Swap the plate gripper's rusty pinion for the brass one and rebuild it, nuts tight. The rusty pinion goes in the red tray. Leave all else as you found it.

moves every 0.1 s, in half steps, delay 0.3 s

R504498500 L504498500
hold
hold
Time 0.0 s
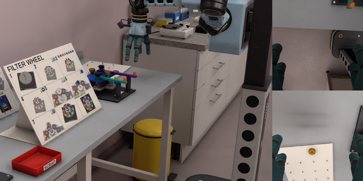C519 R511633800500600500460500408112t519434631i519566631m481566631r481434631e575556837 L510618689500600500540500591111t519566631i519434631m481434631r481566631e574556648

hold
R502500502
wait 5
R504500498
R503502492496500502500
R502508478488498505500
R499512462477498508500
R498518442469498512500e497512510
R498518424459498513500e497514512 L502498502
R497516406449500516500e499518516
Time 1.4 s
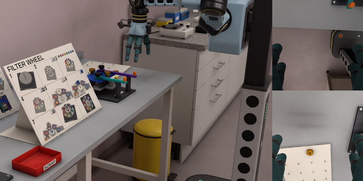C519 R511634797498600495461494408112t519434631i519566631m481566631r481434631e575557838 L510618689500600500540500591111t519566631i519434631m481434631r481566631e574556648

R496508391438504519500e498524522
R495496381432508523500e500528528
R493480377424516526500e500532532
R491462381420524528500e501536536
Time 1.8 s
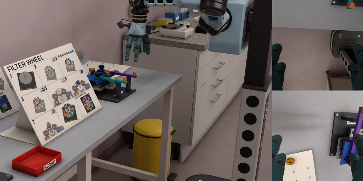C519 R510637779489593465462464415112t519434631i519566631m481566631r481434631e574559840 L509618690500600500540500591111t519566631i519434631m481434631r481566631e574556648

R486444393415532530500e503540538
R481428412413542529500e505546540
R474418442414554527500e505548538
R470414478416566524500e509554543
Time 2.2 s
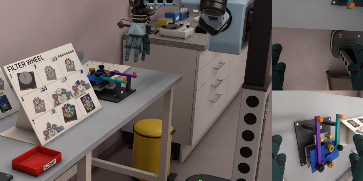C519 R507632761472571436462430439112t519434631i519566631m481566631r481434631e575564845 L509618690500600500540500591111t519566631i519434631m481434631r481566631e574556648

R467414517422576520500
R463412559428588519500e516554547
R464402606438600517500e521544546
R468388650453610514500e527532546
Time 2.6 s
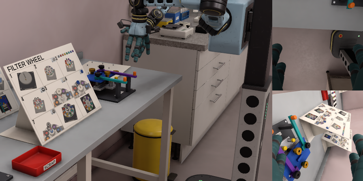C519 R501616755436527428462407498112t519434631i519566631m481566631r481434631e576570852 L509618690500600500540500591111t519566631i519434631m481434631r481566631e574556648

R485384691471618508500e533512545
R516396716488622495500e537498545
R557418725504618478500e541492543
R599448720513612459500e541490539
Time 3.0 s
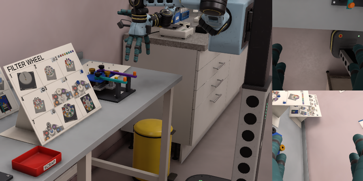C519 R495600775406508466479410538112t519434631i519566631m481566631r481434631e581575860 L509618690500600500540500591111t519566631i519434631m481434631r481566631e574556648

R629488706515604437500e539492537
R631540678502592416500e526504524
R608590635475582406500e511512513
R578626586447576406500e494522500
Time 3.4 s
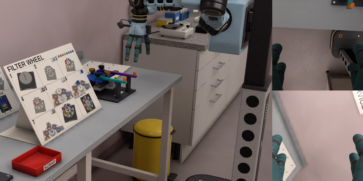C519 R510590817411530534487411544112t519434631i519566631m481566631r481434631e588574867 L510618690500600500540500591111t519566631i519434631m481434631r481566631e574556648

R557638542428574414500e485532493
R551630512424572422500e483534491 L502500500
R551608490425568432500e485534491
R552584480432564439500e487532491
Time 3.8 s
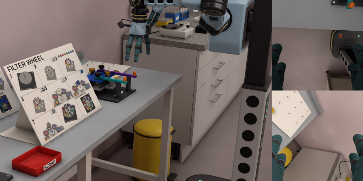C519 R522608831450572548472435570112t519434631i519566631m481566631r481434631e590577869 L510618690500600500540500591111t519566631i519434631m481434631r481566631e573556648

R546560473442558447500e490530493
R538542471451550454500e490524493 Le496500502
R530528472459542461500e493518491
R524518478468532469500
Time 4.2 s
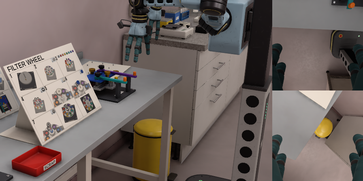C519 R532626827500598520490480598112t519434631i519566631m481566631r481434631e587583868 L510618690500600500540500591111t519566631i519434631m481434631r481566631e574556648

R517510483478522478500
R511504491487514487500
hold
R504500498
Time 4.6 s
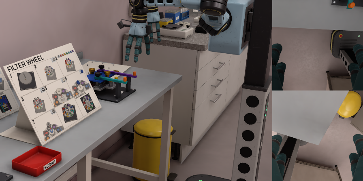C519 R535629823519598501506498600112t519434631i519566631m481566631r481434631e587585867 L509618690500600500540500591111t519566631i519434631m481434631r481566631e574556648

hold
hold
hold
hold
hold
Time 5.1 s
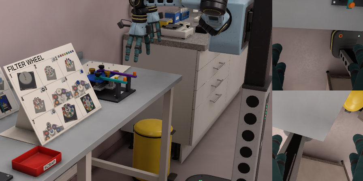C519 R536629822521598499508499600112t519434631i519566631m481566631r481434631e586586867 L510618690500600500540500591111t519566631i519434631m481434631r481566631e574556648

R504498502
R506498502
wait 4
B500503500
B501509500
B503517499
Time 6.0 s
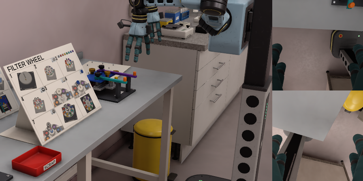C519 R536629823521598499508499600112t519434631i519566631m481566631r481434631e587586867 L510618690500600500540500591111t519566631i519434631m481434631r481566631e574556648

R500500496500500500500 B505525498
B506533498
B507540498
R500498496 B507547497
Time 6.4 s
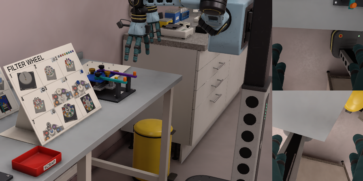C519 R534629819521598498509500600112t519434631i519566631m481566631r481434631e583586862 L507618686500600500541500591111t519566631i519434631m481434631r481566631e570556643

B508552497
B509557497
B510560497
B511563496
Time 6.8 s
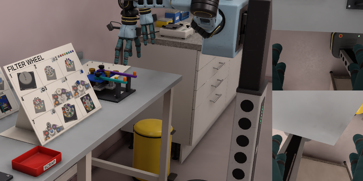C519 R524629805521598498509500600112t519434631i519566631m481566631r481434631e574586846 L496618672500600500541500591111t519566631i519434631m481434631r481566631e558556627

B511565496
B511565497
B510564497
B510562497
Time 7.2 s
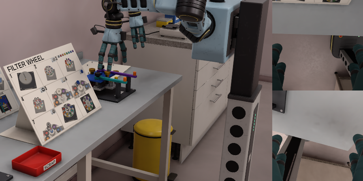C519 R510629783521598498510500599112t519434631i519566631m481566631r481434631e560586824 L481618651500600500542500591111t519566631i519434631m481434631r481566631e542556605

B510559496
B509555497
B508551497
B507545497
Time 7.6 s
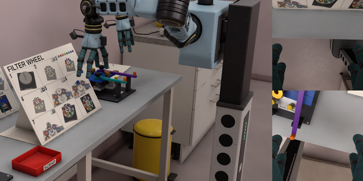C519 R496629761521598498511500599112t519434631i519566631m481566631r481434631e546586802 L465618629500600500543500590111t519566631i519434631m481434631r481566631e526556583

B507538498
B505530499
B504523499
B502515499
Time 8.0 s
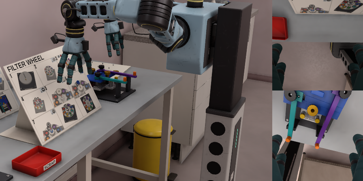C519 R484629745521598498512499599112t519434631i519566631m481566631r481434631e536586787 L453619613500600500544500590111t519566631i519434631m481434631r481566631e514556568

hold
hold
hold
hold
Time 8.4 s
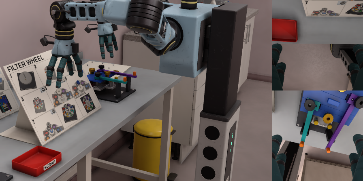C519 R479629738521598498512500599112t519434631i519566631m481566631r481434631e532586781 L447619606500600500544500590111t519566631i519434631m481434631r481566631e510556562

hold
hold
hold
hold
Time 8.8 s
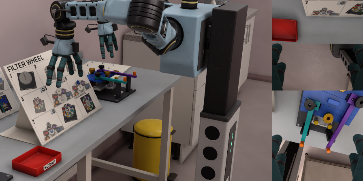C519 R480629739521598498512500599112t519434631i519566631m481566631r481434631e532586781 L448618607500600500544500590111t519566631i519434631m481434631r481566631e510556562

hold
E493501
E471505
E440511
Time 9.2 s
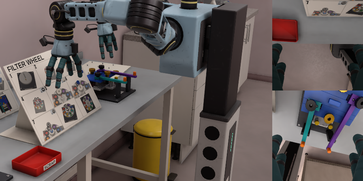C519 R480629738521598498512500599112t519434631i519566631m481566631r481434631e532586781 L448618606500600500544500590111t519566631i519434631m481434631r481566631e510556562

E414515
E404517
E417514
E447509
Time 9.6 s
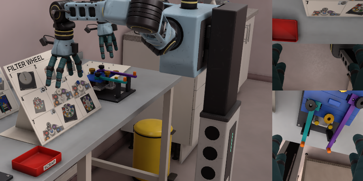C519 R480629738521598498512500599112t519434631i519566631m481566631r481434631e532586781 L448618606500600500544500590111t519566631i519434631m481434631r481566631e510556562

hold
hold
hold
hold
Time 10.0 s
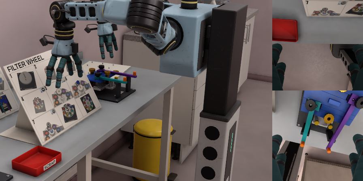C519 R480629738521598498512500599112t519434631i519566631m481566631r481434631e532586781 L448618606500600500544500590111t519566631i519434631m481434631r481566631e510556562

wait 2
R497504499499500498500t500507500i500493500m500493500r500507500
R490506498498500496500t500512500i500488500m500488500r500512500e487494491
R485510496499500494500t500512500i500488500m500488500r500512500e483488484 Le498498501
R481510498499500494500t500511500i500489500m500489500r500511500e480486481
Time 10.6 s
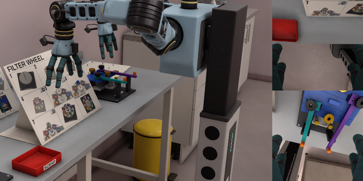C519 R479629738521598498512500599112t519436631i519565631m481565631r481435631e532586781 L448618606500600500544500590111t519566631i519434631m481434631r481566631e510556562

R481510498499500494500t500511500i500489500m500489500r500511500e479484479
R483510497t500511500i500489500m500489500r500511500e482486482
R483512497500500496500t500511500i500489500m500489500r500511500e481490480
R483512497500500496500t500511500i500489500m500489500r500511500e484492481
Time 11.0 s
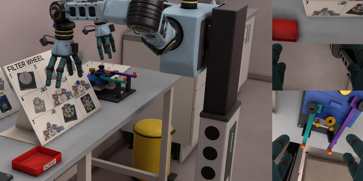C519 R477631738525597497512500599086t519449631i519552631m481552631r481448631e529584778 L448618606500600500544500590111t519566631i519434631m481434631r481566631e510556562

R486512498499500494500t500511500i500489500m500489500r500511500e484496481
R491516500t500512500i500489500m500489500r500511500
R496516500498500496500t500507500i500488500m500488500r500512500
R497518499498500496500t500506500i500495500m500495500r500505500
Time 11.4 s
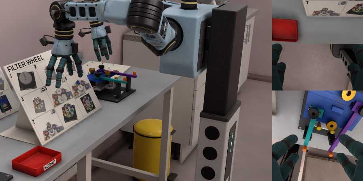C519 R473633737528596497512500599056t519465631i519538632m481538632r481462632e526583774 L448618606500600500544500590111t519566631i519434631m481434631r481566631e510556562

R497518499500500496500i500494499m500494499r500506499
R496518500500500496500t500505499i500494499m500494499r500506499
R496518500500500496500t500511497i500483496m500483496r500517496
R497516499498500496500t500500499i500499500m500499500r500501500
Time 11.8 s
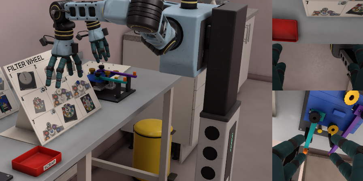C519 R472636737531595496512500599039t519473632i519529632m481529632r481471632e524584773 L448618606500600500544500590111t519566631i519434631m481434631r481566631e510556562

R500512500t500497501
R501506502499500498500
hold
hold
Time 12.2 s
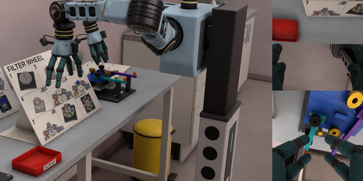C519 R471639736533594496512500599028t519477630i519522630m481522630r481478630e523585771 L448618606500600500544500590111t519566631i519434631m481434631r481566631e510556562

hold
R502518495
R501538493
R501554493
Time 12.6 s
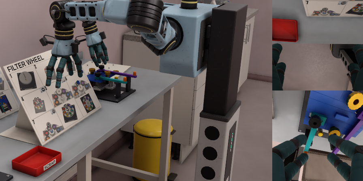C519 R471639737534594496512500599034t519475631i519525631m481525631r481475631e522586771 L448618606500600500544500590111t519566631i519434631m481434631r481566631e510556562

R500556496501500502500
R502548499
R503536501t500506500i500495500m500495500r500505500
R503520501
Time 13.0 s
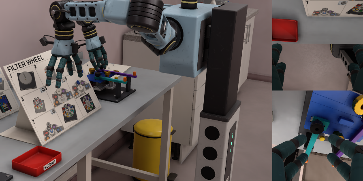C519 R471647735534594496512500599034t519475631i519525631m481525631r481475631e522589770 L448618606500600500544500590111t519566631i519434631m481434631r481566631e510556562

Rt500506500i500495500m500495500r500505500
Rt500505500i500495500m500495500r500505500
Rt500501500i500495500m500495500r500505500
R503500501t500504499i500496499m500496499r500504499
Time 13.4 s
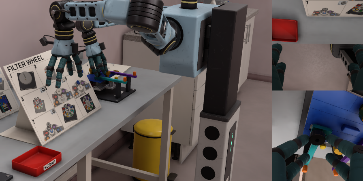C519 R471651735534594496512500599024t519481632i519520631m481520631r481480631e522591769 L448618606500600500544500590111t519566631i519434631m481434631r481566631e510556562

Rt500510496i500486495m500488495r500512495
Rt500517493i500477490m500480491r500520491
Rt500518492i500475488m500480490r500520490
R504500503500474500500t500518493i500474488m500485493r500515493
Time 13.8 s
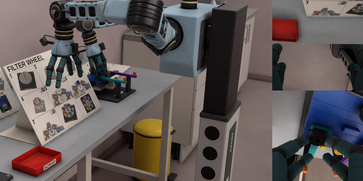C519 R470651735533594496512500599020t519482631i519519631m481512629r481488629e522591769 L448618606500600500544500590111t519566631i519434631m481434631r481566631e510556562

R503498507500430500500m500488494r500512494e488490484
R502498513500388500500e487482482
R498498514502364499500e488478484
R494498514502356499500e494476492 Le497510499
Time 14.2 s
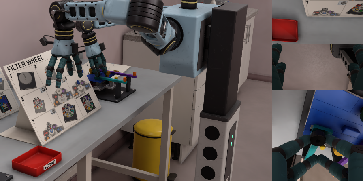C519 R471651736534594503491500600019t519483631i519518631m481506626r481494626e521591768 L448618606500600500544500590111t519566631i519434631m481434631r481566631e510556562

R493498512502354499500e499474503
R490498512500354500500
R489498510500354500500
R487498506500354500500m500489495r500511495
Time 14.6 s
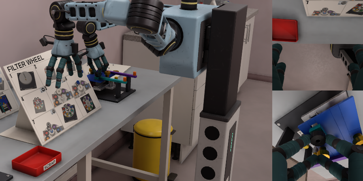C519 R469651739521594527421499562019t519483631i519518631m481506626r481494626e520587767 L448618606500600500544500590111t519566631i519434631m481434631r481566631e510557562

R487498502502354499500e528480535
R486498498502354499500e535480541
R487498495502352499500t500516494i500475489m500490495r500510495e541480544
R489498492500352500500i500476489m500491495r500509495e547484546
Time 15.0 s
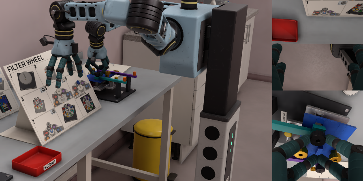C519 R466651740494594534401499483019t519483631i519518631m481506627r481494627e523584772 L448618606500600500544500590111t519566631i519434631m481434631r481566631e510556562

R492498488500352500500t500515494i500477490
R496498487500354500500t500515495i500478491m500492496r500508496
R497498486500354500500t500514495
R500498487500354500500m500493496r500507496
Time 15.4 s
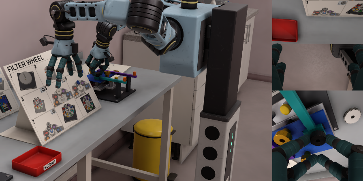C519 R463651738473594521439500421019t519483631i519518631m481506627r481494627e531581780 L448618606500600500544500590111t519566631i519434631m481434631r481566631e510556562

R502500486500352500500i500479491m500493497r500507497e537506526
R506500486501352502500t500513495m500494497r500506497
R510498488501352502500i500480492
R511498490500354500500m500495497r500505497
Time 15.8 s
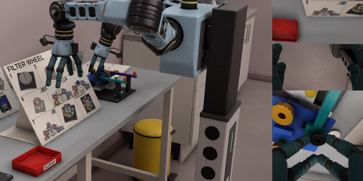C519 R463651735468594491528500404019t519483631i519519631m481506627r481494627e539582786 L448618606500600500544500590111t519566631i519434631m481434631r481566631e510556562

R514498493500354500500t500512496
R517498494498352501500e471524481
R518500496498352501500e456520468
R514498497498376501500t500507498i500489497m500497499r500503499e461514470
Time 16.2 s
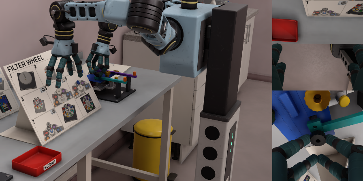C519 R465651732485594471590500456019t519483631i519519631m481506627r481494627e539585786 L448618606500600500544500590111t519566631i519434631m481434631r481566631e510556562

R511498499498420501500t500501500i500501500m500500501r500500501e468508475
R504500500498486501500t500498500i500502500m500502500r500498500e496502497
R497500499500556500500t500496500i500504500m500504500r500496500
R492500502500608500500t500493499i500504499m500510501r500490501
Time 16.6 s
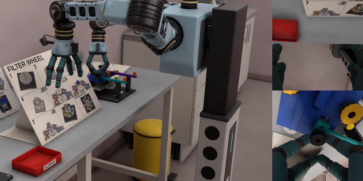C519 R467651732506594466598500517022t519483631i519521631m481507628r481493628e534588782 L448618606500600500544500590111t519566631i519434631m481434631r481566631e510556562

R489496505500634500500t500495500i500504500m500512503r500488503e541478529
R488498508498642501500i500501500m500511503r500489503e533470522
R491498509498644501500i500499500m500508502r500492502
R492500511498644501500
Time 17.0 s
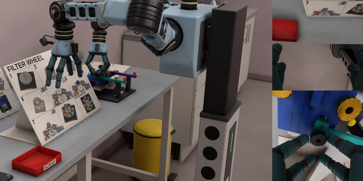C519 R465651732490594468596500471031t519477631i519524631m481515628r481485628e538587785 L448618606500600500544500590111t519566631i519434631m481434631r481566631e510557562

R494498512498646501500m500503501r500497501
R495498513499646503500
R500498513499646503500
R503498516499646503500e458490469
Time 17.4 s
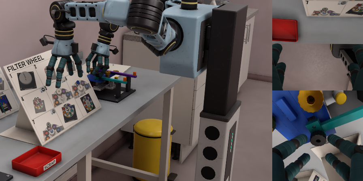C519 R463651735469594489535500406032t519476631i519524631m481522631r481477631e540582786 L448618606500600500544500590111t519566631i519434631m481434631r481566631e510557562

R505498515499646503500e450492460
R508498516501646502500e443498452
R512498512501646502500e444502449
R516498510500646500500
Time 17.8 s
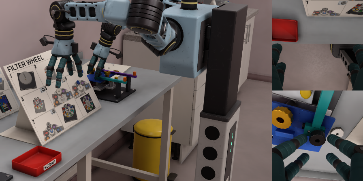C519 R463651738470594515455500411032t519476631i519524631m481523631r481477631e534580782 L448618606500600500544500590111t519566631i519434631m481434631r481566631e510556562

R517498507501646502500
R518498505500644500500
R518500500501644502500e463522456
R519500498500644500500e470518461
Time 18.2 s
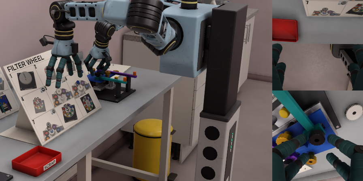C519 R465651740491594533403500474032t519476631i519524631m481523631r481477631e525581774 L448618606500600500544500590111t519566631i519434631m481434631r481566631e510556562

R520500495501644502500
R518498491500644500500
R515500490500644500500
R512500488500644500500e498522496
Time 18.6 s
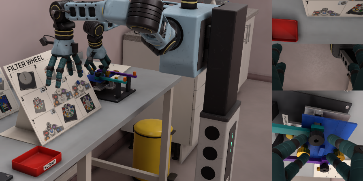C519 R469651739518594529415500553032t519476631i519524631m481523631r481477631e520585768 L448618606500600500544500590111t519566631i519434631m481434631r481566631e510556562

R509500487500644500500e506520508
R506498486501644502500e514514520
R502498486500644500500e523514529
R501498488500620500500t499505500i500495500m500495500r500505500
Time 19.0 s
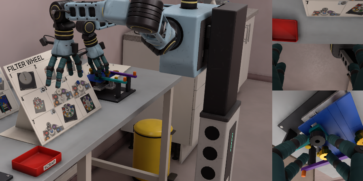C519 R470651736533594506482500598032t519476631i519524631m481523631r481477631e520588767 L448618606500600500544500590111t519566631i519434631m481434631r481566631e510556562

R501500493500576500500
Rt500505500i500495500m500495500r500505500
Rt500505500i500495500m500495500r500505500
Rt500504499i500493498m500494498r500506498
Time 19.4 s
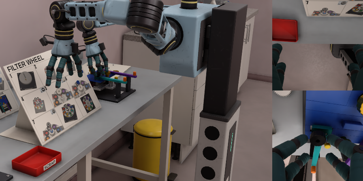C519 R470651734531594487540500592025t518479631i519521631m481520631r481480631e523590772 L448618606500600500544500590111t519566631i519434631m481434631r481566631e510556562

Rt500510496i500483493m500485494r500515494
Rt500515493i500474488m500478489r500522489
Rt500515493
R503498501500492500500t500516494i500475489m500488494r500512494
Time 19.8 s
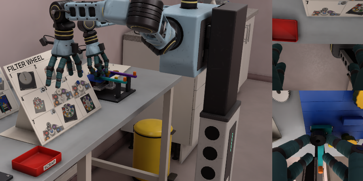C519 R470651734530594486544500590020t518482631i519519631m481509628r481491628e524591772 L448618606500600500544500590111t519566631i519434631m481434631r481566631e510556562

R504498505500454500500t500514495i500477491m500491496r500509496
R504498509500410500500t500512496i500479492m500493497r500507497
R504498513500376500500i500480493m500494498r500506498e475486467
R503498514500362500500t500511496i500481493m500495498r500505498e477482471
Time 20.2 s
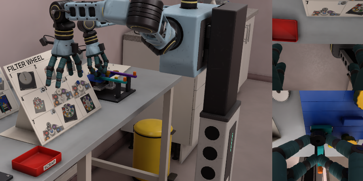C519 R470651734532594490532500595019t519483630i519518631m481506627r481494627e523591771 L448618606500600500544500590111t519566631i519434631m481434631r481566631e510556562

R499498516500356500500t500511497i500482493e487480482
R496498515500356500500t500510497i500482493m500495498r500505498e494478492
R494498514502354499500m500496498r500504498
R493498512502354499500i500483493
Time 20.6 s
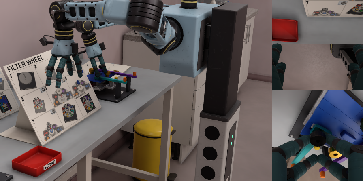C519 R470651737531594512466500594020t519483630i519519631m481506627r481494627e520588767 L448619606500600500544500590111t519566631i519434631m481434631r481566631e510556562

R489498510502354499500t500510497i500483494
R487498506502356499500e523476529
R488498503502356499500e527474533
R488498499502356499500e535476541
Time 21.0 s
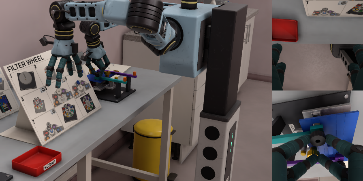C519 R468651739512594532408499538020t519483631i519518631m481506627r481494627e521585769 L448618606500600500544500590111t519566631i519434631m481434631r481566631e510556562

R489498496501356497500e542482546
R488498494499356498500e544490545
R491498491500356500500e550494547
R493498490500356500500e554494547
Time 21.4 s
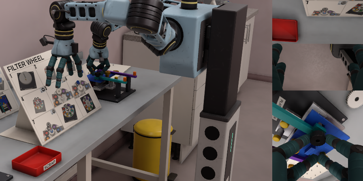C519 R465651739482594530414500449020t519482631i519518631m481506627r481494627e526581775 L448618606500600500544500590111t519566631i519434631m481434631r481566631e510556562

R496498487500356500500e551500542
R497498486500356500500e546506535
R502498486500354500500e542512531
R505498487501354502500e530512521
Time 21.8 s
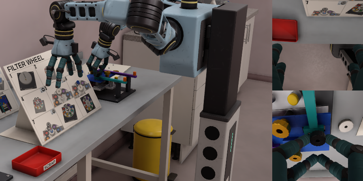C519 R463651737468594511469500405020t519482631i519518631m481506627r481494627e534580782 L448618606500600500544500590111t519566631i519434631m481434631r481566631e510556562

R507498488501354502500
R508498489498356501500
R511498490498356501500
R514498491498354501500e472526483
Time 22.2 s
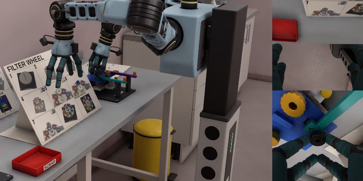C519 R463651734470594484549501413020t519482631i519518631m481506627r481494627e540582787 L448618606500600500544500590111t519566631i519434631m481434631r481566631e510557562

R517498494498354501500e460522473
R516498497500362500500t500507498i501487496m500497499r500503499e455516466
R513498498498400501500t500502500i500496499m500499500r500501500e465512473
R508498498498450501500t500499500i500501500m500501500r500499500
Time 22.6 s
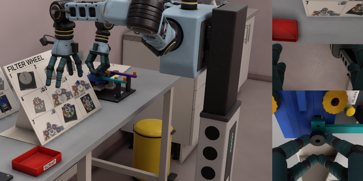C519 R466651732495594467599500486020t519482631i519518631m481506627r481494627e537586785 L448618606500600500544500590111t519566631i519434631m481434631r481566631e510556562

R500500500501524502500t500497500i500503500m500503500r500497500
R494500501501584502500t500495500i500505500m500505500r500495500
R490500503501624502500t500494500i500505499m500511502r500489502e540484532
R489498505498640501500t500497500m500512503r500488503e534474524
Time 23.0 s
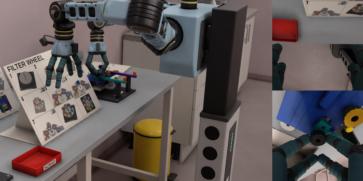C519 R467651732505594466599500514024t519481631i519521632m481508628r481492628e533587782 L448618606500600500544500590111t519566631i519434631m481434631r481566631e510556562

R490498507498644501500i500500499m500510503r500490503e526466516
R491498509498644501500i500499500m500507502r500493502
R494498512498644501500
R495498513496644502500
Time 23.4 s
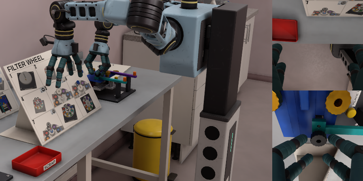C519 R464651733481594473583501444033t519476631i519525631m481519630r481481630e539584786 L448618606500600500544500590111t519566631i519434631m481434631r481566631e510556562

R499498516499646503500
R501498515499646503500m500501500r500499500e462484472
R505498515499646503500e450488460
R507498514499646503500e449496458
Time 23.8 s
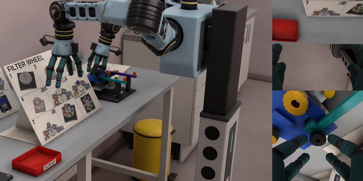C519 R463651735467594495515500401032t519476631i519524631m481523631r481477631e538580785 L448618606500600500544500590111t519566631i519434631m481434631r481566631e510557562

R511498514501646502500e446504453
R514498511500646500500e447510450
R518498509500646500500e451508450
R518498505501646502500
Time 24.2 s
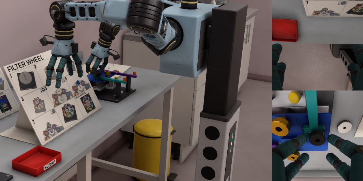C519 R463651738473594521437500422032t519476631i519524631m481523631r481477631e530579779 L448618606500600500544500590111t519566631i519434631m481434631r481566631e510556562

R519498502501644502500
R520500499501644502500
R519500498500644500500e475524467
R518500496500644500500e481522474
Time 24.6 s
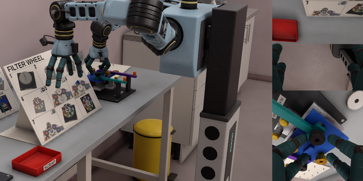C519 R466651740498594534400500494032t519476631i519524631m481523631r481477631e523581771 L448618606500600500544500590111t519566631i519434631m481434631r481566631e510556562

R515500490500644500500e487518482
R513498489500644500500
R511498486500644500500
R507498488500644500500
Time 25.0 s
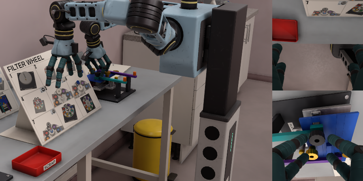C519 R469651739523594524428500569032t519476631i519524631m481523631r481477631e520585767 L448618606500600500544500590111t519566631i519434631m481434631r481566631e510556562

R505500487500644500500e518516524
R500500487500638500500t500505500i500495500m500495500r500505500e524510531
R502500490500600500500
Rt500505500i500495500m500495500r500505500
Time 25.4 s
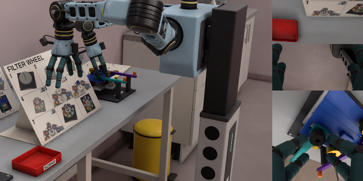C519 R471651736534594500502500600032t519476631i519524631m481523631r481477631e521589769 L448618606500600500544500590111t519566631i519434631m481434631r481566631e510556562

Ri500495500m500495500r500505500
Rt500503499i500496499m500497499r500503499
Rt500507497i500491497m500492497r500508497
Rt500510496i500486494m500488495r500512495
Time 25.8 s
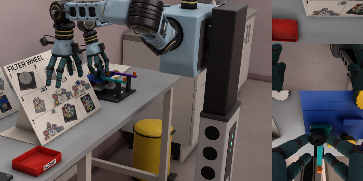C519 R470651734531594485544500590022t519480632i519519631m481517631r481483631e524589772 L448618606500600500544500590111t519566631i519434631m481434631r481566631e510556562

hold
Rt500510497i500485495m500492497r500508497
R504498503500476500500m500496499r500504499
R506498508500432500500
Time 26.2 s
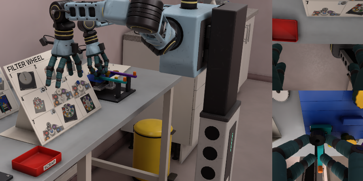C519 R470651734531594485544500590020t519482631i519518631m481508627r481492627e524589772 L448618606500600500544500590111t519566631i519434631m481434631r481566631e510556562

R504498513500390500500
R503498516500366500500e479486470
R499498516500358500500e481478474
R498498514500356500500
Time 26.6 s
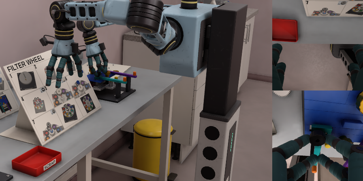C519 R471651736534594498506500600020t519482631i519518631m481507627r481493627e522589770 L448618606500600500544500590111t519566631i519434631m481434631r481566631e510556562

R494498514500356500500
R493498512502356499500
R490498512502356499500e512480516
R488498508502354499500e518472523
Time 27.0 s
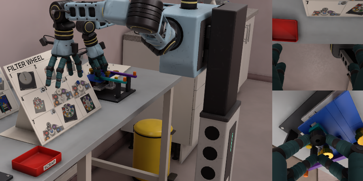C519 R470651739524594523431500573020t519482631i519518631m481507627r481493627e520586767 L448618606500600500544500590111t519566631i519434631m481434631r481566631e510556562

R487498504500354500500
R487498500500356500500
R488498497500356500500
R488498494500356500500e541486543
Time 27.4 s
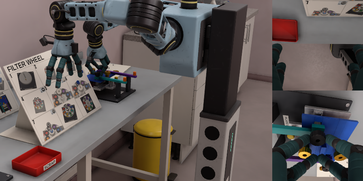C519 R467651740502594534400499509020t519482631i519518631m481507627r481493627e522582770 L448618606500600500544500590111t519566631i519434631m481434631r481566631e510556562

R489498492502356499500e546484544
R492498488502356499500
R495498485500356500500
R497498486500354500500
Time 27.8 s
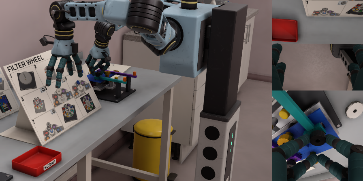C519 R464651739477594525426500433020t519482631i519518631m481507627r481493627e529579778 L448618606500600500544500590111t519566631i519434631m481434631r481566631e510556562

R499498485500354500500
R504498485500354500500e535512525
R506498486500356500500e524514517
R509498487501356502500i500484494e511520508
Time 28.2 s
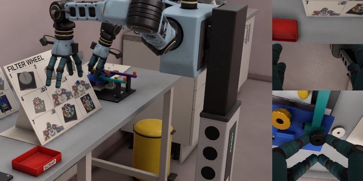C519 R463651735466594497510500400020t519482631i519518631m481507627r481493627e537580785 L448618606500600500544500590111t519566631i519434631m481434631r481566631e510556562

R513498489499356503500e497528499
R515498490498354501500e485528492
R517498494498354501500e471524481
R519498498498354501500e459522471
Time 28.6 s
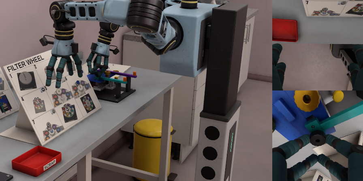C519 R464651733479594474579500439020t519482631i519518631m481507627r481493627e540583787 L448618606500600500544500590111t519566631i519434631m481434631r481566631e510556562

R515498499498378501500t500505498i500492497m500499499r500501499e458516469
R511498499498422501500t500499500i500499500m500500501r500501500
R504498498501488502500t500498500i500502500m500502500r500498500
R497498499501556502500t500496500i500504500m500504500r500496500
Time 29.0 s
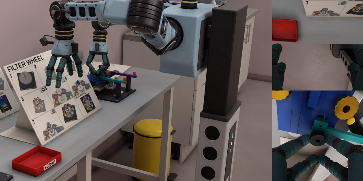C519 R467651732502594466600500504020t519482631i519519631m481507627r481493627e535587783 L448618606500600500544500590111t519566631i519434631m481434631r481566631e510556562

R492500502501606502500t500494500i500505499m500510501r500490501e535486527
R489500505500634500500t500496500i500505499m500512502r500488502e537476526
R488498508498642501500i500501500m500511503r500489503e533470522
R489498510498644501500m500508502r500492502e519468511
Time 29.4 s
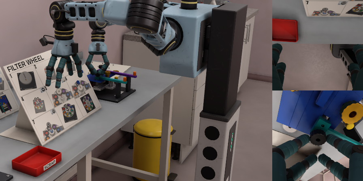C519 R466651732493594467598500481030t519477631i519523631m481513628r481487628e536586784 L448618606500600500544500590111t519566631i519434631m481434631r481566631e510556562

R492498511496644502500
R495498513498646501500m500503501r500497501
R498498514498646501500
R501498515499646503500e465480473
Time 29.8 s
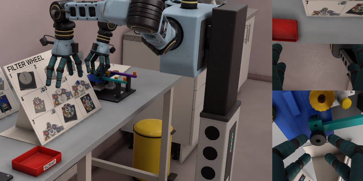C519 R464651733473594480562501421032t519476631i519524631m481522630r481478630e540581787 L448618606500600500544500590111t519566631i519434631m481434631r481566631e510556562

R501498515499646503500
R505498515499646503500
R507498514501646502500
R513498514501646502500e444506449
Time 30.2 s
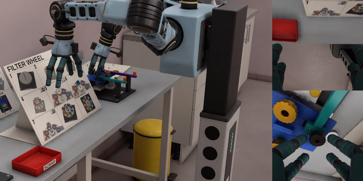C519 R463651737467594509474500403031t519476631i519524631m481523631r481477631e536578783 L448618606500600500544500590111t519566631i519434631m481434631r481566631e510556562

R516498510501646502500e449504449
R517498507501646502500e454510451
R518498505500644500500e457518452
R519498502500644500500e464522458
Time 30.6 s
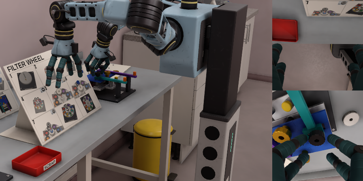C519 R465651740484594530411500454031t519476631i519524631m481524631r481477631e527579776 L448618606500600500544500590111t519566631i519434631m481434631r481566631e510556562

R519500498500644500500e471520463
R518500496501644502500
R516500492501644502500
R515500490500644500500
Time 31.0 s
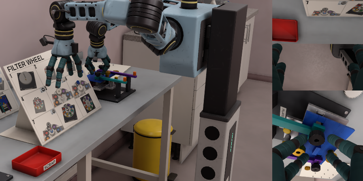C519 R468651740512594532406500535031t519476631i519524631m481524631r481477631e521582769 L448618606500600500544500590111t519566631i519434631m481434631r481566631e510556562

R512498488500644500500e499520498
R509498487500644500500e506514508
R506498486500644500500
R504500485500644500500
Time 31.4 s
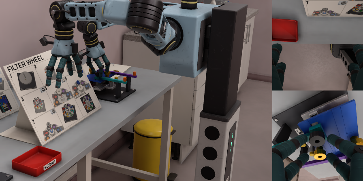C519 R470651738530594516453500588031t519476631i519524631m481524631r481477631e519586767 L448618606500600500544500590111t519566631i519434631m481434631r481566631e510556562

R501500488500620500500t499504500i500495500m500495500r500505500
R499500494500576500500
Rt500504500i500495500m500495500r500505500
R502498499t500504500i500495500m500495500r500505500
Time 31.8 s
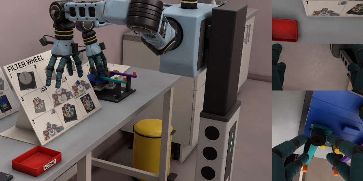C519 R470651735532594490530500595030t519477631i519523631m481523631r481477631e522588771 L448618606500600500544500590111t519566631i519434631m481434631r481566631e510556562

Rt500504500i500499500
Rt500501500i500497499r500502500
Rt500503499i500490497m500494498r500506498
Rt500507497i500484494m500489495r500511495
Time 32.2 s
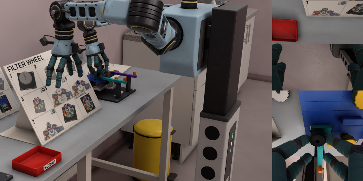C519 R470651734531594485544499590022t519481631i519520632m481517631r481484631e523589772 L448618606500600500544500590111t519566631i519434631m481434631r481566631e510556562

Rt500509497i500483494m500488495r500512495
Rt500510497i500483494m500490496r500510496
R504498503500476500500i500484494r500505498
R503498507500432500500e482488476
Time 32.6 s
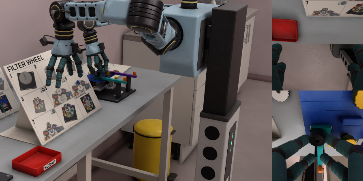C519 R470651734531594485544500590020t518481631i519518631m481508628r481492627e523589772 L448618606500600500544500590111t519566631i519434631m481434631r481566631e510556562

R503498512500392500500
R503498514500366500500
R503498514500358500500
R501498515500356500500e491480486
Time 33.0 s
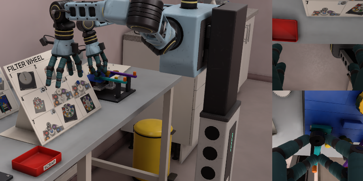C519 R470651735534594495516500599020t519482631i519518631m481506627r481494627e521588769 L448618606500600500544500590111t519566631i519434631m481434631r481566631e510556562

R496498515500356500500e498476496
R493498512502356499500e504476505
R492498511502354499500e511476514
R490498507502354499500e518476523
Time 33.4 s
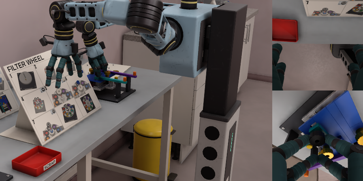C519 R470651738524594523432500573020t519482631i519518631m481506627r481494627e519585767 L448618606500600500544500590111t519566631i519434631m481434631r481566631e510556562

R489498505500354500500e524480531
R487498502500356500500e532480538
R488498499500356500500e540486545
R489498496502356499500e545484547
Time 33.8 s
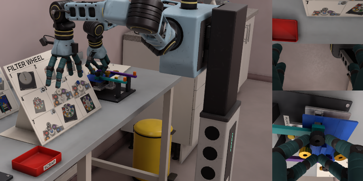C519 R467651740503594534400500509020t519482631i519518631m481506627r481494627e522581770 L448618606500600500544500590111t519566631i519434631m481434631r481566631e510556562

R492498493502356499500e547492546
R493498490500356500500e551492546
R495498489500356500500
R496498487500354500500
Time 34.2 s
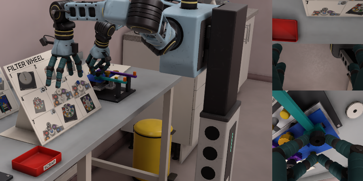C519 R464651739474594523433500426020t519482631i519518631m481506627r481494627e529578777 L448618606500600500544500590111t519566631i519434631m481434631r481566631e510556562

R500498487500356500500
R502498486500356500500
R505498487500356500500e524516517
R507498488500354500500e511518508
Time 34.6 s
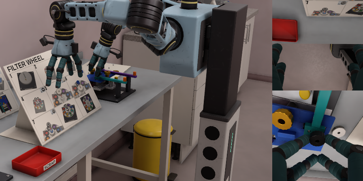C519 R463651736466594501499501400020t519482631i519518631m481506627r481494627e537579784 L448618606500600500544500590111t519566631i519434631m481434631r481566631e510556562

R508498489498354501500e495524498
R512498492498354501500e485530492
R514498493498354501500e468530480
R515498495498354501500e459524471
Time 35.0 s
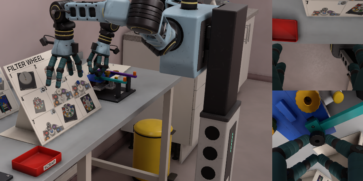C519 R464651733477594476573500431020t519482631i519518631m481506627r481494627e540582786 L448618606500600500544500590111t519566631i519434631m481434631r481566631e510557562

R514498497498378501500t500505498i500492497m500498499r500502499
R510498497498422501500t500499500i500499500m500499500r500499500
R504498498501488502500t500498500i500502500m500502500r500498500
R497500499501556502500t500496500i500504500m500504500r500496500
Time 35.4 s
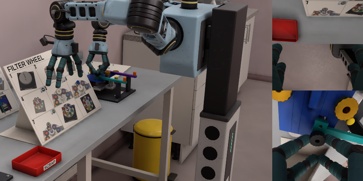C519 R467651732502594466600500505020t519482631i519518631m481506627r481493627e534586783 L448618606500600500544500590111t519566631i519434631m481434631r481566631e510556562

R492500502501608502500t500494500i500505499m500511501r500491501e535484525
R489500505498634501500t500496500m500512502r500488502e537472526
R488498508498642501500t500499500i500502500m500511503r500489503e529468519
R491498509498644501500m500508502r500492502e519470511
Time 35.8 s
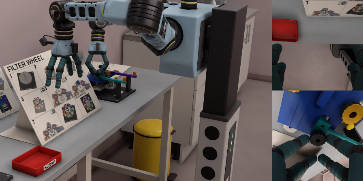C519 R466651732497594467600500491028t519478631i519522631m481510628r481489628e536586784 L448618606500600500544500590111t519566631i519434631m481434631r481566631e510556562

R492498511498644501500i500499500e504468500
R494498512498646501500i500499500m500503501r500497501
R498498514498646501500
R501496515499646503500
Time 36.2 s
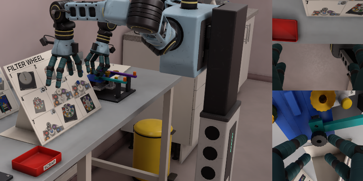C519 R463651734471594483553501415031t519476631i519524631m481522630r481478630e540581786 L448618606500600500544500590111t519566631i519434631m481434631r481566631e510556562

R503498516499646503500m500501500
R505498515499646503500e449494458
R509498514499646503500e446496453
R512498512501646502500e443502447
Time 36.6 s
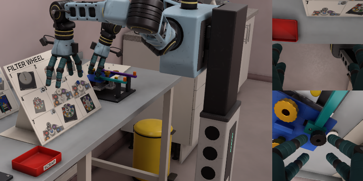C519 R463651737467594506484500401031t519477631i519524631m481523631r481477631e536578783 L448618606500600500544500590111t519566631i519434631m481434631r481566631e510556562

R516498510501646502500e449506449
R517498507501646502500e451514448
R518500505500644500500e457518452
R519500502500644500500e464522458
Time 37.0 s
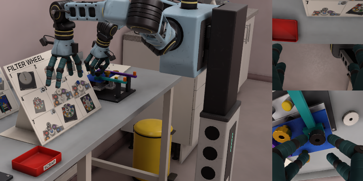C519 R465651740484594530411500455031t519477631i519524631m481524631r481477631e527577775 L448618606500600500544500590111t519566631i519434631m481434631r481566631e510556562

R519498498500644500500e472524465
R519498493501644502500e477524471
R518498491501644502500e483522479
R515500490500644500500e493524490
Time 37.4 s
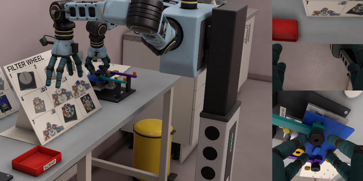C519 R468651740512594532406500535031t519477631i519524631m481524631r481477631e521581769 L448618606500600500544500590111t519566631i519434631m481434631r481566631e510556562

R513500489500644500500e500524500
R509500487500644500500e504520509
R506498486500644500500e511516519
R504500485500646500500e525512533
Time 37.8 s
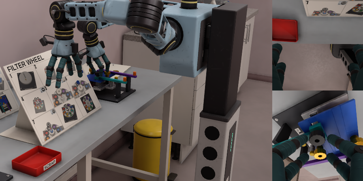C519 R470651738530594516453500588031t519477631i519524631m481524631r481477631e519584766 L448618606500600500544500590111t519566631i519434631m481434631r481566631e510556562

R501498488500620500500t500504500i500495500m500495500r500505500
R501498493500576500500
R501498497t500504500i500495500
Rt500504500i500495500m500495500r500505500
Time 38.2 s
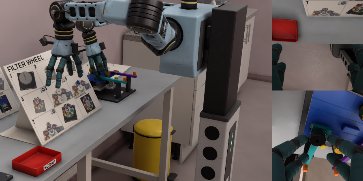C519 R471651735532594488536499593027t519478631i519522631m481522631r481479631e522586771 L448618606500600500544500590111t519566631i519434631m481434631r481566631e510557562

Rt500502499i500497499m500497499r500502499
Rt500505498i500492497m500493497r500507497
Rt500508497i500486495m500489496r500511496
Ri500485494m500489496r500511496
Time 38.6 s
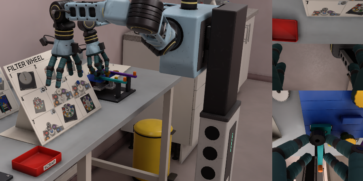C519 R470651734531594485545500590022t519481631i519519631m481517631r481483631e523587772 L448618606500600500544500590111t519566631i519434631m481434631r481566631e510557562

R503498501500492500500t500509497i500486495
R504498505500454500500t500508498i500488496m500497499r500503499
R504498509500410500500t500507498i500489496m500500501r500500501
R504498513500376500500i500489497m500501501r500499501e475490467
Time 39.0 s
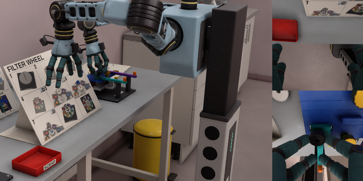C519 R470651734531594486542500591020t519481630i519518631m481507627r481493627e523587772 L448618606500600500544500590111t519566631i519434631m481434631r481566631e510557562

R501498515500362500500i500490497m500501501e478482468
R499498516500356500500t500506498m500501500r500499500
R496498515500356500500t500505499m500501500
R494498514502354499500
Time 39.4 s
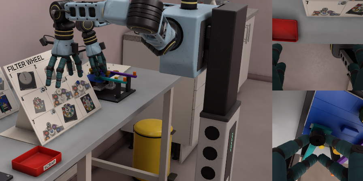C519 R471651736533594505487500599020t519482630i519518631m481508628r481492628e520586768 L448618606500600500544500590111t519566631i519434631m481434631r481566631e510556562

R490498512502354499500e509474509
R489498510502354499500i500491497m500501500r500499500
R487498506502356499500
R488498503500356500500
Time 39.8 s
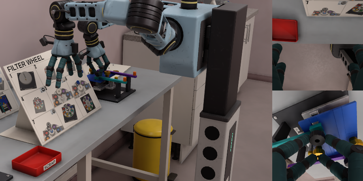C519 R469651739519594528418499557021t519481631i519518631m481509628r481491628e520583767 L448618606500600500544500590111t519566631i519434631m481434631r481566631e510556562

R487500500500356500500e535480541
R488500497500356500500e541480544
R489500492502356499500e543482543
R491498491502356499500
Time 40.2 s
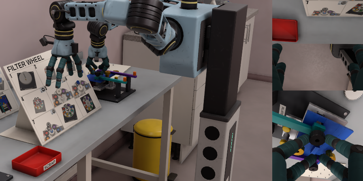C519 R466650740492594533402499478021t519481631i519518631m481510628r481491628e524579772 L448618606500600500544500590111t519566631i519434631m481434631r481566631e510556562

R494498487500356500500
R496498487500354500500
R499500485500354500500e547506537
R502500486500354500500
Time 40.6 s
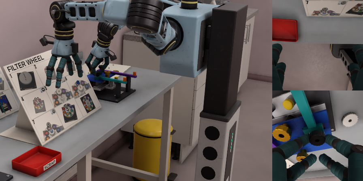C519 R463650737469594514459500409021t519481631i519518631m481510628r481491628e532577780 L448618606500600500544500590111t519566631i519434631m481434631r481566631e510556562

R505498487500356500500
R507498488500356500500
R510498488498356501500
R513500489498354501500e488530494
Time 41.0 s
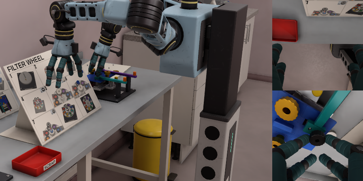C519 R463650735468594491530500405021t519481631i519518631m481510628r481491628e539579786 L448618606500600500544500590111t519566631i519434631m481434631r481566631e510556562

R516500492498354501500e478526486
R517498494498354501500e464524475
R516498497498362501500e458522469
R513492498498400501500
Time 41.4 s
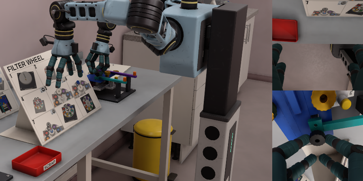C519 R465651732486594470590500457021t519481631i519518631m481510628r481491628e538583786 L448618606500600500544500590111t519566631i519434631m481434631r481566631e510556562

R509488500498444501500
hold
hold
hold
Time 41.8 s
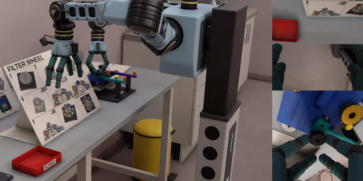C519 R467649732507594466598500519021t519481631i519518631m481510628r481491628e533586782 L448618606500600500544500590111t519566631i519434631m481434631r481566631e510556562

hold
R511488495501504502500
R523480487500512500500
R539480475500538500500
R552488466500568500500e547480533
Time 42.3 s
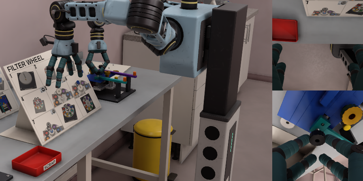C519 R467649732507594467598500520021t519481631i519518631m481510628r481491628e533585782 L448618606500600500544500590111t519566631i519434631m481434631r481566631e510556562

R554498460500594500500e551474533
R551502462498606501500
R543506461497612499500
R539506461496614500500
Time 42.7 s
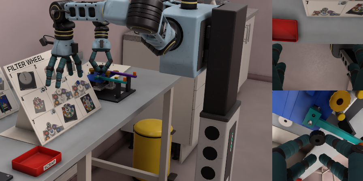C519 R474646727495594467599501488021t519481631i519518631m481510628r481491628e540582786 L448618606500600500544500590111t519566631i519434631m481434631r481566631e510556562

R534506459497616499500
R531504458498616501500
R529506455498614501500e455484471
R525506455498614501500e436490455
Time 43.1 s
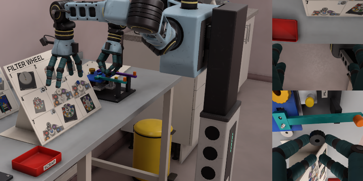C519 R480648721476594476573501431021t519481631i519518631m481510628r481491628e544579789 L448618606500600500544500590111t519566631i519434631m481434631r481566631e510556562

R523508456498616501500e423498442
R521514456498616501500e419510433
R520522459498616501500e418520422
R520532464499616503500
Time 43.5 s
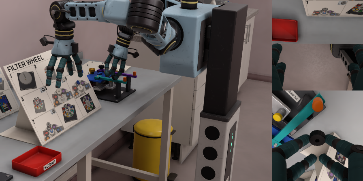C519 R484649714467594495516501401021t519481631i519518631m481510628r481491628e535577782 L448618606500600500544500590111t519566631i519434631m481434631r481566631e510556562

R520540473499616503500
R520550481499616503500
R518562491499614503500
R516572497500610500500
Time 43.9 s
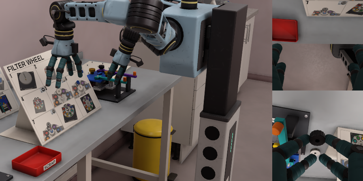C519 R487654708470594517452501412021t519481631i519518631m481510628r481491628e522581770 L448618606500600500544500590111t519566631i519434631m481434631r481566631e510556562

R513578500500588500500e481562456
R510576502500562500500e490550469
R507562501499534503500
R505546502499516503500t500504499i501493498
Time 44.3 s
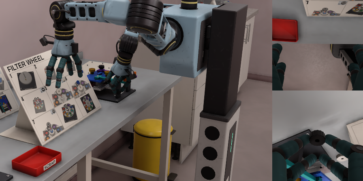C519 R489663707484594530413500451021t519481631i519518631m481510628r481491628e516592761 L448618606500600500544500590111t519566631i519434631m481434631r481566631e510556562

R503524501t500501499i500498499
R503512501t500499500i500501500m500501500r500499500
Rt500497500i500503500m500503500r500497500
Rt500495500i500505500m500506500r500494500
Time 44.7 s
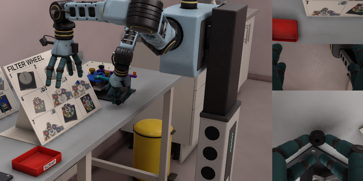C519 R490674707490594533404500471021t519481631i519518631m481510628r481491628e516597759 L448618606500600500544500590111t519566631i519434631m481434631r481566631e510556562

Rt500492500i500507500m500512502r500488502
Rt500496500i500505500m500512502r500488502
Rm500510502r500490502
Rr500494502
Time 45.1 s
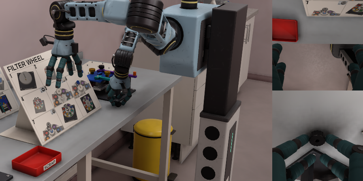C519 R490674707490594533404500471031t519476631i519523631m481515628r481485628e516597758 L448618606500600500544500590111t519566631i519434631m481434631r481566631e510556562

R503488501t500501500i500499500m500502501
R503468501i500499500m500501501
R503436501500502500500
R504406503500508500500
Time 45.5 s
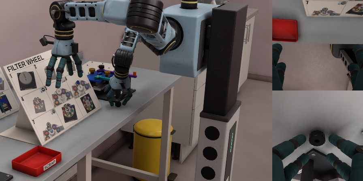C519 R490674707490594533404500471036t519474631i519526631m481524630r481475631e516597759 L448618606500600500544500590111t519566631i519434631m481434631r481566631e510556562

R500386518500522500500
R492378544500540500500e515442535
R483392579502554499500e526450550
R470422612502564499500e541464562
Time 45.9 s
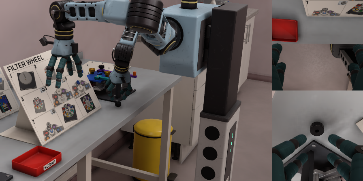C519 R490663707490594533404499473034t519475631i519525631m481525631r481475631e517592761 L448618606500600500544500590111t519566631i519434631m481434631r481566631e510556562

R463452636502568499500e547482564
R459472649500570500500e549490561
R459480653500568500500e549490554
R459482653500568500500
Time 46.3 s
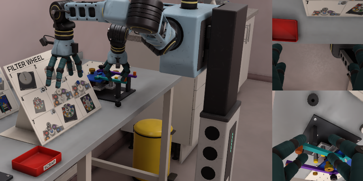C519 R486647720500594534400499503034t519475631i519525631m481525631r481475631e522585771 L448618606500600500544500590111t519566631i519434631m481434631r481566631e510556562

R460484651503564501500
R458484647503558501500
R463494629503546501500
R469506606501530502500
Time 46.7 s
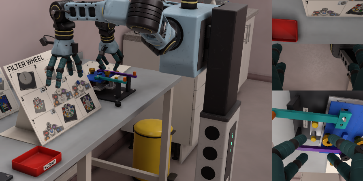C519 R479644745514594531409500541034t519475631i519525631m481525631r481475631e530584779 L448618606500600500544500590111t519566631i519434631m481434631r481566631e510556562

R480512574
R490510543503506501500
hold
hold
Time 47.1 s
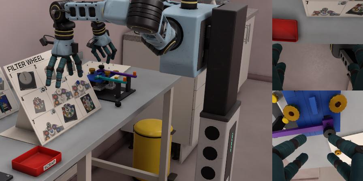C519 R473643765521594526422500562034t519475631i519525631m481525631r481475631e532585781 L448618606500600500544500590111t519566631i519434631m481434631r481566631e510556562

hold
hold
hold
R502518499498500501500
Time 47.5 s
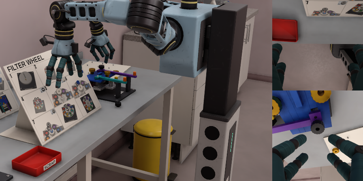C519 R472644769522594527423499563034t519475631i519525631m481525631r481475631e532585781 L448618606500600500544500590111t519566631i519434631m481434631r481566631e510556562

R502536499
R502542499
R502536499t500506500i500495500m500495500r500505500
R503522501t500510500
R503510501500498500500t500505500i500495500m500495500r500505500
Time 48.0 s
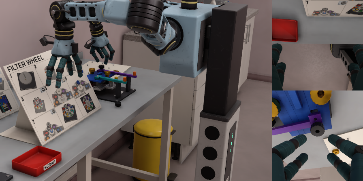C519 R472648769522594526423500564034t519475631i519525631m481525631r481475631e532587780 L448618606500600500544500590111t519566631i519434631m481434631r481566631e510556562

Rt500505500i500495500m500495500r500505500
Rt500499500i500495500m500495500r500505500
Rt500503499i500495499m500496499r500504499
Rt500510496i500485494m500487495r500513495
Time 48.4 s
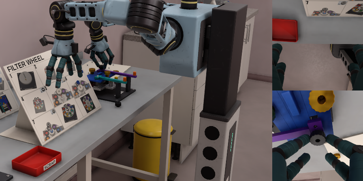C519 R472651769521594527422500563023t519481631i519520631m481519631r481480631e531588780 L448618606500600500544500590111t519566631i519434631m481434631r481566631e510556562

Rt500517493i500477489m500480490r500520490
Rt500517493i500475488m500480490r500520490
R501500502500476500500t500518493i500475488m500486493r500514493e501490502
R497498504500432500500
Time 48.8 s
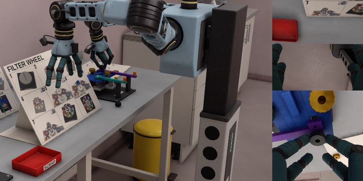C519 R472651769521594527422500563020t519482631i519518631m481511629r481489629e531588780 L448618606500600500544500590111t519566631i519434631m481434631r481566631e510556562

R491498504500390500500m500489495r500511495
R488498503500366500500
R487498502500358500500e551484536
R488498499500356500500e556486537
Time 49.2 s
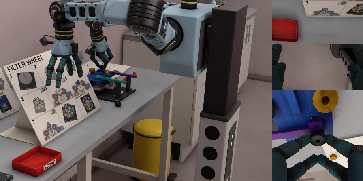C519 R471651769516594530411500546019t519483630i519518631m481505626r481494626e533587782 L448618606500600500544500590111t519566631i519434631m481434631r481566631e510556562

R489500496500356500500e559484536
R491500491500354500500
R492498488500354500500
R494498487500354500500
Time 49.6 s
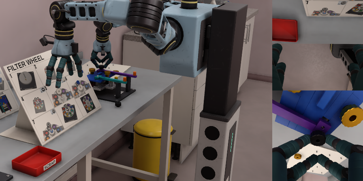C519 R468651769489594532405500468019t519483630i519518631m481505627r481494627e542584788 L448618606500600500544500590111t519566631i519434631m481434631r481566631e510556562

R497498488500356500500
R500498487501356502500e544506517
R503498488499356503500e528508511
R505498487499354503500e512506506
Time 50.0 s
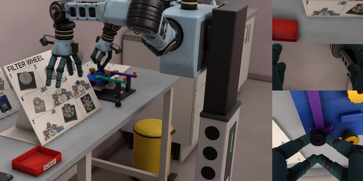C519 R466651767468594510470500405019t519483630i519518631m481505627r481494627e552585793 L448618606500600500544500590111t519566631i519434631m481434631r481566631e510557562

R507500488498354501500
R510500488500354500500
R514500491500354500500
R514498493498354501500
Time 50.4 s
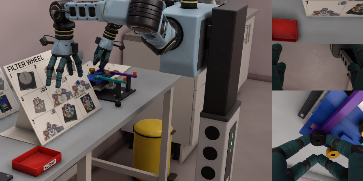C519 R466651764469594487540500408019t519483630i519519631m481505627r481494627e555586794 L448618606500600500544500590111t519566631i519434631m481434631r481566631e510556562

R515498495498378501500t500508497i500486495m500494497r500506497e452510479
R512498497498422501500t500501500i500501500m500501500r500501500
R504498498499490503500t500498500i500502500m500502500r500498500
R496500502501562502500t500496500i500504500m500504500r500496500
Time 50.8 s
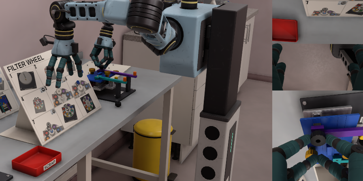C519 R468651762489594468595500467019t519483630i519519631m481505627r481494627e548589791 L448618606500600500544500590111t519566631i519434631m481434631r481566631e510556562

R491500504500614500500t500494500i500504500m500509502r500490502e540488518
R490500507500642500500t500494501i500504500m500512503r500488503e544482518
R489498510498650501500i500501500m500511503r500489503e536478514
R493498512498652501500t499500500m500508502r500492502e522482509
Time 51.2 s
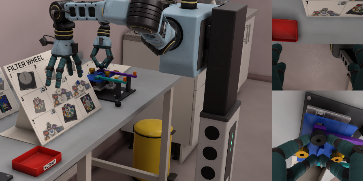C519 R468652762487594469592500460027t519479630i519523631m481510627r481490627e550588792 L448618606500600500544500590111t519566631i519434631m481434631r481566631e510556562

R495498513498654501500m500505501r500495501e505482502
R498498514499654503500t500501500m500504501r500496501e487486495
R503498514499654503500e467488487
R505496515499654503500e453492481
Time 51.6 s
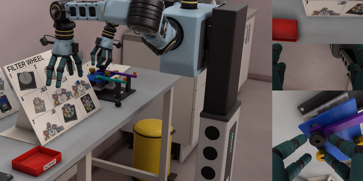C519 R466652764470594487540500408032t519476631i519524631m481520630r481480630e555585794 L448618606500600500544500590111t519566631i519434631m481434631r481566631e510556562

R510498515501654502500e444496476
R511496513501656502500e433496468
R514498511500656500500
R517500507500656500500
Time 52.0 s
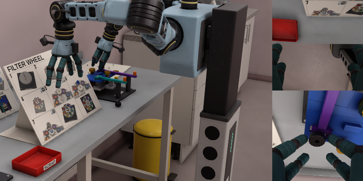C519 R466652767470594515456500410031t519477631i519524631m481523631r481477631e549583791 L448618606500600500544500590111t519566631i519434631m481434631r481566631e510557562

R520500504500654500500
R521500498500654500500e441516460
R520498495502654499500e448512461
R518498491502654499500
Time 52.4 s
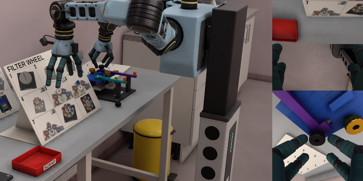C519 R468651770492594532403500478031t519477631i519524631m481524631r481476631e538585786 L448618606500600500544500590111t519566631i519434631m481434631r481566631e510556562

R514498489502652499500
R514498487500652500500
R513500485500652500500e488520488
R508500485500654500500e496516497
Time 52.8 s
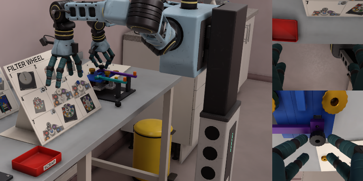C519 R472651769524594524428500569031t519477631i519524631m481524631r481476631e531587780 L448618606500600500544500590111t519566631i519434631m481434631r481566631e510556562

R504500485500654500500e508512507
R499500485500654500500
R497498486500652500500
R494500487500652500500
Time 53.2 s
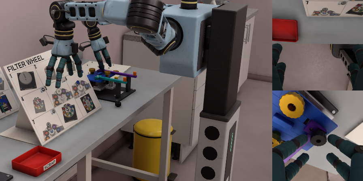C519 R473651766534594501496500600031t519477631i519524631m481524631r481476631e530590779 L448618606500600500544500590111t519566631i519434631m481434631r481566631e510557562

R494498492499626498500t500505500i500495500m500495500r500505500
R496498495497580499500
R501498497498538501500t500505500i500495500
R502500499t500504500i500495500m500495500r500505500
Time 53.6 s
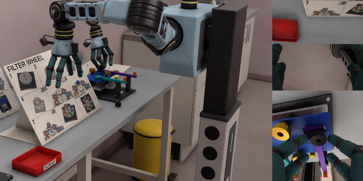C519 R472651763523594475574500568031t519477631i519524631m481523631r481477631e537593784 L448618606500600500544500590111t519566631i519434631m481434631r481566631e510556562

Rt500504499i500495499m500495499r500505499
R503500501500500500500t500510496i500485494m500486495r500514495
Rt500515493i500476489m500479490r500521490
Rt500516493i500474488m500480490r500520490
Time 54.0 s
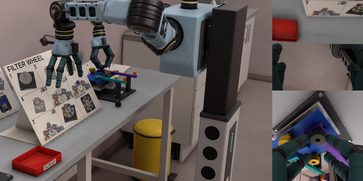C519 R471651762516594470588501547022t519482631i519520632m481517631r481483631e539593786 L448618606500600500544500590111t519566631i519434631m481434631r481566631e510556562

Rt500517493i500473488m500486493r500514493
Rm500488494r500512494
R505498502500474500500t500511497i500483494m500497499r500503499
R509498505500428500500t500506499i500490497m500503502r500497502e465490477
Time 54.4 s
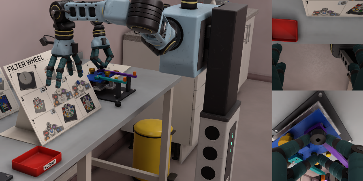C519 R471652762516594470588500547019t519483630i519518631m481506626r481494626e539593785 L448618606500600500544500590111t519566631i519434631m481434631r481566631e510556562

R512498507500384500500i500491497m500504502r500496502e450486466
R512498512500358500500i500490497m500502501r500498501e451484464
R511498514500348500500i500488496m500500499r500500499e463486469
R508498516500346500500t500507498i500486495m500498499r500502499e473484477
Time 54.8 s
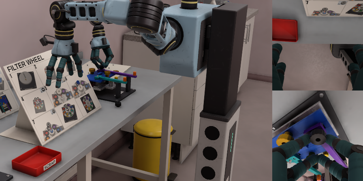C519 R473651763524594476569500572020t519483631i519519631m481508628r481492628e535592783 L448618606500600500544500590111t519566631i519434631m481434631r481566631e510557562

R504498518502346499500i500484495m500497499r500503499e481484485
R500498518502346499500t500509497i500483494m500496499r500504499e493480495
R495498518502344499500t500510496i500482493m500495498r500505498
R492500515500344500500i500483493m500496498r500504498
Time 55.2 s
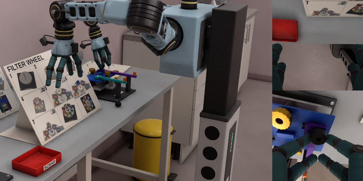C519 R474651765534594499502501600020t519483631i519519631m481508627r481492627e530590779 L448618606500600500544500590111t519566631i519434631m481434631r481566631e510557562

R488500512500346500500t500509497i500484494m500497499r500503499
R486498509500346500500r500502499e535482532
R485498505500346500500e545480534
R485498501500346500500e551480536
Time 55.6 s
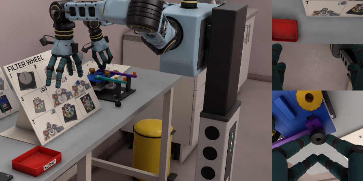C519 R472651769519594528417500556019t519484631i519519631m481506627r481494627e532587781 L448618606500600500544500590111t519566631i519434631m481434631r481566631e510556562

R485498496500346500500e555486536
R486498494500348500500e562492537
R488498490500348500500e566498535
R492498488500346500500e564504531
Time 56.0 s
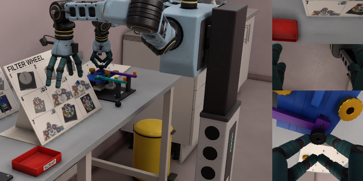C519 R468651770490594532404500472019t519483631i519519631m481506628r481493627e540584787 L448618606500600500544500590111t519566631i519434631m481434631r481566631e510556562

R495500485500346500500e556502524
R497500484501346502500
R501498484501346502500m500498499
R506498484498346501500t500508497
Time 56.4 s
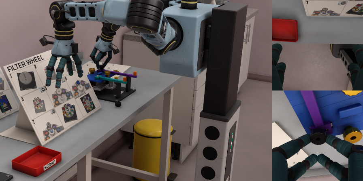C519 R465651767469594513460500408019t519484631i519519631m481506628r481493627e550584792 L448618606500600500544500590111t519566631i519434631m481434631r481566631e510556562

R509498487498348501500i500484494
R512500488498348501500
R514500489498346501500e462516485
R517498489498346501500e447510479
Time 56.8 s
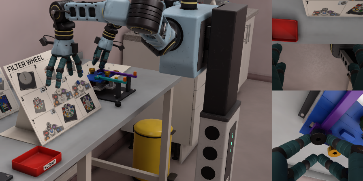C519 R465651764470594485545500411019t519483631i519519631m481507628r481493627e554586794 L448618606500600500544500590111t519566631i519434631m481434631r481566631e510557562

R516498492498372501500t500505498i500491497m500498499r500502499
R511498495498418501500t500501500i500501500m500499500r500499500
R504498498498486501500t500498500i500502500m500502500r500498500
R496498502500560500500t500496500i500504500m500505500r500496500
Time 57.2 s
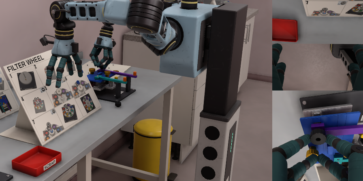C519 R468651762489594468594500466019t519483631i519519631m481507628r481493627e548588791 L448618606500600500544500590111t519566631i519434631m481434631r481566631e510557562

R494498505501614502500t500493500i500505500m500511501r500490501e545488520
R491498509501642502500i500504500m500512502r500489502e547482519
R492498511499650503500t500497500i500501500m500511503r500489503e538478515
R493498512498652501500e521478507
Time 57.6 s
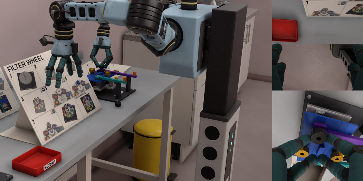C519 R468651762487594469592500460027t519479631i519523631m481511628r481489628e550588792 L448618606500600500544500590111t519566631i519434631m481434631r481566631e510557562

R495498513496654502500m500505502r500495502
R498498514498654501500
R501498515499654503500
R505498515499654503500m500501500
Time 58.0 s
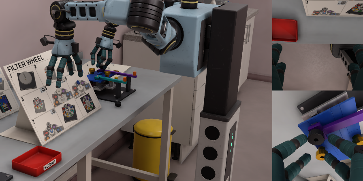C519 R466651764469594487540501409032t519476631i519524631m481521630r481479630e555584794 L448618606500600500544500590111t519566631i519434631m481434631r481566631e510557562

R510498515501656502500t499501500e440492473
R513498514500656500500e433496468
R514498511500656500500e428496462
R517498507500656500500
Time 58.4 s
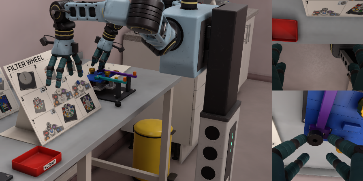C519 R466651768471594518446500416032t519476631i519524631m481523631r481477631e549583791 L448618606500600500544500590111t519566631i519434631m481434631r481566631e510557562

R519498502502654499500
R520498499502654499500
R520500495502654499500e450518462
R519500493500654500500e457518465
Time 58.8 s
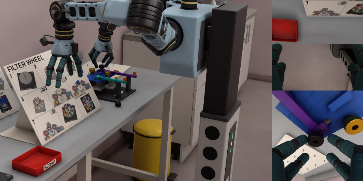C519 R469651770496594533401500489031t518477631i519524631m481523631r481477631e538584785 L448618606500600500544500590111t519566631i519434631m481434631r481566631e510557562

R517500489500654500500e472518474
R514500489500652500500e480520481
R511500486500652500500e488522488
R508498485502652499500e501518497
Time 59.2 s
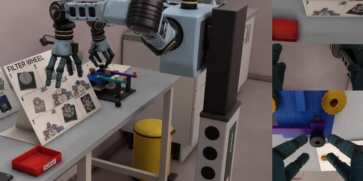C519 R472651768523594524428500569031t518477631i519524631m481523631r481477631e531587780 L448618606500600500544500590111t519566631i519434631m481434631r481566631e510556562

R504498485500654500500e511518508
R502500486500654500500e520512519
R497500486500654500500
R494498487500652500500
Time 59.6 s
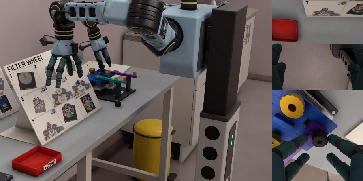C519 R473651766534594501496500600031t518477631i519524631m481523631r481477631e530590779 L448618606500600500544500590111t519566631i519434631m481434631r481566631e510556562

R494498492497626499500t500504500i500494500m500495500r500505500
R496498497497580499500
R499498498t500504500m500495500r500506500
Rt500504500i500500499m500495500r500505500
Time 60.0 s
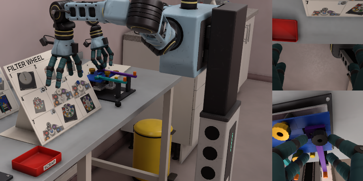C519 R472651762520594474579500561029t518478631i519523631m481523631r481478631e537592784 L448618606500600500544500590111t519566631i519434631m481434631r481566631e510556562

Rt500501500i500496499m500497499r500503499
Rt500504498i500490496m500493497r500507497
Rt500507497i500483495m500489495r500512495
Rt500508497i500484494m500489495r500512495
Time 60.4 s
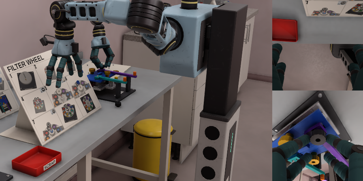C519 R471651762516594470588500547023t518482631i519521631m481517631r481484631e539592785 L448618606500600500544500590111t519566631i519434631m481434631r481566631e510556562

R503498501500492500500t500509497i500484495m500491497
R508498503501452502500i500485495
R512500507501404502500m500497499r500503499
R514498511501368502500e455490466
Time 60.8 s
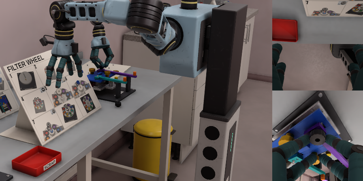C519 R471651762516594470588500548020t518482630i519518631m481508627r481494627e539592785 L448618606500600500544500590111t519566631i519434631m481434631r481566631e510556562

R512498512502352499500e454484465
R510498515502348499500e466482472
R506498517502346499500e475482481
R502498517502346499500e488482490 Le496500502
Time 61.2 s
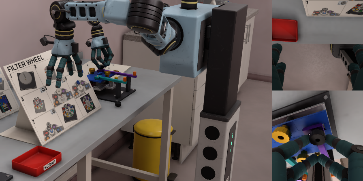C519 R473651764530594485543501590020t518482630i519518631m481507627r481494627e533591781 L448618606500600500544500590111t519566631i519434631m481434631r481566631e510556562

R497498517502346499500e500482500
R494498516500346500500e512478512
R491498513500346500500
R490498512500346500500
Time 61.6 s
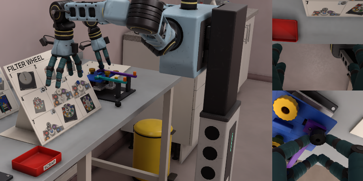C519 R473651767530594514459500591020t518482630i519519631m481507627r481494627e530588779 L448618606500600500544500590111t519566631i519434631m481434631r481566631e510556562

R486498507502346499500
R484498503502346499500e544482532
R484498499502346499500e552482535
R487498495500346500500e557488535
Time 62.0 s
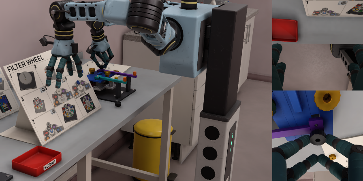C519 R471651770508594533404499526020t518482630i519519631m481507627r481494627e535585783 L448618606500600500544500590111t519566631i519434631m481434631r481566631e510556562

R488498493500346500500e564494536
R490498489500346500500e565500533
R491498486500346500500e560504528
R495498485500346500500e551506522 Le496500500
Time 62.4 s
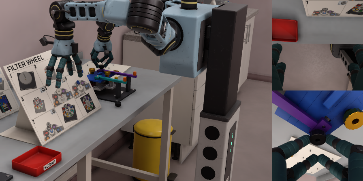C519 R467651769483594530412500452020t518482630i519519631m481507627r481494627e544583789 L448618606500600500544500590111t519566631i519434631m481434631r481566631e510556562

R498498483501346502500e541510516
R501498484501348502500e524514508
R506498484499348503500e509518505
R508498485498348501500e489518496
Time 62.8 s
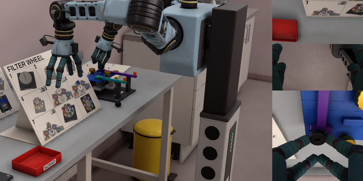C519 R465651766467594503492500400020t518482630i519519631m481507627r481494627e553584793 L448618606500600500544500590111t519566631i519434631m481434631r481566631e510556562

R512498488498346501500e471516490
R514498489498346501500
R517498489498352501500t500506498i500488496m500498499r500502499
R514498493498394501500t500502500i500496499m500499500r500501500
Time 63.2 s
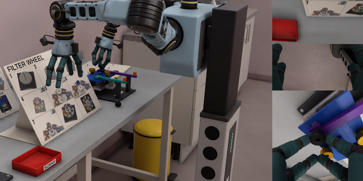C519 R466651763474594479563500422020t518482630i519519631m481507627r481494627e553586793 L448618606500600500544500590111t519566631i519434631m481434631r481566631e510556562

R507498497498448501500t500499500i500501500m500501500r500499500
R499498498501526502500t500497500i500503500m500503500r500497500e509494505
R493500503501590502500t500495500i500504500m500505500r500495500
R492498506500630500500t500496500
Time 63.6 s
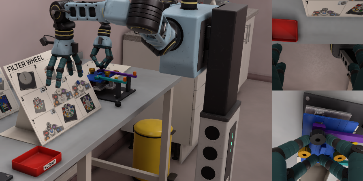C519 R469651762496594466599500487022t518482631i519520631m481508627r481493627e547589790 L448618606500600500544500590111t519566631i519434631m481434631r481566631e510557562

R492498511498648501500t500499500m500507501r500492501e543482519
R493498512498652501500m500508502r500491502e530480512
R494498514498654501500t500500501m500509503r500490503e513476505
R495498513498654501500m500507503e495482498
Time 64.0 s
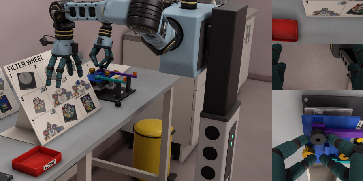C519 R467651762481594473582500442030t518477630i519523631m481512627r481489627e553587793 L448618606500600500544500590111t519566631i519434631m481434631r481566631e510556562

R500498513499654503500m500505502r500495502e475482490
R503498516499654503500t500499500m500503501r500497501
R508498516501654502500
R510498515500654500500
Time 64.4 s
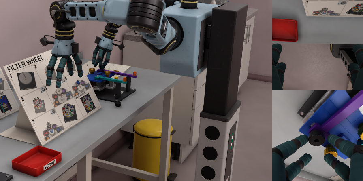C519 R465651765467594497508500400030t518477631i519524631m481521630r481479630e553583793 L448618606500600500544500590111t519566631i519434631m481434631r481566631e510556562

R512498512500656500500e432500466
R517498507500656500500e427502460
R518498505501654502500m500501500e431506458
R521500501502654499500e441514460
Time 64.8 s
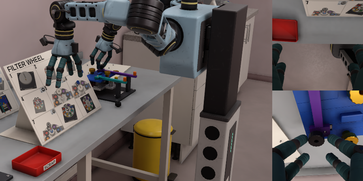C519 R466651768476594524429500430031t518476631i519524631m481523631r481477631e545583789 L448618606500600500544500590111t519566631i519434631m481434631r481566631e510557562

R521500498502654499500e448516461
R520500495500654500500e454518465
R518498491500654500500e460518468
R514498489500652500500e473520476
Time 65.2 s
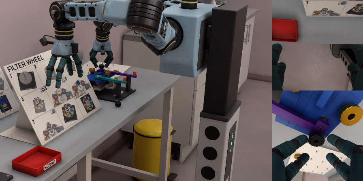C519 R470651770503594533401500510031t518476631i519524631m481524631r481477631e535584783 L448618606500600500544500590111t519566631i519434631m481434631r481566631e510556562

R514498487502652499500e483520484
R511500486500652500500e490520494
R506500484500654500500 Le496500500
R501498484500654500500
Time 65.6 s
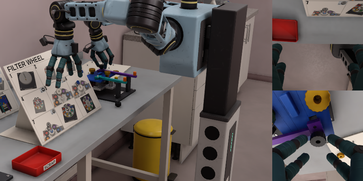C519 R473651767530594515454500589031t518476631i519524631m481524631r481477631e530587779 L448618606500600500544500590111t519566631i519434631m481434631r481566631e510556562

R497498486500654500500
R496500487499654498500
R493500490500646500500t500505500i500494500m500495500r500505500
R495498494497604499500
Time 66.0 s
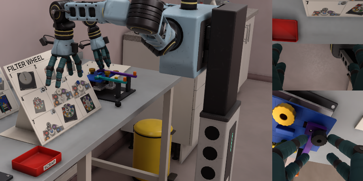C519 R473651764531594487539500592031t518476631i519524631m481524631r481477631e532589780 L448618606500600500544500590111t519566631i519434631m481434631r481566631e510556562

R499498498498556501500t500505500i500494500m500495500r500505500
Rt500505500i500500499m500495500r500504500
R502500499500506500500t500502499i500495498m500497499r500503499
Rt500506498i500490497m500493498r500507498
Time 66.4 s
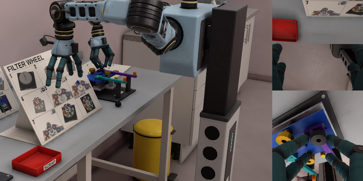C519 R471651762517594470587500549023t518481631i519520632m481520631r481481631e538591785 L448618606500600500544500590111t519566631i519434631m481434631r481566631e510556562

Rt500508496i500483494m500489495r500512495
Rt500509496i500483494m500489495r500511495
Rt500510496i500483494m500491496r500509496
R505498502500472500500t500510497m500496499r500504499
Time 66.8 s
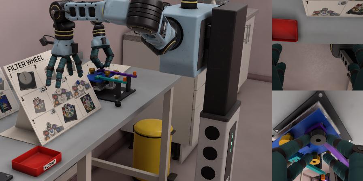C519 R471651762516594470588500547021t518482631i519519631m481515630r481486630e539592786 L448618606500600500544500590111t519566631i519434631m481434631r481566631e510556562

R509498505500426500500
R512498507500384500500
R512498512500360500500e451488464
R511498514500350500500e463484469
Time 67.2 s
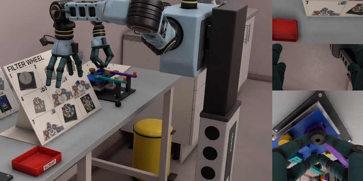C519 R472651762518594471585500553020t518482630i519518631m481507627r481494627e537592784 L448618606500600500544500590111t519566631i519434631m481434631r481566631e510556562

R508498516500346500500e471480476
R504498518500344500500
R500498518501344502500
R496498515501346502500
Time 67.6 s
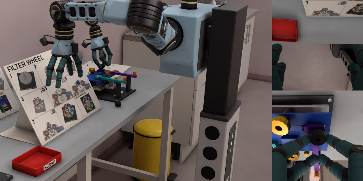C519 R474651765534594495513500599019t518483630i519519631m481507627r481494627e531589780 L448618606500600500544500590111t519566631i519434631m481434631r481566631e510556562

R492498515503346501500e514480515
R488498512502346499500e523478520
R486498509502346499500e533476526
R485498505500346500500e545480534
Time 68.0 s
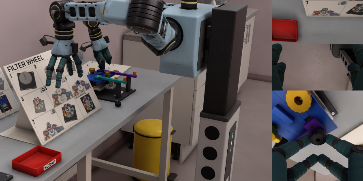C519 R473651769524594523432500573019t518483630i519519631m481507627r481494627e531587780 L448618606500600500544500590111t519566631i519434631m481434631r481566631e510556562

R485498501500346500500e551486536
R486498498500346500500e555490536
R486498494502346499500e562496537
R488498490500346500500e566498535
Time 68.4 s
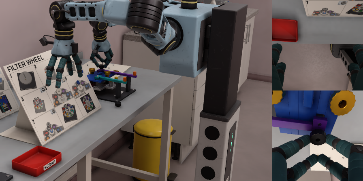C519 R469651770497594534400499494019t518483630i519519631m481507627r481494627e538583785 L448618606500600500544500590111t519566631i519434631m481434631r481566631e510556562

R489498487500346500500e561502530
R493498486500348500500e557504526 Le496496502
R497498484501348502500e547506519 Le497496504
R501498484501346502500
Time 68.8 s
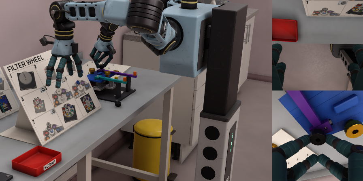C519 R466651769475594523433500426019t518483630i519519631m481507627r481494627e548583791 L448618606500600500544500590111t519566631i519434631m481434631r481566631e510556562

R504498485498346501500
R506498486498346501500
R511498486498348501500
R514498487498346501500e464516486
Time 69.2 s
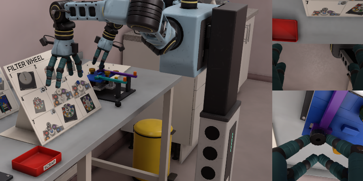C519 R465651765467594496514501401019t518483630i519519631m481507627r481494627e554584794 L448618606500600500544500590111t519566631i519434631m481434631r481566631e510556562

R516498488498346501500e452514479
R515498490498372501500t500505498i500491497m500499499r500501499e447510477
R511498495498418501500t499500500i500501500m500501500r500501500
R504498498498488501500t500498500i500502500m500502500r500498500
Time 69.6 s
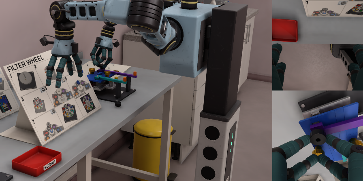C519 R467651762482594472585500447019t518483630i519519631m481507627r481494627e550587792 L448618606500600500544500590111t519566631i519434631m481434631r481566631e510556562

R496498502501560502500t500495500i500504500m500504500r500496500
R492498506501614502500t501494501i500505500m500509502r500489502e548488521
R491498509500642500500t500496501m500511503r500488503e547482519
R492498511498650501500t500498500i500501500m500510503r500489503e536478514
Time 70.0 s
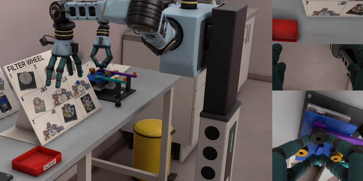C519 R468651761492594467597500477024t518481630i519521631m481509627r481492627e548588791 L448618606500600500544500590111t519566631i519434631m481434631r481566631e510556562

R493498512498652501500m500507502r500492502e521476507
R495498513499652503500m500505501r500495501
R499498516499654503500
R503498516499654503500
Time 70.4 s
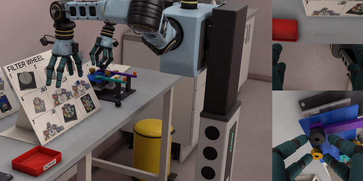C519 R466651764471594484550500413031t518477631i519524631m481520630r481480630e554585793 L448618606500600500544500590111t519566631i519434631m481434631r481566631e510556562

R505498515499656503500r500499500e453488481
R510498515498656501500
R511498513500656500500
R514498511500654500500
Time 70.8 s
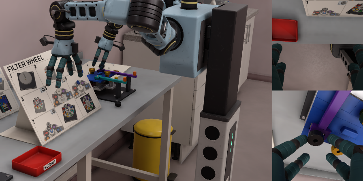C519 R466651766467594508476500403031t518476631i519524631m481523631r481477631e551583792 L448618606500600500544500590111t519566631i519434631m481434631r481566631e510556562

R517498507502654499500e434504461
R520498504501654502500e439506461
R520498499502654499500e442510459 Le496506497
R520498495502654499500e450518462
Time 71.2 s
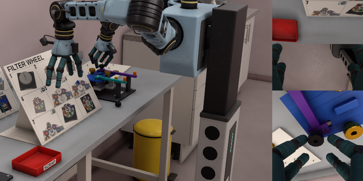C519 R467651769485594530410500457031t518476631i519524631m481523631r481477631e541583787 L448618606500600500544500590111t519566631i519434631m481434631r481566631e510556562

R519500493500654500500e457520467
R517500489500654500500e466520472
R514500489500654500500e480520481
R511500486500652500500e488520488
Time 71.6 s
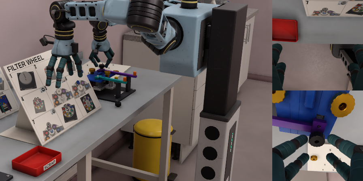C519 R471651769514594530409500542031t518476631i519524631m481523631r481477631e532585781 L448618606500600500544500590111t519566631i519434631m481434631r481566631e510556562

R508500485500652500500e499518498
R504498485500652500500
R501498484500654500500
R497500486499654498500
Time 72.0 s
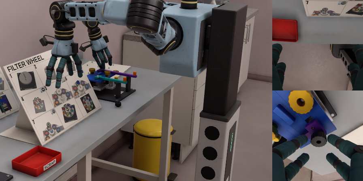C519 R473651766533594508474500597031t518476631i519524631m481523631r481477631e530588779 L448618606500600500544500590111t519566631i519434631m481434631r481566631e510556562

R494500487499654498500e543510535
R494498492499626498500t500504500i500494499m500496500r500504500
R497498495500580500500
Rt500504501i500495500
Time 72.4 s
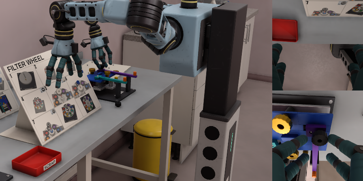C519 R473651763527594480558500582031t518476631i519524631m481523631r481477631e535591783 L448618606500600500544500590111t519566631i519434631m481434631r481566631e510556562

R502498499498512501500t500504500i500501500m500496500r500504500
Rt500504500i500501500m500496500r500504500
Rt500502499i500495498m500498499r500502499
Rt500505498i500489497m500493498r500507498
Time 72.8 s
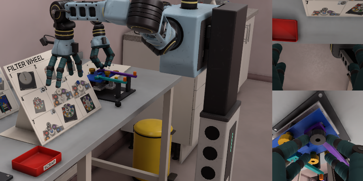C519 R471651762516594470588500547023t518481631i519521631m481519631r481481631e539591786 L448618606500600500544500590111t519566631i519434631m481434631r481566631e510556562

Rt500508497i500484495m500489496r500511496
R503500501500492500500
R506500504500450500500
R512500506501404502500i500488497m500499500r500501500
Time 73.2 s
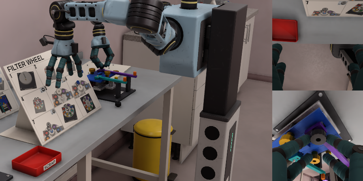C519 R471651762516594470588500547020t518482631i519519631m481512629r481488629e539591786 L448618606500600500544500590111t519566631i519434631m481434631r481566631e510556562

R513498509501368502500t500507498i500489497
R512498512502352499500m500501501r500499501e458486465
R510498515502346499500t500506498e464484471
R506498517502346499500m500501500r500499500e474480479
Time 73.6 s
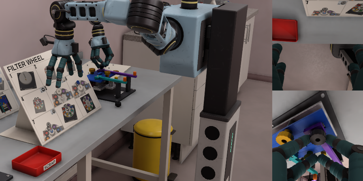C519 R473651763526594479562501579020t518483630i519519631m481508627r481492628e535591783 L448618606500600500544500590111t519566631i519434631m481434631r481566631e510556562

R503498516502344499500m500501500e489480492
R499498516500344500500e499480503
R494498516500344500500r500499500e510482511
R492498515502346499500e519480517
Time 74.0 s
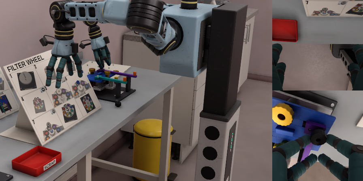C519 R474651766533594507480500598020t518483630i519520631m481509628r481491628e530588779 L448618606500600500544500590111t519566631i519434631m481434631r481566631e510557562

R488498512502346499500e527482523
R486500509502346499500e539482530
R485498505500346500500e548486535
R485498501500346500500e556490537
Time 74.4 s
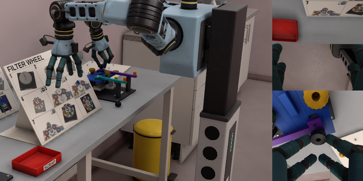C519 R472651770515594530412499547020t518483630i519520631m481509628r481491628e533584782 L448618606500600500544500590111t519566631i519434631m481434631r481566631e510557562

R485498496500346500500e563494538
R487498491502346499500e564496536
R488500488502346499500e565500533
R491500486500346500500e557500526
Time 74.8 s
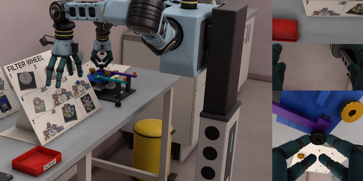C519 R468651770490594532404499472020t518483630i519520631m481509628r481490628e542582788 L448618606500600500544500590111t519566631i519434631m481434631r481566631e510556562

R493500486500348500500
R497498484500348500500
R501498484499348503500
R506498484499346503500
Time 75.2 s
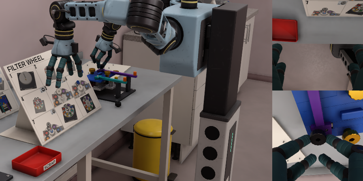C519 R466651768469594513460500408020t518483630i519519631m481509628r481490628e551582792 L448618606500600500544500590111t519566631i519434631m481434631r481566631e510556562

R508500485498346501500
R511500486498346501500t500505499i500489497e468518489
R514498487498346501500e458514482
R517496489498354501500e447512477
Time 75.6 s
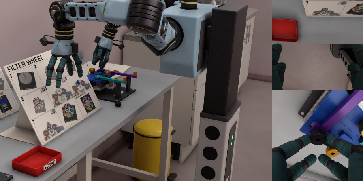C519 R466651764472594482554500416020t518483630i519519631m481509628r481490628e554585793 L448618606500600500544500590111t519566631i519434631m481434631r481566631e510557562

R514492493498394501500e457508481
R509488496498440501500
hold
hold
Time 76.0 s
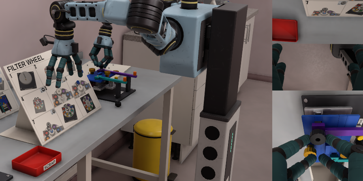C519 R468650762494594467598500481021t518482631i519519631m481509628r481490628e547587791 L448618606500600500544500590111t519566631i519434631m481434631r481566631e510557562

hold
hold
hold
R509490509500502500500
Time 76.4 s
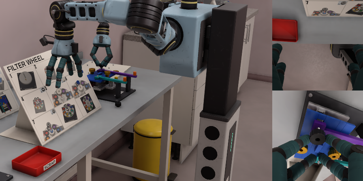C519 R469649761497594466600500491021t518482631i519519631m481509628r481490628e546587790 L448618606500600500544500590111t519566631i519434631m481434631r481566631e510556562

R518486523500506500500
R535498550500522500500
R550520576500542500500
R564542600500566500500e595508532
R574556615500586500500e610508529
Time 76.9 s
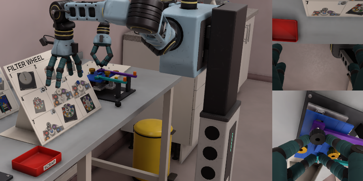C519 R471648764496594466599500487021t518482631i519519631m481509628r481490628e549587791 L448618606500600500544500590111t519566631i519434631m481434631r481566631e510556562

R579562622500596500500
R581564625500600500500
R580564624500598500500
R575564619500588500500
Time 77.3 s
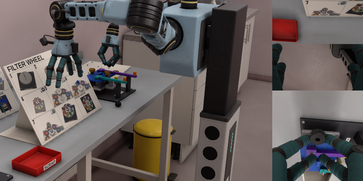C519 R480655780484594470588500453020t518482631i519519631m481509628r481490628e566588796 L448618606500600500544500590111t519566631i519434631m481434631r481566631e510556562

R562562596500566500500
R547558569502540499500
R527548538
R512538516t500504498i500493497
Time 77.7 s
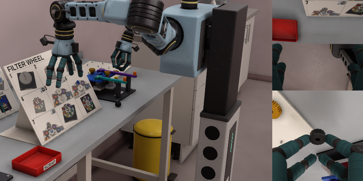C519 R493667802470594483548499412020t518482631i519519631m481509628r481490628e581591797 L448618607500600500544500590111t519566631i519434631m481434631r481566631e510557562

R504522505t500501499i500497499
Rt500499500i500501500m500501500r500499500
Rt500497500i500503500m500503500r500497500
Rt500495500i500505500m500506500r500494500
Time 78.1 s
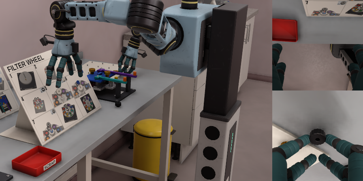C519 R496673807469594486541500409021t518482631i519519631m481509628r481490628e582592797 L448618607500600500544500590111t519566631i519434631m481434631r481566631e510557562

Rt500492500i500508500m500512502r500488502
Rt500495500i500505500m500512502r500488502
Rm500510502r500490502
Rm500507502r500494502
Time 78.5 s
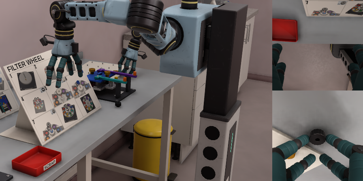C519 R496674807469594486541500409031t518476631i519524631m481515628r481485628e582592797 L448618607500600500544500590111t519566631i519434631m481434631r481566631e510556562

Rm500504501
Rr500498501
R501498497
hold
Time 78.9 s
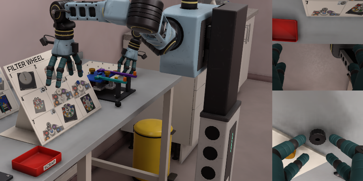C519 R496674807469594486541500409037t518474631i519527631m481525631r481474631e581592797 L448618607500600500544500590111t519566631i519434631m481434631r481566631e510557562

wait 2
R502478499t500505500i500494500m500496500r500505500
R500454491500502500500
R491436462501514497500m500496500r500505500
R480430427504528489500i500496499m500497500r500504499e495478503
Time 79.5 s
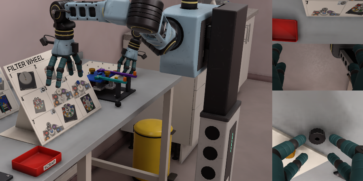C519 R496674807469594486541500409035t518475631i519526631m481525631r481475631e582592797 L448618607500600500544500590111t519566631i519434631m481434631r481566631e510557562

R470432392504550480500t500505499i500491498m500491498r500509498e469474504
R462436372505568473500t500502500i500497499m500498500r500503499
R458440363502580468500t500505499i500493498m500494498r500507498
R459442360501584466500t500499501i500504501m500503501r500496501
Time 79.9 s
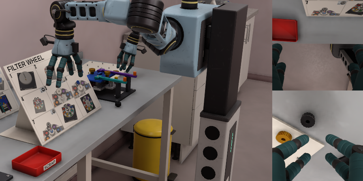C519 R493662795473596493524499403020t518481630i519517630m481518630r481483630e582589797 L448618607500600500544500590111t519566631i519434631m481434631r481566631e510556562

R462446361497582466500
R467450367494576470500e374476474 Le498500501
R473466384493558477500
R480482408495536485500
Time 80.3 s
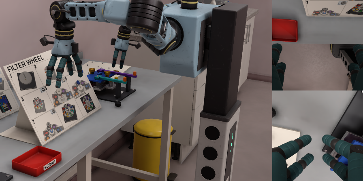C519 R487654775488599501483499401020t518481631i519518630m481518630r481483630e566585796 L448618606500600500544500590111t519566631i519434631m481434631r481566631e510556562

R489496441
hold
R501500488497502499500
hold
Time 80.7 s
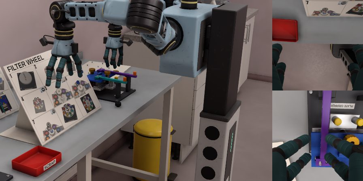C519 R483649758500600501457500410023t518480631i519520631m481520631r481480631e551583792 L448618606500600500544500590111t519566631i519434631m481434631r481566631e510556562

hold
hold
R501518502
R501536502
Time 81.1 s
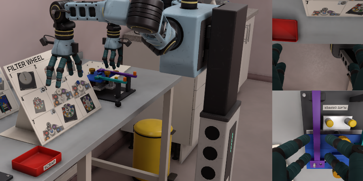C519 R483649757500600500457500410023t518480631i519520631m481520631r481480631e550583792 L448618606500600500544500590111t519566631i519434631m481434631r481566631e510556562

R503542501
R503534501t500506500i500495500m500495500r500505500
R503520501
R503510501t500506500i500495500
Rt500501500i500495500m500495500r500505500
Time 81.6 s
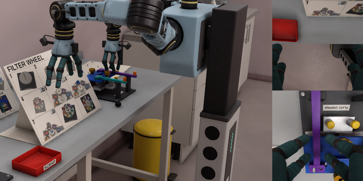C519 R482655758500600500457500410022t518481631i519519631m481519631r481481631e550586792 L448618606500600500544500590111t519566631i519434631m481434631r481566631e510556562

Rt500503499i500497499m500497499r500503499
Rt500506497i500492497m500492497r500508497
Rt500511496i500486494m500486494r500514494
Rt500511495i500483492m500484493r500516493
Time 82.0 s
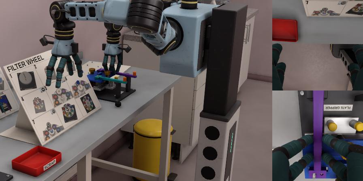C519 R483657758500600500457500410012t518486631i519514631m481514631r481486631e550586792 L448618606500600500544500590111t519566631i519434631m481434631r481566631e510556562

hold
R502492499
R502482499
R503470501
R503464501
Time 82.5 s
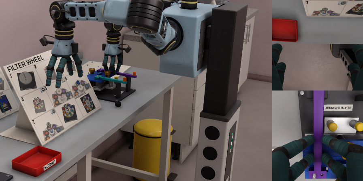C519 R483657758500600500457500410009t518488630i519513630m481513630r481487630e550586792 L448618606500600500544500590111t519566631i519434631m481434631r481566631e510556562

R512466510
R529472528
R554482556e563488520
R578496582
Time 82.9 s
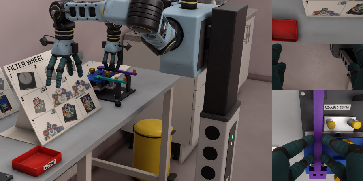C519 R483652758500600500457500410009t518488630i519513630m481513630r481487630e551585792 L448618606500600500544500590111t519566631i519434631m481434631r481566631e510556562

R596512602
R605530611
R594558601
R572596574501498497500
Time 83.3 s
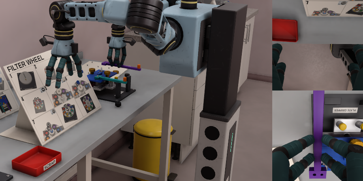C519 R493650769499600500457499410008t518488630i519513630m481512630r481487630e565584796 L448618606500600500544500590111t519566631i519434631m481434631r481566631e510556562

R544614545
R521612521502498499500
R508590507
R504564500e482510500
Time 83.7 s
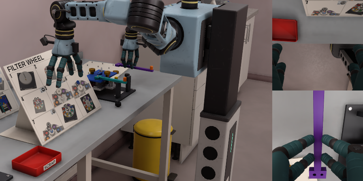C519 R505661783500600499457499410008t518488630i519513630m481512630r481488630e578588797 L448618607500600500544500590111t519566631i519434631m481434631r481566631e510556562

R504538498t500505498i500492497m500492497r500508497e487502500
R502518499t500499500i500499500m500499500r500499500e491500500
Rt500498500i500502500m500502500r500498500
Rt500496500i500504500m500504500r500496500
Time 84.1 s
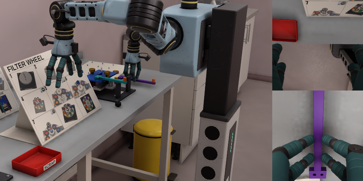C519 R507675784500600500458500409009t518488630i519513630m481513630r481487630e576591797 L448618607500600500544500590111t519566631i519434631m481434631r481566631e510556562

Rt500494500i500506500m500506500r500495500
Rt500494500m500506500r500495500
hold
hold
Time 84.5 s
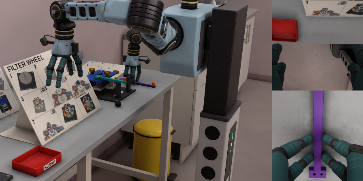C519 R507677784500600500458500409015t518485630i519516631m481515631r481484630e576591797 L448618606500600500544500590111t519566631i519434631m481434631r481566631e510556562

R502480499
R502458499
R502426499
R501404497
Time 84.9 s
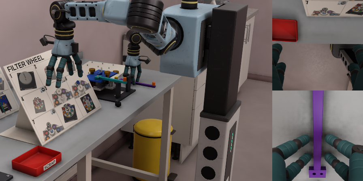C519 R507676784500600500458500409024t518480630i519520631m481520631r481480631e576591797 L448618606500600500544500590111t519566631i519434631m481434631r481566631e510556562

R492386479
R482382458
R465406424499502498500
R450438393e420478496
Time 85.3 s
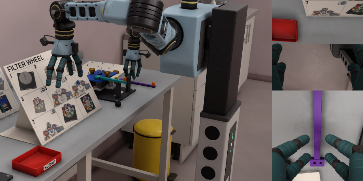C519 R507665784499600500458500409024t518480630i519520631m481521631r481480631e580588797 L448618606500600500544500590111t519566631i519434631m481434631r481566631e510556562

R441466373e393480490
R435480365500502500500
R436486362
R437488361
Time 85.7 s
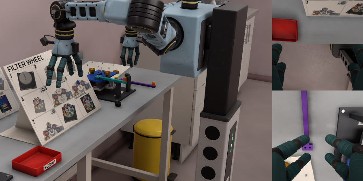C519 R500650772500600500457500410024t518480630i519520631m481521631r481480631e569584797 L448618606500600500544500590111t519566631i519434631m481434631r481566631e510556562

R439490365498502501500
R443496372e387494446
R450506393
R463514418
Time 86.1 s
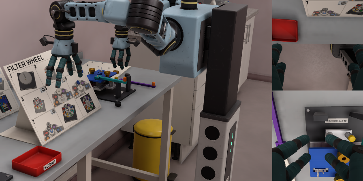C519 R488648747500600501456501410024t518480630i519520631m481521631r481480631e549583791 L448618606500600500544500590111t519566631i519434631m481434631r481566631e510557562

R478514451
hold
hold
hold
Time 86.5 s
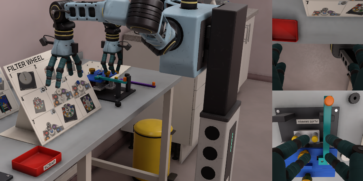C519 R481649732501600501456501410024t518480630i519520631m481521631r481480631e536583784 L448619606500600500544500590111t519566631i519434631m481434631r481566631e510556562

hold
hold
hold
hold
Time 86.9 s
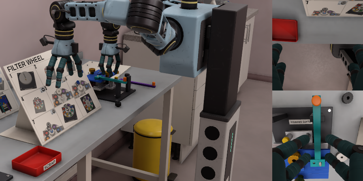C519 R480650731500600500456500410024t518480630i519520631m481521631r481480631e535583783 L448618606500600500544500590111t519566631i519434631m481434631r481566631e510556562

R504500503
hold
hold
hold
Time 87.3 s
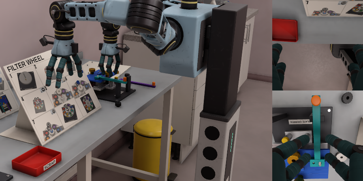C519 R480650731500600500456500410024t518480630i519520631m481521631r481480631e535583783 L448618606500600500544500590111t519566631i519434631m481434631r481566631e510556562

R503518501
R504534503
R504542503
R504534503t500504500i500496500m500495500r500504500
R503522501t500509500m500491500
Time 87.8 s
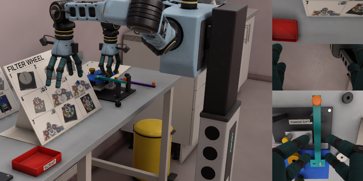C519 R480652731500600500456500410024t518480630i519520631m481521631r481480631e535584783 L448618606500600500544500590111t519566631i519434631m481434631r481566631e510556562

Rt500504500i500496500m500496500
R502502499500498500500t500504500i500496500m500496500r500504500
Rt500503500i500496500m500497500
R503500501i500496500r500504500
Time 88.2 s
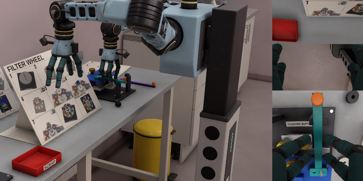C519 R480656731500600500456500410016t518485631i519517631m481515631r481483631e535586783 L448618606500600500544500590111t519566631i519434631m481434631r481566631e510556562

Rt500501500i500498500r500501500
Rt500504498i500491497m500491497r500508497
Rt500509496i500485493m500485493r500514494
R503494501t500510495i500483492m500483492r500516493
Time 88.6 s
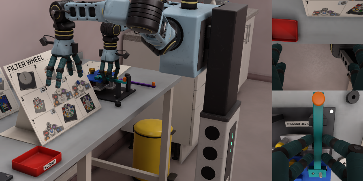C519 R480657731500600500457500410009t518488630i519513631m481513631r481487630e535586783 L448618606500600500544500590111t519566631i519434631m481434631r481566631e510556562

R503482501
R503472501i500485493
R503466501
R505460502500498500500
R510450502500494500500
R528446502500476500500
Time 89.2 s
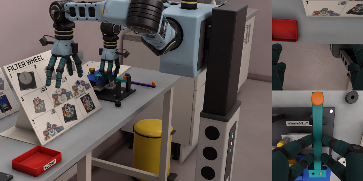C519 R480653731500600500456500410009t518488630i519513630m481512630r481487630e535585783 L448618606500600500544500590111t519566631i519434631m481434631r481566631e510556562

R557446503500448500500e535474523
R584462504500422500500e551480531
R602482504500402500500e561486535
R608510503500394500500
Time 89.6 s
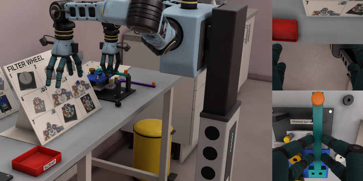C519 R484645731500600500467500405009t518488630i519513630m481512630r481487630e538582785 L448618606500600500544500590111t519566631i519434631m481434631r481566631e510556562

R603536501501390497500
R588562498501390497500
R566584495501388497500
R545600492499390498500e505538502
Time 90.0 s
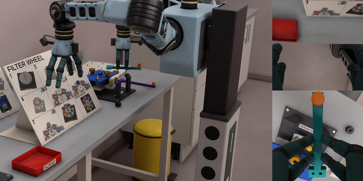C519 R498644732499600500516500401009t518488630i519513630m481512630r481487630e548581791 L448618606500600500544500590111t519566631i519434631m481434631r481566631e510556562

R529610491500396500500e490542494
R520608490500414500500e482536491
R513598494500440500500e485540492
R508576498500466500500e487532491
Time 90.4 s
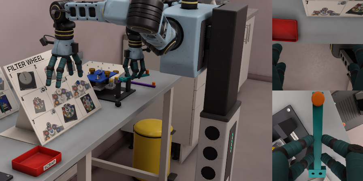C519 R508658731500600500571500430009t518488630i519513630m481512630r481487630e551587792 L448618606500600500544500590111t519566631i519434631m481434631r481566631e510556562

R504554500
R504534500t500505499i500492497m500492497r500507497
Rt500501500i500501500m500501500r500501500
Rt500498500i500502500m500502500r500498500
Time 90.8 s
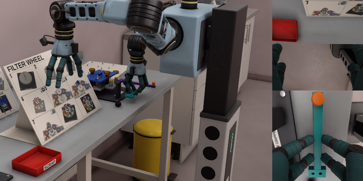C519 R510675730501600500591499458009t518488630i519513630m481512630r481487630e548593791 L448618606500600500544500590111t519566631i519434631m481434631r481566631e510556562

Rt500496500i500504500m500504500r500496500
R501500502t500495500i500504500m500504500r500495500
Rt500497500i500503500
Rt500497500i500503500m500504500r500497500
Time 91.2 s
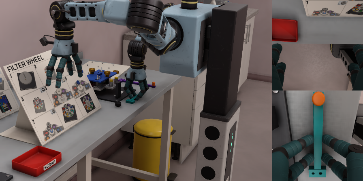C519 R510677730500600500591500458014t518485630i519515631m481515631r481485630e548594790 L448618606500600500544500590111t519566631i519434631m481434631r481566631e510556562

hold
R502496499t500494500i500506500m500508500r500494500
R502478499t500493500i500507500m500510500r500493500
R502456499501504502500m500507500
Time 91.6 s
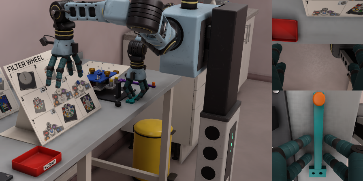C519 R510677730500600500591500458021t518481630i519519631m481519631r481481630e548594790 L448618606500600500544500590111t519566631i519434631m481434631r481566631e510556562

R499430503498526501500m500503500
R496416506498552501500
R489416510498580501500t500499500m500499500
R485426514498598501500e515470508
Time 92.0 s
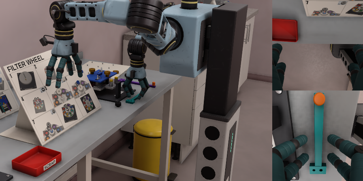C519 R510673730500600500590500457034t518475630i519525631m481527631r481475631e549592791 L448618606500600500544500590111t519566631i519434631m481434631r481566631e510556562

R480436519496608502500
R476442523497612504500
R468450526499614503500
R464456531499614503500
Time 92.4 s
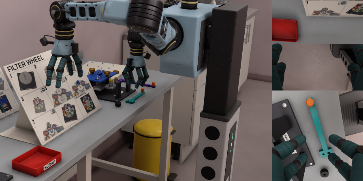C519 R508659731499600499563500422036t518474630i519526631m481526631r481474631e552587793 L448618606500600500544500590111t519566631i519434631m481434631r481566631e510557562

R458466533499614503500
R455472535500612504500e495488498
R455480535502612504500e486488494
R457486534502612504500e483488493
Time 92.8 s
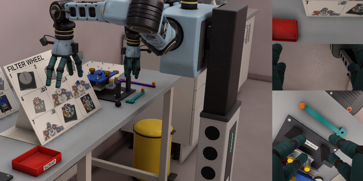C519 R502651736497600500503500400036t518474630i519526631m481526631r481474631e554585793 L448618606500600500544500590111t519566631i519434631m481434631r481566631e510557562

R459488535502614504500
R460488533502614504500
R461488530504614503500
R462490527504612503500
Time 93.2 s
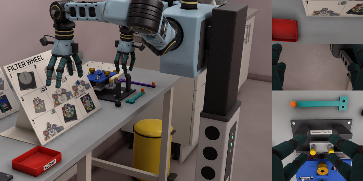C519 R495648742496600503442500418036t518474630i519526631m481526631r481474631e551584792 L448618606500600500544500590111t519566631i519434631m481434631r481566631e510557562

R459490526504612503500
R457492525504608503500e468496484
R451500524503592501500e464494482
R451508522503568501500e461500479
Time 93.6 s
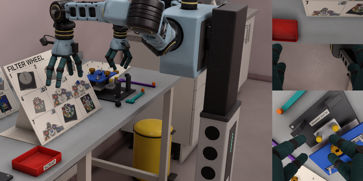C519 R488646747498600507405500470036t518474630i519526631m481526631r481474631e547584791 L448618606500600500544500590111t519566631i519434631m481434631r481566631e510557562

R465510515503540501500
R482506509
hold
hold
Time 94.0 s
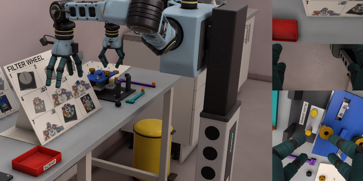C519 R479647751503600508402501522036t518474630i519526631m481526631r481474631e542583788 L448618606500600500544500590111t519566631i519434631m481434631r481566631e510556562

hold
hold
R503518501
R503534501
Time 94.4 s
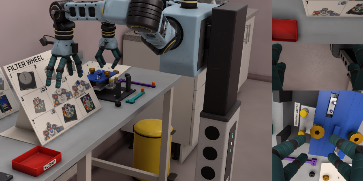C519 R478647751502600509403500524036t518474630i519526631m481526631r481474631e541584787 L448618606500600500544500590111t519566631i519434631m481434631r481566631e510556562

R504542500
R504534498t500504500i500495500m500495500r500505500
R502520499t500501500i500498500m500498500r500501500
Rt500506499i500490498m500490498r500510498
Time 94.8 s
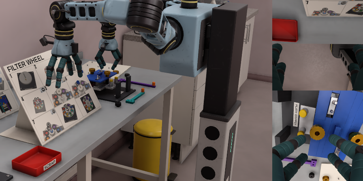C519 R478651751502600509403500524036t518474630i519526631m481526631r481474631e541586787 L448618606500600500544500590111t519566631i519434631m481434631r481566631e510556562

Rt500503500i500496500m500496500r500504500
R503500501t500503501i500496501m500496501r500503501
Rt500502501i500502501m500498501r500502501
Rt500503501m500497501r500503501
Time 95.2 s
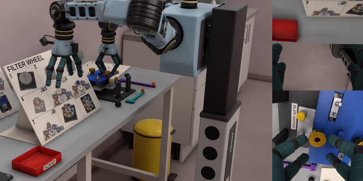C519 R478654751502600509403500524025t518478630i519520630m481519630r481481630e541587787 L448618606500600500544500590111t519566631i519434631m481434631r481566631e510556562

Rt500502499i500494498m500496499r500504499
Rt500508497i500484495m500487495r500513495
R498500501500474500500t500514494i500475490m500479490r500521490
R492500502500430500500t500516494i500474489m500479490r500520490
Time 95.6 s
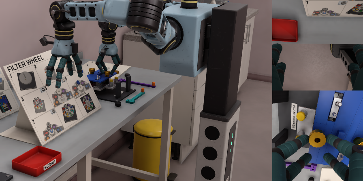C519 R478654751502600509403500524025t518480631i519522631m481517631r481482631e541587787 L448618606500600500544500590111t519566631i519434631m481434631r481566631e510556562

R487498500500390500500t500517493i500474488r500514493e497496499
R483498497500366500500e500494500
R483498493500358500500t500517494i500474488e501492502
R484498490500354500500t500516494e500496500
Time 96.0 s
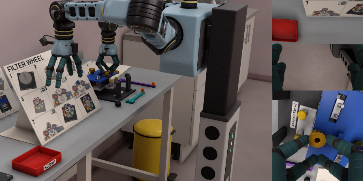C519 R477654751500600509400500503021t518481630i519518631m481505626r481494626e541587787 L448618606500600500544500590111t519566631i519434631m481434631r481566631e510556562

R487498486500354500500e500498500
R491498482500354500500
R495498480500354500500
R499498480500354500500e498498501
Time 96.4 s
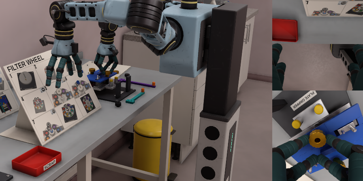C519 R473654749494600506436500423021t519481630i519519631m481505627r481494626e541586787 L448618606500600500544500590111t519566631i519434631m481434631r481566631e510556562

R503498479500354500500
R508498480500354500500
R513498480498354501500
R517498485498352501500e504502503
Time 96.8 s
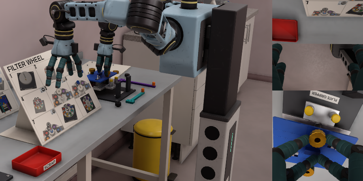C519 R472654746492600500503500400021t519481630i519519631m481505627r481494626e541586787 L448618606500600500544500590111t519566631i519434631m481434631r481566631e510556562

R521498488498352501500
R522498491501354502500
R524498495501354502500e500502500
R524498499501354502500e497496499
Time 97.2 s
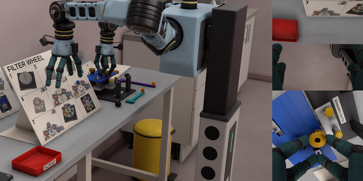C519 R474654743495600493576500435021t519481630i519519631m481505627r481494626e541587787 L448618606500600500544500590111t519566631i519434631m481434631r481566631e510556562

R521498503500378500500t500508497i500486495m500494497r500506497
R515498504500422500500t500501500i500501500m500500499r500499500
R504498503500490500500t500498500i500502500m500502500r500498500
R493498499500562500500t500496500i500504500m500504500r500496500
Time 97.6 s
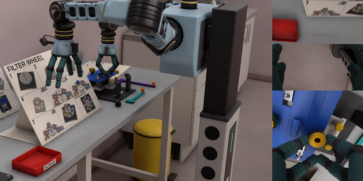C519 R478654742501600491599500513021t518481630i519519631m481505627r481494626e541586787 L448618606500600500544500590111t519566631i519434631m481434631r481566631e510556562

R485500501500614500500t500496500i500504500m500504500r500496500
R481500502500642500500e497496499
R481500507500650500500t500501500m500509502r500492502
R483498511500652500500t500500501m500511503r500490503
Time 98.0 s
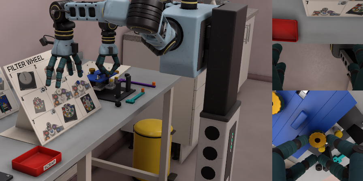C519 R477654742500600491600500505029t519477630i519522631m481509627r481490627e541587787 L448618606500600500544500590111t519566631i519434631m481434631r481566631e510556562

R485500514500654500500m500511503r500490503
R488498517498654501500m500508502r500492502e497496499
R493500521501654502500t500499500m500505502r500495502e497494499
R498498523501654502500m500503501e498494501
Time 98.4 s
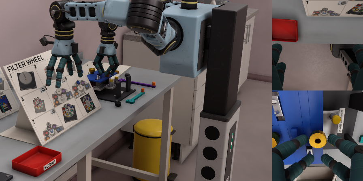C519 R474654743495600494577500436031t519477631i519524631m481517629r481483629e541586787 L448618606500600500544500590111t519566631i519434631m481434631r481566631e510556562

R502498523500654500500m500502501r500498501e497498499
R509498522498654501500e500498500
R512500521500654500500e497500499
R516500519500654500500e497500499
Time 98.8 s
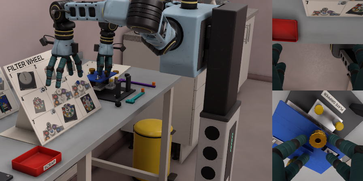C519 R473654747491600501488500401032t519476631i519524631m481523631r481476631e541586787 L448618606500600500544500590111t519566631i519434631m481434631r481566631e510556562

R520500515500654500500e497502499
R523498511500652500500e500502500
R525498506500652500500e500504500
R525498501500654500500e497502499
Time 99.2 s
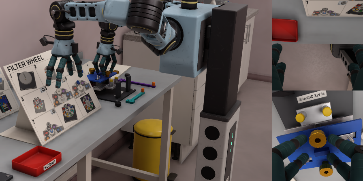C519 R474654750495600507423500437032t519476631i519524631m481524631r481476631e541586787 L448618606500600500544500590111t519566631i519434631m481434631r481566631e510556562

R525500497500654500500
R522500491500654500500
R521500488500654500500
R517500485500654500500e500506500
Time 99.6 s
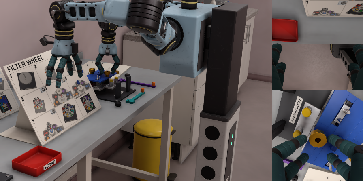C519 R478654751502600508402500519032t519476631i519524631m481524631r481476631e541586787 L448618606500600500544500590111t519566631i519434631m481434631r481566631e510556562

R514500482500654500500e500504500
R509498478500654500500e500502500
R505498478500652500500e500506500
R500498478500652500500e500504500
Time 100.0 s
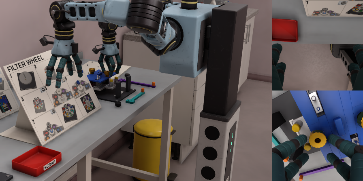C519 R481654748508600503462500592032t519476631i519524631m481524631r481476631e541587787 L448618606500600500544500590111t519566631i519434631m481434631r481566631e510556562

R497500484500626500500t500505500i500495500m500495500r500505500
R497500490500580500500
R500500496500538500500t500505500i500495500m500495500r500505500
Rt500500499i500495500m500495500r500505500
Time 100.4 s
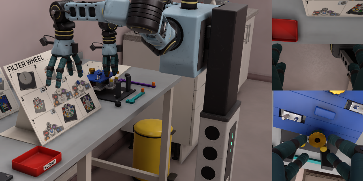C519 R481654744508600497544500590031t519476631i519524631m481523631r481477631e541588787 L448618606500600500544500590111t519566631i519434631m481434631r481566631e510556562

Rt500504498i500495498m500495498r500505498
Rt500511497i500485495m500486495r500514495
Rt500517494i500477490m500479490r500521490
Rt500517493i500475488m500480490r500520490
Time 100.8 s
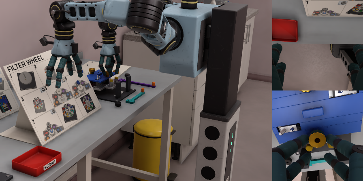C519 R481654744507600495558500581024t519479631i519520631m481517631r481483631e541588787 L448618606500600500544500590111t519566631i519434631m481434631r481566631e510556562

R504498503500492500500t500517494i500475489m500488494r500512494
R506498508500450500500t500514495i500478491m500492497r500508497
R509498514500404500500t500513496i500480492m500494498r500506498
R508498521500368500500t500512496i500481493m500495498r500505498
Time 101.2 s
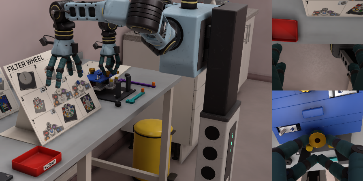C519 R481654744507600495557500582021t519481630i519519631m481506626r481494626e541588787 L448618606500600500544500590111t519566631i519434631m481434631r481566631e510556562

R504498522500354500500i500482493m500496498r500504498e497492499
R501498524500348500500e500490500
R495498522500346500500t500511497i500483494m500497499r500503499e497488499
R490498520500346500500e500490500
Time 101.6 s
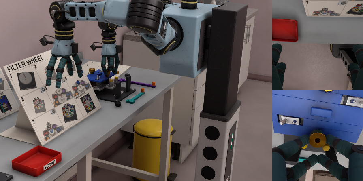C519 R482654746509600500509500600021t519481630i519519631m481506627r481494627e541588787 L448618606500600500544500590111t519566631i519434631m481434631r481566631e510556562

R486498518500346500500i500484494e496496497
R485498514500346500500e500498500
R482500509500346500500t500510497e497494499
R479500503500346500500r500503499
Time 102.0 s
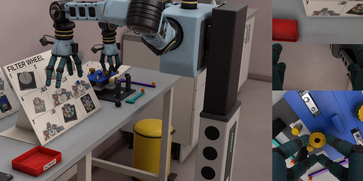C519 R480654750506600506430500571022t519481631i519519631m481507627r481494627e541587787 L448618606500600500544500590111t519566631i519434631m481434631r481566631e510556562

R479498499500346500500
R481498494500346500500
R484498490501348502500e498498501
R487498486501348502500e500496500
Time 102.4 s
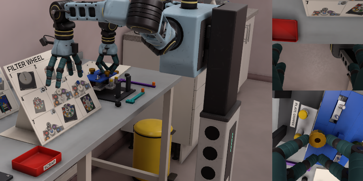C519 R477654751499600508400500491022t519481631i519519631m481507627r481493627e541586787 L448618606500600500544500590111t519566631i519434631m481434631r481566631e510556562

R489498483501346502500e500496500
R494498478500346500500e501498502
R498498479500346500500
R503500479500346500500
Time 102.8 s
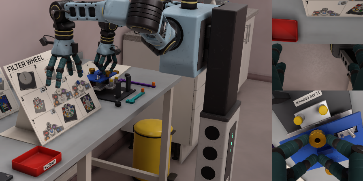C519 R473654749493600505443500418022t519481631i519519631m481507627r481493627e541586787 L448618606500600500544500590111t519566631i519434631m481434631r481566631e510556562

R507500479500346500500
R513500480500346500500e501498502
R519500484500346500500
R521498488498346501500
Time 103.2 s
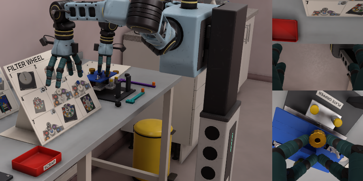C519 R473654745492600498526500404022t519481631i519519631m481507627r481493627e541586787 L448618606500600500544500590111t519566631i519434631m481434631r481566631e510556562

R522498491498346501500
R525498497500346500500e500504500
R525500501500354500500t500508498i500488496m500498499r500502499e497496499
R519500502500394500500t500503500i500496499m500499500r500501500e500496500
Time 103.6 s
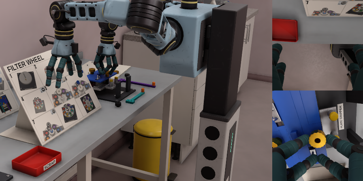C519 R475654742496600492591500459022t519481631i519519631m481507627r481493627e541587787 L448618606500600500544500590111t519566631i519434631m481434631r481566631e510556562

R510500502500450500500t500499500i500501500m500501500r500499500
R498500501500526500500t500497500i500503500m500503500r500497500
R488500499500590500500t500495499i500505500m500505500r500495500
R483500502500632500500t500494500i500506500m500512502r500488502e500500500
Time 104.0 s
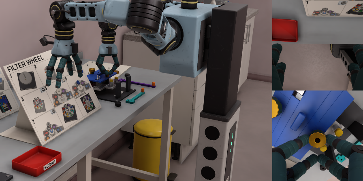C519 R479654742503600492594500533024t519480631i519520631m481507628r481493628e541586787 L448618606500600500544500590111t519566631i519434631m481434631r481566631e510556562

R482498504500648500500t500498500i500503500m500513503r500487503e500496500
R482498509498652501500m500511503r500489503e500494500
R484498512498652501500i500499500m500507502r500493502e500496500
R486500518500654500500m500504501r500496501e500496500
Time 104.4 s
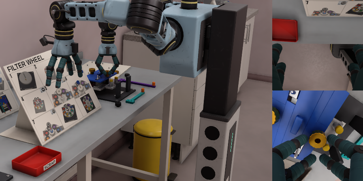C519 R476654742498600492596500474035t519474631i519525631m481517629r481483629e541586787 L448618606500600500544500590111t519566631i519434631m481434631r481566631e510556562

R490498520500654500500e497498499
R495498522500654500500r500498500e497498499
R500498522501654502500m500501500e497498499
R504498522501654502500e497498499
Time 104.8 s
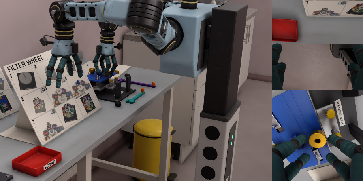C519 R473654745492600496542500409033t519476631i519525631m481523631r481477631e541586787 L448618606500600500544500590111t519566631i519434631m481434631r481566631e510556562

R510500522500654500500e499498498
R514500520500654500500e497500499
R519500517500654500500e497502499
R522500514500654500500e497502499
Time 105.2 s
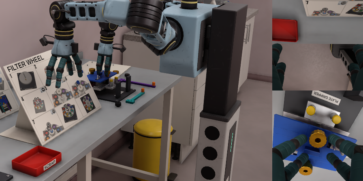C519 R473653748492600504457500410033t519476631i519525631m481524631r481475631e541585787 L448618606500600500544500590111t519566631i519434631m481434631r481566631e510556562

R524498508500652500500e498502501
R524498504500652500500e500504500
R526498499500654500500e500506500
R523500493500654500500e500508500
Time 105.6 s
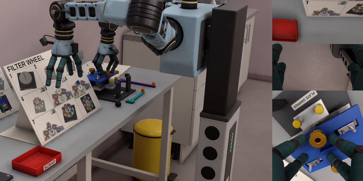C519 R476654751497600508406500465033t519476631i519525631m481524631r481475631e541585787 L448618606500600500544500590111t519566631i519434631m481434631r481566631e510556562

R522500490500654500500e500506500
R520500486500654500500e500506500
R516500483500654500500e500506500
R512500479500654500500e500506500
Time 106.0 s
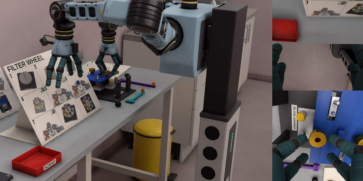C519 R480654750505600507419500559033t519476631i519525631m481524631r481475631e541586787 L448618606500600500544500590111t519566631i519434631m481434631r481566631e510556562

R507498477500654500500e500504500
R502498477500652500500
R497498479500644500500t500505500i500495500m500495500r500505500
R496500487500604500500
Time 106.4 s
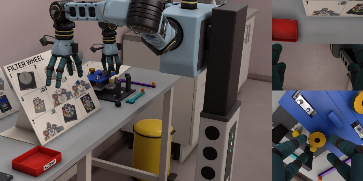C519 R482654747508600501494500600033t519476631i519525631m481524631r481475631e541587787 L448618606500600500544500590111t519566631i519434631m481434631r481566631e510556562

R499500494500558500500t500505500i500495500m500495500r500505500
Rt499500500i500495500m500495500r500505500
Rt500502499i500497499m500498499r500502499
Rt500506498i500492497m500493498r500507498
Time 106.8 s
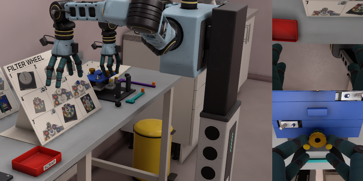C519 R481654744507600495556500583026t519479631i519521631m481520631r481480631e541588787 L448618606500600500544500590111t519566631i519434631m481434631r481566631e510556562

Rt500510497i500487495m500489496r500511496
Rt500511497i500485495m500488496r500512496
Rt500511497i500485495
R504498505500474500500
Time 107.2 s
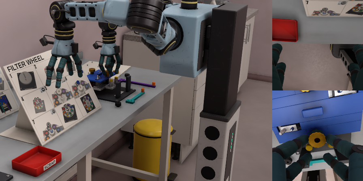C519 R481654744507600495558500582023t519480631i519519631m481513629r481486629e541588787 L448618606500600500544500590111t519566631i519434631m481434631r481566631e510556562

R508498512500428500500t500509497i500487496m500499500r500501500
R509498518500384500500t500506499i500492498m500504502r500496502e497490499
R506498522500358500500t500507498i500490497m500503501r500497501
R502498523500350500500t500508498i500488496m500501500r500499500
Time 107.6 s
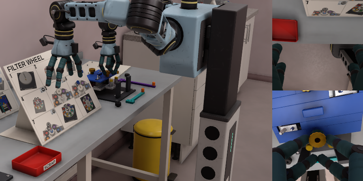C519 R481654744508600496552500585023t519481631i519519631m481507627r481493627e541589787 L448618606500600500544500590111t519566631i519434631m481434631r481566631e510556562

R496498524500348500500t500509497i500486495m500498499r500502499
R493498521500346500500t500510497i500485495m500496498r500504498e500496500
R487500520500346500500i500484494m500496498r500504498e497488499
R485498514500346500500
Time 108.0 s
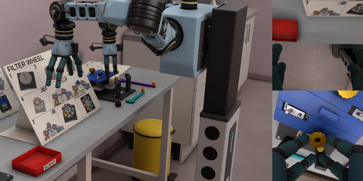C519 R481653748508600503467500594023t519481631i519520631m481509628r481491628e541587787 L448618606500600500544500590111t519566631i519434631m481434631r481566631e510557562

R481498511500346500500
R480498505500346500500
R479498502500346500500e501496502
R480498496501346502500e500494500
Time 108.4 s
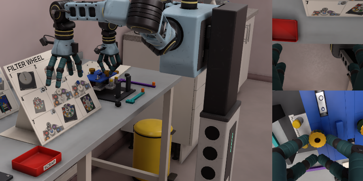C519 R479653751503600508406500535023t519481631i519520631m481507627r481493627e541586787 L448618606500600500544500590111t519566631i519434631m481434631r481566631e510556562

R482498491501346502500e500494500
R484498485500346500500e500498500
R488498484500346500500
R492498479500346500500
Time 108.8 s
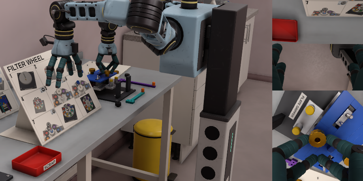C519 R475653750496600508414500450022t519481631i519519631m481507627r481493627e541585787 L448618606500600500544500590111t519566631i519434631m481434631r481566631e510556562

R497498479500346500500e501500502
R503498479500348500500e501498502
R507498479500348500500e498498501
R512498479500346500500e500502500
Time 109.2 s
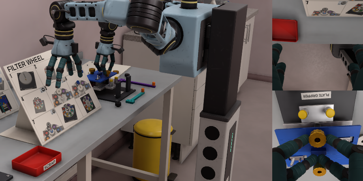C519 R473653748492600502473500404023t519481631i519519631m481507627r481493627e541586787 L448618606500600500544500590111t519566631i519434631m481434631r481566631e510556562

R515498481498346501500e500504500
R520498486498346501500e500506500
R522498490498346501500e501500502
R523500493500346500500
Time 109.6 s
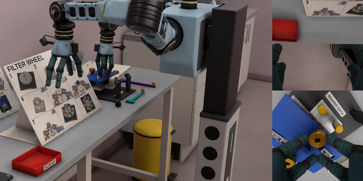C519 R474653743494600495565500424022t519481631i519519631m481507627r481493627e541586787 L448618606500600500544500590111t519566631i519434631m481434631r481566631e510556562

R526500499500346500500
R523498502500372500500t500505499i500492498m500499500r500501500
R515498504500418500500t500499500i500499500m500500499r500500501
R504500500500488500500t500498500i500502500m500502500r500498500
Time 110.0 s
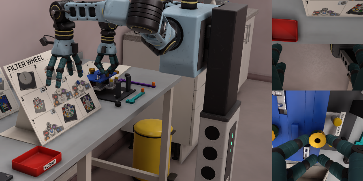C519 R477653742499600491600500490022t519481631i519519631m481507627r481493627e541586787 L448618606500600500544500590111t519566631i519434631m481434631r481566631e510556562

R493500499500560500500t500496500i500504500m500504500r500496500e497494499
R486500498500614500500t500495500i500506500m500510502r500490501
R481498502500642500500m500512503r500488503
R481500507500652500500t500499500i500502500m500512503r500489503
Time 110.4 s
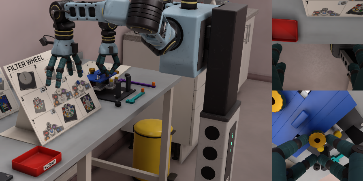C519 R479653742503600492596500529026t519478631i519521631m481508627r481492627e541587787 L448618606500600500544500590111t519566631i519434631m481434631r481566631e510556562

R481500511501654502500r500492503e501496502
R485500516501654502500i500499500m500506502e498494501
R489498519501654502500r500497501e500492500
R493498521498654501500r500498500e498498501
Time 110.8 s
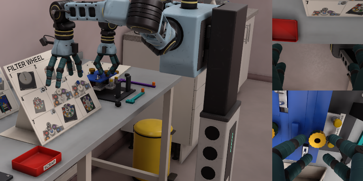C519 R475653743496600493583500444034t519475631i519525631m481521630r481479630e541586787 L448618606500600500544500590111t519566631i519434631m481434631r481566631e510556562

R497498521498654501500e500498500
R502498523498654501500r500499500e497500499
R507498523500652500500e497500499
R512498521500652500500e496498497
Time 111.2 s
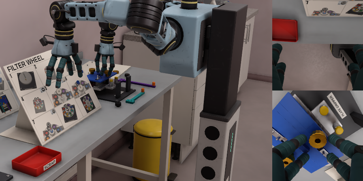C519 R473653746492600498521500402033t519475631i519525631m481524631r481476631e541586787 L448618606500600500544500590111t519566631i519434631m481434631r481566631e510556562

R516500519500654500500e497500499
R520500515500654500500e497502499
R523500511500654500500e497502499
R525500506500654500500e497502499
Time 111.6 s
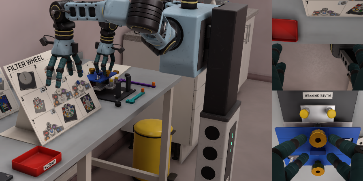C519 R474653749493600505439500421033t519475631i519525631m481524631r481476631e541585787 L448618606500600500544500590111t519566631i519434631m481434631r481566631e510556562

R525498501500654500500e497502499
R525498497500654500500e497504499
R522498491500654500500e500504500
R521500488500654500500
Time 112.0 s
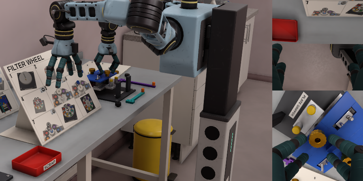C519 R477653751500600508400500497033t519475631i519525631m481524631r481476631e541586787 L448618606500600500544500590111t519566631i519434631m481434631r481566631e510556562

R517500485500652500500
R515500481500652500500
R510500480500654500500e500506500
R505498478500654500500e500502500
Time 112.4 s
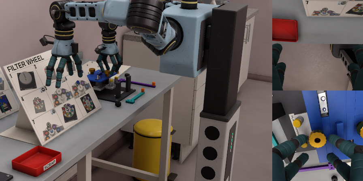C519 R480653749506600506434500575033t519475631i519525631m481524631r481476631e541587787 L448618606500600500544500590111t519566631i519434631m481434631r481566631e510556562

R498500479500654500500e500502500
R498500481500626500500t500506500i500495500m500495500r500505500e500502500
R497500488500580500500
R500498496t500506500i500495500m500495500r500505500
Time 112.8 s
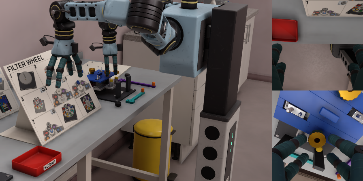C519 R482653746508600499515500599033t519475631i519525631m481524631r481476631e541587787 L448618606500600500544500590111t519566631i519434631m481434631r481566631e510556562

Rt500501500i500495500m500495500r500505500
Rt500504499i500495499m500495499r500504499
Rt500508497i500489496m500491497r500509497
Rt500511496i500485494m500488495r500512495
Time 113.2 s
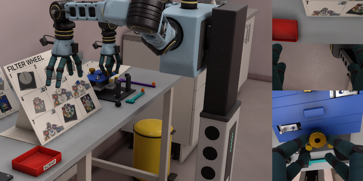C519 R481653744507600495557500582025t519480632i519521631m481519631r481481631e541588787 L448618606500600500544500590111t519566631i519434631m481434631r481566631e510556562

hold
R504498503498492501500t500512496i500485494m500492497r500508497
R506498508500452500500m500496499r500504499
R509498514500406500500
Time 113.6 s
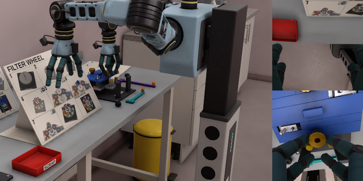C519 R481653744507600495558500582022t519481631i519519631m481509628r481490628e541588787 L448618606500600500544500590111t519566631i519434631m481434631r481566631e510556562

R508498521500370500500
R504498522500354500500e497490499
R501498524500348500500
R495498522500346500500
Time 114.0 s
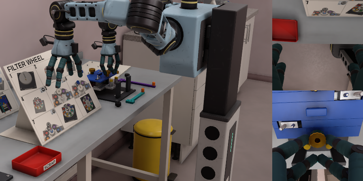C519 R482653745509600498520500598022t519481631i519519631m481507627r481493627e541588787 L448618606500600500544500590111t519566631i519434631m481434631r481566631e510556562

R490498520500346500500
R486498518500346500500e497492499
R482498513500346500500e498490501
R480498510501346502500e498492501
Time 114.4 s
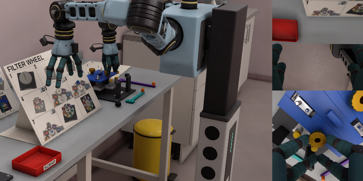C519 R481653749507600505438500578022t519481631i519519631m481507627r481493627e541587787 L448618606500600500544500590111t519566631i519434631m481434631r481566631e510556562

R479498503500346500500e500496500
R479498499500346500500e500496500
R481498494500346500500e500496500
R483498488500346500500e500498500
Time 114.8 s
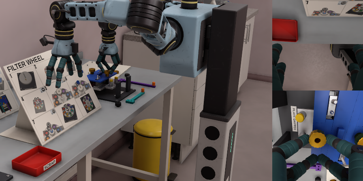C519 R477653751500600509400500502022t519481631i519519631m481507627r481493627e541586787 L448618606500600500544500590111t519566631i519434631m481434631r481566631e510556562

R486498485500346500500e501502502
R489498483500346500500e501502502
R494498478500346500500e501502502
R498498479498348501500e501502502
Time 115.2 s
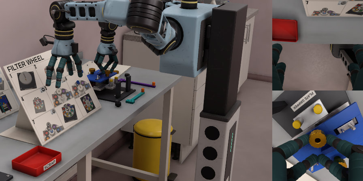C519 R474653750494600506426500432022t519481631i519519631m481507627r481493627e541585787 L448618606500600500544500590111t519566631i519434631m481434631r481566631e510556562

R505498478498348501500e501502502
R509498478498346501500e500502500
R515498480501346502500e500504500
R518498482501346502500e497502499
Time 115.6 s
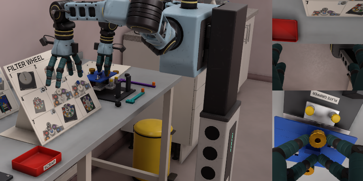C519 R472653746492600499505500400022t519482631i519519631m481507627r481493627e541586787 L448618606500600500544500590111t519566631i519434631m481434631r481566631e510556562

R523498487500346500500e500502500
R524498490500346500500e497500499
R525498497500346500500e500502500
R525498501500354500500t500508497i500488496m500498499r500502499e500502500
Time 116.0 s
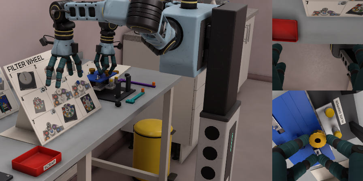C519 R475653743495600493586500449022t519481631i519519631m481507627r481493627e541586787 L448618606500600500544500590111t519566631i519434631m481434631r481566631e510556562

R519498502500396500500t500503499i500496499m500499500r500501500
R510498502500450500500t500499500i500501500m500501500r500499500
R500498500500526500500t500497500i500503500m500503500r500497500
R488498499500590500500t500495500i500505500m500505500r500495500
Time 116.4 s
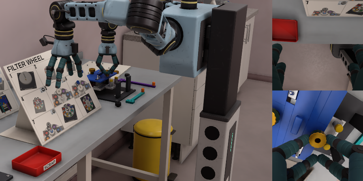C519 R478653742502600492598500520022t519481631i519519631m481507627r481493627e541586787 L448618606500600500544500590111t519566631i519434631m481434631r481566631e510556562

R483500502500630500500t500494500i500506500m500512502r500488502e501496502
R480500505500648500500t500497500i500502500m500513503r500487503
R482500509500652500500m500511503r500489503
R484498512500654500500t500501500m500507502r500493502
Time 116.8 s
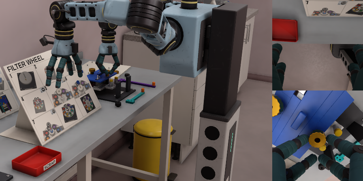C519 R477653742500600492600500495032t519476631i519524631m481512628r481488628e541586787 L448618606500600500544500590111t519566631i519434631m481434631r481566631e510556562

R486498518501654502500m500504501r500496501e501496502
R490498520501654502500e500492500
R495500522501654502500m500502500e500492500
R500500522498654501500r500499500e500494500
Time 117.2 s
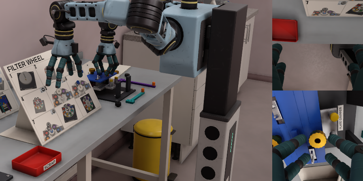C519 R473653744494600495561500420033t519475631i519525631m481523631r481477631e541586787 L448618606500600500544500590111t519566631i519434631m481434631r481566631e510556562

R504500522498654501500
R510498522500654500500
R514498520500654500500
R519498517500654500500e498502501
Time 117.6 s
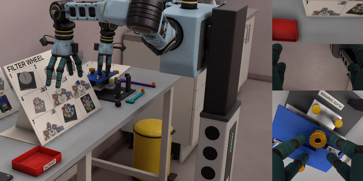C519 R473653747491600501488500401033t519475631i519525631m481524631r481476631e541585787 L448618606500600500544500590111t519566631i519434631m481434631r481566631e510556562

R522500514500654500500e498500501
R524500508500652500500e498500501
R524500504500652500500e497502499
R524498499500652500500e497502499
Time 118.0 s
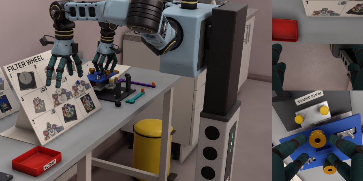C519 R475653750495600507416500446033t519475631i519525631m481525631r481476631e541585787 L448618606500600500544500590111t519566631i519434631m481434631r481566631e510556562

R523498493500654500500e497502499
R522498490500654500500
R520500486500654500500
R516500483500654500500
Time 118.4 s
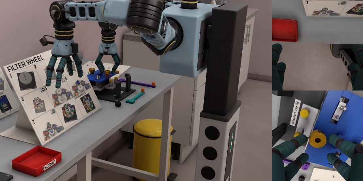C519 R478653751503600508404500529033t519475631i519525631m481525631r481476631e541586787 L448618606500600500544500590111t519566631i519434631m481434631r481566631e510556562

R513500480500654500500e500506500
R507500477500654500500e500502500
R502498477500654500500e500502500
R498500479500646500500t500505500i500495500m500495500r500505500e500504500
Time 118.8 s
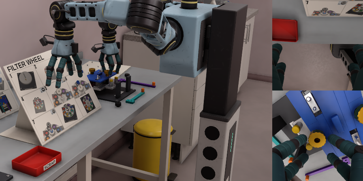C519 R481653748508600502472500596033t519475631i519525631m481525631r481476631e541587787 L448618606500600500544500590111t519566631i519434631m481434631r481566631e510556562

R497498486500604500500
Rt500505500i500495500m500495500r500505500
Rt499500500i500495500m500495500r500505500
R503500501500506500500t500502499i500498499m500498499r500502499
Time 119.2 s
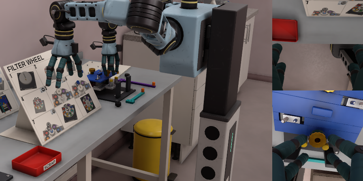C519 R481653744507600496550500587027t519479631i519522631m481522631r481479631e541587787 L448618606500600500544500590111t519566631i519434631m481434631r481566631e510556562

Rt500506498i500492497m500494498r500506498
Rt500510497i500487495m500489496r500511496
Rt500511497i500486495m500488496r500512496
Ri500485496
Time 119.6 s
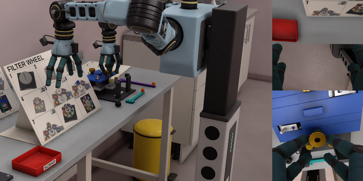C519 R481653744507600495558500582024t519479631i519520631m481517630r481483630e541588787 L448618606500600500544500590111t519566631i519434631m481434631r481566631e510556562

R504498505500474500500t500509497i500487496m500497499r500503499
R508498512500426500500i500488496m500501500r500499500
R509498518500384500500t500508498m500502501
R506498522500358500500t500507498i500489497r500498501e497492499
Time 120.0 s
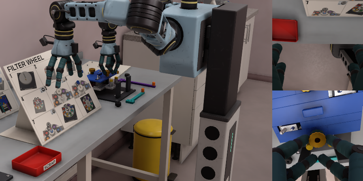C519 R481653744507600495556500583022t519481631i519519631m481507627r481493627e541588787 L448618606500600500544500590111t519566631i519434631m481434631r481566631e510556562

R502498523500350500500i500490497e496492497
R496498524500348500500m500501501e497488499
R493498521500346500500e499494498
R487500520500346500500m500501500r500499500e500494500
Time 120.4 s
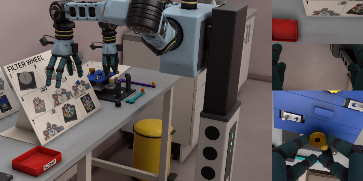C519 R482653746509600500498500600023t519480631i519519631m481509628r481492627e541587787 L448618606500600500544500590111t519566631i519434631m481434631r481566631e510557562

R485500516500346500500e497496499
R481498511500346500500i500491497m500501500e497496499
R480498505500346500500e500496500
R479498502500346500500t500506498e500496500
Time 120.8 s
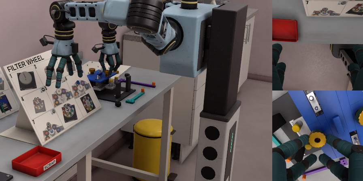C519 R480653750505600507422500563023t519480631i519519631m481510628r481491628e541586787 L448618606500600500544500590111t519566631i519434631m481434631r481566631e510556562

R480498496500346500500e500496500
R482498491500346500500e500498500
R484500485500346500500e500498500
R487498482501346502500
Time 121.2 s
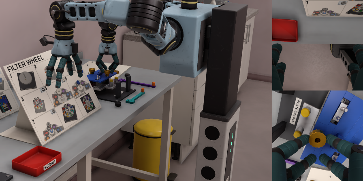C519 R476653751498600508402500480023t519480631i519520631m481510628r481490628e541585787 L448618606500600500544500590111t519566631i519434631m481434631r481566631e510556562

R493498481501348502500
R497498479500348500500
R502498477500346500500e501504502
R507498477500346500500
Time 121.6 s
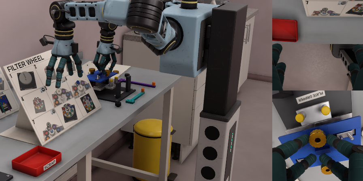C519 R473653748492600503462500407023t519480631i519520631m481510628r481490628e541585787 L448618606500600500544500590111t519566631i519434631m481434631r481566631e510556562

R512498479500346500500e498498501
R516498483500346500500
R520500486500346500500
R523500489500346500500e497502499
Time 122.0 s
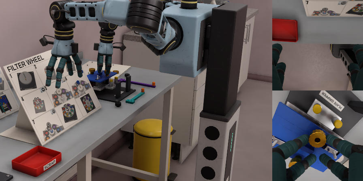C519 R473653745492600497537500407023t519480631i519520631m481510628r481490628e541586787 L448618606500600500544500590111t519566631i519434631m481434631r481566631e510556562

R526498494500346500500
R526498499500346500500
R521496503498372501500
R514490502498420501500
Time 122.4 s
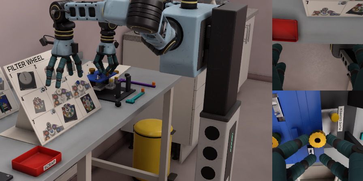C519 R476653742498600492595500469023t519480631i519520631m481510628r481490628e541586787 L448618606500600500544500590111t519566631i519434631m481434631r481566631e510556562

R508488503
R504490500500488500500e496492500
Re496490497
hold
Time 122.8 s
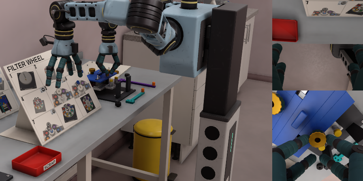C519 R479652742503600492594500533023t519480631i519520631m481510628r481490628e542587788 L448618606500600500544500590111t519566631i519434631m481434631r481566631e510556562

R501498502
hold
R504496503
R512488506500504500500
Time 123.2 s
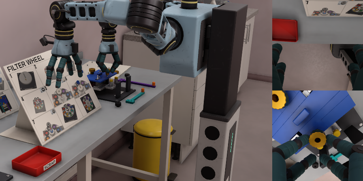C519 R479651742503600492593500536023t519480631i519520631m481510628r481490628e541585787 L448618606500600500544500590111t519566631i519434631m481434631r481566631e510556562

R522480509500510500500
R543482519500534500500
R560490528500560500500
R568500534500586500500
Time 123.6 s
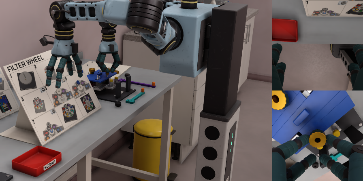C519 R480650743503600492594500534023t519480631i519520631m481510628r481490628e543585788 L448618606500600500544500590111t519566631i519434631m481434631r481566631e510556562

R567506537500602500500
R561508539500612500500e578500524
R559510540499614498500e577500521
R560510542499614498500e579500517
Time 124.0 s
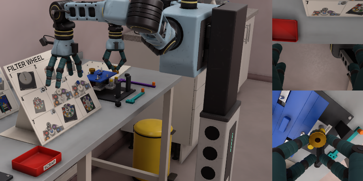C519 R489649748499600491600501494023t519480631i519520631m481510628r481490628e554585793 L448618606500600500544500590111t519566631i519434631m481434631r481566631e510556562

R563510543499614498500
R564512545499616498500
R565516546499616498500
R562526546500616500500
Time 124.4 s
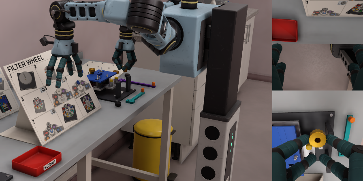C519 R499651755494600493575500434023t519480631i519520631m481510628r481490628e568585797 L448618606500600500544500590111t519566631i519434631m481434631r481566631e510556562

R559540545500614500500
R548558539500614500500
R538572533499608498500
R527580523499586498500
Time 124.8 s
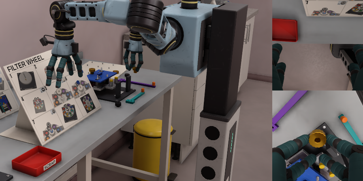C519 R508654761491600498527500404023t519480631i519520631m481510628r481490628e581587797 L448618606500600500544500590111t519566631i519434631m481434631r481566631e510556562

R515580513500558500500e491516500
R507566505500530500500e483508502
R504546500t500504499i499492498e485508501
R502524499t500501500i500497499
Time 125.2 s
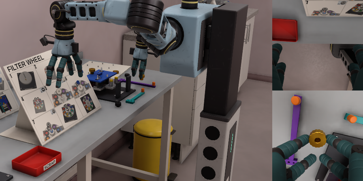C519 R514666767492600502470500405023t519480631i519520631m481510628r481490628e585590797 L448618606500600500544500590111t519566631i519434631m481434631r481566631e510556562

R503510501t500499500i500501500m500501500r500499500
Rt500497500i500503500m500503500r500497500
Rt500495500i500505500m500506501r500494501
R502500499t500493500i500508500m500512502r500487502
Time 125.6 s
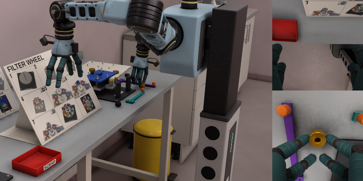C519 R514674767492600503462500408025t519479631i519520631m481511628r481490628e583591797 L448618606500600500544500590111t519566631i519434631m481434631r481566631e510556562

Rt500496500i500505500m500512502r500487502
Rm500510502r500490502
Rm500506501r500494501
Rm500504501
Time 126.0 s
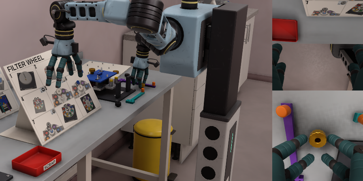C519 R514674767492600503462500407038t519473631i519527631m481520630r481480630e583591797 L448618606500600500544500590111t519566631i519434631m481434631r481566631e510556562

R502496499t500501500i500498500m500499500r500500501
R502478499i500499500m500501500r500499501
R500456500500502500500i500499500
R487430500500512500500m500501500
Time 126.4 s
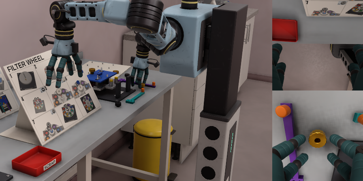C519 R514674767492600503462500407038t519473631i519527631m481526631r481474631e583591797 L448618606500600500544500590111t519566631i519434631m481434631r481566631e510556562

R470414499500528500500
R443416497500556500500
R420430495500582500500
R403448492500598500500e387482497
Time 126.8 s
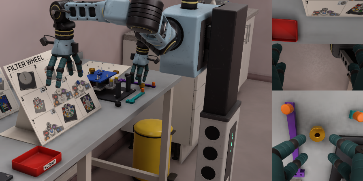C519 R513666767492600503459499409036t519474631i519527631m481526631r481474631e583589797 L448618606500600500544500590111t519566631i519434631m481434631r481566631e510556562

R395460489500606500500
R396466486500608500500
R398468483500608500500
R399466480501608502500
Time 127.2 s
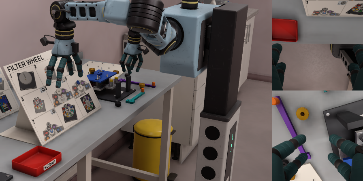C519 R500655767495600506423500436036t519474631i519527631m481526631r481474631e568587797 L448618607500600500544500590111t519566631i519434631m481434631r481566631e510556562

R398468478501608502500
R396470477501602502500e396492450
R396474477501592502500e401492442
R407486478502568504500e415494443
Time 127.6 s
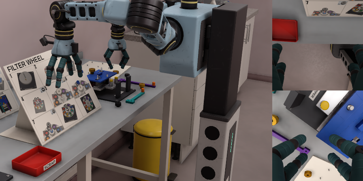C519 R480649764501600508400501500036t519474631i519526631m481526631r481474631e549586791 L448618606500600500544500590111t519566631i519434631m481434631r481566631e510556562

R425498483502542504500
R453504490502520504500
hold
hold
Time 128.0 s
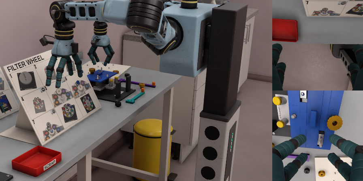C519 R466646760505600508409501540036t519474631i519526631m481526631r481474631e534585782 L448619606500600500544500590111t519566631i519434631m481434631r481566631e510556562

hold
hold
hold
R503518501
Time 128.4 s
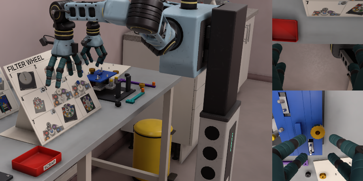C519 R461647759504600508411500546036t519474631i519526631m481526631r481474631e531585780 L448618606500600500544500590111t519566631i519434631m481434631r481566631e510556562

R503534501
R503542501
R503536501t500506500i500494500m500494500r500506500
Rt500510500i500490500m500490500
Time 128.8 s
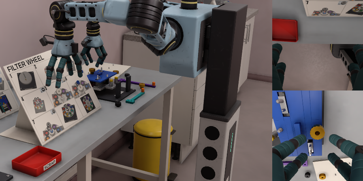C519 R461650759504600508411500545036t519474631i519526631m481526631r481474631e531587780 L448618606500600500544500590111t519566631i519434631m481434631r481566631e510557562

R503510501t500505500i500495500m500495500r500506500
Rt500499500i500494500m500495500r500506500
Rt500504499i500494498m500496499r500505498
Rt500511496i500484494m500486495r500514494
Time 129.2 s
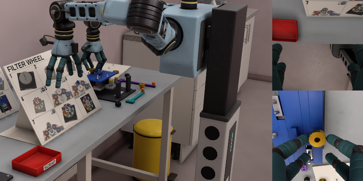C519 R461654759504600508411500545025t519479631i519521632m481519631r481480631e531589780 L448618606500600500544500590111t519566631i519434631m481434631r481566631e510556562

Rt500518493i500476489m500479490r500521490
Rt500519493i500475489m500479490r500520491
R503498501i500474488m500487493
R499498503500476500500m500489495
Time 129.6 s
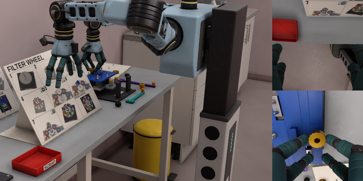C519 R461654759504600508411500545022t519480631i519519631m481508627r481492627e531589780 L448618606500600500544500590111t519566631i519434631m481434631r481566631e510557562

R493498503500432500500
R487498504500390500500e500496500
R481498502500366500500e496494497
R481498498500356500500e500492500
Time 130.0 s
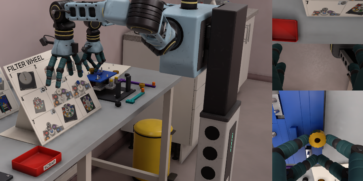C519 R461654759503600508406500534022t519481631i519519631m481506626r481494626e531589780 L448618606500600500544500590111t519566631i519434631m481434631r481566631e510557562

R481498494500354500500
R484498490500354500500
R487498486500354500500
R489498483500354500500e499502498
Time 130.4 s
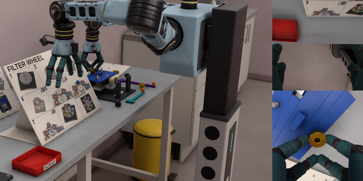C519 R457654759496600507414500448021t519481631i519519631m481505626r481494626e531588780 L448618606500600500544500590111t519566631i519434631m481434631r481566631e510557562

R495498480500354500500
R498498479501354502500
R503498479501354502500
R508498480500354500500e503502501
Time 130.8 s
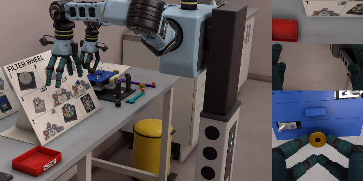C519 R455654757492600503470500404021t519481631i519519631m481505626r481494626e531589780 L448618606500600500544500590111t519566631i519434631m481434631r481566631e510556562

R511498481500354500500e496500497
R515498484500354500500e496502497
R518498487500354500500e499504498
R522498490500354500500e496504497
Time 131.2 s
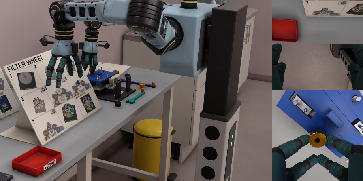C519 R455654753493600496551500414021t519481631i519519631m481505626r481494626e531589780 L448618606500600500544500590111t519566631i519434631m481434631r481566631e510556562

R524498495500354500500e499504498
R521498498500378500500t500509497i500486495m500494497r500505497e500498500
R513498500498422501500t500499500i500499500m500501500r500501500e500498500
R504498500500490500500t500498500i500502500m500502500r500498500
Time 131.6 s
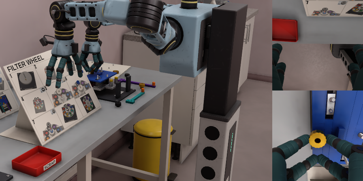C519 R458654751498600492598500479021t519481631i519519631m481505626r481494626e531590780 L448618606500600500544500590111t519566631i519434631m481434631r481566631e510556562

R494498501500560500500t500496500i500504500m500504500r500496500
R487500504500614500500t500495500i500505500m500510502r500490502
R482500509500642500500m500513503r500488503
R484498512500650500500t500499500i500501499m500512503r500488503e496496497
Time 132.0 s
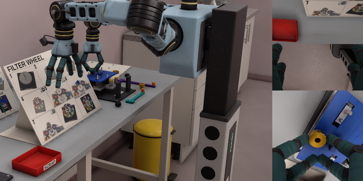C519 R459654751500600491600500500027t519478631i519522631m481508627r481492626e531590780 L448618606500600500544500590111t519566631i519434631m481434631r481566631e510557562

R485498514500652500500i500500499m500509503r500491503e499492498
R489498519499654503500i500499500r500494502e497492499
R493500521501654502500m500504501e503494501
R498498523501654502500e500494500
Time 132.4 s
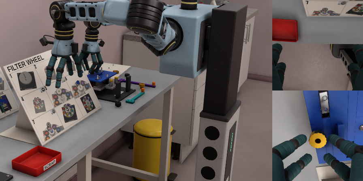C519 R456654752494600494568500427033t519475631i519525631m481521630r481479630e531589780 L448618606500600500544500590111t519566631i519434631m481434631r481566631e510556562

R502500523500654500500r500499500e499496498
R509498522498654501500r500499500e500496500
R512498521498654501500e496498497
R518498518500654500500e499498498
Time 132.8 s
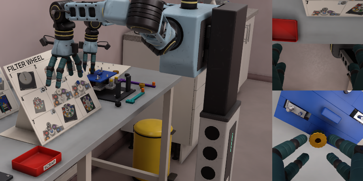C519 R455654756492600502476500403032t519476631i519524631m481524631r481476631e531588780 L448618606500600500544500590111t519566631i519434631m481434631r481566631e510557562

R520500515500654500500e499500498
R523500511500652500500e496500497
R523500507500652500500e499502498
R525498501500654500500e499502498
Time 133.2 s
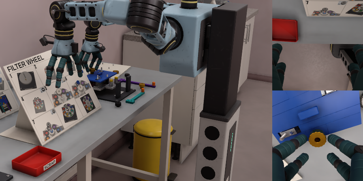C519 R457654759495600507415500447032t519476631i519524631m481525631r481476631e531588780 L448618606500600500544500590111t519566631i519434631m481434631r481566631e510556562

R525500497500654500500e499504498
R525498492500654500500e496504497
R521500488500654500500e499504498
R519500484500654500500e496506497
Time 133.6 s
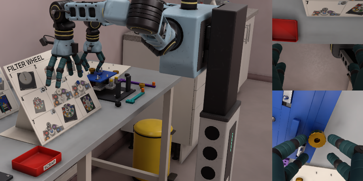C519 R461654759503600508409500541032t519476631i519524631m481525631r481476631e531588780 L448618606500600500544500590111t519566631i519434631m481434631r481566631e510557562

R513500480500654500500e499510498
R509498478500654500500e499508498
R505498478500654500500e503506501
R498498479500652500500e499506498
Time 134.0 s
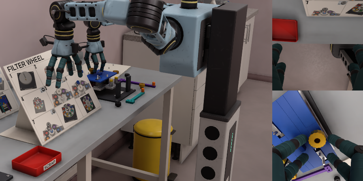C519 R463654757508600503463500593032t519476631i519524631m481525631r481476631e531589780 L448618606500600500544500590111t519566631i519434631m481434631r481566631e510556562

R495500480500652500500e503504501
R493500486498626501500t500504500i500495500m500495500r500505500
R496500491498580501500
R498498496500538500500t500504500i500495500m500495500
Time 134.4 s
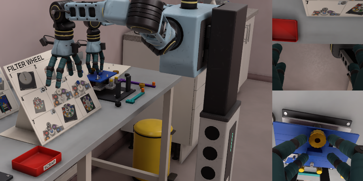C519 R463654753508600496547500588032t519476631i519524631m481525631r481476631e531590780 L448618606500600500544500590111t519566631i519434631m481434631r481566631e510556562

R502498499500512500500t500504500i500495500m500495500r500504500
Rt500502500i500495499m500496499r500503499
Rt500508498i500486495m500488496r500512496
Rt500514494i500477490m500480491r500521491
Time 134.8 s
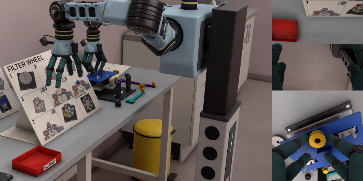C519 R462654752506600493575500566025t519479631i519521632m481519631r481481631e531590780 L448618606500600500544500590111t519566631i519434631m481434631r481566631e510557562

Rt500517493i500474488m500479490r500521490
R503498501500492500500m500485493r500515493
R507498505500452500500t500514495i500477491m500492497r500508497
R511498513500404500500t500513496i500479492m500494498r500506498
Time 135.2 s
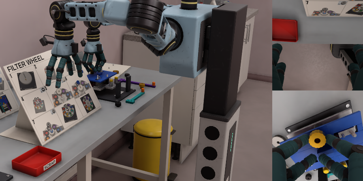C519 R462654752506600493575500566021t519481630i519519631m481506626r481494626e531590780 L448618606500600500544500590111t519566631i519434631m481434631r481566631e510557562

R513498518500368500500t499512496i500480492m500495498r500505498e496494497
R510498522500352500500t499511497i500481493m500495498e496492497
R505498524500348500500m500496498r500504498e496490497
R501498524500348500500i500482494e503494501
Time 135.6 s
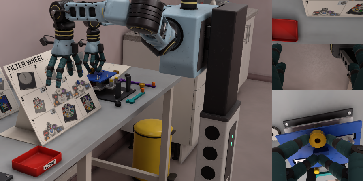C519 R463654753508600496541500591021t519481630i519519631m481506627r481494627e531590780 L448618606500600500544500590111t519566631i519434631m481434631r481566631e510557562

R495498522500346500500r500503499e503494501
R492498520500346500500i500483494m500497499e500496500 Le498502501
R486498518500346500500t500511497e496494497
R485498514500346500500e500494500
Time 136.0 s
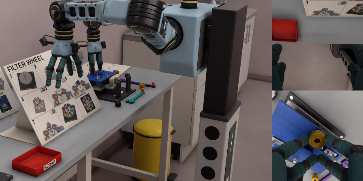C519 R463654757508600504458500591022t518481631i519519631m481506627r481494627e531589780 L448619606500600500544500590111t519566631i519434631m481434631r481566631e510557562

R483498511500346500500e500496500
R480498505500346500500
R480498501500346500500
R480500496500346500500e499502498
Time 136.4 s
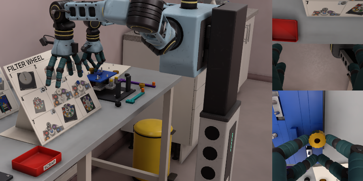C519 R460654760501600509401500514022t519481631i519519631m481507627r481493627e531588780 L448618606500600500544500590111t519566631i519434631m481434631r481566631e510557562

R482498491501348502500e500498500
R485498487501348502500e500498500
R489498483501346502500
R493498481500346500500
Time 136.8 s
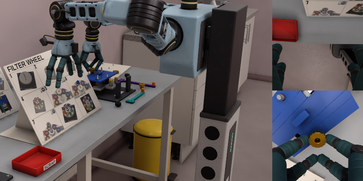C519 R456654759494600507426500433022t519481631i519519631m481507627r481493627e531588780 L448618606500600500544500590111t519566631i519434631m481434631r481566631e510556562

R498500479500346500500e500502500
R503500479500346500500e496502497
R507498479500346500500e496502497
R513498480500346500500e499506498
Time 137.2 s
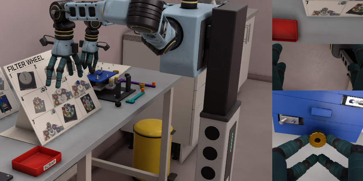C519 R455654756491600501492500400022t519481631i519519631m481507627r481493627e531589780 L448618606500600500544500590111t519566631i519434631m481434631r481566631e510556562

R516500483500346500500e499508498
R520498486498346501500e503504501
R522498491498346501500e500500500
R524498495500354500500t500507498i499487496m500498499r500502499
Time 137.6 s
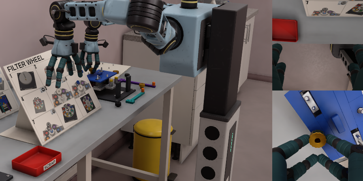C519 R456654752495600494579500439022t519481631i519519631m481507627r481493627e531589780 L448618606500600500544500590111t519566631i519434631m481434631r481566631e510556562

R519498498500394500500t500503499i500496499m500499500r500501500
R511500499500448500500t500499500i500501500m500501500r500499500
R498500501500526500500t500497500i500503500m500503500r500497500
R488500503500590500500t500495500i500505500m500505500r500495500
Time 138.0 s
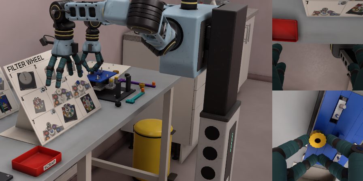C519 R459653751501600491600500508023t519480631i519520632m481507628r481493627e531589780 L448618606500600500544500590111t519566631i519434631m481434631r481566631e510557562

R483500506500632500500t500493500i500506499m500512502r500488502e499500498
R482498509500648500500t500497500i500503499m500513503r500487503e499496498
R485498514500652500500m500511503r500489503e503492501
R488500517501654502500t500502500i500499500m500507502r500493502e497494499
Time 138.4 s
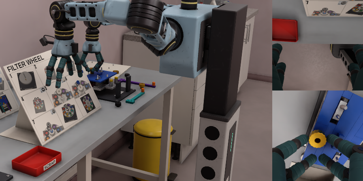C519 R458654751498600492596500472032t519476631i519524632m481512628r481488628e531590780 L448618606500600500544500590111t519566631i519434631m481434631r481566631e510556562

R490500520501654502500t500501500m500504501r500496501e500494500
R495498522499654503500e497496499
R501498524498654501500m500502500r500498500e500498500
R507498523498654501500e500496500
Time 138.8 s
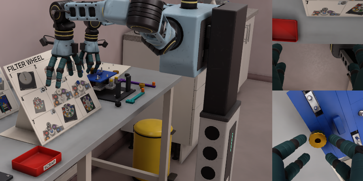C519 R455654754492600498530500405033t519475631i519525631m481523631r481477631e531589780 L448618606500600500544500590111t519566631i519434631m481434631r481566631e510556562

R510500522500654500500e499496498
R514498520500654500500e496498497
R519498515500652500500e496498497
R522500514500652500500e496498497
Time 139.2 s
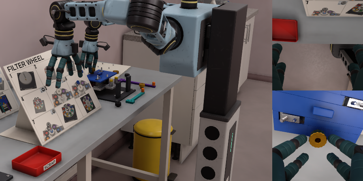C519 R455654757492600504456500410033t519475631i519525631m481524631r481476631e531588780 L448618606500600500544500590111t519566631i519434631m481434631r481566631e510556562

R524500508500654500500e499500498
R524500504500654500500e499502498
R526498499500654500500e496504497
R524498495500654500500e496504497
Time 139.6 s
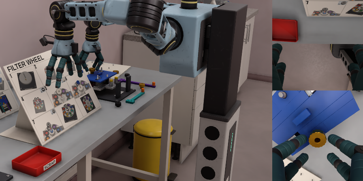C519 R458654760498600508403500476033t519475631i519525631m481525631r481475631e531588780 L448618606500600500544500590111t519566631i519434631m481434631r481566631e510556562

R523498489500654500500e496504497
R520500486500654500500e496506497
R515500481500654500500e499506498
R510500480500654500500e499506498
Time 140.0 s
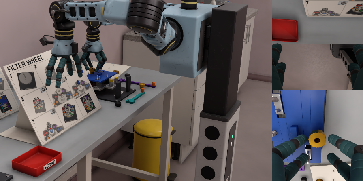C519 R462653759505600507420500560033t519475631i519525631m481525631r481475631e531588780 L448618606500600500544500590111t519566631i519434631m481434631r481566631e510556562

R507498479500652500500e503506501
R503498479500652500500e503506501
R497498479500654500500e499504498
R493500481498646501500t500506500i500495500m500495500r500504500
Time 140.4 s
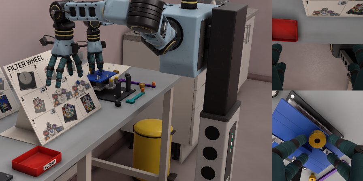C519 R464654755509600500505500600033t519475631i519525631m481525631r481475631e531589780 L448618606500600500544500590111t519566631i519434631m481434631r481566631e510556562

R494500487498604501500
R497500495500558500500t500506500i500495500m500495500r500504500
Rt500501500i500495500m500495500r500504500
Ri500499500m500496500r500504500
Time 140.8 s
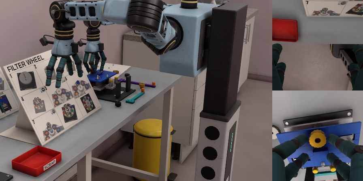C519 R462654752506600494571500570025t519480631i519521631m481521631r481478631e531590780 L448618606500600500544500590111t519566631i519434631m481434631r481566631e510555562

Rr500504500
Rt500506498i500494498m500496499r500503499
Rt500509497i500488496m500491497r500508497
Rt500512496i500483494m500487495r500512495
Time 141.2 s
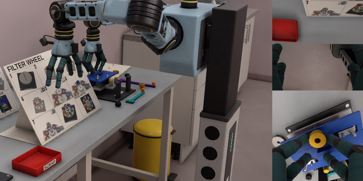C519 R462654752506600494575500566025t519480632i519521632m481517631r481483631e531590780 L448618606500600500544500590111t519566631i519434631m481434631r481566631e510555562

R506498504500474500500
R512498510500426500500i500483494
R512498516500384500500r500503499
R512498521500358500500m500498499e500494500
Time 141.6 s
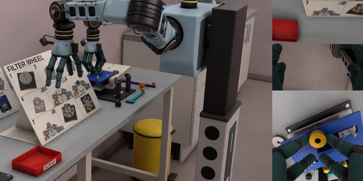C519 R462654752506600494570500571022t519481631i519519631m481506627r481492627e531590780 L448618606500600500544500590111t519566631i519434631m481434631r481566631e510555562

R507498523500350500500e496492497
R503498525500348500500e497490499
R498498523500346500500e500492500
R493498523500346500500e500494500
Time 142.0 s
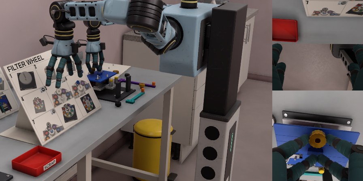C519 R464654755509600500500500600022t519481631i519519631m481506627r481492627e531590780 L448618606500600500544500590111t519566631i519434631m481434631r481566631e510556562

R490498520500346500500e500494500
R485498516500346500500e500494500
R481498511500346500500e499496498
R479498508500346500500e496498497
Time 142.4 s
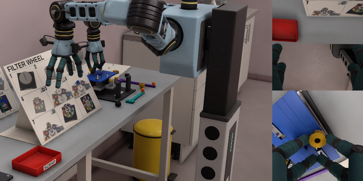C519 R462653759505600507423500564022t519481631i519519631m481506627r481492627e531588780 L448618606500600500544500590111t519566631i519434631m481434631r481566631e510556562

R479498503500348500500e496498497
R480498496500348500500
R480498492501346502500
R483498488501346502500
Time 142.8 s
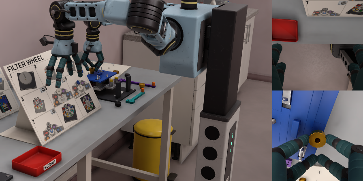C519 R458653760499600508402500482022t519481631i519519631m481506627r481492627e531588780 L448618606500600500544500590111t519566631i519434631m481434631r481566631e510556562

R488498484500346500500e500500500
R491498482500346500500
R495498480500346500500
R500498478500346500500
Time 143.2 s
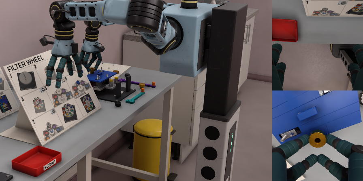C519 R455653758493600505442500419022t519481631i519519631m481506627r481492627e531588780 L448618606500600500544500590111t519566631i519434631m481434631r481566631e510556562

R505498478500346500500e499502498
R510498480500346500500e499502498
R515498481498346501500
R519498484498346501500
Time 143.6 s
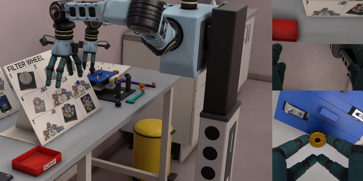C519 R455653754492600497536500407022t519481631i519519631m481506627r481492627e531589780 L448618606500600500544500590111t519566631i519434631m481434631r481566631e510556562

R522498490500346500500e499504498
R523498493501346502500e500498500
R521498497501372502500t500506499i500492498m500499500r500501500e500496500
R515498499500418500500t500499500i500499500m500499500r500499500
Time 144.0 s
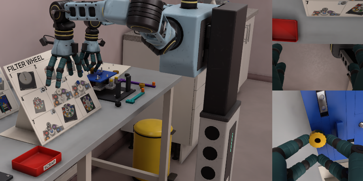C519 R458653751497600492595500468022t519481631i519519631m481506627r481492627e531590780 L448618606500600500544500590111t519566631i519434631m481434631r481566631e510556562

R504498500500488500500t500498500i500502500m500502500r500498500
R494500501500562500500t500496500i500504500m500504500r500496500
R486500503500614500500t500494500i500506500m500512502r500491502
R481500507498642501500t500496500m500513503r500489503e499498498
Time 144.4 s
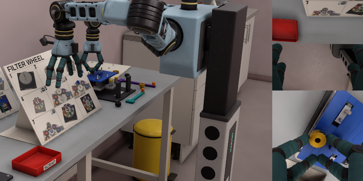C519 R459653751500600492600500507026t519479631i519521632m481507627r481491627e531589780 L448618606500600500544500590111t519566631i519434631m481434631r481566631e510557562

R484498512498650501500t500499500i500501500m500512503r500489503e497492499
R485498516498652501500m500508502r500492502e500490500
R490500520500654500500m500505501r500495501e500494500
R493498521500654500500m500503501r500497501e496496497
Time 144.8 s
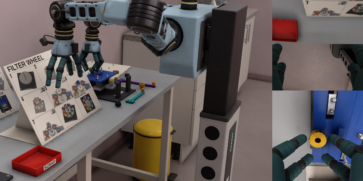C519 R456653751495600493582500443035t519475631i519526632m481519630r481481630e531589780 L448618606500600500544500590111t519566631i519434631m481434631r481566631e510556562

R498498523500654500500e496496497
R502498523500654500500m500502500e499496498
R509500522500654500500r500499500e496494497
R512500521500654500500
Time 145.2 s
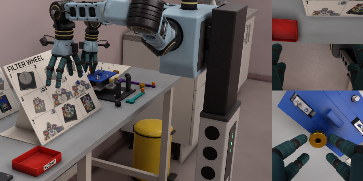C519 R454653755491600499509500400033t519476631i519525632m481523631r481476631e531588780 L448618606500600500544500590111t519566631i519434631m481434631r481566631e510556562

R518498518500654500500
R520500515500654500500
R523500511500654500500e496500497
R525500506501654502500e496500497
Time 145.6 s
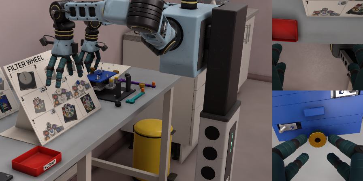C519 R456653759495600507422500438033t519476631i519525632m481525631r481476631e531588780 L448618606500600500544500590111t519566631i519434631m481434631r481566631e510556562

R525498501500654500500e499498498 Le496502500
R525498497500652500500e496502497
R523500493500652500500e496504497
R521498488500654500500e496506497
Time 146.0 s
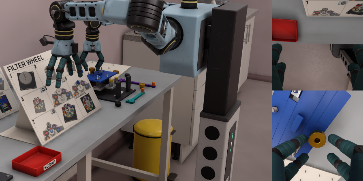C519 R460653760502600508402500520033t519476631i519525632m481525631r481476631e531588780 L448618606500600500544500590111t519566631i519434631m481434631r481566631e510555562

R519500484500654500500e503506501
R513498480500654500500e499508498
R510498480500654500500e500506500
R505498478500654500500e503506501
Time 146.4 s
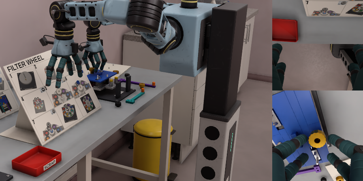C519 R463653758507600505443500582033t519476631i519525632m481525631r481476631e531588780 L448618606500600500544500590111t519566631i519434631m481434631r481566631e510556562

R500500478500654500500e503506501
R495498480500654500500e503504501
R492498484500626500500t500506499i500494499m500495500r500505500
R496500491500580500500
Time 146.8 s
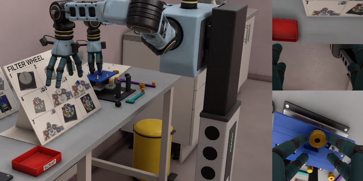C519 R463653753508600497538500593033t519476631i519525632m481525631r481476631e531589780 L448618606500600500544500590111t519566631i519434631m481434631r481566631e510556562

Rt500505500i500494500
Rt500499500i500499500m500496500r500505500
Rm500496500
Rt500504499i500494498m500496499r500504499
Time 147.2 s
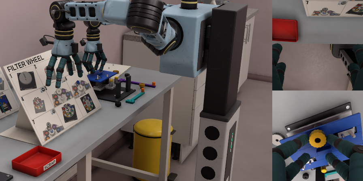C519 R462653752506600494574500567025t519480631i519521631m481521631r481480631e531590780 L448618606500600500544500590111t519566631i519434631m481434631r481566631e510556562

Rt500509498i500488496m500491497r500509497
Rt500511496i500484494m500488495r500512495
R503498501500492500500t500510497
R508498507500452500500t500511496i500484494m500493497r500507497
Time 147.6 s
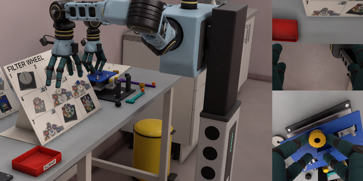C519 R462653752506600494575500566023t519480631i519520631m481514629r481487629e531590780 L448618606500600500544500590111t519566631i519434631m481434631r481566631e510556562

R511498513500404500500t500510497m500497499r500503499
R511498519500368500500e496494497
R509498522500352500500e496490497
R505498524500348500500
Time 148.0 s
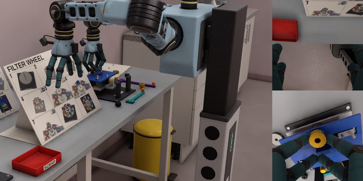C519 R463653752507600495559500581022t519481631i519519631m481507627r481493627e531590780 L448618606500600500544500590111t519566631i519434631m481434631r481566631e510556562

R501498524500348500500
R495498522500346500500
R490498520500346500500e500492500
R486498518500346500500e496492497
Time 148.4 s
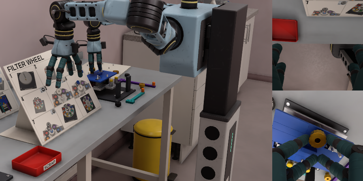C519 R463653757508600503468500595022t519481631i519519631m481507627r481493627e531589780 L448618606500600500544500590111t519566631i519434631m481434631r481566631e510556562

R483498515500346500500e500492500
R480498510500346500500e496496497
R480498505500346500500e500498500
R479498499500348500500e503498501
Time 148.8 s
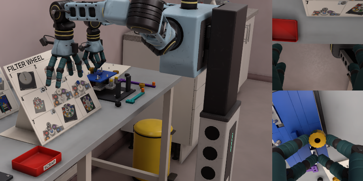C519 R461653759504600508411500545022t519481631i519519631m481507627r481493627e531588780 L448618606500600500544500590111t519566631i519434631m481434631r481566631e510556562

R481498494500348500500
R481498489500346500500
R486498485500346500500e503502501
R489498483501346502500
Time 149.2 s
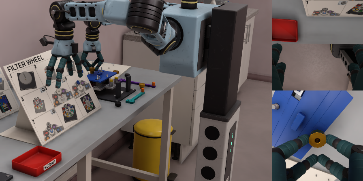C519 R457653759497600508408500461022t519481631i519519631m481507627r481493627e531588780 L448618606500600500544500590111t519566631i519434631m481434631r481566631e510557562

R495498480501346502500
R498498479500346500500e499502498
R503498479500346500500e496502497
R507498479500346500500e499502498
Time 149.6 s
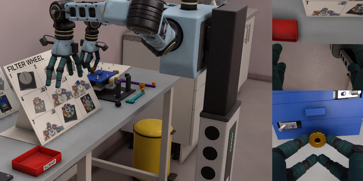C519 R455653756491600502482500402022t519481631i519519631m481507627r481493627e531588780 L448618606500600500544500590111t519566631i519434631m481434631r481566631e510557562

R513498480498346501500e503504501
R516498483500346500500e499506498
R521498488500346500500e496504497
R522498491500346500500e502504499
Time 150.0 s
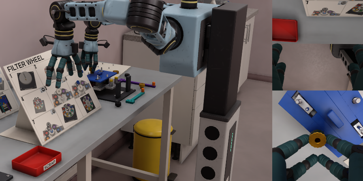C519 R456653752493600494564500423022t519481631i519519631m481507627r481493627e531589780 L448618606500600500544500590111t519566631i519434631m481434631r481566631e510556562

R524498495500354500500t500508498i500488497e496502497
R520498499500394500500t500503499i500496499m500499500r500501500
R510498502500450500500t500499500i500501500m500501500r500499500
R498500501500526500500t500497500i500503500m500503500r500497500
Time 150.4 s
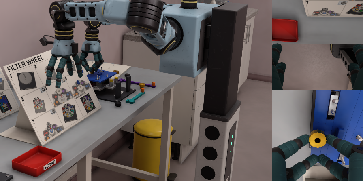C519 R459653751500600492600500497023t519481631i519520631m481507627r481493627e531589780 L448618606500600500544500590111t519566631i519434631m481434631r481566631e510556562

R490500503500590500500t500495499i500504499m500505500r500495500
R485500505500632500500t500496500e500498500
R483498511498648501500t500498500i500501500m500508502r500491502e501494502
R484498512498652501500m500510503r500490503e497492499
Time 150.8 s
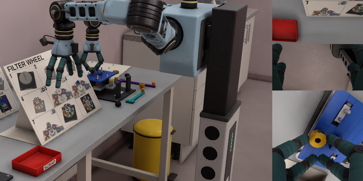C519 R459653751500600492600500492028t519478631i519523631m481510627r481491627e531590780 L448618606500600500544500590111t519566631i519434631m481434631r481566631e510556562

R485498516501652502500i500500501m500510503r500490503e496494497
R490498520500654500500m500508502r500492502e496496497
R495500522500654500500e496498497
R501498524500654500500m500503501r500497501e503496501
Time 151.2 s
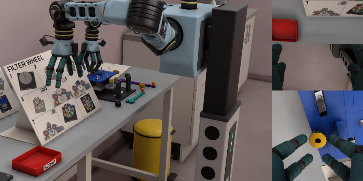C519 R455653752493600495560500420032t519476631i519524631m481519629r481481630e531589780 L448618606500600500544500590111t519566631i519434631m481434631r481566631e510556562

R507498523500654500500e500492500
R510498522500654500500 Le498502501
R514498520500654500500r500499500
R519500517500654500500
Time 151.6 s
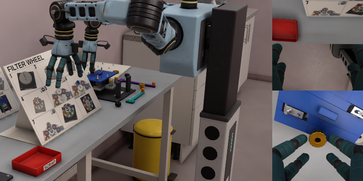C519 R455653756492600502476500403032t519476631i519524631m481524631r481476631e531588780 L448618606500600500544500590111t519566631i519434631m481434631r481566631e510557562

R522500514501654502500
R524500508500654500500
R524498504500652500500
R526498499500652500500e494502496
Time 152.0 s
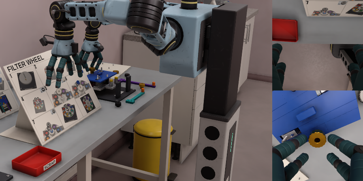C519 R457653760497600508406500466032t519476631i519524631m481524631r481475631e531587780 L448618606500600500544500590111t519566631i519434631m481434631r481566631e510556562

R524498495500654500500e496500497
R523500489500654500500e496500497
R520500486500654500500e496504497
R515500481500654500500e496506497
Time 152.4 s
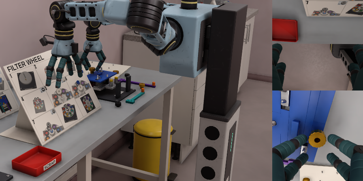C519 R461653759504600507414500551032t519476631i519524631m481524631r481475631e531588780 L448618606500600500544500590111t519566631i519434631m481434631r481566631e510556562

R512500479500654500500e503506501
R507498479500654500500e500506500
R503498479500654500500e500506500
R497498479500654500500e499508498
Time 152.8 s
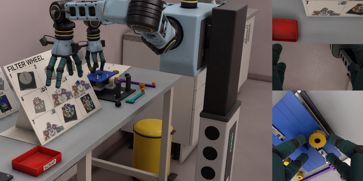C519 R463653756508600501484500599032t519476631i519524631m481524631r481475631e531588780 L448618606500600500544500590111t519566631i519434631m481434631r481566631e510556562

R493500481500644500500t500504500i500494499m500495500r500505500e496504497
R494500487500604500500
R497500495t500504500m500495500
Rt500504500i500500501m500495500r500505500
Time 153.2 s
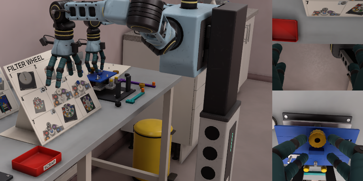C519 R463653753507600495556500583030t519477631i519523631m481523631r481476631e531589780 L448618606500600500544500590111t519566631i519434631m481434631r481566631e510555562

Rt500499500i500499500m500499500r500502500
Rt500503499i500493498m500495498r500505498
Rt500506498i500487496m500491497r500509497
Rt500509497i500484494m500487495r500512495
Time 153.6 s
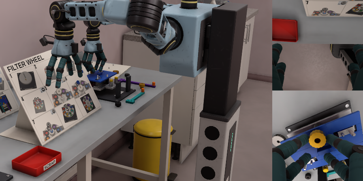C519 R462653752506600494575500566026t519479631i519521632m481518631r481482631e531589780 L448618606500600500544500590111t519566631i519434631m481434631r481566631e510556562

Rm500490496
R505498502500474500500i500486495m500495498r500505498
R509498509500428500500t500508498i500487496m500499500r500501500
R511498514500386500500t500507498i500488496m500501501r500499501
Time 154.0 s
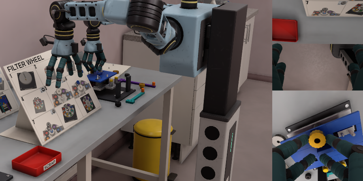C519 R462653752506600494575500567023t519480630i519519631m481507627r481492627e531589780 L448618606500600500544500590111t519566631i519434631m481434631r481566631e510556562

R511498519500360500500i500489496e503496501
R509498522500350500500i500489497m500501501r500499501e503492501
R502498523500346500500t499506499m500501501r500499501e503492501
R498498523500346500500i500490497e496492497
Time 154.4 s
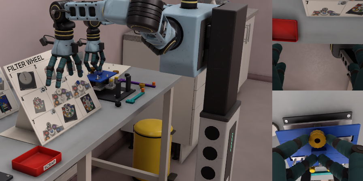C519 R463653754508600497532500595023t519480630i519519631m481507627r481492627e531589780 L448618606500600500544500590111t519566631i519434631m481434631r481566631e510556562

R493498521500346500500e496494497
R489498519500346500500e496496497
R485500516500346500500t500506498m500501500r500499500e499498498 Le496506500
R484498512500346500500e500498500
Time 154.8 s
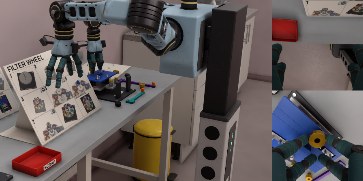C519 R463653758507600505439500579023t518480631i519519631m481508628r481491628e531588780 L448618606500600500544500590111t519566631i519434631m481434631r481566631e510556562

R481498507500346500500e503498501
R479498503500346500500e503498501
R480500496500346500500e496498497
R482498491501346502500
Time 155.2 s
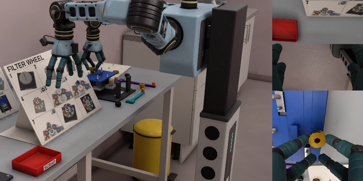C519 R460653760501600508401500514023t519480631i519519631m481509628r481490628e531588780 L448618606500600500544500590111t519566631i519434631m481434631r481566631e510556562

R485498487501346502500
R488498484501346502500
R491498482500346500500e500500500
R497498479500346500500
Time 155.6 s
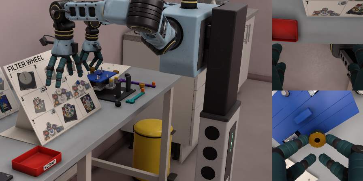C519 R456653758494600506426500433023t519480631i519519631m481509628r481490628e531588780 L448618606500600500544500590111t519566631i519434631m481434631r481566631e510556562

R501498479500346500500
R506498479500346500500
R510500480500346500500e502504499
R515500481501346502500e496502497
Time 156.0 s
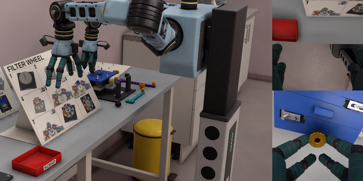C519 R455653754492600499515500401023t519480631i519519631m481509628r481490628e531588780 L448618606500600500544500590111t519566631i519434631m481434631r481566631e510557562

R520498486500346500500e496500497
R522498490500346500500e499504498
R523498493500348500500e496504497
R521496497498374501500e500500500
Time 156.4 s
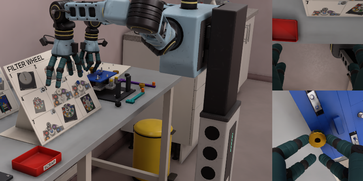C519 R456653752495600493579500439023t519481631i519519631m481509628r481490628e531589780 L448618606500600500544500590111t519566631i519434631m481434631r481566631e510556562

R515490499498420501500e500496500
R509488500500462500500e503496501
hold
R503494501
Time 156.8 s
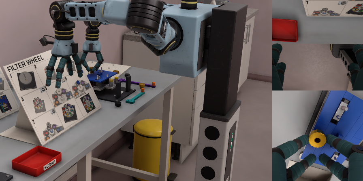C519 R460652751501600491599500511023t518481631i519519631m481509628r481490628e531589780 L448618606500600500544500590111t519566631i519434631m481434631r481566631e510557562

R503496501500500500500
Ri499490497
Ri499490497
R504498503i499490497
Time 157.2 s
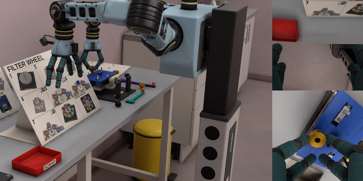C519 R460651751501600492599500514023t518481631i519519631m481509628r481490628e531588780 L448618606500600500544500590111t519566631i519434631m481434631r481566631e510557562

R511488504i498490497
R521478507500506500500i498490497
R548476517500528500500i498490497
R574482529500552500500i498490497
R592492538500580500500i498490497
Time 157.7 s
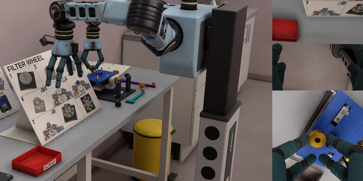C519 R461650751501600491599500513023t518481631i519519631m481509628r481490628e532588781 L448618606500600500544500590111t519566631i519434631m481434631r481566631e510557562

R596498542500600500500i498490497e598492555
R594502543497614499500i498490497
R595504545497618499500i498490497
R596506547497620499500i498490497
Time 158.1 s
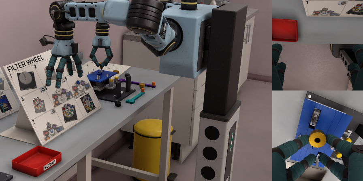C519 R475648757496600492595501468023t518481631i519519631m481509628r481490628e546587790 L448618606500600500544500590111t519566631i519434631m481434631r481566631e510557562

R598510550499620498500i498490497
R593524550499620498500i498490497
R588542549499620498500i498490497e589506510
R568570540499616498500i498490497
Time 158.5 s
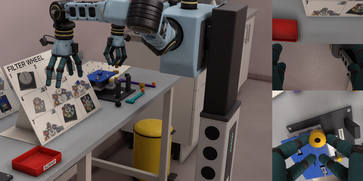C519 R488649764492600495560501420023t518481631i519519631m481509628r481490628e563587796 L448618606500600500544500590111t519566631i519434631m481434631r481566631e510557562

R548594530499608498500i498490497
R527602520499582498500i498490497
R514594511499554498500t500505499i498490497
R506572504500528500500i498490497
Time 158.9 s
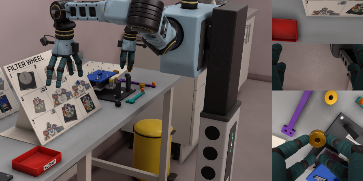C519 R500659771491600500498500400023t518481631i519519631m481509628r481490628e575589797 L448618606500600500544500590111t519566631i519434631m481434631r481566631e510556562

R504550500t500504499i498492498
Rt500502499i499498499
R502510499t500499500i500501500m500501500r500499500
Rt500497500i500503500m500503500r500497500
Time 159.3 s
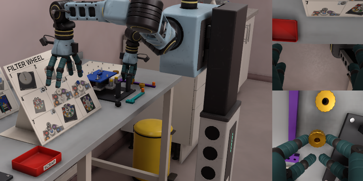C519 R501673773492600502474500403023t518480631i519519631m481509628r481490628e574593797 L448618606500600500544500590111t519566631i519434631m481434631r481566631e510556562

R500500500t500495500i500505500m500506500r500494500
Rt500492500i500507500m500513502r500488502
Rt500496500i500505500m500513502r500488502
Rm500511502r500490502
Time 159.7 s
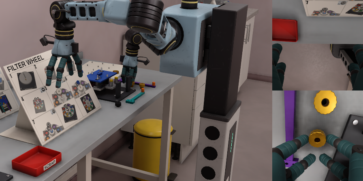C519 R501674773491600503474500403029t518477631i519522631m481512628r481487628e574594797 L448618606500600500544500590111t519566631i519434631m481434631r481566631e510556562

Rm500507501r500494501
R503488501t500505500i500494500m500497501r500503501
R503470501i500494500m500496501r500503501
R500444500500510500500t500505500r500504500
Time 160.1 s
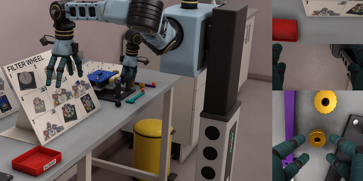C519 R501674773491600502474500403038t518473631i519527631m481525631r481475630e574594797 L448618606500600500544500590111t519566631i519434631m481434631r481566631e510556562

R495420498499526498500t500504500i500495500m500496500r500504500
R485410496498552496500t500504500
R471416490498576496500i500495499m500495499r500505499e464478500
R456432483496594495500t500502500i500498500m500498500r500502500e443482497
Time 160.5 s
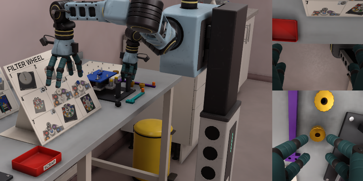C519 R501664773492600503466500406025t518479631i519520631m481520631r481480631e575592797 L448618606500600500544500590111t519566631i519434631m481434631r481566631e510556562

R447452477496604495500t500503500i500494499m500495499r500504499e428484493
R441466471496606495500t500501500i500501500m500501500r500499500
R440476467496606497500i500501500m500501500
R440480463496608500500
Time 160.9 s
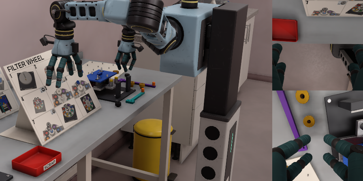C519 R495654771496600504429500430018t518482631i519517631m481517631r481483631e568589797 L448618606500600500544500590111t519566631i519434631m481434631r481566631e510556562

R439482461496608500500
R438482459494608501500e430500474
R436484455494606501500e431498471
R436490455495590503500e434494470
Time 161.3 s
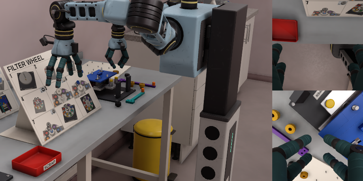C519 R485651765500600503401500484019t518482631i519518631m481518631r481482631e555588794 L448618606500600500544500590111t519566631i519434631m481434631r481566631e510556562

R441502457497566504500e438500468
R453506467499540503500e451502473
Re472508483
hold
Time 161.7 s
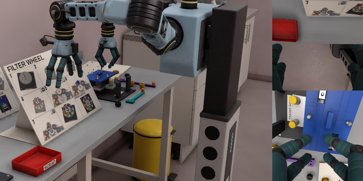C519 R473649757501600500408501539019t518482631i519518631m481518631r481482631e543588789 L448618606500600500544500590111t519566631i519434631m481434631r481566631e510556562

R499500498
hold
hold
R503518501
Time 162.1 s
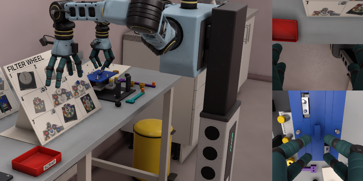C519 R470650755500600500410500544019t518482631i519518631m481518631r481482631e540589786 L448618606500600500544500590111t519566631i519434631m481434631r481566631e510556562

R503536501
R503542501
R503534501t500504500i500495500m500496500r500504500
R503520501
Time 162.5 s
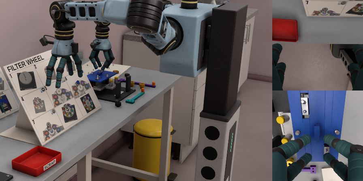C519 R470653755500600500410500544019t518482631i519518631m481518631r481482631e540590786 L448618606500600500544500590111t519566631i519434631m481434631r481566631e510556562

Rt500504500i500495500m500497500
R503504501t500504500i500495500m500496500r500504500
Rt500504500m500497501r500504501
Rt500499500i500501500
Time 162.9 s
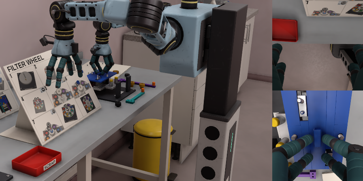C519 R470657755500600500410500544011t518486631i519513631m481513630r481485631e540592786 L448618606500600500544500590111t519566631i519434631m481434631r481566631e510556562

Rt500504499i500494498m500497499r500504499
Rt500511495i500482492m500485493r500515493
Rt500518491i500472485m500476486r500524486
Rt500519490i500471483m500477486r500522486
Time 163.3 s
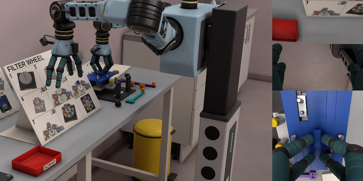C519 R470657755500600500410500544010t518487631i519513631m481510631r481489631e540592786 L448618606500600500544500590111t519566631i519434631m481434631r481566631e510556562

hold
Ri500471483
Rt500519491i500470483r500521487
R503494501t500519490i500470482m500478486
R503482501
R503470501
R503462501
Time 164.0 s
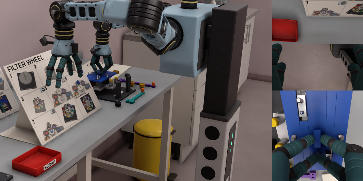C519 R470657755500600500410500544006t518489630i519511631m481505628r481494628e540592786 L448618606500600500544500590111t519566631i519434631m481434631r481566631e510556562

R512456510
R528450526
R555456553e559474534
R582472582
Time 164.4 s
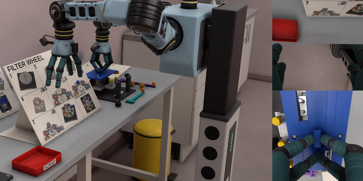C519 R470653755500600500410500544005t518489630i519511631m481504628r481494628e540590787 L448618606500600500544500590111t519566631i519434631m481434631r481566631e510556562

R603492603
R616504615
R621508621
R623510620
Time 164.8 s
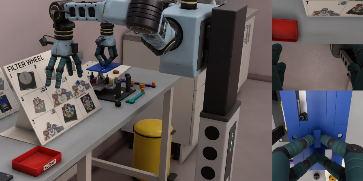C519 R479647764499600500410499544005t518489630i519511631m481504628r481494628e553587793 L448618606500600500544500590111t519566631i519434631m481434631r481566631e510557562

R623512620
R623512620
R621516621502502499500
R620524620
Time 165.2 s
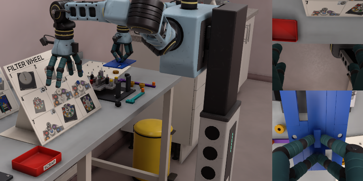C519 R498648784499600500410499544005t518489630i519511631m481504628r481494628e577588797 L448618607500600500544500590111t519566631i519434631m481434631r481566631e510557562

R603550603
R580588577
R550610547
R527610523
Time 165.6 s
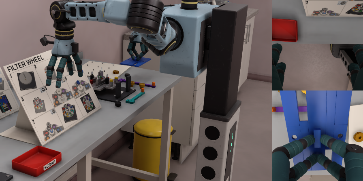C519 R517652804499600500410499544005t518489630i519511631m481504628r481494628e595588795 L448618607500600500544500590111t519566631i519434631m481434631r481566631e510557562

R512590507
R504564500500500500500
R504540498t500510496i500483492m500488494r500512494
Rt500501500i500501500m500499500r500499500
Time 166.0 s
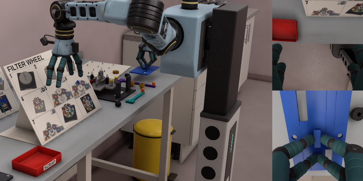C519 R525670812500600500410500544005t518489630i519511631m481504628r481494628e596590795 L448618607500600500544500590111t519566631i519434631m481434631r481566631e510557562

Rt500498500i500502500m500502500r500498500
Rt500496500i500504500m500504500r500496500
Rt500494500i500505500m500508501r500494501
Rt500494500i500506500m500509501r500493501
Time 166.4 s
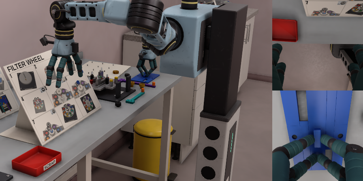C519 R526675812500600500410500545009t518488631i519513631m481506629r481492629e594591795 L448618606500600500544500590111t519566631i519434631m481434631r481566631e510557562

Rt500497500i500507500m500509501r500493501
Rt500498500m500506501r500495501
Rt500499501i500505501m500504501r500496501
hold
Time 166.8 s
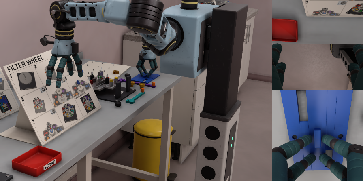C519 R526675812500600500410500545019t518482630i519517631m481514630r481485630e594591795 L448618607500600500544500590111t519566631i519434631m481434631r481566631e510557562

R501500497i500501500m500499500r500500501
Rt500504499i500492498m500493498r500507498
Rt500508497i500486496m500488496r500513496
Rt500506498i500489497m500491497r500509497
Rt500496501i500504502m500506502r500494502
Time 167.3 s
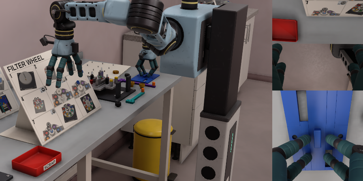C519 R526675812500600500410500545023t518482631i519521631m481517631r481482631e594591795 L448618606500600500544500590111t519566631i519434631m481434631r481566631e510557562

Rt500493502i500507502
Rt500493502i500508503
R502496499t500494501i500506501m500505501r500494501
R502482499t500496501i500503500
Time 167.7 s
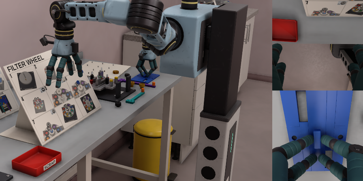C519 R525675812500600500410500545016t518484630i519516630m481514630r481486630e594591795 L448618607500600500544500590111t519566631i519434631m481434631r481566631e510557562

R500458500i500502500m500502500
R496426497502492499500t500501500i500499500r500499500
R491402491505482497500t500502499i500499500
R465394468512462497500
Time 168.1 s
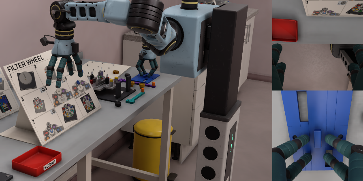C519 R525673812500600500410500544026t518478632i519521631m481519631r481480631e595590795 L448618607500600500544500590111t519566631i519434631m481434631r481566631e510557562

R436402442517442494500e461486510 Le499500498
R408428416524424495500t500501500
R390458398527412496500
R383478388529408499500
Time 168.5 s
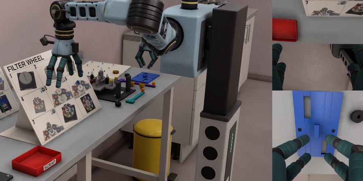C519 R521657808501600505404499528024t518480631i519520631m481519631r481480631e595588795 L448618607500600500544500590111t519566631i519434631m481434631r481566631e510557562

R383488381529406504500
R383490379527406509500e391502500
R384492376524406513500e392498492
R386492375524406517500
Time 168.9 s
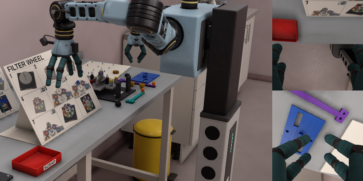C519 R502651791496598521403500478023t518481631i519520631m481520631r481480631e578588797 L448618607500600500544500590111t519566631i519434631m481434631r481566631e510557562

R389494376520406519500
R393494381516416519500
R401498388511430517500
R420506408507454514500
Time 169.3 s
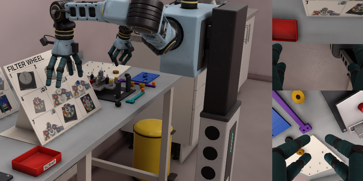C519 R484650774478594527423501436023t518481631i519520631m481520631r481480631e561588795 L448618606500600500544500590111t519566631i519434631m481434631r481566631e510557562

R440516431503474510500e438510472
R466516461501488506500e463504483
hold
hold
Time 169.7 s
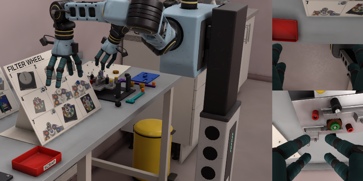C519 R467651755461589522453501412023t518481631i519520631m481520631r481480631e547590791 L448618606500600500544500590111t519566631i519434631m481434631r481566631e510557562

hold
R503500501
hold
R503510501
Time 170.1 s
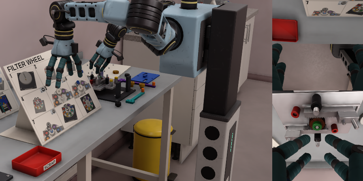C519 R465652752459589521455500411023t518481631i519520631m481520631r481480631e545590789 L448618606500600500544500590111t519566631i519434631m481434631r481566631e510557562

R503526501
R503538501
R503538501
R503528501t500504500i500495500m500495500r500505500
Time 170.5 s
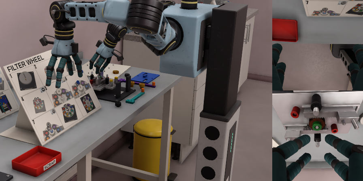C519 R465653752459589521455500411023t518481631i519520631m481520631r481480631e545591789 L448618606500600500544500590111t519566631i519434631m481434631r481566631e510557562

hold
Rt500504500i500495500r500505500
Rt500501499i500497499m500498499r500503499
Rt500502499i500496498m500497498r500504498
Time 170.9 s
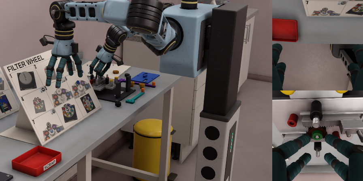C519 R465659752459589521455500411017t518483631i519517631m481517631r481483631e545593789 L448618606500600500544500590111t519566631i519434631m481434631r481566631e510557562

Rt500503499i500495498m500496499
R503500501i500496499r500503499
hold
hold
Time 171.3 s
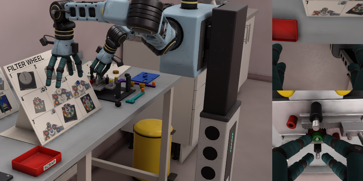C519 R465659752459589521455500411015t518484630i519515631m481514630r481487630e545593789 L448618606500600500544500590111t519566631i519434631m481434631r481566631e510557562

R503490501
R503480501
R506468499
R515460495
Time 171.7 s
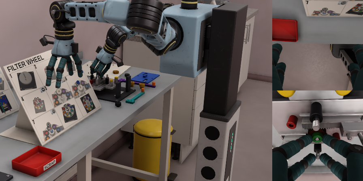C519 R465659752459589521455500411014t518485631i519515631m481511630r481489629e545593789 L448618606500600500544500590111t519566631i519434631m481434631r481566631e510557562

R533456486
R549458476
R549476476
R540496481
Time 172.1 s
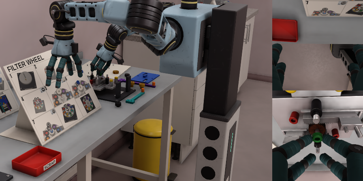C519 R467653751459589521455500411014t518485631i519515631m481511630r481489629e546591790 L448618606500600500544500590111t519566631i519434631m481434631r481566631e510557562

R524508490
hold
hold
hold
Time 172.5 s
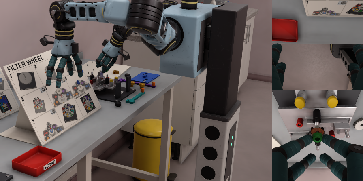C519 R473651748459589521455500411014t518485631i519515631m481511630r481489629e549591791 L448618606500600500544500590111t519566631i519434631m481434631r481566631e510557562

hold
hold
hold
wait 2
R503502501
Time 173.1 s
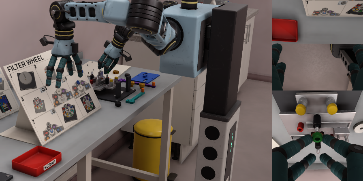C519 R474651748459589521455500411014t518485631i519515631m481511630r481489629e549591791 L448618606500600500544500590111t519566631i519434631m481434631r481566631e510557562

R503506501
R504510503
R503512501
R503512501
R503512501
R504514500
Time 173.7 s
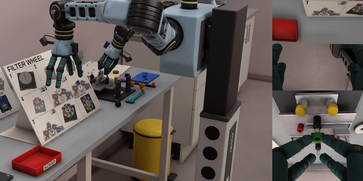C519 R474653748459589521455500411014t518485631i519515631m481511630r481489629e549591791 L448618606500600500544500590111t519566631i519434631m481434631r481566631e510557562

R504514500
R503514501
R503512501
R503510501
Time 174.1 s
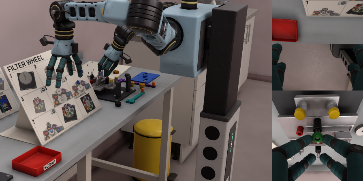C519 R474655748459589521455500411014t518485631i519515631m481511630r481489629e549592791 L448618606500600500544500590111t519566631i519434631m481434631r481566631e510557562

hold
hold
hold
hold
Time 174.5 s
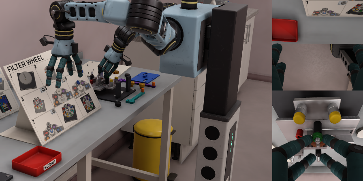C519 R474657748459589521455500411014t518485631i519515631m481511630r481489629e549593791 L448618606500600500544500590111t519566631i519434631m481434631r481566631e510557562

Rt500501500i500498499
Rt500501500i500499500
Rt500498500i500502500m500502500r500498500
Rt500497500i500503500m500503500r500497500
Rm500503500r500497500
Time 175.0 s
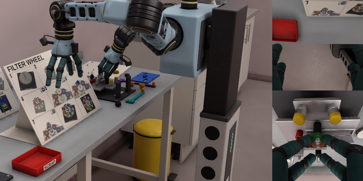C519 R474657748459589521455500411014t518484631i519515631m481511630r481489629e549593791 L448618606500600500544500590111t519566631i519434631m481434631r481566631e510557562

Rt500499500i500502500m500504501r500496501
Rm500504501r500496501
Ri500501500m500504501r500496501
R503488501t500493500i500508500m500510501r500490501
R503470501e498478501
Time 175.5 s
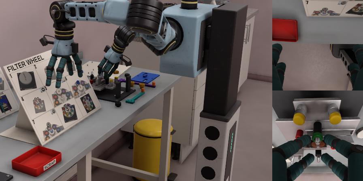C519 R474657748459589521455500411020t518482631i519518631m481515630r481485630e549593791 L448618606500600500544500590111t519566631i519434631m481434631r481566631e510557562

R486462509493498486500t500494500i500506500e487474495
R461470521481496460500r500496500
R443494530470496439500m500502500
R438520528465494432500
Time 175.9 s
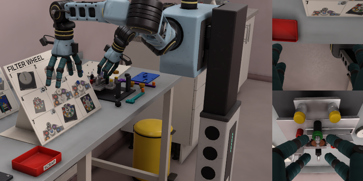C519 R474654748459589521455500411032t518476631i519524631m481523631r481477631e548591791 L448618606500600500544500590111t519566631i519434631m481434631r481566631e510557562

R451528519471496445500
R473522509482496467500
hold
hold
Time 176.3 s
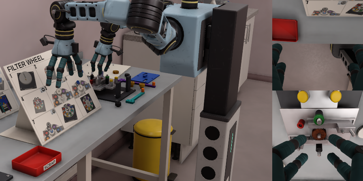C519 R466655752490599506457501410035t518475631i519526631m481525631r481474631e537591784 L448618606500600500544500590111t519566631i519434631m481434631r481566631e510556562

hold
R504500503
hold
hold
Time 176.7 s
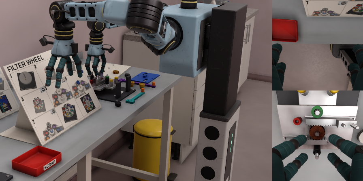C519 R464657753500600500458500409035t518475631i519526631m481526631r481474631e534592782 L448618606500600500544500590111t519566631i519434631m481434631r481566631e510556562

R503518501
R503534501
R503542501
R503534501t500504500i500495500m500495500r500504500
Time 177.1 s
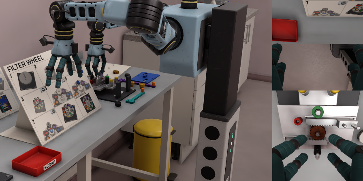C519 R464657753500600500458500409035t518475631i519526631m481526631r481474631e534592782 L448618606500600500544500590111t519566631i519434631m481434631r481566631e510556562

R503522501
Rt500504500i500495500m500495500r500504500
Rt500504500i500496500m500496500r500504500
Rt500501500i500497499m500497499r500502500
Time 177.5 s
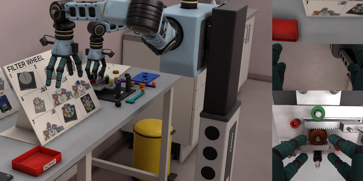C519 R464663753500600500458500409031t518476631i519524631m481524631r481476631e534595781 L448618606500600500544500590111t519566631i519434631m481434631r481566631e510556562

Rt500502499i500495498m500496498r500503499
hold
Rt500504499i500494498m500496499r500504499
Ri500494499
R503498501
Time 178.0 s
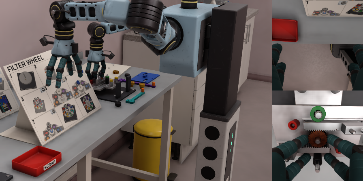C519 R464664753500600500458500409026t518479631i519521631m481517630r481481630e534595781 L448618606500600500544500590111t519566631i519434631m481434631r481566631e510556562

R501496502
R501494502
R505494497
R505490497
R504486500
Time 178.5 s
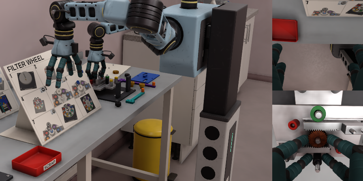C519 R464664753500600500458500409025t518479631i519521631m481515629r481483630e534595781 L448618606500600500544500590111t519566631i519434631m481434631r481566631e510556562

R503476501
R504466500
R517454494e512476512
R537444484e523470520
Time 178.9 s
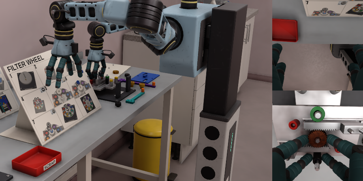C519 R464662753500600500458500409025t518479631i519521631m481515629r481483630e534594782 L448618606500600500544500590111t519566631i519434631m481434631r481566631e510556562

R560432473e530466525
R582422463e542464531
R603428452
R623446443
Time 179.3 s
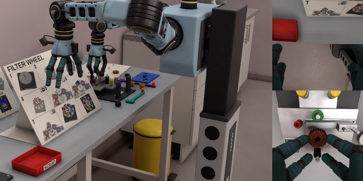C519 R467655751499600500458500409025t518479631i519521631m481515629r481483630e537590785 L448618606500600500544500590111t519566631i519434631m481434631r481566631e510557562

R632466438
R634480437
R609486449
R569492469
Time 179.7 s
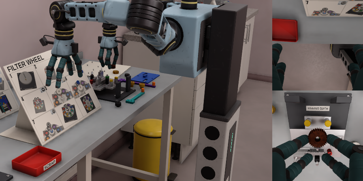C519 R486643742498600501458500409025t518479631i519521631m481515629r481483630e546586790 L448618606500600500544500590111t519566631i519434631m481434631r481566631e510557562

hold
hold
hold
hold
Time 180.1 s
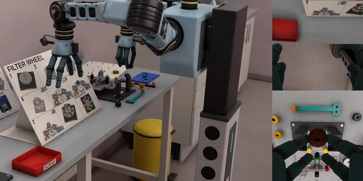C519 R499642736499600501458500409025t518479631i519521631m481515629r481483630e551586792 L448618606500600500544500590111t519566631i519434631m481434631r481566631e510557562

B500501501
B497508508
B491520520
B485534533
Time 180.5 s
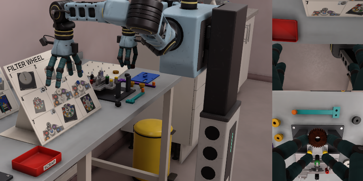C519 R500642735500600500458500409025t518479631i519521631m481515629r481483630e551586792 L448618606500600500544500590111t519566631i519434631m481434631r481566631e510557562

B480545544
B477551551
B477552552
B479549549
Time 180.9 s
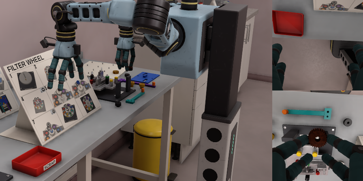C519 R495642721500600500465499406025t518479631i519521631m481515629r481483630e539586776 L452618589500600499538501593111t519566631i519434631m481434631r481566631e520557543

B482541541
B487529529
B493515515
B501509511
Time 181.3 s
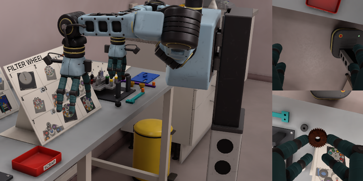C519 R487641681500600501480501402025t518479631i519521631m481515629r481483630e524586749 L466619543500600500522500597111t519566631i519434631m481434631r481566631e537557516

B509515520
B516529537
B521541553
B524549562
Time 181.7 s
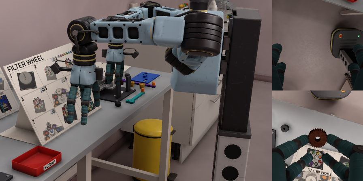C519 R486642674500600500484500401025t518479631i519521631m481515629r481483630e518586741 L471618536500600500519500598111t519566631i519434631m481434631r481566631e542557508

B525551564
B523548560
B519539550
B513527534
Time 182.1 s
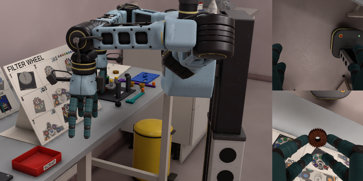C519 R464642638500600501502501400025t518479631i519521631m481515629r481483630e486586712 L474619499501600500500500600111t519566631i519434631m481434631r481566631e550557487

B506512516
R503500508498500500500
hold
hold
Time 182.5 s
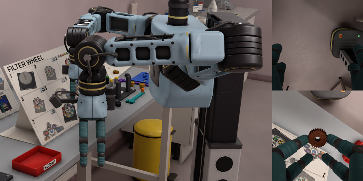C519 R456642617500600501513501401025t518479631i519521631m481515629r481483630e470586693 L481619479500600500490500599111t519566631i519434631m481434631r481566631e558557476

hold
hold
hold
hold
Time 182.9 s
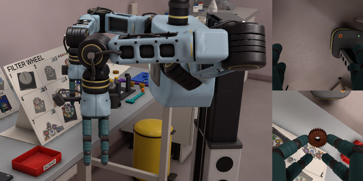C519 R457642618500600500513500401025t518479631i519521631m481515629r481483630e470586693 L481618481500600500490500599111t519566631i519434631m481434631r481566631e557557476

hold
hold
hold
hold
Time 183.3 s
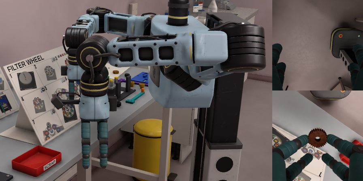C519 R457642617500600500513500401025t518479631i519521631m481515629r481483630e470586693 L481618480500600500490500599111t519566631i519434631m481434631r481566631e557557476

R485508474500506500500
R466520444500512500500
R447532416500526500500
R436536401500538502500
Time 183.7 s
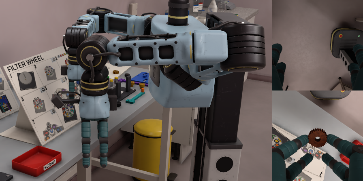C519 R456642617500600500512500401025t518479631i519521631m481515629r481483630e469586692 L481618480500600500490500599111t519566631i519434631m481434631r481566631e557557476

R433540392500548502500
R433540390498554502500
R431540390498556502500
R433542390498556502500e481518377
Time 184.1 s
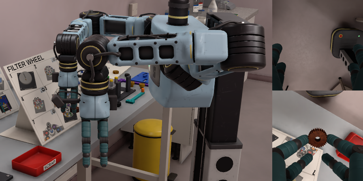C519 R446648602501600501494501400025t518479631i519521631m481515629r481483630e461589676 L481618480500600500490500599111t519566631i519434631m481434631r481566631e557557476

R435542394498552504500
R440544401498544504500
R454546423498530504500
R468546446498518504500
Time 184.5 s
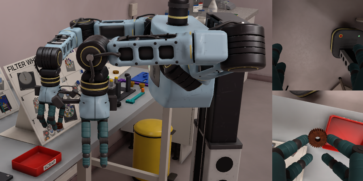C519 R436654586502600501467502406025t518479631i519521631m481515629r481483630e457593656 L481618480500600500490500599111t519566631i519434631m481434631r481566631e557557476

R483534472
hold
hold
hold
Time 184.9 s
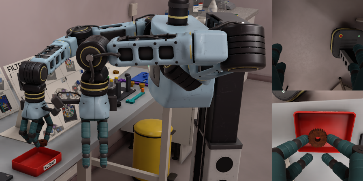C519 R428662572501600501451501413025t518479631i519521631m481515629r481483630e458597642 L481618480500600500490500599111t519566631i519434631m481434631r481566631e557557476

hold
R500518502500500502500
R498538502
R500554502
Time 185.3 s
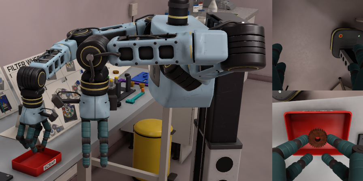C519 R428663572500600500451500413025t518479631i519521631m481515629r481483630e458597642 L481618480500600500490500599111t519566631i519434631m481434631r481566631e557557476

R500556502
R502548502
R502536502t500502500i500495499
R502522502t500501500i500498500
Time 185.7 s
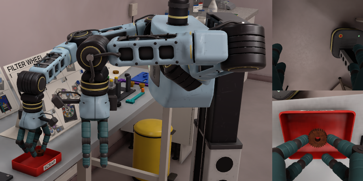C519 R428669572500600500451500413025t518479631i519521631m481515629r481483630e459601640 L481618480500600500490500599111t519566631i519434631m481434631r481566631e557557476

R502510502500498502500t500499500i500501500m500501500r500499500
Rt500497500i500503500m500504500r500496500
Rt500495499i500505499m500506500r500494500
Rt500494500i500507500m500509501r500492501
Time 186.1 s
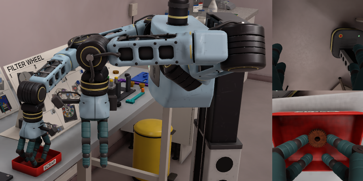C519 R427675572500600500451500413026t518479631i519521632m481515629r481483630e460603640 L481618480500600500490500599111t519566631i519434631m481434631r481566631e557557476

Rt500497500i500505500m500508501r500493501
Ri500502500m500507501
hold
R502488502
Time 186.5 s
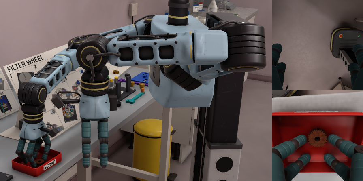C519 R428676572499600500452500412037t518473631i519526631m481521630r481477630e460603640 L481618480500600500490500599111t519566631i519434631m481434631r481566631e557557476

R502470502
R507446509r500499500e490470517
R518424522500496500500e486458539
R539414546500486500500
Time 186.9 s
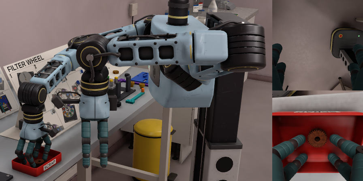C519 R428674572499600500452500412038t518473631i519527631m481526631r481474631e460603640 L481618480500600500490500599111t519566631i519434631m481434631r481566631e557557476

R562416575500468498500
R582424597500454498500
R593430609502444498500
R598434613502440498500
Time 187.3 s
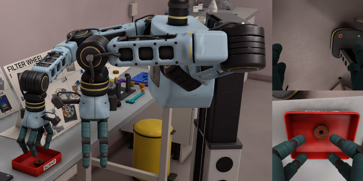C519 R432662578498600500458499409038t518473631i519527631m481527631r481473631e457596650 L481618480500600500490500599111t519566631i519434631m481434631r481566631e557557476

R600436613502438498500e527466620
R599440611502444496500e534464610
R593442607502456496500
R575454585504470496500
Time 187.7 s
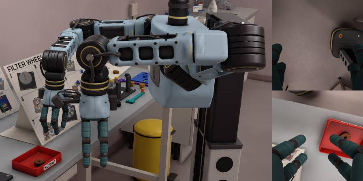C519 R447650595498600499489498401038t518473631i519527631m481527631r481473631e459590672 L481618480500600500490500599111t519566631i519434631m481434631r481566631e557557476

R549472554
hold
hold
hold
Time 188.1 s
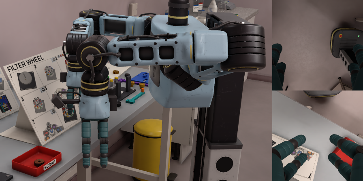C519 R460642610498600499510499400038t518473631i519527631m481527631r481473631e466586686 L481618481500600500490500599111t519566631i519434631m481434631r481566631e557557476

hold
B500499499
B497493491
B493482475
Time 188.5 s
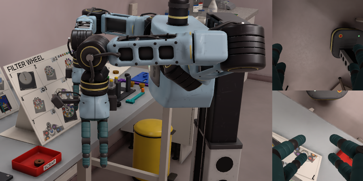C519 R461642610499600500510500401038t518473631i519527631m481527631r481473631e466586687 L481618480500600500490500599111t519566631i519434631m481434631r481566631e557557476

B487469458
B483459445
B479452436
B478450432
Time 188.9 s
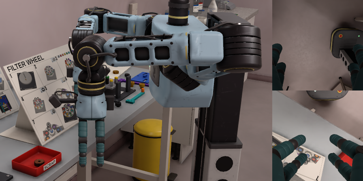C519 R463642618500600501506501400038t518473631i519527631m481527631r481473631e475586700 L476619487500600501495499600111t519566631i519434631m481434631r481566631e551557483

B479452434
R501498494 B482458442
B486467455
B491478471
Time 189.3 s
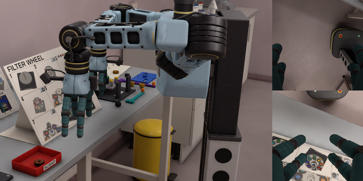C519 R479642661500600500484500401038t518473631i519527631m481527631r481473631e503586733 L465618530500600500516500599111t519566631i519434631m481434631r481566631e537557505

B497489487
B502490492
B507479485
B510463475
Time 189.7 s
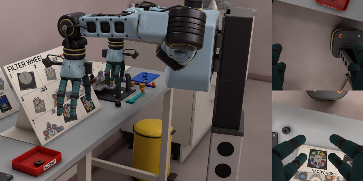C519 R489642678499600500475500403038t518473631i519527631m481527631r481473631e519586747 L462618549500600499525501597111t519566631i519434631m481434631r481566631e531557518

B513451467
R506502521496500501500 B514445462
B514443460
B514446463
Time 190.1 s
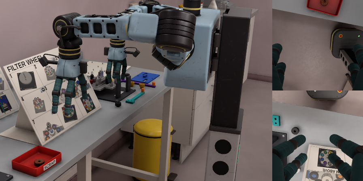C519 R490642691500600501470501405038t518473631i519527631m481527631r481473631e528586765 L457619563500600501530499595111t519566631i519434631m481434631r481566631e524557534

B512454469
B509467477
B505482486
hold
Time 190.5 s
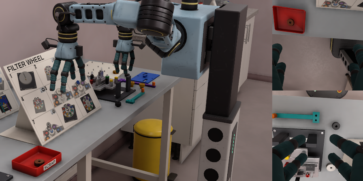C519 R498642725499600500460500408038t518473631i519527631m481527631r481473631e542586791 L451618602500600499540500591111t519566631i519434631m481434631r481566631e514557562

hold
hold
hold
hold
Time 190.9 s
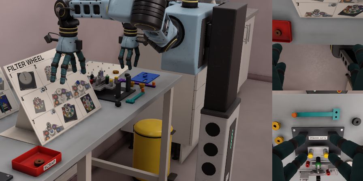C519 R501642734499600500457500410038t518473631i519527631m481527631r481473631e545586796 L450618613500600499544500590111t519566631i519434631m481434631r481566631e512557569

hold
hold
hold
R495506527t500499500m500501500r500499500
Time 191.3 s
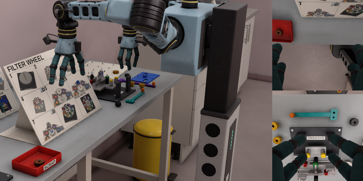C519 R501642734500600500457500410038t518473631i519527631m481527631r481473631e545586796 L450618613500600500544500590111t519566631i519434631m481434631r481566631e512557568

R487516561
R480526603
R474532627500498500500
R471536644
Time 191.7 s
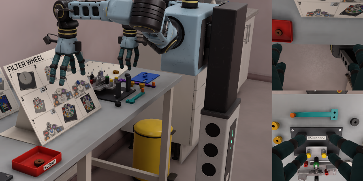C519 R500643735500600500457500410038t518473631i519527631m481527631r481473631e548586797 L449618612500600500544500590111t519566631i519434631m481434631r481566631e512557568

R469538650502496499500
R469540654
R468538655503496501500e533502509
R468540655
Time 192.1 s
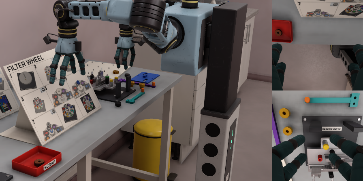C519 R495649759500600499458499409039t518472631i519527631m481527631r481472631e559589801 L450618613500600500544500590111t519566631i519434631m481434631r481566631e512557568

R466538656501496502500
R468540655
R467538653503496501500
R468538651
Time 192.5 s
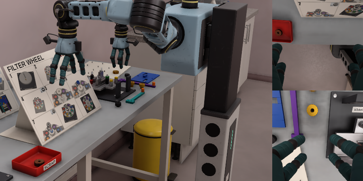C519 R490655781500600499459500409039t518472631i519527631m481527631r481472631e563590802 L450618613500600500544500590111t519566631i519434631m481434631r481566631e512557568

R470538641
R475542616504498503500
R481542586
R489530552
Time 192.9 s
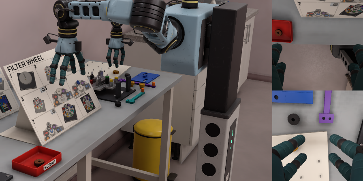C519 R484661806501600499461499408039t518472631i519527631m481527631r481472631e558593801 L450618613500600500544500590111t519566631i519434631m481434631r481566631e512557568

hold
hold
hold
hold
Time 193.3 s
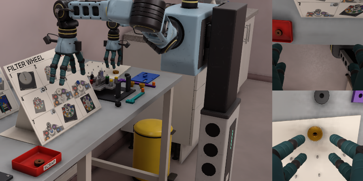C519 R481668820500600499462499408039t518472631i519527631m481527631r481472631e553596799 L450618613500600500544500590111t519566631i519434631m481434631r481566631e512557568

hold
hold
hold
hold
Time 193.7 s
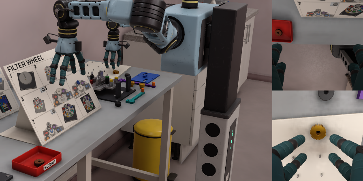C519 R481668821500600500462500408039t518472631i519527631m481527631r481472631e553596799 L450618613500600500544500590111t519566631i519434631m481434631r481566631e512557568

R501498497
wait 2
R502518499
R501534497
R503542496499500498500
R502536499t500505500i500495500m500496500r500504500
R502522499
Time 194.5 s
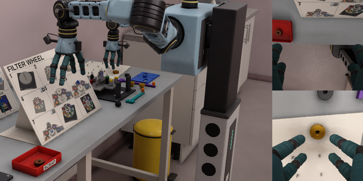C519 R481669820500600500462500408039t518472631i519527631m481527631r481472631e552597798 L450618613500600500544500590111t519566631i519434631m481434631r481566631e512557568

Rt500505500i500495500r500504500
Rt500505500i500495500m500496500r500504500
Rt500505500i500495500m500496500r500504500
Rt500501500m500496500r500504500
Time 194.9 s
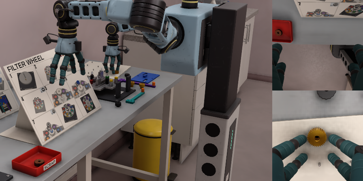C519 R481675820501600500462500408030t518477631i519523631m481524631r481476631e551599797 L450618613500600500544500590111t519566631i519434631m481434631r481566631e512557568

Rt500501499i500498499m500500501r500501500
Rt500503499i500494498m500497499r500503499
Ri500495498
Rt500504499i500495499
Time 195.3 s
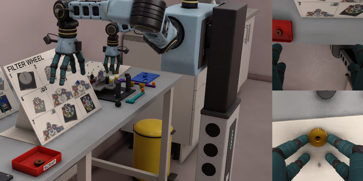C519 R481675820501600500462500408026t518479631i519521631m481520631r481480630e551599797 L450618613500600500544500590111t519566631i519434631m481434631r481566631e512557568

hold
R503488501i500495499e498488501
R502474499
R502450499
R503430496
R498400486
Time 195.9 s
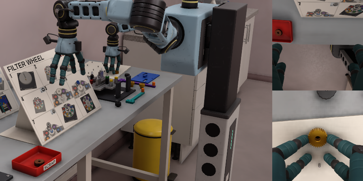C519 R481673820501600500462500408026t518479631i519521631m481518630r481482630e551597798 L450618613500600500544500590111t519566631i519434631m481434631r481566631e512557568

R493382466
R482394425500502500500
R472422385e490470498
R463454354e473478491
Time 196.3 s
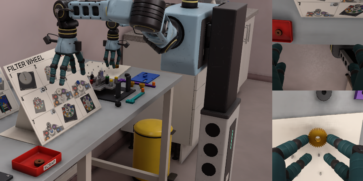C519 R480662819500600500462500408026t518479631i519521631m481518630r481482630e554592799 L450618613500600500544500590111t519566631i519434631m481434631r481566631e512557568

R461474339497502499500
R460484333497504499500
R459488331
R459488331
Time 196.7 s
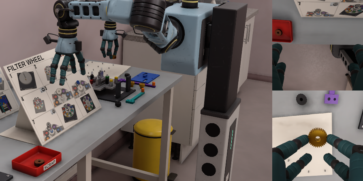C519 R475650801500600501461501408026t518479631i519521631m481518630r481482630e551588799 L450618613500600500544500590111t519566631i519434631m481434631r481566631e512557568

R461494335498502501500e422496453
R464512351
R471534374498502501500
R482550416
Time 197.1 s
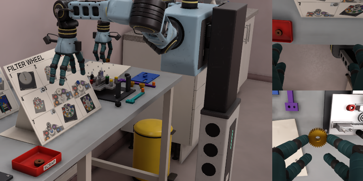C519 R467647770500600500459500409026t518479631i519521631m481518630r481482630e540588793 L450618613500600500544500590111t519566631i519434631m481434631r481566631e512557568

R491554453
R499538483
hold
hold
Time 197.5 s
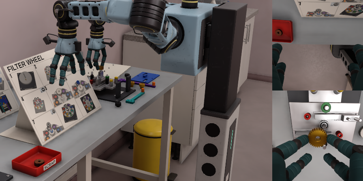C519 R463653754501600500458500409026t518479631i519521631m481518630r481482630e532590787 L449619612500600500544500590111t519566631i519434631m481434631r481566631e512557568

hold
hold
hold
R503500501
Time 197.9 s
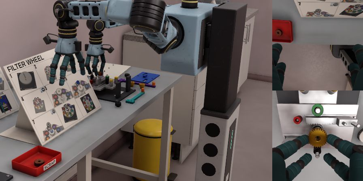C519 R463657753500600500458500409026t518479631i519521631m481518630r481482630e532592786 L450618612500600500544500590111t519566631i519434631m481434631r481566631e512557568

R504500503
hold
hold
hold
hold
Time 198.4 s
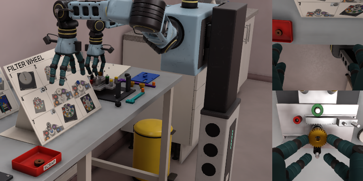C519 R463657753500600500458500409026t518479631i519521631m481518630r481482630e532592786 L450618612500600500544500590111t519566631i519434631m481434631r481566631e512557568

R504502500
R506508499
R506512499
R504514500
R503514501
R501512502
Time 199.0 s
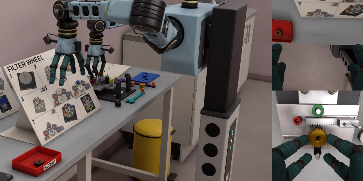C519 R464658753500600500458500409026t518479631i519521631m481518630r481482630e532592786 L450618612500600500544500590111t519566631i519434631m481434631r481566631e512557568

R501510502
R504508500
R506506499
R503504501
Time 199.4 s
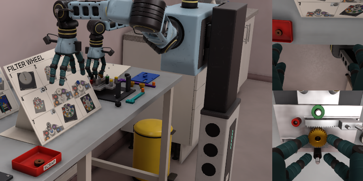C519 R463660753500600500458500409026t518479631i519521631m481518630r481482630e532593786 L449618612500600500544500590111t519566631i519434631m481434631r481566631e512557568

R499504503
R499506503
R501510502
R503512501
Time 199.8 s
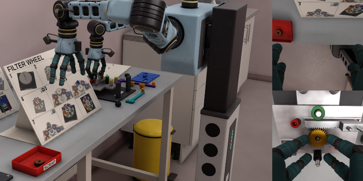C519 R464661753500600500458500409025t518480631i519521631m481518630r481482630e532594786 L450618612500600500544500590111t519566631i519434631m481434631r481566631e512557568

R504512500
hold
hold
hold
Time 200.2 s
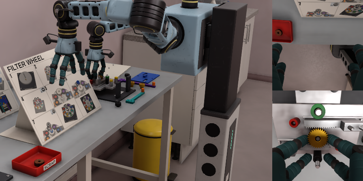C519 R463663753500600500458500409025t518480630i519521631m481518630r481482630e532595786 L449618612500600500544500590111t519566631i519434631m481434631r481566631e512557568

Rt500502500
Rt500501500i500498499
Rt500499500i500501500m500501500r500499500
Rt500498500i500503500m500503500r500497500
Rt500496500i500504500m500504500r500496500
Rt500497500i500503500
Rm500503501r500497501
Rt500499500m500503501r500497501
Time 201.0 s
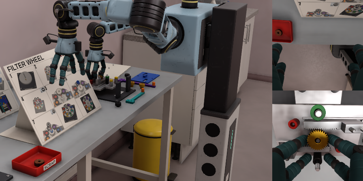C519 R464664753500600500458500409029t518478631i519523631m481520630r481480630e532595786 L450618612500600500544500590111t519566631i519434631m481434631r481566631e512557568

R501500502m500503501r500497501
R497500504m500503501
R495500504t500499500r500498500
R495498504
R497498504r500499500
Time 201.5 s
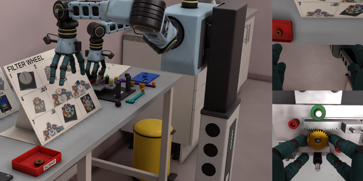C519 R463664753500600500458500409034t518475631i519525631m481524631r481476631e532595786 L450618612500600500544500590111t519566631i519434631m481434631r481566631e512557568

R499498503
R503498501
R510498497t501500500
R513500496
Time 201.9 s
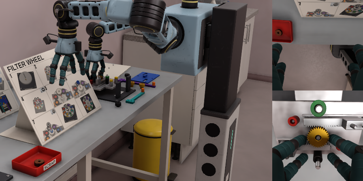C519 R462664754500600500458500409035t518474631i519525631m481525631r481475631e531595785 L450618612500600500544500590111t519566631i519434631m481434631r481566631e512557568

hold
hold
hold
R503498501
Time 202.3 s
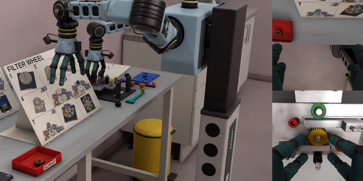C519 R464664753500600500458500409035t519474631i519525631m481525631r481475631e532595786 L450618612500600500544500590111t519566631i519434631m481434631r481566631e512557568

hold
R503494501t500505500i500495500m500495500r500504500
R503478501
R506458499504500505500i500495500m500495500r500504500
R523438491515502526500t499500500i500498499m500498499r500501500e530460530
R546430480527504551500t500503499i500495498m500495498r500505499
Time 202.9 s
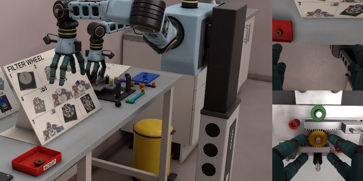C519 R464662753500600500458500409027t519478631i519522631m481522631r481478631e532595786 L449618612500600500544500590111t519566631i519434631m481434631r481566631e512557568

R562442473532506567500i500495499m500495499
R569464467528506564500t500501500i500499500m500499500r500501500
R550484474519504544500t500501500i500498500m500497500r500502500
Rt500500501i500500501m500499500r500501500
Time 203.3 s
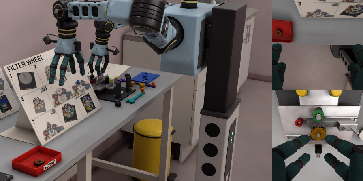C519 R468653751478597512456502410021t519481630i519518630m481518630r481481630e540588792 L449618612500600500544500590111t519566631i519434631m481434631r481566631e512557568

R508498494t500502500i500497500m500497500r500503500
R504500498501500502500t500499501i500503501m500503501r500498501
Ri500503501m500504501r500498501
hold
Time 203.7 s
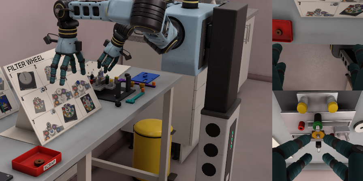C519 R474650748460589521454500411019t519481631i519517630m481516630r481483630e544588795 L450618612500600500544500590111t519566631i519434631m481434631r481566631e512557568

hold
R504518503
R504534503
R503542501
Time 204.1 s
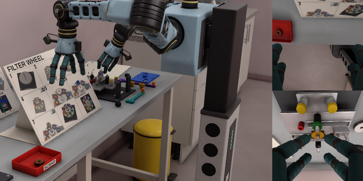C519 R474650748460589521455500411023t519480631i519519631m481519631r481481631e544588795 L450618612500600500544500590111t519566631i519434631m481434631r481566631e512557568

R503534501t500506500i500494500m500495500r500505500
R503520501
R504510500m500495500r500505500
Rt500502499i500497499m500497499r500503499
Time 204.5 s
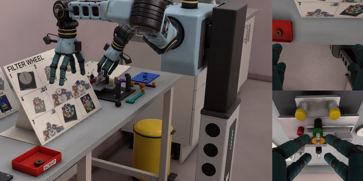C519 R474656748460589521455501411021t519481631i519519631m481519631r481482631e543591795 L449618612500600500544500590111t519566631i519434631m481434631r481566631e512557568

Rt500503499i500495498m500497499r500503499
R503500501t500504499i500494498m500496499r500504499
Rt500504499
hold
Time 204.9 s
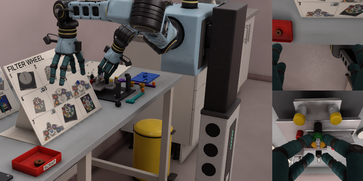C519 R474657748460589521455500411014t519485631i519515631m481514630r481487631e543591795 L450618612500600500544500590111t519566631i519434631m481434631r481566631e512557568

hold
R503490501
R503480501
R503472501
R501470502
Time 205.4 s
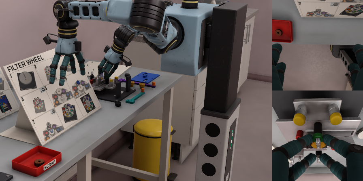C519 R474657748460589521455500411013t519486631i519515631m481511630r481490630e543591795 L450618612500600500544500590111t519566631i519434631m481434631r481566631e512557568

R494468505
R485472510
R467488518
R452508525e485496492
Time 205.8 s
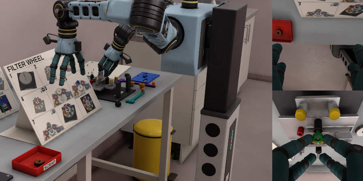C519 R474653748460589521455500411013t519486631i519515631m481510630r481490630e544589795 L450618612500600500544500590111t519566631i519434631m481434631r481566631e512557568

R456524523
R470530516
R486524509
hold
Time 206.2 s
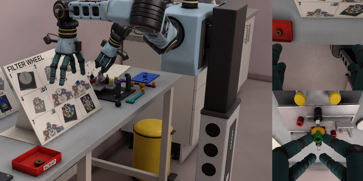C519 R468652751460589521455500411013t519486631i519515631m481510630r481490630e542589794 L450618612500600500544500590111t519566631i519434631m481434631r481566631e512557568

hold
hold
hold
R503502501
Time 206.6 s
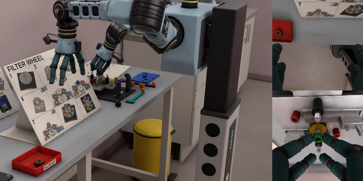C519 R465656753460589521455500411013t519486631i519515631m481510630r481490630e541590793 L450618612500600500544500590111t519566631i519434631m481434631r481566631e512557568

R503506501
R503510501
R502512499
R502512499
R503512501
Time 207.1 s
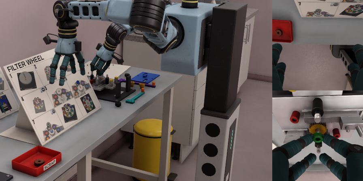C519 R465656753460589521455500411013t519486631i519515631m481510630r481490630e541590793 L450618612500600500544500590111t519566631i519434631m481434631r481566631e512557568

R503510501
R504508500498500501500
hold
hold
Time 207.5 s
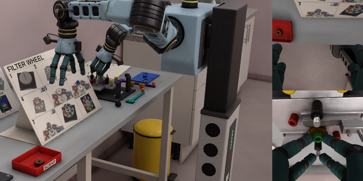C519 R465659753460589521455500411013t519486631i519515631m481510630r481490630e541591793 L450618612500600500544500590111t519566631i519434631m481434631r481566631e512557568

R503500501
hold
Rt500502499i500495499
Rt500501500i500498500
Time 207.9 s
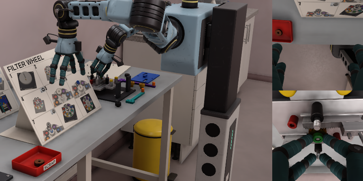C519 R465659752460589520455500411013t519486631i519515631m481510630r481490630e541592793 L450618612500600500544500590111t519566631i519434631m481434631r481566631e512557568

Rt500499500i500501500m500501500r500499500
Rt500497500i500504500m500504500r500496500
Rt500495500i500505500m500505500r500495500
hold
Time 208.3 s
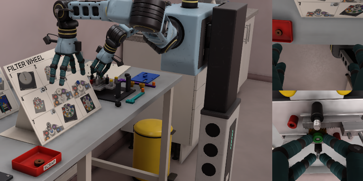C519 R465659752460589520455500411014t519485631i519516632m481511630r481490630e541592793 L450618612500600500544500590111t519566631i519434631m481434631r481566631e512557568

hold
Ri500500499m500502501r500497501
Rm500503501r500497501
R503488501i500500499m500504501r500496501
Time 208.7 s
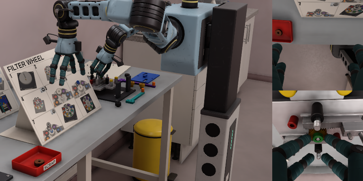C519 R465659753460589520455500411023t519480631i519520632m481515630r481485630e541592793 L450618612500600500544500590111t519566631i519434631m481434631r481566631e512557568

R503466501
R517448516499506498500r500497500
R543442544497516495500m500502500
R573456578493538490500
R597482606488564484500e583486540
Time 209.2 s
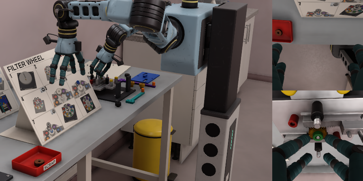C519 R465656753460589520455500411023t519480631i519520631m481519631r481482631e542590794 L449618612500600500544500590111t519566631i519434631m481434631r481566631e512557568

R614504623482586480500e593494538
R622516630479600479500e600500532
R627520632475606481500e610506527
R631522630473608484500e623504521
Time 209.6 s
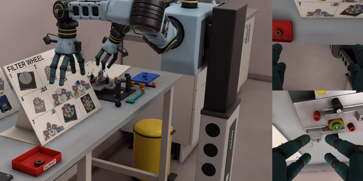C519 R477650765470592524435499424023t519480631i519520631m481520631r481480631e554587800 L450618612500600500544500590111t519566631i519434631m481434631r481566631e512557568

R634522629468608489500
R636524628468608493500
R634530622468602498500
R628542614472594502500
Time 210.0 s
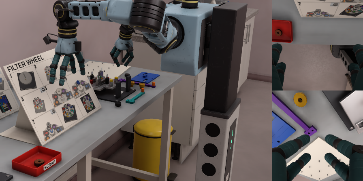C519 R497653786493598521404499472023t519480631i519520631m481520631r481480631e574588804 L450618612500600500544500590111t519566631i519434631m481434631r481566631e512557568

R606556591479574503500
R574568562487548502500
R541560534494524501500
R518540516
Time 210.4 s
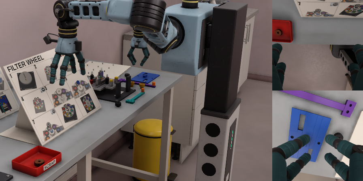C519 R519659806500600504404499529023t519480631i519520631m481520631r481480631e595588802 L450618613500600500544500590111t519566631i519434631m481434631r481566631e512557568

hold
hold
hold
hold
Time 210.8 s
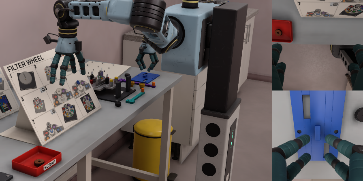C519 R526668812500600499410501543023t519480631i519520631m481520631r481480631e597589801 L450618613500600500544500590111t519566631i519434631m481434631r481566631e512557568

hold
hold
R499498498
R498498496
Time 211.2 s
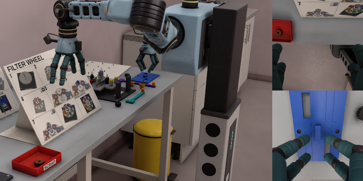C519 R526669812500600499410500543023t519480631i519520631m481520631r481480631e598589801 L450618613500600500544500590111t519566631i519434631m481434631r481566631e512557568

hold
hold
hold
R502518499
R503534501
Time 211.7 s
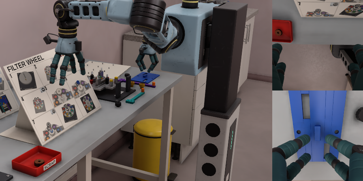C519 R525668812500600499410500543023t519480631i519520631m481520631r481480631e597589801 L450618613500600500544500590111t519566631i519434631m481434631r481566631e512557568

R503542501
R503534501t500506499i500496500m500496500r500504500
R502520499
R502508499t500505500m500496500r500504500
R502502499t500504500i500496500m500496500r500504500
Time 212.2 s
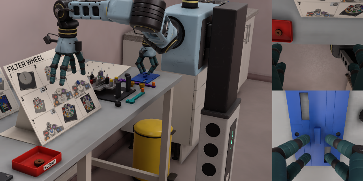C519 R525673812500600499410500543023t519480631i519520631m481520631r481480631e595590802 L450618613500600500544500590111t519566631i519434631m481434631r481566631e512557568

Rt500504500i500496500m500496500r500504500
Rm500496500r500504500
Rt500499500i500496500m500496500r500504500
Rt500504498i500495498m500495498r500505498
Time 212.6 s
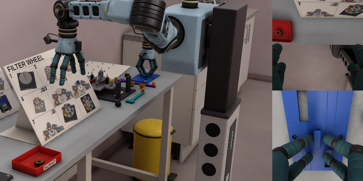C519 R526675812500600499410500543011t519487631i519515631m481515631r481485631e595590802 L450618613500600500544500590111t519566631i519434631m481434631r481566631e512557568

Rt500512495i500484493m500483493r500515493
Rt500519491i500474486m500473485r500524486
Rt500520490i500472484m500475485r500523486
Rt500520490i500471483m500478486r500522487
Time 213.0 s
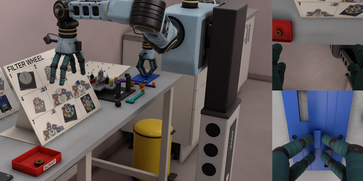C519 R525675812500600499410500543007t519488631i519512630m481509629r481492629e595590802 L450618613500600500544500590111t519566631i519434631m481434631r481566631e512557568

Rr500521487
R502490499
R502472499
R502446499
R502420499
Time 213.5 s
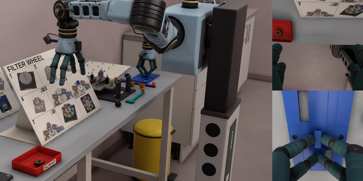C519 R526675812500600500410500543005t519490630i519512630m481505628r481495628e595590802 L450618613500600500544500590111t519566631i519434631m481434631r481566631e512557568

R497396493
R485374483
R464380462
R437408433
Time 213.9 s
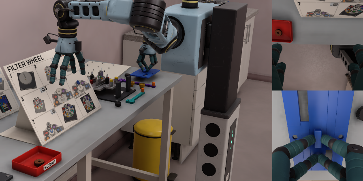C519 R525662812500600500410500543005t519490630i519512630m481505628r481495628e599588801 L450618613500600500544500590111t519566631i519434631m481434631r481566631e512557568

R411444407e416492520 Le498500501
R397472392
R393486387
R394492384
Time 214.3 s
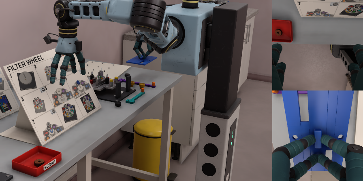C519 R514648801500600500410500543005t519490630i519512630m481505628r481495628e593587802 L450618613500600500544500590111t519566631i519434631m481434631r481566631e512557568

R393494383
R393496383
R390496382e360496471
R391496383
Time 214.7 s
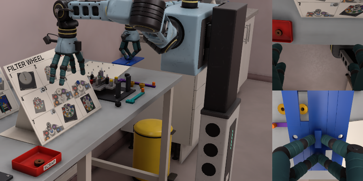C519 R496647782501600500410501543005t519490630i519512630m481505628r481495628e572587804 L450618613500600500544500590111t519566631i519434631m481434631r481566631e512557568

R396498388
R405504399
R426514420
R453526447
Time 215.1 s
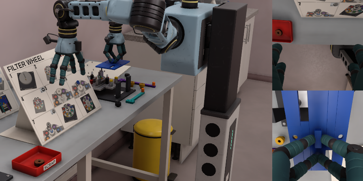C519 R478647764501600500410501543005t519490630i519512630m481505628r481495628e549586798 L449618613500600500544500590111t519566631i519434631m481434631r481566631e512557568

R476526474
R493520490
hold
hold
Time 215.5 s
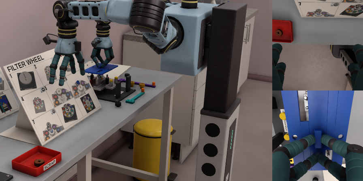C519 R470650755501600500410501543005t519490630i519512630m481505628r481495628e538589791 L449618612500600500544500590111t519566631i519434631m481434631r481566631e512557568

hold
hold
hold
hold
R504496503
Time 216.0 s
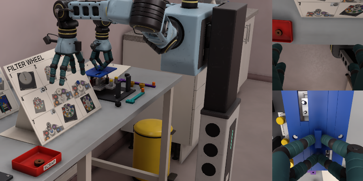C519 R470651755500600500410500543005t519490630i519512630m481505628r481495628e537589791 L449618612500600500544500590111t519566631i519434631m481434631r481566631e512557568

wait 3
R503498501
R503502501
R504508500
R504510500
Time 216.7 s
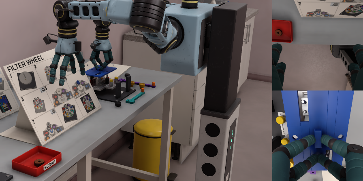C519 R470651755500600500410500543005t519490630i519512630m481505628r481495628e538589791 L449618612500600500544500590111t519566631i519434631m481434631r481566631e512557568

R504512500
R503512501
R503512501
R503510501
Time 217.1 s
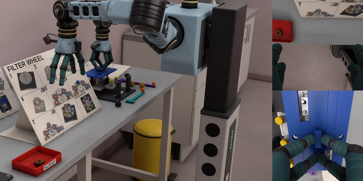C519 R470653755500600500410500543005t519490630i519512630m481505628r481495628e538590791 L449618612500600500544500590111t519566631i519434631m481434631r481566631e512557568

R503510501
R503510501
R503510501
hold
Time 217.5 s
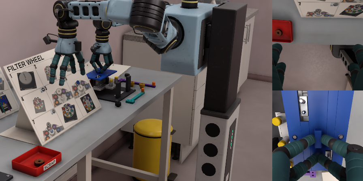C519 R470656755500600500410500543005t519490630i519512630m481505628r481495628e538591791 L449618612500600500544500590111t519566631i519434631m481434631r481566631e512557568

R503502501
hold
hold
R503500501t500514494i500477488m500483491r500516491
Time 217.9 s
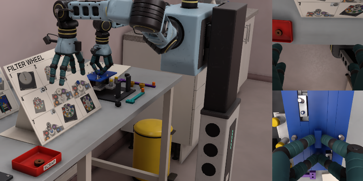C519 R470657755500600500410500543005t519490630i519512630m481505628r481495628e537592791 L449618612500600500544500590111t519566631i519434631m481434631r481566631e512557568

Rt500505498i500492497m500494497r500506497
Rt500499500i500501500m500501500r500499500
Rt500497500i500503500m500503500r500497500
Rt500497500i500504500m500503500r500496500
hold
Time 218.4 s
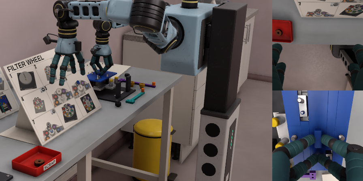C519 R470657755500600500410500543008t519489631i519513631m481507629r481494628e537592791 L450618612500600500544500590111t519566631i519434631m481434631r481566631e512557568

Rt500498500i500501500m500503500r500497500
Rt500498500m500505501r500495502
R503486501t500488500i500510500m500516502r500484502
R503466501t500487500i500512500m500516502r500484502e498478501
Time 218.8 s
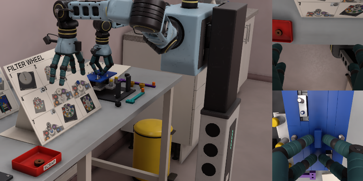C519 R470657755500600500410500543014t519486631i519516631m481510629r481490628e538592791 L450618612500600500544500590111t519566631i519434631m481434631r481566631e512557568

R516450510503486501500m500515501r500487501
R539450526503464501500m500513501r500493501
R562466541504436498500m500505501
R572490550504410498500
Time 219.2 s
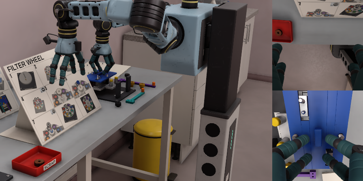C519 R471653755500600500409500542036t519473631i519526631m481524630r481476630e538589791 L450618612500600500544500590111t519566631i519434631m481434631r481566631e512557568

R575508551505394497500m500499500
R576520548506386499500
R575524546507382501500e578502529
R575526542507382501500e584496528
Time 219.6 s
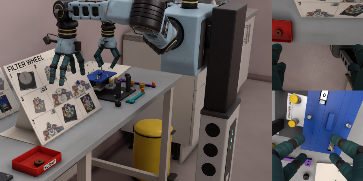C519 R479649761499600502400499508040t519472631i519528631m481529631r481473631e548588798 L450618612500600500544500590111t519566631i519434631m481434631r481566631e512557568

R575534537505382502500
R574546534505384502500
R563558525504398503500
R548570517504424503500
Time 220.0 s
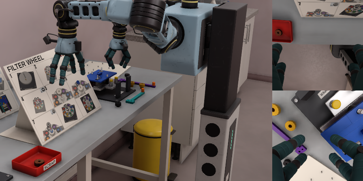C519 R491653769496600505417499444040t519472631i519528631m481528631r481473631e562588802 L450618612500600500544500590111t519566631i519434631m481434631r481566631e512557568

R529562510503452501500
R515542504
hold
R504504500500498500500
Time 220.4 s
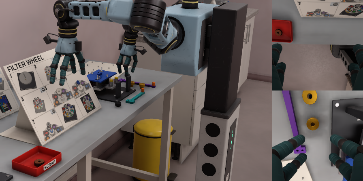C519 R501663773492600503458500409040t519472631i519528631m481528631r481473631e572591804 L450618613500600500544500590111t519566631i519434631m481434631r481566631e512557568

hold
R502498499
hold
hold
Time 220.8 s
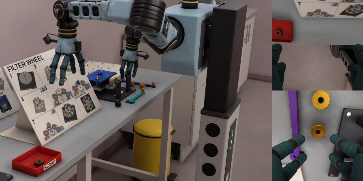C519 R502667773492600503464500407040t519472631i519528631m481528631r481473631e573592804 L450618612500600500544500590111t519566631i519434631m481434631r481566631e512557568

R502518499
R504536498
R504542498
R504534500t500505500i500495500m500494500r500506500
R502520499t500511500i500489500m500488500r500511500
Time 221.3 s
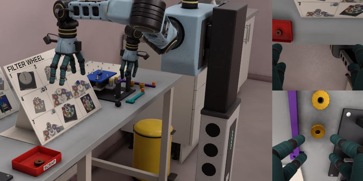C519 R502669773492600503464500407040t519472631i519528631m481528631r481473631e572592804 L450618612500600500544500590111t519566631i519434631m481434631r481566631e512557568

Rt500511500i500489500
Rt500502499i500496499m500496499r500505499
Rt500504498i500492497m500493497r500507497
hold
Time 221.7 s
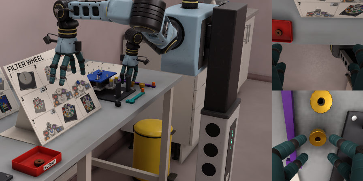C519 R502674773492600503464500407027t519479631i519522631m481521631r481479631e571594803 L450618613500600500544500590111t519566631i519434631m481434631r481566631e512557568

R503500501t500506499i500492498m500494498r500506498
hold
hold
R502488499i500492498m500499500
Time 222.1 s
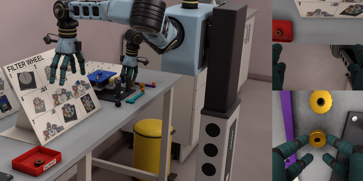C519 R502674773492600503464500407023t519480630i519520630m481513628r481487628e571594803 L450618613500600500544500590111t519566631i519434631m481434631r481566631e512557568

R502474499500498500500
R502452499500492500500
R498432496500478500500e508474503
R485416487500450500500e496470502
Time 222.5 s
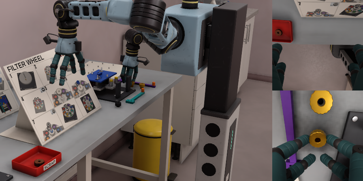C519 R502673773492600503464500407023t519481631i519520631m481512628r481489628e572594803 L450618613500600500544500590111t519566631i519434631m481434631r481566631e512557568

R472408478500420500500e480464501
R451418466500396500500
R434434459500386500500
R422456453500382500500
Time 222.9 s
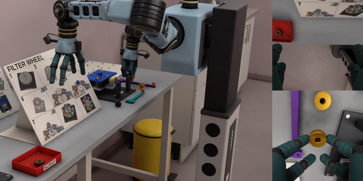C519 R501662772491600502481500402023t519481631i519520631m481511628r481489628e572589804 L450618613500600500544500590111t519566631i519434631m481434631r481566631e512557568

R417470451500380500500
R417480451500378500500
R418482453500378500500e404496466
R421484456499380503500e410496459
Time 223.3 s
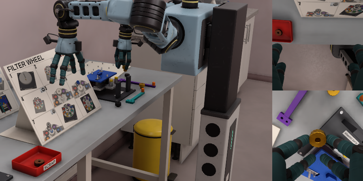C519 R488651764493600496551500414023t519481631i519520631m481511628r481489628e559586802 L450618613500600500544500590111t519566631i519434631m481434631r481566631e512557568

R420484458499382503500e411496454
R418486459499388503500e412500446
R416490463501400502500e413502439
R428502470501430502500e429506443
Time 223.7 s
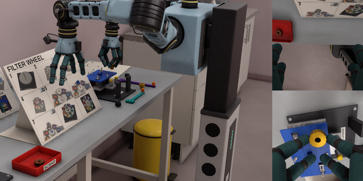C519 R476649758497600492591499458023t519481631i519520631m481511628r481489628e544586795 L450618612500600500544500590111t519566631i519434631m481434631r481566631e512557568

R446512479501458502500
R471514490
R488510497
hold
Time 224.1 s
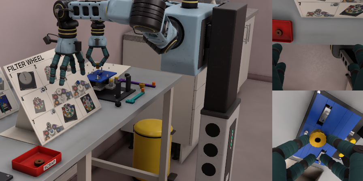C519 R461648751502600491599499512023t519481631i519520631m481511628r481489628e531587786 L449618612500600500544500590111t519566631i519434631m481434631r481566631e512557568

hold
hold
hold
R503502501499500503500
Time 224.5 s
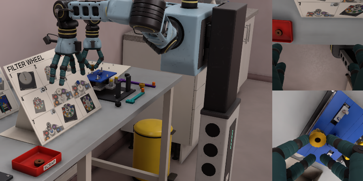C519 R460650751502600491599499514023t519481631i519520631m481511628r481489628e529587784 L450618612500600500544500590111t519566631i519434631m481434631r481566631e512557568

R503506501
R504510503
R504512503
R503512501
R503510501
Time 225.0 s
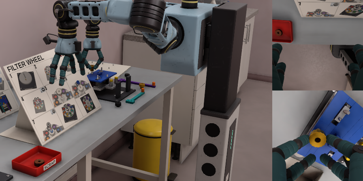C519 R459650750501600491599500514023t519481631i519520631m481511628r481489628e530588785 L450618612500600500544500590111t519566631i519434631m481434631r481566631e512557568

R503508501
hold
R503500501
R503500501
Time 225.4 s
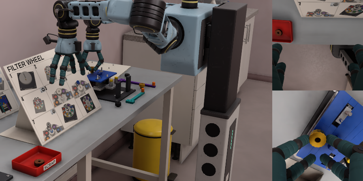C519 R460652751501600491599500514023t519481631i519520631m481511628r481489628e530589785 L450618612500600500544500590111t519566631i519434631m481434631r481566631e512557568

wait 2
R496500502500548500500
R488500503500596500500e500496500
R483500506500634500500e496496497
R483500510500648500500e496494497
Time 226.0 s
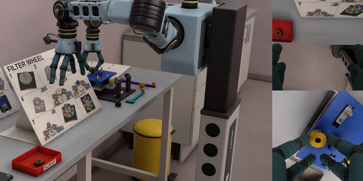C519 R459653751500600491600501509023t518481631i519520631m481511628r481489628e530589785 L450618612500600500544500590111t519566631i519434631m481434631r481566631e512557568

R485500514498652501500e500492500
R488500517498652501500
R492500520498652501500
R495500522500652500500
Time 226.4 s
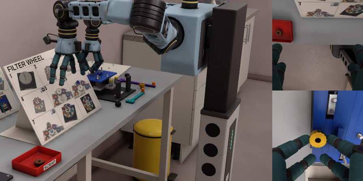C519 R456653752494600494577500436023t518481631i519521631m481511628r481489628e530588784 L450618612500600500544500590111t519566631i519434631m481434631r481566631e512557568

R500500524500652500500e496494497
R504500522500652500500e496490497
R510500522498652501500
R514500520498654501500
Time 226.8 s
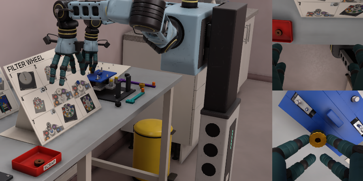C519 R454653755491600500501500400023t518481631i519520631m481511628r481489628e530587784 L450618612500600500544500590111t519566631i519434631m481434631r481566631e512557568

R519500517500654500500
R521500512500652500500e496498497
R524500508500652500500e496496497
R524500504500652500500e496496497
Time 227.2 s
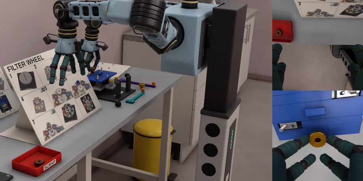C519 R456653758494600505431500427023t518481631i519520631m481511628r481489628e530587784 L450618612500600500544500590111t519566631i519434631m481434631r481566631e512557568

R524500500500652500500e496500497
R523500493500652500500e496502497
R522500490500652500500e496504497
R519500484500654500500e496504497
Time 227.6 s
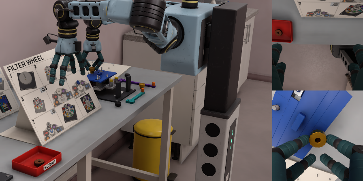C519 R460653760501600508401500516023t518481631i519520631m481511628r481489628e529586784 L450618612500600500544500590111t519566631i519434631m481434631r481566631e512557568

R516500482500654500500e499506498
R511500481500652500500e500504500
R506500480500652500500e499506498
R501500479500652500500e496504497
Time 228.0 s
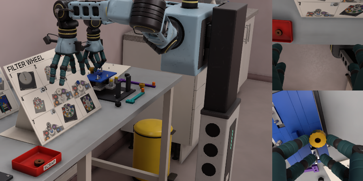C519 R463653758507600505440500580023t518481631i519520631m481511628r481489628e529586784 L450618612500600500544500590111t519566631i519434631m481434631r481566631e512557568

R497500479500652500500e496504497
R493502481498644501500t500503499i500494498e497504499
R494500487498604501500t500501500i500498500
R498500496498550501500t500499500i500501500m500501500r500499500
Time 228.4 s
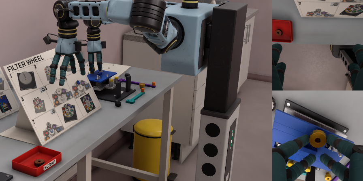C519 R463653754508600498522500598023t518481631i519520631m481511628r481489628e529587784 L450618612500600500544500590111t519566631i519434631m481434631r481566631e512557568

R504500505500474500500t500497500i500503500m500503500r500497500
R509500514500412500500t500496500i500504500m500505500r500495500
R511500519500370500500e496496497
R510498522500352500500i500501500m500507501r500493501
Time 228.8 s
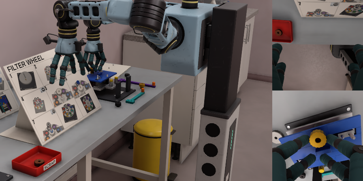C519 R462653752506600494568500573026t518480631i519522631m481512628r481489628e529587784 L450618612500600500544500590111t519566631i519434631m481434631r481566631e512557568

R505498524500348500500m500507502r500492502
R500498522500346500500m500507502r500493502
R495500522500346500500m500505502r500495502e494496496
R490500520501346502500r500497501e496492497
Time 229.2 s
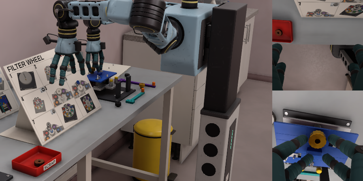C519 R463653755508600499505500600032t518476631i519525631m481518629r481483629e529587784 L450618612500600500544500590111t519566631i519434631m481434631r481566631e512557568

R485498516501346502500r500498501
R484498512503346501500
R481498507502346499500m500501500
R479500503500346500500e500498500
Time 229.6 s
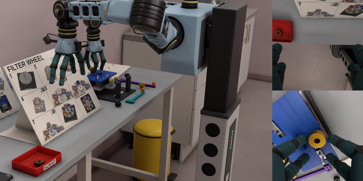C519 R462653759505600507420500559032t518476631i519525631m481524631r481477631e529586784 L449618612500600500544500590111t519566631i519434631m481434631r481566631e512557568

R481500498500348500500e497496499
R481498493500348500500
R483498488501346502500
R486498485501346502500
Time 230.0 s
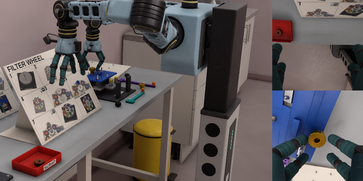C519 R458653760499600508401500487032t518476631i519525631m481524631r481476631e529586784 L450618612500600500544500590111t519566631i519434631m481434631r481566631e512557568

R491500482501346502500e501502502
R495500480500346500500
R501498479500346500500
R505498478500346500500
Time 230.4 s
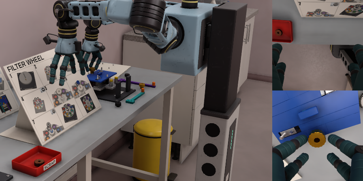C519 R455653757492600504456500410032t518476631i519525631m481525631r481476631e529587784 L450618612500600500544500590111t519566631i519434631m481434631r481566631e512557568

R510498480501346502500e497506499
R514500482501348502500e500504500
R517498485501348502500e500504500
R521498488500346500500e499504498
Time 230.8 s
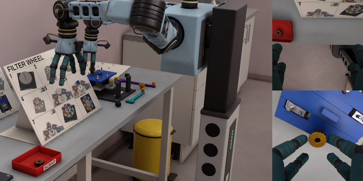C519 R455653754492600497531500405032t518476631i519525631m481525631r481476631e530588784 L449618612500600500544500590111t519566631i519434631m481434631r481566631e512557568

R524498491500346500500e496504497
R525500497500354500500t500504500i500495500m500495500r500505500e496502497
R520500499500394500500
Rt500504500r500505500
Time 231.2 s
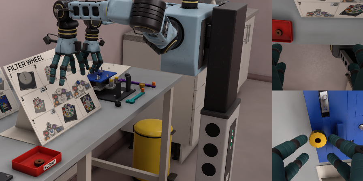C519 R457653751497600492593500463032t518476631i519525631m481525631r481476631e530588784 L450618612500600500544500590111t519566631i519434631m481434631r481566631e512557568

R505500502500478500500t500504500i500496500m500495500r500505500
Rt501500500i500499500m500499500r500501500
Rt500503499i500494498m500495498r500505498
Rt500505498i500490497m500493497r500507497
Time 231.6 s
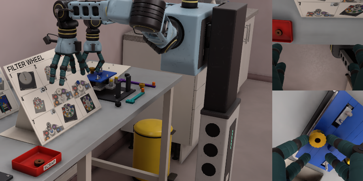C519 R460653751501600492598500518025t518479631i519521631m481520631r481481631e530588784 L450618612500600500544500590111t519566631i519434631m481434631r481566631e512557568

hold
R503498501t500506498i500490497m500495498r500505498
R498498501500526500500t500508498i500486496m500493498r500507498
R491498500500572500500t500509497i500485495m500493498r500507498
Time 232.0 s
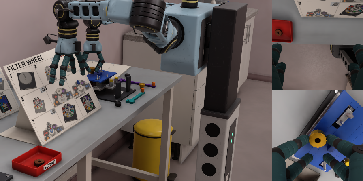C519 R460653751502600492598500520023t519480631i519520631m481513629r481487629e530589784 L450618612500600500544500590111t519566631i519434631m481434631r481566631e512557568

R486498502498616501500t500510497i500484495r500506498
R483498506498642501500e497496499
R483498510498650501500e497492499
R485498514500654500500e500490500
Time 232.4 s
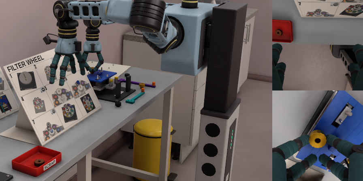C519 R458653751499600492599500488022t519481630i519520631m481507627r481493627e530589784 L450618612500600500544500590111t519566631i519434631m481434631r481566631e512557568

R488498517500654500500e496494497
R492498520500654500500e496492497
R496498524500654500500
R500500524500654500500
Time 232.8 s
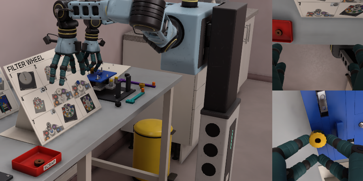C519 R456653752493600494564500423022t519481630i519519631m481507627r481494627e530588784 L450619612500600500544500590111t519566631i519434631m481434631r481566631e512557568

R507500523500654500500
R510500522500654500500e496496497
R516498519500654500500e496492497
R518498516500654500500e496492497
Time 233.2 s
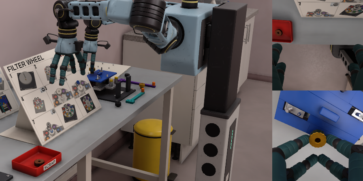C519 R455653756492600502472500404022t519481630i519519631m481507627r481494627e529587784 L450618612500600500544500590111t519566631i519434631m481434631r481566631e512557568

R521498512500654500500e496498497
R524498508500654500500e499500498
R526500503500654500500e500500500
R525500497500654500500e499502498
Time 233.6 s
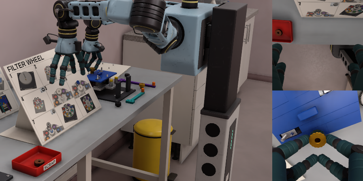C519 R457653759497600508408500461022t519481631i519519631m481507627r481494627e529586784 L450618612500600500544500590111t519566631i519434631m481434631r481566631e512557568

R523500493500654500500e496502497
R521498488500654500500e496504497
R519498484500654500500e500502500
R514500482500654500500
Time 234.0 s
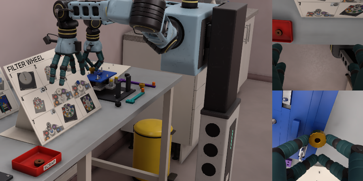C519 R461653759504600507411500545022t518481631i519519631m481507627r481494627e529586784 L450618612500600500544500590111t519566631i519434631m481434631r481566631e512557568

R510500480500654500500
R505500478500654500500
R500498478498654501500e497502499
R495498480498654501500
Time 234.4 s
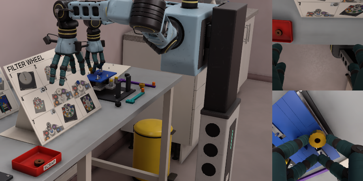C519 R463653756508600502478500598022t518481631i519519631m481507627r481494627e529587784 L450618612500600500544500590111t519566631i519434631m481434631r481566631e512557568

R495498485498628501500t500505499i500492498m500499500r500501500
R496500491500580500500t500499500i500499500m500501500r500499500
R502500499500510500500t500498500i500502500m500502500r500498500
R508500507500440500500t500496500i500504500m500504500r500496500
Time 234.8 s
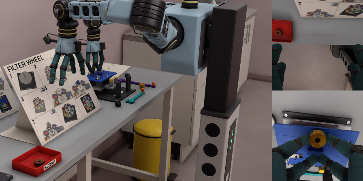C519 R463653752507600495559500581022t518481631i519519631m481507627r481493627e529587784 L450618612500600500544500590111t519566631i519434631m481434631r481566631e512557568

R511498515500388500500t500495500i500505500m500510502r500489502e496496497
R510498522500360500500i500505499m500512503r500487503e496494497
R507498523500350500500t500499500i500502499m500511503r500488503e496494497
R500500524500346500500m500508502r500492502e499498498
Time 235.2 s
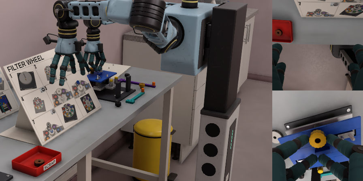C519 R463653753507600495554500584029t518478631i519522632m481510627r481491627e529588784 L450618612500600500544500590111t519566631i519434631m481434631r481566631e512557568

R498500523500346500500i500499500r500495501e497494499
R492498521500346500500m500503501
R489498519500346500500
R485498514500346500500
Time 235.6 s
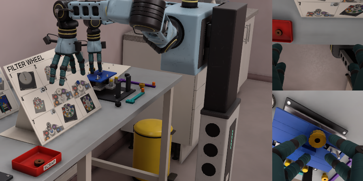C519 R463653757508600503462500593033t518475631i519525631m481522630r481477630e529587784 L450618612500600500544500590111t519566631i519434631m481434631r481566631e512557568

R481500511501346502500m500501500e497498499
R480500505501346502500e499496498
R480500501501346502500e499496498
R480498494501346502500e497498499
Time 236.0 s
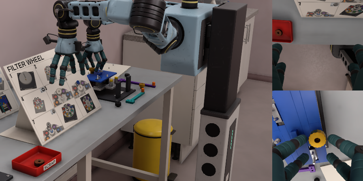C519 R460653759503600508405500530033t518476631i519525631m481524631r481476631e529587784 L450618612500600500544500590111t519566631i519434631m481434631r481566631e512557568

R482498491502348499500
R485498487501348502500
R490498483500346500500
R493498481501346502500e501504502
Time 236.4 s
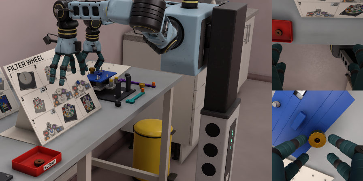C519 R456653759495600507416500446033t518476631i519525631m481524631r481476631e529586784 L450618612500600500544500590111t519566631i519434631m481434631r481566631e512557568

R499500479501346502500e497502499
R503500479501346502500
R508500479500346500500
R511498481500346500500
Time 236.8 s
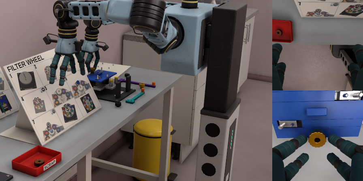C519 R454653756491600501488500401033t518476631i519525631m481524631r481476631e530587784 L450618612500600500544500590111t519566631i519434631m481434631r481566631e512557568

R516498483500348500500e496506497
R520498486501348502500e500504500
R523500489501346502500e500500500
R524500495500346500500e502504499
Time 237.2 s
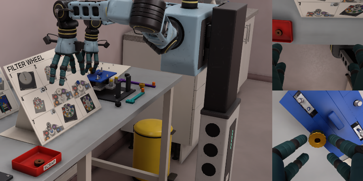C519 R456653752494600494568500427033t518476631i519525631m481524631r481476631e530588784 L449618612500600500544500590111t519566631i519434631m481434631r481566631e512557568

R521498499500372500500t500505500i500495500m500495500r500504500e499502498
R513498500500418500500
Rt500505500
Rt500505500i500495500m500495500r500504500
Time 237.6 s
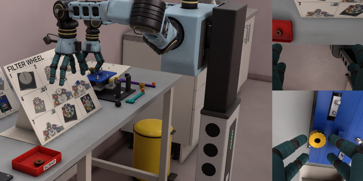C519 R459653751499600491600500494033t518476631i519525631m481524631r481476631e530589784 L450618612500600500544500590111t519566631i519434631m481434631r481566631e512557568

Rt500499500i500501500r500504500
Rt500501500i500499500m500499500r500501500
Rt500504499i500493498m500496499r500504499
Rt500509497i500487496m500491496r500509497
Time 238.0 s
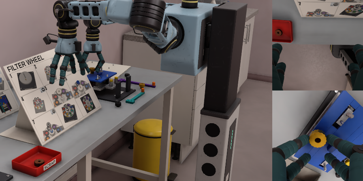C519 R460653751501600492598500520025t518480631i519521631m481517631r481482631e530589784 L450618612500600500544500590111t519566631i519434631m481434631r481566631e512557568

R503500501500508500500t500511496i500484494m500487495r500512495
R496500500500548500500
R489500501500596500500i500484495r500506498
R484498503498632501500t500510497e497496499
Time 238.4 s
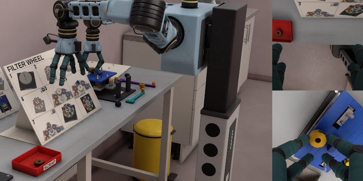C519 R460653751501600492598500519022t518482631i519520631m481510628r481489628e530589784 L449618612500600500544500590111t519566631i519434631m481434631r481566631e512557568

R482498509498648501500e500496500
R484498512498652501500e497492499
R485498516500654500500e499494498
R490500520500654500500e496492497
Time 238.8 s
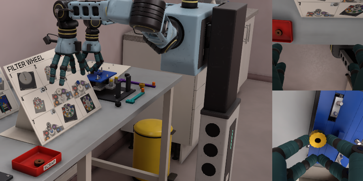C519 R457653751496600492591500458022t518482631i519520631m481506627r481493627e530588784 L450618612500600500544500590111t519566631i519434631m481434631r481566631e512557568

R495500522500654500500
R500498522500654500500
R504498522500654500500
R509500523500654500500e496492497
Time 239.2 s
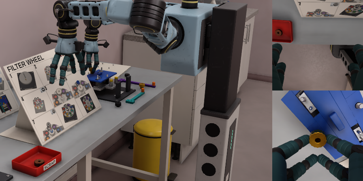C519 R455653755492600499515500401022t518482631i519520631m481506627r481493627e530587784 L450618612500600500544500590111t519566631i519434631m481434631r481566631e512557568

R514500520501654502500
R518498518501654502500
R520498515500654500500
R522500509498654501500e495498498
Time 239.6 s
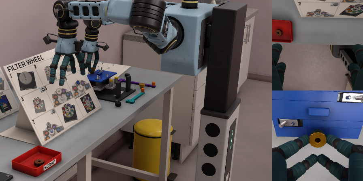C519 R456653758493600506434500425022t518482631i519519631m481506627r481493627e529586784 L450618612500600500544500590111t519566631i519434631m481434631r481566631e512557568

R525500506500654500500
R524500500500654500500
R524500495500654500500
R523500491500654500500e500500500
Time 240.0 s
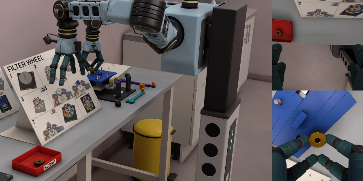C519 R459653760499600508400500492022t518481631i519519631m481506627r481493627e529586784 L450618612500600500544500590111t519566631i519434631m481434631r481566631e512557568

R520500486500654500500
R516500483500654500500
R511500481500654500500
R508500479500654500500e503504501
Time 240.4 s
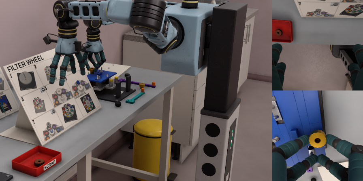C519 R462654758506600506430500572022t518481631i519519631m481506627r481493627e529587784 L450618612500600500544500590111t519566631i519434631m481434631r481566631e512557568

R503500479498654501500
R497498479498654501500
R493500481498646501500t500508497i500488496r500501499e500502500
R494500487500606500500t500503499i500496499m500499500r500501500e499498498
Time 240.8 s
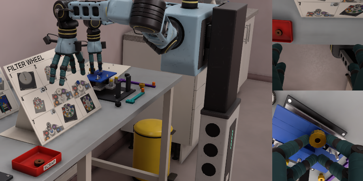C519 R463654754508600498521500598022t518481631i519519631m481506627r481493627e529588784 L450618612500600500544500590111t519566631i519434631m481434631r481566631e512557568

R499500494500550500500t500499500i500501500m500501500r500499500
R506500504500474500500t500497500i500503500m500503500r500497500
R510498513500410500500t500495500i500505500m500505500r500495500
R511498519500370500500t500494500i500505499m500512502r500489502e494498496
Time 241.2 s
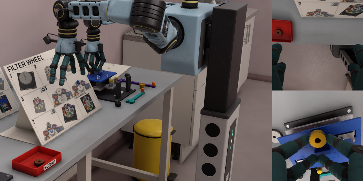C519 R462654752506600494568500573024t518480631i519521631m481507627r481492627e529588784 L450618612500600500544500590111t519566631i519434631m481434631r481566631e512557568

R509498523500352500500t500497500i500502500m500513503r500488503e496492497
R504500522500348500500m500511503r500489503
R498498523500346500500m500507502
R495500522500346500500t501501500m500504501r500496501
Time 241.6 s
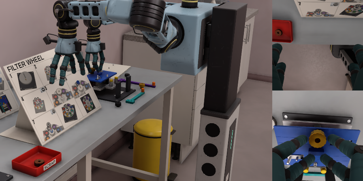C519 R464654754508600499516500599034t518475631i519525631m481516629r481483629e529587784 L450618612500600500544500590111t519566631i519434631m481434631r481566631e512557568

R490500520500346500500m500503501r500497501e496496497
R486500518500348500500
R484498512501348502500
R481498507501346502500
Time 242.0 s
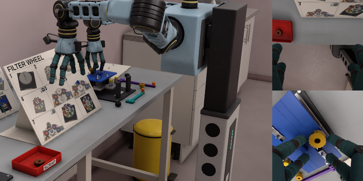C519 R462654758506600505434500575033t519475631i519525631m481523630r481477631e529587784 L449618612500600500544500590111t519566631i519434631m481434631r481566631e512557568

R479498503501346502500e497498499
R481498498502346499500e499496498
R481498493503346501500e499496498
R483498488501346502500e500502500
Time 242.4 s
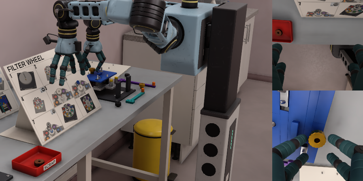C519 R459654760500600508400500498033t519476631i519525631m481524631r481476631e529587784 L450618612500600500544500590111t519566631i519434631m481434631r481566631e512557568

R486498485500346500500e503504501
R491500482500346500500e500506500
R495500480500346500500e503506501
R499500479501348502500e500504500
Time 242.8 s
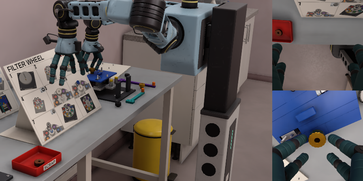C519 R455653758493600505438500422033t519476631i519525631m481524631r481476631e529587784 L450618612500600500544500590111t519566631i519434631m481434631r481566631e512557568

R505498478501348502500
R510498480501346502500
R516498482500346500500
R517500485500346500500e499506498
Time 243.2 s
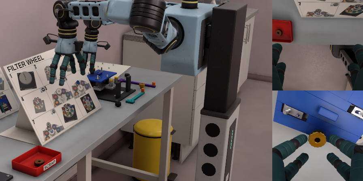C519 R454654754491600498520500402033t519476631i519525631m481524631r481476631e530587784 L449618612500600500544500590111t519566631i519434631m481434631r481566631e512557568

R521500488500346500500e499502498
R523500491500346500500e496504495
R525498497500354500500t500505500i500494500m500495500r500505500e496502497
R520498499500396500500
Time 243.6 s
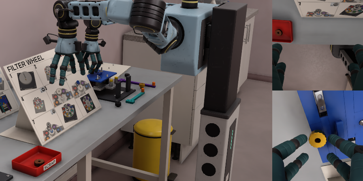C519 R457654751496600492588500453033t519476631i519525631m481524631r481476631e530589784 L450618612500600500544500590111t519566631i519434631m481434631r481566631e512557568

R512500501500442500500t500505500i500494500m500495500r500505500
Rt499500500i500499500m500495500r500505500
Rt500503499i500495498m500497499r500503499
Rt500506498i500489496m500493497r500508497
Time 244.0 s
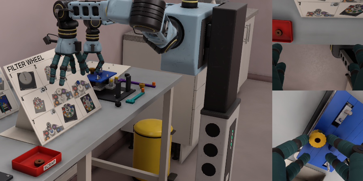C519 R460654751502600492598500518025t519479631i519521632m481519631r481480631e530589784 L450618612500600500544500590111t519566631i519434631m481434631r481566631e512557568

Rt500510497i500484494m500488495r500512495
Rr500511496
Rt500510497i500483494m500492497r500508497
R498498501500526500500m500496499
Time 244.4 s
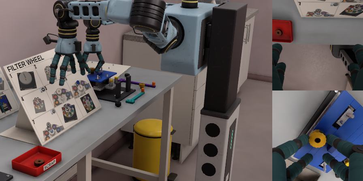C519 R460654751502600492598500520023t519481631i519520631m481511628r481490628e529589784 L450618612500600500544500590111t519566631i519434631m481434631r481566631e512557568

R492498502500572500500
R486498502500616500500
R483498506501642502500e497496499
R483498510501650502500e497492499
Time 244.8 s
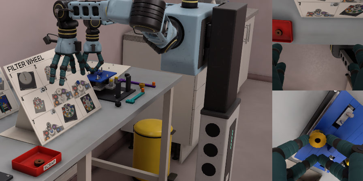C519 R459654751500600491600500498022t519481631i519520631m481507627r481493627e529589784 L450618612500600500544500590111t519566631i519434631m481434631r481566631e512557568

R485498514499654503500e501492502
R489498519498654501500e500494500
R492498521498654501500e500490500
R496498524500654500500
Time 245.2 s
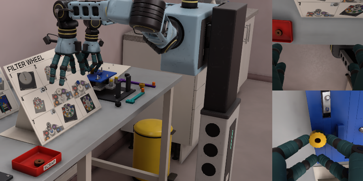C519 R456654752494600494572500431022t519481631i519520631m481507627r481493627e530588784 L450618612500600500544500590111t519566631i519434631m481434631r481566631e512557568

R502498523500654500500
R507498523500654500500
R510498522500654500500e496498495
R516498519498654501500e494494496
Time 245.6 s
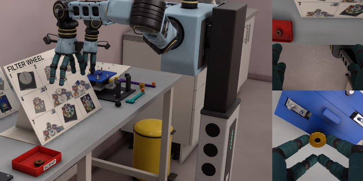C519 R455654756491600502482500402022t519481631i519519631m481507627r481493627e530587784 L450618612500600500544500590111t519566631i519434631m481434631r481566631e512557568

R518498516500654500500e496492495
R523498511500654500500e496496497
R524498508500654500500e496498497
R526498503500654500500e499502498
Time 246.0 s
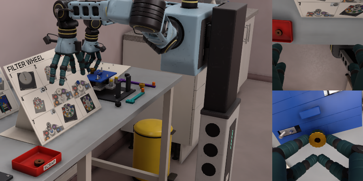C519 R456654759495600507419500442022t519481631i519519631m481507627r481493627e529586784 L450618612500600500544500590111t519566631i519434631m481434631r481566631e512557568

R525498497500654500500e496502497
R523498493500654500500e499504498
R521498488500654500500e499504498
R519498484500654500500e503504501
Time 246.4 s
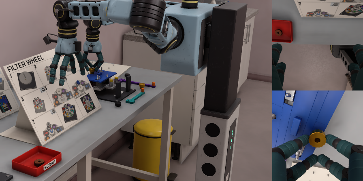C519 R460654760502600508403500525022t519481631i519519631m481507627r481493627e529586784 L449618612500600500544500590111t519566631i519434631m481434631r481566631e512557568

R515498480500654500500e503504501
R510498480500654500500e503504501
R505498478500654500500i499484495e503504501
R500498478500654500500e503504501
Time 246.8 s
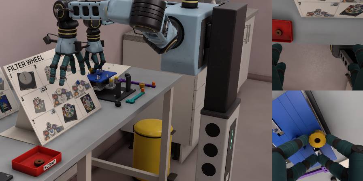C519 R463654757508600504457500590022t519481631i519519631m481507627r481493627e529587784 L450618612500600500544500590111t519566631i519434631m481434631r481566631e512557568

R495500480500654500500e503502501
R492500484498628501500t500505499i499492498m500499500r500501500
R496498491498580501500t500499500i500500499m500501500r500499500
R502498499500512500500t500498500i500502500m500502500r500498500
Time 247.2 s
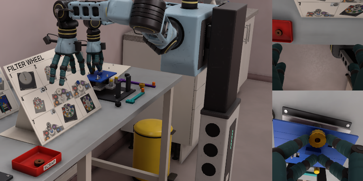C519 R463654753508600496551500586022t519481631i519519631m481507627r481493627e529588784 L450618612500600500544500590111t519566631i519434631m481434631r481566631e512557568

R508498507500442500500t500496500i500504500m500504500r500496500
R510500515501392502500t500495500i500505500m500510502r500490502
R509500520501364502500t500496500i500504500m500512503r500488503e496496497
R507500523500354500500t500499500i500501500m500512503r500489503e499494498
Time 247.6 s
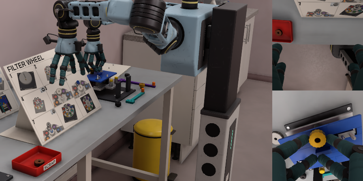C519 R463654752507600495561500579027t518478631i519522631m481509627r481491627e529588784 L449618612500600500544500590111t519566631i519434631m481434631r481566631e512558568

R502498523500352500500r500492502e499492498
R498500523500352500500m500505502e499496498
R494498520500352500500m500503501r500497501e496496497
R491498518502352499500r500498501e499496498
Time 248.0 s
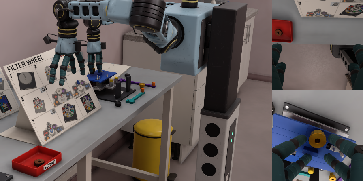C519 R463654756508600501487500599033t518475631i519525631m481521630r481479630e529587784 L450618612500600500544500590111t519566631i519434631m481434631r481566631e512557568

R487500515500352500500e499498498
R483500510501352502500m500501500e500496500
R481498507501352502500
R481498502501352502500
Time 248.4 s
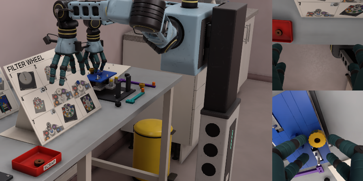C519 R462654759505600507417500556033t518475631i519525631m481524631r481476631e529587784 L450618612500600500544500590111t519566631i519434631m481434631r481566631e512557568

R481498498500352500500
R481498493500352500500e500500500
R484500490500352500500
R487500486501352502500
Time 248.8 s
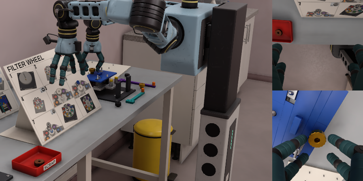C519 R458654760498600508403500475033t518475631i519525631m481524631r481476631e529587784 L450618612500600500544500590111t519566631i519434631m481434631r481566631e512557568

R491498482501352502500
R495498480501352502500e500504500
R499498479501352502500e500500500
R503498479501352502500
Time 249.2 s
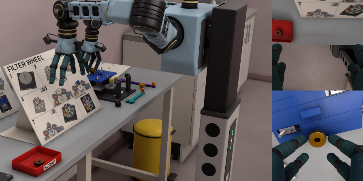C519 R455654757492600503455500411033t518475631i519525631m481524631r481476631e530587784 L449618612500600500544500590111t519566631i519434631m481434631r481566631e512557568

R508500480500352500500
R510500484500378500500t500505500i500494500m500495500r500505500
R509500491500422500500
Rt500505500i500494500m500495500r500505500
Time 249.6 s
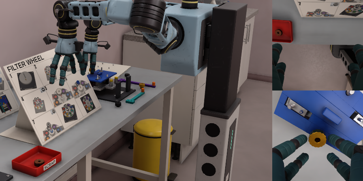C519 R455654753492600496546500411032t518476631i519524631m481524631r481476631e530588784 L449618612500600500544500590111t519566631i519434631m481434631r481566631e512557568

Ri500499500m500495500r500505500
R503498501t500503499i500495498m500497499r500504499
Rt500506498i500489496m500492497r500508497
Rt500510496i500483494m500488495r500512495
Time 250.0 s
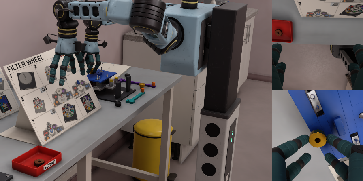C519 R456654752493600494566500425025t518480631i519521632m481518631r481482631e530589784 L450618612500600500544500590111t519566631i519434631m481434631r481566631e512557568

hold
R503498501500506500500t500512496i500478492m500488495r500512495
R499498507500542500500t500523489i500464479m500478486r500522486e496492497
R497498512500584500500t500533480i500452462m500467473r500533472
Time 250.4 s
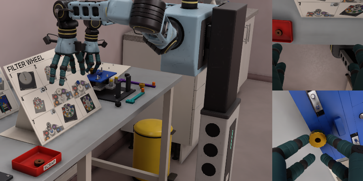C519 R455654752493600494565500424023t518481630i519520631m481508627r481493627e530589784 L449618612500600500544500590111t519566631i519434631m481434631r481566631e512557568

R495498518500618500500t500533480i500452462
R499498521500632500500t500534480i500451461m500468473r500533472
R501498521500636500500e496492497
R506498522500638500500
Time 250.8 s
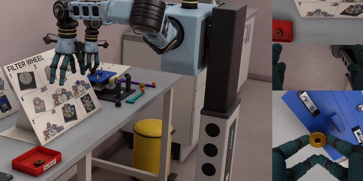C519 R455654754492600497525500403020t518482630i519518631m481505625r481495626e530588784 L449618612500600500544500590111t519566631i519434631m481434631r481566631e512557568

R509496520500638500500
R513498518500638500500
R516498515500638500500e496494497
R519496513502638499500
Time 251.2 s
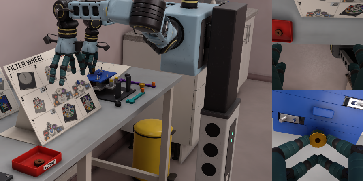C519 R455654758492600504449499414020t518482630i519518631m481505625r481496626e530587784 L450618612500600500544500590111t519566631i519434631m481434631r481566631e512557568

R520496508502638499500
R522498505500638500500
R522498500500638500500e499500498
R521498499500636500500e496496497
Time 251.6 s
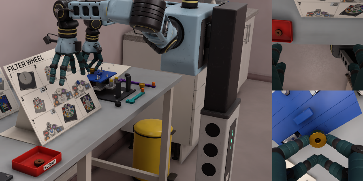C519 R458654760497600508406500466020t518482630i519518631m481505625r481496626e529587784 L450618612500600500544500590111t519566631i519434631m481434631r481566631e512557568

R520498495500628500500
R516496492500616500500
R514496491500598500500
R510498493498584501500
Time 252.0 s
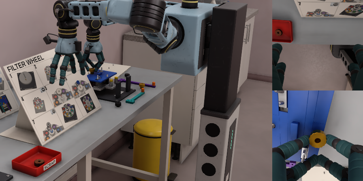C519 R461654759503600508409499541020t518482630i519518631m481505625r481496626e529586784 L450618612500600500544500590111t519566631i519434631m481434631r481566631e512557568

R508498494498568501500
R506498495498558501500
R506496495497552499500e497494499
R505496496498550501500e499496498
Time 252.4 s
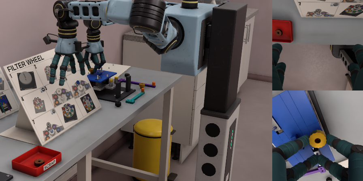C519 R463654758506600506441499580020t518482630i519518631m481505625r481496626e529587784 L450618612500600500544500590111t519566631i519434631m481434631r481566631e512557568

R504496494500550500500
R504496494500550500500
R504496494500550500500
R504498494498550501500
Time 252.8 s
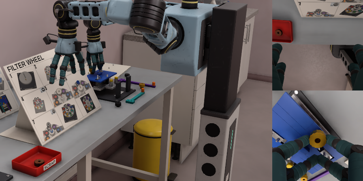C519 R463654757508600503466500594020t518482630i519518631m481505625r481496626e529587784 L449618612500600500544500590111t519566631i519434631m481434631r481566631e512557568

R504496494498550501500
R502496495498548501500
R502496495500548500500
R502496495500548500500
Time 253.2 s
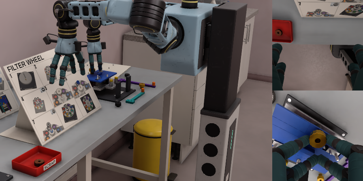C519 R464654755509600501494500600020t518482630i519518631m481505625r481496626e529588784 L449618612500600500544500590111t519566631i519434631m481434631r481566631e512557568

R502498495500540500500e499496498
R503498496498530501500
R504498498499522503500
R504498498499518503500
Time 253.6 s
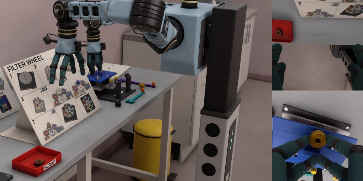C519 R463654754509600498522500597019t517482630i519518631m481505625r481496626e529588784 L449618612500600500544500590111t519566631i519434631m481434631r481566631e512557568

R502496499500518500500
R502496499500518500500
R502498499500518500500
R503498501500500500500
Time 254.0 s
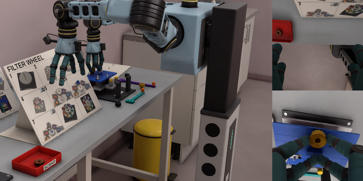C519 R463654754508600497532500595019t517482630i519518631m481505625r481496626e529588784 L449618612500600500544500590111t519566631i519434631m481434631r481566631e512556568

Rt502533481i499451460
hold
Ri499451460
Ri499451460
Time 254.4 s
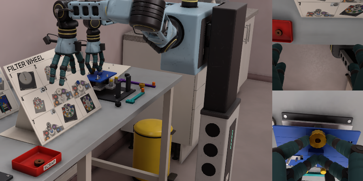C519 R463654754509600497534500594019t518482630i519518631m481505625r481496626e529588784 L450618612500600500544500590111t519566631i519434631m481434631r481566631e512556568

Rt500530484i499454466m500470477r500530476
Rt500515494i499476489m500485491r500515491
Rt500499500i500501500m500501500r500499500
Rt500497500i500503500m500502500r500498500
Rt500496500i500504500m500504500r500496500
Rt500494500i500505500m500511502r500488502
Rt500493501m500514504r500486504
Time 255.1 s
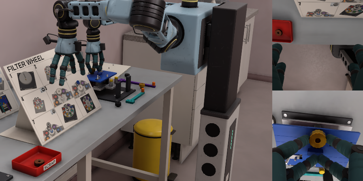C519 R463654754509600497533500594024t518480630i519521631m481507626r481493626e529588784 L450618612500600500544500590111t519566631i519434631m481434631r481566631e512556568

Rt500497501m500513504r500486504
Rm500509503
R504494500500498500500t500499501i500503500m500508502r500492502
R507476501t500498500m500506501r500494501
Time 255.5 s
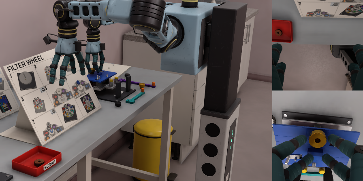C519 R463654754509600497533500594035t518474631i519525631m481521630r481479630e529588784 L450618612500600500544500590111t519566631i519434631m481434631r481566631e512556568

R520460506500490500500
R553462514500468500500
R583476525500440500500
R594492530500414500500m500501500e570490553
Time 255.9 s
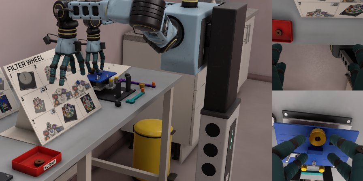C519 R464651754509600497531500595039t518472631i519528631m481526631r481473631e530587785 L449618612500600500544500590111t519566631i519434631m481434631r481566631e512556568

R591500532500396500500e566492546
R579504531499386498500e560492538
R574508529499382498500
R569508529499382498500
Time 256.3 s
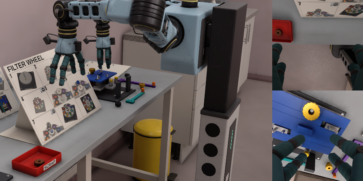C519 R479649759507600502483499599040t518472631i519528631m481528631r481473631e540585793 L450618612500600500544500590111t519566631i519434631m481434631r481566631e512556568

R568508527501382497500
R566506526501384497500
R564508523501384497500e564496523
R562508519499384498500e565496520
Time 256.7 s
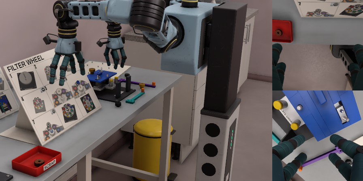C519 R490650763505600507425499566040t518472631i519528631m481528631r481473631e551585799 L450618612500600500544500590111t519566631i519434631m481434631r481566631e512556568

R560508518499384498500e569496518
R560506514499384498500
R559508512502384499500
R559512507502382499500
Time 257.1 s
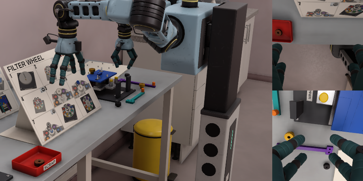C519 R500651767500600508400499506040t518472631i519528631m481528631r481472631e562584802 L450618612500600500544500590111t519566631i519434631m481434631r481566631e512556568

R557522504502384499500
R554540501499384498500
R547558500499394498500
R535572499499418498500
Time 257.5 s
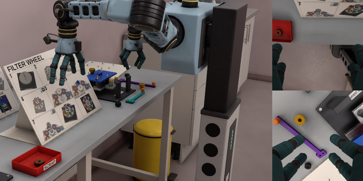C519 R508653768495600508414500450040t518472631i519528631m481528631r481472631e574585804 L450618612500600500544500590111t519566631i519434631m481434631r481566631e512556568

R523570498500446500500e508512498
R512548497500470500500e497508499
R505524497e496500500
Re497504499
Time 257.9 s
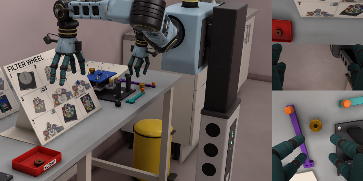C519 R514665768492600504451500413040t518472631i519528631m481528631r481472631e581588804 L450618613500600500544500590111t519566631i519434631m481434631r481566631e512556568

hold
hold
hold
hold
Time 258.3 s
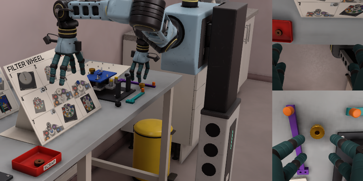C519 R514667767493600504455500411040t518472631i519528631m481528631r481472631e580589804 L450618612500600500544500590111t519566631i519434631m481434631r481566631e512556568

hold
hold
R500500500
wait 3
R502516499
R502532499503500501500
R504540498
R504534500t500506500i500494500m500494500r500506500
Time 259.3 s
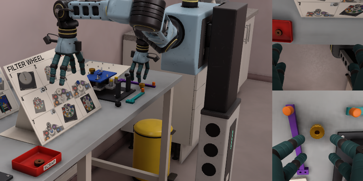C519 R514667767492600504454500411040t518472631i519528631m481528631r481472631e580589804 L450618613500600500544500590111t519566631i519434631m481434631r481566631e512556568

R503520501t500512500i500488500m500488500r500511500
R503510501t500504500i500497500m500497500r500503500
Rt500504499i500493498m500493498r500508498
Rt500505498i500491497m500492497r500509497
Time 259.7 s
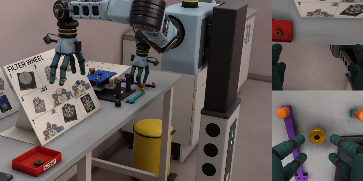C519 R514673767492600505454501411034t518475631i519525631m481525631r481475631e578591804 L450618613500600500544500590111t519566631i519434631m481434631r481566631e512556568

Rt500506498i500489497m500490497r500510497
Ri500491498
hold
Rm500499500
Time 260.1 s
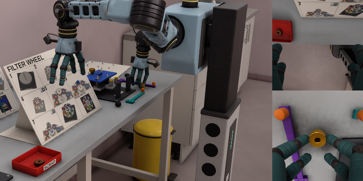C519 R514674768492600505454501411023t518480630i519520630m481516629r481485629e578591804 L450618612500600500544500590111t519566631i519434631m481434631r481566631e512556568

R502492499
R502482499
R502464499500494500500
R501446497500486500500
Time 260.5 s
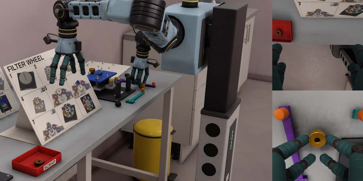C519 R514674767492600505454501411023t518480630i519519631m481511628r481489628e578591804 L450618613500600500544500590111t519566631i519434631m481434631r481566631e512556568

R496428491500462500500
R486418485500432500500
R474420473499404498500e480470501 Le496500502
R461430465499390498500e458470500
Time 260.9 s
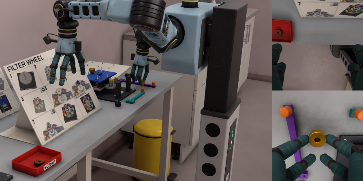C519 R514667767492600504459500409023t518480630i519519631m481511628r481489628e580589804 L450618613500600500544500590111t519566631i519434631m481434631r481566631e512556568

R452446459499384498500e437474497
R445462455500382500500e426480493
R442474452500382500500
R442480452500382500500
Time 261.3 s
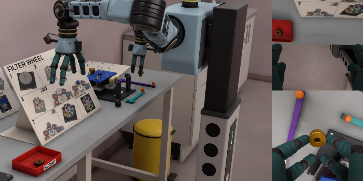C519 R509655763491600500510500400023t518480630i519519631m481511628r481489628e575585804 L450618613500600500544500590111t519566631i519434631m481434631r481566631e512556568

R442482452500382500500
R444484456498382501500
R444486458498382501500e421492473
R448488461499382503500e424492470
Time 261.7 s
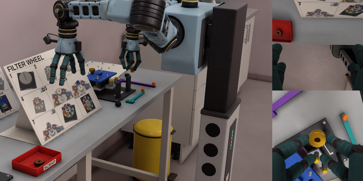C519 R499651755494600495570500428023t518480630i519519631m481511628r481489628e562583802 L450618613500600500544500590111t519566631i519434631m481434631r481566631e512556568

R444488462499384503500e427492468
R438488463499390503500
R439496465499412503500
R447508472501442502500
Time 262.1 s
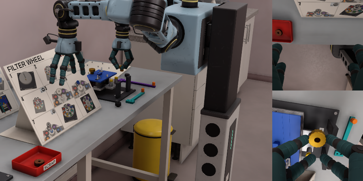C519 R490648748500600492599499488023t518480630i519519631m481511628r481489628e549581798 L450618612500600500544500590111t519566631i519434631m481434631r481566631e512556568

R465514481501470502500
hold
hold
hold
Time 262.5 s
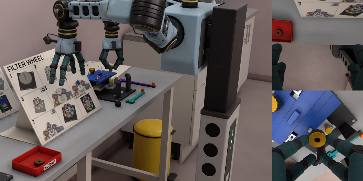C519 R480649743504600492594499534023t518480630i519519631m481511628r481489628e539582792 L449618612500600500544500590111t519566631i519434631m481434631r481566631e512556568

R503500501
hold
hold
R503504501
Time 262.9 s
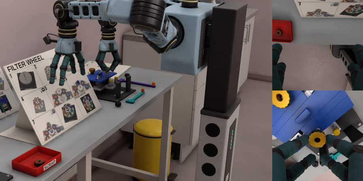C519 R479650742503600492593500537023t518480630i519519631m481511628r481489628e538583791 L450618612500600500544500590111t519566631i519434631m481434631r481566631e512556568

R504508503
R505512502500498500500
R505512502
R503512501
R503510501
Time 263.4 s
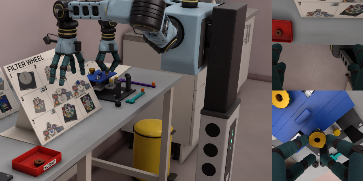C519 R479650742503600492593500537023t518480630i519519631m481511628r481489628e538583791 L450618612500600500544500590111t519566631i519434631m481434631r481566631e512556568

hold
hold
R503500501
hold
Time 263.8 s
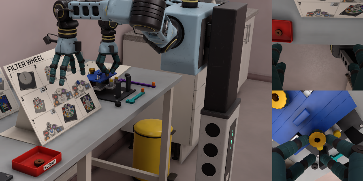C519 R479653742503600492593500538023t518480630i519519631m481511628r481489628e538584791 L450618612500600500544500590111t519566631i519434631m481434631r481566631e512556568

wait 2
R495500498498548501500
R486500498498598501500e496496497
R482500500498636501500e500496500
R479500503500648500500e496492497
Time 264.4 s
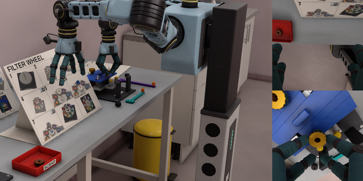C519 R479653742503600492594500533023t518480630i519519631m481511628r481489628e538584791 L450618612500600500544500590111t519566631i519434631m481434631r481566631e512556568

R479500508500650500500e496494497
R482500513500652500500e496494497
R485500516499652503500e500494500
R489500519499652503500e500496500
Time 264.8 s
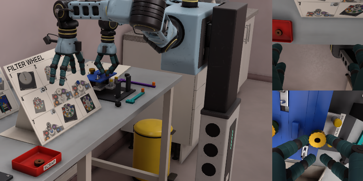C519 R475653742496600493590500456023t518481630i519519631m481511628r481489628e538583791 L450618612500600500544500590111t519566631i519434631m481434631r481566631e512556568

R494500520500652500500e500498500
R498500523500652500500e496496497
R504500522500652500500e496496497
R509500523501652502500e500498500
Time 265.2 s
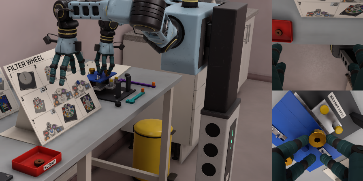C519 R472653746492600499514500401023t518480630i519519631m481511628r481489628e538582791 L450618612500600500544500590111t519566631i519434631m481434631r481566631e512556568

R514500520501652502500e500498500
R518500518500654500500e496498497
R520500515500654500500e496498497
R522500509500652500500e500500500
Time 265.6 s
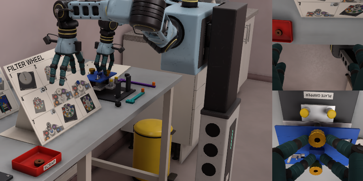C519 R474653749493600506433500425023t518480630i519519631m481511628r481489628e537582791 L450618612500600500544500590111t519566631i519434631m481434631r481566631e512556568

R524500504500652500500e500500500
R524500500501652502500e500500500
R524500495500654500500e500500500
R523500491500652500500
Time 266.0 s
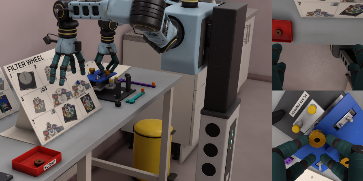C519 R477653751500600509400500503023t518480630i519519631m481511628r481489628e537582791 L450618612500600500544500590111t519566631i519434631m481434631r481566631e512556568

R520500486500652500500
R516500483500652500500
R513500481500652500500e500504500
R508500479500654500500e500500500
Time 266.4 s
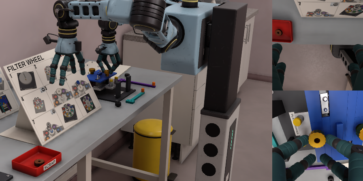C519 R480653750506600506429500571023t518480630i519519631m481511628r481489628e537582791 L450618612500600500544500590111t519566631i519434631m481434631r481566631e512556568

R502500477500654500500
R499500479500644500500t500504500i500493498
R498500486500604500500t500501500i500498499
R499500494500548500500t500499500i500501500m500501500r500499500
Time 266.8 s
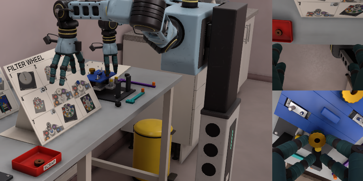C519 R482653746509600499520500598023t518480630i519519631m481511628r481489628e537583791 L450618612500600500544500590111t519566631i519434631m481434631r481566631e512556568

R504500505500474500500t500496500i500503500m500503500r500497500
R506500513500410500500i500503500m500504500r500496500e496496497
R507500519500370500500e500496500
R502498523500352500500t501500500i500502500m500507501r500493501e496494497
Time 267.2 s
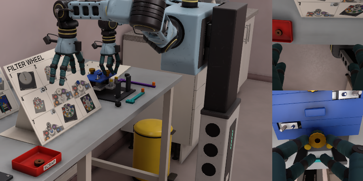C519 R481653745508600497540500592028t518478631i519521631m481513628r481488628e537583791 L449618612500600500544500590111t519566631i519434631m481434631r481566631e512556568

R500500522500348500500t501500500m500508502r500492502e500498500
R495498522500346500500m500507502r500492502e500498500
R489500519500346500500t500499500i500501500m500505502r500494502e500498500
R485498516500346500500m500503501e500496500
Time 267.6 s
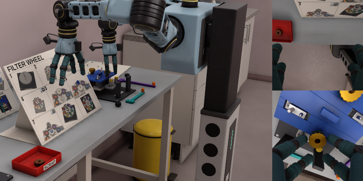C519 R481653748508600503470500596031t519477631i519523631m481519629r481482629e537583791 L450618612500600500544500590111t519566631i519434631m481434631r481566631e512556568

R482498513500346500500m500502501e496496497
R481498507500346500500e499494498
R479500503500348500500m500501500r500499500e500498500
R480500496500348500500e500500500
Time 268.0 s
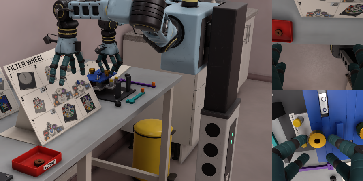C519 R479653751503600508408500538032t519476631i519524631m481523631r481476631e537582791 L450618612500600500544500590111t519566631i519434631m481434631r481566631e512556568

R481498493500348500500
R483500488501346502500
R486498485501346502500e500502500
R491498482500346500500e500500500
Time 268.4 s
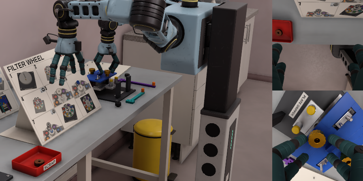C519 R474653750496600507417500444032t519476631i519524631m481524631r481476631e537582791 L450618612500600500544500590111t519566631i519434631m481434631r481566631e512556568

R497498479500346500500e500500500
R500500478500346500500e500502500
R505500478500346500500e500504500
R510500480500346500500e500504500
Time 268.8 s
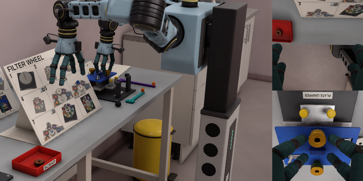C519 R472653747492600501490500401032t519476631i519524631m481524631r481476631e537582791 L450618612500600500544500590111t519566631i519434631m481434631r481566631e512556568

R513498481498346501500e500504500
R517498485498346501500
R521498488498346501500
R525500492500348500500
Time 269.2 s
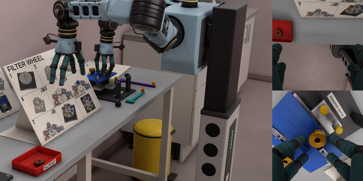C519 R473653744494600495562500421032t519476631i519524631m481524631r481476631e537583791 L450618612500600500544500590111t519566631i519434631m481434631r481566631e512556568

R525500497500348500500e500506500
R523500502500354500500t500504500i500495500m500495500r500504500e500502500
R518500505500394500500e500500500
Rt500504500i500495500r500504500e500500500
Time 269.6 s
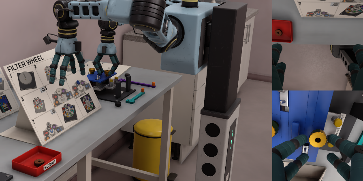C519 R477653742501600492600500508032t519476631i519524631m481524631r481476631e538584791 L450618612500600500544500590111t519566631i519434631m481434631r481566631e512556568

R505498502500478500500t500504500i500499500m500495500r500504500
Rt500502500r500504500
Rt499500500i500498499m500499500r500501500
Rt500503499i500492498m500496499r500504499
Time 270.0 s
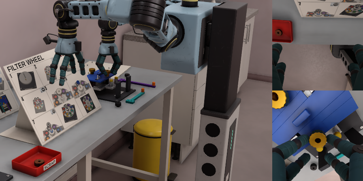C519 R479653742504600492591500542025t519480631i519522632m481518631r481480631e538584791 L450618612500600500544500590111t519566631i519434631m481434631r481566631e512556568

Rt500505498i500488496m500493497r500507497
Ri500489497
R499500498501526502500t500508497i500486495m500491496r500509496
R492500497501572502500i500485495m500493497
R486500498500616500500t500509497i500484494m500494498r500506498e503496501
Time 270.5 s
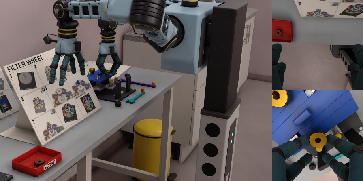C519 R479653742504600492591499542023t519481630i519520631m481512629r481487629e537584791 L450618612500600500544500590111t519566631i519434631m481434631r481566631e512556568

R480498501498642501500e500494500
R480498505498650501500i500484495e500492500
R480498509501654502500e500496500
R483498515500654500500e496494497
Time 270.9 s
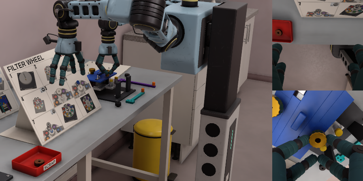C519 R477653742500600492600500502022t518481630i519520631m481506627r481492626e538584791 L450618612500600500544500590111t519566631i519434631m481434631r481566631e512556568

R486498518500654500500e500494500
R492498520500654500500e500494500
R497498521501654502500e500496500
R500498524501654502500e500496500
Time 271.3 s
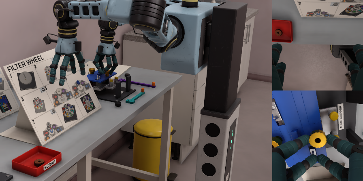C519 R473653744493600495557500418022t518481630i519520631m481506627r481493627e537583791 L450618612500600500544500590111t519566631i519434631m481434631r481566631e512556568

R506498522501654502500e496496497
R510500522500654500500e496496497
R516500519500654500500e496498497
R518498516500654500500e496498497
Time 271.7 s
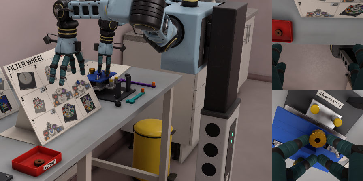C519 R472653747491600502484500401022t518481630i519520631m481506627r481493627e537582791 L450618612500600500544500590111t519566631i519434631m481434631r481566631e512556568

R521498512500654500500e496500497
R523498507500654500500e496500497
R524500504500654500500e500502500
R525500497500654500500e500502500
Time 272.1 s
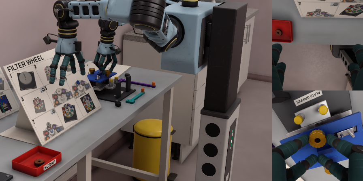C519 R475653751497600508409500458022t518481630i519519631m481506627r481493627e537582791 L450618612500600500544500590111t519566631i519434631m481434631r481566631e512556568

R523500493500654500500e500502500
R521498488500654500500e500502500
R517498485500654500500e500502500
R514498482500654500500e500502500
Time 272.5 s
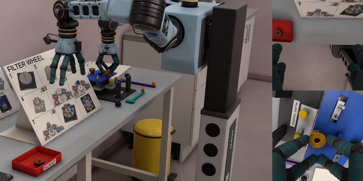C519 R479653750504600508410500543022t518481630i519519631m481506627r481493627e537582791 L450618612500600500544500590111t519566631i519434631m481434631r481566631e512556568

R510498480500654500500
R505498478500654500500
R500500478500654500500
R498500481500628500500t500505499i500492498m500499500r500501500e500500500
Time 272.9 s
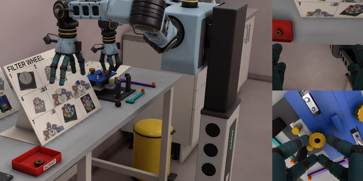C519 R481653748508600503465500594022t518481630i519519631m481506627r481493627e537582791 L450618612500600500544500590111t519566631i519434631m481434631r481566631e512556568

R497500488500580500500t500499500i500499500m500501500r500501500
R502498499500510500500t500498500i500502500m500502500r500498500
R506500508500440500500t500496500i500504500m500504500r500496500
R506500517500388500500t500496500m500504500r500495500
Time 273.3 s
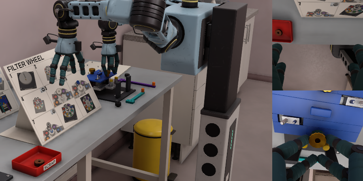C519 R481653744508600496548500588024t518480630i519520632m481507627r481492627e537583791 L450618612500600500544500590111t519566631i519434631m481434631r481566631e512556568

R506500522500360500500t500498500e500500500
R500498524500350500500m500510502r500491502e500496500
R498498523500346500500m500511503r500490503e500494500
R492498521500346500500m500511503r500490503e500496500
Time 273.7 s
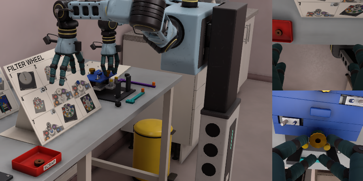C519 R481653746509600499513500599031t518476631i519523632m481510627r481489627e537583791 L449618612500600500544500590111t519566631i519434631m481434631r481566631e512556568

R488500517500346500500e500498500
R483500515500346500500t500499500m500504501r500496501e496498497
R480500509500346500500e496498497
R480498505500346500500m500502501r500498501e500498500
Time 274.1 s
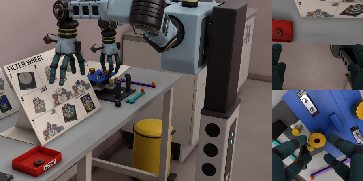C519 R480653750506600507425500566032t518476630i519524632m481522630r481478630e537582791 L450618612500600500544500590111t519566631i519434631m481434631r481566631e512556568

R479498499500346500500t500500501e500498500
R480498494500346500500e500500500
R482500491500346500500e500500500
R485500487501348502500
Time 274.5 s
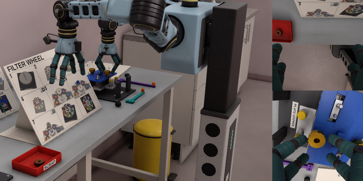C519 R477653751500600508400500495033t518475631i519524632m481524631r481476631e537582791 L449618612500600500544500590111t519566631i519434631m481434631r481566631e512556568

R490500483501348502500
R494500478500346500500e500502500
R499498479500346500500
R503498479500346500500
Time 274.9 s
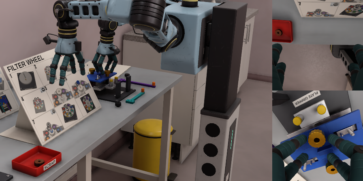C519 R473653749493600505448500414032t518475631i519524632m481525631r481475631e537582791 L449618612500600500544500590111t519566631i519434631m481434631r481566631e512556568

R508498479500346500500e500502500
R513500481500346500500e500502500 Le498506501
R516500483500346500500e500502500
R520500486498348501500e500508500
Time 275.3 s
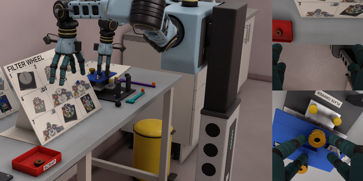C519 R473653745492600497533500406032t518475631i519524632m481525631r481475631e537583791 L450618612500600500544500590111t519566631i519434631m481434631r481566631e512556568

R522498490498348501500e500506500
R524498495498346501500e500504500
R525498501500346500500e500502500
R521498503500372500500t500506500i500494500m500495500r500505500
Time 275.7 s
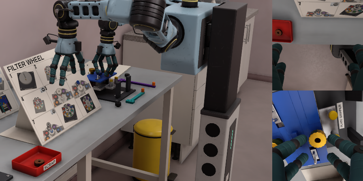C519 R475653742496600493589500455032t518475631i519524632m481525631r481475631e538584791 L450618612500600500544500590111t519566631i519434631m481434631r481566631e512556568

R515500504500418500500
Rt500506500i500494500m500495500r500505500
Rt500501500i500499500m500495500r500505500
Rt500504499i500494498m500497499r500503499
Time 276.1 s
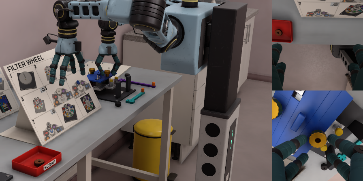C519 R478653742503600492594500533027t518478632i519522632m481523631r481477631e538584791 L450618612500600500544500590111t519566631i519434631m481434631r481566631e512556568

Rt500507497i500489496m500492497r500507497
Rt500511496i500483494m500488495r500512495
Rt500511496i500483494m500488496r500511496
Rm500493497
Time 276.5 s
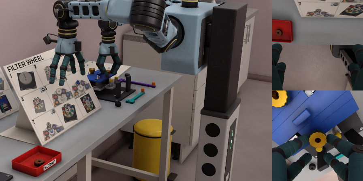C519 R479653742504600492590500543024t518480631i519520632m481517630r481483630e538584791 L450618612500600500544500590111t519566631i519434631m481434631r481566631e512556568

hold
hold
R504498503
hold
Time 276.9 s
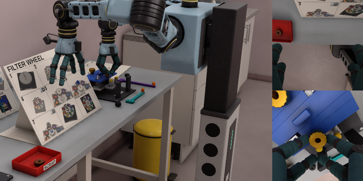C519 R479653742504600492591500542022t518481631i519520631m481507627r481493627e538584791 L450618612500600500544500590111t519566631i519434631m481434631r481566631e512556568

hold
R496498500500548500500
R488498499500598500500e500498500
R482498500500636500500e500496500
R481498502501648502500e500494500
R481498507501652502500e500496500
R484498512501654502500e500496500
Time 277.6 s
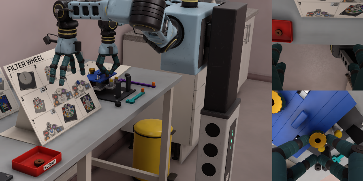C519 R478653742501600491599500512022t518481631i519519631m481507627r481493627e538584791 L450618612500600500544500590111t519566631i519434631m481434631r481566631e512556568

R485498516500654500500e500494500
R490498520498654501500e500492500
R493498523500654500500e496492497
R498498523500654500500e496494497
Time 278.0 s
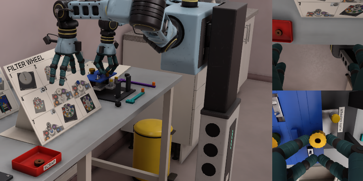C519 R474653744494600495566500425022t518481631i519520631m481507627r481493627e538583791 L449618612500600500544500590111t519566631i519434631m481434631r481566631e512556568

R502498523500654500500e496496497
R509498523501654502500e500498500
R512498521501654502500e500498500
R518498518500654500500e496498497
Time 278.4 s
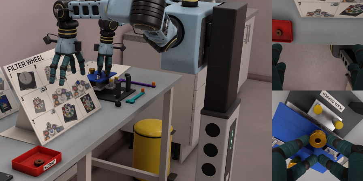C519 R473654747492600500495500400022t518481631i519520631m481507627r481493627e537582791 L450618612500600500544500590111t519566631i519434631m481434631r481566631e512556568

R520498515500654500500e496498497
R523498511500654500500e496500497
R525498506500654500500e496500497
R525498501500654500500e496500497
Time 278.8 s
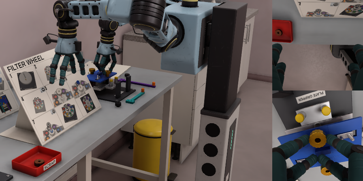C519 R474654750495600507420500440022t518481631i519520631m481507627r481493627e537582791 L450618612500600500544500590111t519566631i519434631m481434631r481566631e512556568

R524498495500654500500e500500500
R523498491500654500500e500502500
R521498488500654500500e500502500
R516498483500654500500
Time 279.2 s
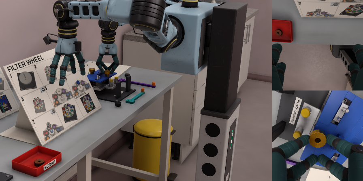C519 R479654751503600508406500533022t518481631i519519631m481507627r481493627e537582791 L450618612500600500544500590111t519566631i519434631m481434631r481566631e512556568

R511498481500654500500
R508500479498654501500
R503498479498654501500e500502500
R499498480500646500500t500508498i500488496m500499500r500501500
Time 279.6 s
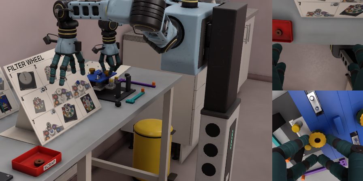C519 R481654748508600504455500589022t518481631i519519631m481507627r481493627e537583791 L450618612500600500544500590111t519566631i519434631m481434631r481566631e512556568

R498498487500606500500t500503499i500496499r500501500
R499498494500550500500t500499500i500501500m500501500r500499500
R504498505500474500500t500497500i500503500m500503500r500497500
R507500514500410500500t500495500i500505500m500505500r500495500
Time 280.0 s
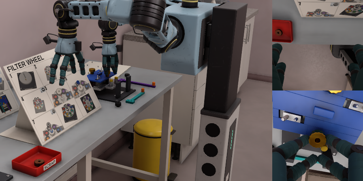C519 R481654745508600497537500593022t518481631i519519631m481507627r481493627e537583791 L450618612500600500544500590111t519566631i519434631m481434631r481566631e512556568

R508500521500370500500t500495499i500505499m500511502r500489502e496496497
R504500522500354500500i500503499m500512503r500488503e500496500
R498498523500348500500t501500500m500511503r500489503e500494500
R494500520500346500500e500498500
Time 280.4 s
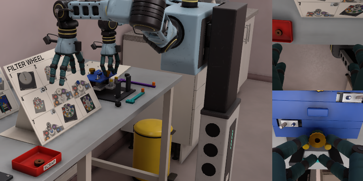C519 R482654746509600499513500599032t518476631i519524632m481512627r481488627e537583791 L450618612500600500544500590111t519566631i519434631m481434631r481566631e512556568

R489500519500346500500m500505501r500495501e500498500
R485500516500346500500m500503501r500497501e500498500
R482498513500346500500e499492498
R481498507500346500500
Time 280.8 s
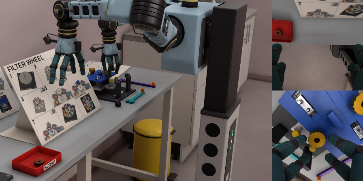C519 R481654749507600505441500581033t519475631i519525631m481522630r481478630e537583791 L450618612500600500544500590111t519566631i519434631m481434631r481566631e512556568

R481498502500346500500
R480498496500348500500
R481500493500348500500e500496500
R483500488500346500500
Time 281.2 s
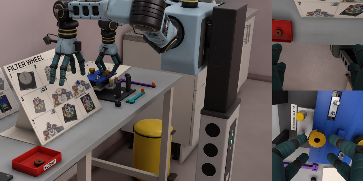C519 R477654751499600509400500495033t519476631i519525631m481524631r481476631e537582791 L450618612500600500544500590111t519566631i519434631m481434631r481566631e512557568

R486498485501346502500
R491500480501346502500
R495500480500346500500e500500500
R500500478500346500500
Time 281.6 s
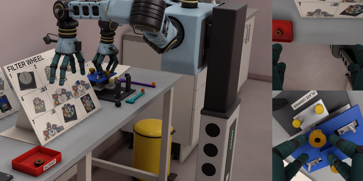C519 R474654750494600506431500427033t519476631i519525631m481525631r481476631e537582791 L450618612500600500544500590111t519566631i519434631m481434631r481566631e512556568

R506498480500346500500
R510498480500346500500
R514498482500348500500e504506503
R517500485500348500500e500502500
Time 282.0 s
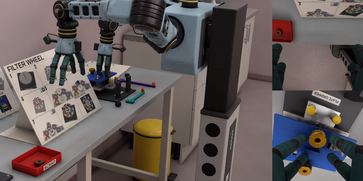C519 R472654746492600499512500401033t519476631i519525631m481525631r481476631e537583791 L450618612500600500544500590111t519566631i519434631m481434631r481566631e512556568

R521500488498346501500e500502500
R525500492498346501500e500504500
R525498497500346500500e500502500
R525498501500354500500t500505500i500496500m500496500r500505500
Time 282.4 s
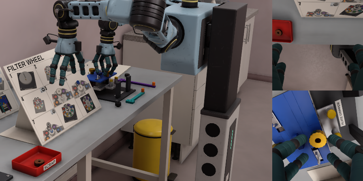C519 R474654743496600493584500445033t519476631i519525631m481525631r481476631e538583791 L450618612500600500544500590111t519566631i519434631m481434631r481566631e512556568

R518498505500394500500
R511500504t500505500i500496500m500496500
R505500502500478500500t499500500i500496500m500496500r500505500
Ri500496500m500496500r500504500
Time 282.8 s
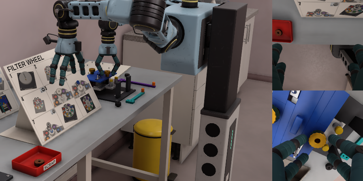C519 R478654742502600492596500527029t519478631i519524631m481523631r481477631e538584791 L450618612500600500544500590111t519566631i519434631m481434631r481566631e512556568

Rt500501500i500501500m500498500r500501500
Rt500505499i500495499m500496499r500504499
Rt500509498i500490497m500491497r500509497
Rt500511496i500485495m500488495r500513495
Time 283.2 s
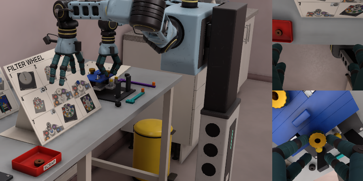C519 R479654742504600492590500543025t518479631i519521631m481518631r481483631e538584791 L450618612500600500544500590111t519566631i519434631m481434631r481566631e512556568

R500498500500526500500
R493498499500574500500t500511496i500484494m500493497r500507497
R487498500500616500500i500484495m500496499e500498500
R481498502501642502500e500494500
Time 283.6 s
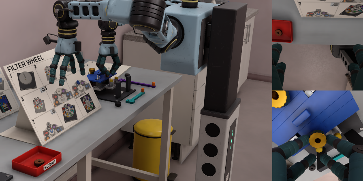C519 R479654742504600492592500540022t518481631i519520631m481508627r481493627e538584791 L449618612500600500544500590111t519566631i519434631m481434631r481566631e512556568

R480498505501650502500e500492500
R482498509501654502500e500494500
R485498514498654501500e500492500
R489498519498654501500e500494500
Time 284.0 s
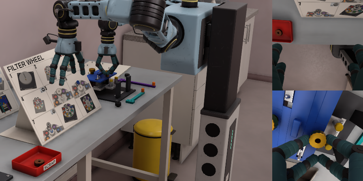C519 R476654742498600492596500470022t518482631i519520631m481507627r481494627e538584791 L450618612500600500544500590111t519566631i519434631m481434631r481566631e512556568

R492498521500654500500e496492497
R495498522500654500500e496496497
R500498524501654502500e496498497
R507498523501654502500e496498497
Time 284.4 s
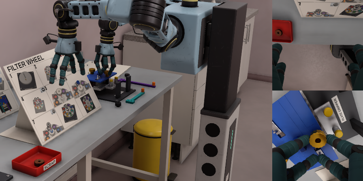C519 R473654745492600497528500404022t518482631i519520631m481507627r481494627e538583791 L449618612500600500544500590111t519566631i519434631m481434631r481566631e512556568

R510500522500654500500e496498497
R514500520500654500500e496498497
R519500517500654500500e496500497
R521498512500654500500e496498497
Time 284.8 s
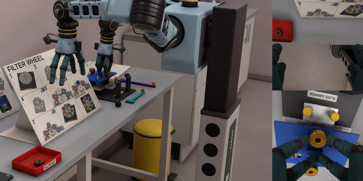C519 R473654749492600504453500412022t518482631i519520631m481507627r481494627e538582791 L450618612500600500544500590111t519566631i519434631m481434631r481566631e512556568

R524498508500654500500e496498497
R524498504500654500500e500500500
R524500500500654500500e496500497
R523498493500654500500
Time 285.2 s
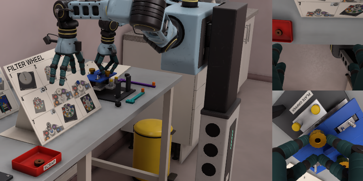C519 R477654751499600508401500490022t518482631i519519631m481507627r481494627e537582791 L450618612500600500544500590111t519566631i519434631m481434631r481566631e512556568

R522498490500654500500
R518498487500654500500
R514500482500654500500e500502500
R510500480500654500500
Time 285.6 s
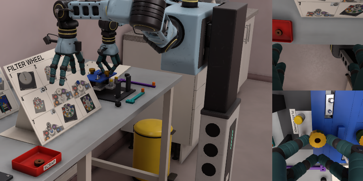C519 R480654750506600506429500570022t518481631i519519631m481507627r481494627e537582791 L450618612500600500544500590111t519566631i519434631m481434631r481566631e512556568

R506498480500654500500
R501498479498654501500
R499498483498628501500t500505499i500492498m500499500r500501500e500502500
R499500489498582501500t500501500i500501500m500499500r500500501
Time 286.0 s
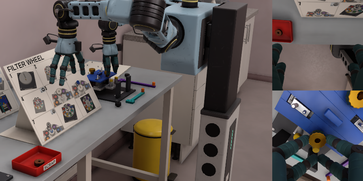C519 R482654747509600501497499600022t518481631i519519631m481507627r481494627e537583791 L450618612500600500544500590111t519566631i519434631m481434631r481566631e512556568

R502498499500512500500t500498500i500502500m500502500r500498500
R506500508500442500500t500496500i500504500m500504500r500496500
R506500517500392500500t500495499i500505499m500510501r500489501
R506500522500364500500t500495500i500504500m500512503r500487503e500498500
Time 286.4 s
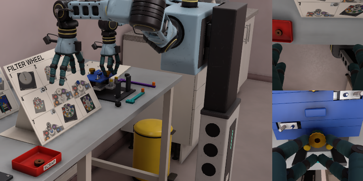C519 R481654744508600496549500587025t518479631i519521631m481508627r481493628e537583791 L450618612500600500544500590111t519566631i519434631m481434631r481566631e512556568

R502498523500356500500t500499500i500502500m500511503r500488503e500496500
R498498523500352500500m500508502r500492502e496494497
R492498521500352500500m500505501r500495501e496496497
R488500517500352500500m500504501e496496497
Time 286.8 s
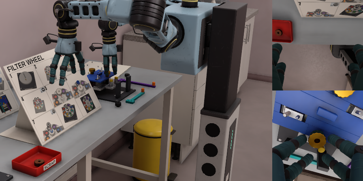C519 R481654748508600502473500596034t518475631i519525631m481520630r481480630e537583791 L449618612500600500544500590111t519566631i519434631m481434631r481566631e512556568

R485500514500352500500e496498497
R483500510500352500500e500498500
R481498507500352500500r500499500e500498500
R481498502500352500500e500498500
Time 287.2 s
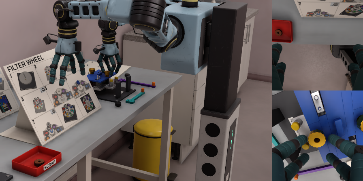C519 R479654751504600508410500544033t518476631i519525631m481524631r481477631e537582791 L450618612500600500544500590111t519566631i519434631m481434631r481566631e512556568

R480500496500352500500e500500500
R483500493501352502500e500500500
R485500487501352502500e500500500
R489498485501352502500
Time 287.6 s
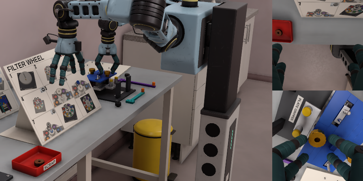C519 R476654751498600508404500472033t518476631i519525631m481524631r481476631e537582791 L450618612500600500544500590111t519566631i519434631m481434631r481566631e512556568

R491498482500352500500
R495498480500352500500e500504500
R499500479500352500500e496502497
R503500479500352500500
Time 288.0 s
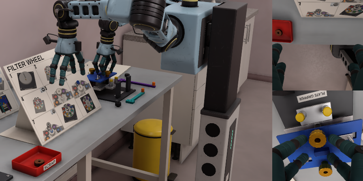C519 R473654748492600503467500406033t518476631i519525631m481524631r481476631e538582791 L450618612500600500544500590111t519566631i519434631m481434631r481566631e512556568

R508500480500352500500
R514498482500352500500e500506500
R515498486500376500500t500505500i500495500m500495500r500504500e500502500
R512498492498422501500
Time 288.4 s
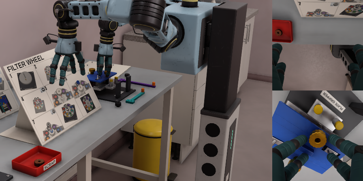C519 R473654745492600497539500408033t518476631i519525631m481524631r481476631e537583791 L450618612500600500544500590111t519566631i519434631m481434631r481566631e512556568

R507498497498464501500t500505500i500495500m500495500r500504500
Rt501500500i500495500m500495500r500504500
R503500501i500499500m500496500r500504500
Rr500504501
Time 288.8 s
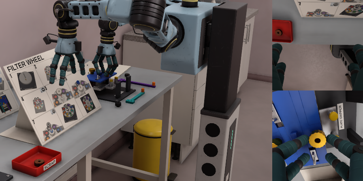C519 R474654743495600493582500442025t518480631i519521631m481520631r481479631e538583791 L450618612500600500544500590111t519566631i519434631m481434631r481566631e512556568

Rt500505499i500494498m500496498r500503499
Rt500509498i500488496m500491497r500508497
R501500502500506500500t500514495i500479492m500483493r500516493
R498498505500542500500t500523489i500464481m500471483r500529483
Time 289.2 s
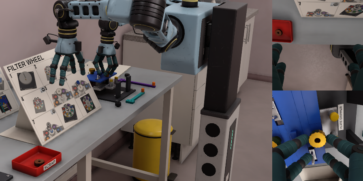C519 R474654743495600493582500443025t519479631i519521631m481516631r481483631e538584791 L450618612500600500544500590111t519566631i519434631m481434631r481566631e512556568

R494498510500586500500t500533480i500452464m500464470r500537471
R492498515501618502500t500533480i500452463m500468472e496496497
R493498519501632502500t500534479i500451461m500467471r500533472e496492497
R498498519501636502500t500533480m500467472e496492497
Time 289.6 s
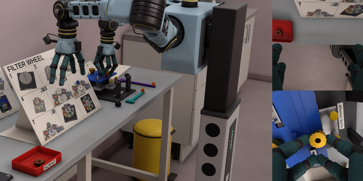C519 R473654744494600494563500422020t519483630i519519631m481504626r481495626e538584791 L449618612500600500544500590111t519566631i519434631m481434631r481566631e512556568

R501498521500638500500e496494497
R505498520500638500500e496496497
R508498521500638500500e496496497
R511498519500638500500e496498497
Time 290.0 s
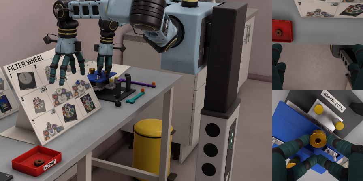C519 R472654747491600501491500400020t519483630i519519631m481504626r481495626e538583791 L450618612500600500544500590111t519566631i519434631m481434631r481566631e512556568

R515498517500638500500e496498497
R518498514500638500500e496498497
R520498510500638500500e496498497
R520498506500638500500e496500497
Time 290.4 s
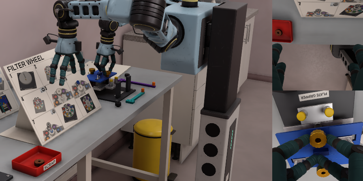C519 R474654750494600506430500429020t519483630i519519631m481504626r481495626e538582791 L450618612500600500544500590111t519566631i519434631m481434631r481566631e512556568

R521498503500636500500e496500497
R520498499500628500500
R518498496500616500500
R515498495499600498500
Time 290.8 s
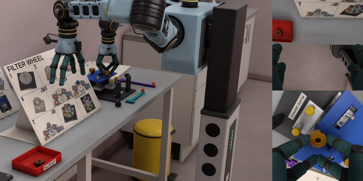C519 R477654751499600509400499499020t519483630i519519631m481504626r481495626e537582791 L450618612500600500544500590111t519566631i519434631m481434631r481566631e512556568

R512498497499584498500
R509498496500568500500
R507498497500558500500e500500500
R507498497498552501500e500498500
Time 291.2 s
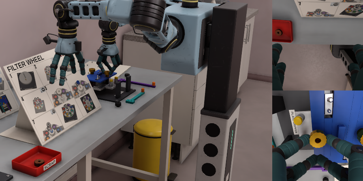C519 R480654750505600507420500560020t519483630i519519631m481504626r481495626e537583791 L450618612500600500544500590111t519566631i519434631m481434631r481566631e512556568

R505498497498550501500e500498500
R505498497498550501500
R505498496500550500500
R505498496500550500500
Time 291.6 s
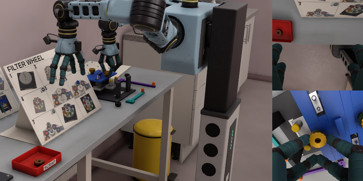C519 R481654749507600505442500581020t519483630i519519631m481504626r481495626e537583791 L450618612500600500544500590111t519566631i519434631m481434631r481566631e512556568

R505498496500548500500
R504498498498540501500
R504498498498530501500
R502498499498522501500
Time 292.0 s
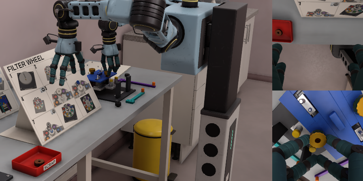C519 R481654748508600504466499594020t519483630i519519631m481504626r481495626e537583791 L450618612500600500544500590111t519566631i519434631m481434631r481566631e512556568

R503498501500518500500
R503498501500518500500
R503498501500518500500
R503498501498518501500e500496500
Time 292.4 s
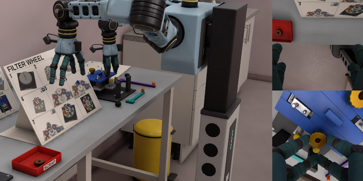C519 R482654747509600502478500598020t519482630i519519631m481504626r481495626e537584791 L450618612500600500544500590111t519566631i519434631m481434631r481566631e512556568

R503498501498518501500
R503498501498518501500
R503498501500518500500
R503498501500516500500
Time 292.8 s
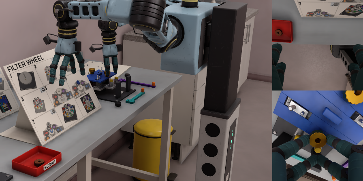C519 R482654747509600501486500599020t519482630i519519631m481504626r481495626e537583791 L449618612500600500544500590111t519566631i519434631m481434631r481566631e512556568

R503500501500496500500
hold
hold
hold
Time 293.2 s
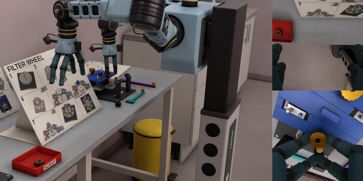C519 R482654747509600501493499600020t519483630i519519631m481504626r481495626e537583791 L449618612500600500544500590111t519566631i519434631m481434631r481566631e512556568

hold
Rt500523489i500463478m500476483r500524483
Rt500506498i500490497m500494497r500506497
Rt500498500i500502500m500501500r500498500
Rt500497500i500503500m500503500r500497500
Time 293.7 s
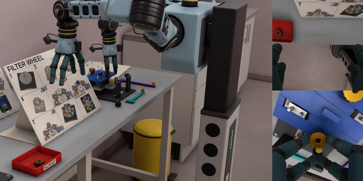C519 R482654747509600502489499599020t519482630i519519631m481504626r481494626e537584791 L450618612500600500544500590111t519566631i519434631m481434631r481566631e512556568

Rt500494500i500506500m500509501r500491501
Rt500493501i500506500m500514503r500488503
Rt500495501i500504500m500515504r500487504
R503498501t500499501i500501500m500512503r500490503
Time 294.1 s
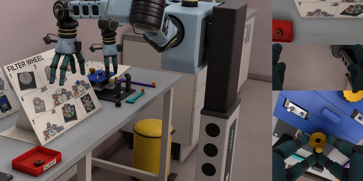C519 R482654747509600501489500599028t519478630i519523631m481508627r481490627e537584791 L450618612500600500544500590111t519566631i519434631m481434631r481566631e512556568

R504486500t499502500i500495499m500502501r500499501
R509468500500498500500t499510497i500483495m500487496r500513496
R521458499498480501500t500505499i500493498m500494499r500506499
R541464494499448503500t500512496i500483494m500484494r500516494
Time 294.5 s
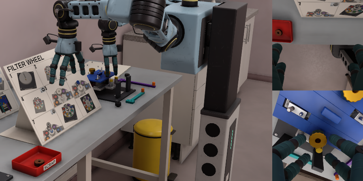C519 R482653747509600501489500599032t519475631i519524631m481521630r481479630e537583791 L449618612500600500544500590111t519566631i519434631m481434631r481566631e512556568

R555476494499418503500t500497502i500506502m500509503r500491503
R553488495499398503500m500510503e528488518
R544496499498388501500e525490515
R535500499500384500500
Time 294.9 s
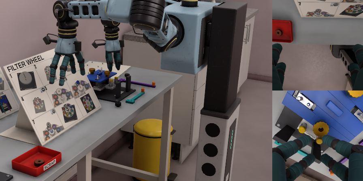C519 R488648746507600503460500592016t518482630i519515629m481513629r481487629e541581793 L450618612500600500544500590111t519566631i519434631m481434631r481566631e512556568

R530502497499384498500
R527502496497384499500r500499500
R525502492497384499500
R526500490497384499500e514496507
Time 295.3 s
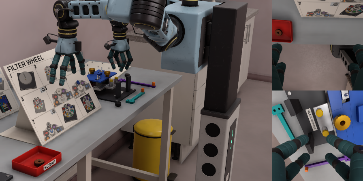C519 R493648746503600506417499556028t518478631i519522631m481522631r481478631e545580795 L450618612500600500544500590111t519566631i519434631m481434631r481566631e512555568

R525500488497384499500e514492507
R525500483497384499500
R524502482497384499500
R527504478497384499500
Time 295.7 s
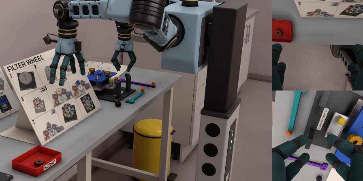C519 R497648744499600505401500484028t518478631i519522631m481522631r481477631e547580797 L450618612500600500544500590111t519566631i519434631m481434631r481566631e512556568

R528508475496382497500
R529512473498382496500e497502499
R529516473499384498500e497500499
R529520473499384498500e495502498
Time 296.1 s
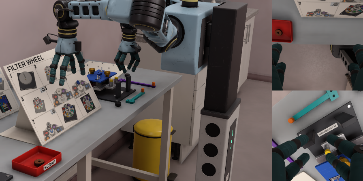C519 R501649740497600503433500426028t518478631i519522631m481522631r481477631e549581798 L450618612500600500544500590111t519566631i519434631m481434631r481566631e512556568

R526526472499384498500e492510497
R526530475498384496500e485508492
R524536475500384496500
R523538478501384497500
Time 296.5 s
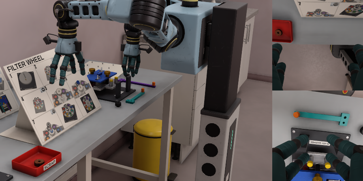C519 R505652736497600501484500401028t518478631i519522631m481522631r481477631e548581797 L450618612500600500544500590111t519566631i519434631m481434631r481566631e512556568

R519542480501384497500
R518548482501384497500
R516556488501394497500
R515564490500410500500
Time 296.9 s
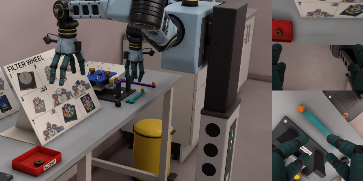C519 R508659731499600500556500417028t518478631i519522631m481522631r481477631e545583796 L450618612500600500544500590111t519566631i519434631m481434631r481566631e512555568

R513558494500436500500
Re491510495
R504516500
hold
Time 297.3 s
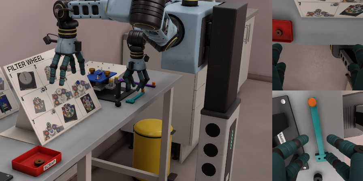C519 R510669730501600500588500453028t518478631i519522631m481522631r481477631e542587794 L450618612500600500544500590111t519566631i519434631m481434631r481566631e512555568

hold
hold
R503516501498498501500
R503532501
R503540501
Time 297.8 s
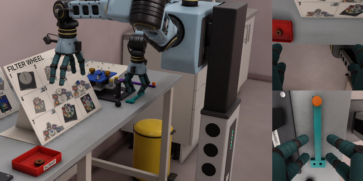C519 R510670730500600500590500456028t518478631i519522631m481522631r481477631e541587794 L450618612500600500544500590111t519566631i519434631m481434631r481566631e512555568

R503534501t500506500i500495500m500494500r500506500
R503522501t500503500i500498500m500498500r500502500
Rt500506498i500492498m500492498r500509498
Rt500505500i500496500m500495500r500505500
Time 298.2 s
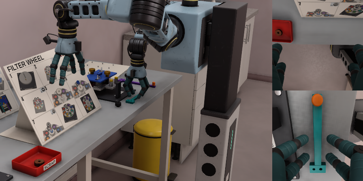C519 R511676730500600500590499457024t518481631i519521631m481520631r481480631e541590793 L450618612500600500544500590111t519566631i519434631m481434631r481566631e512555568

hold
Rt500503501i500498501m500497501r500503501
Rt500503500i500497500m500496500r500504500
Rt500503500i500496500m500497500
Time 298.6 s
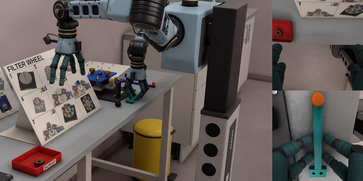C519 R510677730500600500590500457015t518485631i519516630m481515631r481485631e541591793 L450618612500600500544500590111t519566631i519434631m481434631r481566631e512555568

Rt500503499i500497499m500496499r500504499
Rt500507497i500491497m500489496r500511496
R504502500500500500500t500511495i500485493m500483492r500517492
Rt500511495i500484493m500482492r500518492
Rm500483492r500517492
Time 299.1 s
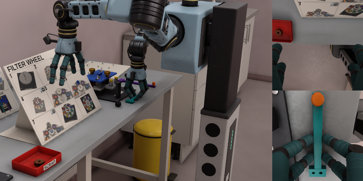C519 R510677730500600500590500457010t518487631i519514631m481513631r481487631e541591793 L450618612500600500544500590111t519566631i519434631m481434631r481566631e512555568

R503492501
R503476501
R501448502500508500500
R499422503500520500500
R495398504500542500500e517450512 Le498502501
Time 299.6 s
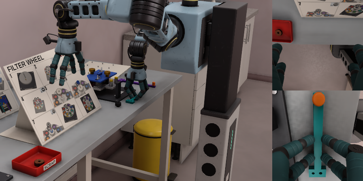C519 R511676730500600500590500457009t518488630i519513630m481513631r481488631e541590793 L449618612500600500544500590111t519566631i519434631m481434631r481566631e512555568

R490382507500568500500e522446514
R477374509500592500500e517442507
R460374508500604500500e503448496
R436388504499610498500e484450485
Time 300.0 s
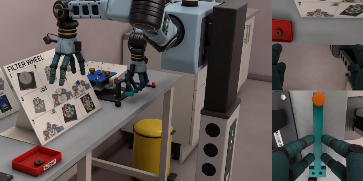C519 R510661730499600500580500440009t518488630i519513630m481513631r481488631e544583795 L450618612500600500544500590111t519566631i519434631m481434631r481566631e512555568

R411406500499610498500
R393432498499612498500
R383458496500612500500
R398498495498602501500
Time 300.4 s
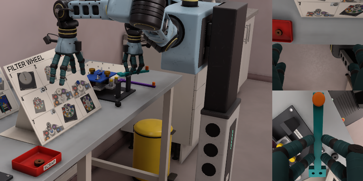C519 R502644731500600500539500408009t518488630i519513630m481513631r481488631e543575794 L450618612500600500544500590111t519566631i519434631m481434631r481566631e512555568

R428542499499584503500e455516466
R461570501499560503500e474522482
R484572503501536502500e484522490
R497552504e491520495
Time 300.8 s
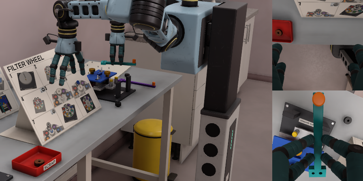C519 R483640730501600500473500404009t518488630i519513630m481513631r481488631e534574787 L449618612500600500544500590111t519566631i519434631m481434631r481566631e512555569

R503530501
R503512501499502503500
hold
hold
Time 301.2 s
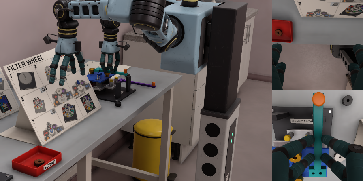C519 R481649731501600500459500409009t518488630i519513630m481513631r481488631e531578786 L450618612500600500544500590111t519566631i519434631m481434631r481566631e512555568

hold
R503502501t500509496
R503506501
R503510501
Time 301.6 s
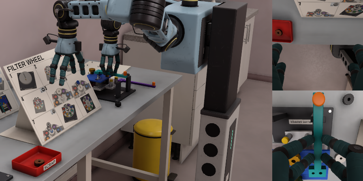C519 R481650731500600499458499409009t518488630i519513630m481513631r481488631e532578786 L450618612500600500544500590111t519566631i519434631m481434631r481566631e512555568

R503512501
R503514501
R503514501
R503514501
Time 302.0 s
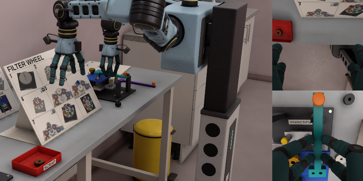C519 R481651731500600500458500409009t518488630i519513630m481513631r481488631e531579786 L450618612500600500544500590111t519566631i519434631m481434631r481566631e512555568

R503514501
R503514501
R503514501
R503512501
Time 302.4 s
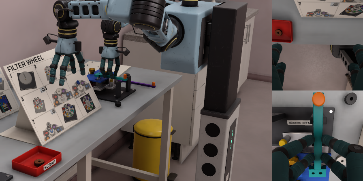C519 R481654731500600499458499409009t518488630i519513630m481513631r481488631e531580786 L450618612500600500544500590111t519566631i519434631m481434631r481566631e512555568

hold
hold
hold
Rt500508497i500486493m500485493r500515493
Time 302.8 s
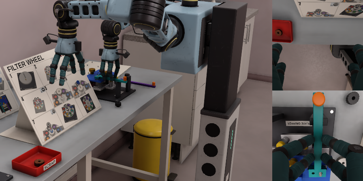C519 R481656731500600499458499409009t518488630i519513630m481513631r481488631e531581786 L450618612500600500544500590111t519566631i519434631m481434631r481566631e512555568

Rt500503499i500493497m500493497r500507497
Rt500499500i500501500m500501500r500499500
Rt500498500i500503500m500503500r500497500
Rt500496500i500504500m500504500r500496500
hold
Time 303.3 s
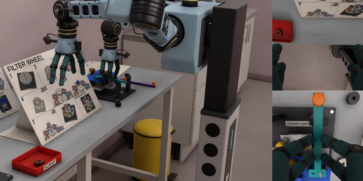C519 R481656731500600499458499409010t518487630i519514630m481513631r481487631e531581786 L450618612500600500544500590111t519566631i519434631m481434631r481566631e512555568

Rm500503500r500497500
Rt500498500
R503488501t500495500i500504500m500505500r500495500
R504466500
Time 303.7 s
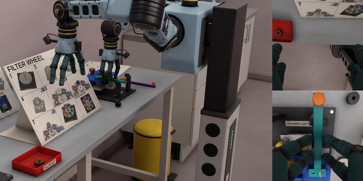C519 R481656731500600499458499409018t518483630i519518630m481517631r481483631e531581786 L450618612500600500544500590111t519566631i519434631m481434631r481566631e512555568

R514448520i500504500
R528444555i500502500
R547458593i500501500e580478557
R562484625i500500501e604490565
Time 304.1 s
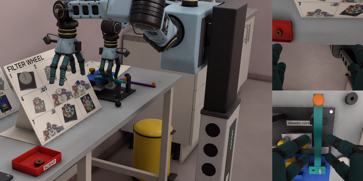C519 R481652731500600500458499409026t518479630i519521630m481521631r481479631e532579786 L449618612500600500544500590111t519566631i519434631m481434631r481566631e512555568

R572504643502502499500e622502566
R577516652e638512561
R578522654e638518547
R578526654502502499500t500499501e635518533
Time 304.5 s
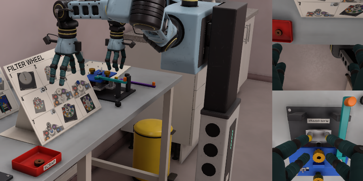C519 R491648752499600499458499409027t518479630i519522631m481522631r481478631e548577797 L450618613500600500544500590111t519566631i519434631m481434631r481566631e512555568

R571544639
R562576617
R544598583
R528604549502502499500
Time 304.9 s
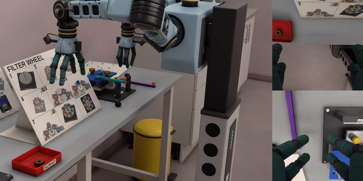C519 R501652774499600499457499410028t518478631i519522631m481522631r481478631e571580804 L450618612500600500544500590111t519566631i519434631m481434631r481566631e512556568

R513584523
R506550508
hold
hold
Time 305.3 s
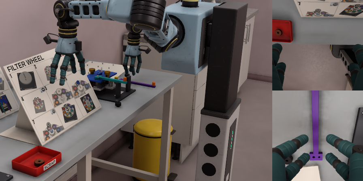C519 R507669784500600499456499410028t518477631i519522631m481522631r481478631e576585804 L450618613500600500544500590111t519566631i519434631m481434631r481566631e512556568

hold
hold
R502500499
hold
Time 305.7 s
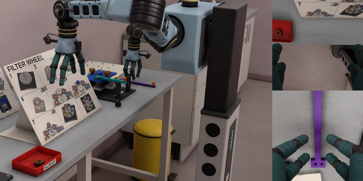C519 R507670785499600500456500410028t518477631i519522631m481522631r481478631e575586804 L450618613500600500544500590111t519566631i519434631m481434631r481566631e512556568

R501500497
R501500497
R501500497
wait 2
R502518499
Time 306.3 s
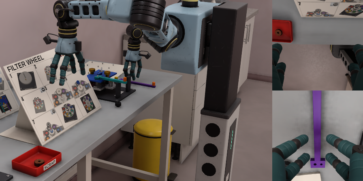C519 R507670784499600500456500410028t518477631i519522631m481522631r481478631e575586804 L450618613500600500544500590111t519566631i519434631m481434631r481566631e512556568

R502534499
R503540501
R501534502t500507500i500495500m500495500r500505500
R501520502500498500500t500511500m500490500r500510500
R502510499t500506499i500494499m500490500
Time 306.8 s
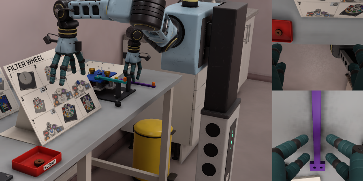C519 R507675784500600500456500410028t518478631i519522631m481522631r481478631e574588804 L450618613500600500544500590111t519566631i519434631m481434631r481566631e512556568

R504504498500500500500t500505500i500494500m500495500r500505500
Ri500495500m500497500r500503500
Rt500501500i500498500m500499500r500501500
R502504499t500504498i500495497m500492497r500507497
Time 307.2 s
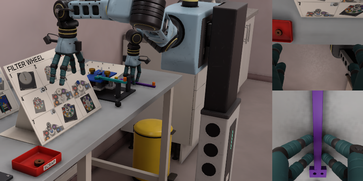C519 R507677784500600500457500410013t518486631i519515631m481514631r481486631e573588804 L450618612500600500544500590111t519566631i519434631m481434631r481566631e512556568

Rt500508496i500488495m500486494r500514494
Rt500511495i500484493m500481492r500518492
Rm500482492
hold
R503492501
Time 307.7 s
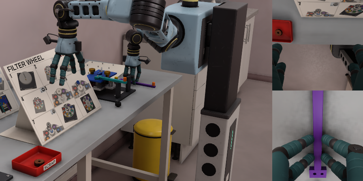C519 R506677784500600500457500410009t518488630i519513630m481512630r481487630e573588804 L450618612500600500544500590111t519566631i519434631m481434631r481566631e512556569

R503476501
R502448499
R500418496e515474504
R486398480e500468500
R464390457e472464498
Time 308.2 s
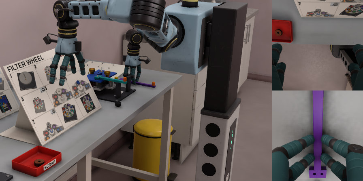C519 R507674784500600500456500410009t518488630i519513630m481512630r481487630e574588804 L449618613500600500544500590111t519566631i519434631m481434631r481566631e512556568

R438400430499498498500e429462492
R417420409
R407442398
R410458399
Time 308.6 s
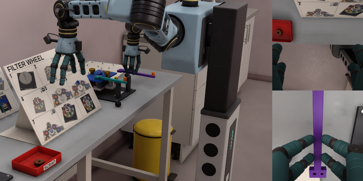C519 R502657779499600500457500410009t518488630i519513630m481512630r481487630e571582804 L450618613500600500544500590111t519566631i519434631m481434631r481566631e512556568

R426476414
R448496436
R468506462
R487508482
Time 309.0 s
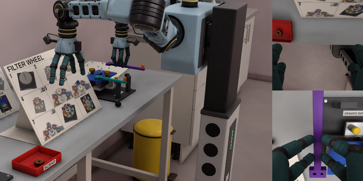C519 R488650765501600500457501410009t518488630i519513630m481512630r481487630e552578799 L449618612500600500544500590111t519566631i519434631m481434631r481566631e512556569

hold
hold
hold
hold
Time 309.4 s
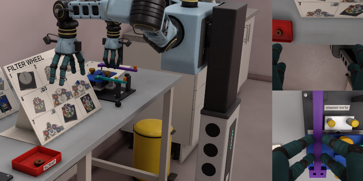C519 R483650758501600500457500410009t518488630i519513630m481512630r481487630e547579796 L450618612500600500544500590111t519566631i519434631m481434631r481566631e512556569

hold
hold
R504498503
hold
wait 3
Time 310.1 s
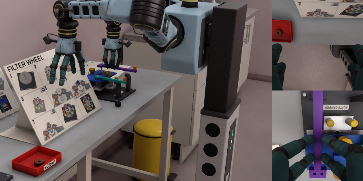C519 R483650758500600500457500410009t518488630i519513630m481512630r481487630e547579797 L450618612500600500544500590111t519566631i519434631m481434631r481566631e512556568

R503504501
R503508501
R503512501
R503512501
R503512501
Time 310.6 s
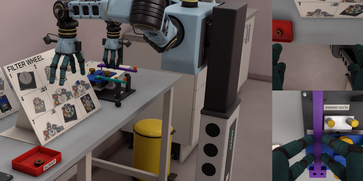C519 R483651758500600500457500410009t518488630i519513630m481512630r481487630e547579797 L450618612500600500544500590111t519566631i519434631m481434631r481566631e512556568

R503514501
R503514501
R503514501
R503514501
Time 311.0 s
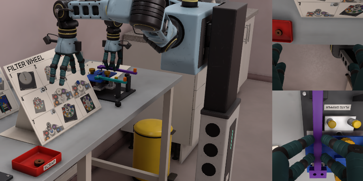C519 R483653758500600500457500410009t518488630i519513630m481512630r481488630e547580797 L450618612500600500544500590111t519566631i519434631m481434631r481566631e512556568

R503514501
hold
hold
hold
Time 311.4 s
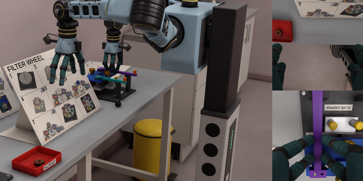C519 R483656758500600500457500410009t518488630i519513630m481512630r481488630e546581796 L450618612500600500544500590111t519566631i519434631m481434631r481566631e512556568

hold
R502500499500498500500t500504499i500492497m500491497r500509497
Rt500501500i500501500m500499500r500499500
Rt500498500i500502500m500502500r500498500
Rt500496500i500504500m500504500r500496500
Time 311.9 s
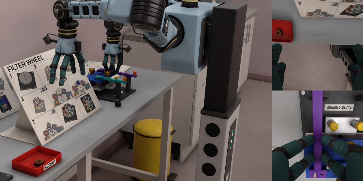C519 R483656758500600500458500409009t518487630i519513630m481513631r481487631e546582796 L450618612500600500544500590111t519566631i519434631m481434631r481566631e512556568

hold
hold
Rt500498500m500502500r500498500
Ri500501500m500502500r500498500
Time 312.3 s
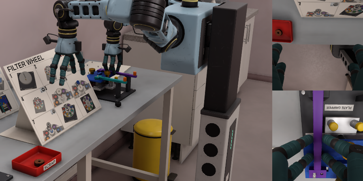C519 R482656758500600500458500409017t518483631i519517631m481516631r481483631e546582796 L450618612500600500544500590111t519566631i519434631m481434631r481566631e512556568

R504486503t500490500i500509500m500510500r500490500
R504466503e505482502
R509456523501516502500i500508500e522474509
R520464557503542505500
R530482581505570506500
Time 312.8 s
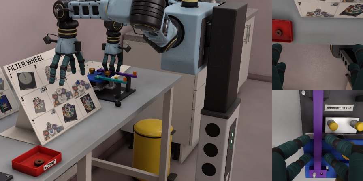C519 R483654759500600500458500409033t518475631i519524631m481525631r481475631e547581796 L449618612500600500544500590111t519566631i519434631m481434631r481566631e512556568

R534498590508594507500
R536506585511608508500
R534508577512614507500
R535510570512616506500e536500510
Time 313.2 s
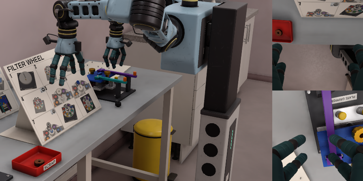C519 R486650769497600503431500427037t518473631i519527631m481527631r481473631e555579800 L450618612500600500544500590111t519566631i519434631m481434631r481566631e512555568

R535510565512616503500
R536510561514616502500
R535508559515618499500
R534510557513618496500
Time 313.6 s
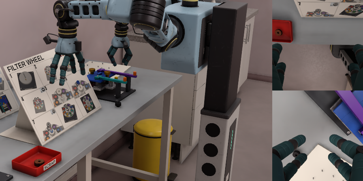C519 R492652783499599511400500493038t518473631i519527631m481527631r481473631e562579802 L450618612500600500544500590111t519566631i519434631m481434631r481566631e512556568

R531510556513618494500e493504499
R529510552512616492500e490502498
R529510551511616490500e488500497
R526512550510616489500e480506496
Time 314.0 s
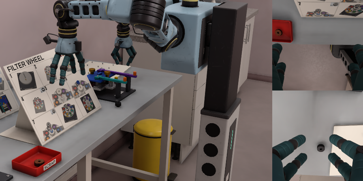C519 R498654792511598515418500557038t518473631i519527631m481527631r481473631e564580803 L450618613500600500544500590111t519566631i519434631m481434631r481566631e512556568

R523512549507616488500e480510496
R520520546505616487500e480516496
R517530545503616488500e478520495
R514546540501604488500
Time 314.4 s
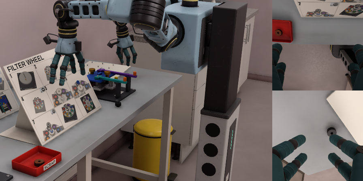C519 R502656800526596507471501596038t518473631i519527631m481527631r481473631e561581802 L450618613500600500544500590111t519566631i519434631m481434631r481566631e512555568

R511560532500580491500
R506558522502552495500
R503538512501526497500
hold
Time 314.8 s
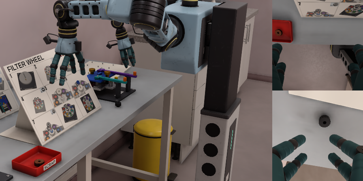C519 R504664806532594491526501597038t518473631i519527631m481527631r481473631e558585801 L450618613500600500544500590111t519566631i519434631m481434631r481566631e512555568

R503504501
hold
hold
R503518501
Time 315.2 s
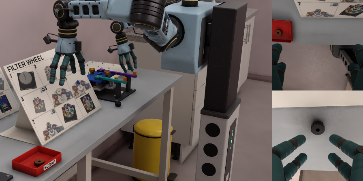C519 R504667807532594488533500594038t518473631i519527631m481527631r481473631e557588801 L450618613500600500544500590111t519566631i519434631m481434631r481566631e512555568

R501534502
R501540502
R501534502t500505500i500495500m500494500r500506500
R502520499t500511500i500489500m500489500r500512500
Rt500506500i500494500m500495500r500506500
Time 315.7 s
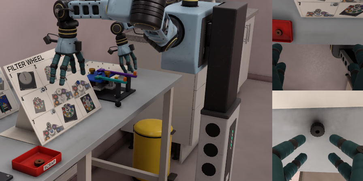C519 R504671808532594488533500594038t518473631i519527631m481527631r481473631e555590800 L450618613500600500544500590111t519566631i519434631m481434631r481566631e512555568

Rt500503500i500494499m500494499r500506499
Rt500504498i500491497m500491497r500508497
hold
Rt500506498i500492498m500493498r500507498
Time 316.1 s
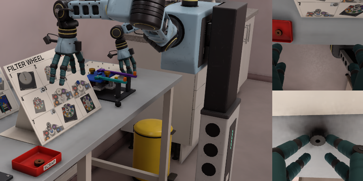C519 R504674808532594489533500594024t518480631i519521631m481520631r481481631e555591800 L450618613500600500544500590111t519566631i519434631m481434631r481566631e512555568

Rr500503499
hold
R502492499t500505499
R502482499i500492498
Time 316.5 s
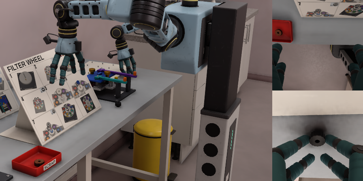C519 R504674808532594489533500594021t518481630i519519630m481511628r481489628e555591800 L450618613500600500544500590111t519566631i519434631m481434631r481566631e512555568

R497468495500490500500
R490458483500474500500
R482456476500446500500e485474496
R475460472500418500500e479470492
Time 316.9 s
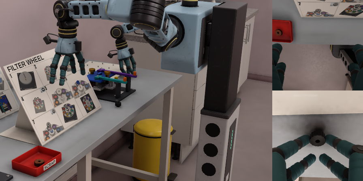C519 R504673808532594489533500594021t518481630i519519631m481510628r481489628e555590800 L450618613500600500544500590111t519566631i519434631m481434631r481566631e512555568

R475468474500398500500
R475474476502388499500
R475480481500384500500
R475482481500382500500
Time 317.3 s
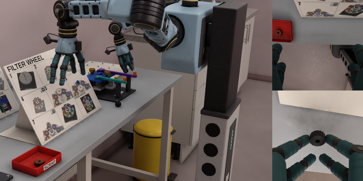C519 R501666804534594500501500600021t518481630i519519631m481510628r481489628e553585800 L450618613500600500544500590111t519566631i519434631m481434631r481566631e512555568

R474482482500382500500e500482500
R473482480500382500500e505480502
R469482477500382500500e510478502 Le497506499
R468484475500382500500
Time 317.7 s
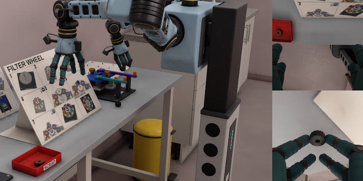C519 R496663801527594521439500579021t518481630i519519631m481510628r481489628e553583799 L450618613500600500544500590111t519566631i519434631m481434631r481566631e512555568

R467482473500382500500
R469482473500382500500
R470482470500382500500e528490509
R469482468500382500500e530486508
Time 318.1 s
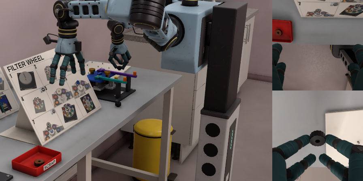C519 R490660797505594534401500515021t518481630i519519631m481510628r481489628e555580800 L450618612500600500544500590111t519566631i519434631m481434631r481566631e512556568

R469482464500382500500
R471484463500382500500
R472482460500382500500
R473482462500382500500e525496506
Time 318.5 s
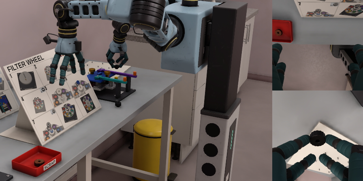C519 R484657792483594530413500450021t518481630i519519631m481510628r481489628e560578801 L450618613500600500544500590111t519566631i519434631m481434631r481566631e512556568

R477482460499380503500e520498504
R477482460499380503500e510498502
R480482458499380503500e504498500
R482482458501382502500
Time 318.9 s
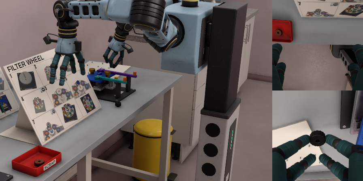C519 R478654785469594513464500407021t518481630i519519631m481510628r481489628e564578802 L450618613500600500544500590111t519566631i519434631m481434631r481566631e512556568

R484482457501382502500
R485482459500380500500
R487484460500380500500
R487482460498380501500e452510487
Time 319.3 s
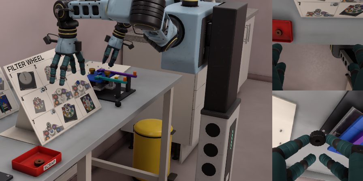C519 R475652779467594493522500402021t518481630i519519631m481510628r481489628e564578802 L450618613500600500544500590111t519566631i519434631m481434631r481566631e512556568

R488480457498382501500e438506481
R484478452498382501500e423504473
R480484450499398503500
R480496454499426503500
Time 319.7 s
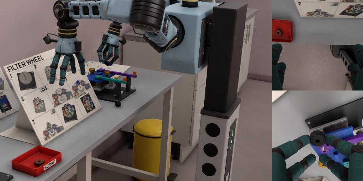C519 R473649772479594474578500438021t518481630i519519631m481510628r481489628e556579800 L450618613500600500544500590111t519566631i519434631m481434631r481566631e512556568

R485504465501456502500
R492504479
R498502492
hold
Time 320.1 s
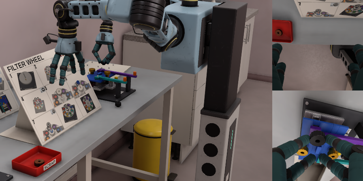C519 R470647763496594466599500490021t518481630i519519631m481510628r481489628e546581796 L449618612500600500544500590111t519566631i519434631m481434631r481566631e512555568

hold
hold
R503502501
R503506501
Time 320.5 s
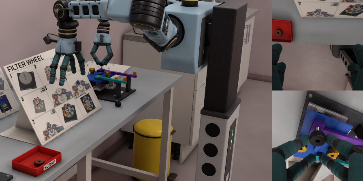C519 R469648762497594466600500493021t518481630i519519631m481510628r481489628e545581795 L450618612500600500544500590111t519566631i519434631m481434631r481566631e512555568

R503510501
R503510501
R503510501
R503510501
R503508501
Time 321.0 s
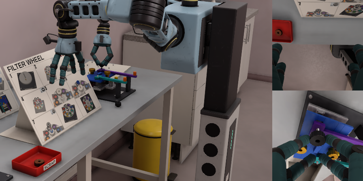C519 R469649762497594466600500493021t518481630i519519631m481510628r481489628e544581795 L450618612500600500544500590111t519566631i519434631m481434631r481566631e512555568

hold
hold
R496500502500548500500e517488507
R491500504500596500500
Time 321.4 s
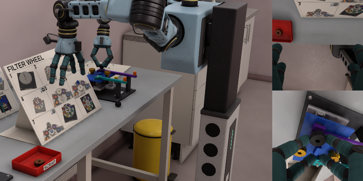C519 R469651762497594466600500493021t518481630i519519631m481510628r481489628e544582795 L450618612500600500544500590111t519566631i519434631m481434631r481566631e512555568

R490498507498634501500
R491498509498646501500e536468514
R492498511498650501500e520464506
R493498512498652501500e503460496
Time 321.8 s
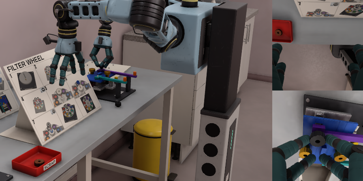C519 R467651763481594473583501444021t518482630i519519631m481510628r481489628e548580797 L450618612500600500544500590111t519566631i519434631m481434631r481566631e512556568

R495498513499654503500e488460488
R500498513499654503500e471468481
R502498514499654503500e456474472
R505498515499654503500e446480466
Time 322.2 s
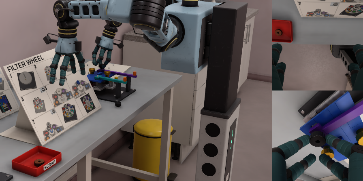C519 R466651765468594493523501403021t518482630i519519631m481510628r481489628e550574797 L450618612500600500544500590111t519566631i519434631m481434631r481566631e512556568

R509498514501654502500e439488460
R512500512501654502500e435496456
R515500508500654500500e436502455
R518500505500654500500e438508454
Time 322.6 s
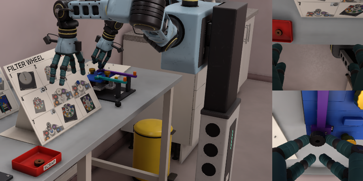C519 R467651769475594523432500427021t518481630i519519631m481510628r481489628e543570793 L450618612500600500544500590111t519566631i519434631m481434631r481566631e512556568

R519500502500652500500e444514456
R519500498502652499500e449520458
R518498496502652499500e459524464
R516498492500652500500e467526472
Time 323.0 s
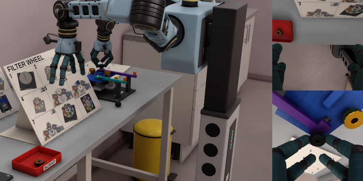C519 R470651770502594534400500505021t518482630i519519631m481510628r481489628e533571786 L450618612500600500544500590111t519566631i519434631m481434631r481566631e512556568

R515500489500652500500e474528479
R514500487500652500500e483526488
R510500484500652500500e492524497
R507500486500652500500e503516507
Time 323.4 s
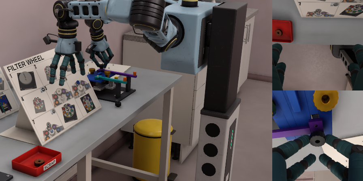C519 R472651768527594520440500580021t518482630i519519631m481510628r481489628e527575781 L449618612500600500544500590111t519566631i519434631m481434631r481566631e512556568

R502498486500652500500
R499500485500652500500
R496500487500652500500
R495500489500644500500t500503499i500494498e544500541
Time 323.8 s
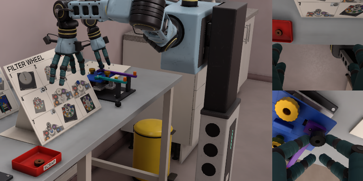C519 R473651765533594492522500598021t518482630i519519631m481510628r481489628e527577781 L450618612500600500544500590111t519566631i519434631m481434631r481566631e512556568

R495498494499604498500t500501500i500498499e533496528
R498498496499550498500t500499500i500501500m500501500r500499500
R505500502500474500500t500497500i500504500m500503500r500497500
R508500507500410500500t500496500i500504500m500504500r500496500
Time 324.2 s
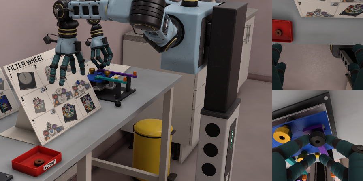C519 R472651763520594472582500558022t518481631i519519631m481510628r481489628e534578788 L450618612500600500544500590111t519566631i519434631m481434631r481566631e512556568

R510500511500370500500m500504500e459504460
R509498514500352500500t500499500i500501500m500507501r500494501e458498458
R508498516500348500500m500508502r500493502e468490465
R506498517500346500500m500507502r500493502e477490475
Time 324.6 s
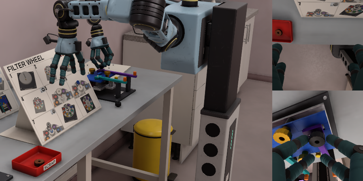C519 R473651764530594484547500588030t518477631i519523631m481514628r481486628e530579785 L449618612500600500544500590111t519566631i519434631m481434631r481566631e512556568

R501498517502346499500i500501500m500505502r500495502e488482484
R497498517502346499500t500499500m500504501r500496501e500480496
R492498515502346499500e509478505
R490498511500346500500e518478516
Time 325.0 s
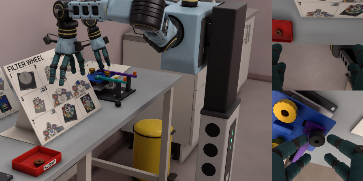C519 R473651767532594509472500596030t518477631i519523631m481521630r481479630e527577781 L449618612500600500544500590111t519566631i519434631m481434631r481566631e512556568

R488500508500346500500e530478526
R487498506500348500500e537478531
R486498502500348500500e543480535
R487498500500348500500e550488540
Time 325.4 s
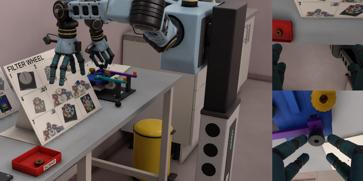C519 R471651769513594531408500540031t518476631i519524631m481523631r481477631e529573783 L449618612500600500544500590111t519566631i519434631m481434631r481566631e512556568

R488498493500346500500e556494542
R489500490500346500500e561500544
R492500488500346500500e562504541
R494498487500348500500e561512540
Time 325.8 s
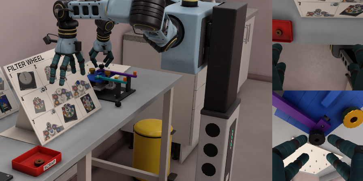C519 R467651769482594528416500446031t518476631i519524631m481523631r481477631e537570789 L450618612500600500544500590111t519566631i519434631m481434631r481566631e512556568

R498498486501348502500e557518535
R501498484501346502500e544526528
R504498485499346503500e529530519
R507498486498346501500e515536513
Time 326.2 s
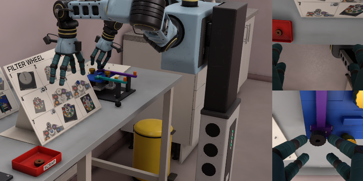C519 R465651766467594504488500401031t518476631i519524631m481523631r481477631e547571795 L450618612500600500544500590111t519566631i519434631m481434631r481566631e512556568

R509498487498346501500e497536504
R513500490499346503500e480536494
R515500490499346503500e462534485
R516498492499352503500t500504500i500496500m500496500r500504500e452532479
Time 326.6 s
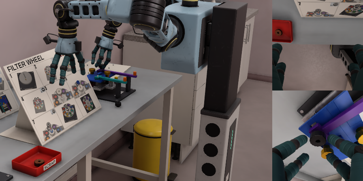C519 R466651763476594477568500427031t518476631i519524631m481523631r481477631e550577798 L450618613500600500544500590111t519566631i519434631m481434631r481566631e512556568

R513498494498392501500e459522480
R509500496498440501500t500504500i500496500m500496500e476512487
Rt500504500i500496500m500496500r500504500e490500494
Rt500504500i500501500m500496500
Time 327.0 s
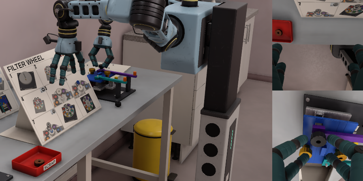C519 R469651762498594466600500493025t518479631i519521631m481521631r481480631e544582795 L449618612500600500544500590111t519566631i519434631m481434631r481566631e512555568

Rt500499500r500504500
Rt500502499i500495499m500497499r500502499
Rt500505498i500490497m500493497r500506497
Rr500506498
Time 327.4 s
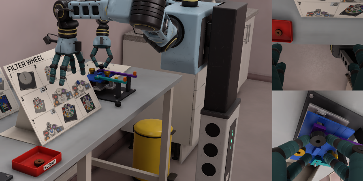C519 R469651762499594466600500498024t518481631i519522631m481517631r481483630e543582795 L450618612500600500544500590111t519566631i519434631m481434631r481566631e512556568

R499498503500526500500t500508498i500487496m500491497r500509497
R493498503500572500500t500508497i500486495m500493497
R490498507500616500500t500509497i500485495m500494498r500507498
R489498510500642500500t501510497m500496499e543474520
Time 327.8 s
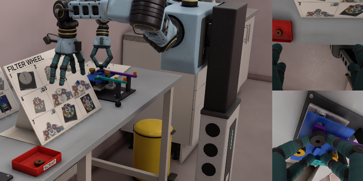C519 R469651762498594466600500495021t518482630i519519630m481510628r481489628e543581795 L450618612500600500544500590111t519566631i519434631m481434631r481566631e512556568

R493498512499650503500e532462511
R493498512498654501500e517458503
R497498512498654501500e499460494
R500498513498654501500e482462484
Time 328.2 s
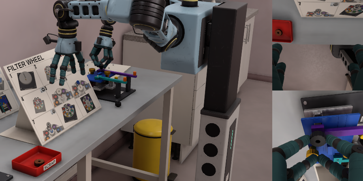C519 R466651764474594479565501424020t519483630i519519631m481506627r481493627e550578798 L450618612500600500544500590111t519566631i519434631m481434631r481566631e512555568

R502498514499654503500e464466475
R505498515499654503500e452474470
R509498514501656502500e443482463
R512498512500656500500e435490458
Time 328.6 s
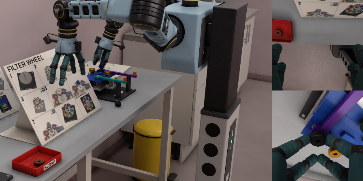C519 R466651766467594502494500400020t519483630i519519631m481506627r481493627e549572796 L450618613500600500544500590111t519566631i519434631m481434631r481566631e512556568

R514498511500656500500e434498454
R517498507500656500500e436504453
R519500502502656499500e437512452
R520498499502654499500e444518456
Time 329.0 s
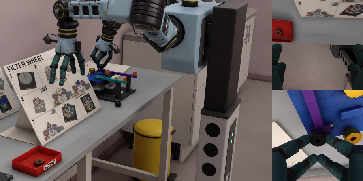C519 R467651769480594527419500441020t519483630i519519631m481506627r481493627e539569790 L450618612500600500544500590111t519566631i519434631m481434631r481566631e512556568

R518498496502654499500e452520459
R516500492500654500500e462526467
R515500489501654502500e470528474
R514498487500654500500e482528484
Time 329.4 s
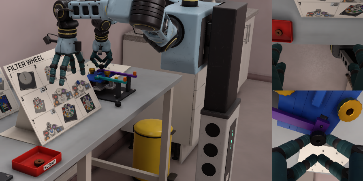C519 R470651770509594533403500525020t519483630i519519631m481506627r481493627e530571783 L449618612500600500544500590111t519566631i519434631m481434631r481566631e512556568

R511500486500654500500t499509497i501484495e488528493
R507498486500654500500i501484495e499522503
R504500485500652500500i501484495e508516512
R500498487500652500500t500509497i501484494e517512523
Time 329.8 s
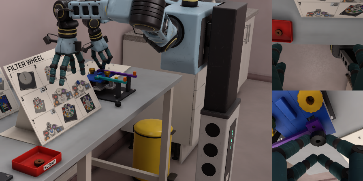C519 R473651767531594514457500590020t519483630i519519631m481506627r481493627e526576780 L450618612500600500544500590111t519566631i519434631m481434631r481566631e512556568

R497500488500652500500i501484494e531504532
R493500490500654500500i501484494
R494498492500628500500t500505498i501492497m500499499r500501499
R496498495500582500500t500501500i500501500m500501500r500499500
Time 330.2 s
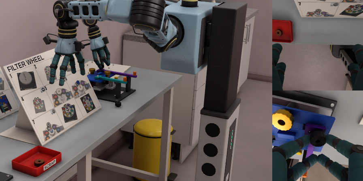C519 R473651764531594486542500591020t518483631i519519631m481506627r481493627e529578783 L449618612500600500544500590111t519566631i519434631m481434631r481566631e512556568

R502498499498512501500t500498500i500502500m500502500r500498500
R507500505500438500500t500496500i500504500m500504500r500496500
R511500510500386500500t500494500i500505500m500510502r500490502e460504463
R510500513500358500500m500512503r500488503e455502457
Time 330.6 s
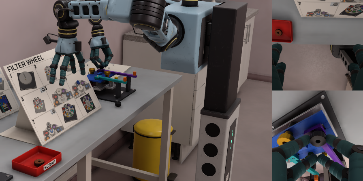C519 R471651763520594473581500559024t518481631i519521631m481508627r481492627e534577788 L450618612500600500544500590111t519566631i519434631m481434631r481566631e512556568

R509498514500350500500t501498500i500501500m500511503r500489503e461496461
R505498515500348500500m500508502e471488467
R503498516502346499500r500496501
R500498518502346499500i500499500
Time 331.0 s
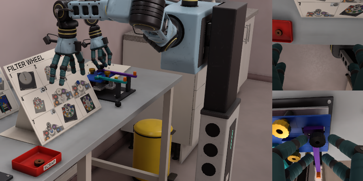C519 R473651765533594494516500599032t518476631i519525631m481519630r481480630e528578782 L449618612500600500544500590111t519566631i519434631m481434631r481566631e512556568

R494498516502346499500r500498500
R491498513500346500500m500501500e514478511
R489498510500346500500r500499500e522474518
R488498508500346500500e530476526
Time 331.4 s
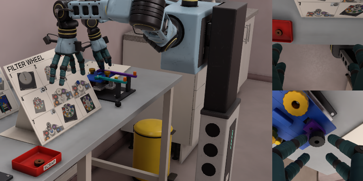C519 R472651768528594520443500582031t519476631i519524631m481523631r481478631e526575780 L450618612500600500544500590111t519566631i519434631m481434631r481566631e512556568

R488498503502348499500e540478532
R487500500500348500500e547484538
R487498495500348500500e553490541
R489500492500346500500e559496545
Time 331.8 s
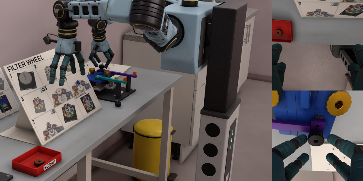C519 R469651770502594534400500508031t519476631i519524631m481523631r481477631e531571784 L450618612500600500544500590111t519566631i519434631m481434631r481566631e512556568

R490498489500346500500e561502544
R494498487500346500500e562508541
R498498486500348500500e557514537
R499500485500348500500e550522531
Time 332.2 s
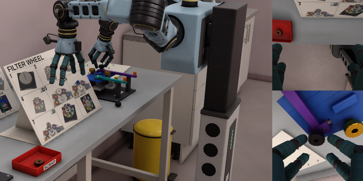C519 R466651768476594524430500429031t519476631i519524631m481523631r481477631e541570791 L450618612500600500544500590111t519566631i519434631m481434631r481566631e512556568

R502498486499346503500e538526524
R504498485499346503500
R509498487499346503500
R512498488499346503500
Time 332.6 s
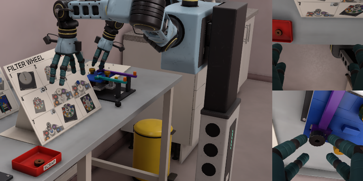C519 R466651765468594493521500402031t519476631i519524631m481523631r481477631e549572797 L450618612500600500544500590111t519566631i519434631m481434631r481566631e512556568

R515500489498346501500
R516500492498344501500e455530479
R514500493498370501500t500504500i500495500m500496500r500504500
R511498495498416501500
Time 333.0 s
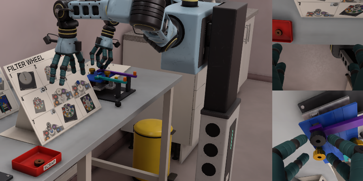C519 R467651763485594471588500453031t519476631i519524631m481523631r481477631e549579798 L450618613500600500544500590111t519566631i519434631m481434631r481566631e512556568

Rt500504500i500495500m500496500r500504500
Rt500504500i500501500m500496500r500504500
Rt500504500i500501500m500496500r500504500
Rt500502499i500494498m500497499r500503499
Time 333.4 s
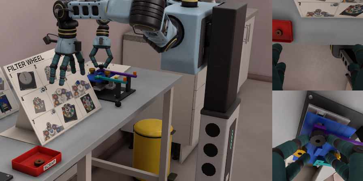C519 R469651762500594466600500498024t519480631i519520631m481519631r481480631e543582795 L449618612500600500544500590111t519566631i519434631m481434631r481566631e512556568

Rt500504498i500487496m500493497r500507497
Rt500504498i500486496m500493497r500507497
Rt500506498m500493497r500507497
Rt500507498m500495499r500505499
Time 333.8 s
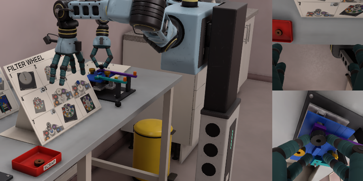C519 R469651762500594466600500498022t519481631i519520631m481515630r481484630e543582794 L450618612500600500544500590111t519566631i519434631m481434631r481566631e512556568

R501498502501522502500
R495500503501568502500m500499500r500501500
R489500505501612502500e538482519
R489498510498640501500t500508498i500488497m500499500r500501500e540472519
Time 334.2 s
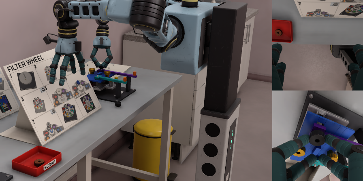C519 R469651762497594466600500492021t519481630i519518631m481508628r481492628e543582795 L449618612500600500544500590111t519566631i519434631m481434631r481566631e512556568

R488498512498650501500t500509497i500487495m500498499r500502499e532460511
R492498515498654501500i500485495m500497499r500504499e517460503
R493498514498654501500t500509497m500497499e502460495
R499498516499654503500e484460485
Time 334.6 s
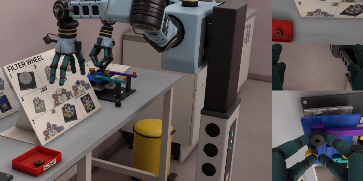C519 R467651763477594476574500433021t519482631i519519631m481508627r481492627e549578798 L450618612500600500544500590111t519566631i519434631m481434631r481566631e512556568

R502498514499654503500r500502499e469464477
R507498514499654503500e455474471
R510498515499656503500e445482464
R511498515501656502500e438488459
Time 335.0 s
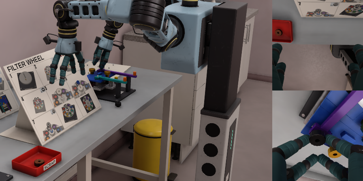C519 R465651766467594502496500400020t519482630i519518631m481507627r481493627e548571796 L450618612500600500544500590111t519566631i519434631m481434631r481566631e512556568

R514498511500656500500e434496454
R519498507500656500500e436504453
R519498502500656500500e440508453
R520500499500654500500e446516457
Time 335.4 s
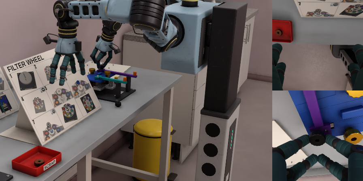C519 R467651770482594529415500448020t519482630i519518631m481507627r481493627e539569790 L450618612500600500544500590111t519566631i519434631m481434631r481566631e512556568

R520498495500654500500e452520461
R520498491500654500500e459524466
R516498488502654499500e469528473
R515500486500654500500e475526481
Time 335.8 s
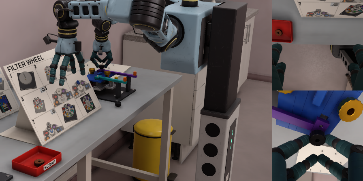C519 R471651770511594532406500533020t519482630i519518631m481507627r481493627e530570783 L450618612500600500544500590111t519566631i519434631m481434631r481566631e512556568

R510498484500654500500
R508498485500654500500
R504498485500652500500
R501500484500652500500e517512521
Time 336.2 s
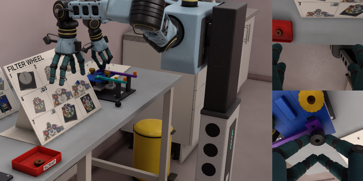C519 R473651767532594512466500594020t519482630i519518631m481507627r481493627e526575780 L449618612500600500544500590111t519566631i519434631m481434631r481566631e512556568

R496500487500654500500e527504529
R494500487500654500500e538498537
R493498490500632500500t500505498i500492497m500499499r500501499e540496537
R496498495498586501500t500501500i500499500m500499500r500501500e525498526
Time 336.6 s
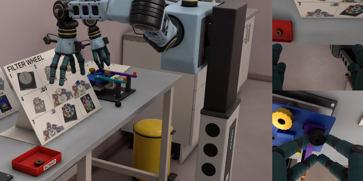C519 R473651763529594483550500587020t519482630i519518631m481507627r481493627e528577783 L450618612500600500544500590111t519566631i519434631m481434631r481566631e512556568

R501498502498518501500t500498500i500502500m500502500r500498500
R507500505498446501500t500496500i500504500m500504500r500496500
R511500508500392500500t500496500i500504500m500505500r500495500
R510500511500362500500e458504458
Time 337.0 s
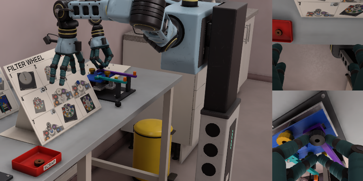C519 R471651762519594472583500556023t518480631i519519631m481507627r481493627e533576787 L450618612500600500544500590111t519566631i519434631m481434631r481566631e512556568

R509500514500350500500t500501500m500508502r500491502e461496459
R506498517502346499500t500501500m500509503r500491503e470488465
R504498518502346499500t500500501m500509503r500491503e485484478
R500498518502346499500t500499500m500507502r500494502e492484488
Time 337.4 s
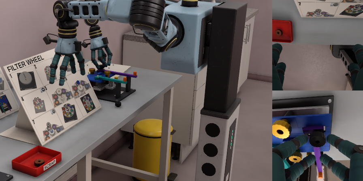C519 R473651765533594493518501598030t518477631i519523631m481514628r481485628e528577782 L449618612500600500544500590111t519566631i519434631m481434631r481566631e512556568

R494498516500346500500r500496501e504476498
R492498515500346500500
R490498511500346500500r500498500
R488498508500346500500m500501500e531480527
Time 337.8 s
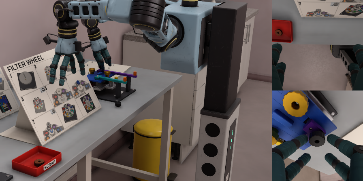C519 R472651768528594519445500583030t518477631i519523631m481522631r481478631e526574780 L450618612500600500544500590111t519566631i519434631m481434631r481566631e512556568

R487498504500346500500e537478531
R487500500500348500500e543482535
R488498497500348500500e553488541
R488498493500348500500e559496545
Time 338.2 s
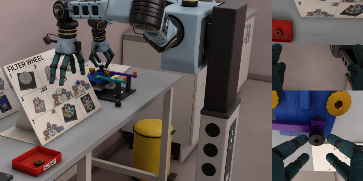C519 R469651770503594534401500510030t518476631i519523631m481523631r481477631e531571784 L450618612500600500544500590111t519566631i519434631m481434631r481566631e512556568

R490498489500346500500e561502544
R494500487500346500500e559506540
R496500487501346502500
R499498485499348503500
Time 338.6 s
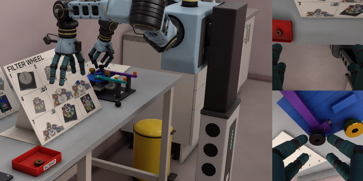C519 R466651768477594524428500430030t518476631i519523631m481523631r481476631e540569791 L450618612500600500544500590111t519566631i519434631m481434631r481566631e512556568

R502498486499348503500
R505498487501346502500
R507498486501346502500
R509498487498346501500e488536499
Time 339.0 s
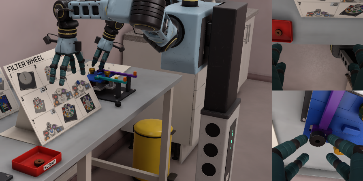C519 R466651765467594498507500400030t518476631i519523631m481523631r481476631e549572797 L450618612500600500544500590111t519566631i519434631m481434631r481566631e512556568

R515498489498346501500e473532491
R516498492498344501500e456532481
R516498492498366501500t500504500i500495500m500496500r500504500e454524478
R512500497498412501500
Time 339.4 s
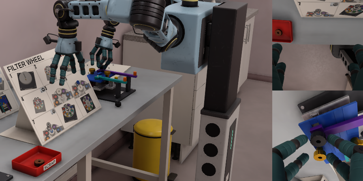C519 R467651762484594471587500451030t518476631i519523631m481523631r481476631e549578797 L450618613500600500544500590111t519566631i519434631m481434631r481566631e512556568

R508500498t500504500i500495499m500496500r500504500
Rt500504500i500499499m500496500r500504500
Rt500499500m500496500r500504500
Rt500501500i500498500m500499500r500501500
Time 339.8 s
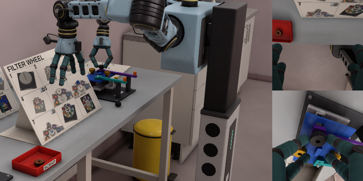C519 R469651762499594466600500497023t518480631i519520631m481520631r481480631e543581795 L449618612500600500544500590111t519566631i519434631m481434631r481566631e512556568

Rt500504499i500491498m500495498r500505498
Rt500508497i500486496m500490496r500510496
R502500499500504500500t500510496i500485494m500488495r500512495
R498500501500544500500t500509497i500486495r500509497
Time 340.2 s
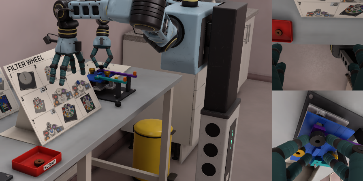C519 R469651762499594466600500498022t518481631i519519631m481517630r481483630e543581795 L450618612500600500544500590111t519566631i519434631m481434631r481566631e512556568

R493500503500590500500t500509497i500485494
R490498507501628502500i500485495m500497500e545472521
R491498509499646503500e538462515
R492498511499652503500
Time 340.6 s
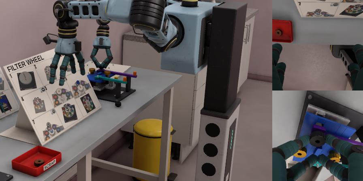C519 R468651762493594467598500478020t518482630i519518631m481507626r481493627e545581796 L449618612500600500544500590111t519566631i519434631m481434631r481566631e512556568

R494498512496654502500
R497498512498654501500
R500498513498654501500e473464480
R502500514498654501500e458468471
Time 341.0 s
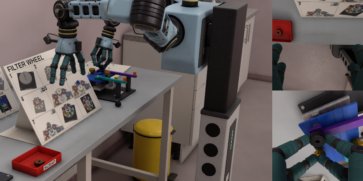C519 R466651764469594487539501408020t518482630i519518631m481506627r481493627e550574798 L450618612500600500544500590111t519566631i519434631m481434631r481566631e512556568

R505498515499656503500e445476464
R509498514501656502500e438484459
R512498512503656501500e434492454
R514498511502656499500e432500450
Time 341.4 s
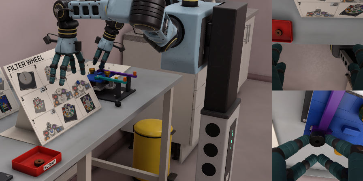C519 R466651767469594512465500407020t518482630i519518631m481506627r481493627e545569794 L450618612500600500544500590111t519566631i519434631m481434631r481566631e512556568

R517498507500656500500e437508452
R517498503500654500500e443514454
R518500500501654502500e449520458
R518500496502654499500e455524462
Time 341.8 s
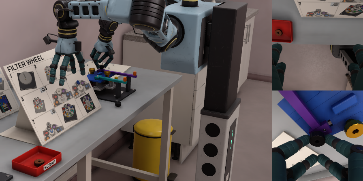C519 R468651769493594533402500479020t518482630i519518631m481506627r481493627e535568787 L449618612500600500544500590111t519566631i519434631m481434631r481566631e512556568

R516498492502654499500e466528470
R515498489500654500500e472530478
R512500488500652500500e483530488
R509500487500652500500e494522496
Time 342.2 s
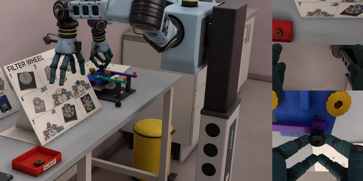C519 R472651769521594527422500562020t518482630i519518631m481506627r481493627e527572780 L450618612500600500544500590111t519566631i519434631m481434631r481566631e512556568

R507500486500652500500
R505500487500654500500
R500498487500654500500
R497498488500654500500e535500536
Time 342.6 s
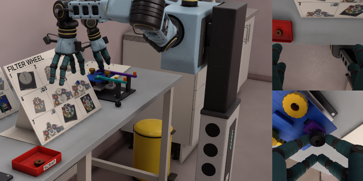C519 R473652766534594504486500599020t518482630i519518631m481506627r481493627e526576779 L450618612500600500544500590111t519566631i519434631m481434631r481566631e512556568

R493498490500648500500t500507498i500488496m500498499e540492538
R495498494499610498500t500503500i500495499m500499500r500501500
R499498498500556500500t500499500i500501500m500501500r500499500
R505500502500482500500t500497500i500503500m500503500r500497500
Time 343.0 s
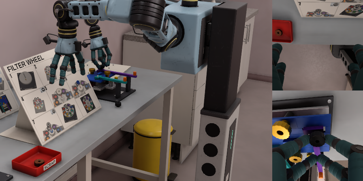C519 R472652763525594477567500574020t518482630i519518631m481506627r481493627e531576785 L450618612500600500544500590111t519566631i519434631m481434631r481566631e512556568

R510500506500418500500t500496499i500505500m500505500r500495500
R511500510500378500500e460508463
R509500514500360500500t500499500m500508501r500493501e461504461
R508498516500354500500m500510503r500492503e468494465
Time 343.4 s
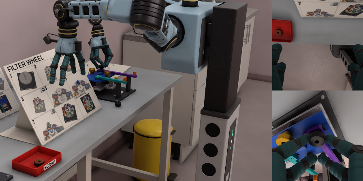C519 R472652763525594478566500575028t518478630i519521631m481510628r481489627e532577786 L450618612500600500544500590111t519566631i519434631m481434631r481566631e512556568

R505498515500352500500m500510503r500491503e475490472
R501498517500352500500r500493502e487484482
R499498516502352499500m500505501r500495501e496482491
R496498515502352499500t500499501e505480502
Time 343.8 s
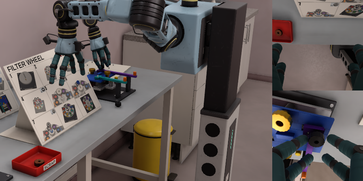C519 R473652766534594500500500600030t518477631i519523631m481518630r481482630e527576780 L449618612500600500544500590111t519566631i519434631m481434631r481566631e512556568

R493498512502352499500e514480511
R489498510500354500500e522476518
R487500506500354500500e529476524
R488498503500354500500e537480531
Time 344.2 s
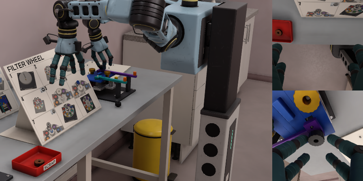C519 R472652769520594528419500558031t518476631i519523631m481523631r481477631e527573780 L449618612500600500544500590111t519566631i519434631m481434631r481566631e512556568

R487498500500352500500e544484537
R488498497500352500500e550490540
R488498493500352500500e556494542
R491500491500354500500e557502541
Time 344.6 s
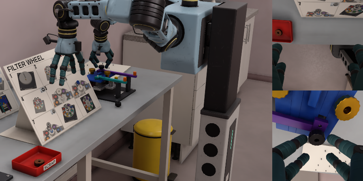C519 R468651770492594533402500478031t518476631i519523631m481523631r481477631e533569785 L450618612500600500544500590111t519566631i519434631m481434631r481566631e512556568

R494498487500354500500e559506540
R496498487500352500500e556514538
R499500485500352500500e549520532
R501500484501352502500e540530528
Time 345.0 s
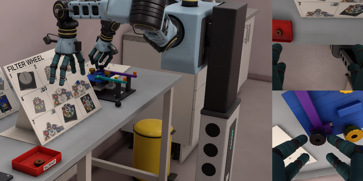C519 R466651768472594520442500418031t518476631i519523631m481523631r481477631e542569792 L450618612500600500544500590111t519566631i519434631m481434631r481566631e512556568

R502498486499358503500t500506499i500495500m500496500r500504500e530532521
R504498489499394503500e518528514
R503498496499438503500t500506500i500495500m500496501e507516505
Rt500504500i500500499m500496500r500504500
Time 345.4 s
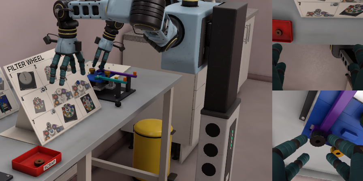C519 R466652765468594493522500402029t518477631i519523631m481523631r481478631e549572797 L450618612500600500544500590111t519566631i519434631m481434631r481566631e512556568

Rt500499500i500500499m500496500
Rt500502499i500494499m500497499
Rt500505498i500488497m500492497r500506498
Rt500510497i500483495m500488495r500511496
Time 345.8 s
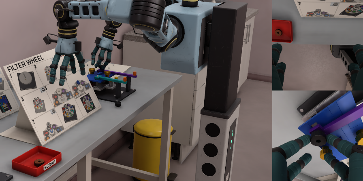C519 R466652764470594484547500412024t518481631i519522631m481517631r481483631e550574798 L450618612500600500544500590111t519566631i519434631m481434631r481566631e512556568

Rm500489495r500511495
R503498501500520500500t500515494i500477490m500485493r500515493
R501498506500562500500t500522490i500467482m500480488r500521488
R501498511500600500500t500523489i500465481m500480488r500520488
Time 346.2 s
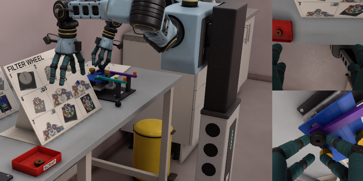C519 R466652764470594484547500412020t518483631i519519631m481507627r481492627e550574798 L450618612500600500544500590111t519566631i519434631m481434631r481566631e512556568

R502498513500624500500t500524488i500464479m500479487r500521487e470468479
R504498513500634500500e461470474
R506498513501636502500t501523489e451476468
R509498514501638502500e448484465
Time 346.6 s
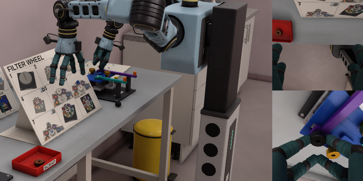C519 R466652766467594502495500400018t518484630i519519631m481504626r481494626e549571796 L450618613500600500544500590111t519566631i519434631m481434631r481566631e512556568

R512498512501638502500e443490460
R513498509500638500500e443496459
R516498506500638500500e442504457
R517498503500638500500e444510458
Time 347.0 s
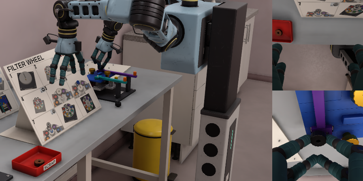C519 R467652769475594523433500426018t519484630i519519631m481504626r481494626e541568791 L450618612500600500544500590111t519566631i519434631m481434631r481566631e512556568

R518498500500638500500e450514460
R517498499500638500500e453520462
R516498497500638500500e463522469
R514498493502632499500e469524473
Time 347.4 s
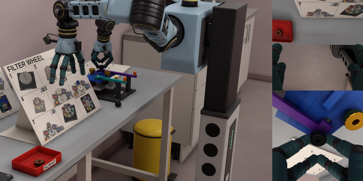C519 R469652770498594534400500495018t519484630i519519631m481504626r481494626e532569784 L449618612500600500544500590111t519566631i519434631m481434631r481566631e512556568

R514498491503622501500e477522480
R511498490501608502500e482518486
R507498492500592500500
R505498493500576500500
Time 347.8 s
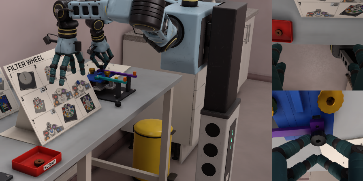C519 R472652768524594524429500571018t519484630i519519631m481504626r481494626e527572780 L449618612500600500544500590111t519566631i519434631m481434631r481566631e512556568

R506498495500564500500
R505498496501554502500
R503498496501550502500
R503498496500548500500
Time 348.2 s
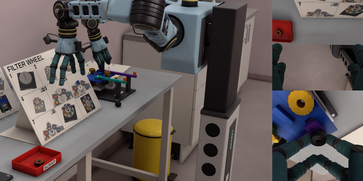C519 R473652767532594513463500593018t519484630i519519631m481504626r481494626e526575779 L450618612500600500544500590111t519566631i519434631m481434631r481566631e512556568

R503498496500548500500t499523489i501463479
R503498496498550501500
R503498496499550503500e505498506
R502498495498550501500
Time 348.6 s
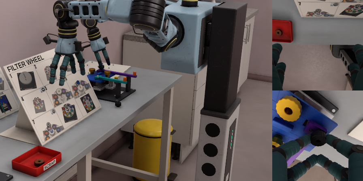C519 R473652766534594504490500600018t519484630i519519631m481504626r481494626e526576780 L450618612500600500544500590111t519566631i519434631m481434631r481566631e512556568

R500498496500548500500
R500498496500548500500
R500498496500548500500
R500498496500550500500
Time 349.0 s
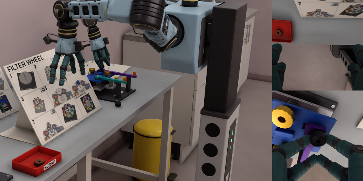C519 R473652765534594493522500598018t518484630i519518631m481504626r481494626e527576781 L450618612500600500544500590111t519566631i519434631m481434631r481566631e512556568

R499498498500550500500
R499498498500544500500
hold
hold
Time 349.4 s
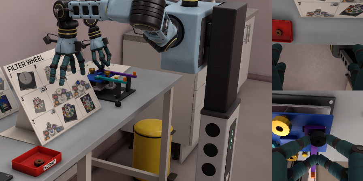C519 R473652764531594484548500588018t517484630i519518631m481504626r481494626e528577782 L450618612500600500544500590111t519566631i519434631m481434631r481566631e512556568

hold
hold
Rt501519492i500469484m500484490r500517490
Rt501507498i500487496m500494497r500507497
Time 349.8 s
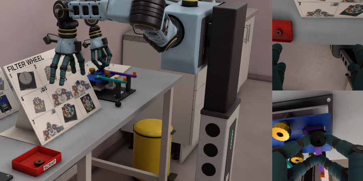C519 R472652763529594481555500584020t517483631i519519631m481505626r481494627e529577783 L450618612500600500544500590111t519566631i519434631m481434631r481566631e512556568

Rt500499500i500501500m500501500r500499500
Rt500497500i500503500m500503500r500497500
Rt500496500i500505500m500504500r500495500
Rt501494499i500506499m500512502r500489502
Rt501495500i500505500m500514504r500488503
Rt501497500i500501500m500513503r500489503
R504488498t501497501i500502501m500511503r500490503
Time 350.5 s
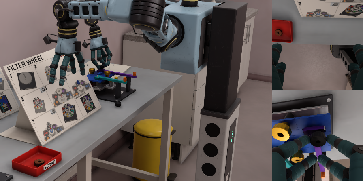C519 R472652763529594481555500584029t517478631i519523631m481510627r481489627e529577783 L449618612500600500544500590111t519566631i519434631m481434631r481566631e512556568

R507468497i500501500r500492501
R518458478501490502500m500505501r500495501
R541462447501472502500i500501500e513462505
R558476421500446500500e505466497
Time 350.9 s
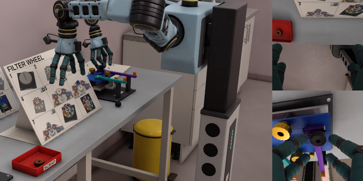C519 R473649763529594481555500584036t519474631i519526631m481525631r481475631e530576784 L449618612500600500544500590111t519566631i519434631m481434631r481566631e512556568

R567488413499418498500r500499500e497470488
R566494411499400498500e486480480
R561500413499390498500e477484471
R553502415499386498500e472486465
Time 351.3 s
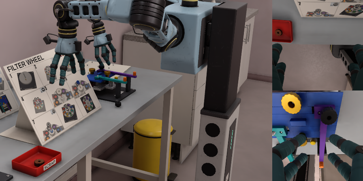C519 R481645751533594492526499597037t519473631i519527631m481527631r481474631e531571784 L450618612500600500544500590111t519566631i519434631m481434631r481566631e512556568

R544502415499384498500e465486455
R533500411499384498500e459492446
R524502407499386498500e456492437
R516502404499386498500e456494430
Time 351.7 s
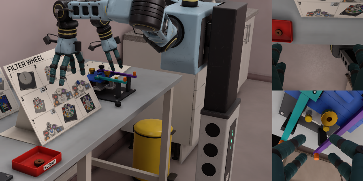C519 R489645737531594514462499592037t519473631i519527631m481527631r481473631e527568779 L450618612500600500544500590111t519566631i519434631m481434631r481566631e512556568

R510504400498386501500e458494427
R506512402498386501500e460502426
R504526405498386501500e464510429
R501550420500390500500e467518431
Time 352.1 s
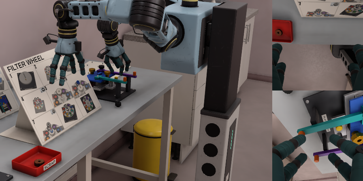C519 R491646724519594529417500556037t519473631i519527631m481527631r481473631e520566768 L449618612500600500544500590111t519566631i519434631m481434631r481566631e512556568

R498580439500394500500
R497598461500412500500
R498598481498438501500
R501578493498466501500
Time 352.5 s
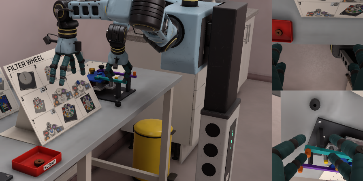C519 R490655709496594535401500489037t519473631i519527631m481527631r481473631e514569756 L450618612500600500544500590111t519566631i519434631m481434631r481566631e512556568

hold
R503520501498496501500
hold
hold
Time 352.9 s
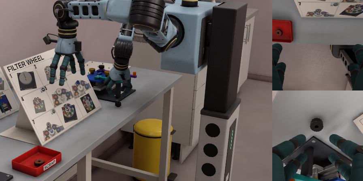C519 R489667707489594533405500469037t519473631i519527631m481527631r481473631e512576752 L449618612500600500544500590111t519566631i519434631m481434631r481566631e512556568

hold
R504518503
R504534503
R504540503
R505534502t500506500i500494500m500494500r500505500
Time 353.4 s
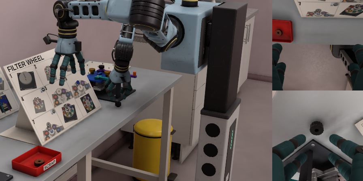C519 R489667707489594533405500468037t519473631i519527631m481527631r481473631e512576753 L450618612500600500544500590111t519566631i519434631m481434631r481566631e512556568

R503522501t500502500i500497500m500498500r500502500
Rt500505498i500492498m500493498r500507498
R503502501t500506500i500495500m500495500r500504500
Rt500505500i500495500
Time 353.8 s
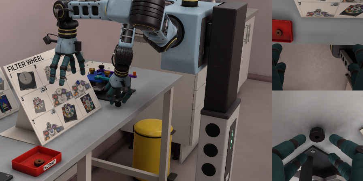C519 R490674707489594533405500469032t519476631i519525631m481524631r481475631e511580751 L449618612500600500544500590111t519566631i519434631m481434631r481566631e512556568

Rt500503501i500497501m500497501r500503501
Rt500499500i500501500m500496500r500503500
Rr500504500
Rt500502499i500497499m500499500r500501500
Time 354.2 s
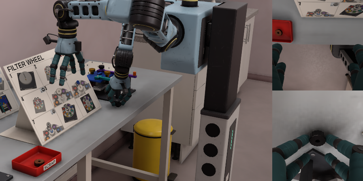C519 R490674707489594533405500469023t519481631i519520631m481518631r481481631e511580751 L450618612500600500544500590111t519566631i519434631m481434631r481566631e512556568

Rt500506498i500491497m500495498r500505498
Rt500508498i500489497m500493497r500507497
hold
Rr500504499
Ri500490497
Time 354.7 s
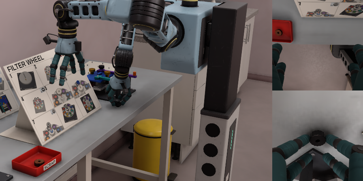C519 R490674707489594533405500469021t519482631i519519631m481515630r481484630e511580751 L450618612500600500544500590111t519566631i519434631m481434631r481566631e512556568

Rm500499500
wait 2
R503488501
R503476501500498500500
R502456499500490500500e505464506
R500442500500476500500
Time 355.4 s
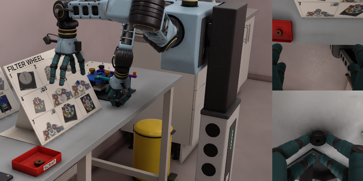C519 R490674707489594533405500469021t519482631i519519631m481510628r481489628e511580752 L450618612500600500544500590111t519566631i519434631m481434631r481566631e512556568

R496428500500448500500
R493424499500420500500
R491426504500398500500
R490434507500390500500e538440557
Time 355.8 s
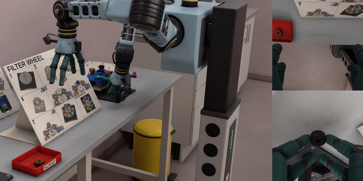C519 R489667707486594532408500461021t519482631i519519631m481510628r481489628e512573754 L450618612500600500544500590111t519566631i519434631m481434631r481566631e512556568

R488442517500386500500e547448571
R487450524500386500500e555458578
R485462534500386500500e562468583
R486472540501386502500
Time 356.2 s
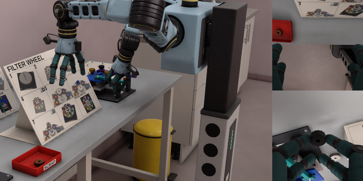C519 R487654708470594517450500414020t519482631i519519631m481509628r481489628e518564763 L450618612500600500544500590111t519566631i519434631m481434631r481566631e512556568

R484480545501386502500
R483484548501386502500
R482488546500386500500
R479490545500386500500
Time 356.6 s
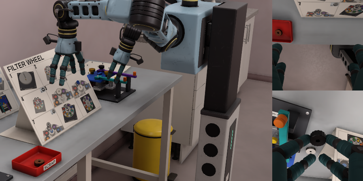C519 R484649712466594498504500400020t519482631i519519631m481509628r481489628e529560777 L450618612500600500544500590111t519566631i519434631m481434631r481566631e512556568

R473490542501384502500
R471490541499384503500
R468490540499384503500e500556518
R465490539498386501500e483552501
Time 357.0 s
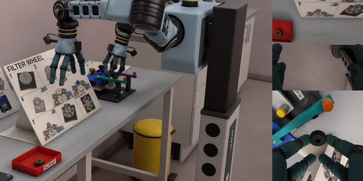C519 R480647720476594476570500428020t519482631i519519631m481509628r481489628e538564787 L450618612500600500544500590111t519566631i519434631m481434631r481566631e512556568

R457492540498388501500e466546485
R451496541498398501500e453544471
R455506535499424503500
R465514528501454502500
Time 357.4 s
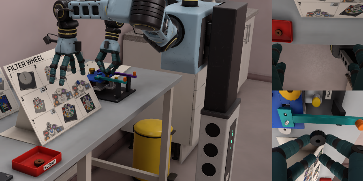C519 R475646727496594466599499485020t519482631i519519631m481509628r481489628e536572789 L450618612500600500544500590111t519566631i519434631m481434631r481566631e512556568

R479514517501478502500
hold
R500502504
R504500503501500502500
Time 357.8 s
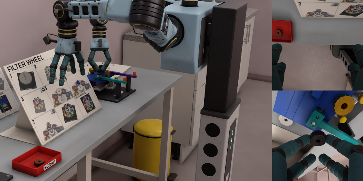C519 R468647731507594466598499518020t519482631i519519631m481509628r481489628e530578785 L449618612500600500544500590111t519566631i519434631m481434631r481566631e512556568

hold
R503500501
R503502501
R501506502
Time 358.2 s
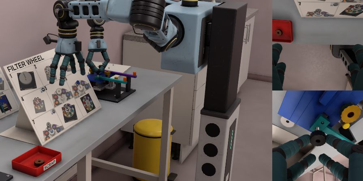C519 R468648732507594466598500520020t519482631i519519631m481509628r481489628e530578785 L450618612500600500544500590111t519566631i519434631m481434631r481566631e512556568

R501510502
R501512502
R503512501
R503510501
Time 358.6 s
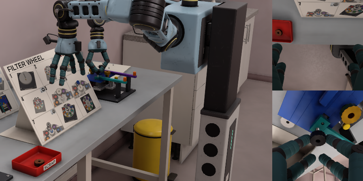C519 R467649732507594466598500520020t519482631i519519631m481509628r481489628e530579784 L450618612500600500544500590111t519566631i519434631m481434631r481566631e512556568

R503508501
hold
hold
hold
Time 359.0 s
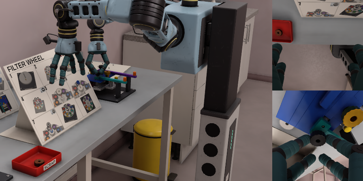C519 R467651732507594467598500520020t519482631i519519631m481509628r481489628e530580784 L450618612500600500544500590111t519566631i519434631m481434631r481566631e512556568

R496500502500548500500e514484511
R492498502501596502500
R488498503501634502500e533456522
R487498506498646501500e525444510
R489498510496650502500
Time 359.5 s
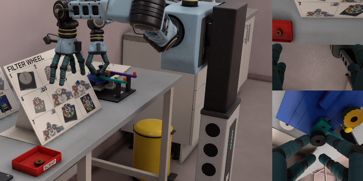C519 R467651732503594466600500508020t519482631i519519631m481509628r481489628e531578786 L449618612500600500544500590111t519566631i519434631m481434631r481566631e512556568

R493498512496652502500
R495498513498652501500e489446472
R498498514498652501500
R500498518498654501500
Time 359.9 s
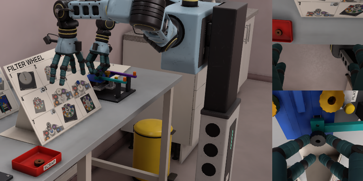C519 R464651733477594476574501433020t519482631i519519631m481509628r481489628e535568786 L450618612500600500544500590111t519566631i519434631m481434631r481566631e512556568

R504498518499654503500
R506498517501654502500e456484439
R510498515501654502500e453490434
R512498512501654502500e453500434
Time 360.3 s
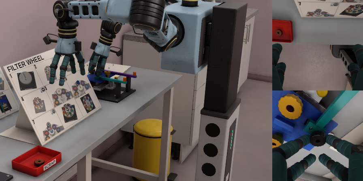C519 R463651736467594501497500400020t519482631i519519631m481509628r481489628e530562780 L450618612500600500544500590111t519566631i519434631m481434631r481566631e512556568

R516498510501654502500e455510439
R518500505501652502500e461518446
R519500502501652502500e464526453
R519500498500652500500e470528461
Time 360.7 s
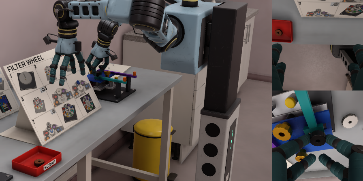C519 R464651740479594527421500438020t519482631i519519631m481509628r481489628e523561769 L450618612500600500544500590111t519566631i519434631m481434631r481566631e512556568

R520500495500652500500e476528469
R518500491500652500500e482532480
R516500488501652502500e486530489
R514498487501652502500e494524501
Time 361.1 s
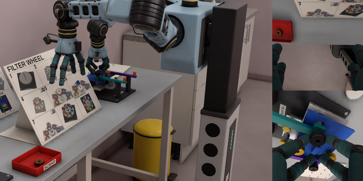C519 R468651740511594532405500531020t519482631i519519631m481509628r481489628e518565763 L450618612500600500544500590111t519566631i519434631m481434631r481566631e512556568

R509500487500652500500e500524513
R507498486500652500500e508526531
R502500486500652500500
R499500485500650500500
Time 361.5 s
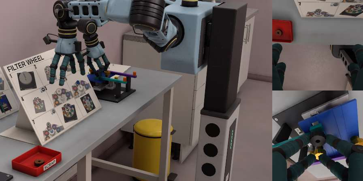C519 R470651737531594513463500593020t519482631i519519631m481509628r481489628e516569762 L449618612500600500544500590111t519566631i519434631m481434631r481566631e512556568

R496500487500644500500t500504499i500493498
R498498490498604501500t500501499i500498499
R499498498498550501500t500499500i500501500m500501500r500499500
R504500505500472500500t500497500i500503500m500503500r500497500e492504488
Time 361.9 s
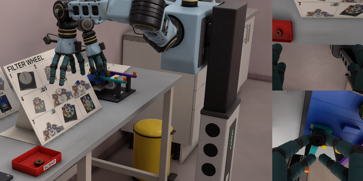C519 R470651734530594485546500589021t519482631i519519631m481509628r481489628e520571770 L450618612500600500544500590111t519566631i519434631m481434631r481566631e512556568

R507500510500410500500t500496500i500505500m500505500r500495500
R508500512500370500500i500504500e470508452
R505498515500354500500i500501500m500507501r500494501e473504453
R503498516502348499500m500508502r500494502e479496457
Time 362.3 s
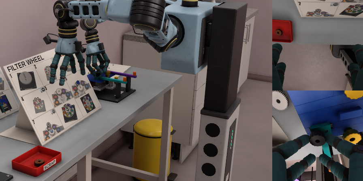C519 R470651734529594484548500587027t519479631i519522631m481512628r481487628e520572770 L450618612500600500544500590111t519566631i519434631m481434631r481566631e512556568

R500498518502346499500m500508502r500494502e486490467
R497498517502346499500m500506502r500495502e495484480
R492498515500346500500e501480493
R490498511500346500500i500501500e509474505
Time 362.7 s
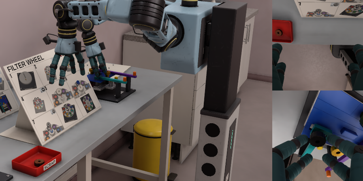C519 R470651737532594511467500594030t519477631i519523631m481520630r481480630e517571764 L449618612500600500544500590111t519566631i519434631m481434631r481566631e512556568

R486498509500346500500r500498500e514474515
R487498504500348500500r500499500e521474525
R487498502500348500500e525476534
R488500497500348500500e531478543
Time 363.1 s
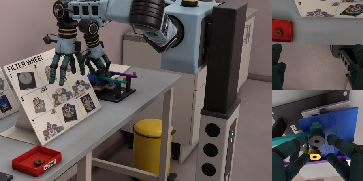C519 R468651740511594532406500534030t519477631i519523631m481523631r481477631e518567764 L450618612500600500544500590111t519566631i519434631m481434631r481566631e512556568

R488500494500346500500e537484549
R490498489501346502500e542490555
R492498488501348502500e545496558
R495498485500348500500e546506560
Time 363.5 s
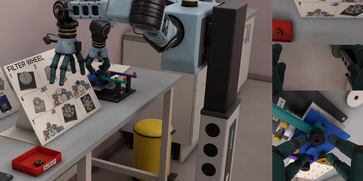C519 R465651740486594531409500460031t519477631i519524631m481523631r481477631e523563771 L450618612500600500544500590111t519566631i519434631m481434631r481566631e512556568

R498498486500348500500e545516558
R501498484500346500500e542528555
R506498484501346502500e537536549
R509498487499346503500
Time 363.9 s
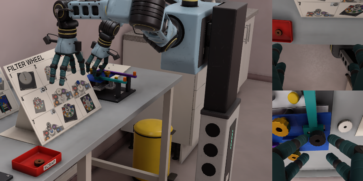C519 R463651737468594509472500404031t519477631i519524631m481523631r481477631e530564780 L450618612500600500544500590111t519566631i519434631m481434631r481566631e512556568

R511500490499346503500
R514500491498346501500
R516500492498346501500e487558500
R519498493498346501500e469550482
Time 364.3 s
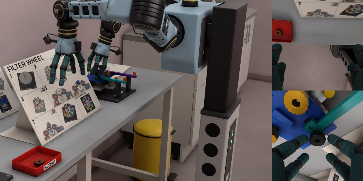C519 R464651733474594479565500424031t519477631i519524631m481523631r481477631e535571788 L450618612500600500544500590111t519566631i519434631m481434631r481566631e512556568

R518498496498352501500t500504500i500495500m500496500r500505500e461538470
R515498499498392501500e467528473
R509500500498440501500t500504500m500495500e481514483
Rt500504500i500495500m500496500r500505500
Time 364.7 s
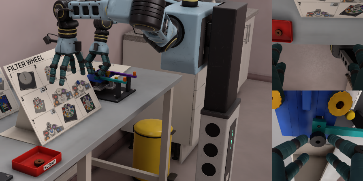C519 R467651732500594467600500500029t519478631i519523631m481522631r481477631e532579786 L449618612500600500544500590111t519566631i519434631m481434631r481566631e512556568

Rt500501500i500497500m500498500r500502500
Rt500504499i500492498m500495498r500506498
Rt500505498i500491496m500493497r500507497
Rt500507498i500489497m500492498r500508498
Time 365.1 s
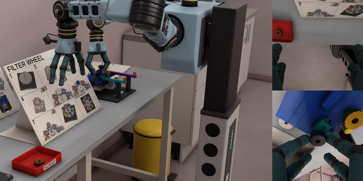C519 R468651732509594467597500526023t519481631i519520631m481518631r481483631e529581784 L450618612500600500544500590111t519566631i519434631m481434631r481566631e512556568

R503498501i500490497
R500498500500526500500t500509497i500486496m500493498r500507498
R494498501500572500500t500510496i500485494m500494497r500506497e523486520
R490498503500616500500t500511496i500483494m500494497r500506497
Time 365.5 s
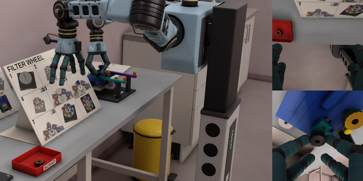C519 R468651732509594467597500526021t519482631i519519631m481510629r481490629e529581784 L449618612500600500544500590111t519566631i519434631m481434631r481566631e512556568

R489498505500642500500t500510497e534458524
R488498508498650501500e526444512
R490498511498654501500m500496499e511434495
R493498512498654501500
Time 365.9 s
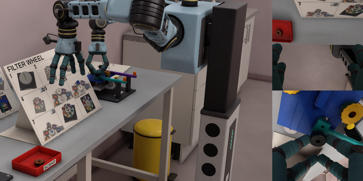C519 R465651732491594468597500474020t518482630i519519631m481507627r481494627e534578788 L450618612500600500544500590111t519566631i519434631m481434631r481566631e512555568

R495498513498654501500
R499498516498654501500
R501498517499654503500e463460447
R506498517499656503500e456472439
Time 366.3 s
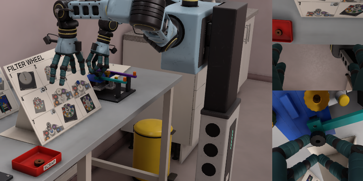C519 R463651734470594486542500409020t518482631i519519631m481507628r481494627e534567786 L450618612500600500544500590111t519566631i519434631m481434631r481566631e512556568

R508498516501656502500e451482435
R511498515501656502500e448498434
R514498511500654500500e452506436
R517500507500654500500e456514441
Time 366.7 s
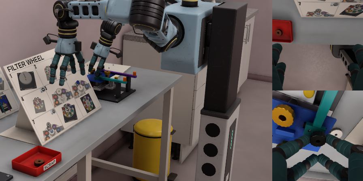C519 R463651738469594514457500409020t518482631i519519631m481507628r481494627e528562777 L450618612500600500544500590111t519566631i519434631m481434631r481566631e512556568

R518498505500654500500e462520447
R519498502501654502500e465528455
R519498498501654502500e471530463
R517500494501654502500e478530473
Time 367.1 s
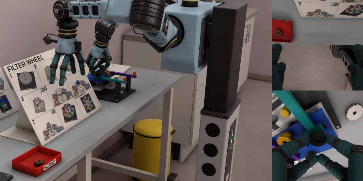C519 R465651740488594532406500465020t518482631i519519631m481507628r481494627e521563767 L450618612500600500544500590111t519566631i519434631m481434631r481566631e512556568

R515500490500652500500e482532482
R515500489500652500500e488532494
R512498488500652500500e495524504
R509498487500654500500e503516516
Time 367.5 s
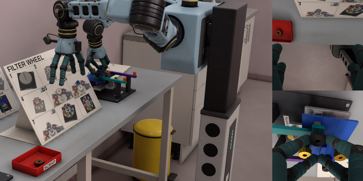C519 R469651739520594527419500559020t518482631i519519631m481507628r481494627e517568763 L450618612500600500544500590111t519566631i519434631m481434631r481566631e512556568

R505498487500654500500e511510528
R502500486500654500500e518504538
R498500486500654500500e527496547
R498498490500626500500t500505498i500491497m500498499r500502499e526490541
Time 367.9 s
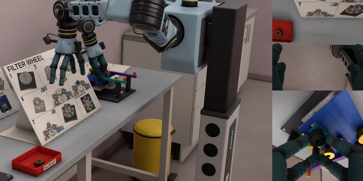C519 R470651736533594506482500598020t518482631i519519631m481507628r481494627e517571765 L449618612500600500544500590111t519566631i519434631m481434631r481566631e512556568

R497498495498580501500t500499500i500501500m500500499r500499500
R503498501498510501500t500498500i500502500m500502500r500498500
R505498506500440500500t500496500i500504500m500504500r500496500
R508500512500388500500t500495500i500505500m500510502r500490502e471514458
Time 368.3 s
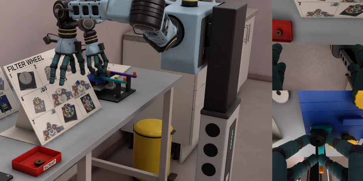C519 R470651734527594480559500581021t518482631i519519631m481507628r481493627e521570771 L450618612500600500544500590111t519566631i519434631m481434631r481566631e512556568

R507500514500360500500i500504500m500512503r500488503e470510452
R505500515500350500500t500499500i500501500m500511503r500489503e477502456
R501498517502346499500m500508502r500492502e485494465
R499498516502346499500e493488477
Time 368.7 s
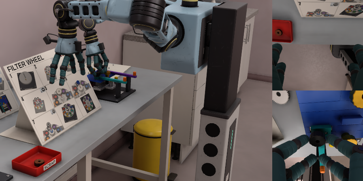C519 R470651735532594489531500595030t518477631i519523631m481513628r481487628e518571767 L449618612500600500544500590111t519566631i519434631m481434631r481566631e512556568

R494498516502346499500e499478485
R491498513500346500500m500502500r500498500
R487498511500346500500
R487498506500348500500e518472520
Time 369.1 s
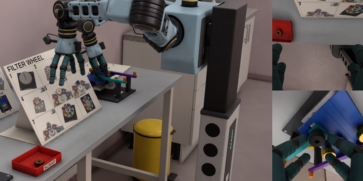C519 R470651738529594518447500585031t518476631i519524631m481522631r481478631e516570763 L450618612500600500544500590111t519566631i519434631m481434631r481566631e512556568

R486498502503348501500e522474527
R488498499503348501500e528474535
R488498494500346500500e533482546
R489498492500346500500e539486554
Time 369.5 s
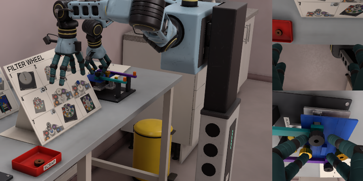C519 R466651740500594534400500502031t518476631i519524631m481524631r481476631e519565765 L450618612500600500544500590111t519566631i519434631m481434631r481566631e512556568

R490500489500346500500e543494557
R494500487500348500500e546500560
R498498486500348500500e546510560
R501498484500348500500e543522557
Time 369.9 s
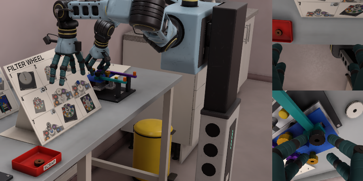C519 R463651739474594522435500424031t518476631i519524631m481524631r481476631e525562774 L450618612500600500544500590111t519566631i519434631m481434631r481566631e512556568

R504498485500346500500e538534553
R507498486499346503500e530546545
R509498487499346503500
R513498490499346503500
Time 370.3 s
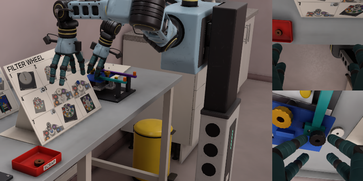C519 R463651735467594495516500401031t518477631i519524631m481524631r481476631e532565783 L450618612500600500544500590111t519566631i519434631m481434631r481566631e512556568

R515500490498346501500
R517500494498346501500e479560492
R518500496498346501500e464548475
R517498499498370501500t500505500i500495500m500496500r500504500e467530472
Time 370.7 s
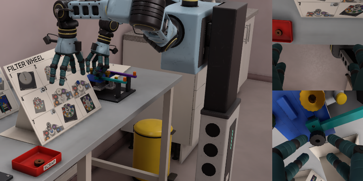C519 R464651733480594474580500439031t518476631i519524631m481524631r481476631e535574788 L450618612500600500544500590111t519566631i519434631m481434631r481566631e512556568

R513498498498416501500
Rt500505500i500495500m500496500r500504500
Rt500504500m500496500r500504500
Rt500499500i500499499m500496500r500504500
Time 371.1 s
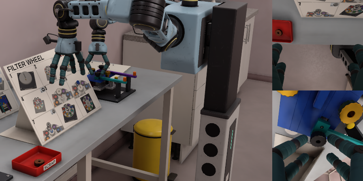C519 R467651732506594467599500516027t518479631i519522631m481522631r481478631e530581785 L449618612500600500544500590111t519566631i519434631m481434631r481566631e512556568

Rt500501500i500497499m500499500r500501500
R503500501t500505498i500491497m500495498r500505498
Rt500510496i500486495m500490496r500510496
R503500501500508500500t500511496i500484494m500488495r500512495
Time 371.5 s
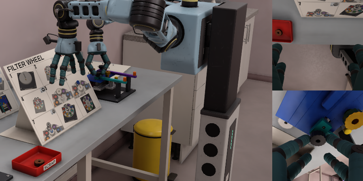C519 R468651732509594467597500526024t518480631i519521631m481518631r481482631e529581784 L450618612500600500544500590111t519566631i519434631m481434631r481566631e512556568

R496500502500548500500r500509497
R492498502500596500500i500484494m500495498e526476523
R488498503501632502500e535464527
R487498506498648501500i500484495m500498500e531446518
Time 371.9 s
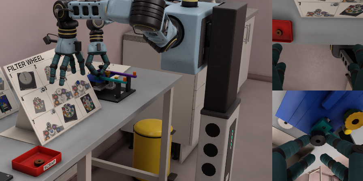C519 R467651732507594467598500519020t518482630i519519631m481507627r481493627e530581785 L449618612500600500544500590111t519566631i519434631m481434631r481566631e512556568

R489498510498652501500
R490498511498654501500
R493498514498654501500
R496498515498654501500e478438458
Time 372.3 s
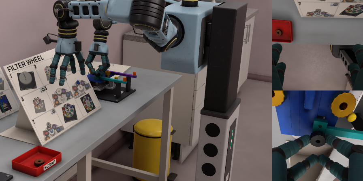C519 R464651733481594472583501444020t518482630i519519631m481507627r481493627e535573788 L450618612500600500544500590111t519566631i519434631m481434631r481566631e512556568

R501498515498654501500
R503498516499654503500
R506498517501656502500e455478437
R510498515501656502500e452492436
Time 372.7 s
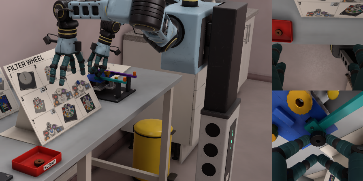C519 R463651736467594496511500401020t518482630i519519631m481507627r481493627e532564782 L450618612500600500544500590111t519566631i519434631m481434631r481566631e512556568

R513498514501656502500e452502436
R516498510501656502500e455510439
R519500507500654500500e460516444
R519498502500654500500e463524451
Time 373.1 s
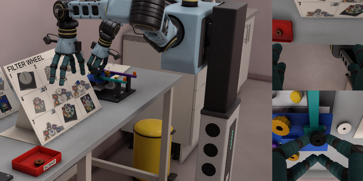C519 R464651739476594524430500428020t518482630i519519631m481507627r481493627e525561772 L450618612500600500544500590111t519566631i519434631m481434631r481566631e512556568

R520498499500654500500e469528459
R518500496500654500500e473532466
R517500494500652500500e481532478
R515498490500652500500e486530489
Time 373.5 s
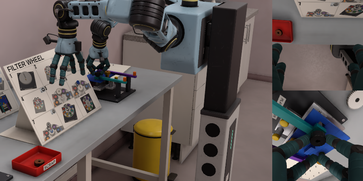C519 R467651740503594534400500508020t518482630i519519631m481507627r481493627e519564764 L450618612500600500544500590111t519566631i519434631m481434631r481566631e512556568

R514498487500652500500e495528503
R511498486500654500500e499522512
R507500486500654500500
R504498485500654500500e515518541
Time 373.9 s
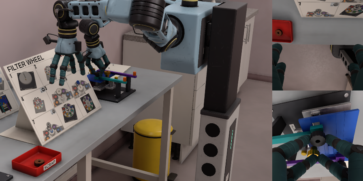C519 R470651738526594522434500575020t518482630i519519631m481507627r481493627e516569762 L450618612500600500544500590111t519566631i519434631m481434631r481566631e512556568

R500498487500652500500
R497500488500644500500t500507498i500488496m500499499r500501499
R497498493500604500500t500502500i500496499m500499500r500501500
R500498496500550500500t500499500i500501500m500501500r500499500
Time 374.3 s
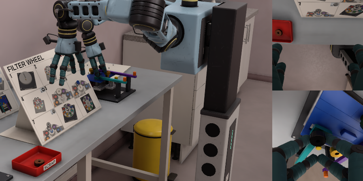C519 R470651735533594491526500597020t518482630i519519631m481507627r481493627e519572768 L449618612500600500544500590111t519566631i519434631m481434631r481566631e512556568

R505498502500474500500t500497499i500504500m500503500r500497500
R506500508500412500500t500496499i500505500m500505500r500495500e477512466
R507500514500370500500e472512456
R506500517500352500500t500499501i500502500m500508502r500492502e473504453
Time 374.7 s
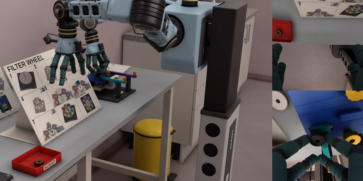C519 R470651733526594479563500577023t518480631i519520631m481508627r481492627e521572772 L450618612500600500544500590111t519566631i519434631m481434631r481566631e512556568

R504498518500348500500t500500501m500509503r500491503e478498459
R500498518502346499500t500500501m500509503r500491503e487490468
R496498515502346499500m500507502r500493502e494484478
R493498512502346499500t500499500m500505501e500480491
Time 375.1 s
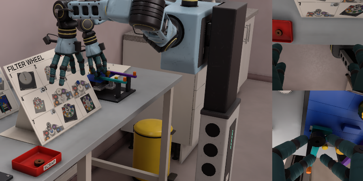C519 R470651736533594500499500600030t518477631i519524631m481514628r481486628e517572765 L449619612500600500544500590111t519566631i519434631m481434631r481566631e512556568

R490498511502346499500r500497501e508474503
R488498508500348500500e514474515
R487498506500348500500e521472525
R487498502500348500500e525476534
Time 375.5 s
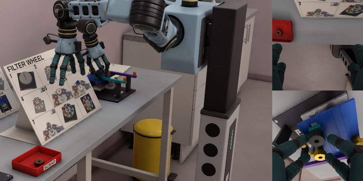C519 R469651739521594527422500563031t518477631i519524631m481522631r481478630e517569764 L450618612500600500544500590111t519566631i519434631m481434631r481566631e512556568

R486498498500346500500e531478543
R488498493500346500500e537484549
R490500489500346500500e542490555
R492498488500348500500e546496560
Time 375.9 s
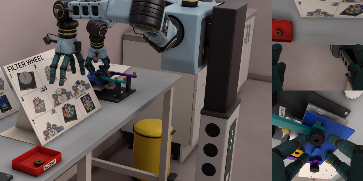C519 R466651740493594533402500481031t518476631i519524631m481523631r481477631e521565769 L450618612500600500544500590111t519566631i519434631m481434631r481566631e512556568

R496498487500348500500e546506560
R499498485501348502500e545516558
R501500484501346502500e541526554
R506500484501346502500e537538549
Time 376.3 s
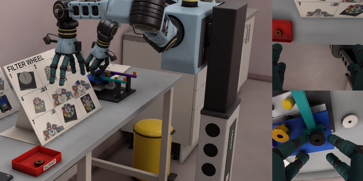C519 R463651738470594516452500412031t518476631i519524631m481523631r481477631e528563778 L450618612500600500544500590111t519566631i519434631m481434631r481566631e512556568

R507498486499346503500e524548537
R510498489498346501500
R514498491498346501500
R517498494498346501500
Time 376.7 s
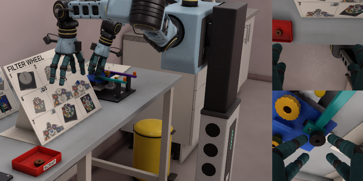C519 R463651734469594488537500407031t518476631i519524631m481523631r481477631e534569786 L450618612500600500544500590111t519566631i519434631m481434631r481566631e512556568

R520500495498346501500e469550482
R519500498498352501500t500505500i500494500m500496501r500505500e461538470
R514498498498392501500
R510498497498440501500t500505500m500496500r500505500
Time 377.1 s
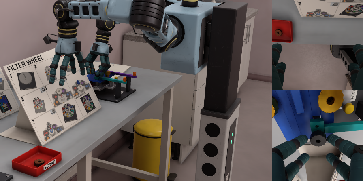C519 R465651733490594468595500468031t518476631i519524631m481523631r481477631e533579787 L450618612500600500544500590111t519566631i519434631m481434631r481566631e512556568

Ri500499500m500497500r500502500
Rt500503499i500493498m500494498r500505498
Rt500507497i500487495m500489496r500510496
Rt500509497i500484494m500487495r500513495
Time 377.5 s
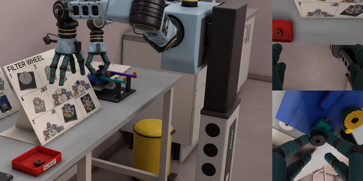C519 R468651732509594467597500525023t518481631i519520632m481519631r481482631e529581784 L449618612500600500544500590111t519566631i519434631m481434631r481566631e512556568

hold
Rt500510497i500484495m500493498r500507498
R498498501500526500500m500497499
R494498501500572500500r500503499e523486520
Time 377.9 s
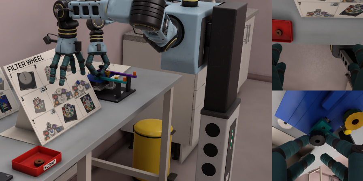C519 R468651732509594467597500526020t518482631i519518631m481509628r481491627e529581784 L450618612500600500544500590111t519566631i519434631m481434631r481566631e512556568

R490498503500616500500
R489498505501642502500e534456524
R488498508498650501500e526442512
R489498510498652501500
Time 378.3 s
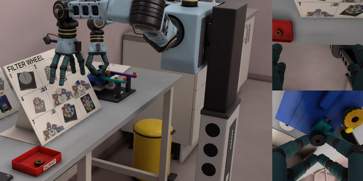C519 R466651732498594467600500494020t518482631i519518631m481507627r481494627e532580786 L449618612500600500544500590111t519566631i519434631m481434631r481566631e512556568

R491498513496654502500
R493498514498654501500
R497498517498654501500
R501498517498654501500e462462447
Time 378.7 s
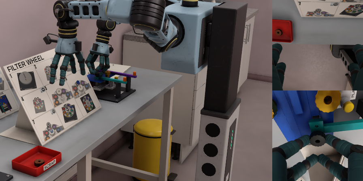C519 R464651733476594477569500428020t518482631i519518631m481507627r481494627e535570787 L450618612500600500544500590111t519566631i519434631m481434631r481566631e512556568

R504500518501656502500e456470439
R508498516501656502500e451484435
R511498515501656502500e452496436
R515498513501656502500e454508440
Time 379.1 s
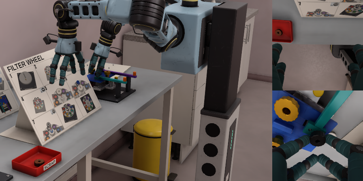C519 R463651737467594507479500402020t518482631i519518631m481507627r481494627e530563780 L450618612500600500544500590111t519566631i519434631m481434631r481566631e512556568

R516500510501654502500e457514443
R519500507500654500500e460524448
R519500502500654500500e467524454
R519498498500654500500
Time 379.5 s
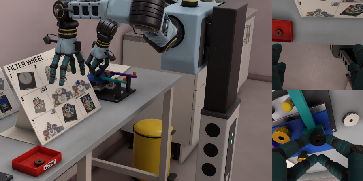C519 R465651740485594530411500455020t518482631i519518631m481507627r481494627e522563770 L449618612500600500544500590111t519566631i519434631m481434631r481566631e512556568

R520500495500654500500
R518500491500652500500e482530482
R515500490500652500500
R512498488502652499500
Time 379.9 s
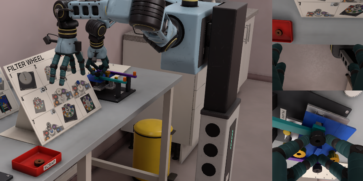C519 R468651740510594532405500530020t518482631i519518631m481507627r481494627e517568764 L450618612500600500544500590111t519566631i519434631m481434631r481566631e512556568

R508498485502652499500e502520514
R506500484500654500500e510508526
R501500484500654500500
R499498485500654500500
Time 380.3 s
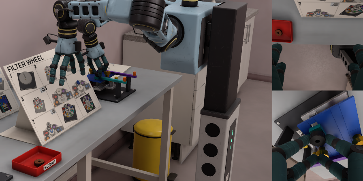C519 R470651737533594510472500596020t518482631i519518631m481507627r481494627e517572764 L450618612500600500544500590111t519566631i519434631m481434631r481566631e512556568

R497498488500626500500t500505498i500492497m500499499r500501499
R497498495500580500500t500499500i500499500m500501500r500501500
R502498499500512500500t500498500i500502500m500502500r500498500e503496501
R505498506500442500500t500496500i500504500m500504500r500496500
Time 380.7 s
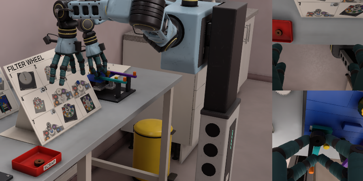C519 R470652734529594482553500585020t518482631i519518631m481507627r481493627e520571771 L450618612500600500544500590111t519566631i519434631m481434631r481566631e512556568

R508500512500392500500t500495500i500506500m500509502r500490502
R507500514500364500500i500504500m500511503r500488503e475510457
R506500517500354500500t501499500m500511503r500489503e478502458
R501498517500352500500i500500499r500492502e481492460
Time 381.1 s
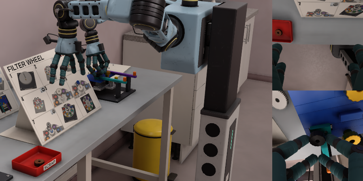C519 R470651734529594484549500587026t518479631i519521632m481510627r481491627e519572769 L450618612500600500544500590111t519566631i519434631m481434631r481566631e512556568

R499498516502352499500m500505501r500495501e489490472
R496498515502352499500r500497501e497484484
R493498512502352499500e502480495
R489498510500352500500e509474505
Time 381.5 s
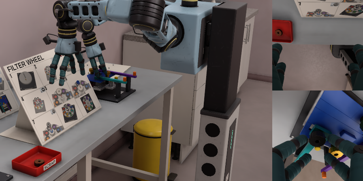C519 R470651738531594513460500592031t519476631i519524631m481521631r481479630e517571763 L450618612500600500544500590111t519566631i519434631m481434631r481566631e512556568

R488498508500352500500r500499500e514472515
R487500504500352500500e521474525
R487498502500354500500e525476534
R488498497500354500500e531480541
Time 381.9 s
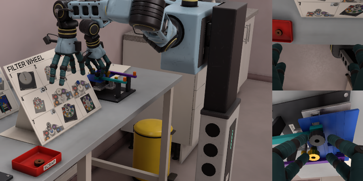C519 R468652740510594532405500531031t519477631i519524631m481523631r481477631e518567764 L449618612500600500544500590111t519566631i519434631m481434631r481566631e512556568

R488498494500352500500e536482547
R490498489500352500500
R492498488500352500500
R496500487500352500500e543508557
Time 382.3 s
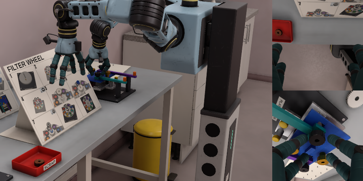C519 R465652740486594531409500459031t519477631i519524631m481523631r481476631e523563770 L450618612500600500544500590111t519566631i519434631m481434631r481566631e512556568

R498500486501352502500e544510554
R501498484501352502500
R506498484501352502500
R507498486500352500500
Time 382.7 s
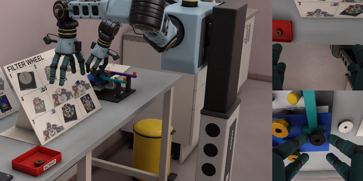C519 R463652737468594510471500404031t519477631i519524631m481523631r481476631e530563780 L450618612500600500544500590111t519566631i519434631m481434631r481566631e512556568

R506498490499378503500t500505500i500496500m500496500r500505500
R506500495498422501500
Rt500505500i500496500m500496500
Rt500504500i500496500m500496500r500505500
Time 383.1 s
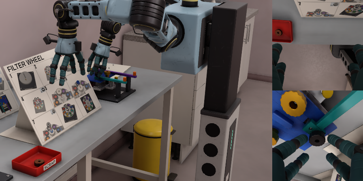C519 R463651734471594483551500414031t519477631i519524631m481523631r481476631e535570787 L450618612500600500544500590111t519566631i519434631m481434631r481566631e512556568

Rt500501500i500499500m500499500r500501500
Rt500504498i500494498m500495498r500506498
Rt500508497i500488496m500490496r500510496
Rt500510496i500485495m500488495r500513495
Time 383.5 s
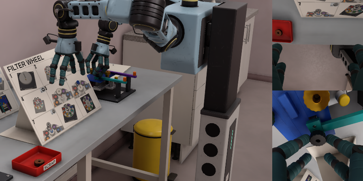C519 R464651733476594476570500429023t519481631i519521631m481518631r481483631e535572788 L450618612500600500544500590111t519566631i519434631m481434631r481566631e512556568

R503498501500506500500t500511496i500482494m500487495r500513495
R500498504501542502500t500518492i500472486m500481490r500518490e495476489
R496498511501584502500t500522490i500467482m500480488r500520488
R496498515500618500500t500523489i500465481m500479487r500521487
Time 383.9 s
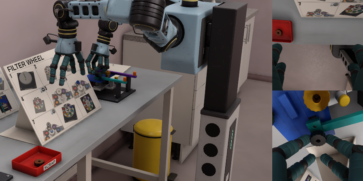C519 R464652733476594476570500429020t519483630i519519631m481509627r481492627e535572788 L449618612500600500544500590111t519566631i519434631m481434631r481566631e512556568

R499498516498632501500e474454459
R501498517498638501500e466462452
R503498516501638502500e461472446
R506498517501638502500e458484445
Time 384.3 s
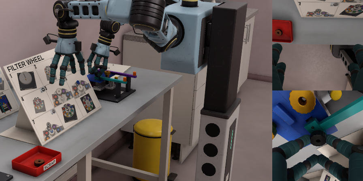C519 R463652735468594490531500405019t519484630i519519630m481505626r481495626e533566784 L450618612500600500544500590111t519566631i519434631m481434631r481566631e512556568

R509498514501638502500e457494443
R512498512501640502500e458502445
R516498510500640500500e459510446
R517498507500638500500e462514449
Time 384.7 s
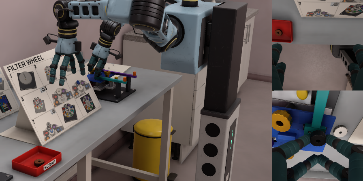C519 R463652738470594515455500410019t519484630i519518630m481505626r481495626e527562775 L450618612500600500544500590111t519566631i519434631m481434631r481566631e512556568

R517498503500638500500e467518454
R518498500501638502500e470524461
R519498498501636502500e476524467
R518498496500626500500
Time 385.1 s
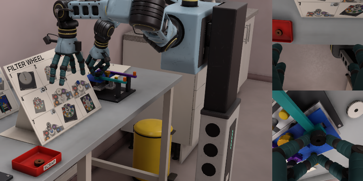C519 R466652740493594533402500478019t519484630i519518630m481505626r481495626e520564767 L449618612500600500544500590111t519566631i519434631m481434631r481566631e512556568

R514498493500614500500
R513498494500598500500
R510498493500584500500
R508498494500568500500e496510495
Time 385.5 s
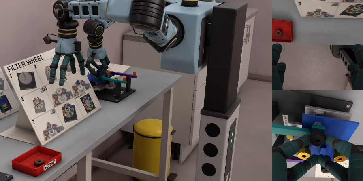C519 R469652740515594531410500543019t519484630i519518630m481505626r481495626e517568763 L449618612500600500544500590111t519566631i519434631m481434631r481566631e512556568

R506498495500558500500
R505498496501552502500
R505498496501550502500
R505498496498548501500
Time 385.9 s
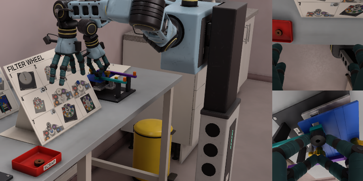C519 R470652738528594520442500582019t519483630i519518630m481505626r481495626e516570762 L449618612500600500544500590111t519566631i519434631m481434631r481566631e512556568

R505498496498548501500
R505498496498548501500
R503498496500550500500
R503498496500550500500e503502505
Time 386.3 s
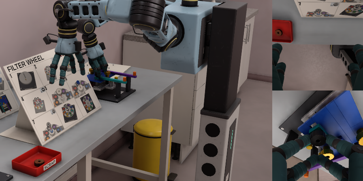C519 R471652737532594512464500593019t519483630i519518630m481505626r481495626e516571763 L450618612500600500544500590111t519566631i519434631m481434631r481566631e512556568

R502498495500550500500
R502498495501548502500t500520491i500468483m500483490r500517489
R500498496500548500500t500523490i500466481m500480488r500520487
R498498496500548500500
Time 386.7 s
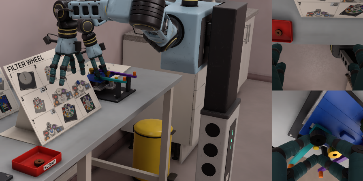C519 R471652736534594502495500600018t518484630i519518630m481505626r481495626e517572765 L450618612500600500544500590111t519566631i519434631m481434631r481566631e512556568

R498498496498548501500
R499498498499534503500
hold
R499498503501508502500
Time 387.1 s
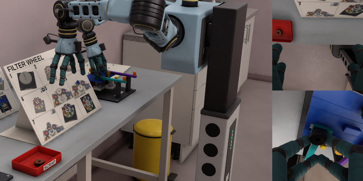C519 R471652735534594494518500598018t518484630i519518630m481505626r481495626e518572767 L450618612500600500544500590111t519566631i519434631m481434631r481566631e512556568

hold
R499498503
hold
R503500501500500500500
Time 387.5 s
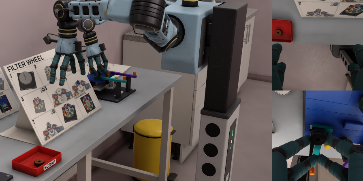C519 R471652734533594490530500595018t518484630i519518630m481505626r481495626e519572768 L450618612500600500544500590111t519566631i519434631m481434631r481566631e512556568

hold
hold
Ri499466480
R503500501
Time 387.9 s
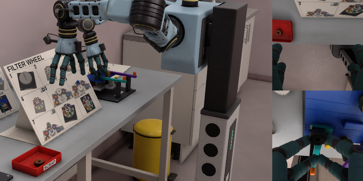C519 R471652734533594490530500595018t518484630i519518630m481505626r481495626e519572768 L450618612500600500544500590111t519566631i519434631m481434631r481566631e512556568

Ri499466480
hold
Rm500481487r500519487
hold
R501498502t501512495i500481492m500492494r500508494
R499498503t499500500i500499500m500503500r500497500
R497496504t500498500i500502500m500506500r500495500
Rt500496500i500504500m500507501r500493501
Rt501494500i500507500m500512503r500488503
Rt501493500i500507500m500513504r500487504
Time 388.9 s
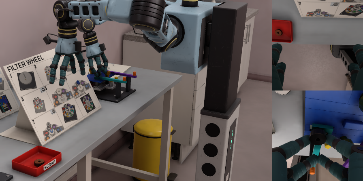C519 R471652734533594490530500595021t517482631i519519631m481507626r481493626e519572768 L450618612500600500544500590111t519566631i519434631m481434631r481566631e512556568

Rt501496500i500502500m500511503r500488503
Rt501499500m500507502r500492502
R504496500t500494500i500505500m500511501r500489501
R503480501t500482500i500518500m500521501r500479501
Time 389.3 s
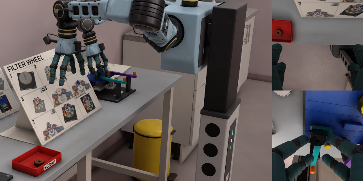C519 R470652735533594490530500595034t518475631i519526631m481519629r481481629e519572768 L449618612500600500544500590111t519566631i519434631m481434631r481566631e512556568

R505456502499496503500m500519501
R515426508502482508500
R532402516502464514500m500505500r500495500
R562396532503440525500i500502500e575412555
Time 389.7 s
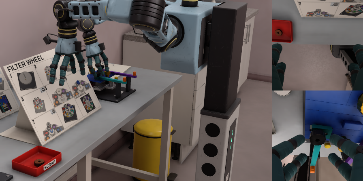C519 R470649735532594490530500595060t518461631i519537631m481538631r481462631e519571768 L449618612500600500544500590111t519566631i519434631m481434631r481566631e512556568

R591402552501420535500e612412582
R616418567497406539500e649432604
R626432573492404539500e671466611
R615446565492422530500
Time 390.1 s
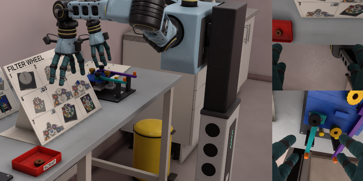C519 R476635738524597498508500600069t518457631i519543631m481543631r481457631e530558777 L449619612500600500544500590111t519566631i519434631m481434631r481566631e512556568

R595458550494446520500
R561474531
hold
R511496504499496498500
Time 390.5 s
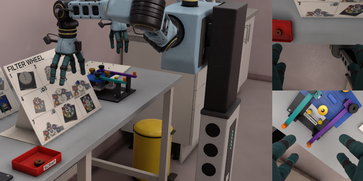C519 R494624749502600501460500592070t518457631i519543631m481543631r481457631e557554793 L450618613500600500544500590111t519566631i519434631m481434631r481566631e512556568

hold
hold
hold
hold
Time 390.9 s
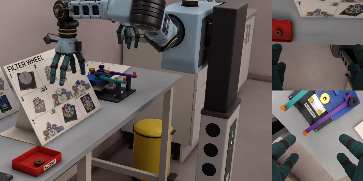C519 R499622752499600500452500588070t518457631i519543631m481543631r481457631e562555795 L449618612500600500544500590111t519566631i519434631m481434631r481566631e512556568

hold
R503500501
hold
hold
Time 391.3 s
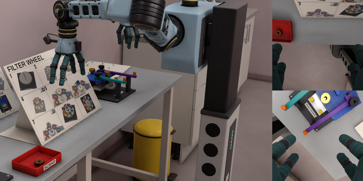C519 R499622752500600500452500588070t518457631i519543631m481543631r481457631e561555795 L450618612500600500544500590111t519566631i519434631m481434631r481566631e512556568

hold
hold
hold
hold
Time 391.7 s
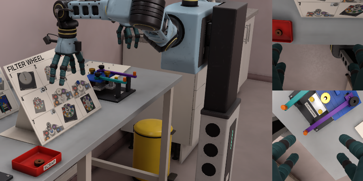C519 R499622752500600500452500588070t518457631i519543631m481543631r481457631e562555795 L450618612500600500544500590111t519566631i519434631m481434631r481566631e512556568

hold
hold
hold
hold
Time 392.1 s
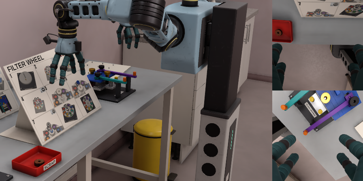C519 R499622752500600500452500588070t518457631i519543631m481543631r481457631e562555795 L450618612500600500544500590111t519566631i519434631m481434631r481566631e512556568

done
